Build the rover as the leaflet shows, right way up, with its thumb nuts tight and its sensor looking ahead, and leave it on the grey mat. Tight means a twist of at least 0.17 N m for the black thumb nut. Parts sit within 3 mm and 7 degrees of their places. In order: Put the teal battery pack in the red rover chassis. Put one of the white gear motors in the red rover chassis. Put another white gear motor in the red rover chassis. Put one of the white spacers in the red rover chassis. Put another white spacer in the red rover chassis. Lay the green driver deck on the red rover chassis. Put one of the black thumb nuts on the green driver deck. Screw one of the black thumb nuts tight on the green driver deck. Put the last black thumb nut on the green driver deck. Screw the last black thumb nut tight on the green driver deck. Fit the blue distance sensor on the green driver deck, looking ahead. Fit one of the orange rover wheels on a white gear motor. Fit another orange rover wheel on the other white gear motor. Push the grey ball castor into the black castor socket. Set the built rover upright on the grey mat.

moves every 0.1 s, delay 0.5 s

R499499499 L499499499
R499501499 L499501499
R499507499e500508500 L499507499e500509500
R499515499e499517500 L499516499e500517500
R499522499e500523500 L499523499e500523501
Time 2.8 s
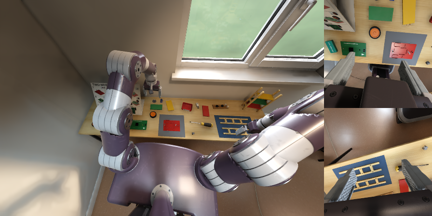C558 R625661302500600500401500515094e586551278 L482656375500600500599500484094e469555323

R499526500e503525502 L499526500e501525503
R499524500e502523502 L499524499e500524502
R499522499e500522501 L499522499e500522500
R499520499e500522500 L499521499e500522500
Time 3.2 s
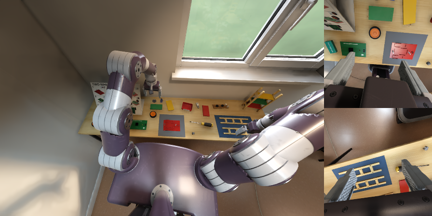C558 R625661302500600500401500515094e586551278 L482657375500600500599500485094e469556323

R499521499e500522500 L499521499e500523501
R499520499e500521500 L499520499e500522500
R499519499e499521500 L499519499e500521500
R499514499e497518498 L499514499e500518498
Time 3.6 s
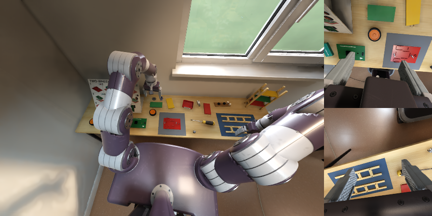C558 R625662302500600500401500515094e587551278 L482658375500600500599500485094e469555323

R499507499e497511498 L499507499e500511498
hold
hold
hold
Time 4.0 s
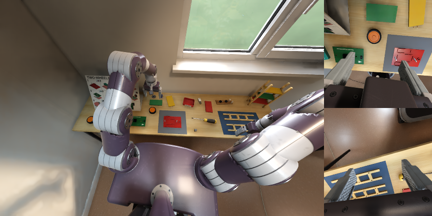C558 R625662302500600500401500515094e587551278 L482658375500600500599500485094e469555323

hold
L489500494500499500500
L477500488
L463500482500498500500
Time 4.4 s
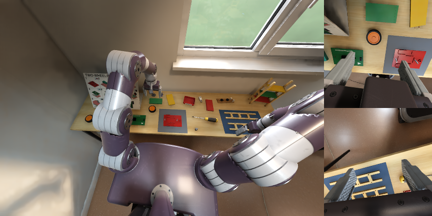C558 R625660302500600500401500515094e586551278 L482656375500600500599500485094e469555322

L455500478500497500500
L450500475500496500500
L449500473500496500500
L450501472500496500500
L450501472499496501500
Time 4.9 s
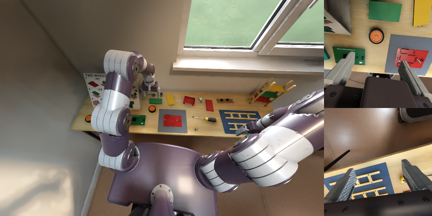C558 R625661302500600500401500515094e586551277 L477656373500600500599500485094e466554321

L450500474499496501500
L450500476499496501500
L449501476500496501500
L448502476500497501500
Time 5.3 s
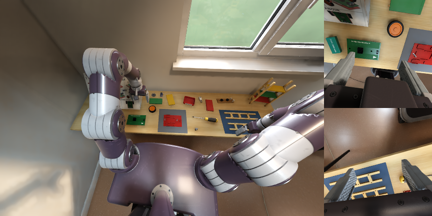C558 R625661302500600500401500515094e586551278 L458656364501600500600499490094e457549315

L450502475499497501500
L453501476499497501500
L461500480499497501500
L471501485
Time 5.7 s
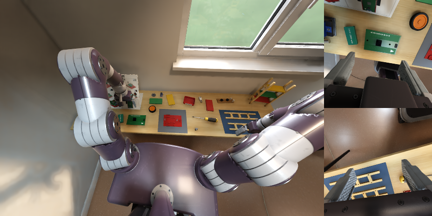C558 R625661302500600500401500515094e586551278 L440657354501600500600499495094e447546310

L483501491500499502500
L493500496500499501500
L499499499
hold
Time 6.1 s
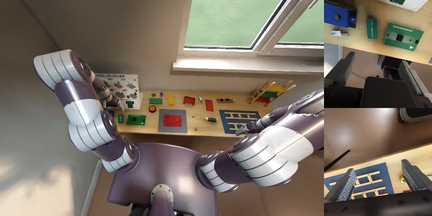C558 R625661303500600500401500515094e586551278 L420658345501600500600499500094e437546305

L500502500
L500511504500498501500
L501522509500496500466
L503535514500494500500
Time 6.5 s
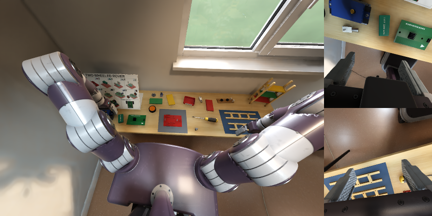C558 R625661303500600500401500515094e586551278 L409658339501600500600499503094e433546303

L504544517500493500500
L505548518501492500500
L504546518501493500500
L503538516501494501500
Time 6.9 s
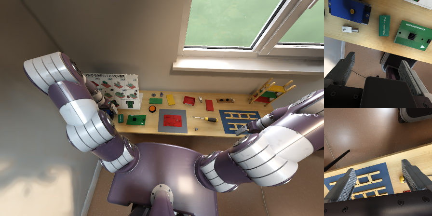C558 R625661303500600500401500515094e586551278 L409660340500600500600500504094e432547305

L503528514501495501500
L502515508
L501505502501499500500
L500500499
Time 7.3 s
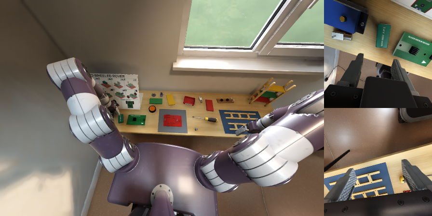C558 R625661302500600500401500515094e586551278 L411677347500600499599500514060e428560317

hold
hold
hold
L500499499
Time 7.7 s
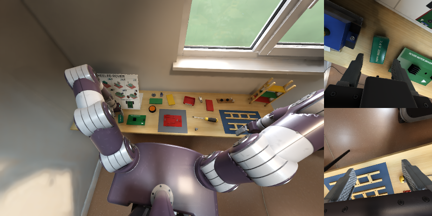C558 R625661302500600500401500515094e586551278 L412690353500600499598500521060e427570325

hold
hold
L500507499
L501516499
L501523499
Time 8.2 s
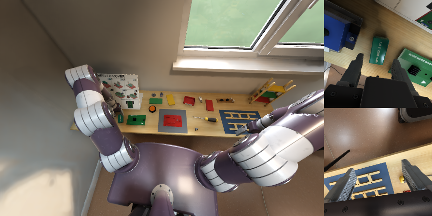C558 R625661302500600500401500515094e586551278 L412690353500600500598500521060e427570325

L500524500501500500500
L500521499
L500516499
L500510499
L500505500
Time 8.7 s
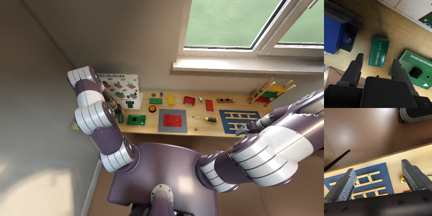C558 R625661302500600500401500515094e586551278 L412694353500600499598500521060e426573327

hold
hold
L500499499500500500460
L500499499500500500460
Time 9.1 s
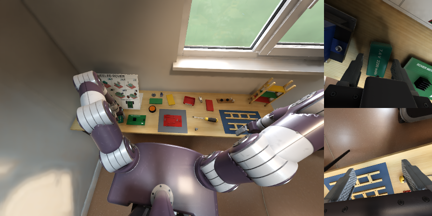C558 R625661302500600500401500515094e586551278 L412703353500600500598500521060e424580329

L500499499500500500460
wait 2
L500499499500500500460
L500497499500500500490
L500486499501502500490
L500474499501506500490
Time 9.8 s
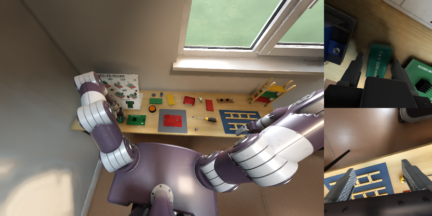C558 R625661302500600500401500515094e586551278 L412704353500600500598500521060e424582330

R500499499 L507467499501511500500
L515467499501515501500
L512478499500511501500
L505492499
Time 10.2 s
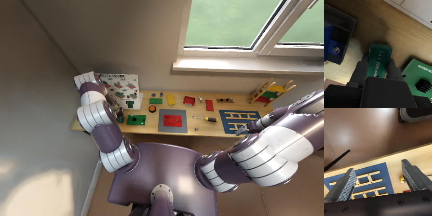C558 R625661302500600500401500515094e586551278 L412704353500600500598500521040e424581330

hold
L499500500
hold
hold
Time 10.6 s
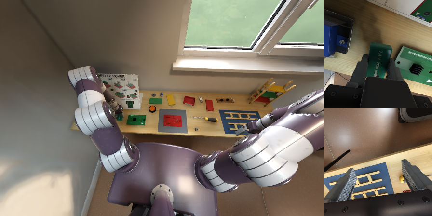C558 R625660302500600500401500515094e586551278 L415692353499600502600501507040e428571326

L517493499501508500500
L533488499501516501500
L541489497501520501500
L542494495501520501500
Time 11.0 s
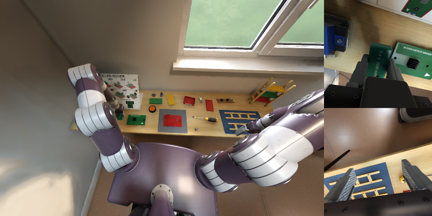C558 R625660303500600500401500515094e586551278 L417690352499600501600501503040e430569325

L544497494501520501500
L545497495501519501500
L545497497501519500500
L544498497501520500500
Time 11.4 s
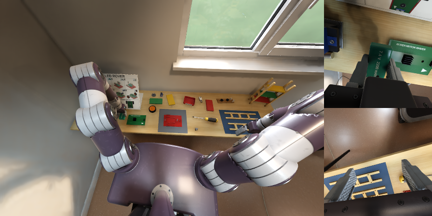C558 R625660302500600500401500515094e586551278 L423688352498600502600502492040e435566325

L543498498501520501500
L543499497501520501500
L543498498501520501500
L544498498501520502500
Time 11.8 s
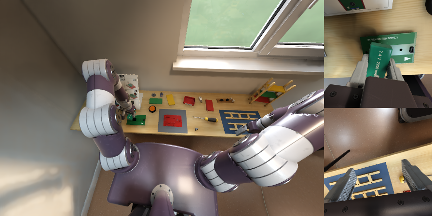C558 R625660302500600500401500515094e586551278 L441686351497600505593505464040e447563324

L543498498501519502500
L543500497501519501500
L543501495500520501500
L543500495500520502500
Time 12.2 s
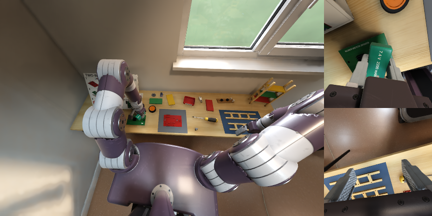C558 R625661302500600500401500515094e586551278 L457685350496600506581507442040e460562323

L543498496500520502500
L543497496500519502500
L543497496501519502500
L543498497501520502500
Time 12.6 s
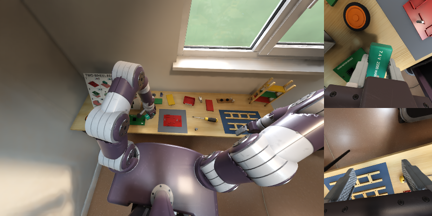C558 R625661303500600500401500515094e586551278 L477685350495599509559511420040e472563320

L541502498500520502500
L538506499500519502500
L527513501500515502500
L516517503500511502500
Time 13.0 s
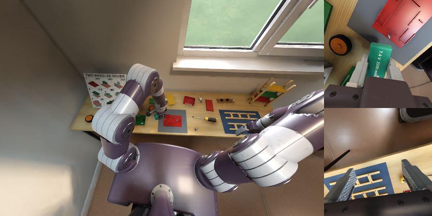C558 R625661303500600500401500515094e586551278 L495685348494599511533512407040e484564317

L507512503501506500500
hold
hold
hold
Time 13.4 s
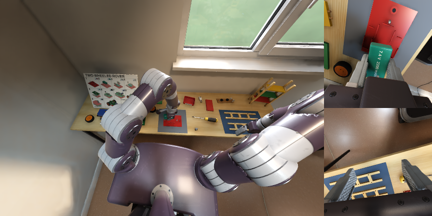C558 R624661303500600500401500515094e586551278 L512685348493599513506514401040e495568315

hold
hold
L498505499500501504500
L497510499500500507500
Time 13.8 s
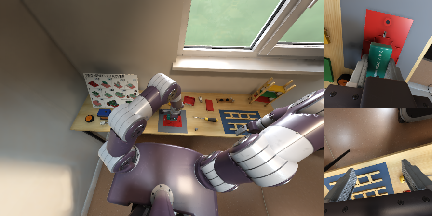C558 R624661302500600500401500515094e585551278 L517691348493599514495514401040e498573315

L498512499500500507500
L499511499501500505500
L499510499
L498508499
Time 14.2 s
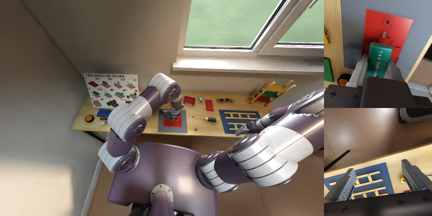C558 R624661303500600500401500515094e586551278 L517691349493599514495514401040e498572316

L498507499
L499506499
L501504498
L502501497499500499500
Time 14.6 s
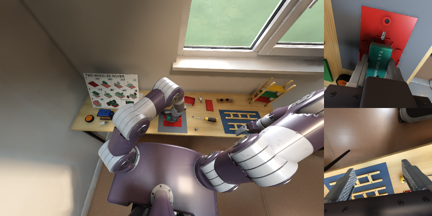C558 R624661302500600500401500515094e585551278 L516696348484598515494514401040e502578316

L501501498496500498500
L500503499492500496500
L499504500490500495500
L499504500491500495500
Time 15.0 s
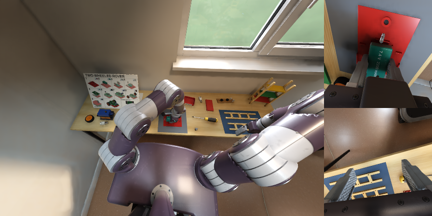C558 R624661302500600500401500515094e585551278 L516699348484598515494514401040e503581317

L500502499495500496500
L500500499
hold
hold
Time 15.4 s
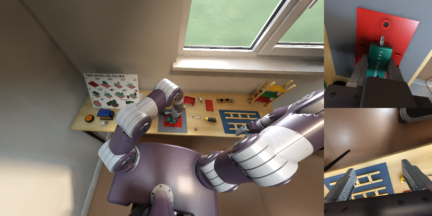C558 R624661303500600500401500515094e585551278 L517701348487599507494506400040e503582319

L499499500500500500515
L499499500500500500510
hold
hold
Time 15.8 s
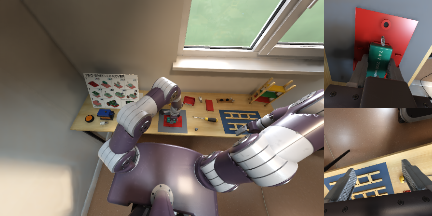C558 R624661302500600500401500515094e586551278 L517702348491600501494500400040e501583322

L499498499500499500500
L499489499
L498477499500498500480
L494466499501492500500
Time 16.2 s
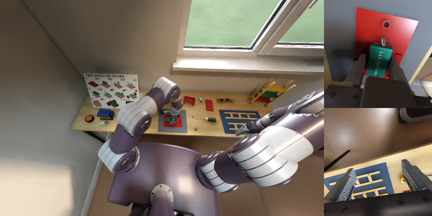C558 R624661302500600500401500515094e586551278 L517702348491600501494500400050e501583322

L487462498501485500500
L474467497501481499500
L461476496501481499500
L454487496501481499500
L452494497501481500500
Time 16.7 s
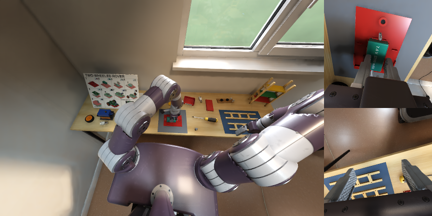C558 R624661302500600500401500515094e585551278 L517696348491600501497500400030e500579321

L450497497501480500500
L449498497501480500500
L449500497501481500500
L448501497501481500500
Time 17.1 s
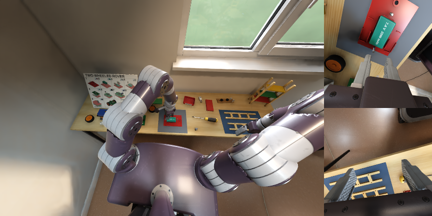C558 R624661303500600500401500515094e586551278 L505683347493600501523502403030e491567318

L447501496501481500500
L447500497501481500500
L447499497501480500500
L447498498501480500500
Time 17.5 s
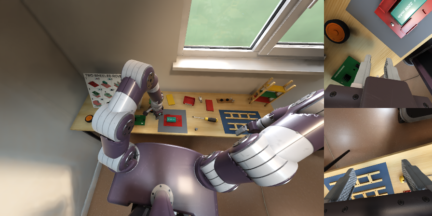C558 R625661303500600500401500515094e586551278 L485682346494600500549503413030e479562320

L448498496501481500500
L450499496501481500500
L451499496500481500500
L450499497500480500500
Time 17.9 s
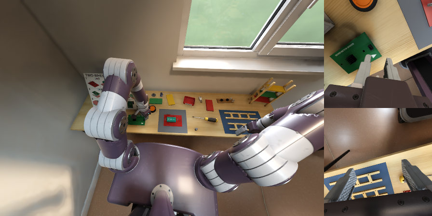C558 R625661303500600500401500515094e586551278 L463683345495600500571503430030e465560321

L450499497501480500500
L449499497501481500500
L447500498500481500500
L446501499500480500500
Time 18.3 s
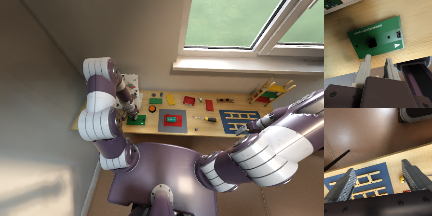C558 R625661303500600500401500515094e586551278 L443683344497600500588503452030e450559321

L447500498500480501500
L450499496500481501500
L450499496500481500500
L450500496500481500500
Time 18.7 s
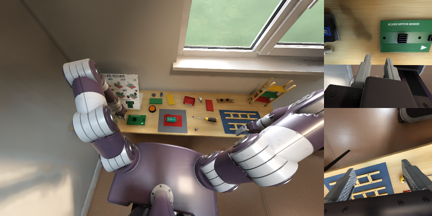C558 R625661303500600500401500515094e586551278 L422682343498600500598502479030e435560319

L450504497500481500500
L454510497500481500500
L465518498500482500500
L478523499500482501500
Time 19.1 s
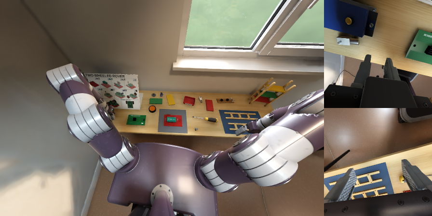C558 R625660303500600500401500515094e586551278 L403682343499600500600501503030e423563316

L490517499500469501500
L497507498500453501500
L500500499500444501500
L501499499500443500500
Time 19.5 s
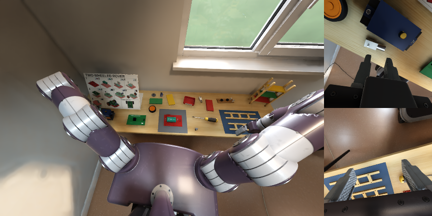C558 R625660303500600500401500515094e586551278 L381685342501600500594499533030e411570314

L500499499501443500500
L500500499501447500500
L500500500500466500500
hold
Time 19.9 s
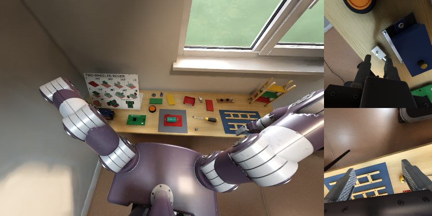C558 R625660303500600500401500515094e586551278 L378691342500600500565500576030e406576315

hold
L501499499
R498499500500501500500 L501500498501500500500
R489499505501505502500 L501507498505500501500
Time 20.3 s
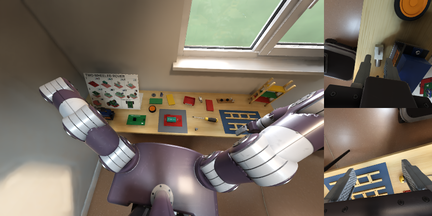C558 R625660303500600500401500515094e586551278 L378691342500600500492500600030e406576315

R479499511502509505486 L501515498508501501500
R470499517503513508500 L501520499508501501500
R464500521503516509500 L500521501507500501500
R463501522502517510500 L500519502504500501500
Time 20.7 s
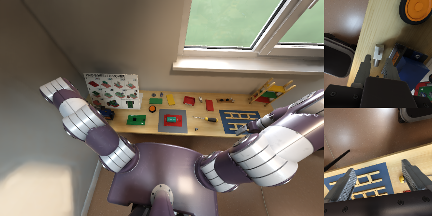C558 R625660303500600500401500516094e586551278 L378691342500600500488500599030e406577315

R464502522501517510500 L500515501
R463501522501517511500 L501510500
R461501521501517511500 L500505500
R460501521501517511500
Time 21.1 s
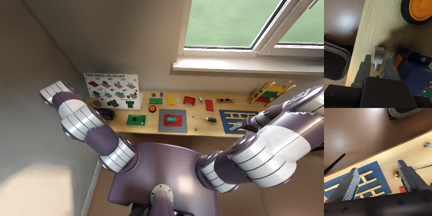C558 R615660308493600503405492530080e584550279 L378698342499600510489490599030e405579314

R461501521500517512500 L500499499501500500470
R462500521500517512500
R462500521499516512500
R462499522499516512500
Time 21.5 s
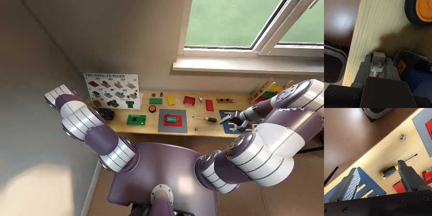C558 R599661318480598507417479552080e581550283 L378704342499599512489488599030e403585314

R462499523498516513500
R462499523497516513500
R461499522497515513500 L501497499
R461498520497515513500 L501488499500499499500
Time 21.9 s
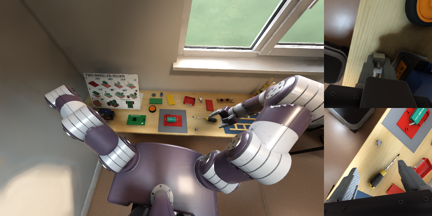C558 R583662327468594513436469571080e577551287 L378704342499599513489487599021e403586314

R461497520497515513500 L504477498500497498500
R462496520496514513500 L515468496499494495500
R465497518495513513500 L525467496499492492500
R479498511497509509500 L520477497500494494500
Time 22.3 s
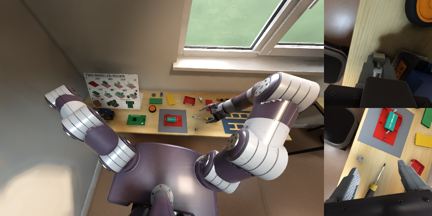C558 R567662337456588517460464584080e574553293 L378704342499599513489487599021e403585314

R493499504 L508491498500497497500
hold
L500499499
hold
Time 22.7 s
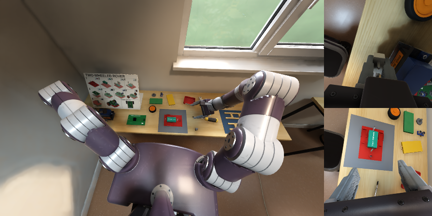C558 R551661346446581522485465592080e569555298 L382695342502599512482489598021e406578313

hold
R501499499 L502498499
R501498498
hold
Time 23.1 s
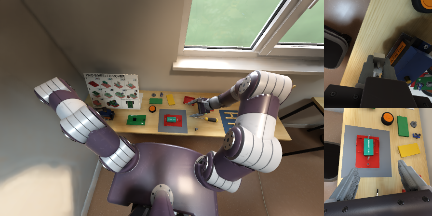C558 R547661348442578523492466594080e568557300 L385691341506599512477490597021e408574311

R501499499
hold
hold
R485500507498505505500 L524495495499495496500
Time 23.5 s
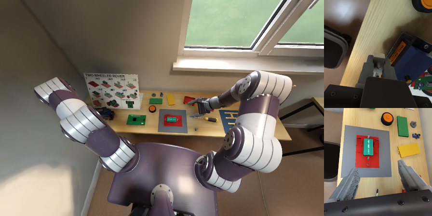C558 R547661348442578524492466594080e568557300 L386691341506599512478490597021e408573311

R469501514495510511500 L547491492499490492500
R464506517493513513500 L559491492498488490500
R466510515493512513500 L560493494498488488500
R472515512496507508500 L559495495497488488500
R480516508499503503500 L557496495497488488500
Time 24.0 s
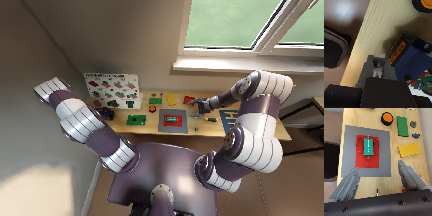C558 R547661348442578524493466594080e568557300 L386691341506599512477490597021e408573311

R490510503 L558496495497488489500
R497503500 L560495496497488489500
L562493496496488489500
L563491497495488488500
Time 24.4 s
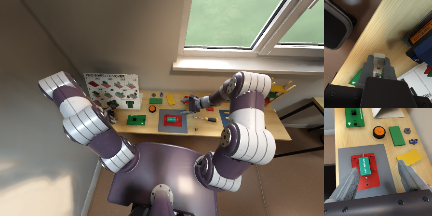C558 R532664355433570527513476596080e563562306 L410688338518598511460497591021e416568312

L561492500495488488500
L558493504495488488500
L556495509494489488500
L555495513494489489500
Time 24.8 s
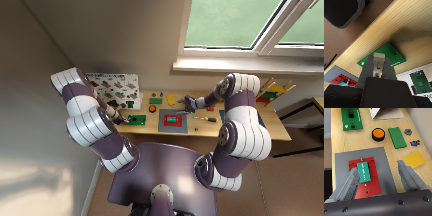C558 R528668357433569527515476596080e561566310 L434686337530595510445509583021e426565314

L555495516494489489500
L555493517494489489500
L554492517493489489500
L553491517492490489500
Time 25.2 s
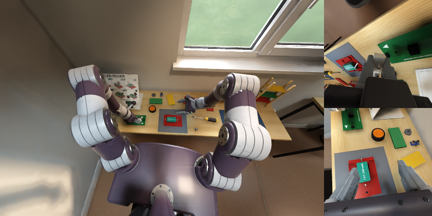C558 R528668357433569527515476596080e561566310 L459684338543590509434524571021e438564317

L554491518492490488500
L555492520492490489500
L553494519492490489500
L550495517492491490500
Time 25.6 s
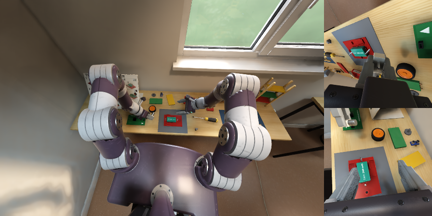C558 R528668357433569527515476596080e561566310 L482682345554584508429541557021e450566322

L541495514493493491500
L530495510495495493500
L516497505
L506498501
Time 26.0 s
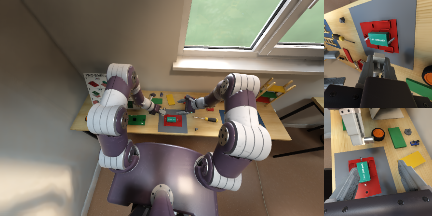C558 R527668357433569527515476596080e561566310 L504679353565576506429557541021e462569327

hold
hold
hold
hold
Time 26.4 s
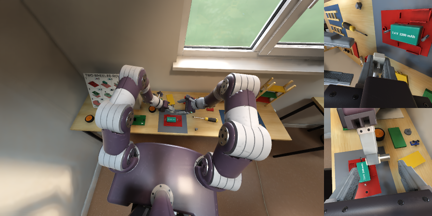C558 R527668357433569527515476596080e560566310 L520678358572569505433568529021e471573330

R499499499 L499500500
L498500500
R499499500
R499499500 L499499499500499500500
hold
L500499499500500500500
R497502501
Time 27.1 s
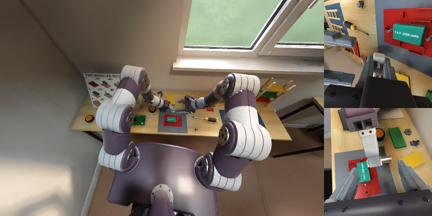C558 R527668357433569527515476596080e560566310 L520678358572569506433568529021e471574330

R493507504
R489512506
R487514507
R487513505
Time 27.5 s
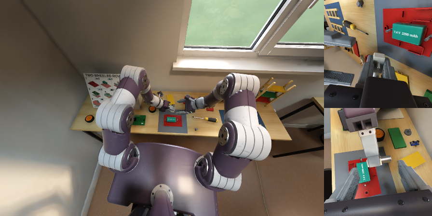C558 R527668357433569527515476596080e560566310 L520678358572569506433568528021e471574330

R489510504
R492507502
R495504501
hold
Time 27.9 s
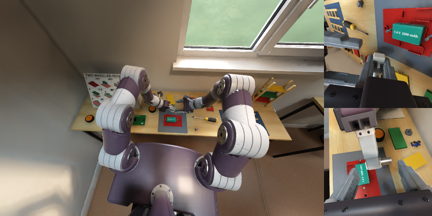C558 R525671359433569527515476596080e559569312 L520678358572569506433568528021e471574330

R499500500
hold
R500499499500500499460
R500498499500500499460
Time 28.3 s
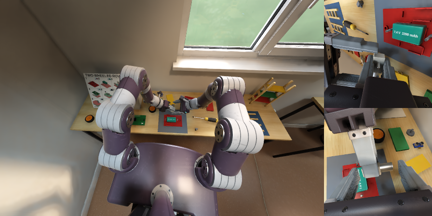C558 R520676361433569527515476596080e556573315 L520678358572569506433568528021e471574330

R500499499500500500460
R499499500500501500490
R500499500500501500490 L500500498500500500516
R500499500501500500490
L500499499
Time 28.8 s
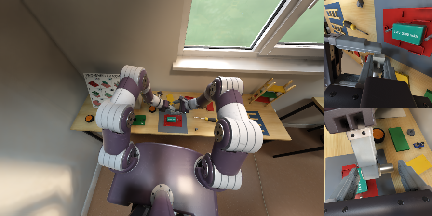C558 R519676361433569527515476596078e555574315 L520678358572569506433568528021e471574330

hold
L496495499
L488489497
L481481496
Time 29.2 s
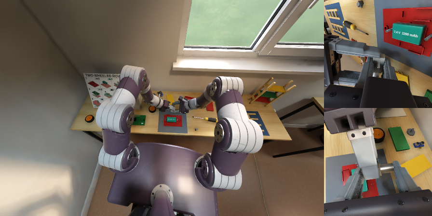C558 R519676361434570528515476596061e555574315 L520678358572569506433568528035e471574330

L476476496
L480479497
L490489498
R500499499
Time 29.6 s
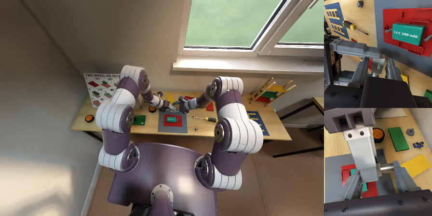C558 R519676361434570528515476596061e555574315 L520678358572569506433568528037e471573330

hold
hold
B500497503
B500490513
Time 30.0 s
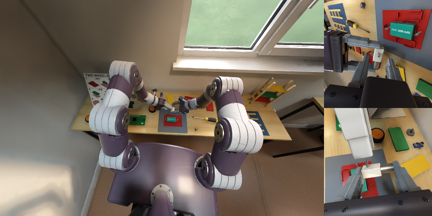C558 R519676361434569528515476596061e556574315 L511669357572569506432568528037e465566326

B499479526
B499468540
R503499498500500501500 B500457552
B501449562
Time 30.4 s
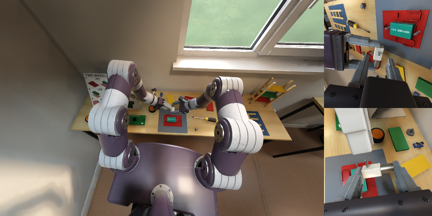C558 R519676361434570528515476596061e555574315 L510669357572569506433568528037e464565326

B501443570
B501440575
B501439577
B502439576
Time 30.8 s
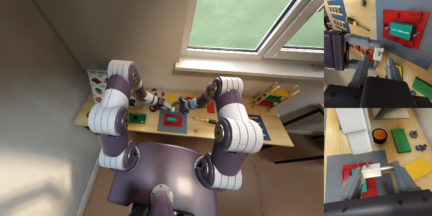C558 R520676361434570528515476596061e557574315 L511669357572569506433569528037e466565326

B501442572
B501447565
B500455555
B500464544
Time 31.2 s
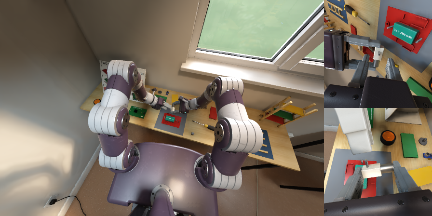C558 R519676361433569528515476596061e556574315 L511668357572569506433568528037e464565326

B500475532
B500486518
hold
hold
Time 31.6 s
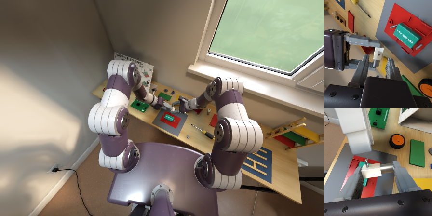C558 R519676361433569528515476596061e555574316 L510668357572569506432568528037e463565326

hold
hold
hold
R500502498499497493500 L489501504501502507500
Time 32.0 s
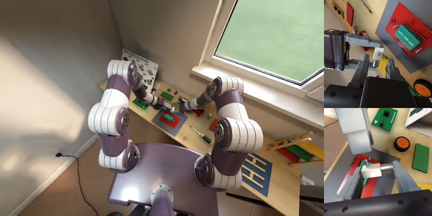C558 R519676361433569528515476596061e554574315 L510669357572569506432568528037e463565326

R498505497497494485500 L476502508502503514500
R496506497496492482500 L469502511502504518500
R496505497496491482500 L469502511502504520500
R497505497496491483500 L469503512501505520500
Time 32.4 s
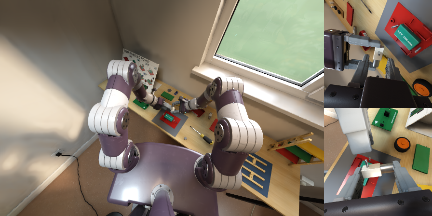C558 R520676361433569528515476596061e556574315 L511669357572569506433568528037e464565326

R498505498496490483500 L469502513501505520500
R498506498497489484500 L469502513501505520500
R498506499498488484500 L469501512501506521500
R499505499499488484500 L469500512501506521500
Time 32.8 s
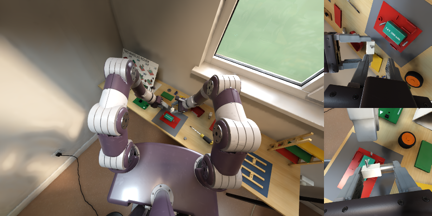C558 R519678360444580521504478597061e551571315 L503669360561579505424556532037e463562325

R499504499500487485500 L468499514500505520500
R498504499501486485500 L469500513500505519500
R497504499502486486500 L471501511500505518500
R497504500503486486500 L482500506500503512500
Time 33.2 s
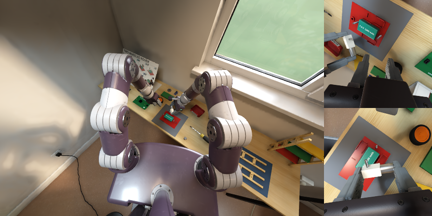C558 R518681360463593509485485598061e543569318 L490670365537593503414533539037e463559326

R498503501504486486500 L493499502
R498503501505487486500 L499499499
R498503500506487486500 L500499499
R498504500506487486500
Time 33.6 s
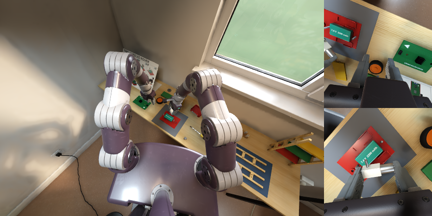C558 R517683360483599503464491593061e535570319 L477671371511599501412509546037e465559328

R498504501505484487500
R499502500500470489500
R500500499494454490500
R501499499491447491500
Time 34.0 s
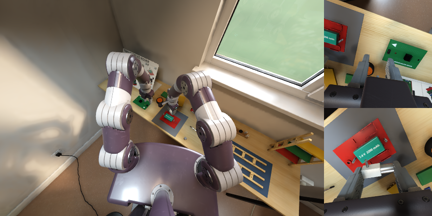C558 R516685360502600506445496583061e527571318 L472671373500600500412500548037e465560328

R501499499490445491500
R501499499490445491500
R501499499490445491500
R501499499490446491500
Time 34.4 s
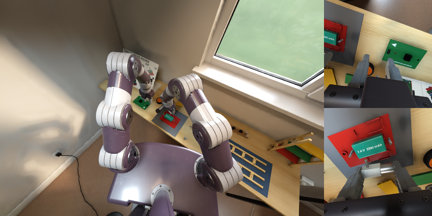C558 R515687361517597515423504564061e521573316 L472671373500600501412500548037e466560328

R500500499490446491500
R500500498490445491500
R500499499490445491500
R500498499490445491500
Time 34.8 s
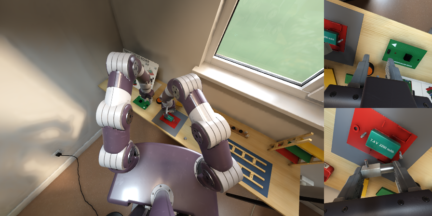C558 R515687361518597516403520488061e520573317 L472671373500600501412500548037e465560328

R501499499490445491500
R501499499490445491500
R501499499490445491500
R500499499490445491500
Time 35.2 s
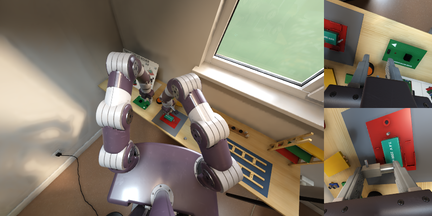C558 R515687361518597515445523420061e520573317 L472671373500600501412500548037e465560328

R500500499491449492500
R502506500494467495500
R504513501
R504516501
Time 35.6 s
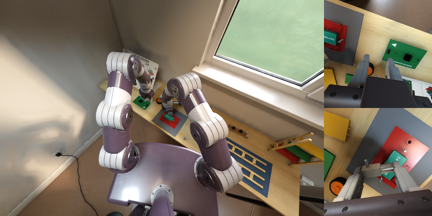C558 R515687361518597516523511403061e520573317 L472671373500600501412500548037e465560328

R504514502
R502507501
hold
hold
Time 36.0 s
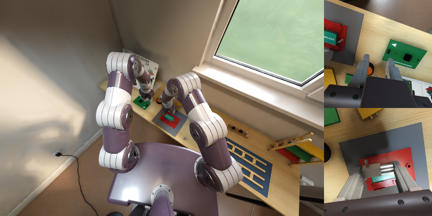C558 R515688361518597516579495439061e520573318 L472671373500600501412500548037e466560328

R501499499
hold
hold
L501499499
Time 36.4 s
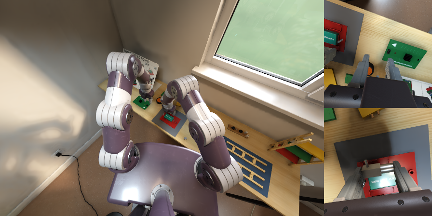C558 R516694362518597516580495440061e520578320 L472671373500600500412500548037e465560328

R501499499
hold
L501499499
hold
hold
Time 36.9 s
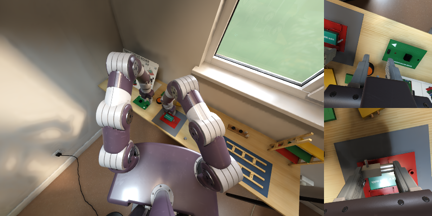C558 R516694362518597516580495440061e520578320 L472671373500600500412500548037e465560328

R501505500500499500500
R502510501
R502511501500499500500
R501508500
R500507499
R500506499
R498503499
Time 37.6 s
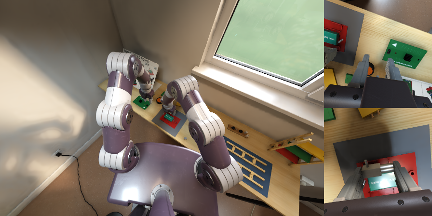C558 R517696362518597516580494441061e520579321 L472671373500600501412500548037e466560328

R496501499499500501500
R497501499496500505500
R499502499492500510500
R501503500490501512500
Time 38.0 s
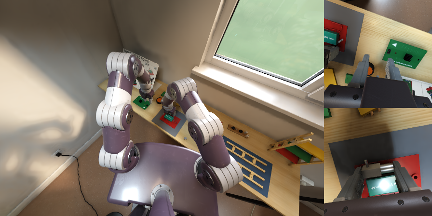C558 R517699362518597516581494441061e520582322 L472671373500600501412500548037e466560328

R501504501491501511500
R501502500495500507500
hold
hold
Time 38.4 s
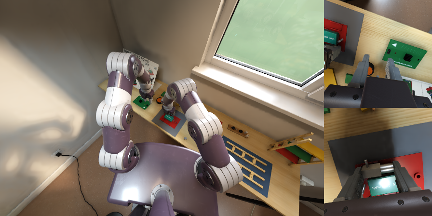C558 R516701362516598513581495441061e520584323 L472671373500600501412500548037e466560328

hold
R500500499500500500514
R500500499500500500511
hold
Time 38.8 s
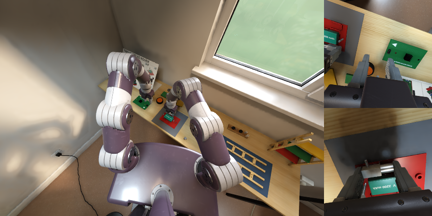C558 R515702363501600501581500441061e526585326 L472671373500600501412500548037e465560328

hold
R501493498
R501482497500501500500
R510475495500506500468
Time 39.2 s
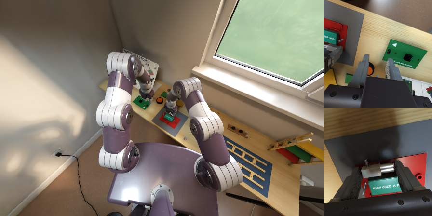C558 R516702363501600501581500441073e526586326 L472671373500600501412500548037e466560328

R526477493500512501500
R540484489500517501500
R548492485499519500500
R552497483499520500500
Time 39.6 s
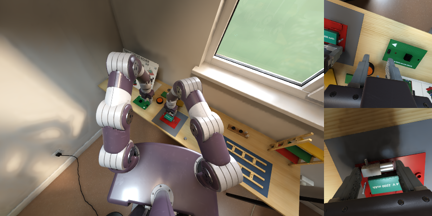C558 R516700362501600502581500441072e526585326 L472671373500600500412500548037e466560328

R554500484499520500500
R555501485500520500500
R556500486500520500500
R556499487499520499500
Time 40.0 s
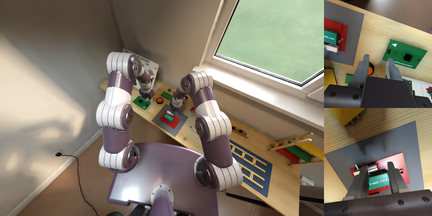C558 R527692359500600502568501427040e533575324 L472671373500600500412500548037e466560328

R556499488499520499500
R556499487500520499500
R556498485500520499500
R551497484499518499500
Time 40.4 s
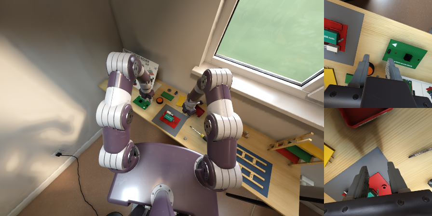C558 R550692353500600501545501411040e548572323 L472671373500600500412500548037e465560328

R544498485499515500500
R530499490500523499500
R514499495500540499500
R503499499500552499500 L499499499
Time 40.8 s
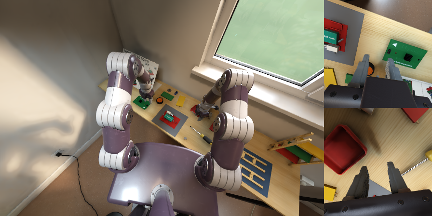C558 R573692348500600501517501401040e564571321 L472671373500600500412500548037e465560328

R500499499500556499500
R500499499500557500500
R500498499500557500500
R500498499500557500500
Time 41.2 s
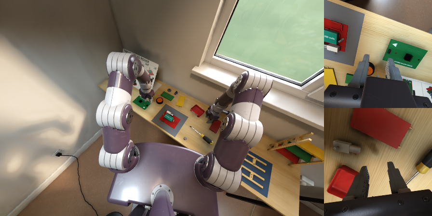C558 R588691343500600500485500401040e576570316 L472671373500600501412500548037e465560329

R499499500500557500500
R499499500500557500500
R499499499500557500500
R503499504500544500500
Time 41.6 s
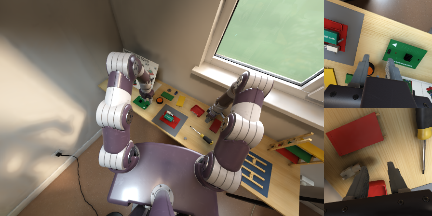C558 R589691343500600500424500435040e577570316 L472671373500600501412500548037e465560328

R509499512500522501500
R514498520
R518497525
R518498525
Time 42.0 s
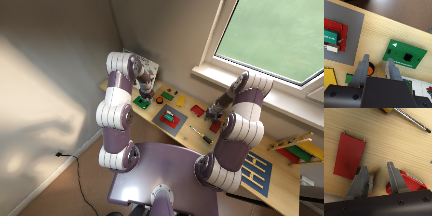C558 R589691343501600500403501523040e577570316 L472671373500600501412500548037e465560328

R516499521
R510499514
R504499506
hold
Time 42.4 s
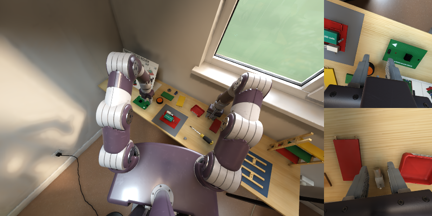C558 R592691348500600500414500551040e578572317 L472671373500600501412500548037e465560328

hold
hold
hold
hold
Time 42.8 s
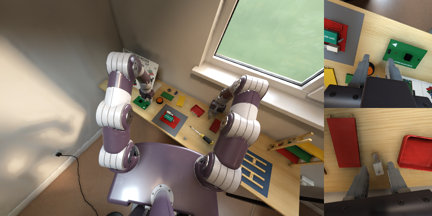C558 R599691357499600499414500550040e580577319 L472671373500600501412500548037e465560328

R498499499
hold
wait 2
R502508499500499499500 L506498496500507496500
R505518499500497499500 L511497494501514492540
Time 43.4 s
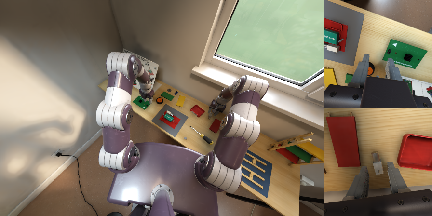C558 R599691357500600500414500550040e581578319 L472671373500600501412500548037e465560328

R504523498500497500500 L513495494502517490540
R501523498501497500500 L514494494503516490528
R500520499 L514494493503516490500
R500516500 L513494492504516489500
R500510500 L513495492504516489500
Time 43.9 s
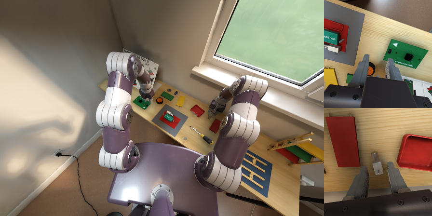C558 R599692357500600500413500550040e581578319 L473671372502600500414502551037e465559328

R499505500500500500500 L514495492505516490500
R500501500 L514495493506516490500
R500500500500500500460 L513494493506516490500
L513494493506516490500
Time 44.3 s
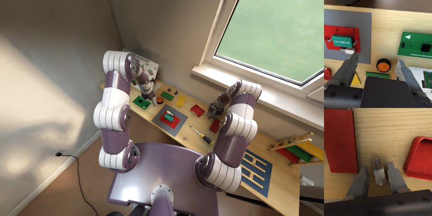C558 R600702357500600500411500546040e582586322 L479669370516599502429510570080e464557326

R499499499 L513494493507515490500
L513495493508515490500
L513495492508515490500
L513495492509514490500
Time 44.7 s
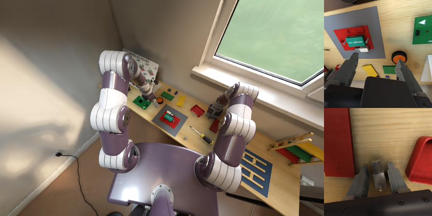C558 R600705357500600500411500546040e583589322 L485667367531595503450513585080e462556324

R499497499 L514495492509514490500
R499490499 L515496493510514490500
R497481498 L514498494510514490500
R494473493 L514499494511513490500
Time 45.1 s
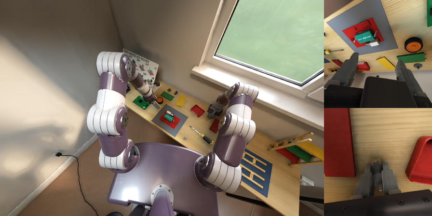C558 R600705357500600500411500546021e583590323 L491665364544590504472509595080e461556322

R491471489 L513500495510512491500
R493480491 L508500496507507494500
hold
hold
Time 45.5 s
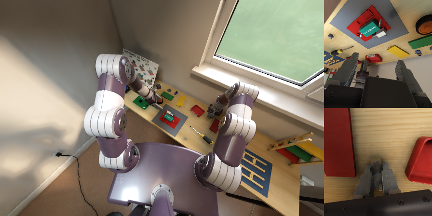C558 R600704357500600500411500546021e583588322 L497663362557582505493499600080e460558321

hold
hold
hold
L499499498
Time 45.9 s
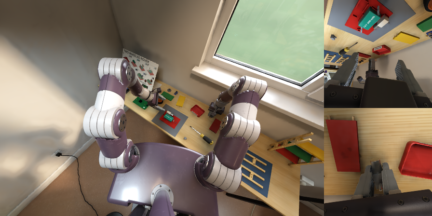C558 R597694354500600500411500546021e581578319 L502664360567574506508485599080e460561323

L498500498
hold
hold
hold
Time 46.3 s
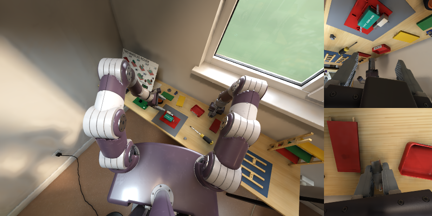C558 R597694354500600500411500546021e580578319 L502664360568573506508485599080e460561322

R490493487 L505500499505505497500
R482489476 L512502499509509494500
R481489473 L516509499507507495500
R484493476499504500500 L516514500
R491498485499523500500 L511510500
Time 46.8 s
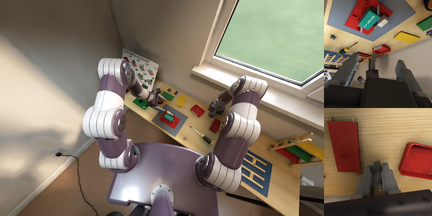C558 R597694354500600500411500546021e580578319 L502664360568573506507485599080e460561322

R496500494500544500500 L504503499
R499499499500554500500
R499499499500556500500 L500499499
R500499499501557500500
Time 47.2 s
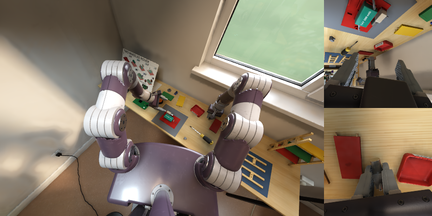C558 R592691347500600500411500546021e578572317 L506666360572569506515476596080e461565324

R500499499501557500500
R500499499500556500500
R499499499500556500500
R499499499500557500500
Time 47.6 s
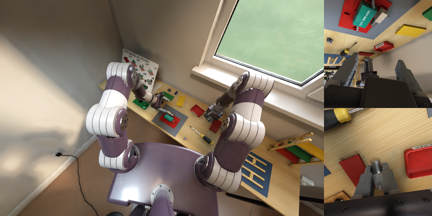C558 R589690343500600499447501585021e577570315 L509668360572569506515476596080e463567325

R497498500501554501500
R485497504501537504500
R471495507503519508500
R459493510504512512500
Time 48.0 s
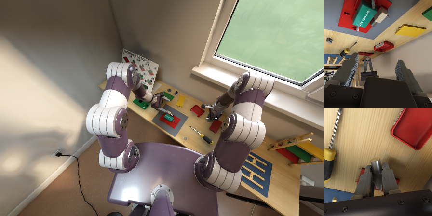C558 R589690343500600500526500596021e577570315 L509669360572569506515476596080e463567325

R453490512504511515500
R451489513504511516500
R451490512504511516500
R450490511504511516500
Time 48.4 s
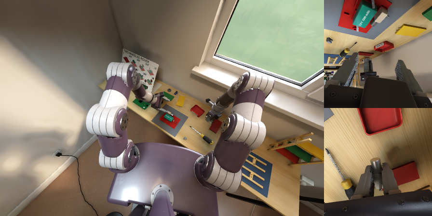C558 R587690344497600501583502555021e576570315 L509668360572569506515476596080e463567325

R450489511503510517500
R452488512502510517500
R454488513502510517500
R454489512502510517500
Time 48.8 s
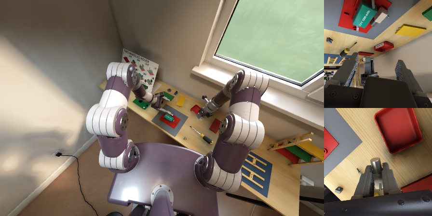C558 R569687349480598508590515540021e571568315 L509668360572569506515476596080e463567325

R453490510501509518500
R452490511500509518500e486507509 Le500501500
R454489512500508517500
R460490510500507515500
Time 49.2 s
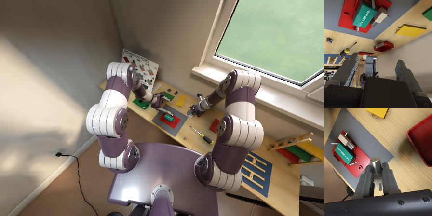C558 R549683354461591516590535526021e565568316 L509668360572569506515476596080e463567325

R468492507500506512500
R482494504500503507500
R494497501
hold
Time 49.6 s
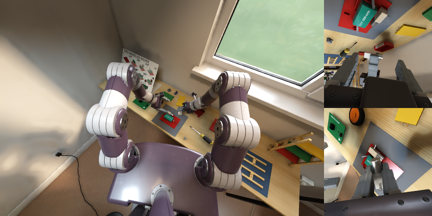C558 R529680359443579523582556513021e559571318 L509669360572569506515476596080e463567325

hold
hold
hold
hold
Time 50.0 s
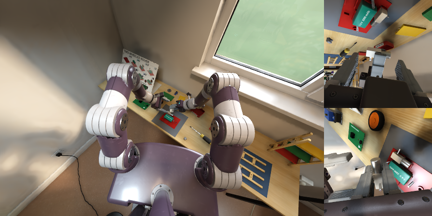C558 R516677362433569527573568506021e554573320 L509669360572569506515476596080e463568325

L500499500
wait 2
R500499499500501500500
L501500499
L506503500
L511507500500499499500
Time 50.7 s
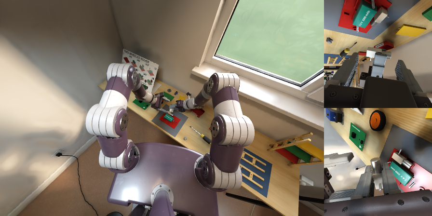C558 R516677363433569527572569506021e554573320 L509669360572569506515476596080e463568325

L514510500
L514511500
L512510500
L510508500
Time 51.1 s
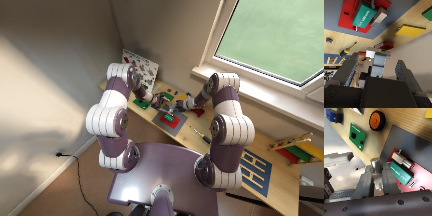C558 R516677362433569528573569506021e554573320 L509669360572569506515476596080e463568325

L506505501
L503503500
hold
hold
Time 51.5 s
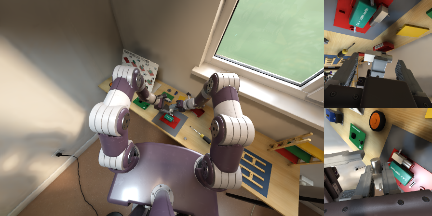C558 R516677363433569528573569506021e554573320 L515673361573568506514476596080e467572327

hold
L500499500501500500460
L500499500501500500460
L500499499500500500460
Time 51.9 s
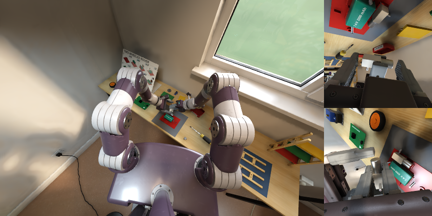C558 R516677362433569528573569506021e554573320 L518676361573568506514476596080e469574328

L500499499500500500490
R499500499500500500516 L500499499500500500490
L500499499500500500490
R500499499
hold
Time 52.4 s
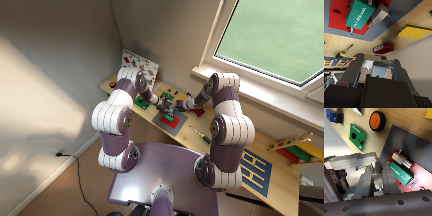C558 R516677363433569528573569506021e554573320 L518676361573568507514475596061e469575328

R504496497
R510491495
R518484493
R524477491
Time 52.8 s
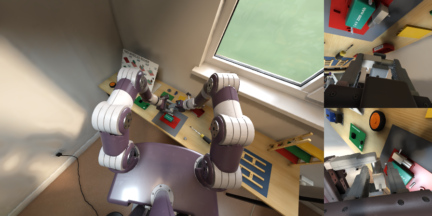C558 R516677363433569528572569506037e554574320 L518676361573568507514476596061e469575328

R528481487499500499500 L499500498502503502500
R533492482497500497500 L497502496506508506500
R538501477496501494490 L496503495509512509500
R543504473495502493500 L496504494510514509500
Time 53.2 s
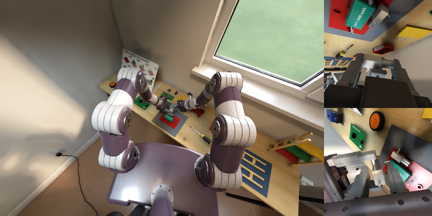C558 R519675361433569528573569506037e555572319 L518676361573568507514476596061e469575328

R545507471494502492500 L496504494509515509500
R547508470494502492500 L496505494508515509500
R548509470495502491500 L495505494508515509500
R549509469495502491500 L494505494508516509500
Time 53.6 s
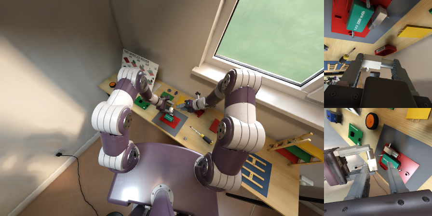C558 R532669355435571527575567504036e562565313 L517677360570572505522471593061e469574328

R549509469494502492500 L494504494507516508500
R549509471494502492500 L495504494507516508500
R549509473494502491500 L496504494506516508500
R550509475494502491500 L495504494506516508500
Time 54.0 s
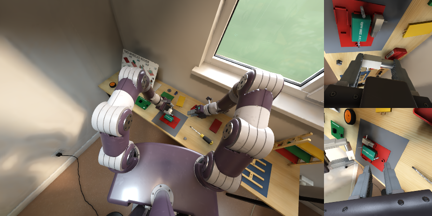C558 R548672345443578524580559497027e572562308 L516679359562579501543465583061e471572327

R551509477495503491500 L495505494505517508500
R552508480495503491500 L494504494505517507500
R553508483495503491500 L495504494504517507500
R555508486495502490500 L495504495504518507500
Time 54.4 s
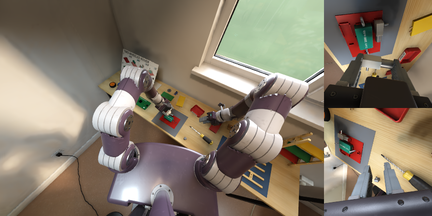C558 R571676332454587519587549490027e583561302 L513682356550586497568463564061e473571326

R556509488495502490500 L495505495503518507500
R555509491495503491500 L495504495503518507500
R554508492495503491500 L494504495503518506500
R554508491495503490500 L494504494502518506500
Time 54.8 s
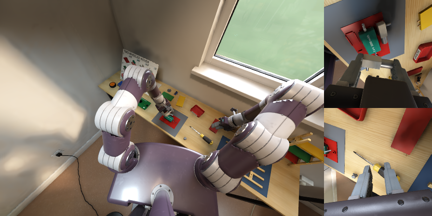C558 R593680323465592515591538483027e592562296 L511684354539592493584467542061e476571326

R554508491496503490500 L495504494501518506500
R554507493496503490500 L495504495501518506500
R554505493496503491500 L495505495500518506500
R553503492496503491500 L495505495500518506500
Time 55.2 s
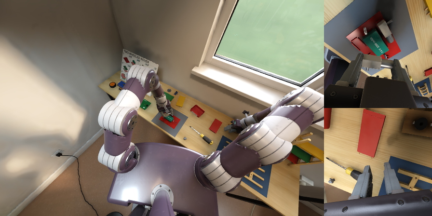C558 R616683318476597510594525478027e601567293 L509686352527596488595475516061e479571326

R547501492497503491500 L495505496500518506500
R538500494497502492500 L495505496499519505500
R524500497498501495500 L494506495498519505500
R511499499 L495505496498518505500
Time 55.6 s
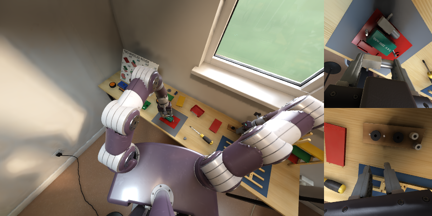C558 R636687316487599505595514473027e608573291 L507688350517597485598482493061e482572327

L496507496498517504500
L496509496498515504500
L497508496498510503500
hold
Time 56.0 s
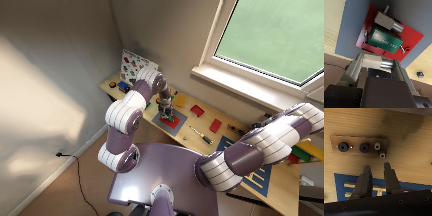C558 R656688313498600500595502469027e613580289 L505691349502598481593491464061e486575327

L499500499500501500500
hold
hold
hold
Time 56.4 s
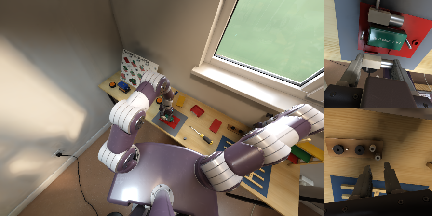C558 R658688312500600500595500469027e614582289 L504694347491597478582495443061e489579328

L499505499
L499511499
L499513499
L499511499
L499508499
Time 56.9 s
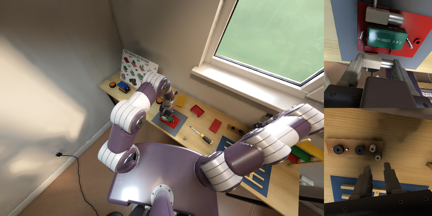C558 R658688313500600500595500469027e614582289 L504695347490597478581495442061e490580328

L499505499
L499501501
L499500502501500499500
L499500502506500497500
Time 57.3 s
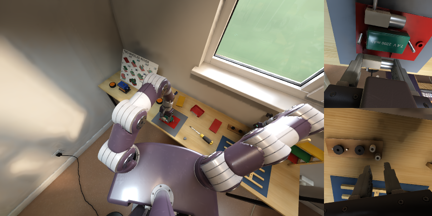C558 R658688313500600500595500469027e614582289 L504699347490597477581495442061e491583329

L498501501512500495500
L499502500514499494500
L500504499513499495500
L500503499508500497500
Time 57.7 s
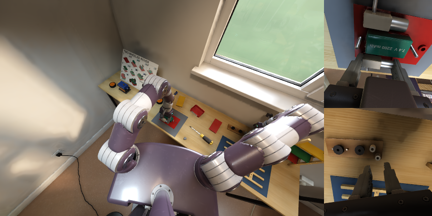C558 R658688313500600500595500469027e614582289 L504701347490597478581495442061e491585330

L499500500
hold
hold
hold
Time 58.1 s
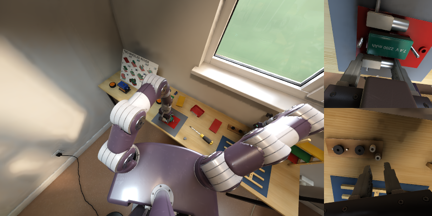C558 R658688313500600500595500469027e614582289 L504702348496600491581498442061e490582327

hold
R500508500500504500500 L500499499501500500514
R501517501500508500500 L500499499501500500511
R501523501500510500500
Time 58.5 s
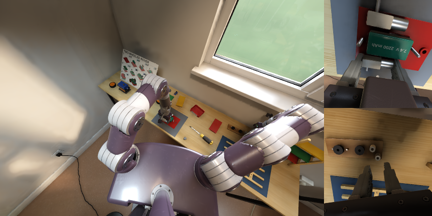C558 R658688313500600500595500469027e614582289 L504703348499600498581500442061e490581326

R501522501500509499500 L499497500
R499519500 L498488500500499499500
R499514499501502499500 L497478501500497499490
R498508499 L491476506500490500470
R500503500 L485479513500484500500
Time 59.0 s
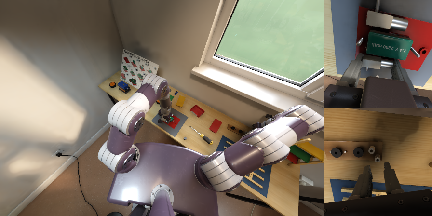C558 R659692313499600500593501464027e615585290 L504703348499600499581500442061e491581326

R499501500 L480486518500481500500
R499500500500500500473 L478491522500481500500
L476495521500481501500
L475497520500480501500
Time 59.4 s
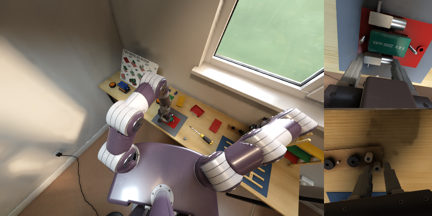C558 R659700313500600500590500456027e617592290 L503698348500600499582500443059e489577325

L474498520501480500500
L473499520501481500500
R499498499 L474499520501481501500
R499496499 L475498521500481501500
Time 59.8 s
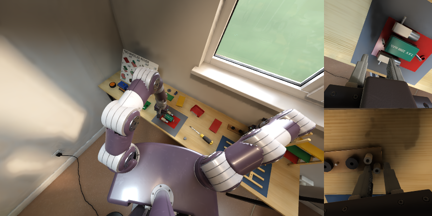C558 R659702313500600500590500456013e617593291 L496692355500600499594499466042e482573327

R499487500 L474498521500481500500
R497477501500499500500 L473498522501481500500
R484472504500494500500 L474497521501480500500
R472475505500489500500 L478496518501482500500
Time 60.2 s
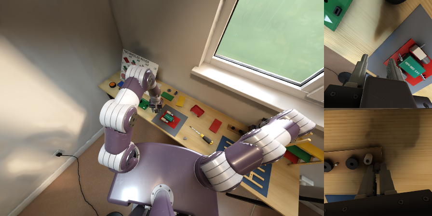C558 R659702313500600500590500456012e617593291 L487691363500600499600500490042e475574331

R477484504 L486497511501489501500
R490494501500497501500
hold
L500499499500500500500
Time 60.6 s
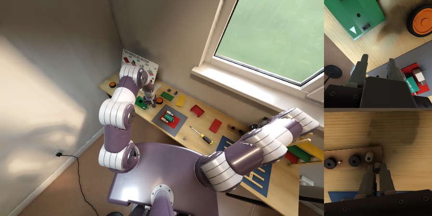C558 R658697313500600501590500456012e616589290 L475691373500600499598500522042e467576335

hold
hold
hold
hold
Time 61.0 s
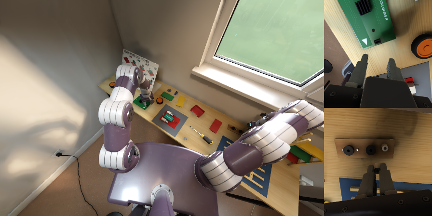C558 R651690315500600501594500465012e612580291 L470690379500600499592500539042e464578336

R476496504500493500500 L490499508500492500500
R452493508500487500500 L480499517501484500500
R440493511500485500500 L473499521501481499500
R439495512500485500500 L474499520500481500500
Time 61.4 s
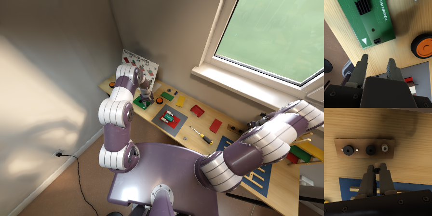C558 R651691315500600501594500466012e612580291 L469690379500600499592500539042e464578336

R442497512500484501500 L476498520500480500500
R446497511500484501500 L477498520501481500500
R447497511500484501500 L478497520501482500500
R446498512500484501500 L480498517501484501500
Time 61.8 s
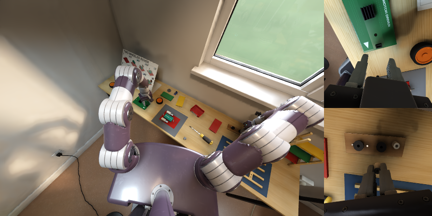C558 R644690317500600501596500472012e606576294 L466690381500600499589501545042e461579338

R444498513500484501500 L487499510501490501500
R444498513500485501500
R444497512500485501500
R443495512500484501500
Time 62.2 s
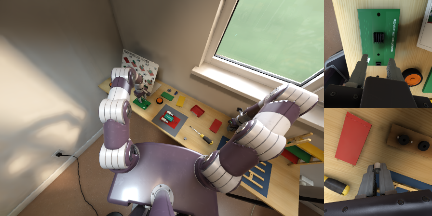C558 R618688322501600500600499497012e595568300 L455690391501600499570500571042e455584341

R442494513501484501500
R441494513500484501500
R442495514500484501500
R443495513500484502500
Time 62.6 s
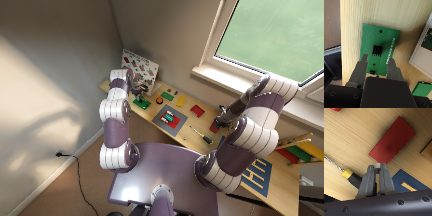C558 R596688328501600500598499519012e582565306 L450689396500600500558500581042e453587342

R444496513500485502500
R444496512501484501500
R444497512501484501500
R446499512500485501500
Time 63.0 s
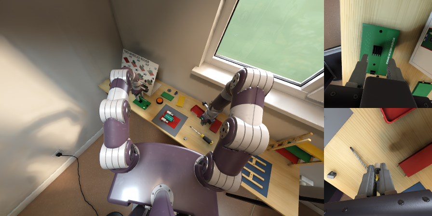C558 R572686333501600500591499541012e565562311 L450689396500600500559500581042e453587342

R448505513500485501500
R453511514500486502500
R468518510500489502500
R485521504501494501500
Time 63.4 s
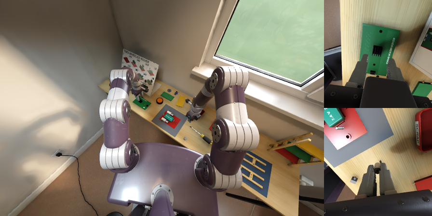C558 R549684339501600500579499561012e548562313 L450689396500600500559500581042e453587342

R496514500501497501500
hold
hold
hold
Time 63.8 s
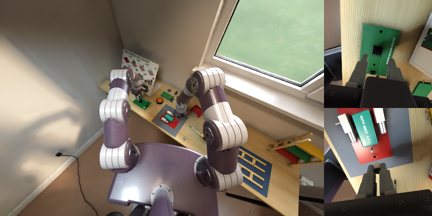C558 R530686344501600500566500575012e534566315 L450689396500600500559500581042e453587342

hold
hold
R501500499
hold
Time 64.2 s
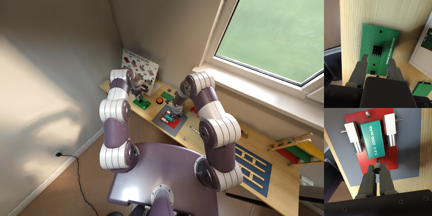C558 R523692346500600500560500580012e531571318 L450689396500600500559500581042e453587342

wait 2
R501501499
R501503499
R501503499
R501503499
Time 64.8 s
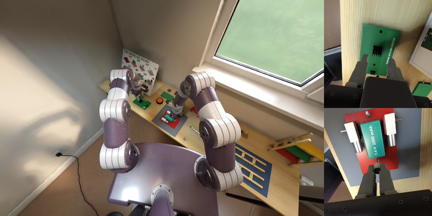C558 R524692346500600500560500580012e532571318 L450689396500600500559500581042e453587342

R501504499
R501505499
hold
hold
R500500499
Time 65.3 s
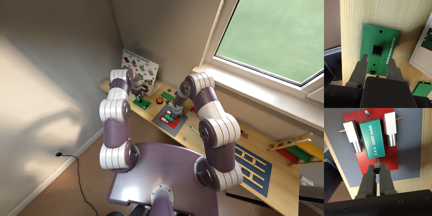C558 R524694346500600500560500580012e532572318 L450689396500600500559500581042e453587342

hold
hold
R501505499
R501510499
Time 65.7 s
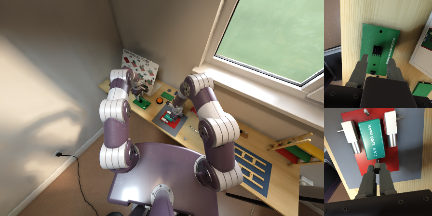C558 R524695346500600500560500580012e531574319 L450689396500600500559500581042e453587342

R501512500
R501511500
R500509500
R500507499
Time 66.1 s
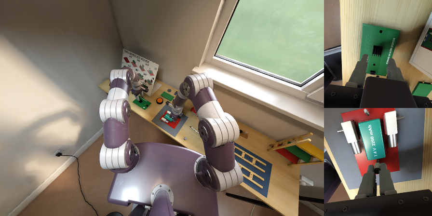C558 R524696346500600500560500580012e531574319 L450689396500600500559500581042e453587342

R500504499
R500501499500500500515
R500499499500500500511
hold
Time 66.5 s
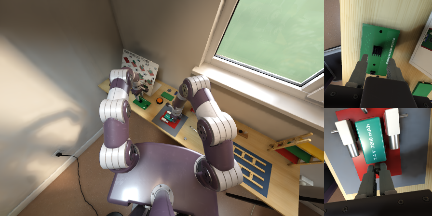C558 R524701346500600500560500580012e531578321 L450689396500600500559500581042e453587342

hold
R501498500
R501488500
R503477500
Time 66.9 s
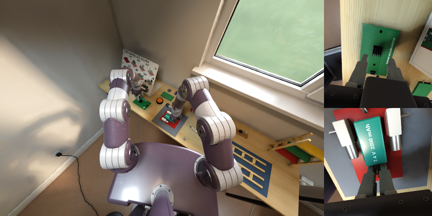C558 R524703346500600500560500580026e531580322 L450689396500600500559500581042e453587342

R515473497501501499500
R529475494
R542483491501502499500
R551491490
R555496489500501499500
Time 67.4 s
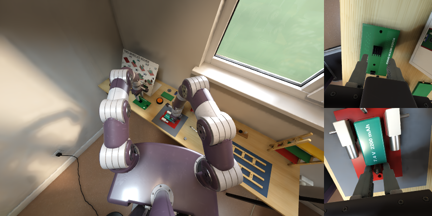C558 R524701346500600500560500580023e531578321 L450689396500600500559500581042e453587342

R556497488501501499500
R556498486501502498500
R556499486501502498500
R554500487
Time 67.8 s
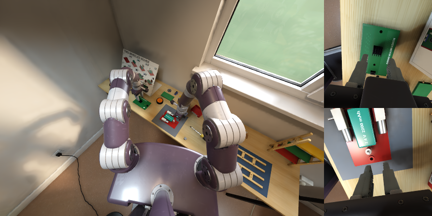C558 R534691344501600501561499579023e539569317 L451689396500600500559500581042e453587342

R553500488500501498500
R553499490501502498500
R553497491501502498500
R555496489501502498500
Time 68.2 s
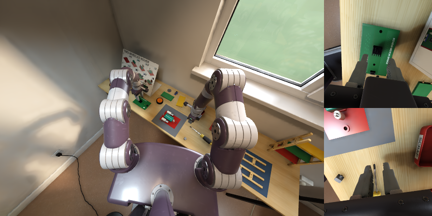C558 R557690339501600503562497578023e554566316 L450689396500600500559500581042e453587342

R557496488
R556497488501501498500
R555497489501501498500
R554498488501502498500
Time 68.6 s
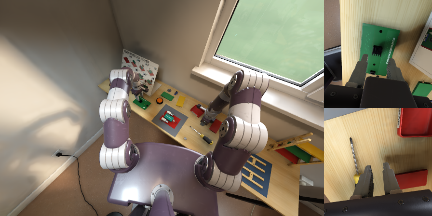C558 R579690335503600504564495577023e570566312 L450689396500600500559500581042e453587342

R553498488
R554498488501501498500
R554498488501502498500
R554498488501502498500
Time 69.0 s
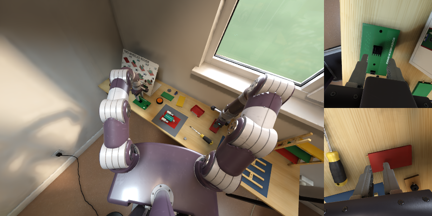C558 R602689330504600505565493575023e585566306 L450689396500600500559500581042e453587342

R553499488
R553498489501501498500
R551497491501502498500
R542498492
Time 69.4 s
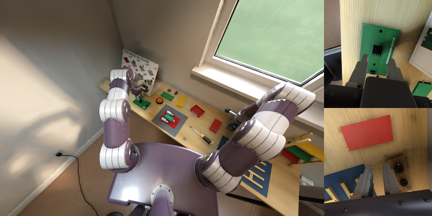C558 R624688326505600507567491574023e597569299 L450689396500600500559500581042e453587342

R531499494501501499500
R517500496
hold
hold
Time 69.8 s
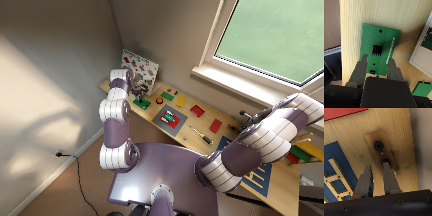C558 R646688321507599508568490572023e607575293 L450689396500600500559500581042e452587342

hold
hold
hold
R498498500
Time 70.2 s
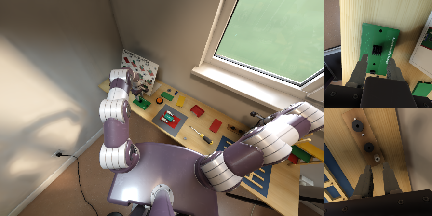C558 R659687319507599509569489571023e612581290 L450689396500600500559500581042e452587342

hold
hold
hold
R499508499500496499500
R499518500500492499500
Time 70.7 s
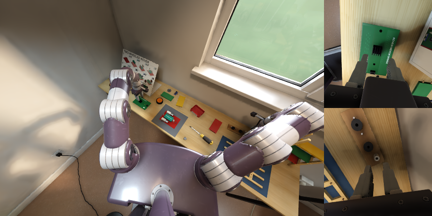C558 R660688319508599509569488571023e613581290 L450689396500600500559500581042e452587342

R500523501500490500500
R502523501500491500500
R502521501500494500500
R501516501
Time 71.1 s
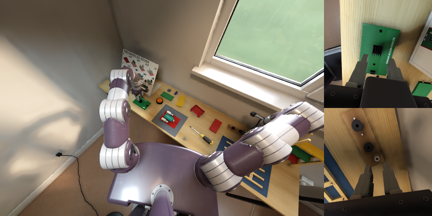C558 R659688319508599509569488571023e612580290 L450689396500600500559500581042e452587342

R500509500
R499504500
hold
hold
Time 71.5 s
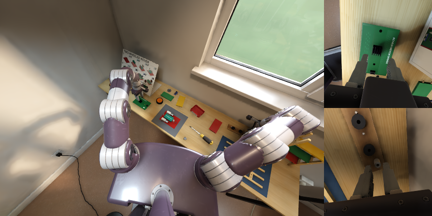C558 R660698320507599509559488580023e615588291 L450689396500600500559500581042e452587342

R499499499500500499477
hold
hold
hold
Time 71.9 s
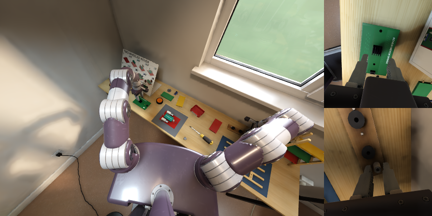C558 R660702320507599510558488580023e616593291 L450689396500600500559500581042e452587342

hold
R499495500
R498492500
R498490500
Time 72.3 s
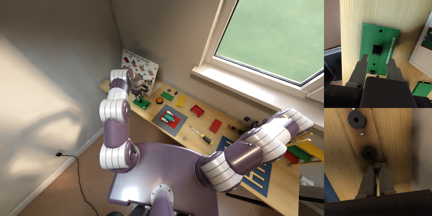C558 R660702320508599510558488581012e616593291 L450689396500600500559500581042e452587342

R498489499
R495483499500497500500
R488477500500494500500
R472478504499489500500
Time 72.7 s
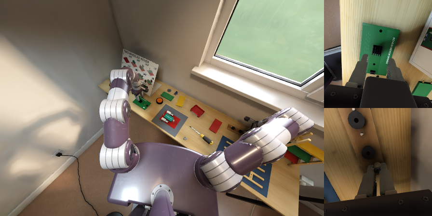C558 R660701320508599510558488580013e615592291 L450689396500600500559500581042e452587342

R460483507498486500500
R470490506498490500500
R488496502
hold
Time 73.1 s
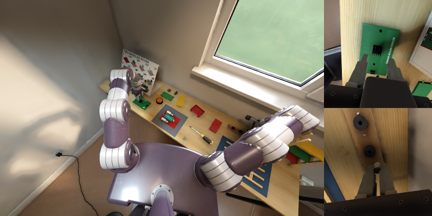C558 R659697320508599510557488581013e614588291 L450689396500600500559500581042e452587342

R500500499
R495498500500499500500
R476497506499492499500
R457497511499486499500
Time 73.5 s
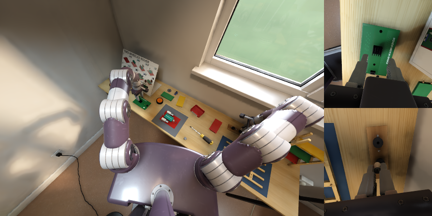C558 R648689322507599509543489590013e608577293 L450689396500600500559500581042e453587342

R446497513498482499500
R444497513498482500500
R444497513498482500500
R444497513498481501500
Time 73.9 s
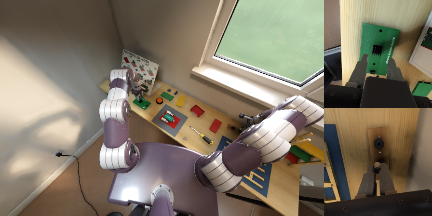C558 R646690323506599509543489590013e607577293 L450689396500600500559500581042e452587342

R444498513498481501500
R443499513498481500500
R443499513498482500500
R444497513499482501500
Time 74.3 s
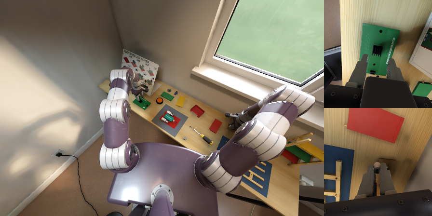C558 R624689329506600507518491598013e598571299 L450689396500600500559500581042e453587342

R444495514499481501500
R444494515498481501500
R444495516498482501500
R443496516499482501500
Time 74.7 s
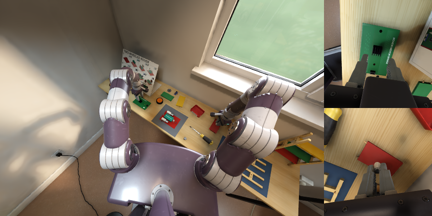C558 R601688334505600506490495599013e584567306 L450689396500600500559500581042e453587342

R443498515499481501500
R443499514499481501500
R443498514499482501500
R444497515499482501500
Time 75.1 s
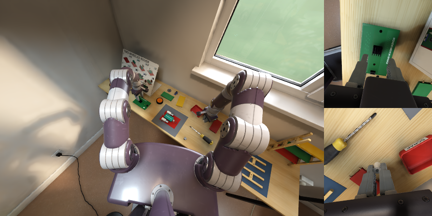C558 R578687341504600504464497593013e569565312 L450689396500600500559500581042e453587342

R444497514499481502500
R444497513499481502500
R445498513499481501500
R446498515499482501500
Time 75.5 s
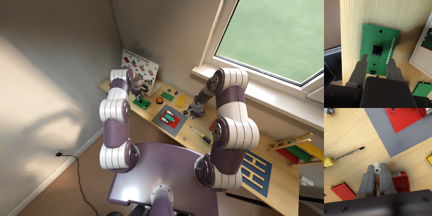C558 R554686347503600503441499581013e553565315 L450689396500600500559500581042e453587342

R446498516499482502500
R446497515499482502500
R453497513500484502500
R463497510500483502500
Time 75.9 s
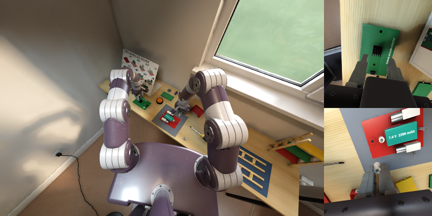C558 R531685353502600502421500562013e539567316 L450689396500600500559500581042e453587342

R480498505500469501500
R494499502500453501500
R500500500500445501500
R501500500500444500500
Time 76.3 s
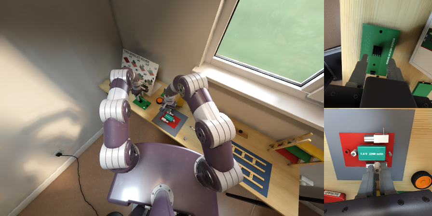C558 R509684360501600500408501540013e526573317 L450689396500600500559500581042e453587342

R501500499500444500500
R501501499500448500500
R501508499501467500500
R500516498501487500500
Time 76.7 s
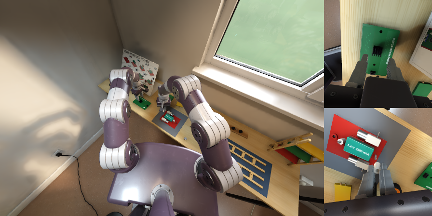C558 R501684362500600500401499488013e521576318 L451689396500600500559500581042e453587342

R500519498
R500516499
R500509499
R500503499
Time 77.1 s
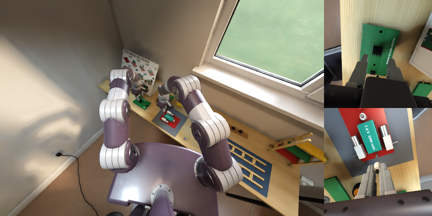C558 R501685362500600499436499423013e521577318 L451689396500600500559500581042e453587342

R501499499500500500500
R501499499
hold
R502501499499499501500
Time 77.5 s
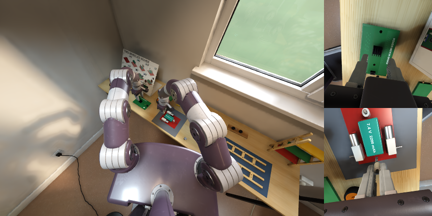C558 R501692362500600500440500420013e520582320 L451689396500600500559500581042e453587342

R503503499499498501500
R503503499499499501500
R501503499
R500503499
R500504498
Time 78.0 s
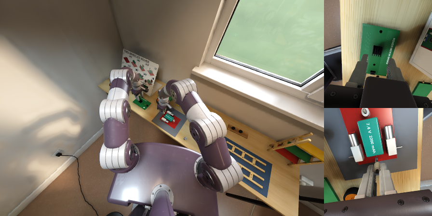C558 R501693362500600500440500420013e520582320 L451689396500600500559500581042e453587342

R500503498
hold
hold
hold
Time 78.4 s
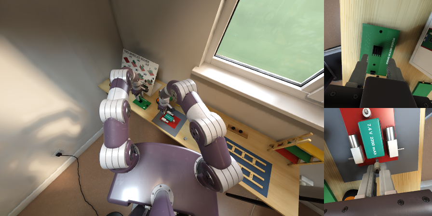C558 R502695362499600498441498419013e521584321 L451689396500600500559500581042e453587342

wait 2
R502499498
hold
R502499498
hold
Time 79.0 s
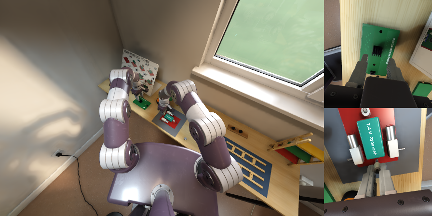C558 R502696361499600498441498419013e520585321 L451689396500600500559500581042e453587342

hold
hold
R501504499 L499507499
R501509499 L498516499
R500512499 L499523499
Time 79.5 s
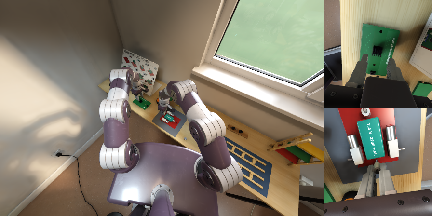C558 R502696361499600498441498419013e521585321 L451689396500600500559500581042e453587342

R500512499 L500524499
R500509499 L500520499
R501506498 L500514499500500500500
R501502498 L500507499
R501501498500499500514 L500504499
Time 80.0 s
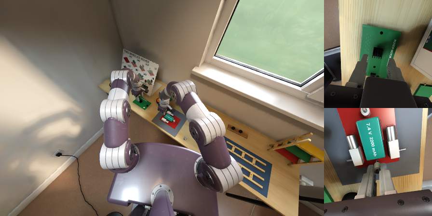C558 R502698361499600498441498419013e520586322 L450693396500600500559500581042e453590343

R501500498500499500510
R500499499500500500500
hold
hold
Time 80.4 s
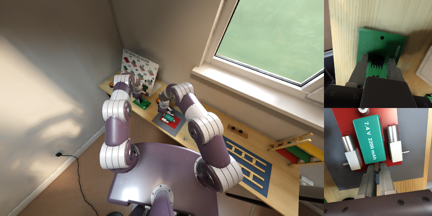C558 R502702361499600498441498419013e520590322 L450702396500600500559500581042e453597344

R501499499
L501499499500500500460
L501499499500500500460
L501499499500500500464
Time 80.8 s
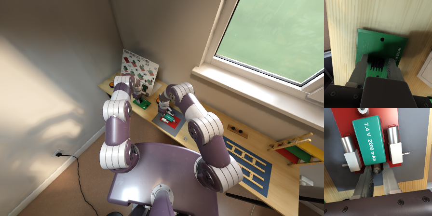C558 R502702361499600498442498419023e520590322 L450703396500600500559500581042e452598345

hold
R501494499
R501483499
R510475497500500500515
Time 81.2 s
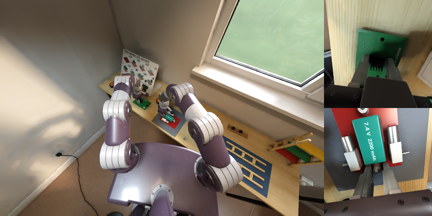C558 R502702361499600498442498419023e520590322 L450703396500600500559500581036e452598345

R525473493
R540478490500501500500 L501492498
R549486487 L501481498
R553493485 L506472494
R554498483 L516470485500500500500
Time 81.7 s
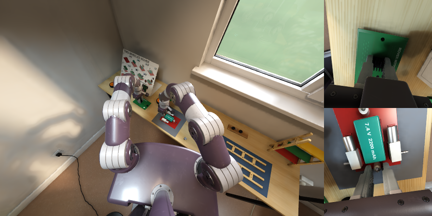C558 R502699361499600498442498419023e520587322 L450703396500600500559500581023e452598345

R543500486500501499500 L518476484
R522500492 L511487490
R506500497
hold
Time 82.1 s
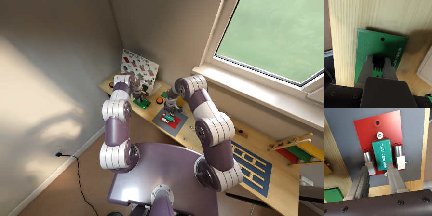C558 R516691357498600499441498419038e529576320 L450700396500600500559500581023e453595344

hold
R501499499
hold
R501499500 L502498498
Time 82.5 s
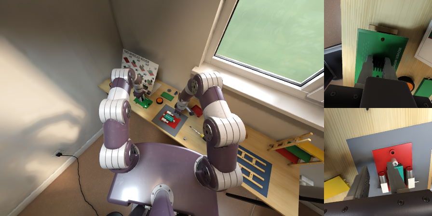C558 R532690353498600499440498420038e538572319 L454691391500600500559500581023e455585341

R501499500
hold
hold
hold
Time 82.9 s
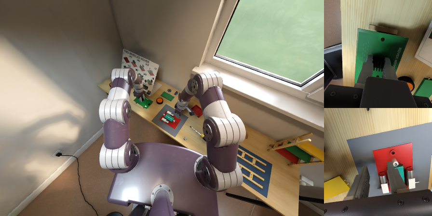C558 R533690353499600499440498420038e539572319 L455691391500600500559500581023e455585341

R522499493e514495503 L517496486e500501500
R544498488 L534494472
R556498485500501500500 L544493465
R557500485 L546495464
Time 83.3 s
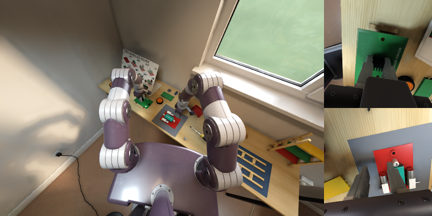C558 R533690353499600499440498420038e539572319 L455691391500600500559500581023e456585341

R555500487 L544495465
R554500488500501499500 L543494465499499499500
R555499487 L543493465
R555499485 L542493464
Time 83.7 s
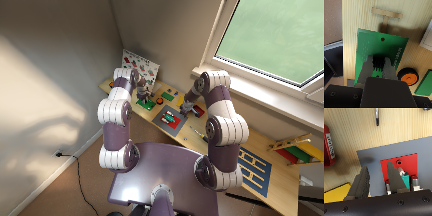C558 R544691350499600499440498420038e545571319 L464691384500600500559500581023e460582338

R555499484 L542494464
R554499485500501499500 L542496465
R555498486 L541502466
R555497486500501498500 L536508468
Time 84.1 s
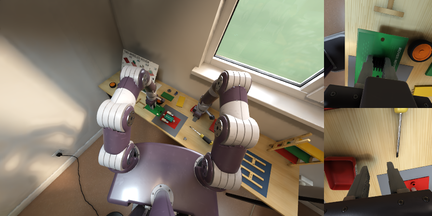C558 R567691345498600499439498421038e560570318 L482689369500600500558500582023e471575331

R555498486 L524516478
R554499486500501499500e518505492 L512519488e515513505
R554498485 L504514496
R553497484500501499500
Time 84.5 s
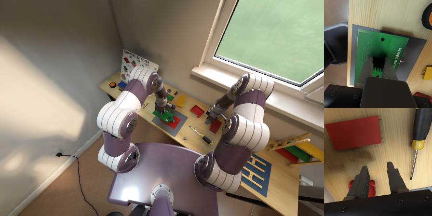C558 R589691339498600499438498421038e576570313 L500687355500600500558500582023e482570323

R553498484
R553499485
R553500485
R550499486500501499500
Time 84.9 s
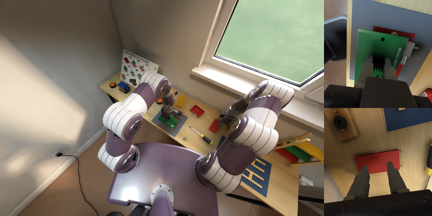C558 R612691334499600499437499422038e589573307 L509694347500600499558500582023e490574321

R542498489
R532497492
R517498496
hold
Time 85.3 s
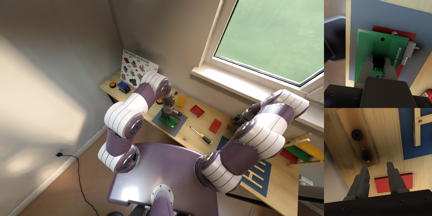C558 R635690327499600499437499423038e601577301 L509694347501600500558500582023e491574322

hold
R499498499501500499500
L499499499
R499499499
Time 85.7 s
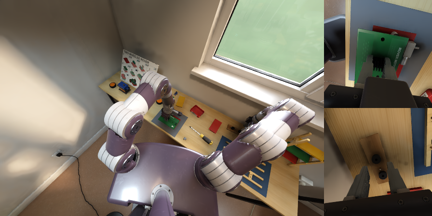C558 R651690323499600499436499423038e609584296 L508694347500600500558500582023e491575322

hold
hold
R498499500
R497499501 L498500500
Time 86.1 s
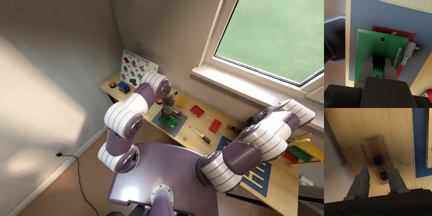C558 R651690323500600500436500423038e610584295 L509694347500600500558500582023e491575322

hold
L498500500
hold
hold
L502500504
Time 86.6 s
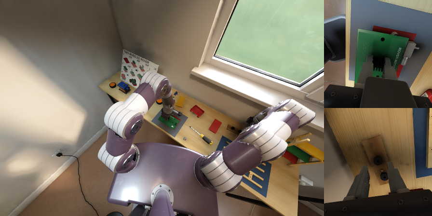C558 R651690323500600500436500423038e610584295 L508694347500600500558500582023e491574322

L505501509
L505502511
L505503510
L505502509
L504502508
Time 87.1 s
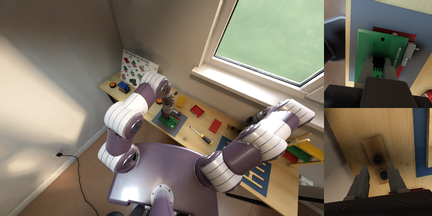C558 R651690324500600500436500423038e609584296 L508695347500600500558500582023e491575322

L502502505
L500502501
L500501500
L499502499
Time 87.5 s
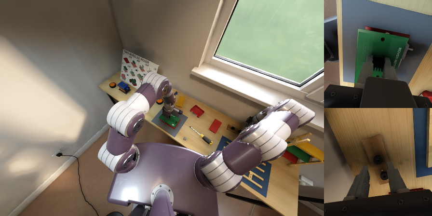C558 R651690324500600500436500423038e609584295 L510696352500600499558500582023e491577324

hold
hold
hold
L499499500
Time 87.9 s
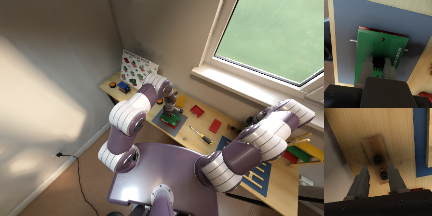C558 R651690324500600500436500423038e609584295 L512697354500600500558500582023e492580325

hold
L499497500
L499494499
hold
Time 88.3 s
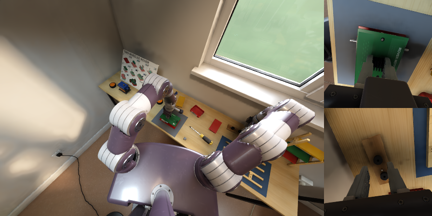C558 R651690324500600500436500423038e609584296 L512698354500600500558500582023e492580325

hold
hold
hold
L498499500500502500500
L497498499500504500500
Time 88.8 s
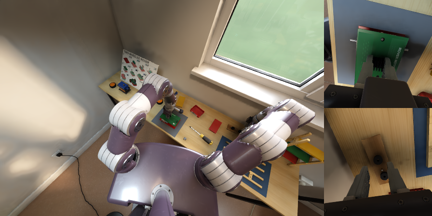C558 R651690324500600500436500423038e609584295 L512697354500600500558500582023e492579325

L497500499
L498502499
L499503499
L500503500
hold
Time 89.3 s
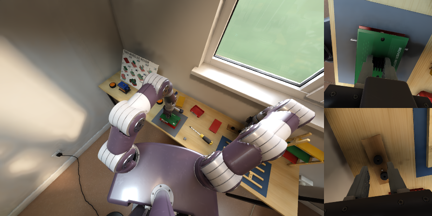C558 R651690324500600500436500423038e609584295 L512697354500600500559500581023e492579325

hold
hold
L500500499
L500497498
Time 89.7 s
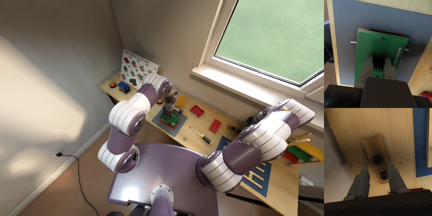C558 R651690324500600500436500423038e609584296 L511697354500600500561500579023e492580325

R499498499
L499497499
hold
hold
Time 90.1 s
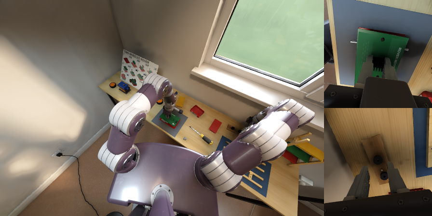C558 R651690324500600500436500423038e610584296 L511697354500600499561500579023e492580325

hold
hold
L499500499
L499502499
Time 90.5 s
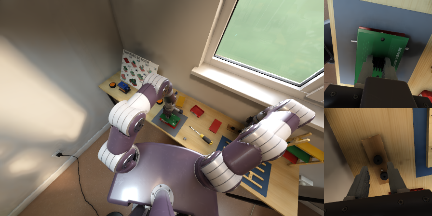C558 R651690324500600500436500423038e609584295 L511697354500600500561500579023e492579325

L499503499
L499503499
L499503499
L499503499501500501500
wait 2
L499500499
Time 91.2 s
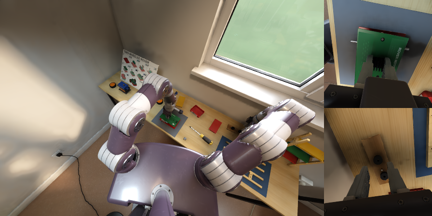C558 R651690324500600500436500423038e609584295 L512697354501600499561500579023e492580325

L498497499
hold
L499497499
hold
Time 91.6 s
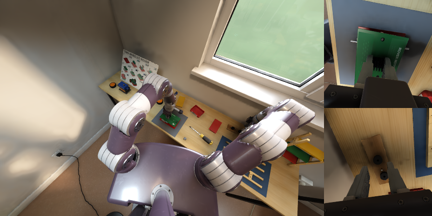C558 R651690324500600500436500423038e610584296 L512698354501600500561500579023e492580325

hold
L498499500
L498499501
L498500501
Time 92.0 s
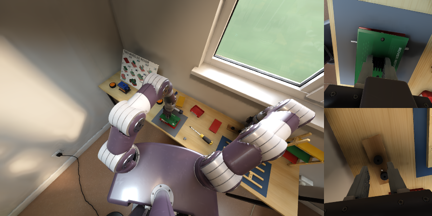C558 R651690324500600500436500423038e609584295 L511697354500600500561500579023e492579324

L498501500
L498502500
L499502500
L499502500
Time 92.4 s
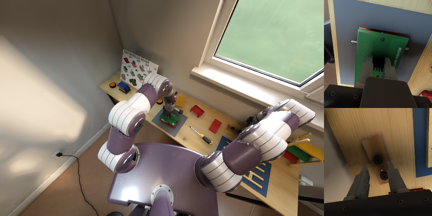C558 R651690324500600500436500423038e609584295 L511697354500600500561500579023e492579324

hold
L499502499500500500500
hold
hold
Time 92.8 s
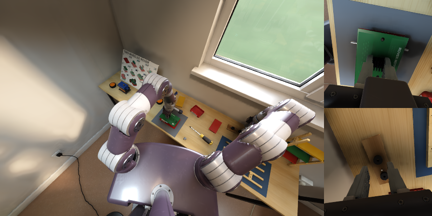C558 R651690324500600500436500423038e609584295 L511697354500600500561500579023e492579325

L499499499
L499496499
hold
L499497499
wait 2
L499499499
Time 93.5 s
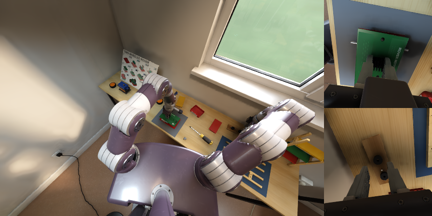C558 R651690324500600500436500423038e610584296 L511697354500600500561500579023e492579325

L500499498
L500500498
L500501499
L499503499
L499504499
hold
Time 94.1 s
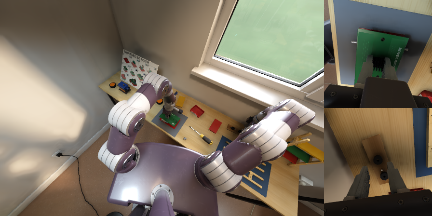C558 R651690324500600500436500423038e609584295 L511696354500600500561500579023e492579325

hold
hold
L499500499
L499497499
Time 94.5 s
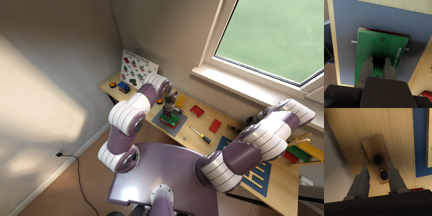C558 R651690324500600500436500423038e609584295 L511697354500600500561500579023e492579325

hold
hold
hold
hold
L499499500
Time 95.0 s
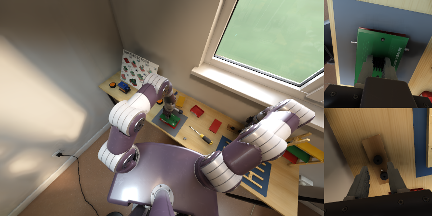C558 R651690324500600500436500423038e609584296 L511697354500600500561500579023e492579325

L500499501
hold
L499501500
L499503500
L499503500
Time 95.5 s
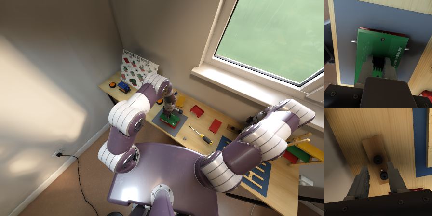C558 R651690324500600500436500423038e609584295 L511697354500600500561500579023e492579325

L499503499
hold
hold
L499501499
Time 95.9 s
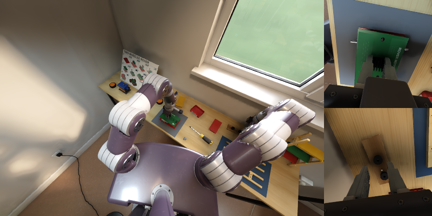C558 R651690324500600500436500423038e609584295 L511697354500600500561500579023e492579325

L499498499
hold
hold
hold
hold
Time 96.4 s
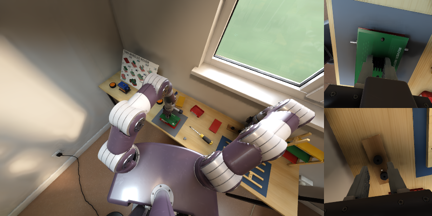C558 R651690324500600500436500423038e610584296 L511697354500600500561500579023e492580325

L500500498
L500502499
L500503499
L499503500
hold
L499503500
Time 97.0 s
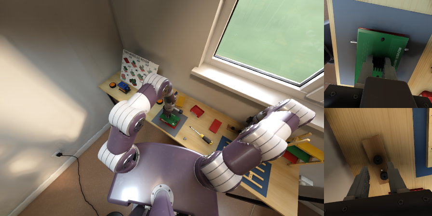C558 R651690324500600500436500423038e609584295 L511697354500600500561500579023e492579325

hold
L499502500
L499498500
L498494500
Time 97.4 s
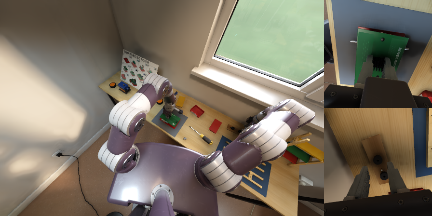C558 R651690324500600500436500423038e610584296 L512698354501600499561500579023e492580325

L498494499
hold
hold
hold
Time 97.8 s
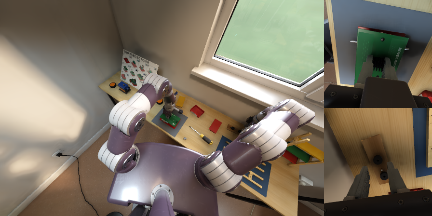C558 R651690324500600500436500423038e610584296 L512698354501600499561500579023e492580326

L501500500500498500500
L502501500500497500500
L501501499
L499501499
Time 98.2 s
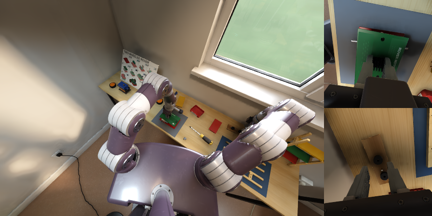C558 R651690324500600500436500423038e609584295 L511696354500600500561500579023e492578324

L498502500
L499503500
L499502500
hold
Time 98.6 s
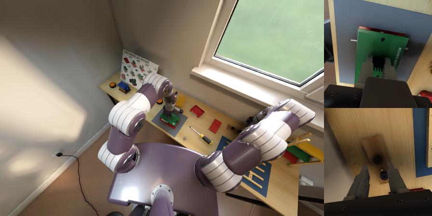C558 R651690324500600500436500423038e609584295 L512697354500600500559500581023e492579325

hold
hold
R499507499500497500500 L500502499
R499516499500493500500 L500505499500500499515
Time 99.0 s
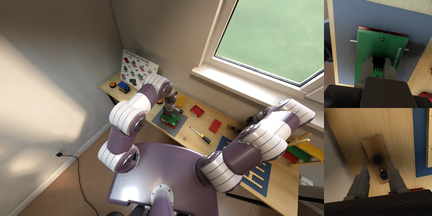C558 R651690324500600500436500423038e609584295 L512698354500600500559500581023e492580325

R499522498500491500500 L500504500500500499511
R500521498500491499500 L499501500
R499518498500494499500
R499514499 L498497499
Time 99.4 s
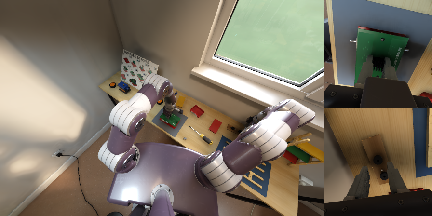C558 R651690324500600500436500423038e609584295 L512698354500600500559500581023e492580325

R500509500 L498488500
R499504501 L496478503
L486476514
R499499499500500500462 L473481526
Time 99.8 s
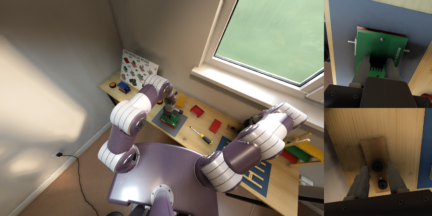C558 R651700323500600499446499416038e611591296 L512700354501600500559500581034e492582326

L463489534
L458495536500500501500
R499498500 L457499537
L457503536
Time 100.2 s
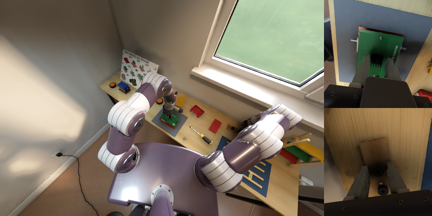C558 R651704323500600500447500415038e612594297 L511694355501600500559499581034e491578325

L458504535
R499497499 L460503533
R499488499 L467501527
R496477500500499500500 L477501520
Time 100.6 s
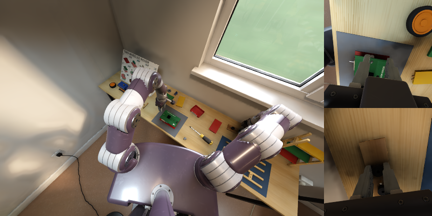C558 R651704323500600499447499415024e612595297 L496690370501600499559500581034e481576330

R487471501500492500500 L488500510
R479473502500486500500
R483483501500489500500
R492493500 L499500499
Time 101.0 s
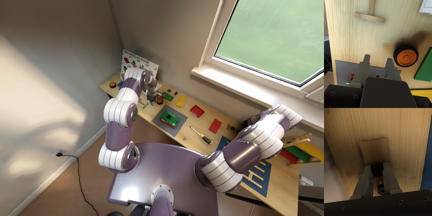C558 R651703323500600500447500415024e612594297 L479691384501600499559500581034e470582337

R498498500
hold
hold
hold
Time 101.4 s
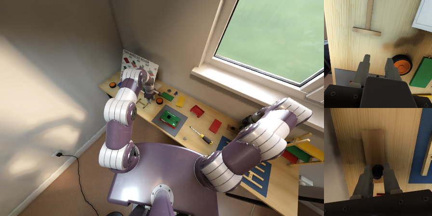C558 R646692324501600500458500409024e608584297 L475691388500600500559500581034e467585340

hold
hold
hold
R483496502500492500500
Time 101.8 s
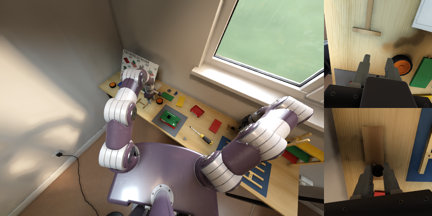C558 R645692324500600500459500409024e607582297 L475691388500600500559500581034e467585339

R467493505500485500500
R457492506500481500500
R455493506500481501500
R455495506500481501500
R456496507500480501500
R457497507500480501500
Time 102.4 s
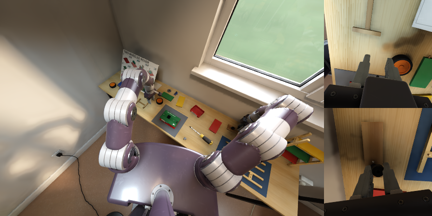C558 R640691325501600500466500406024e606581297 L475691388500600500559500581034e467585340

R456497506500481501500
R455497508500481501500
R454497510500480500500
R454497509500480500500
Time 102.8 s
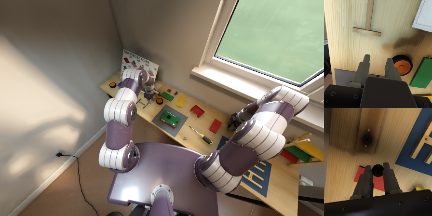C558 R623689328501600500493500400024e597573301 L475691388500600500559500581034e467585339

R455496508500481501500
R456497507500481501500
R456499507500481501500
R456500507500480501500
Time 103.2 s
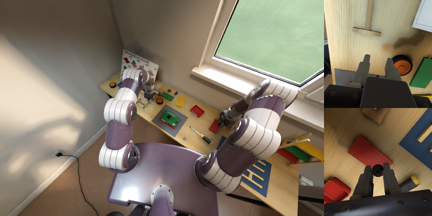C558 R605688332501600500521500402024e587569305 L475691388500600500559500581034e467585339

R455501507500480501500
R455500507500481501500
R455498507500481501500
R454497506500481501500
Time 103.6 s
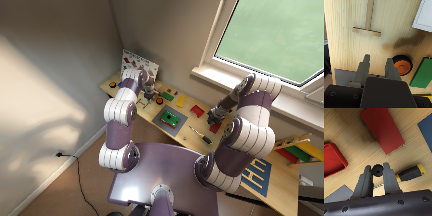C558 R588687335501600500545499410024e575566309 L475692388500600500559500581034e467585339

R453497506500480501500
R454496506500480501500
R454494506500481501500
R454495506500481501500
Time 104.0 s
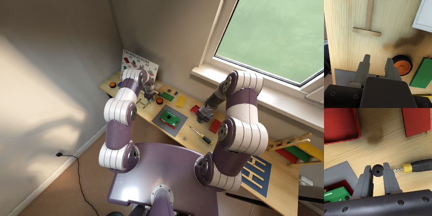C558 R568687339501600500570499429024e563566312 L475692388500600500559500581034e467585339

R453497506500481501500
R454501506500481501500
R457506506500481501500
R468513504501484501500
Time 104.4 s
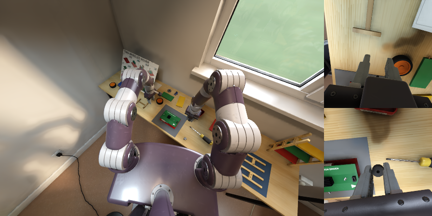C558 R549686342501600500587499452024e550565313 L475692388500600500559500581034e468585339

R481518501501489501500
R492513500
R498505499500498501500
hold
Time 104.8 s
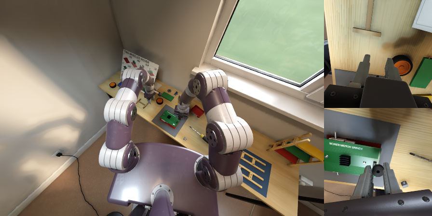C558 R530686345501600500597499477024e538566313 L476692388500600500559500581034e468585339

hold
hold
hold
R501500500
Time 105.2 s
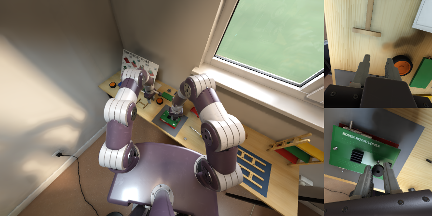C558 R523692345500600500600500490024e531572315 L476692388500600500559500581034e468585339

hold
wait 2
R501502501
R502506502
R502508502
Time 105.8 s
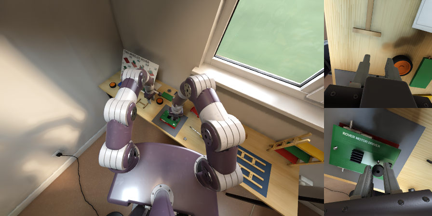C558 R523692345500600500600500491024e531572316 L476692388500600500559500581034e468585339

R501507501
R500504500
R500502500
R501503500
R501503500
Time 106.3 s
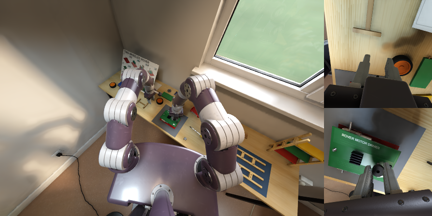C558 R523693346500600500600500491024e532573317 L476692388500600500559500581034e468585339

R501502499
hold
hold
R500499499
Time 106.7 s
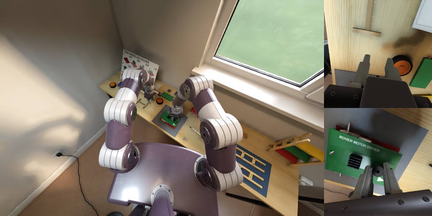C558 R524696347500600500600500491024e531575318 L476692388500600500559500581034e468585339

R500497498
R500496498
R500497498
R500501498
R500504498
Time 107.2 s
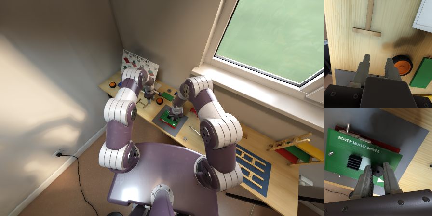C558 R524696347500600500600500491024e532576318 L476692388500600500559500581034e468585340

R500503499
R500501499
hold
hold
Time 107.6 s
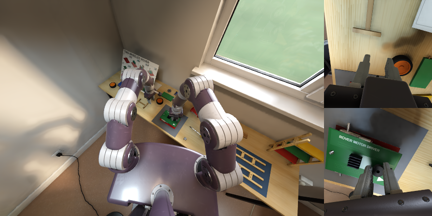C558 R524696347500600500600500491024e532575318 L476691388500600500559500581034e468585339

R500499500500522500500
R501499500500545500500
R501499500500555500500
R500499499500555500500
R500499499500555500500
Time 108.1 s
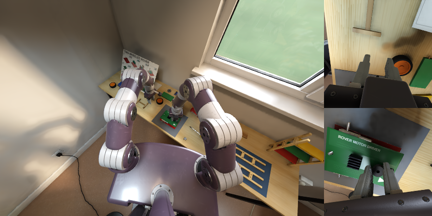C558 R523697346500600500600500491024e531576318 L475692388500600500559500581034e468585339

R500499498500555500500
R501499498500556500500
R501499498500556500500
R500499498500555500500
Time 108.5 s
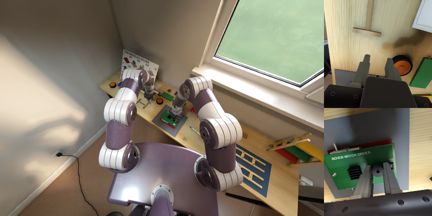C558 R524697347500600500576500435024e531576318 L476692388500600500559500581034e468585339

R500499498500555500500
R500499498500555500500
R500499499500556500500
R500499498500556500500
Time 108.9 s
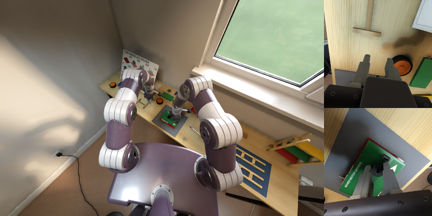C558 R524697346500600500505500400024e532576318 L476692388500600500559500581034e468585339

R499499498500555500500
R499499498500555500500
R499499499500555500500
R499499499500555500500
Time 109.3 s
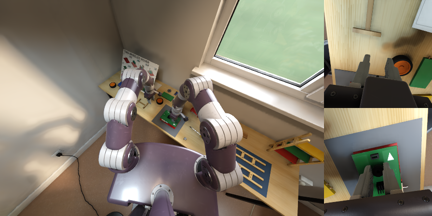C558 R524697346500600500432500427024e531576318 L476692388500600500559500581034e468585339

R499499500500555500500
R500499500500555500500
R500499500500555500500
R500499500500555500500
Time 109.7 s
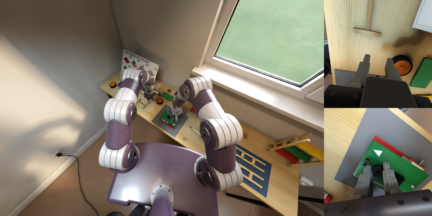C558 R523697346500600500400500499024e531576318 L475692388500600500559500581034e468585339

R500499500500556500500
R500498500500556500500
R500498500500555500500
R501498501501555500500
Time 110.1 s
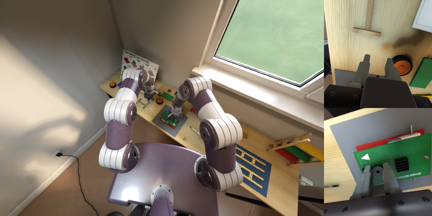C558 R523697346500600500430500572024e531576318 L476692388500600500559500581034e468585339

R501499501501555500500
R501499500500555500500
R501498500500552500500
R501498500500533500500
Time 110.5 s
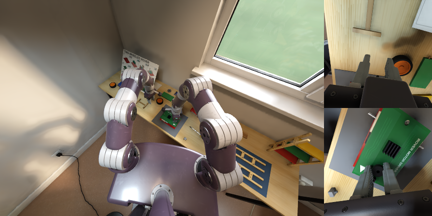C558 R523697346500600499504501600024e531576318 L476692388500600500559500581034e468585339

R500499499500513500500
R500499499
hold
R500498499500500500515
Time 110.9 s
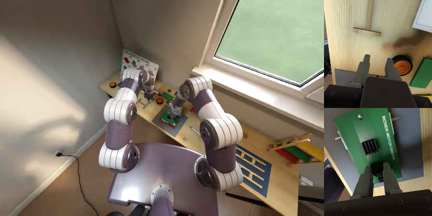C558 R523697347500600500574500567024e531576318 L476692388500600500559500581034e468585339

R500499499501500500509
R500499499500496500500
R501499498500477500500
R501499499500456500500
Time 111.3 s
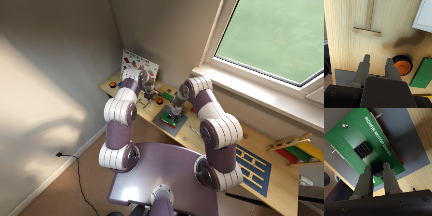C558 R523697347500600500586500550024e531576318 L476692388500600500559500581034e468585339

R501499498500446500500
R501499497500444500500
R501499498500443500500
R500499499500443500500
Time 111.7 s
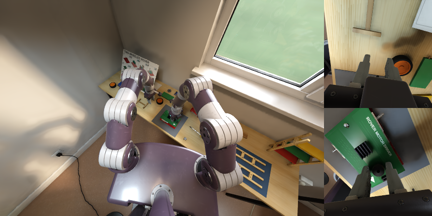C558 R523697347500600500583500555033e531576318 L476692388500600500559500581034e468585339

R500499499500444501500
R500499499500444501500
R501499499500443500500
R501499499500443500500
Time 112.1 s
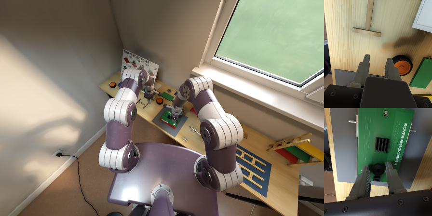C558 R524697346500600500521500598033e531576317 L476692388500600500559500581034e468585339

R500499499500443500500
R500499499500444500500
R500499499500444500500
R501499499500443500500
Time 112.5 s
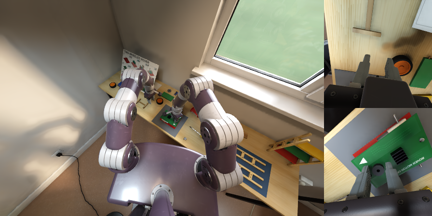C558 R523697346499600500451500587033e532576317 L476692388500600500559500581034e468585339

R501500499500443500500
R501500499500444500500
R500499499500444500500
R500499500500443500500
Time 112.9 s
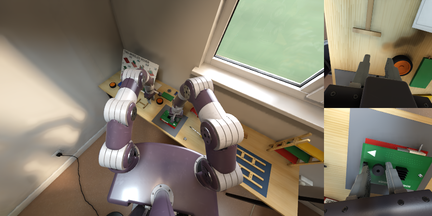C558 R523697346500600499401500513033e532576317 L476692388500600500559500581034e468585339

R500499500500443500500
R501499499500444500500
R500499498501444500500
R500499498501444500500
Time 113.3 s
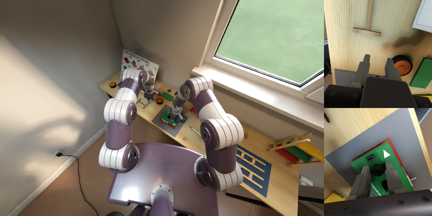C558 R524697346500600499424499435033e532576317 L476692388500600500559500581034e468585339

R500499499500443500500
R500499500500443500500
R500499500500444500500
R500499499500444500500
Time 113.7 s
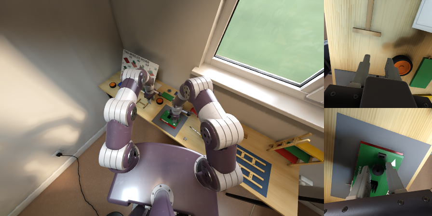C558 R524697346500600499496499400033e532576317 L476692388500600500559500581034e468585339

R500500499500443501500
R500500499500447501500
R501499499500467500500
R501499499500488500500
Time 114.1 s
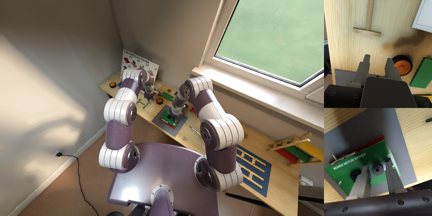C558 R524697346501600500571499429033e531576317 L476692388500600500559500581034e468585339

hold
hold
R500499499501500500467
hold
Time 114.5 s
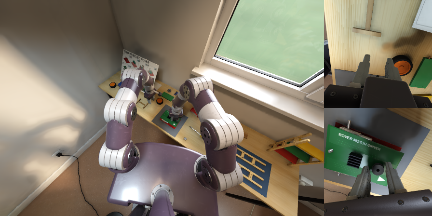C558 R523697346500600500600500499033e531576317 L476692388500600500559500581034e468585339

R500499499500500500500
hold
R500499499500504500500
R500499500500523500500
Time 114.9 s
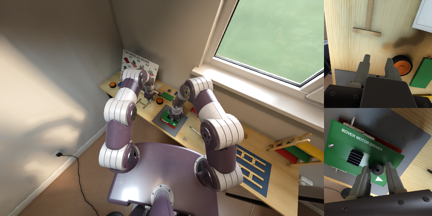C558 R524697346500600500600500503030e532576317 L476692388500600500559500581034e468585339

R500500500500544500500
R500500500500555500500
R500500500500556500500
R501500500500556500500
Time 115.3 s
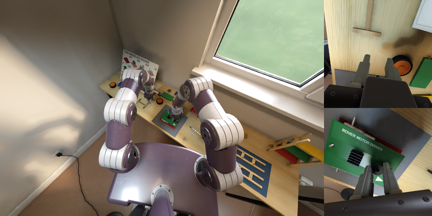C558 R523697346500600500600500503023e531576317 L475692388500600500559500581034e468585339

R501500500500557499500
R501500499500557499500
R501500499500557500500
R501500499500557500500
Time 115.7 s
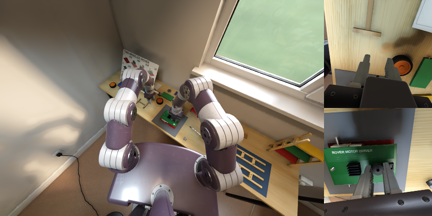C558 R523697346500600500582500443023e532576317 L476692388500600500559500581034e468585340

R501500498500557500500
R501500498500557500500
R501500498500557500500
R501500497499557500500
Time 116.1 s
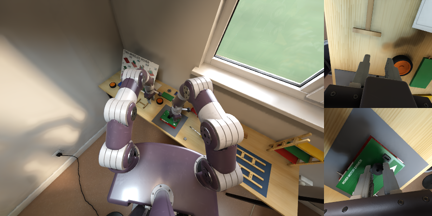C558 R524697346500600500514500401023e531576317 L476692388500600500559500581034e468585339

R501500497499557500500
R500500498500557500500
R500500499500557500500
R500500499500556500500
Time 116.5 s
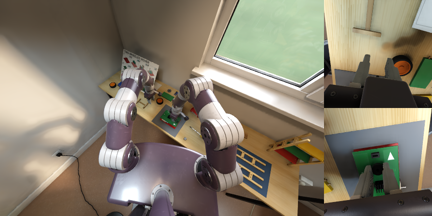C558 R524697346500600500445500417023e532576317 L476692388500600500559500581034e468585339

R500500499500556500500
R500501499500557500500
R499501499500557500500
R499501499500557500500
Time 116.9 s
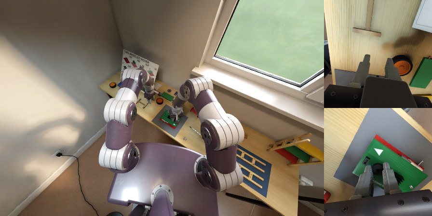C558 R524697346500600500401500485023e532576317 L476692388500600500559500581034e468585339

R499501500500557500500
R499500500500557500500
R499500500501557500500
R499500500501556500500
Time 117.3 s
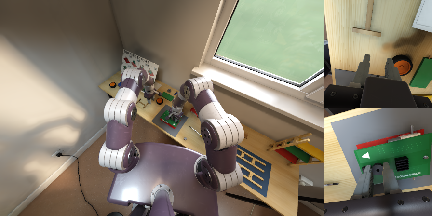C558 R524697346500600500429500570023e532576317 L475692388500600500559500581034e468585340

R499500500501556501500
R499500501501557500500
R499500501501553500500
R499500501501534500500e499499504 Le500501499
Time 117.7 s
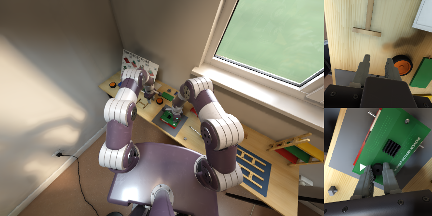C558 R524697346500600499504501600023e532577317 L475692388500600500559500581034e468585340

hold
R500500500500502500500
hold
hold
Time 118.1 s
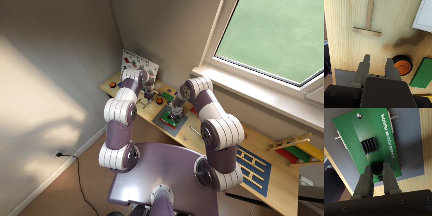C558 R524697346500600500576500565023e532576317 L475691388500600500559500581034e468585340

R500500500500500500515
R500500500500500500511
hold
hold
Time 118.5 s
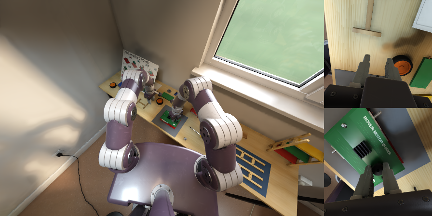C558 R524698346500600500588500548022e531577318 L475692388500600500559500581034e468586339

R500498499501496500500
R500498499501476500500
R501497499500456500500
R501498499500445500500
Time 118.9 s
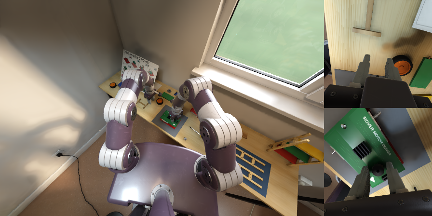C558 R524698346500600500588500548035e531577318 L476692388500600500559500581034e468586339

R501499499500443500500
R500500499499443500500
R500500499499443500500
R500499499500443501500
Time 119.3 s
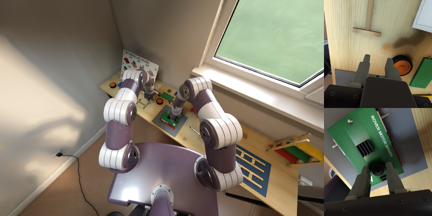C558 R523698346500600500580500560033e531577318 L476692388500600500559500581034e468586339

R500499499500444501500
R501500499500444500500
R501500499500443500500
R500499500500443500500
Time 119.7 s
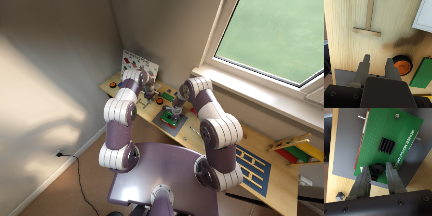C558 R524697346500600500502500600033e531577318 L476692388500600500559500581034e468586339

R500499500500443500500
R500499499500443500500
R500499499500444500500
R500499499500444500500
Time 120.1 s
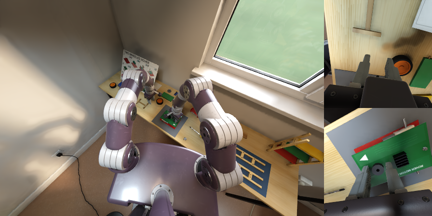C558 R524698346500600500427500569033e532577318 L476692388500600500559500581034e468586339

R500499498500443500500
R500499498500443500500
R501499499500443500500
R500499499500443500500
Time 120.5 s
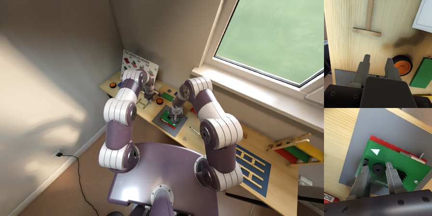C558 R524698346500600500400500492033e532577318 L476692388500600500559500581034e468586339

R500499499500443500500
R500499499500443500500
R500500499500443500500
R500500499500444500500
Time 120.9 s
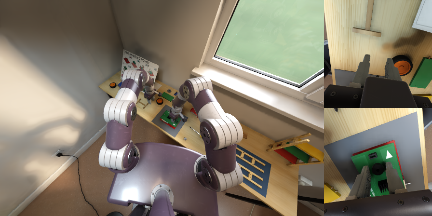C558 R523697346500600500430500428033e531577318 L476692388500600500559500581034e468586339

R500500499500444500500
R501499500500443500500
R501499500500443500500
R500500500500443501500
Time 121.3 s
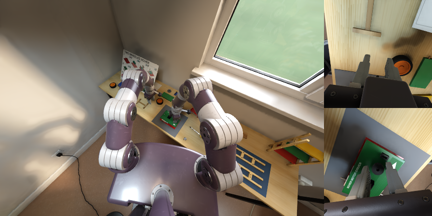C558 R523697346500600500517499401033e531577318 L476692388500600500559500581034e468586339

R500500499500447501500
R501499499501467500500
R501499499501488500500
R500499499500498500500
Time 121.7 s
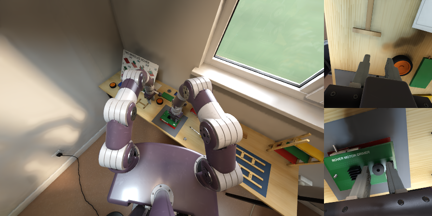C558 R524698346501600500584499446033e531577318 L476692388500600500559500581034e468586339

hold
hold
R500500499500500500467
hold
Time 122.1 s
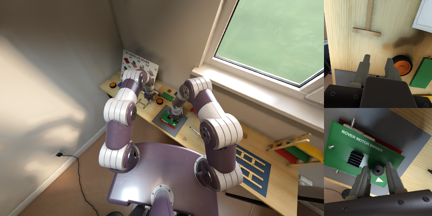C558 R524698346500600500600499503033e531577318 L476692388500600500559500581034e468586339

R500499499
hold
R500499499500504500500
R500499499500523500500
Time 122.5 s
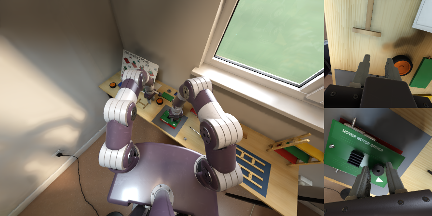C558 R523698346500600500600500504032e531577318 L476692388500600500559500581034e468586339

R500499499500544500500
R500499499501555500500
R500499499501557500500
R500499499500556500500
R500499499500556500500
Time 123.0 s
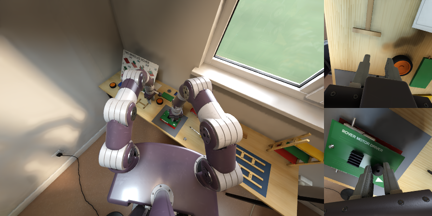C558 R524698346501600500600499502023e531577318 L475692388500600500559500581034e468586339

R500499500500557500500
R500500500500557500500
R500499499500557500500
R500499499500557500500
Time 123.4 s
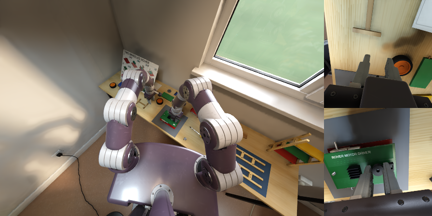C558 R524698346501600500577500436023e531577318 L475692388500600500559500581034e468586339

R500499499500557500500
R500499500500556500500
R501499500500556500500
R501499500501557500500
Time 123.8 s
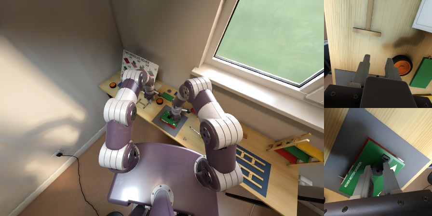C558 R523698346501600500504500400023e531577318 L475692388500600500559500581034e468586339

R500499499501557500500
R500499499500557500500
R500499499500557500500
R501499499500556500500
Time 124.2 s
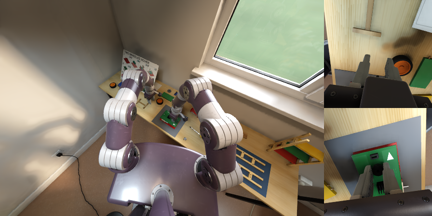C558 R523698346500600499429500429023e531577318 L476692388500600500559500581034e468586339

R501499499500556500500
R500499499500557500500
R500499498500557499500
R500499498500557499500
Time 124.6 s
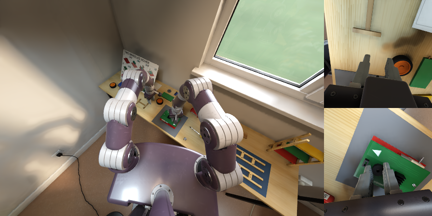C558 R523698346500600499400500504023e532577318 L476692388500600500559500581034e468586339

R501499498500557500500
R501499499500556500500
R500499499500556500500
R500499499500557500500
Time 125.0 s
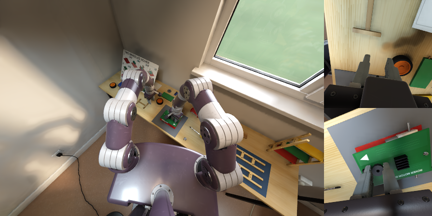C558 R523698346499600500436500577023e532577318 L476692388500600500559500581034e468586339

R500499499500557500500
R500499499500553500500
R500499499500534500500
hold
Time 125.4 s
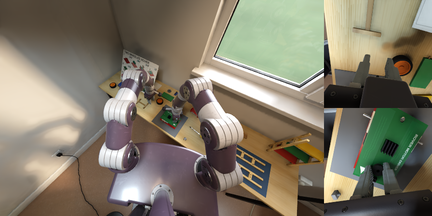C558 R524698346500600500513500599023e532577318 L476692388500600500559500581034e468586339

R500499499500502500500
hold
hold
R500499499500500500515
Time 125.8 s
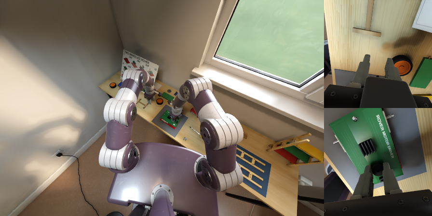C558 R524698346500600500581500559023e531577318 L476692388500600500559500581034e468586339

R500499499500500500510
hold
hold
R500499499500496500500
R500499499500477500500
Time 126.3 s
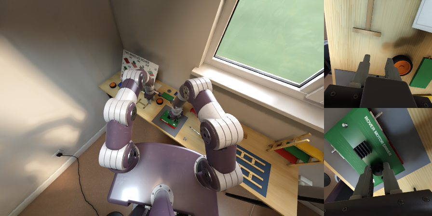C558 R523698346500600500587500549023e531577318 L475692388500600500559500581034e468586339

R501498499500456500500
R501498499500445500500
R501498499500443500500
R500498499500443500500
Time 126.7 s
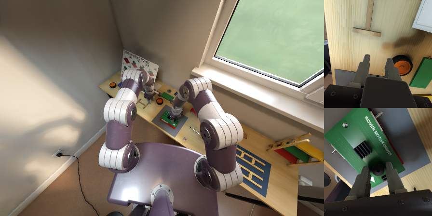C558 R523698346500600500587500549033e531577318 L476692388500600500559500581034e468586339

R500499499500444500500
R501499499500444501500
R501499499500443501500
R501499499500443500500
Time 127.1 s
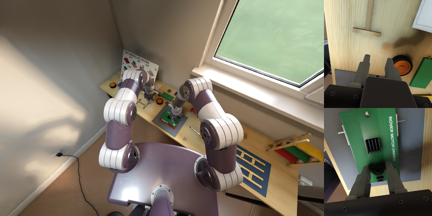C558 R524698346500600500550500587033e531577317 L476692388500600500559500581034e468586339

R500499499500443500500
R500499499500444500500
R500499500500444500500
R500499499500443500500
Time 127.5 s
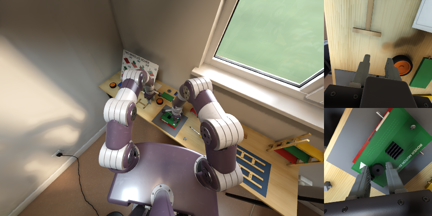C558 R523697346500600500480500598033e532577317 L476692388500600500559500581034e468586339

R500499499500443500500
R500499499500444500500
R500499499500444500500
R500499499500443500500
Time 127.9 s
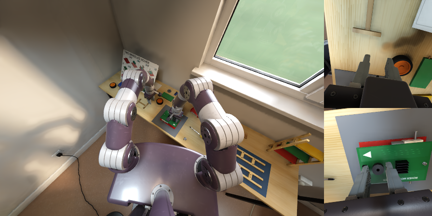C558 R524697346500600500409500542033e532577317 L476692388500600500559500581034e468586339

R500499499501443500500
R500500499501443500500
R501500499500444500500
R501500499500444500500
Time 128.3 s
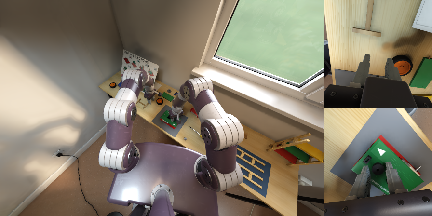C558 R523697346500600499407500462033e532577317 L476692388500600500559500581034e468586339

R500499500500443500500
R500499499500443500500
R500499499500443500500
R500499499501444500500
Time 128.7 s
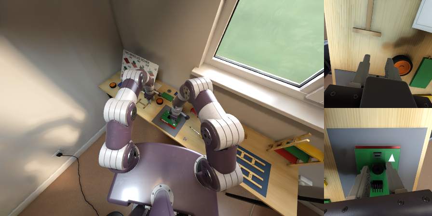C558 R523697346500600500466500406033e531577317 L476692388500600500559500581034e468586339

R500499499501444500500
R501500499500443500500
R501500499500447500500
R500499499500467500500
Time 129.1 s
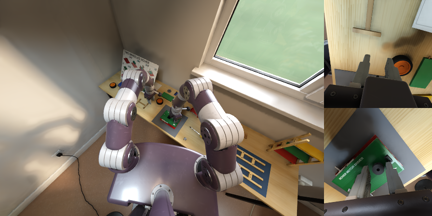C558 R523697346500600500537500407033e531577317 L475692388500600500559500581034e468586339

R500499499500487500500
hold
hold
R500499499500501500467
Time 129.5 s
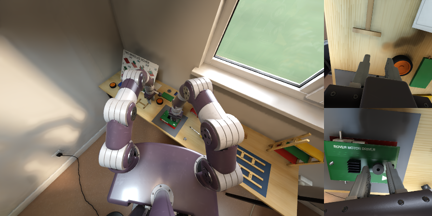C558 R523697346500600500593500464033e531577317 L476692388500600500559500581034e468586339

hold
hold
hold
R500499500500504500500
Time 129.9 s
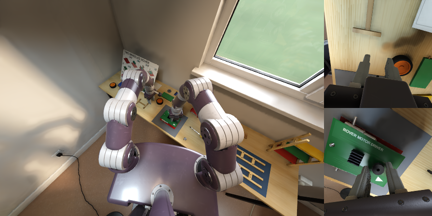C558 R523698346500600500600500504033e531577317 L476692388500600500559500581034e468586339

R501500500500523500500
R501500500501544500500
R501500500501554500500
R501500500500556500500
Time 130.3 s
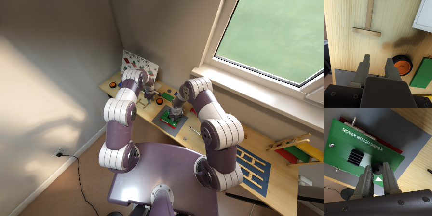C558 R523697346500600500600500504022e531577317 L475692388500600500559500581034e468586339

R501500499500557500500
R501500499500557500500
R501499499500557500500
R501499499500557500500
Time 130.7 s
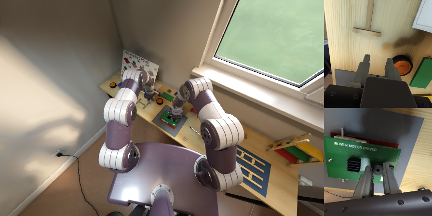C558 R524698346500600500592500462022e532577317 L476692388500600500559500581034e468586339

R501499499500557500500
R501499499500557500500
R501499499500557500500
R500499499500557500500
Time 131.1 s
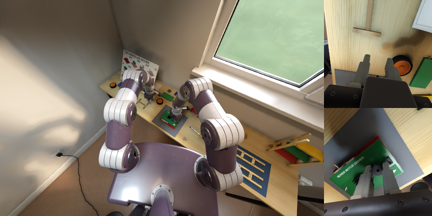C558 R524698346500600500535500406022e532577317 L476692388500600500559500581034e468586339

R500499499500557500500
R500499499500556500500
R500499499500556500500
R500499499500557500500
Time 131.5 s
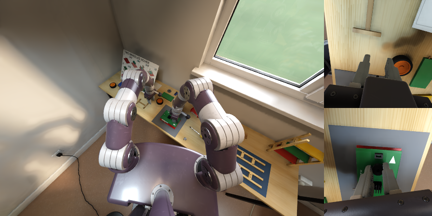C558 R524698346500600500454500411022e532577317 L476692388500600500559500581034e468586339

R500499499500557500500
R500500500500557500500
R500500500500557500500
R500500500501557500500
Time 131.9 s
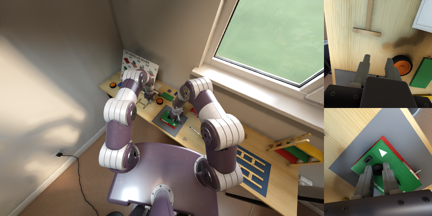C558 R524698346500600500403500474022e532577317 L476692388500600500559500581034e468586339

R501500500501557500500
R501500500501557500500
R501500499500556500500
R501500499500556500500
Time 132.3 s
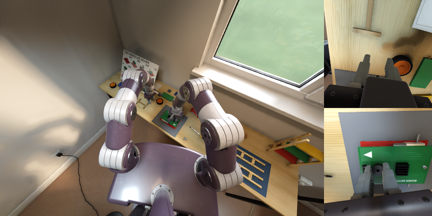C558 R524698346500600499416501554022e532577317 L476692388500600500559500581034e468586339

R500500499501557500500
R500500499501557500500
R500500499500557500500
R500499499500553500500
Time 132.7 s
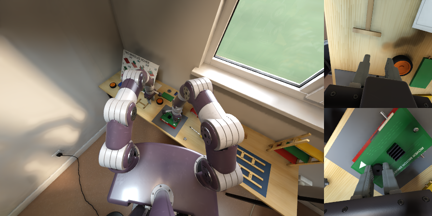C558 R524698346500600500483500599022e532577317 L476692388500600500559500581034e468586339

R500499499500534500500
hold
R500499499500502500500
hold
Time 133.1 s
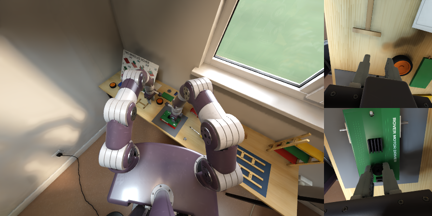C558 R524698346500600500561500579022e532577317 L475692388500600500559500581034e468586339

R500499499500500500515
R500499499500500500511
hold
hold
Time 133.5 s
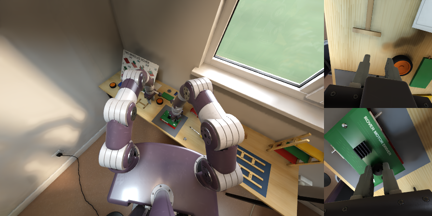C558 R524698346500600500587500549022e532577317 L475692388500600500559500581034e468586339

R500499499500496500500
R500499499500477500500
R501498499500456500500
R501498499500445500500
R501499499500444501500
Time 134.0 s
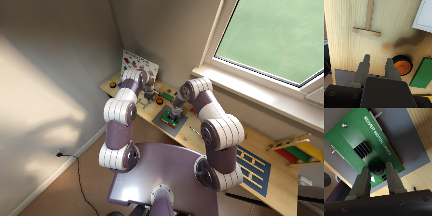C558 R524698346500600500587500549033e532577317 L476692388500600500559500581034e468586339

R500499499500443501500
R501499499500443500500
R501499499500443500500
R500500499500444500500
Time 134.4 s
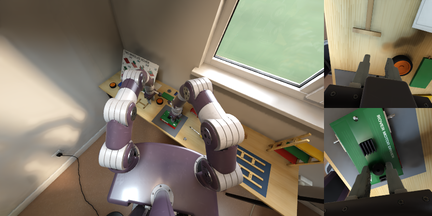C558 R524698346500600500567500574033e532577317 L476692388500600500559500581034e468586339

R500500499500444500500
R500499499500443500500
R500499499500443500500
R500499499500443500500
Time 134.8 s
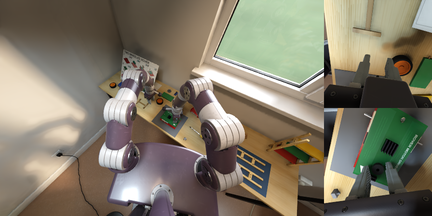C558 R524697346500600500491500600033e532577317 L475692388500600500559500581034e468586339

R500500499500444500500
R501500499500444500500
R501499499500443500500
R501499500500443500500
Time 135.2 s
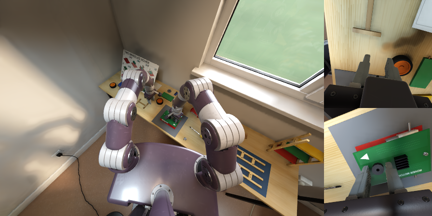C558 R524698346500600500421500561033e532577317 L476692388500600500559500581034e468586339

R501499500500443500500
R501499499500444500500
R500498499500444500500
R500499499500443500500
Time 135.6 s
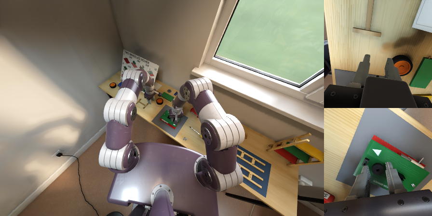C558 R524698346500600500402500483033e532577317 L476692388500600500559500581034e468586339

R500499499500443500500
R500500499500443500500
R500499499501443500500
R500499499501444500500
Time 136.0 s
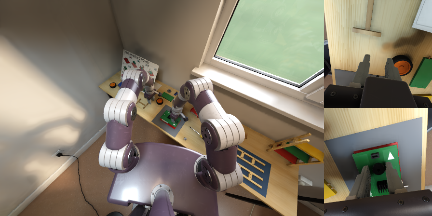C558 R524698346500600500446500416033e532577317 L476692388500600500559500581034e468586339

R500499499500444500500
R500499499500443500500
R500499499500443500500
R501500498500447500500
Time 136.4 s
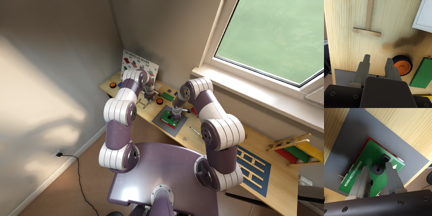C558 R524698346500600499526499404033e532577317 L476692388500600500559500581034e468586339

R501500498500466500500
hold
hold
hold
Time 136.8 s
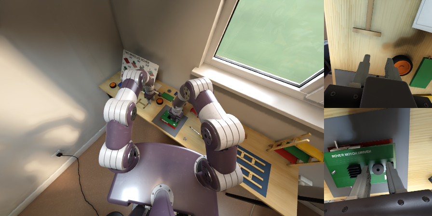C558 R524697346500600500589500454033e532577317 L476692388500600500559500581034e468586339

R500499500500500500467
hold
hold
hold
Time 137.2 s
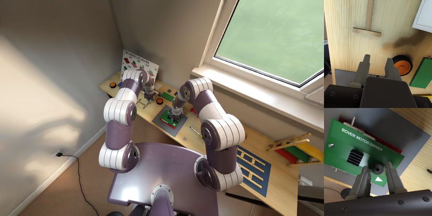C558 R524698346500600500600500503033e532577317 L476692388500600500559500581034e468586339

R501500499500511500500
R501500499501530500500
R501500499501544500500
R500500499500548500500
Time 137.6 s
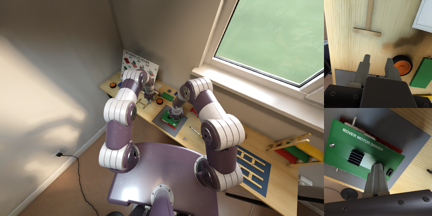C558 R524697346500600500600500504000e532577317 L476692388500600500559500581034e468586339

R499500499500548500500
R500500499500549500500
R500500499500549500500
R500500500500548500500
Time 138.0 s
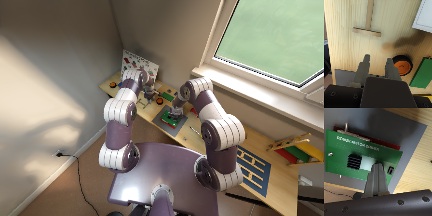C558 R524697346500600500597500476000e532577317 L476692388500600500559500581034e468586339

R500500500500548500500
R500500499500549500500
R500500499500549500500
R500500499500548500500
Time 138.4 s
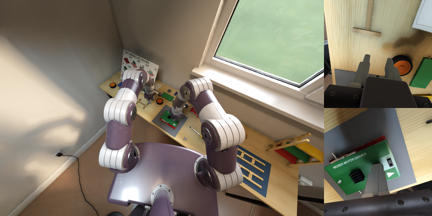C558 R524697346500600500565500424000e532577317 L475692388500600500559500581034e468586339

R500500500500538500500
R500500500500519500500
R501500499500505500500
hold
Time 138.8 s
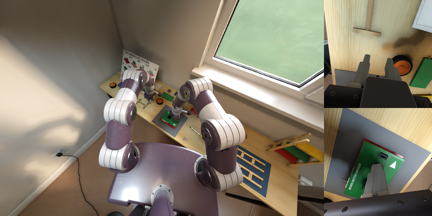C558 R524697346500600500490500400000e532577317 L476692388500600500559500581034e468586339

hold
hold
R500500499500500500533
hold
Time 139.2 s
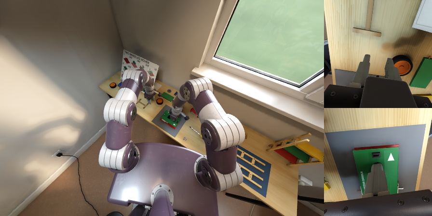C558 R524697346500600500449500414000e532577317 L476692388500600500559500581034e468586339

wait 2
R501499499500489500500
R501499499500470500500
R501499499500457500500
R501499499500452500500
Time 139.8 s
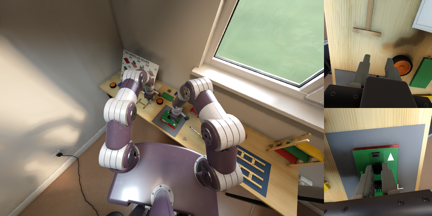C558 R523697346500600500449500414033e532577317 L476692388500600500559500581034e468586339

R501499499500451500500
R501499499501451500500
R501499499501452500500
R500499499500452500500
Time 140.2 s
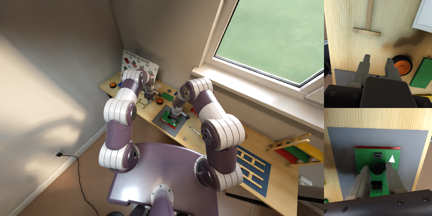C558 R524698346500600499467500406033e532577317 L476692388500600500559500581034e468586339

R500500499500452500500
R500500499500451500500
R501500499500451500500
R500500499500452500500
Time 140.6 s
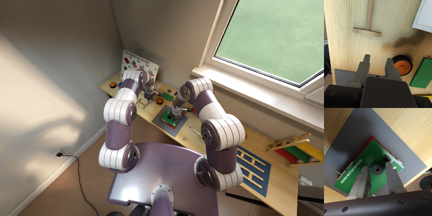C558 R524698346500600499528499404033e532577317 L476692388500600500559500581034e468586339

R500499499500463500500
R500499499500481500500
hold
hold
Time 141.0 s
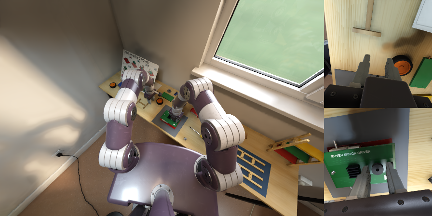C558 R524698346500600500588500453033e532577317 L476692388500600500559500581034e468586339

hold
hold
R501500500500500501467
hold
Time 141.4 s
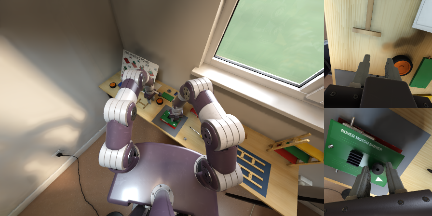C558 R524698346501600500600499503033e532577317 L476692388500600500559500581034e468586339

hold
hold
R500499499500504500500
R500499499500523499500
R500500499500544499500
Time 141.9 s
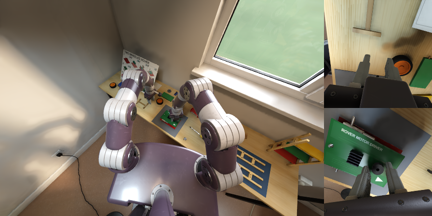C558 R524698346500600500600500503028e532578317 L476692388500600500559500581034e468586339

R500500500501554500500
R500500500501556500500
R500500500500557500500
R501500499500553500500
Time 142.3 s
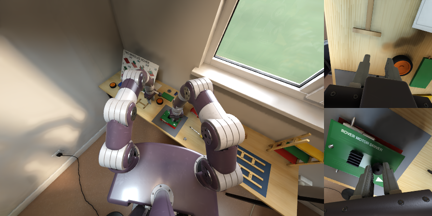C558 R524698346500600500600500501022e532578317 L476692388500600500559500581034e468586339

R501500499500534500500
hold
hold
hold
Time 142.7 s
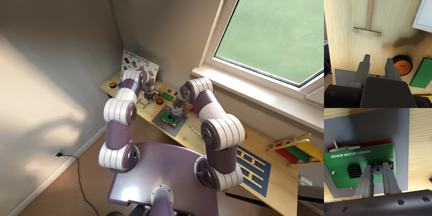C558 R524698346500600500577500436022e532578317 L476692388500600500559500581034e468586339

R500500499500500500515
R500500499500500500511
hold
hold
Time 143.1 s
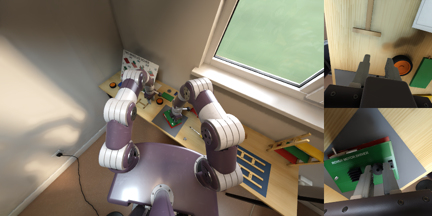C558 R524698346501600500536500407022e532578317 L475692388500600500559500581034e468586339

R500498499500509500500
R500498499500525500500
R501498499500537500500
R501499500500541500500
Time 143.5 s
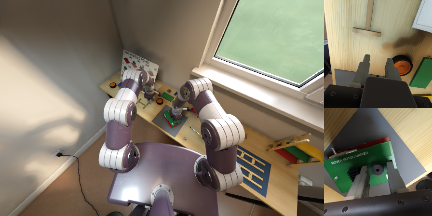C558 R524698346501600500536500407033e532578317 L476692388500600500559500581034e468586339

R501499500500541500500
R501500500500541500500
R501502500501532500500
R501505499500516500500
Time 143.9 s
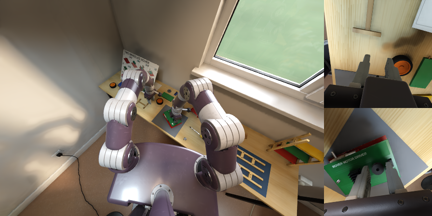C558 R524698346501600500520500402033e532578317 L476692388500600500559500581034e468586339

R501505499
hold
R500500499
hold
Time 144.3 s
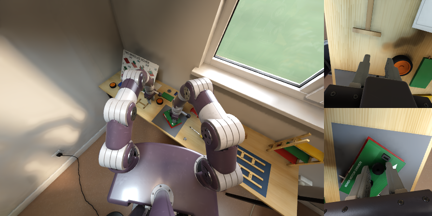C558 R524698347501600500461500408033e532578317 L476692388500600500559500581034e468586339

R500499499501500500467
hold
hold
hold
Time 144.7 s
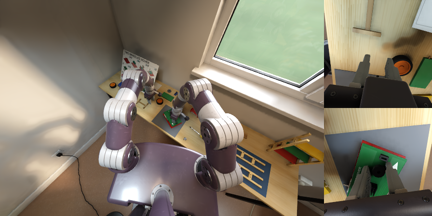C558 R525700347501600499448500414033e532579318 L476692388500600500559500581034e468586339

R500500499
R500502499
R500503499500508500500
R500503499500522500500
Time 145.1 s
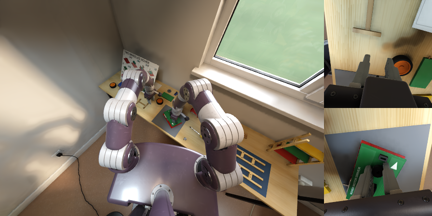C558 R525700347501600500448500414023e532579318 L476692388500600500559500581034e468586339

R500503499500532500500
R500502499500536500500
R500502499500530500500
R500502499500516500500
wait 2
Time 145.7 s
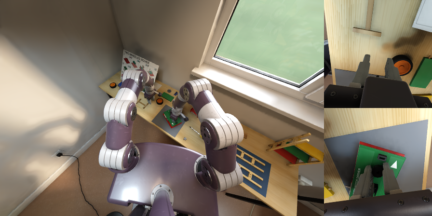C558 R524700347501600500438500422023e532580318 L475692388500600500559500581034e468586340

R500501498
R500499498500501500514
R500499498500501500511
hold
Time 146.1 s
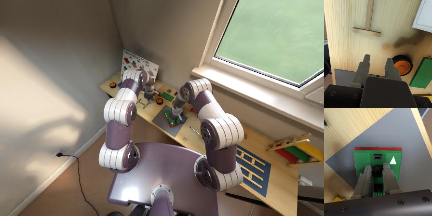C558 R525700347501600500413500450023e532579318 L475692388500600500559500581034e468586339

hold
R501497500
R503489499
R507480498500499500504
R521479496500497500500
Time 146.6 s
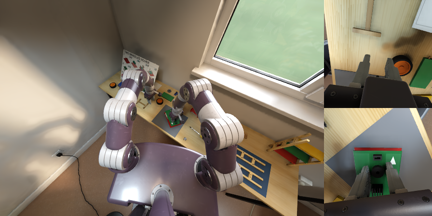C558 R525700346501600500413501451034e532579318 L476692388500600500559500581034e468586339

R536483494500495500500
R548490493500494500500
R554495494500493500500
R554498494500493500500
R553499493499494499500
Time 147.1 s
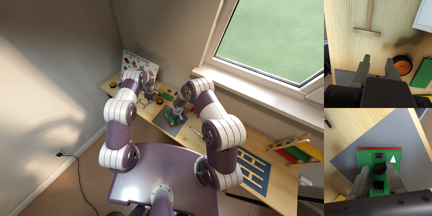C558 R526696346501600500413501451034e533576316 L476692388500600500559500581034e468586339

R553500493500494499500
R553500492500493499500
R554500491500493499500
R555500490500494499500
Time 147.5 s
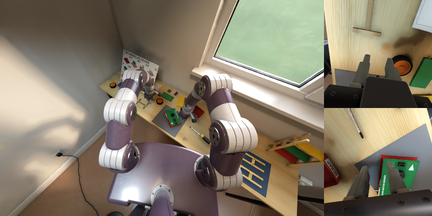C558 R541691344500600500417500445038e546570314 L475692388500600500559500581034e468586339

R555499489500494499500
R554498489500493499500
R553499490500493499500
R552500490500494499500
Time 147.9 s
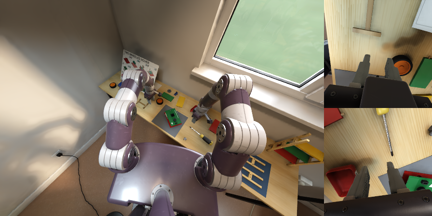C558 R566691341499600500423500436038e561570313 L475692388500600500559500581034e467586339

R551501491500494499500
R551501492499493499500
R552501492499493498500
R553501492500494498500
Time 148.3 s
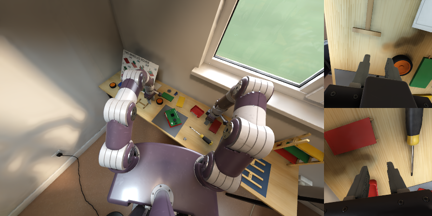C558 R588691337499600500430500429038e575571309 L475692388500600500559500581034e467586339

R552501493500494499500
R549500494500494499500
R540499494500495499500
R530499495500497499500
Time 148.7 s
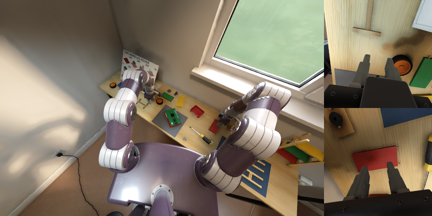C558 R610691334499600500437499422038e588574305 L475692388500600500559500581034e467586339

R516499497500498499500
hold
R500499499
hold
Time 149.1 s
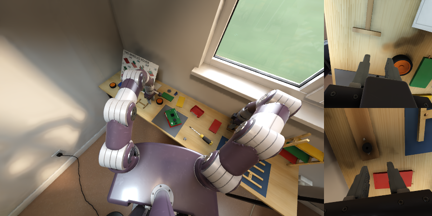C558 R631691331499600500444499417038e599580301 L475692388500600500559500581034e467586339

R499501499 L498499499
R499508500500496500500 L490498500
R499516501500493500500 L480498500
R499521501501491500500 L470498500
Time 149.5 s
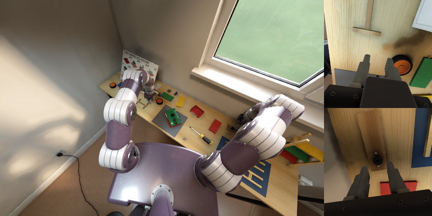C558 R639691330499600500447499415038e603583300 L475692388500600500559500581034e467586339

R498522499501491499500 L463499500
R498519499500494499500 L461499500
R498514499 L462499501
R500508500 L468499501
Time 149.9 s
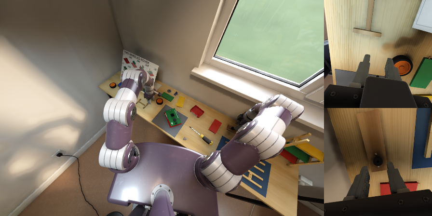C558 R639692330500600500447500415038e604584300 L475692388500600500559500581034e466585339

R500504499 L476500501
L487500500
L495500499
hold
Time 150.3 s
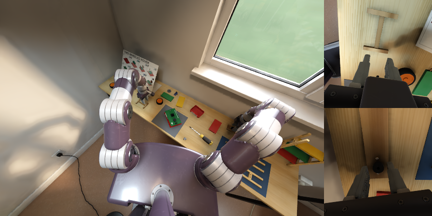C558 R639702330500600500459500409038e605591301 L460692388501600500559500581034e458585340

hold
hold
R499499500501500500462
hold
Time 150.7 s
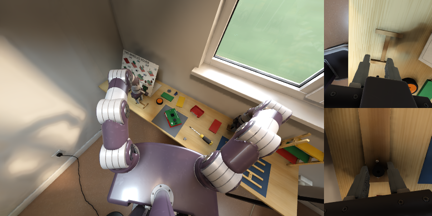C558 R639705330500600500459500409038e606594302 L450692389501600500559500581034e452585340

R499499499500500500500
hold
R500493499
R500482499
R493473502500496500500
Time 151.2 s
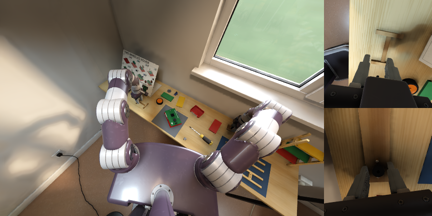C558 R639705330500600500459500409036e606594302 L450692389500600500559500581034e452585340

R481469506500489500500
R480475507500487500500
R488487504 L499499500
R496497500
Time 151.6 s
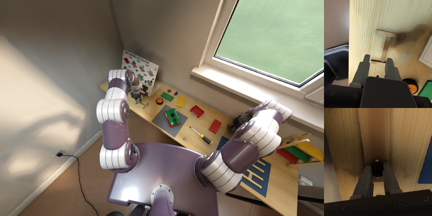C558 R639704330500600500459500409024e605593302 L450692389500600500559500581034e452585340

hold
hold
hold
hold
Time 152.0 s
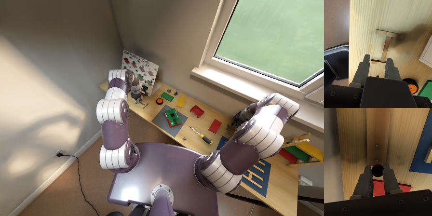C558 R634693332501600500470501405024e601583302 L450692389500600500559500581034e452585340

hold
R499498500
hold
R499499499
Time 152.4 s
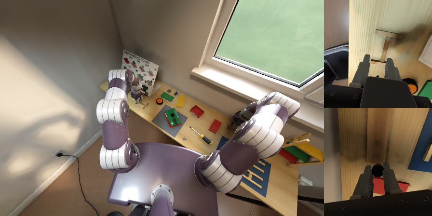C558 R633693333500600500472500404024e600582302 L450692389500600500559500581034e452585340

hold
R496499500500498500500
R481496505500492500500
R464494510500485500500
R454494512500481500500
R452496513500481501500
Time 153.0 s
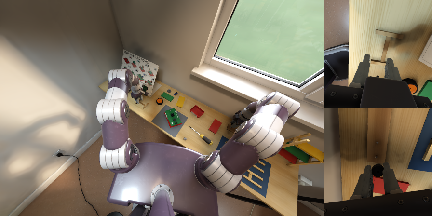C558 R633693333500600500472500404024e600582302 L450692389500600500559500581034e452585340

R454497514500481501500
R455496514500481501500
R455495515500480501500
R455494515500480501500
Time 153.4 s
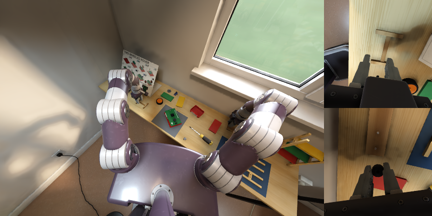C558 R628692334500600500479500402024e596579304 L450692389500600500559500581034e452585340

R454496514500481501500
R454497514500481501500
R454498513501480501500
R454497513501480501500
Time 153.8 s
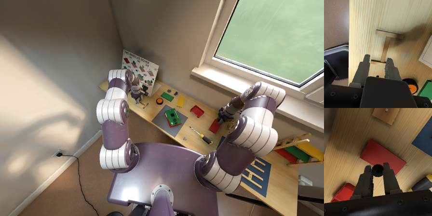C558 R609691340501600500507500400024e585575308 L450692389500600500559500581034e452585340

R453497513500481500500
R453498514500481500500
R454498515500481501500
R455496516500481501500
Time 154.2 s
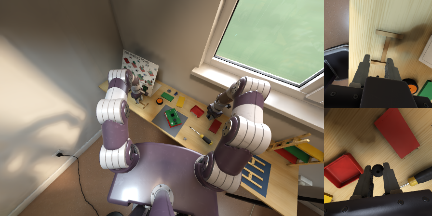C558 R588689347500600500538499408024e573573313 L450692389500600500559500581034e452585340

R456496516500481501500
R456498515501480501500
R455497514501480501500
R455497513500480501500
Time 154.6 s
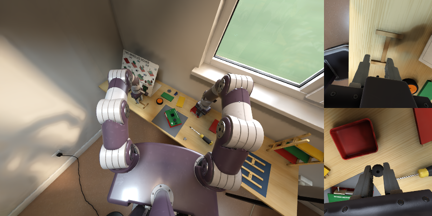C558 R569689353501600500562499422024e561572316 L450692389500600500559500581034e452585340

R453497512500481501500
R452498513500481501500
R453501513501481501500
R456505512501481501500
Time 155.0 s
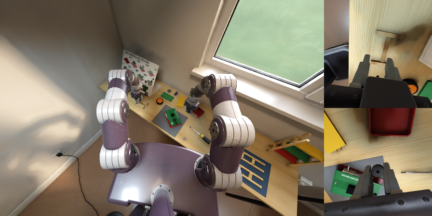C558 R550688360501600500582499442024e550574319 L450692389500600500559500581034e452585340

R469512509500485501500
R483517506500490501500
R494512503501495501500
hold
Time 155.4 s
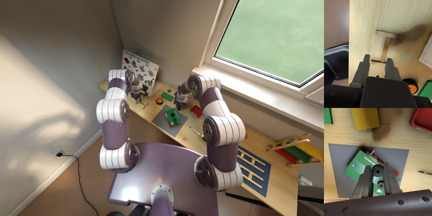C558 R530687366501600499595499467024e538577320 L450692389500600500559500581034e452585340

R500499499
hold
hold
hold
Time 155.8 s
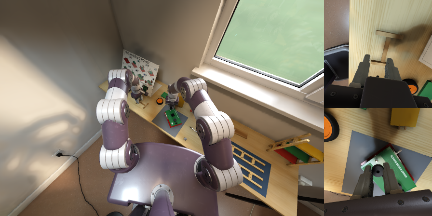C558 R518691369500600499599499487024e530585323 L450692389500600500559500581034e453585340

R502500499
hold
R502499499
hold
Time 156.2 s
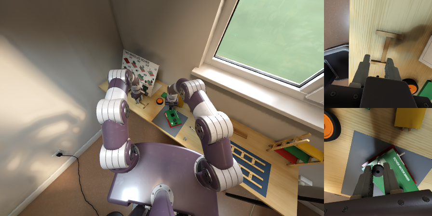C558 R516693370500600500600500490024e530585323 L450692389500600500559500581034e453585340

R501499499
hold
R501501499
R501505500
R501508500
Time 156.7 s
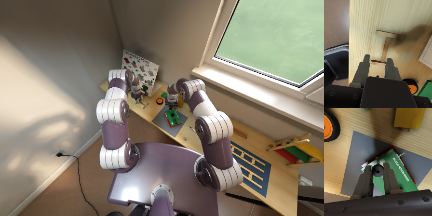C558 R517693370500600500600500490024e530585323 L450692389500600500559500581034e453585340

R501509500
R501507500
R501504500
R501503499
R501503499
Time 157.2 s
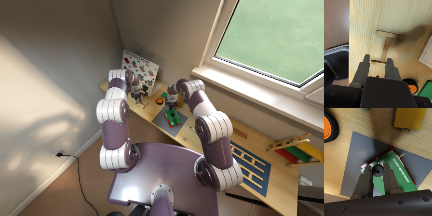C558 R517695370500600500600500490024e530586323 L450692389500600500559500581034e453585340

hold
R501501499
hold
hold
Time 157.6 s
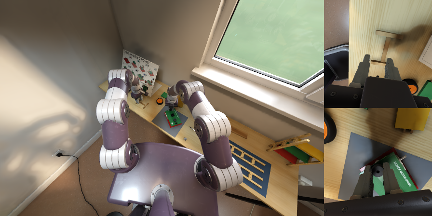C558 R517698371500600500600500490024e530589324 L450692389500600500559500581034e453585340

R500499498500522500500
R501500498500545500500
R501500498500555501500
R501500498500555501500
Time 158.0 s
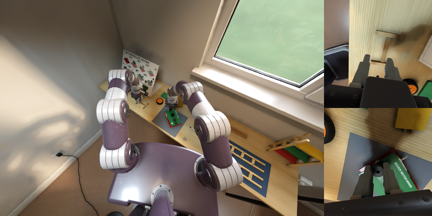C558 R517699371500600500600500490024e530590324 L450692389500600500559500581034e453585340

R501500498500555500500
R501500498500555500500
R501500498500555500500
R501500498500555500500
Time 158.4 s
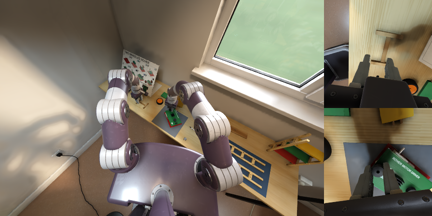C558 R517699370500600500587500451024e530590324 L450692389500600500559500581034e453585340

R501500498500555500500
R501500497500556500500
R501500498500556500500
R500500498500555500500
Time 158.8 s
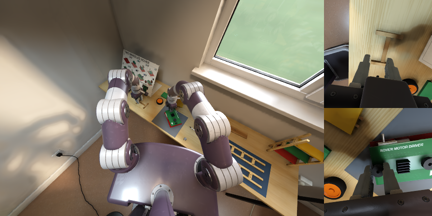C558 R517699370500600500525500403024e530590324 L450692389500600500559500581034e453585340

R500500498500555500500
R501500498500555500500
R501500498500555500500
R501500498500556500500
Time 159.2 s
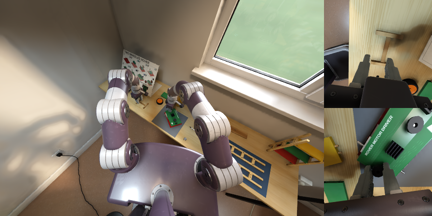C558 R517699370500600500447500415024e530590324 L450692389500600500559500581034e453585340

R501500498500556500500
R501500499500555500500
R501500499500555500500
R501499499500555500500
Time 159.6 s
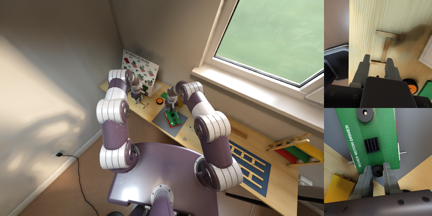C558 R517699370500600500402500480024e530590324 L450692389500600500559500581034e453585340

R500499499500555500500
R500499499500556500500
R500499499500556500500
R500499499500555500500
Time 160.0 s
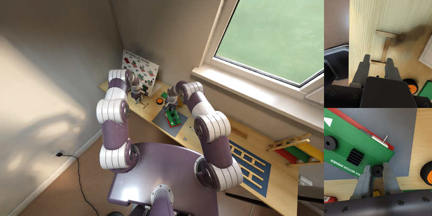C558 R517699370500600500418500557024e530590324 L450692389500600500559500581034e453585340

R501499499500555500500
R501499499500555500500
R501499499500556500500
R501499500500552500500
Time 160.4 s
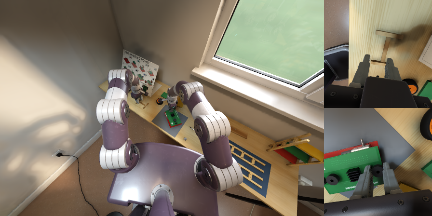C558 R517699370500600500485500599024e530590324 L450692389500600500559500581034e452585340

R500499500500533500500
hold
R500499499
hold
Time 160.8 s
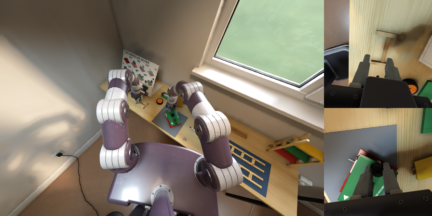C558 R517699370500600500561500579024e530590324 L450692389500600500559500581034e453585340

R501499499500500500515
R501499499500500500509
hold
hold
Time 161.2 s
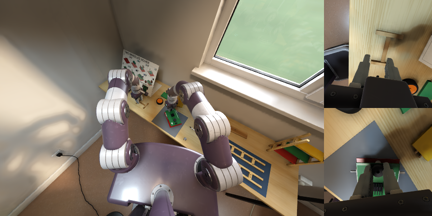C558 R517699370500600500587500550024e530590325 L450692389500600500559500581034e452585340

R500499499500496500500
R500499499500477500500
R501499498500457501500
R501499498500446501500
R501498499500444500500
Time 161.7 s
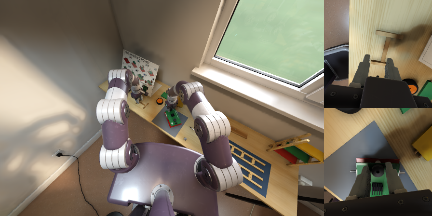C558 R517699370500600500587500550033e530590325 L450692389500600500559500581034e453585340

R501498499500443500500
R501499499500443500500
R501500499500443500500
R501499499500444501500
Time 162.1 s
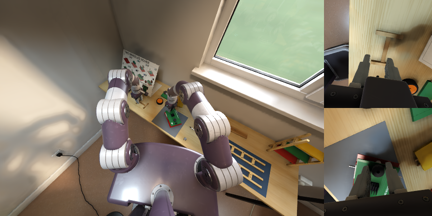C558 R517699370500600500574500568033e530590325 L450692389500600500559500581034e453585340

R501499499500444501500
R501499499500444500500
R501499499500443500500
R500499499500443500500
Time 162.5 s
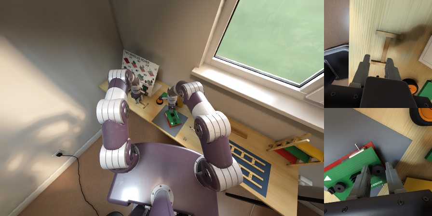C558 R517698370500600500490500600033e530590324 L450692389500600500559500581034e453585340

R500499499500443500500
R501499499500444500500
R501499499500444500500
R501499499500444500500
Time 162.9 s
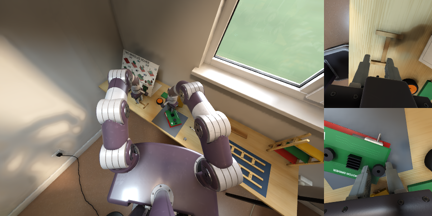C558 R517699370500600500420500560033e530590324 L450692389500600500559500581034e453585340

R501499499500443500500
R501499499500443500500
R500499499500444501500
R500499499500444501500
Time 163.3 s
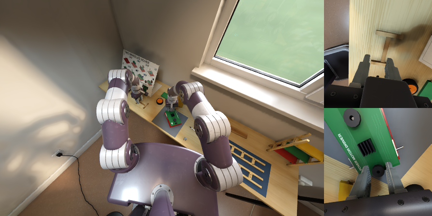C558 R517699370500600499402500482033e530590324 L450692389500600500559500581034e453585340

R501499499500444500500
R501499500501443500500
R500499500501443500500
R500499499500444500500
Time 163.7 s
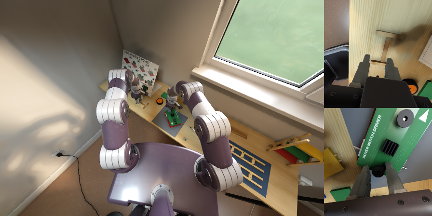C558 R517699370500600500447500415033e530590324 L450692389500600500559500581034e453585340

R501499499500444500500
R501499500500443500500
R501499499500443500500
R500499499500447501500
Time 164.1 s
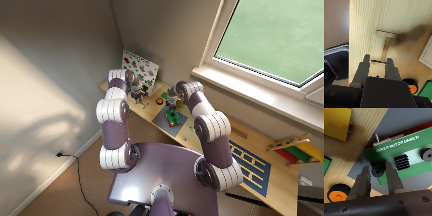C558 R517699370500600500526500403033e530590324 L450692389500600500559500581034e453585340

R500499499500467501500
R501499499501488500500
R501499499501498500500
hold
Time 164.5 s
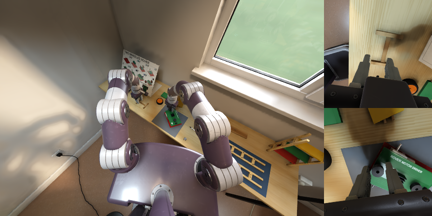C558 R517699370500600500589500454033e530590325 L450692389500600500559500581034e453585340

hold
R501499499500501500467
hold
R501499499500500500500
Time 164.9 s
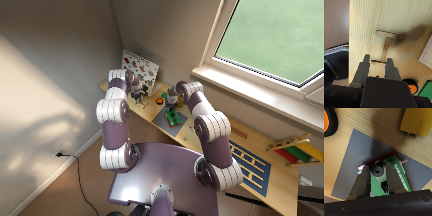C558 R517699370500600500600500502033e530590324 L450692389500600500559500581034e453585340

hold
R501499499500504500500
R500499499500523500500
R500499499500544500500
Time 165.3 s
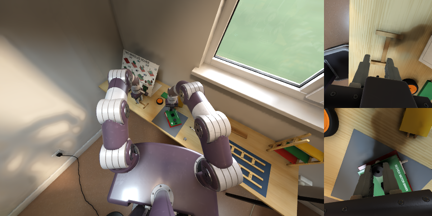C558 R517698370500600500600500502022e530590324 L450692389500600500559500581034e453585340

R500499499500554500500
R500499499500556500500
R501499499500557500500
R501500499500557500500
R501500499500557500500
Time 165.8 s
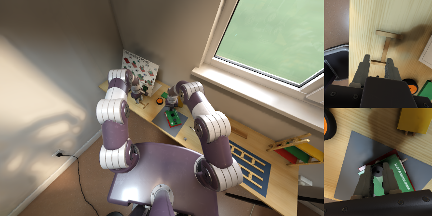C558 R517698371500600500599500489022e530590324 L450692389500600500559500581034e453585340

R500500499500557500500
R500500499500557500500
R500499499500557500500
R500499499500557500500
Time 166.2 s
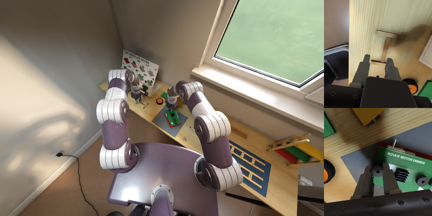C558 R517699370500600500561500421022e530590324 L450692389500600500559500581034e453585340

R501500499500557500500
R501499499500556500500
R501499499500556500500
R501500499500557500500
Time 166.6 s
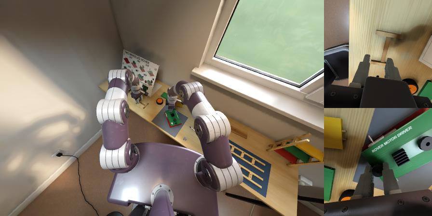C558 R517699370500600500482500402022e530590325 L450692389500600500559500581034e452585340

R501500499500557500500
R501500499500557500500
R501499499500557500500
R501499499500557500500
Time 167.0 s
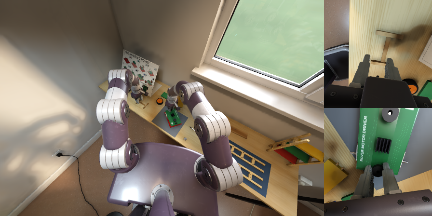C558 R517699370500600500415500447022e530590325 L450692389500600500559500581034e453585340

R501499499500557500500
R501500499500557500500
R501500499500557500500
R501500499500557500500
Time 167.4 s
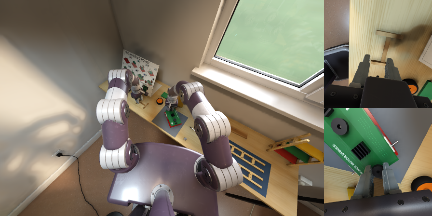C558 R517699370500600500401500516022e530590325 L450692389500600500559500581034e453585340

R500500498500556500500
R500500499500556500500
R500500499500557500500
R501500498500557500500
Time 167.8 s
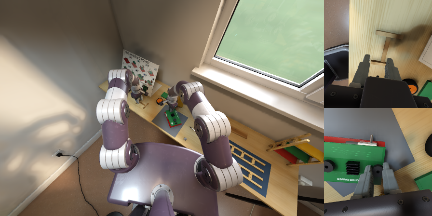C558 R517699370500600500455500589022e530590325 L450692389500600500559500581034e453585340

R501500498500553500500
R501500498500534500500
R501500498500513500500
hold
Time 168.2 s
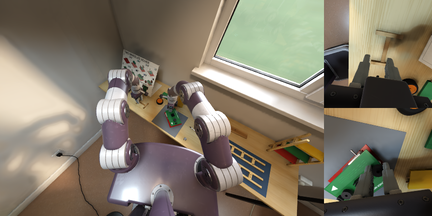C558 R517699370500600500535500594022e530590324 L450692389500600500559500581034e453585340

hold
R501500498500500500515
R501500498500500500511
hold
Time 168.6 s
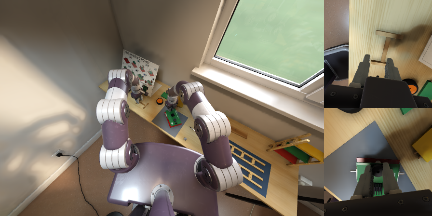C558 R517699370500600500587500549022e530590324 L450692389500600500559500581034e453585340

hold
R501498499500496500500
R501498499500478500500
R501499499500459500500
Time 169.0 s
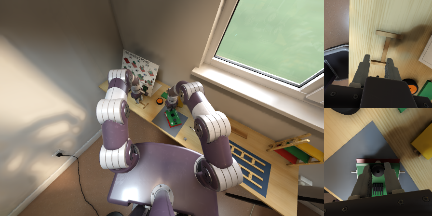C558 R517699370500600500588500547036e530590324 L450692389500600500559500581034e453585340

R501499499500449500500
R501499499500447500500
R501499499500447500500
R501499499500447500500
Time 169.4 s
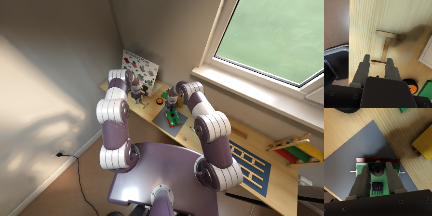C558 R517699370500600500586500552033e530590324 L450692389500600500559500581034e453585340

R500499499500447500500
R500499499500447500500
R501499499500447500500
R501499499500447500500
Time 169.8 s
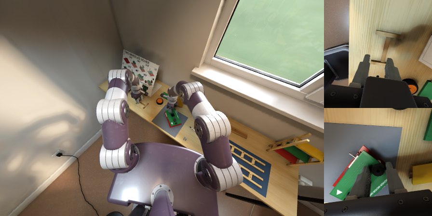C558 R518699370500600500529500596033e530590324 L450692389500600500559500581034e453585340

R500499499500447500500
R500499499500447500500
R500499499500447500500
R501500500500447500500
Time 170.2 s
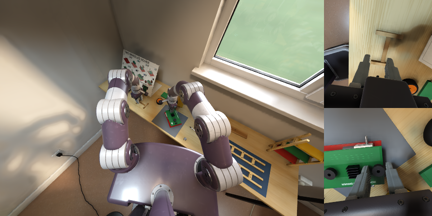C558 R517699370500600500453500589033e530590324 L450692389500600500559500581034e453585340

R501500499500447500500
R501500499500447500500
R500499499500447500500
R500498499500447499500
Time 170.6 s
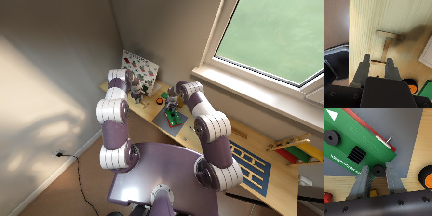C558 R517699370500600501408500540033e530590324 L450692389500600500559500581034e453585340

R501498499500447500500
R501499499500447500500
R501499499500447500500
R501499499501447500500
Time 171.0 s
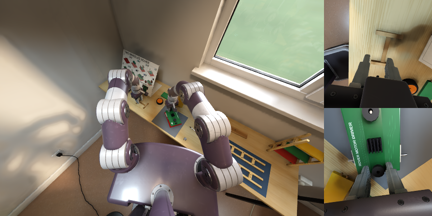C558 R517699370500600500411500455033e530590324 L450692389500600500559500581034e453585340

R501499499501447500500
R501499499500447500500
R500499499500447500500
R501499499500448500500
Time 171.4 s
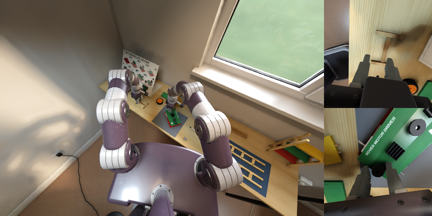C558 R517699370500600500468500405033e530590325 L450692389500600500559500581034e453585340

R501499499500448500500
R501499499501447500500
R500499499501447500500
R500499499500450500500
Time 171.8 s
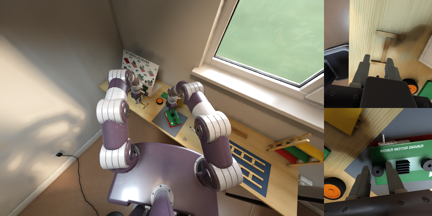C558 R518699370500600500535500406033e530590324 L450692389500600500559500581034e453585340

R501500499500468500500
hold
R501499499
hold
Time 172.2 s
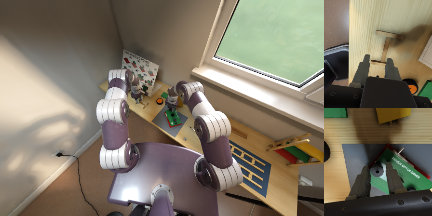C558 R518699370500600500594500466033e530590324 L450692389500600500559500581034e453585340

hold
hold
R500499499500500500467
hold
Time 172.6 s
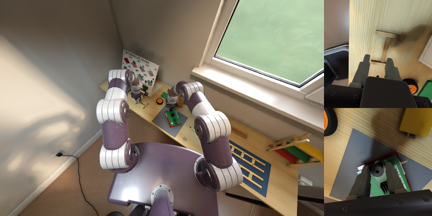C558 R518699370500600500600500503033e530590324 L450692389500600500559500581034e453585340

hold
R501499499
R501499499500512500500
R501499499500532500500
R500499499500547500500
R500499499500552500500
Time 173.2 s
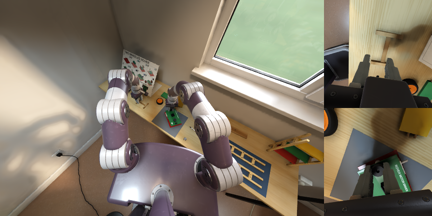C558 R517699370500600500600500503024e530590324 L450692389500600500559500581034e453585340

R500499499500553500500
R500500499500553500500
R500500499500553501500
R501499499500553501500
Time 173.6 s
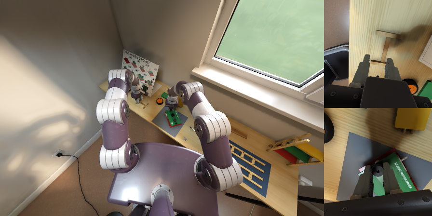C558 R518699370500600500598500482024e530590324 L450692389500600500559500581034e453585340

R500499499500553500500
R500499499500553500500
R500499499500553500500
R500499499500553500500
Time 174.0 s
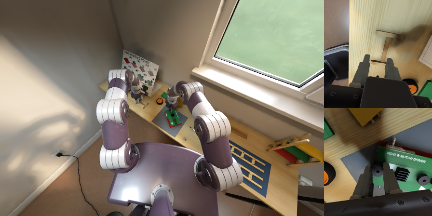C558 R517699370500600500566500425024e530590324 L450692389500600500559500581034e453585340

R500499499500553500500
R500499499500553500500
R501499499500553500500
R501499499500553500500
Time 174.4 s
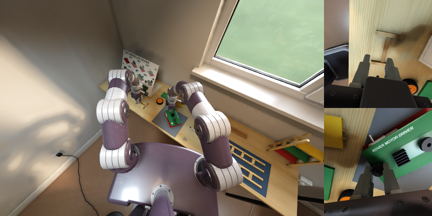C558 R517699370500600500494500400024e530590324 L450692389500600500559500581034e453585340

R501499498500553500500
R501499498500553500500
R501499498500553500500
R501499499501553500500
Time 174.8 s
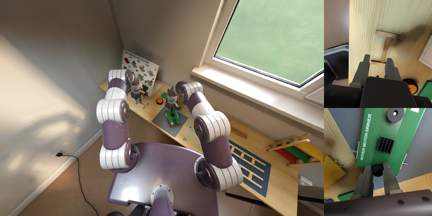C558 R517699370500600500420500440024e530591324 L450692389500600500559500581034e452585340

R501499499501553500500
R501499499500553500500
R501499499500553500500
R501499499500553500500
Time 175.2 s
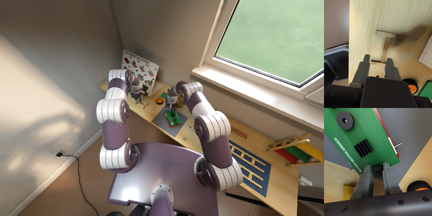C558 R517699370500600500401500513024e530591324 L450692389500600500559500581034e453585340

R501499499500553500500
R500499499500553500500
R500499499500553500500
R500499499500553500500
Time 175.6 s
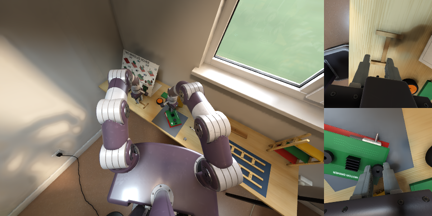C558 R517699370500600500439500579024e530590325 L450692389500600500559500581034e453585340

R500499499500553500500
R500499499500553500500
R500499500500542500500
R500499500500521500500
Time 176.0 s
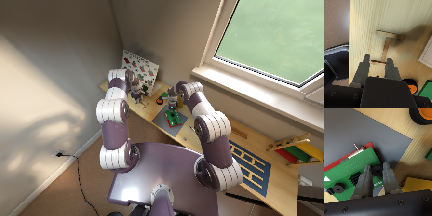C558 R518699370500600500511500599024e530591325 L450692389500600500559500581034e453585340

hold
hold
R500499499500500500514
R500499499500500500509
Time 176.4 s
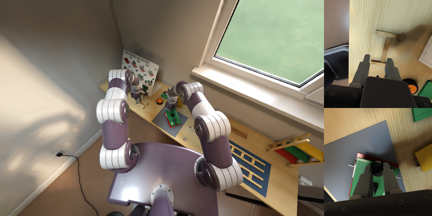C558 R517699370500600500578500563024e530590325 L450692389500600500559500581034e452585340

hold
R501499499
R501499499500496500500
R501499499501477501500
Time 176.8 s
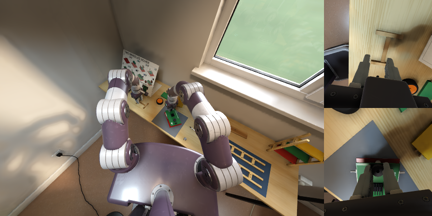C558 R517699370500600500588500547024e530591325 L450692389500600500559500581034e452585340

R501499499500456501500
R501499499500445500500
R500499499500443500500
R500499498500443500500
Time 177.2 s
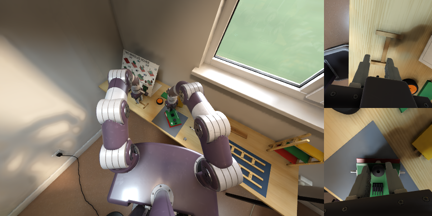C558 R517699370500600500588500547033e530591325 L450692389500600500559500581034e453585340

R501499498500444500500
R501499499500444500500
R501499500500443501500
R501499500500443501500
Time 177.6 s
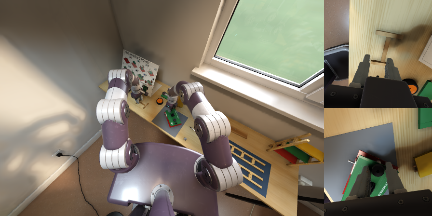C558 R517699370500600500552500585033e530591325 L450692389500600500559500581034e453585340

R501499500500443500500
R501499499500443500500
R501499499500443500500
R501499499500444500500
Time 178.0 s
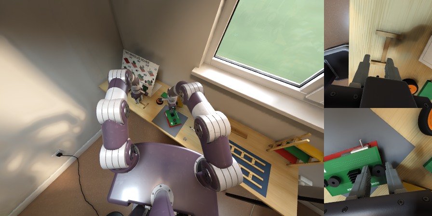C558 R517699370500600500472500596033e530591324 L450692389500600500559500581034e453585340

R500498498500444500500
R500499498500443500500
R501500499500443500500
R501500499500443500500
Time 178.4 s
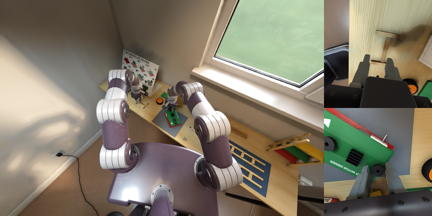C558 R517699371500600500410500544033e530591325 L450692389500600500559500581034e453585340

R501499499500443500500
R500499499500443500500
R500499499500444500500
R500499499500444501500
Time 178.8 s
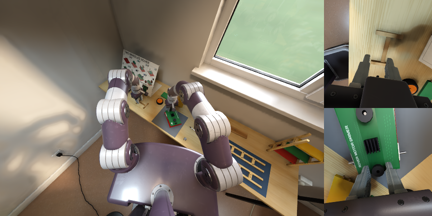C558 R517699370500600500407500463033e530590324 L450692389500600500559500581034e453585340

R501499499500443501500
R501499499501443500500
R501499499501443500500
R501499499500443500500
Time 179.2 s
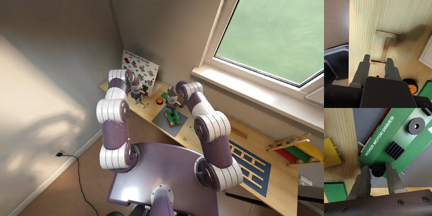C558 R517699370500600500465500406033e530591324 L450692389500600500559500581034e453585340

R501499499500444500500
R500499500500444500500
R500499499500447500500
R500499499500466501500
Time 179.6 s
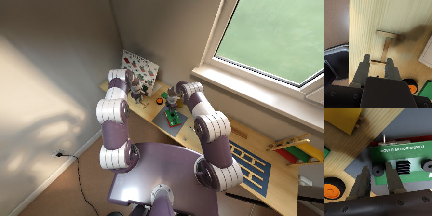C558 R517699370500600500545500411033e530590324 L450692389500600500559500581034e453585340

R501499499500487501500
hold
hold
R500499499501501500467
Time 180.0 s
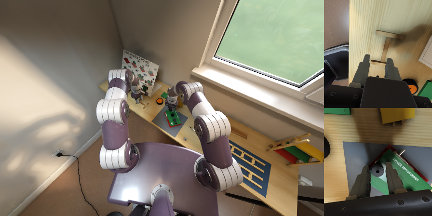C558 R517699370500600500596500473033e530591325 L450692389500600500559500581034e453585340

hold
hold
hold
R501499499500503500500
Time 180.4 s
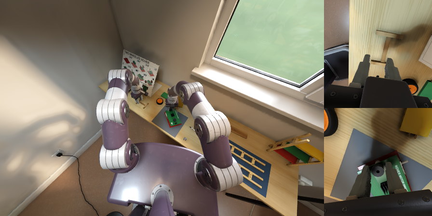C558 R517699370500600500600500503033e530591325 L450692389500600500559500581034e453585340

R501499498500521500500
R500499498500541500500
R500499498500551500500
R501499499500553500500
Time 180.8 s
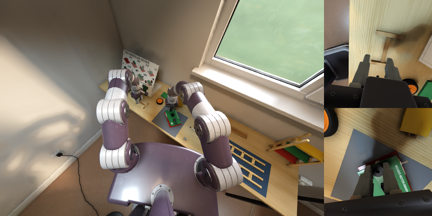C558 R517699370500600500600500502023e530590324 L450692389500600500559500581034e453585340

R501499499500553500500
R501499499500553500500
R500499499500553500500
R500499499500553500500
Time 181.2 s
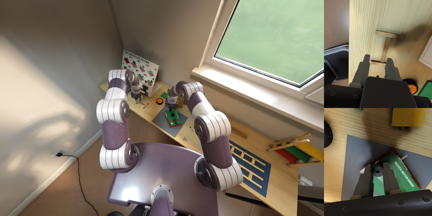C558 R517699370500600500596500473023e530590324 L450692389500600500559500581034e453585340

R501499499500553500500
R501499499500553500500
R501499499500553500500
R501499499500553500500
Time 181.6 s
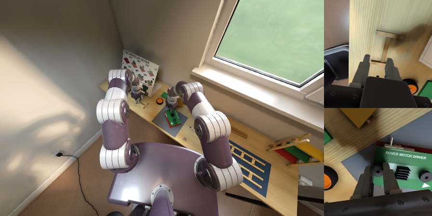C558 R517699370500600500558500419023e530590324 L450692389500600500559500581034e453585340

R501499499500553500500
R501499499500554500500
R501499499500554500500
R501499499500553500500
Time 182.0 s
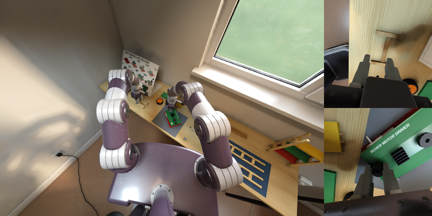C558 R517699370501600500475500403023e530591324 L450692389500600500559500581034e453585340

R501500499500553500500
R500500500500553500500
R500500500500553500500
R500500499501553500500
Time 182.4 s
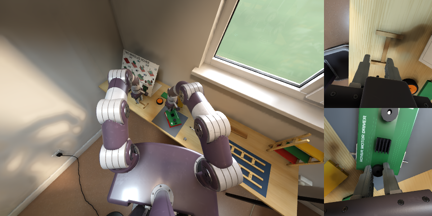C558 R517699370501600500414500449023e530591324 L450692389500600500559500581034e453585340

R501500499501553500500
R501500499500553500500
R501499499500553500500
R501499499500553500500
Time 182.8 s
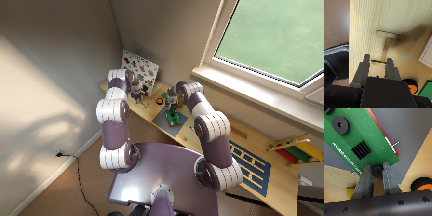C558 R517699371500600499403500524023e530591325 L450692389500600500559500581034e453585340

R501499499500553500500
R501499499500553500500
R501500499500553500500
R501500499500553500500
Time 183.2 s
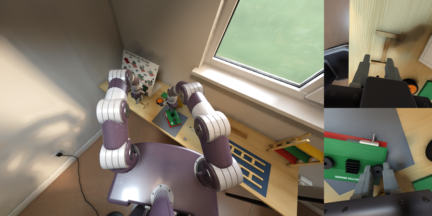C558 R517699371500600500447500585023e530591325 L450692389500600500559500581034e453585340

R501500499500553500500
R501500499500550500500
R501500499500532500500
R501500499500512500500
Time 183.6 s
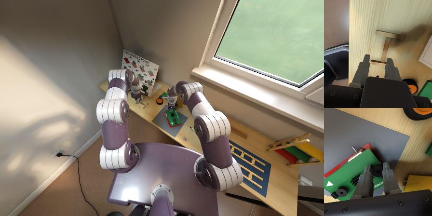C558 R517699371500600500522500598023e530591325 L450692389500600500559500581034e453585340

hold
hold
R501500499500500500514
R501500499500500500510
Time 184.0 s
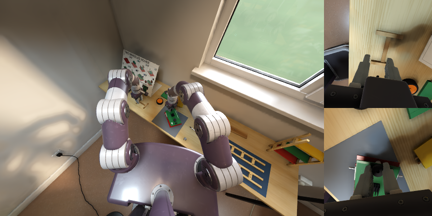C558 R517699371500600500583500556023e530591325 L450692389500600500559500581034e453585340

hold
hold
R500498499501496500500
R500498499501476500500
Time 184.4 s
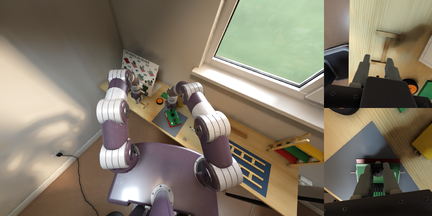C558 R517699371500600500589500546023e530591325 L450692389500600500559500581034e453585340

R501499499500456500500
R501499499500446500500
R500499499500444500500
R500499498500443500500
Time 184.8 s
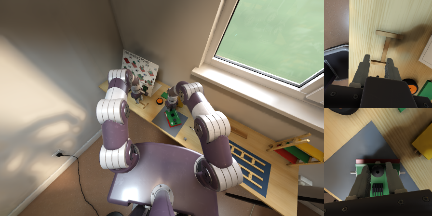C558 R517699371500600500589500546033e530591325 L450692389500600500559500581034e453585340

R501499499500443500500
R501499499500443501500
R501499499500443500500
R501499499500443500500
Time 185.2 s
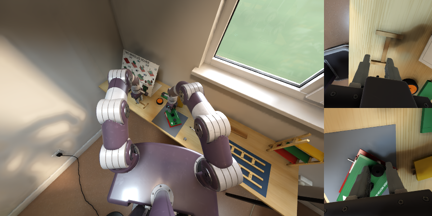C558 R517699371500600500544500590033e530591325 L450692389500600500559500581034e453585340

R501499499500444500500
R501499499500444500500
R501499499500443500500
R500499499500443500500
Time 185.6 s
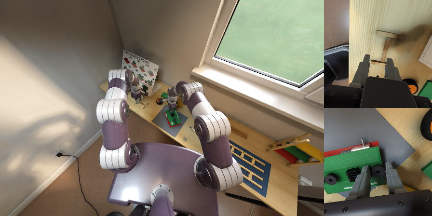C558 R517699371500600500473500596033e530591325 L450692389500600500559500581034e453585340

R501499499500444500500
R501499499500444500500
R501499499500443500500
R500499499500443500500
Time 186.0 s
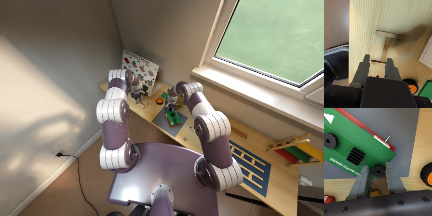C558 R517699370500600500407500536033e530591325 L450692389500600500559500581034e453585340

R500499499500447500500
R501499499500466500500
hold
hold
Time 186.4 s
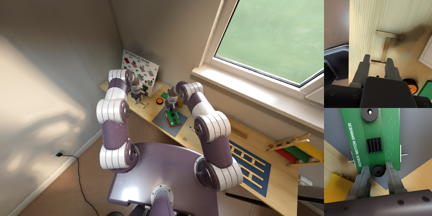C558 R517699370500600500410500456033e530591325 L450692389500600500559500581034e453585340

hold
R500499499500500500467
hold
hold
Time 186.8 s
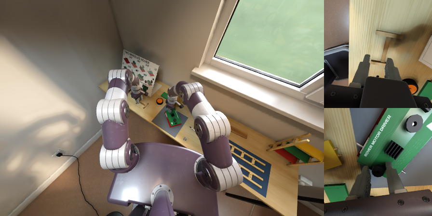C558 R517699370500600500452500412033e530591325 L450692389500600500559500581034e453585340

hold
R501499499500513500500
R500499498500534500500
R500499498500550500500
R500500498500556500500
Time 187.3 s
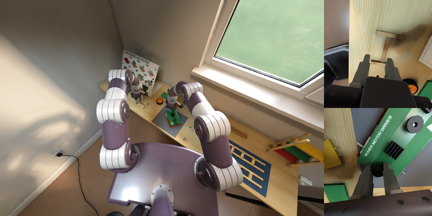C558 R517699370500600499452500412024e530591325 L450692389500600500559500581034e453585340

R501500499500556500500
R501501499500556500500
R501502499500556500500
R501502498500556500500
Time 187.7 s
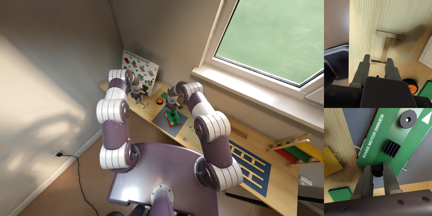C558 R517699370500600499434500425024e530591325 L450692389500600500559500581034e453585340

R501503499500557500500
R501503499500557500500
R502503499500556500500
R502504499500556500500
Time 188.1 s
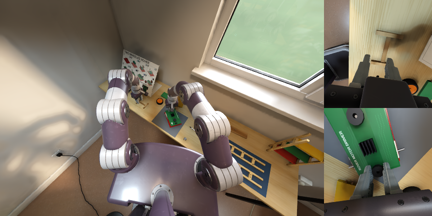C558 R517699370500600499400500497024e530591325 L450692389500600500559500581034e453585340

R502503499500556500500
R502503498500557500500
R502503498499545500500
R501503498499523500500
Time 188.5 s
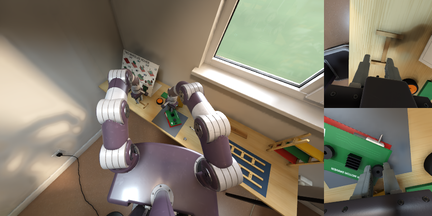C558 R517699371499600500430500571024e530591325 L450692389500600500559500581034e453585340

R501502498
hold
hold
R501502498500511500500
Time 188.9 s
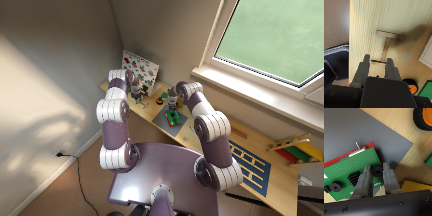C558 R517700371499600500503500600024e530591325 L450692389500600500559500581034e453585340

R501502499500523500500
R501502499500529500500
R501502499500528499500
R501502498500517499500
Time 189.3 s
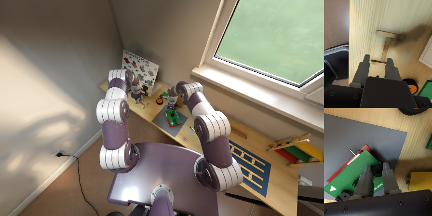C558 R517700371499600500524501597022e530591325 L450692389500600500559500581034e453585340

hold
R501502499500502500500
hold
hold
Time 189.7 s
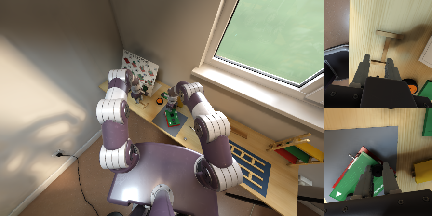C558 R517700371499600500553500585022e530591325 L450692389500600500559500581034e453585340

R501501498 L500494491500504500500
R501500498500500500515 L500488483500509500526
R501499498500500500512 L500484476500513500500
L501482472500515500500
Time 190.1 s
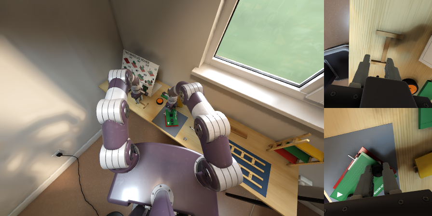C558 R517700371500600500561500579022e530591325 L450692389500600500559500581034e453585340

R501499499 L501482471500515500500
R501498499 L500484475500517500500
R501492499 L500490484499531500500
R501485498 L501496494499547500500
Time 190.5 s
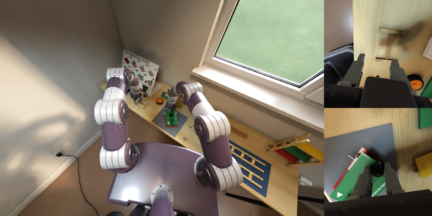C558 R517700370500600500561500579036e530591325 L450689385500600500566500576060e452582338

R500483499 L501499499499555500500
R500485499 L500500500500557501500
R500490499 L501500499500557500500
L502499499500557500500
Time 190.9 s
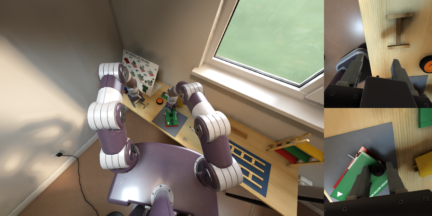C558 R517700370500600500561500579034e530591325 L450683375501600501579499561060e452571331

L501499499500556500500
L500499499501556500500
L500499499500557500500
L501499499500553500500
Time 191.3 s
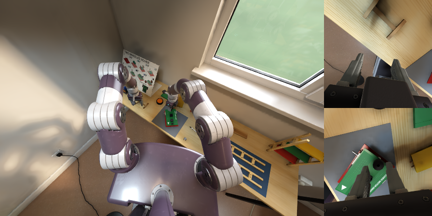C558 R517693370500600500561500579034e530586323 L450683374500600500598500480060e452570331

L501499499500534500500
hold
hold
hold
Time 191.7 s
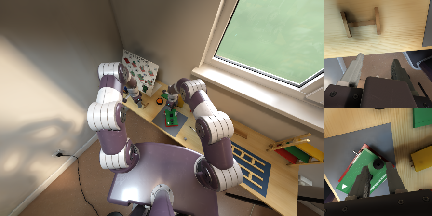C558 R517693370500600500561500579034e530585323 L450683374500600500552499415060e452571331

hold
L501499499
L502499499
hold
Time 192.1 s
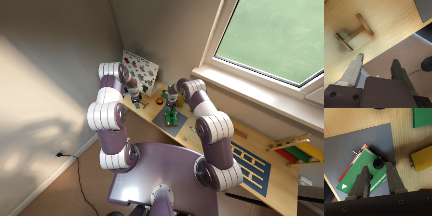C558 R517693370500600500561500579034e530586323 L450683374500600499514499401060e453571331

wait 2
B500501498
B501506490
B502513478
L500499499 B502521466
B503527456
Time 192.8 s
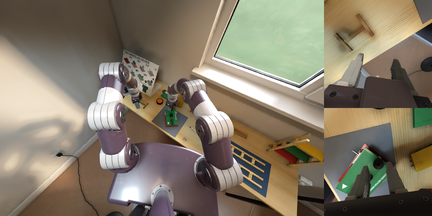C558 R517693370500600500561500579034e530586323 L450683374500600499514499401060e453571331

B505533446
B506538437
B507542430
B508545425
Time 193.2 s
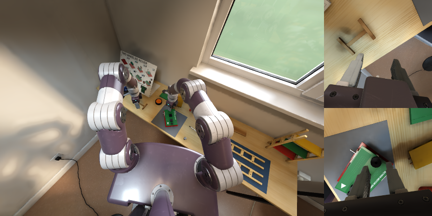C558 R517693370500600500561500579034e530586324 L450683374500600499514499401060e452571330

B508547421
B508548419
B508548419
B508547421
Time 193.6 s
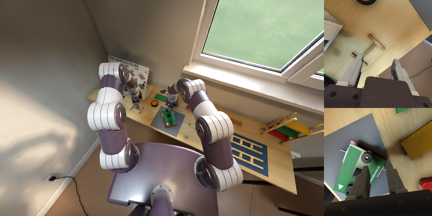C558 R517693370500600500561500579034e530586324 L450683374500600499514499401060e453571329

B508544425
B507541431
B506537438
R501499499 B505532446
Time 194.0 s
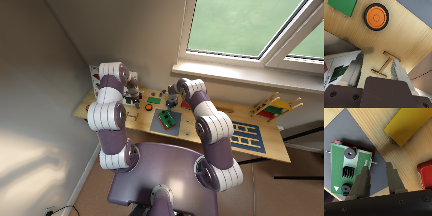C558 R517693370500600500561500579034e531586324 L451683374500600499514499401060e453571329

B504526456
B502520467
B501513478
hold
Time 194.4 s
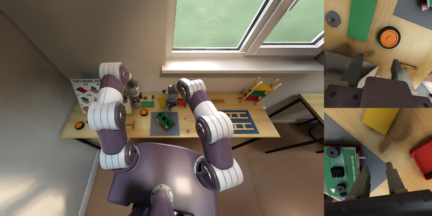C558 R518693370500600500561500579034e531586323 L451683374500600499514499401060e453571329

hold
hold
L508504501 B500500500
L514511504
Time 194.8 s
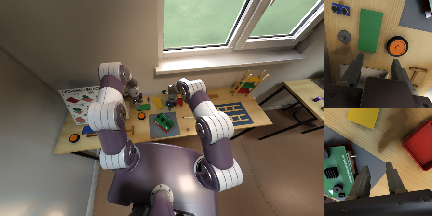C558 R518693370500600500561500579034e531586323 L451683373500600499514499401060e454570330

L520515513
L522515524
L521513534
L517511540501501500500
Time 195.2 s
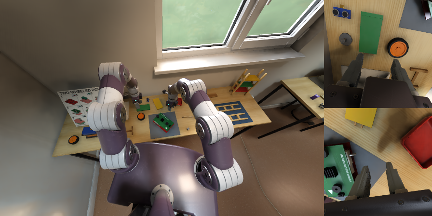C558 R517693370500600500561500579034e530586323 L451683374500600499514499401060e453570331

L513508541
L510506540
L509504533
L507503525
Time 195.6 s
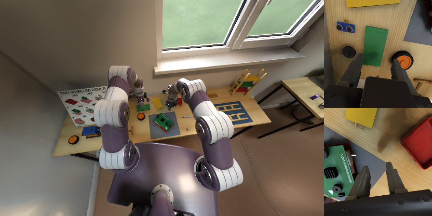C558 R517693370500600500561500579034e530586323 L459689381500600499514499401060e457577335

L504501514
hold
hold
hold
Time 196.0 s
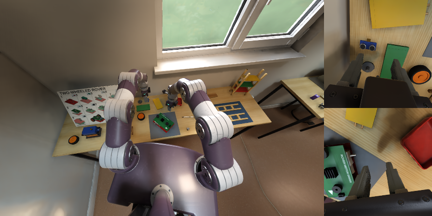C558 R517693370500600500561500579034e530585323 L464693396500600499513499401060e461591343

R501499499500477500500 L501507500501500500500
R501499499500454500500 L501517501
R501499499500444500500 L501524500
R500499499500443500500 L501524499
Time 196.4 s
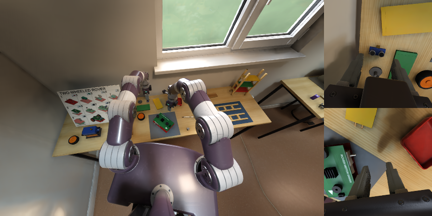C558 R517693370500600500561500579034e530585323 L465694403500600499513499401060e462599345

R500499499500443500500 L501521498
R500499498500443500500 L500516499
R501499498500443500500 L499509499
R502498498500447501500 L499504499
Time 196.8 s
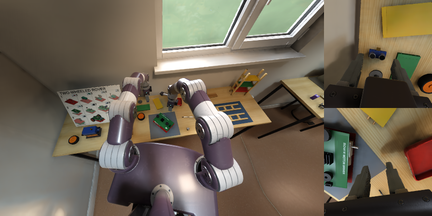C558 R517693370500600500523500597034e530585323 L466699404500600500513500401060e462602346

R505492495503462506500 L500501499
R509485492505479511500 L501500499501500500460
R511480491507488514500 L501498499501500500460
R512479490508491515500 L501498499500500500460
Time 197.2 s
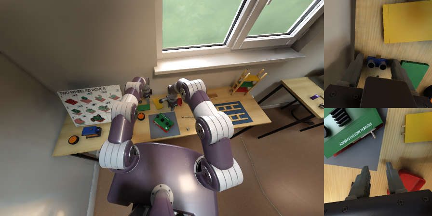C558 R517693370500600500452500588034e530585323 L466707404500600499513499401060e462610346

R512479489508491514500 L500498499500500500490
R511479489508490514500 L500499499500500500490
R511479490509490514500 L500499499500500500490
R511479491509490513500 L501497499
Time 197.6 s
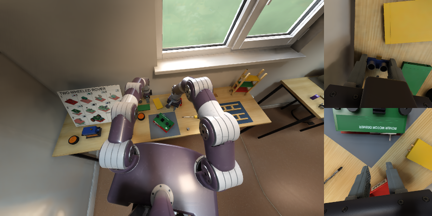C558 R520689368489599504412489547034e534581321 L466708404500600500513500401043e462611346

R511479490510491513500 L500489498
R511478489510491513500 L499481496
R511478489511491513500 L500473490
R510479491511492512500 L502470485
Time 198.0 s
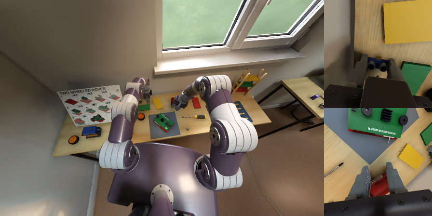C558 R523681364471595512411468534034e544572314 L465708404500600500513500401043e461611346

R506486494507495508500 L502479489
L501491495
L500499499
hold
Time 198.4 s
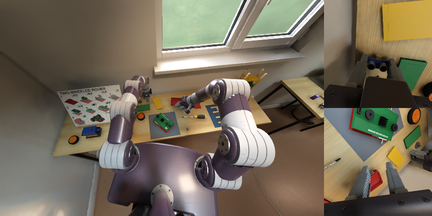C558 R529671360449583521417446514034e553568306 L465703403500600500513500401043e461607346

hold
hold
R500499498
R500499498
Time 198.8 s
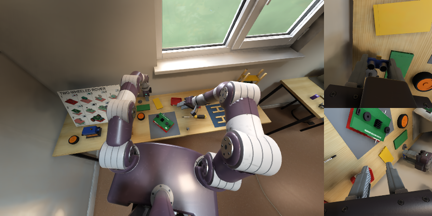C558 R531667358440576525422438504034e558568303 L466696400500600500513500401043e461597345

hold
hold
R499496495505497505500 L501493484
R497494494509494509500 L503487471
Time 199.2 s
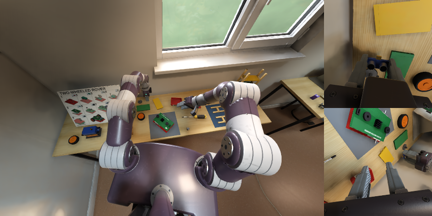C558 R531667358440576524422438504034e558568302 L466696400500600500513500401043e462597344

R491501497508496507500 L505487467
R486511502 L506493472500496500500
R489511503 L504499483499477500500
L501500493499456500500
R499500500 L501499498499445500500
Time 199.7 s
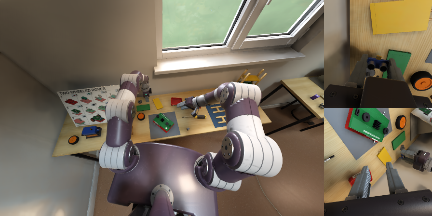C558 R530666357436573526425434499034e559568301 L466695395500600500513500401043e462594343

L501498499500444500500
L500499499500444500500
L500500499500443500500
L500499499500443500500
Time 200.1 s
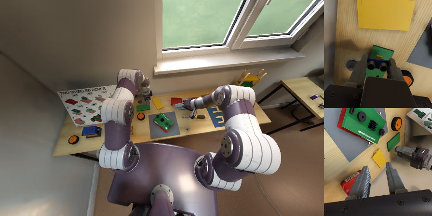C558 R526669358433569528428431494034e559573303 L468693387500600500535500406043e463585339

L500498499500444500500
L500498498500444500500
L502499497500446499500
L513497493500462494500
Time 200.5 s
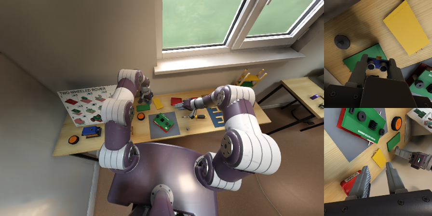C558 R526669358433569528428431494034e558573303 L468693387500600500588500453043e463585339

L524494489500479489500
L530491486500487487500
L532491484499489486500
L532491483499489485500
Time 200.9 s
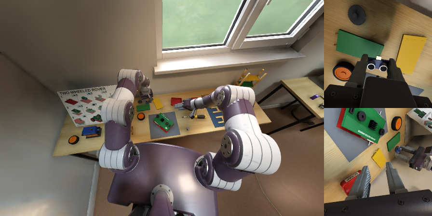C558 R526669358433569528427431494034e558573303 L468693387500600499591500542043e463585339

L531491482498489484500
L531489482498489484500
L532488483497490484500
L534489483497490484500
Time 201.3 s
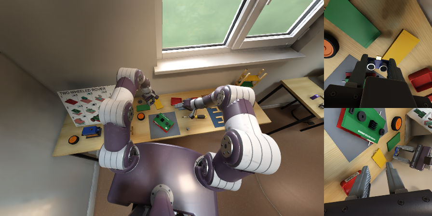C558 R526669358433569528428431494034e558573303 L478690382514599501571489570043e464581337

L534489484496490484500
L533489483496490484500
L531489482495491484500
L530489482495491484500
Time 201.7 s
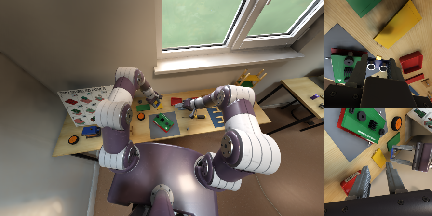C558 R526669358433569528428431494034e558573303 L491687375534594503555478581043e465577333

L530489484494491484500
L529489485495492485500
L524491486495494487500
L515494491497497492500
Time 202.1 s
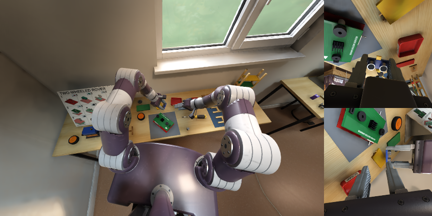C558 R526669358433569528428431494034e558573303 L503683369551586504538473588043e466576329

L505497496
hold
hold
L500499499
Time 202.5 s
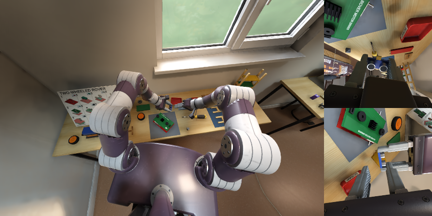C558 R526669358433569528428431494034e558573303 L517679362569572505518475595043e468577326

hold
L500499499500499500500
R500499500
hold
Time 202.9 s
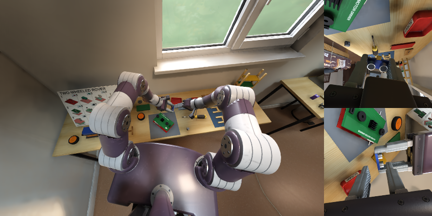C558 R526669358433569528428431494034e558573303 L519678361573569505516476596043e469577325

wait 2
R494503500
R488507500
R485511501499499500500
R485511503
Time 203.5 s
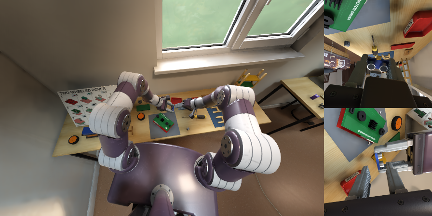C558 R526669358433569528428431494034e558573303 L519678361572569506515476596043e469577325

R488510504
R491508503
R494505502
R496503500
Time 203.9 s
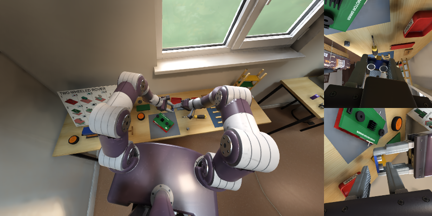C558 R524671359433569528427431494034e557574304 L519678361572569506515476596043e469577325

hold
hold
R500499500501501500466
hold
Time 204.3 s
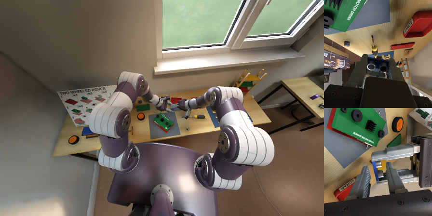C558 R518676361432569526428431494034e555578307 L519678361572569506515476596043e469577325

R500499499500500500500
hold
L500499499500500500516
hold
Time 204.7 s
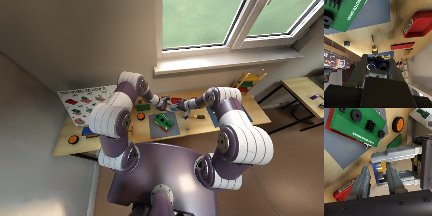C558 R518677361433569527428431494032e554579307 L519678361572569506515476596043e469577325

hold
hold
hold
hold
L493493498
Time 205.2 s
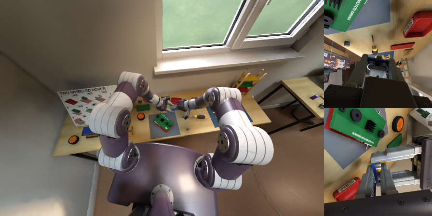C558 R518677361433569527428431494015e554579307 L519678361572569506515476596048e469577325

L486486498
L478479497
L473478496
L467485493500500502500
R500500498500499498500 L460495489499500505524
R499501493502496493500 L451500486498500506500
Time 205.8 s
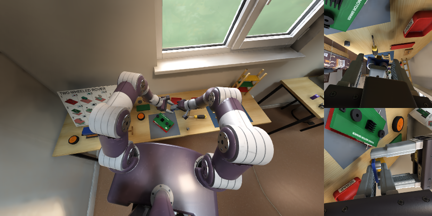C558 R518677361433569527428431494015e554579307 L519678360572569505515476596059e468576325

R498502486503492487500 L444502485498499507500
R497504482503490484500 L442502483498499507500
R497505482503489484500 L444501481498499507500
R497504483502489484500 L446501483498499508500
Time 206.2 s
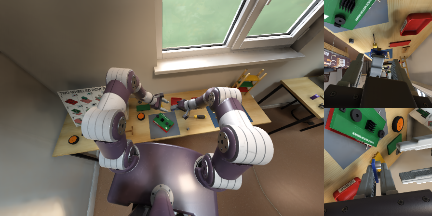C558 R518677361433569527428431494015e554579307 L507669359572569506515476596059e461569322

R498503484501489484500 L448502484498499508500
R499504484501488484500 L446502482498499508500
R500505484501487485500 L444502481498499508500
R500504483500487485500 L444502481497499508500
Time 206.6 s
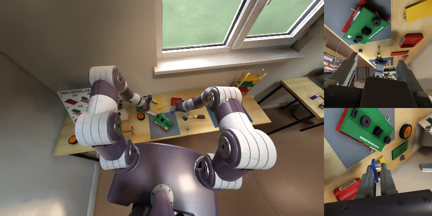C558 R517678356442578523419444485015e551575305 L485670353566575506515480597083e450565318

R499504482499487485500 L445503482497499508500
R499504483498487485500 L446502483498499508500
R499505482498487486500 L446502483498499508500
R499504482498487486500 L445502483498499508500
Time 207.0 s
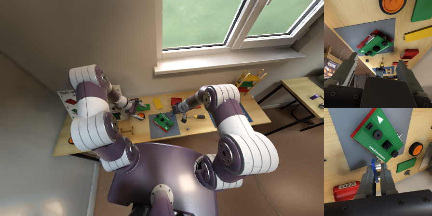C558 R516680350458589517412464469015e545570303 L462671346558581506515483597083e439562314

R499503482497487486500 L443501483498499508500
R499502483496486487500 L442501484498499508500
R500502485496483488500 L443501484498499508500
R501501490498469492500 L445502482498499508500
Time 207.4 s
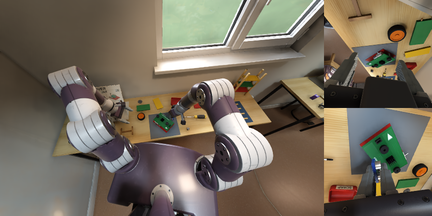C558 R516682343475596510414483453015e538566304 L439672339550587504514487598083e429561309

R501501496500453496500 L447501481498499508500
R501500498500445499500 L448501481498499508500
R501500499500444500500 L447502481499498508500
R501499499500444500500 L444502482499498508500
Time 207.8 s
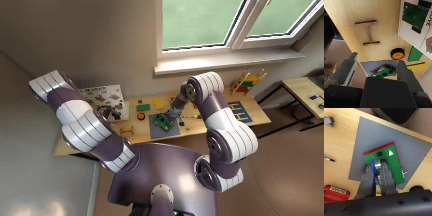C558 R515683336493600503423496437015e530563307 L415672333541591504513490599083e419562305

R501499499500443500500 L442502483498499508500
R501499499500443500500 L442501483498499508500
R501501499500447500500 L443500483499498509500
R501509498500467500500 L444500483499498509500
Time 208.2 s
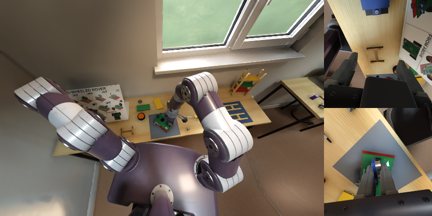C558 R515684334501600500472500404015e527563307 L393673326532595502512494599083e410564300

R501517498500487500500 L444502484499498508500
R501519499 L445508485499499508500
R501517500e498508503 L448515485499499508500e476529494
R501510500e497508505 L459527487499498508500e478531497
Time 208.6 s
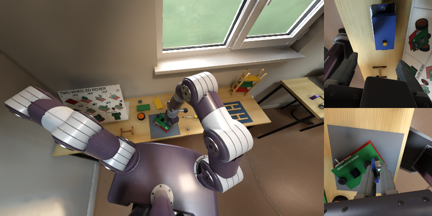C558 R515684334500600500552500415015e527563307 L369674319522597501510496599083e401570296

L472538491499498508500
L485538495500499507500
L493530497500500506500
R501499499 L497515498
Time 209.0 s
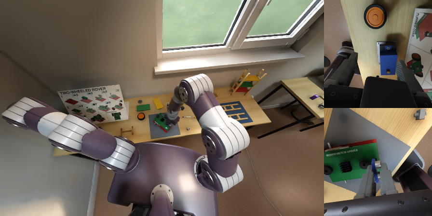C558 R516690333501600500575499434015e526568310 L346676313512599501508498600083e392579293

hold
hold
hold
hold
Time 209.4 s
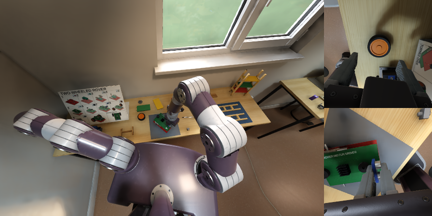C558 R516694334501600500575500434015e526571311 L334689309504600500506500600083e385593292

hold
L501499500
L501499501
hold
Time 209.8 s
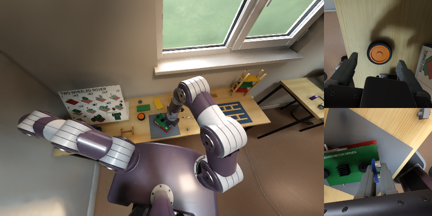C558 R516694333500600500575500434015e526571311 L332695308500600500506500600083e385595292

hold
L501499499
hold
R501501499
R500503500
R500504500
R500503500
R500502500
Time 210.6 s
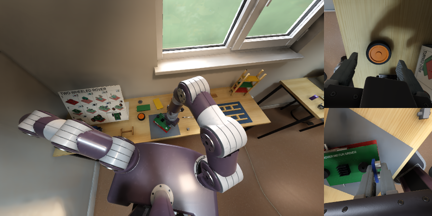C558 R516694333501600500575500434015e526571311 L332695309500600500506500600083e385595292

R500503500
R500503499
hold
hold
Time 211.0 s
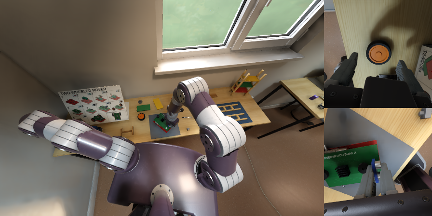C558 R516695334501600500575499434015e525572312 L332695309500600500506500600083e385595292

hold
R501503500
R501506500
R501507500
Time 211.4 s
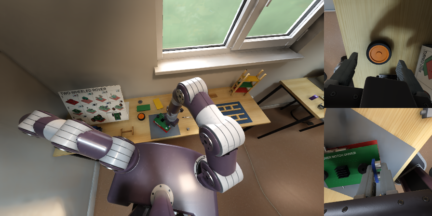C558 R515696334501600500575500434015e525573312 L332695309500600500506500600083e385595292

R501507500
hold
hold
R501502499
R501499499
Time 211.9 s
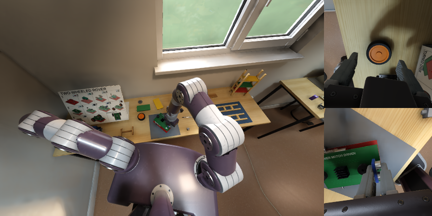C558 R515697334501600500575500434015e525574313 L332695309500600500506500600083e385595292

R501496499
R501495499
R501495499
hold
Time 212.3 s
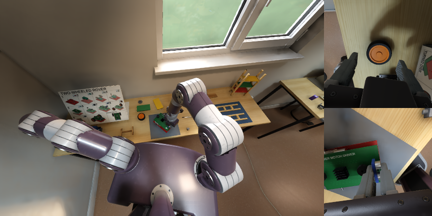C558 R515698334500600500575500434015e525575313 L332695309500600500506500600083e385595292

hold
hold
R501501499
R500503499500501500514
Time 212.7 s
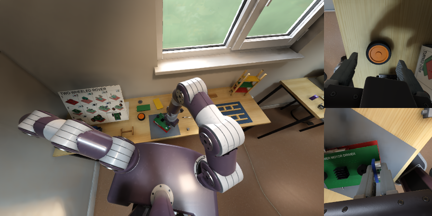C558 R515697334500600500575500434015e525574312 L332695309500600500506500600083e385595292

R500502500500501500511
hold
hold
R501498499
R501490499
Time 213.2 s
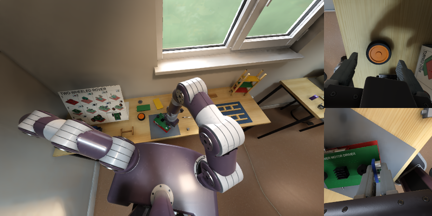C558 R515697334501600500575500434015e525574312 L332695309500600500506500600083e385595292

R500482501500501500516
R492479507500507500500
R483481514500512500500
R476486521500515501500
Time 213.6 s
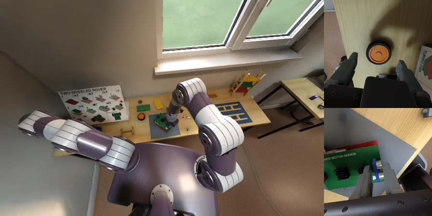C558 R515697334501600500575499433026e525574313 L332695309500600500506500600083e385595292

R473492523500516501500
R475496521500515500500
R480498517500516500500
R489499511501530500500
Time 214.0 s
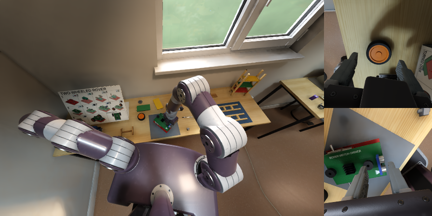C558 R513691336501600500570500429042e525570311 L332695309500600500506500600083e385595292

R497499504501546501500
R500499501501555501500
R501500499500557500500
R501500500500557500500
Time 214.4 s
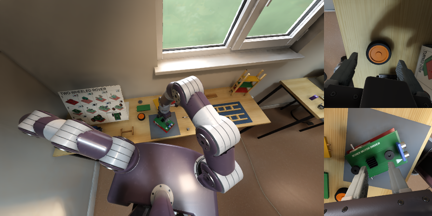C558 R502687345501600500552499415042e521571311 L332695309500600500506500600083e385595292

R501499500500553500500
R501499499500534500500
R501499499
hold
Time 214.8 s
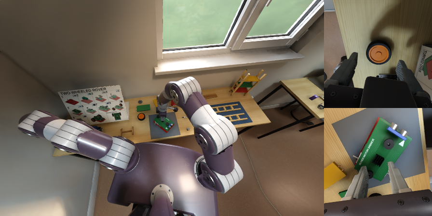C558 R500688347500600500488500401042e519573312 L332695309500600500506500600083e385595292

hold
R501508499 L501508500500499500500
R500517499 L502516501
R500523498 L501521501
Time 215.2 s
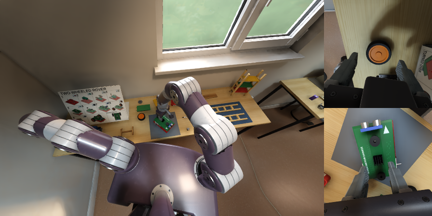C558 R500688347501600500433500426042e519573312 L332695309500600500506500600083e385595292

R500523498501501501500 L500521500
R501520497 L501519500
R500515498 L501514500
R500509500 L501508500
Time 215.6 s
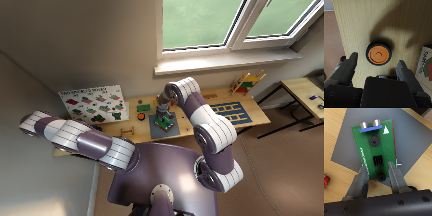C558 R500689348501600500433500425042e519574313 L332696309500600500505500600083e385596292

R501504500 L501504499
R501501500
hold
hold
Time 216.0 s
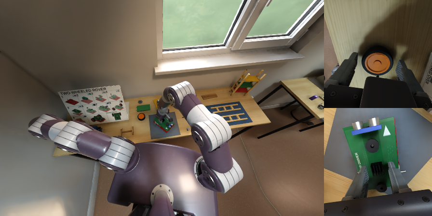C558 R500699347500600500433500426042e518581315 L333706309501600499505500600083e384604293

R501499499500500500460 L501499499500500500460
R501499499500500500460 L501499499500500500460
R501499499500500500463 L501499499500500500460
L501499499500500500490
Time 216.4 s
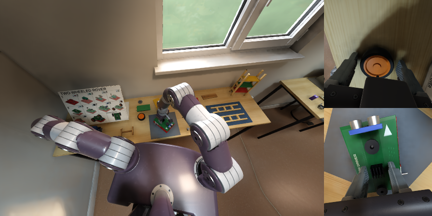C558 R500701347500600500433500426042e517584316 L333708310500600500505500600083e384606293

L501498499500500500490
L501498499501500500490
hold
hold
R500497499 L501497499
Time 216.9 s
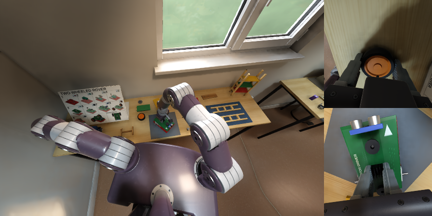C558 R500701347500600500433500426023e517584316 L333708309500600499505501600064e384607293

R500488499501502502500 L502488499
R500478500502504504500 L503476499500500499500
R502473501503509508500 L503460498500501497500
R503474503503511510500 L504453497500501495500
R503483502502508507500 L504466498
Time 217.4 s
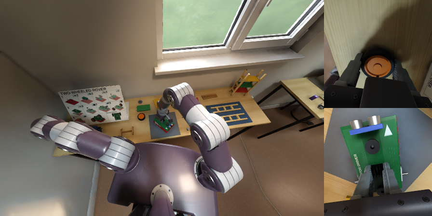C558 R500701347500600500433500426023e517584316 L333708309501600500505500600064e384606293

L502486499
hold
R500498500
hold
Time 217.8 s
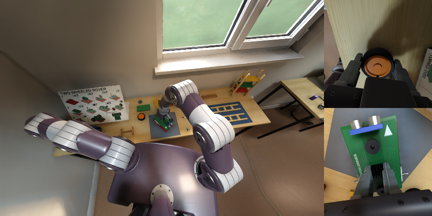C558 R500694347494600503428498431023e520577314 L333699309502600500506500600064e385599292

hold
L502498498
L502498498
L501498498
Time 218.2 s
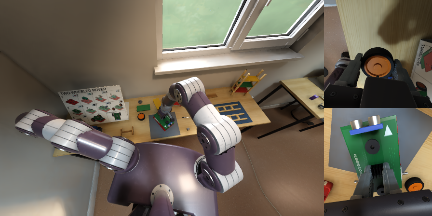C558 R500691348488599505423494436023e523574313 L334691309505600500506500600064e385593292

R501498498
hold
hold
hold
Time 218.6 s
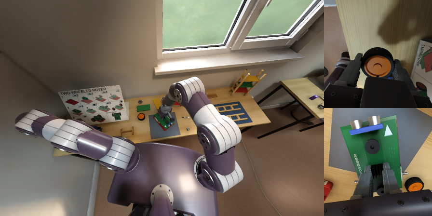C558 R501690348488599505424494436023e523574313 L334691309505600500506500600064e385593292

R505490502501506506500 L512481503501501497500
R510481504502512511500 L524464508501502494500
R514477506502514514500 L537461513501502493500
R515479507501514514500 L546471516501501493500
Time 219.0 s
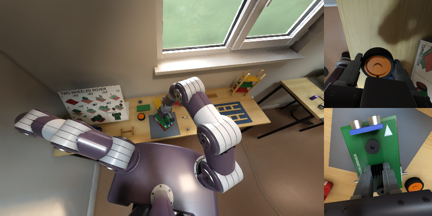C558 R501690348488599505424494436023e523573313 L334691309505600500506500600064e385593291

R515482509501514514500 L551481518501501493500
R517485509500514514500 L553487519501502492500
R518486508500513515500 L553490519501502492500
R519486508499513515500 L554491519501501492500
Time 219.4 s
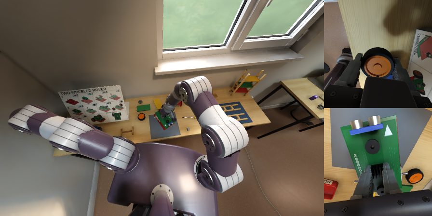C558 R503686349479597509418487444023e528571311 L340682311510600501508498600064e388586292

R519486508499513515500 L555489518501501492500
R519486508498512515500 L556487518501502492500
R518486508497512515500 L557486518501502492500
R519485508497512515500 L558487518502501492500
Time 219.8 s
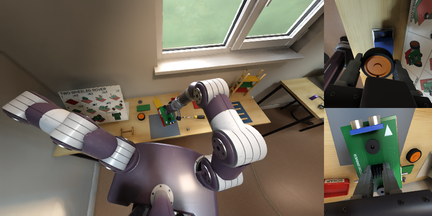C558 R509679353462591516413470462023e538569307 L361675319519598502510497599064e396573296

R519484509497511515500 L557488519502501492500
R518486508497509515500 L555489519502502493500
R511491505498506510500 L554489519502502493500
L553489518501501492500
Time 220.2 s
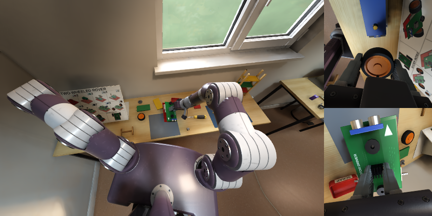C558 R517674357446581522416450478023e548570305 L383671327528596502512495599064e405565300

R501498499 L552489517501501492500
L552489517502501492500
L553488517503501492500
L554488517502501492500
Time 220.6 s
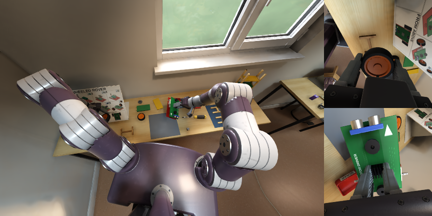C558 R524668361433569527427432493023e557571305 L406666335537593503514492599064e416559304

L554488517502501493500
L555488517502501493500
L554489517502501492500
L553490517502501492500
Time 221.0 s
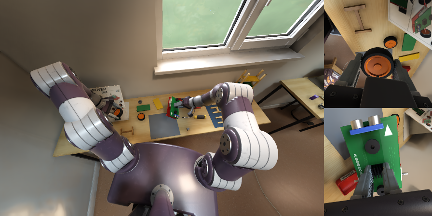C558 R524668361433569528427432494023e558572305 L427662343546589503514489598064e425556307

L552490518502501492500
L553489519502501492500
L553488519503501492500
L553488518503501493500
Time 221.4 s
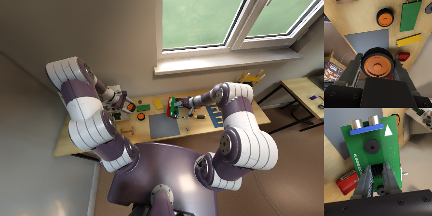C558 R524668361433569528427432494023e557572305 L450658350554584504515485598064e435554310

L554489517502501493500
L554492516502501492500
L552498514502501492500
L549505512502500493500
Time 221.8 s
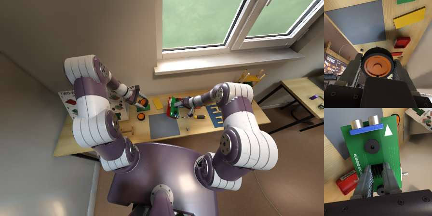C558 R524668361433569528427432494023e557572305 L472654358562578505515482597064e444554314

L538511508
L525514503
L512510499501500499500
hold
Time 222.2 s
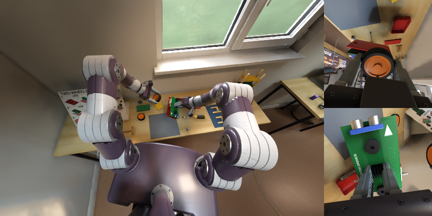C558 R524668361433569528427432494023e557572305 L494651366569572505516478596064e453555318

hold
hold
hold
hold
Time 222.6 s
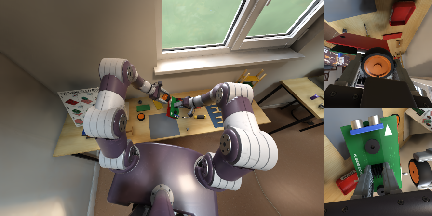C558 R524668361433569528427432494023e557572305 L508656369572569506515476596064e461561322

R499499499
R498499499 L499500500
hold
hold
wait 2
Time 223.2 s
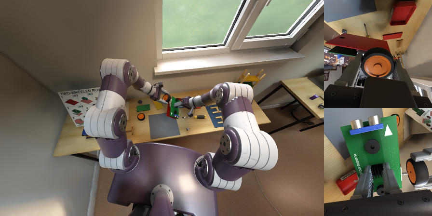C558 R524668361433569528427432494023e557572305 L508656368573568506515476596064e461562323

L502500498
L503501497
L503501497500499501500
L502500498
L502501499
L503502500
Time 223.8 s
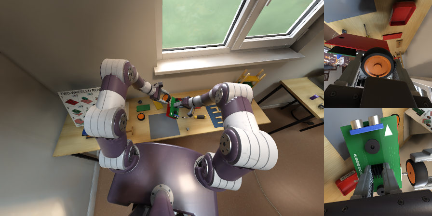C558 R523668361433569528427432494023e557572305 L508657369573568506515476596064e461562323

hold
hold
L501500499
R500498499
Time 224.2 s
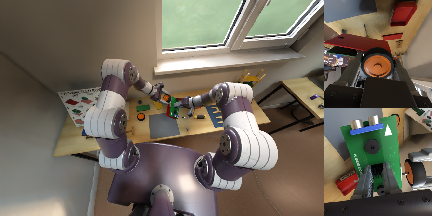C558 R523668361433569528427432494023e557572305 L509657368572569507514476596064e462562323

hold
L502501499
L504503499
L506504499
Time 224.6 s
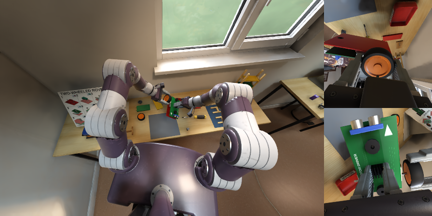C558 R523668361433569528427432494023e557572305 L510658368572569507514476596064e463563323

L505504499
L504503498
L502501498
L500499498
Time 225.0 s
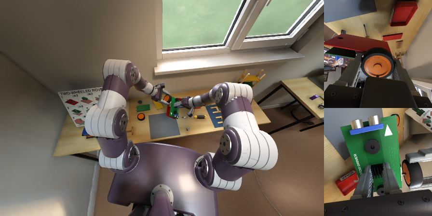C558 R523668361433569528427432494023e557572305 L510658368572569507514476596064e463563323

L498497498
L497496498
L497496498
hold
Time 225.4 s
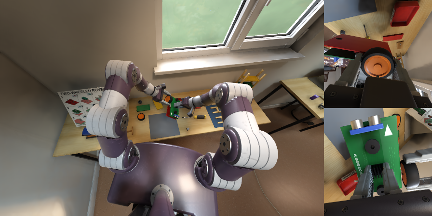C558 R524669361434570528427432495023e557572305 L512660368572569506514476596064e464564324

hold
hold
L500499499
L501500499500501500514
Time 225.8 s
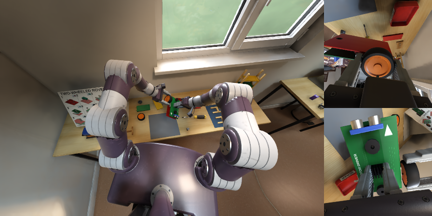C558 R523668361433569528427431494023e557572305 L511659368572569507514476596064e463563323

L501500499
hold
hold
L499498499
L494493498
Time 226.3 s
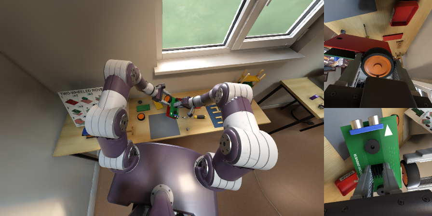C558 R523668361433568528428431494023e557572305 L511659368572569507514476596064e463563323

L487486498
L479479498
R499499499 L477476498
R499505498 L484483498500500500500
R500512497 L492495498501501501500
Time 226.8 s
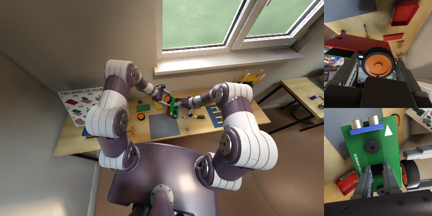C558 R523668361433569528427432494023e557572305 L511659368572569506515476596078e463563324

R501516496 L488511497503504506500
R501515496 L477523495506508512505
R500508497 L470528493507510514500
R500501498 L469527493507511515500
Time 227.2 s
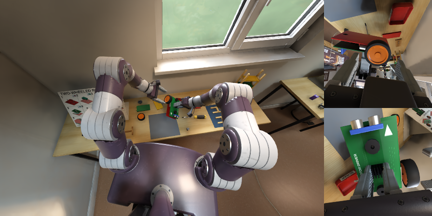C558 R523669361433569528427432494023e557572305 L503651368572569507514476596078e459558320

L471526493507511516500
L472525493507511516500
L472525492505512516500
L471526492504512516500
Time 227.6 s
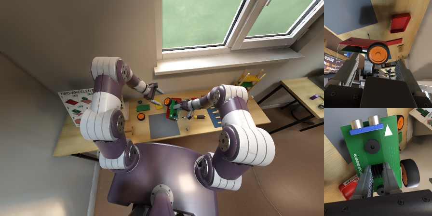C558 R523675360433569528427431494023e557576307 L496657367565576506524472593083e457558320

L470527493504513515500
L470527493504513515500
L470527492503513516500
L470526491503513516500
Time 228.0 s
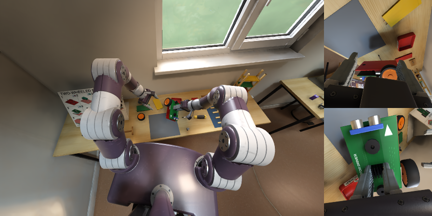C558 R523675360433569528427432494023e557577307 L485666365550586505542470586083e456560321

L470526492502513515500
L470526493501513515500
L472523494500512514500
L477518494500511512500
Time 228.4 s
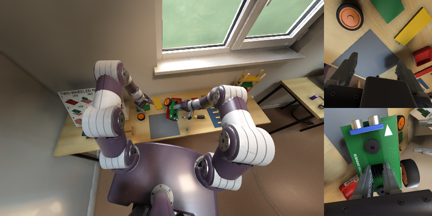C558 R523675360433569528427432494023e557577307 L471679362529596502565478572083e455564324

L487509496500507508500
L496503497
hold
L500499499
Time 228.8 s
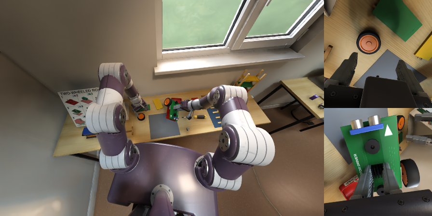C558 R523675360433569528427432494023e557577307 L458691359509600500581492558083e454569329

L500500500
L501508500
L501517500
L501523500
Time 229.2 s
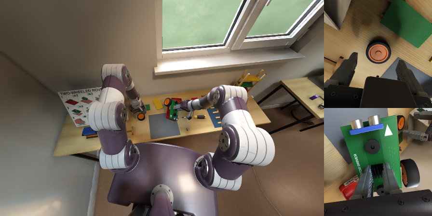C558 R523675360433569528427432494023e557577307 L454695358500600500586500551083e454572331

L500524499
L500520499
L501514499
L501508499
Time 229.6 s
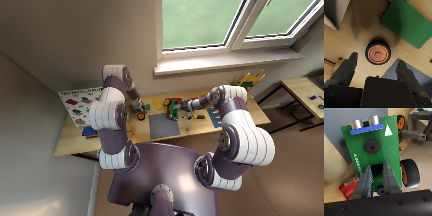C558 R523675360433569528427432494023e557577307 L454696358500600500586500551083e454574332

L501504499
hold
hold
L500499499501500500460
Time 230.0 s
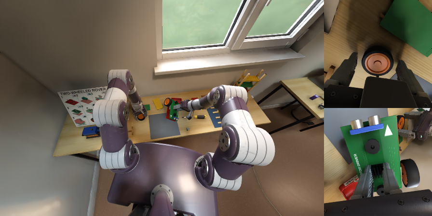C558 R523675360433569528427432494023e557577307 L454706358500600499586500551083e455582336

L500499499501500500460
L500499499500500500460
L500499499500500500490
L500497499500500500490
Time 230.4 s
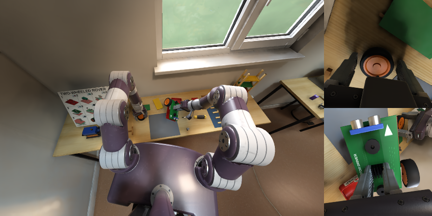C558 R523675360433569528427432494023e557577307 L454708358500600500586500551083e455585337

L500488500500498499490
L501477500500496496500
L505469498500492492500
L508467497500490489500
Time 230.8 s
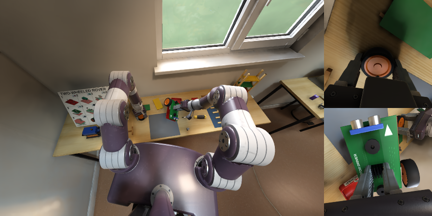C558 R523675360433569528427432494023e557577307 L454708358500600500586500551064e455584337

L507477498500493492500
hold
hold
hold
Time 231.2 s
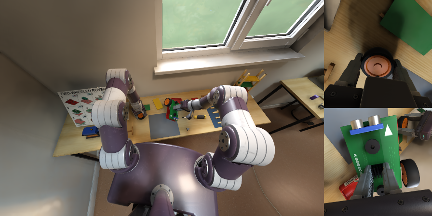C558 R523675360433569528427432494023e557577307 L454704358502600500584498554064e454580335

hold
hold
L507484497500495494500
L515469496499489488500
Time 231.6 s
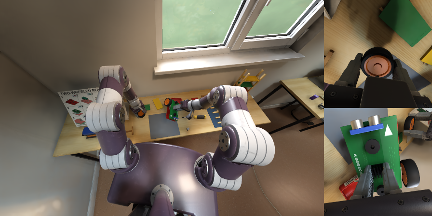C558 R523675360433569528427432494023e557577307 L457695358512599501578489562064e452573330

L521463495498487485500
L525465494498487485500
L528467496497488485500
L530469495496488485500
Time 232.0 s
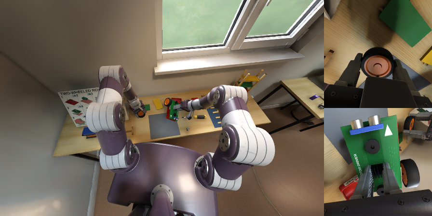C558 R523675360433569528427432494023e557577307 L457695358513599501578489562064e451574330

L531469495496488484500
L531469494495488484500
L530469493494489484500
L530470493494489484500
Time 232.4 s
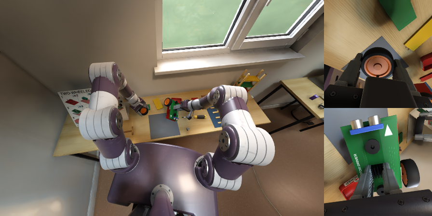C558 R523675360433569528427432494023e557577307 L466680356532595504561476576064e451565323

L529470492494489484500
L528470492493490484500
L526471492493492486500
L522475493494493488500
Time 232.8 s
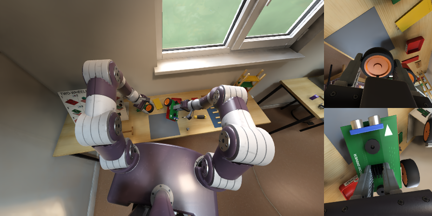C558 R523675360433569528427432494023e557577307 L479668354550586505541471586064e452559317

L513485495496496492500
hold
hold
L500499499
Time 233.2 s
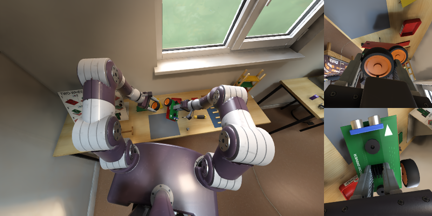C558 R523675360433569528427432494023e557577307 L490655352567574507521472594064e453554312

hold
hold
B499494504
B497483511
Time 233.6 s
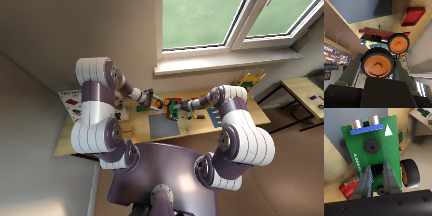C558 R523675360433569528427432494023e557577307 L495650351573568507514475596064e454552310

B495470519
B494458526
B493448532
B492441537
B492437540
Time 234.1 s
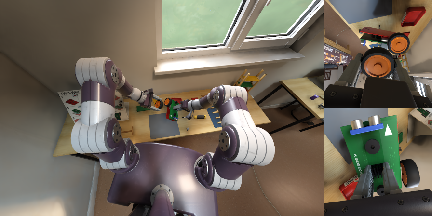C558 R524675360433569528427432494023e558577307 L495651350573568506514475596064e455552310

B492435541
B492435541
B492438539
B493444536
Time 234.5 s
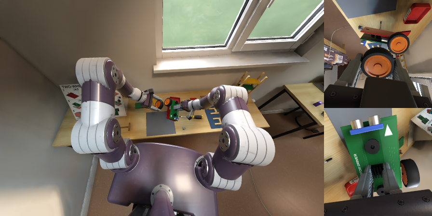C558 R524675360433569528427432494023e558577307 L496650350573568507514475596064e455552310

B493452530
B494463524
B496475516
B498487508
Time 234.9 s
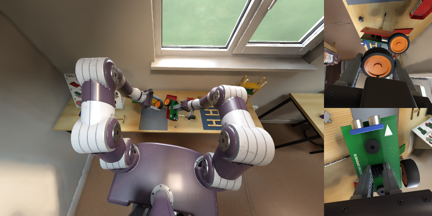C558 R523675360433569528427432494023e557577308 L495650351573568507514475596064e454552310

hold
hold
hold
hold
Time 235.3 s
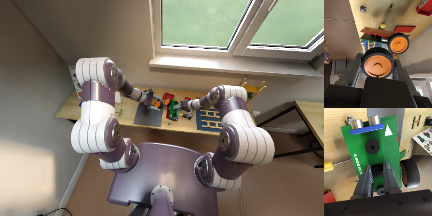C558 R523675360433569528428431494023e556577308 L494650351573568507514475596064e453553310

hold
hold
hold
hold
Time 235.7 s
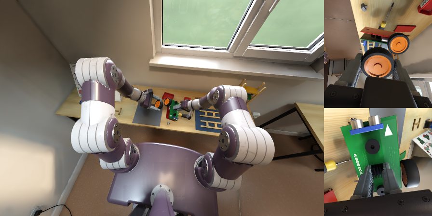C558 R523675360433569528427432494023e557577307 L495651351573568507514475596064e454553310

R500498499485516507500
R500498499469532513500
R500498500463538516500
R500498500463538516500
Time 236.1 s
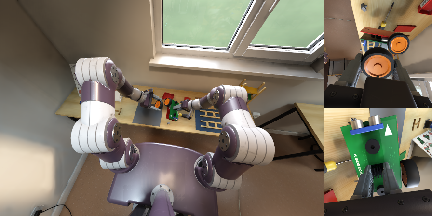C558 R523675360433569528427432494023e557577307 L495650351573568507514475596064e454552310

R500498499463538516500
R500498499463538516500
R500499499463539516500
R500499498463539516500 L501500499
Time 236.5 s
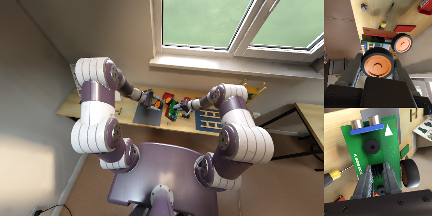C558 R523675360433569528436428526023e557576309 L495650351573568507514475596064e454552310

R500498498463539516500 L506504502
R500498499463538516500 L513508505
R500499500463538516500 L519513505
R500498500463539516500 L521517504
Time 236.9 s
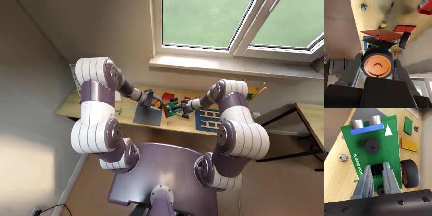C558 R523675360433569528484450585023e558574312 L495650350573568507514475596064e454552310

R500497499463539516500 L518517502
R500496499465537516500 L514514500
R502491500474527512500 L508508498
R503485501483517507500
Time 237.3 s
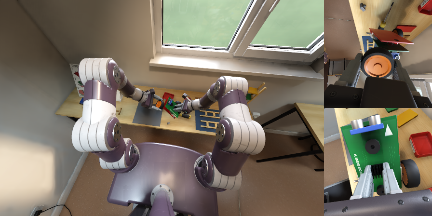C558 R523675360433569528543505590023e558573315 L498652352573568506515476596064e456554312

R503482502488512505500
R502482502491510504500
R501488501495506503500
R500495500
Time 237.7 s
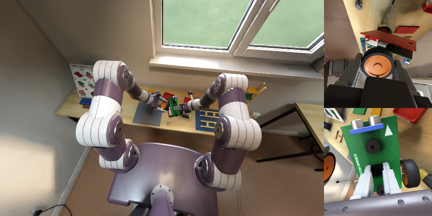C558 R523675360433569528573556538023e559572317 L505660353573568506515476596064e460559316

hold
R500499500500500500500
R500498499
hold
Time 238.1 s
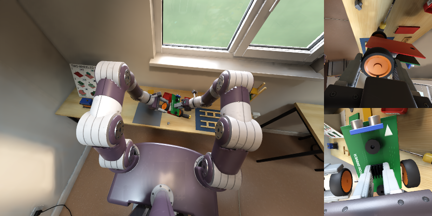C558 R524669361433569528573567509023e559567315 L506660353573568507514475596064e460560317

R500498499500500501500 L500500499
L504501500
L507503501501499501500
L506502500
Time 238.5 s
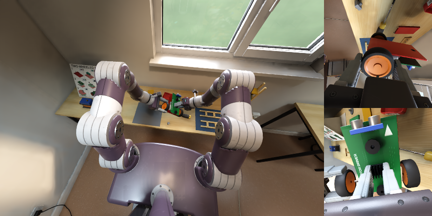C558 R524668361433569528573568507023e559566315 L506660353573568507514475596064e460560316

L503501499
L503501499
L503502499
L503502499
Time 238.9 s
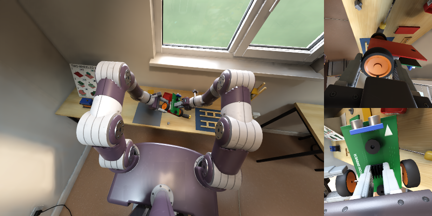C558 R524668361433568528572569506023e559566315 L507661353573568506514475596064e461560317

hold
L501500499
hold
L500499499
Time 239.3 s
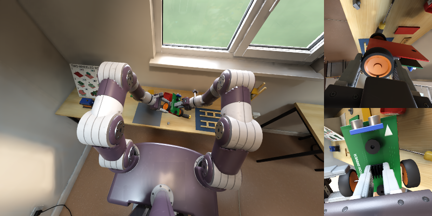C558 R525668361433569528573568506023e559566315 L508662354572569508514475596064e462561317

L502501499
L504502499
L504503499
L504503499
L503502499
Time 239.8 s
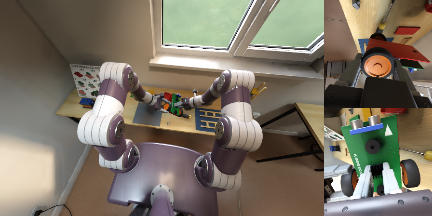C558 R524668361433569528572569506023e559566315 L509662353572569508514475596064e463561317

hold
L500499499
L498497498
L497496498
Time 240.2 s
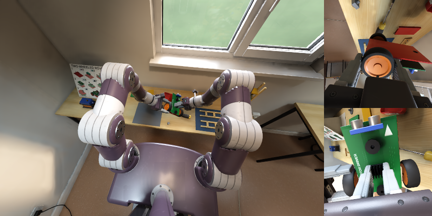C558 R525668361433569528573568506023e559566315 L510663354572569508514475596064e463562318

L497495499
hold
hold
L499498499500500500500
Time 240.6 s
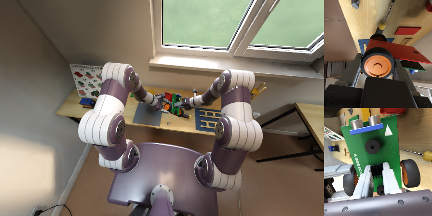C558 R525668361433569528573568506023e559566315 L511663354572569508514475596064e464562318

hold
hold
L500499499
L502500499500500500514
L502500499
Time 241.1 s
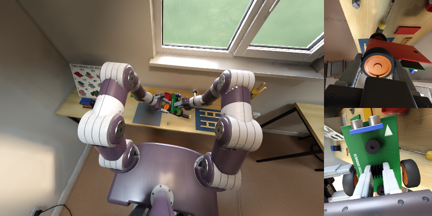C558 R524668361432568528572569506023e559566315 L510663354572569507514475596064e463561317

hold
R500498498500500500500
L498498499
L492492498
L485485496
L479480495
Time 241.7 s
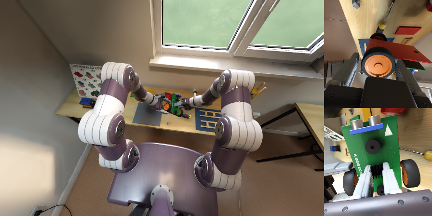C558 R524668361433568528572569506023e559566315 L511663354572569507514475596078e463562317

R501498499500500499500 L477479495
R509499499501497494500 L484485497
R517500498503493488500
R523501497503491485500
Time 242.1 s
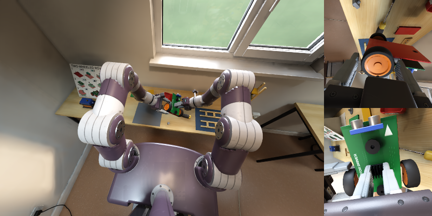C558 R524668361433569528573569506023e559566315 L510662353572569507514475596078e462561317

R525500497502490485500 L501501499501501501500
R525500498502490485500 L503509497503504506500
R524500498502489485500 L506518494506507511460
R524500497501489485500 L509523492507510514460
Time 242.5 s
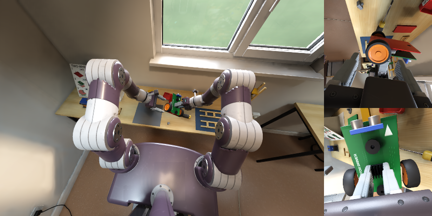C558 R526668361435571527575566507023e559565315 L501654352572569508514475596078e458555312

R524500497500489485500 L509524492507510515476
R524500497499489485500 L508524491507510515500
R524499498499488485500 L507523490506511515500
R524499498499488485500 L507523490505511514500
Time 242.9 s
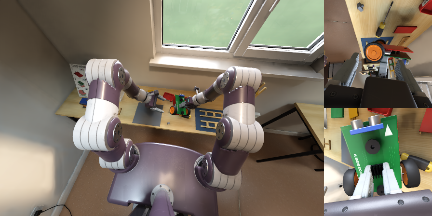C558 R536669360449583521586548521023e560562313 L502656352570571507517474595078e459555313

R524500498498488486500 L507523492505511514500
R525500498497488486500 L506523492504512515500
R526499498497488486500 L506523493503512515500
R525499497497487486500 L507523493503512514500
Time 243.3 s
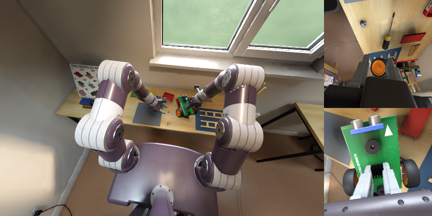C558 R546670359465593514589528535023e559559312 L505666349555583506536470588036e466557313

R522499496497484487500 L507522493502512514500
R514498497498469491500 L506522492502512514500
R505498499499453496500 L505522492501513513500
R500498500500445499500 L505522492500513513500
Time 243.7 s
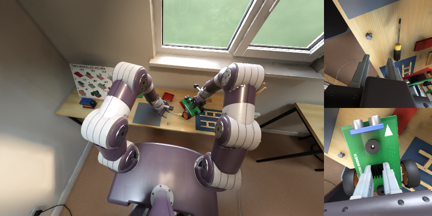C558 R556670359483598506586512550023e559559313 L508677346537593503557475578036e475561315

R499498499500448500500 L505521493500516512500
R499498499500467500500 L502513496502530508500
L499504498502546503500
L499499499501555500500
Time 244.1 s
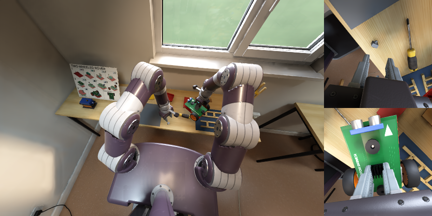C558 R565671358499600500569500573023e558559313 L511687343517599501574487566036e488565320

L499499500500557500500
R499498499500500500500 L499499500500557500500
L498500499500556500500
L498500499500556500500
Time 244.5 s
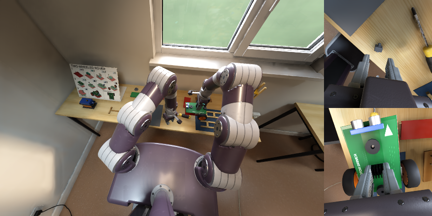C558 R565671358500600500507500600023e558560313 L513695340500600500591500541036e498572322

L499499499500557500500
L500498499500557500500
L500499499500557500500
L499499499500557500500
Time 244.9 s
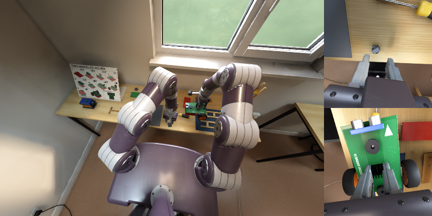C558 R565671358500600500506500600023e558560314 L513695341500600500592500462036e499572322

L499499499500556500500
L499499499500556500500
L499499498500557500500
L499499498500557500500
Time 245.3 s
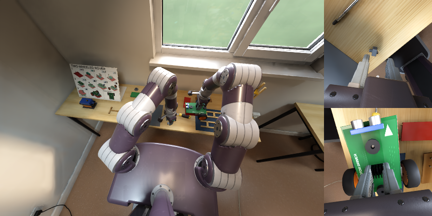C558 R565671358500600500506500600023e558560314 L513695340500600500534500406036e498572322

L499500499500553500500
L499500499500534500500
hold
hold
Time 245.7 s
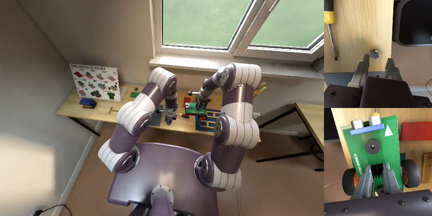C558 R565671358500600500506500600023e558560314 L513695340500600499454499411036e498572322

hold
hold
hold
hold
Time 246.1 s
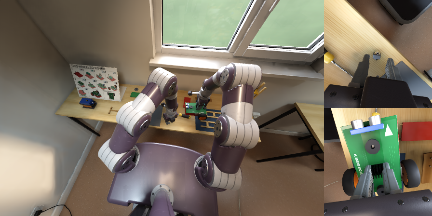C558 R565671358500600500506500600023e558560314 L513695340499600499408499462036e498572322

hold
L499508499501499499500
L499517499501498499500
L500522499500497500500
L500522499
L499519499
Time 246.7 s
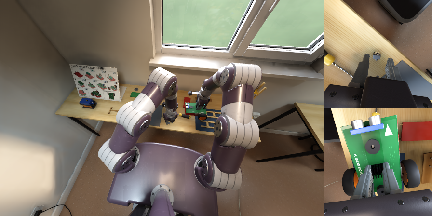C558 R565671358500600500506500600023e558560314 L513695340499600499407499463036e498572322

L499515500501499499500
L500509500
L500504499
hold
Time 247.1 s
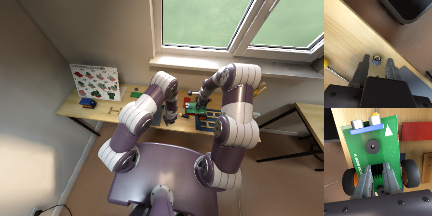C558 R565671358500600500506500600023e558560314 L513703340499600499408499460036e500577324

L500500500
L500499500500500500464
L499499499
L499499499
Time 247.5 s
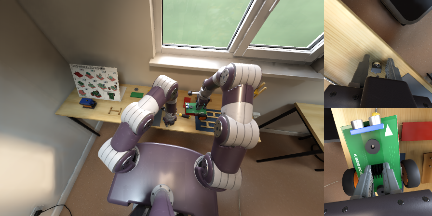C558 R565671358500600500506500600023e558560314 L513709340500600500409500459036e501584326

hold
hold
hold
hold
hold
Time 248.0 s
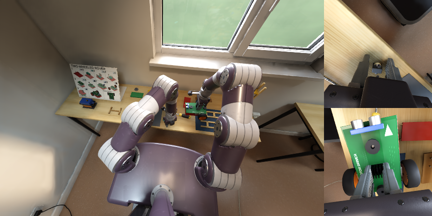C558 R565671358500600500506500600023e558560314 L513709340500600500409500459036e502584326

L500498499
L500492499
L500485499
L500477500
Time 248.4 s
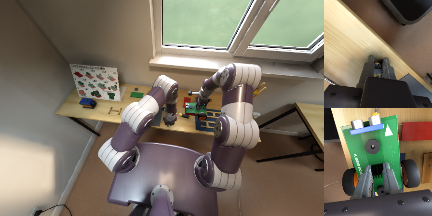C558 R565671358500600500506500600023e558560314 L513709340500600500409500459019e502584326

L500475499
L500483499
L500493499
hold
hold
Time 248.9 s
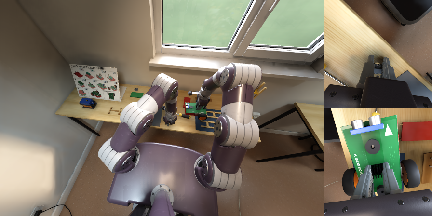C558 R565671358500600500506500600023e558560314 L513705340500600500409500459019e501581325

hold
L499490499
L499483499500497500500
L499486499500477500500
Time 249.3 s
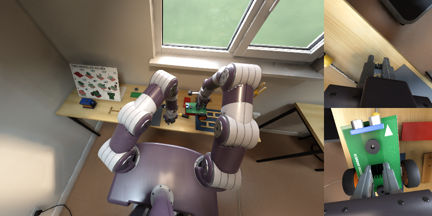C558 R565671358500600500506500600023e558560314 L513699340500600500409500459019e500575323

L499495499500456500500
L499499500500446500500
L499499500500444500500
L499499500500443500500
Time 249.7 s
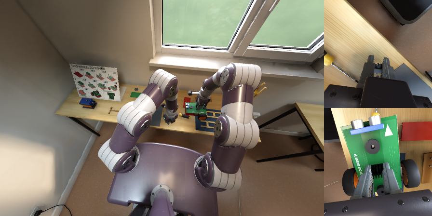C558 R565671358500600500506500600023e558560313 L513697340500600500409500459019e499574322

L499500499500443500500
L498500499500444500500
L498500498500444500500
L499499499500443500500
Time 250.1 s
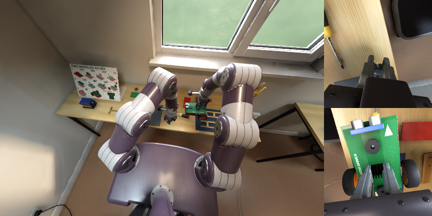C558 R565671358500600500506500600023e558560314 L513694340500600500450500413019e498571321

L500499499500443500500
L499500499500443500500
L499500499500444499500
L499499499500444499500
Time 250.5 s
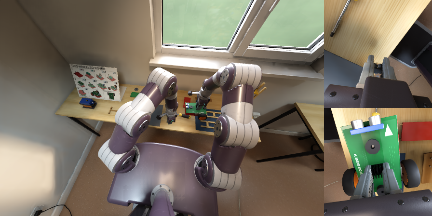C558 R565671358500600500506500600023e558560314 L513695340500600500530500405019e498572321

L499499499500443500500
L499499499500443500500
L499498500500446499500
L495491504499461494500
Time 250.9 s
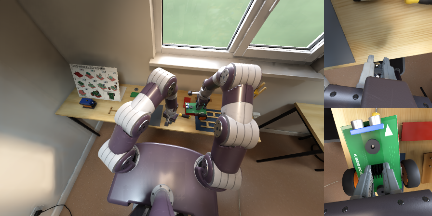C558 R565671358500600500506500600023e558560314 L513695340500600500591500458019e498572321

L491484509499478489500
R499497499 L488480513500487487500
R497497499501500501500 L487479514500488486500
R487497499503500506500 L487479514499488486500
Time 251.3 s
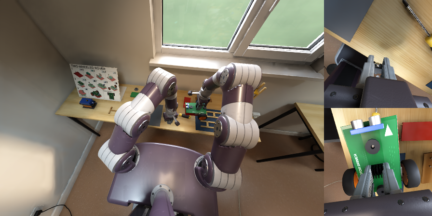C558 R565671358500600500506500600023e558560314 L513695340500600500593500538019e498572321

R475497500505500512500 L488479513498488486500e468492500
R467498501506500516500 L489479512498488486500
R465499502507500518500 L489480512497488485500
R466497502508500518500 L489480513496489485500
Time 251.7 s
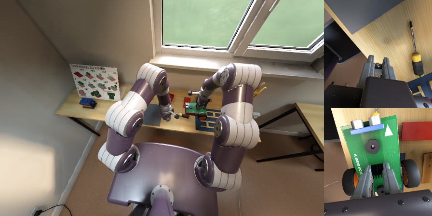C558 R565671358500600500506500600023e558560313 L509688344515599501574488566019e489567322

R467495502508500518500 L489480514496489485500
R467494501507500518500 L489479513496490486500
R467494500507500519500 L489479512495490486500
R467495500508500519500 L489479512494490485500
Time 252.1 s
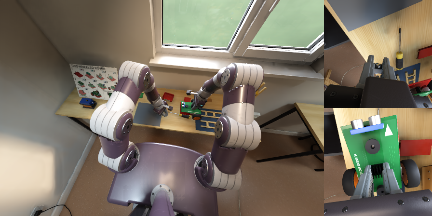C558 R554671359482598507506494600023e558559313 L505680350535594503557476579019e476563321

R468495500508500518500 L491481512493490485500
R469494500507500517500 L497486513493491486500
R472493500507500516500 L504492513494492487500
R483495500505500510500 L511503509496495492500
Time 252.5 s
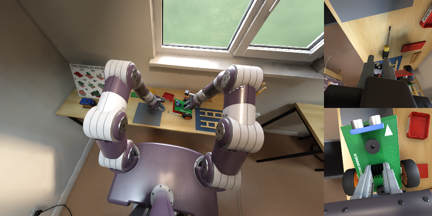C558 R542670360461591516509486599023e559560312 L501673356552586504541471587019e465562321

R494497499 L515511504499498497500
R499497498500499502500 L512510500
hold
hold
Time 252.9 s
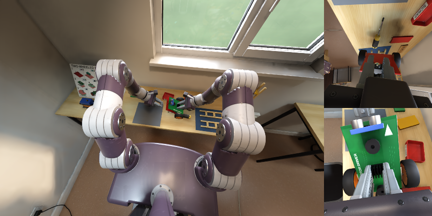C558 R529669360440576525513479597023e559564313 L497665361568573505522474594019e457563323

L500499498
L500499498
L501496497499500500500
L502494495498499500500
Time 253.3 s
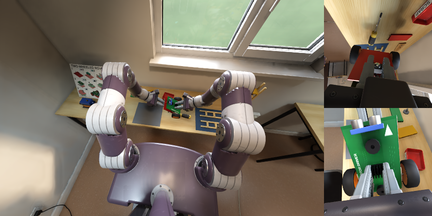C558 R524668360433569527515477596023e559566313 L502668364573568506516476596019e458568327

L502494496
L502496497
L502497497
L501496498
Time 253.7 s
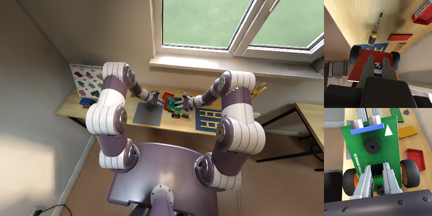C558 R524668360433569527515477596023e559566313 L502668364573569506516476596019e458568327

L501497498
hold
L501498498
hold
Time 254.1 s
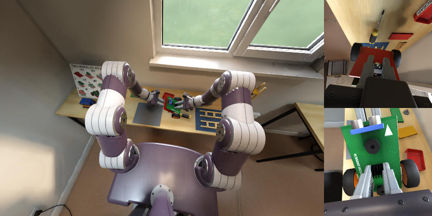C558 R524668360433569527515477596023e559566313 L503666363572569505515477596019e459566326

hold
L499500499
L497501500
hold
L499498500
L502497499
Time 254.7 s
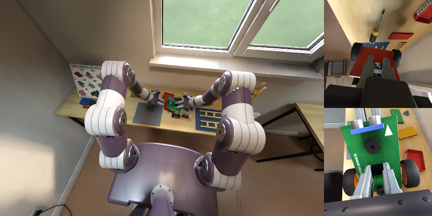C558 R524667360432568527514477596023e559566313 L503666363572569505515477596019e459565325

L503496498
hold
hold
L500499499
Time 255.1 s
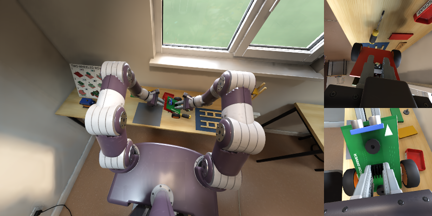C558 R524668360433569527515477596023e559566313 L503666363573569505515477596019e459566326

hold
hold
hold
L501499498
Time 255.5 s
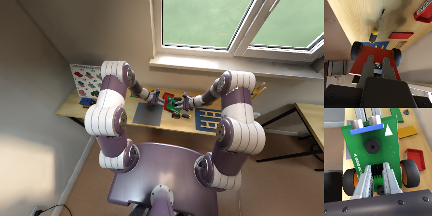C558 R524668360433569527515477596023e559566313 L503665363573569505515477596019e459565325

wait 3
L501497499
L503496498
L504495498
L504495498
R499499500501501500500
hold
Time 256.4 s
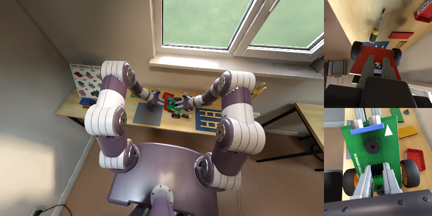C558 R524668360433569527515477596023e559566313 L504665362573569505515477596019e459565325

L500500499
L499501499
L498502500
R499499499 L498502500
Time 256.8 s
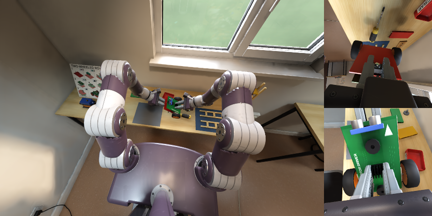C558 R525667360432568527515477596023e559566313 L505664362572569505515477596019e460564324

hold
hold
hold
L501498498
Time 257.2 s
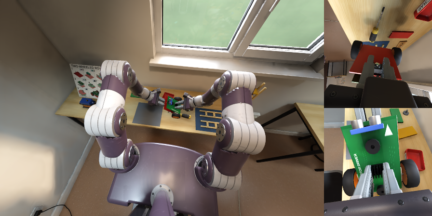C558 R524667360432568527515476596023e559566313 L504664362572569505515477596019e460564325

L502497498500499500515
L502497498500499500514
hold
hold
L498499499
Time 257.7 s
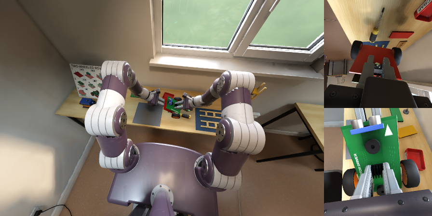C558 R524668360433569527515477596023e558566313 L504665363573568505515477596019e459565325

L492493499
L485486499
L480480498
R500498499500499499500 L478478497
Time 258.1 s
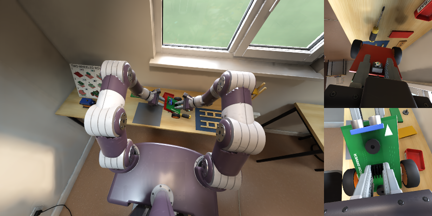C558 R524668360433569528515476596023e559566313 L505664362573569506514477596033e460564324

R501499499501497493500 L485485497
R503501498502494487500
R504501499502493484500
R503500499502492483500
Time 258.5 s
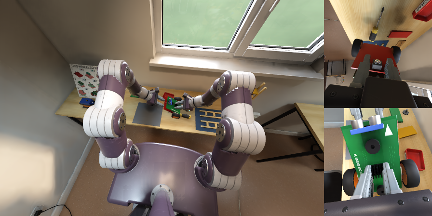C558 R524668360433569528515476596023e559566313 L501662362573569506514477596033e457562323

R503500499502492483500
R503500498501492483500
R503500497500491484500
R503500498499491484500
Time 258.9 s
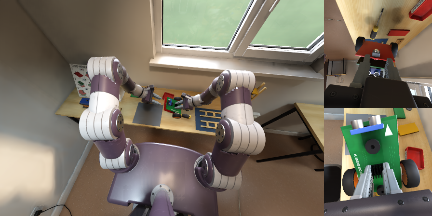C558 R525668360439575526508474596023e557564312 L495656362573568506514477596033e454558320

R504500498498491484500
R504499498498490484500
R504499498498490484500
R504499498498490484500
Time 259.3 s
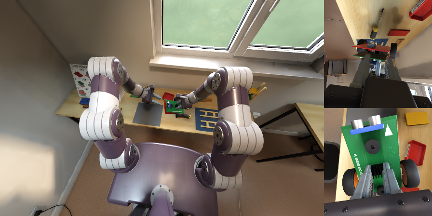C558 R526669360457588521490473596023e550560311 L495656362573569506514477596033e454558320

R504499498497490485500
R504498498496490485500
R504498499495490484500
R505498498495490484500
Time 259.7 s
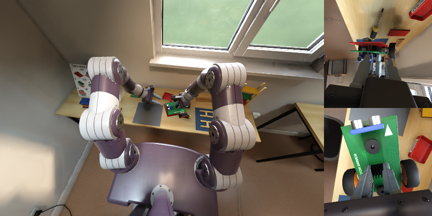C558 R528670359477596514471480594023e545557311 L495656362573569506514477596033e454558320

R505498498494490484500
R504498497494490485500
R504497498493490485500 L500499499
R504498497493491486500
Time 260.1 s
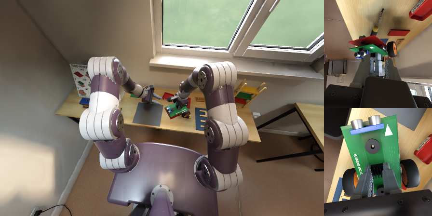C558 R529670359498600507454493589023e539558312 L495656362573569506514477596033e454558320

R502498498495495491500
hold
hold
hold
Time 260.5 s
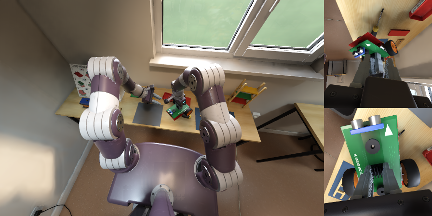C558 R531670359517599501443509582023e532561314 L495656362573569506514477596033e454558320

hold
hold
R501498498
hold
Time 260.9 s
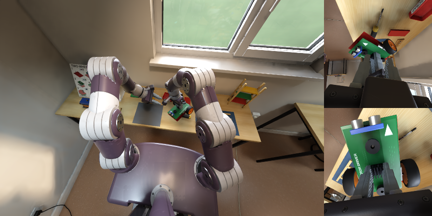C558 R532670358533594495438525574023e528565315 L495656362573569506514477596033e454558320

hold
R501498499
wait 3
B500503500
B500513500
B500528501
R496498499500499499500 B499542501
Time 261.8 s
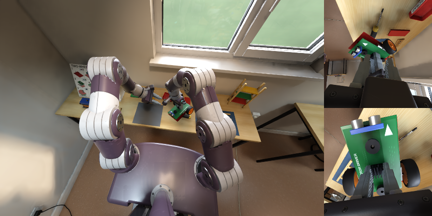C558 R532670358533594495438525574023e528565316 L495656362573569506514477596033e454558320

B499553501
R496498499500500499500 B499559501
R500498499 B499561502
B499559502
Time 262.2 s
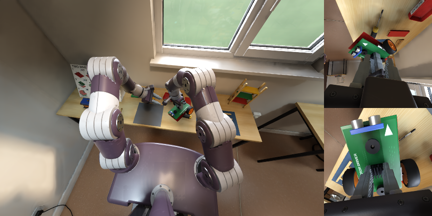C558 R531670358532595495438525574023e527565316 L495656362572569506515477596033e452558321

B500553501
B500543501
B500531501
B500516500
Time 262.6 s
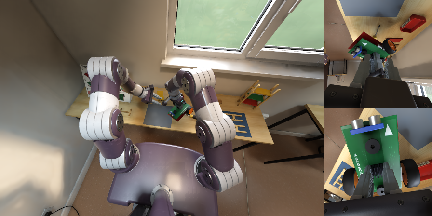C558 R532670358533594495438526574023e532565315 L495656362573568506514477596033e458558320

hold
hold
hold
hold
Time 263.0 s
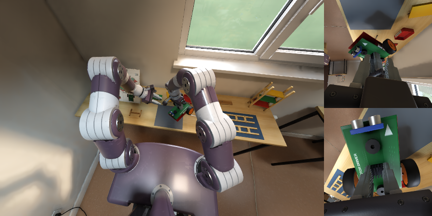C558 R533670358533594495438526574023e532565315 L496656362573568505514477596033e458558320

hold
hold
hold
hold
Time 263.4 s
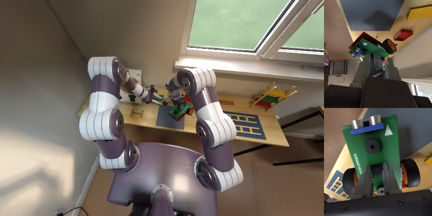C558 R533670358533594495438525574023e528565316 L496656362572569505515477596033e454558320

hold
hold
R493506501501500504500 L492500493499500507500
R486516504501500509500 L484502488499500515500
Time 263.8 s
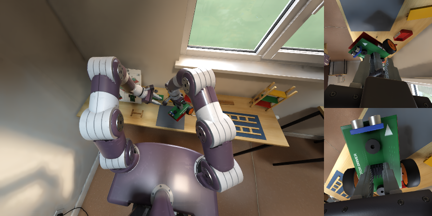C558 R532670358533594495438526574023e529565315 L495656362573568506514477596033e454558320

R480524505502500512500 L480502485499500519500
R477528506502500515500 L480502485498500519500
R477531506502500517500 L479502485498500519500
R481533506503500516500 L480502485498500519500
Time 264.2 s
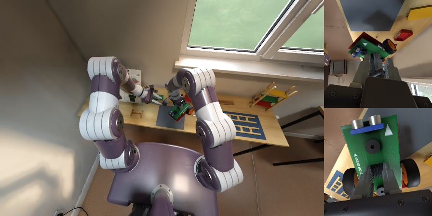C558 R532670358532595495438525574023e528565315 L495656362572569505515477596033e454558320

R489529504503500512500 L480501486498500520500
R496522501502500507500 L480501485498501520500
R500511499 L478501485498501520500
R500503499500500501500 L477501485498500519500
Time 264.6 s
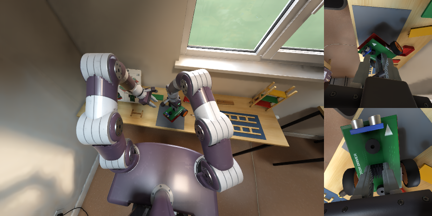C558 R523681361514599497434512575023e528570319 L487657356552585504519484597033e456552314

L477500486499500519500
L479500487499500518500
L487499492499500512500
L495499496
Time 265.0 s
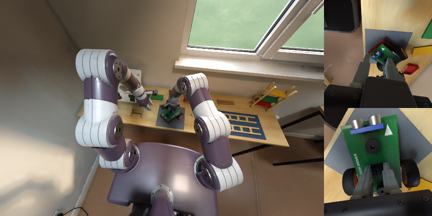C558 R519692362500600500434500575023e530578323 L479658351530595502523491597033e459547309

L499500498500500502500
hold
L500499499
hold
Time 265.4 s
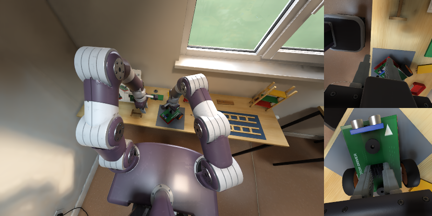C558 R519694362499600500434500575023e530579324 L469658346503600500524499597033e461544306

R501500499
R501502499
R501504499
R502504499
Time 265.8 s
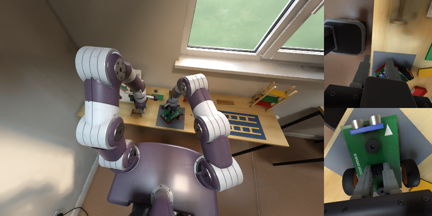C558 R519694362499600500434500575023e530579324 L468658345500600500524500597033e462544306

R502503499
R501501499
hold
hold
hold
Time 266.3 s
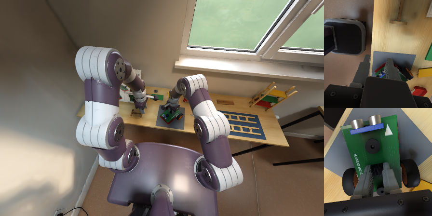C558 R519695362499600500434500575023e530580324 L468658345500600500524500597033e462544306

R500500499500500501527 L501499499500500500527
hold
hold
L500499499
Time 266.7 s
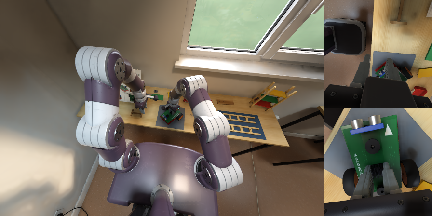C558 R519697362499600500434500575023e530581325 L468658345500600500524500597033e462544306

hold
hold
R501494498
R500484498
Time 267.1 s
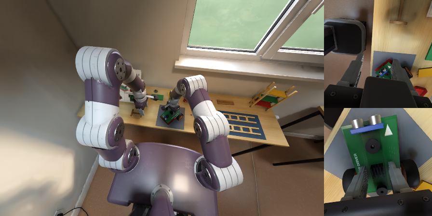C558 R519697362499600500433499575050e530581325 L468658346500600500524500597060e462544306

R500473498
R500463498
R500457498500500500530
R500453500
R501457500
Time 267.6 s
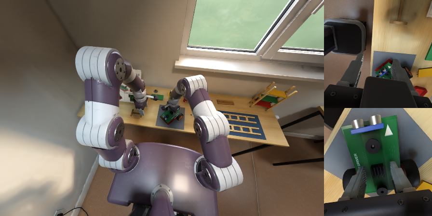C558 R519696362499600500434499575050e530581325 L468658346500600500524500597060e462544306

R502466499
R502478499
R501489499
hold
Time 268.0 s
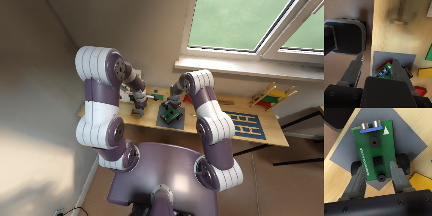C558 R519682362498600500433499575062e532570320 L468658346500600500524500597060e462544306

hold
hold
hold
hold
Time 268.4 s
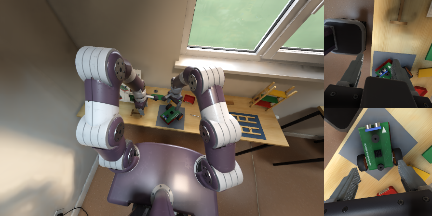C558 R519668362498600500433499575080e533561314 L468658346500600500524500597060e462544307

hold
hold
hold
hold
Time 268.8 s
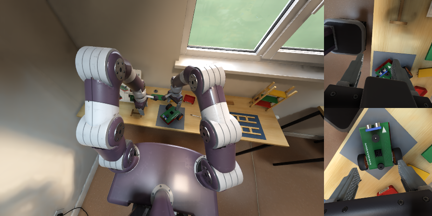C558 R520667362498600500433499575080e533561314 L468658346500600500524500597060e462544306

hold
hold
hold
hold
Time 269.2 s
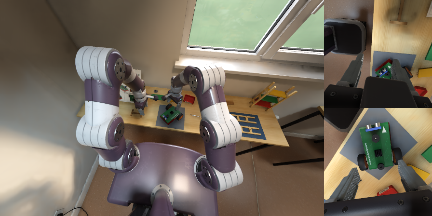C558 R520667362498600500433499575080e533561314 L468658346500600500524500597060e462544306

done
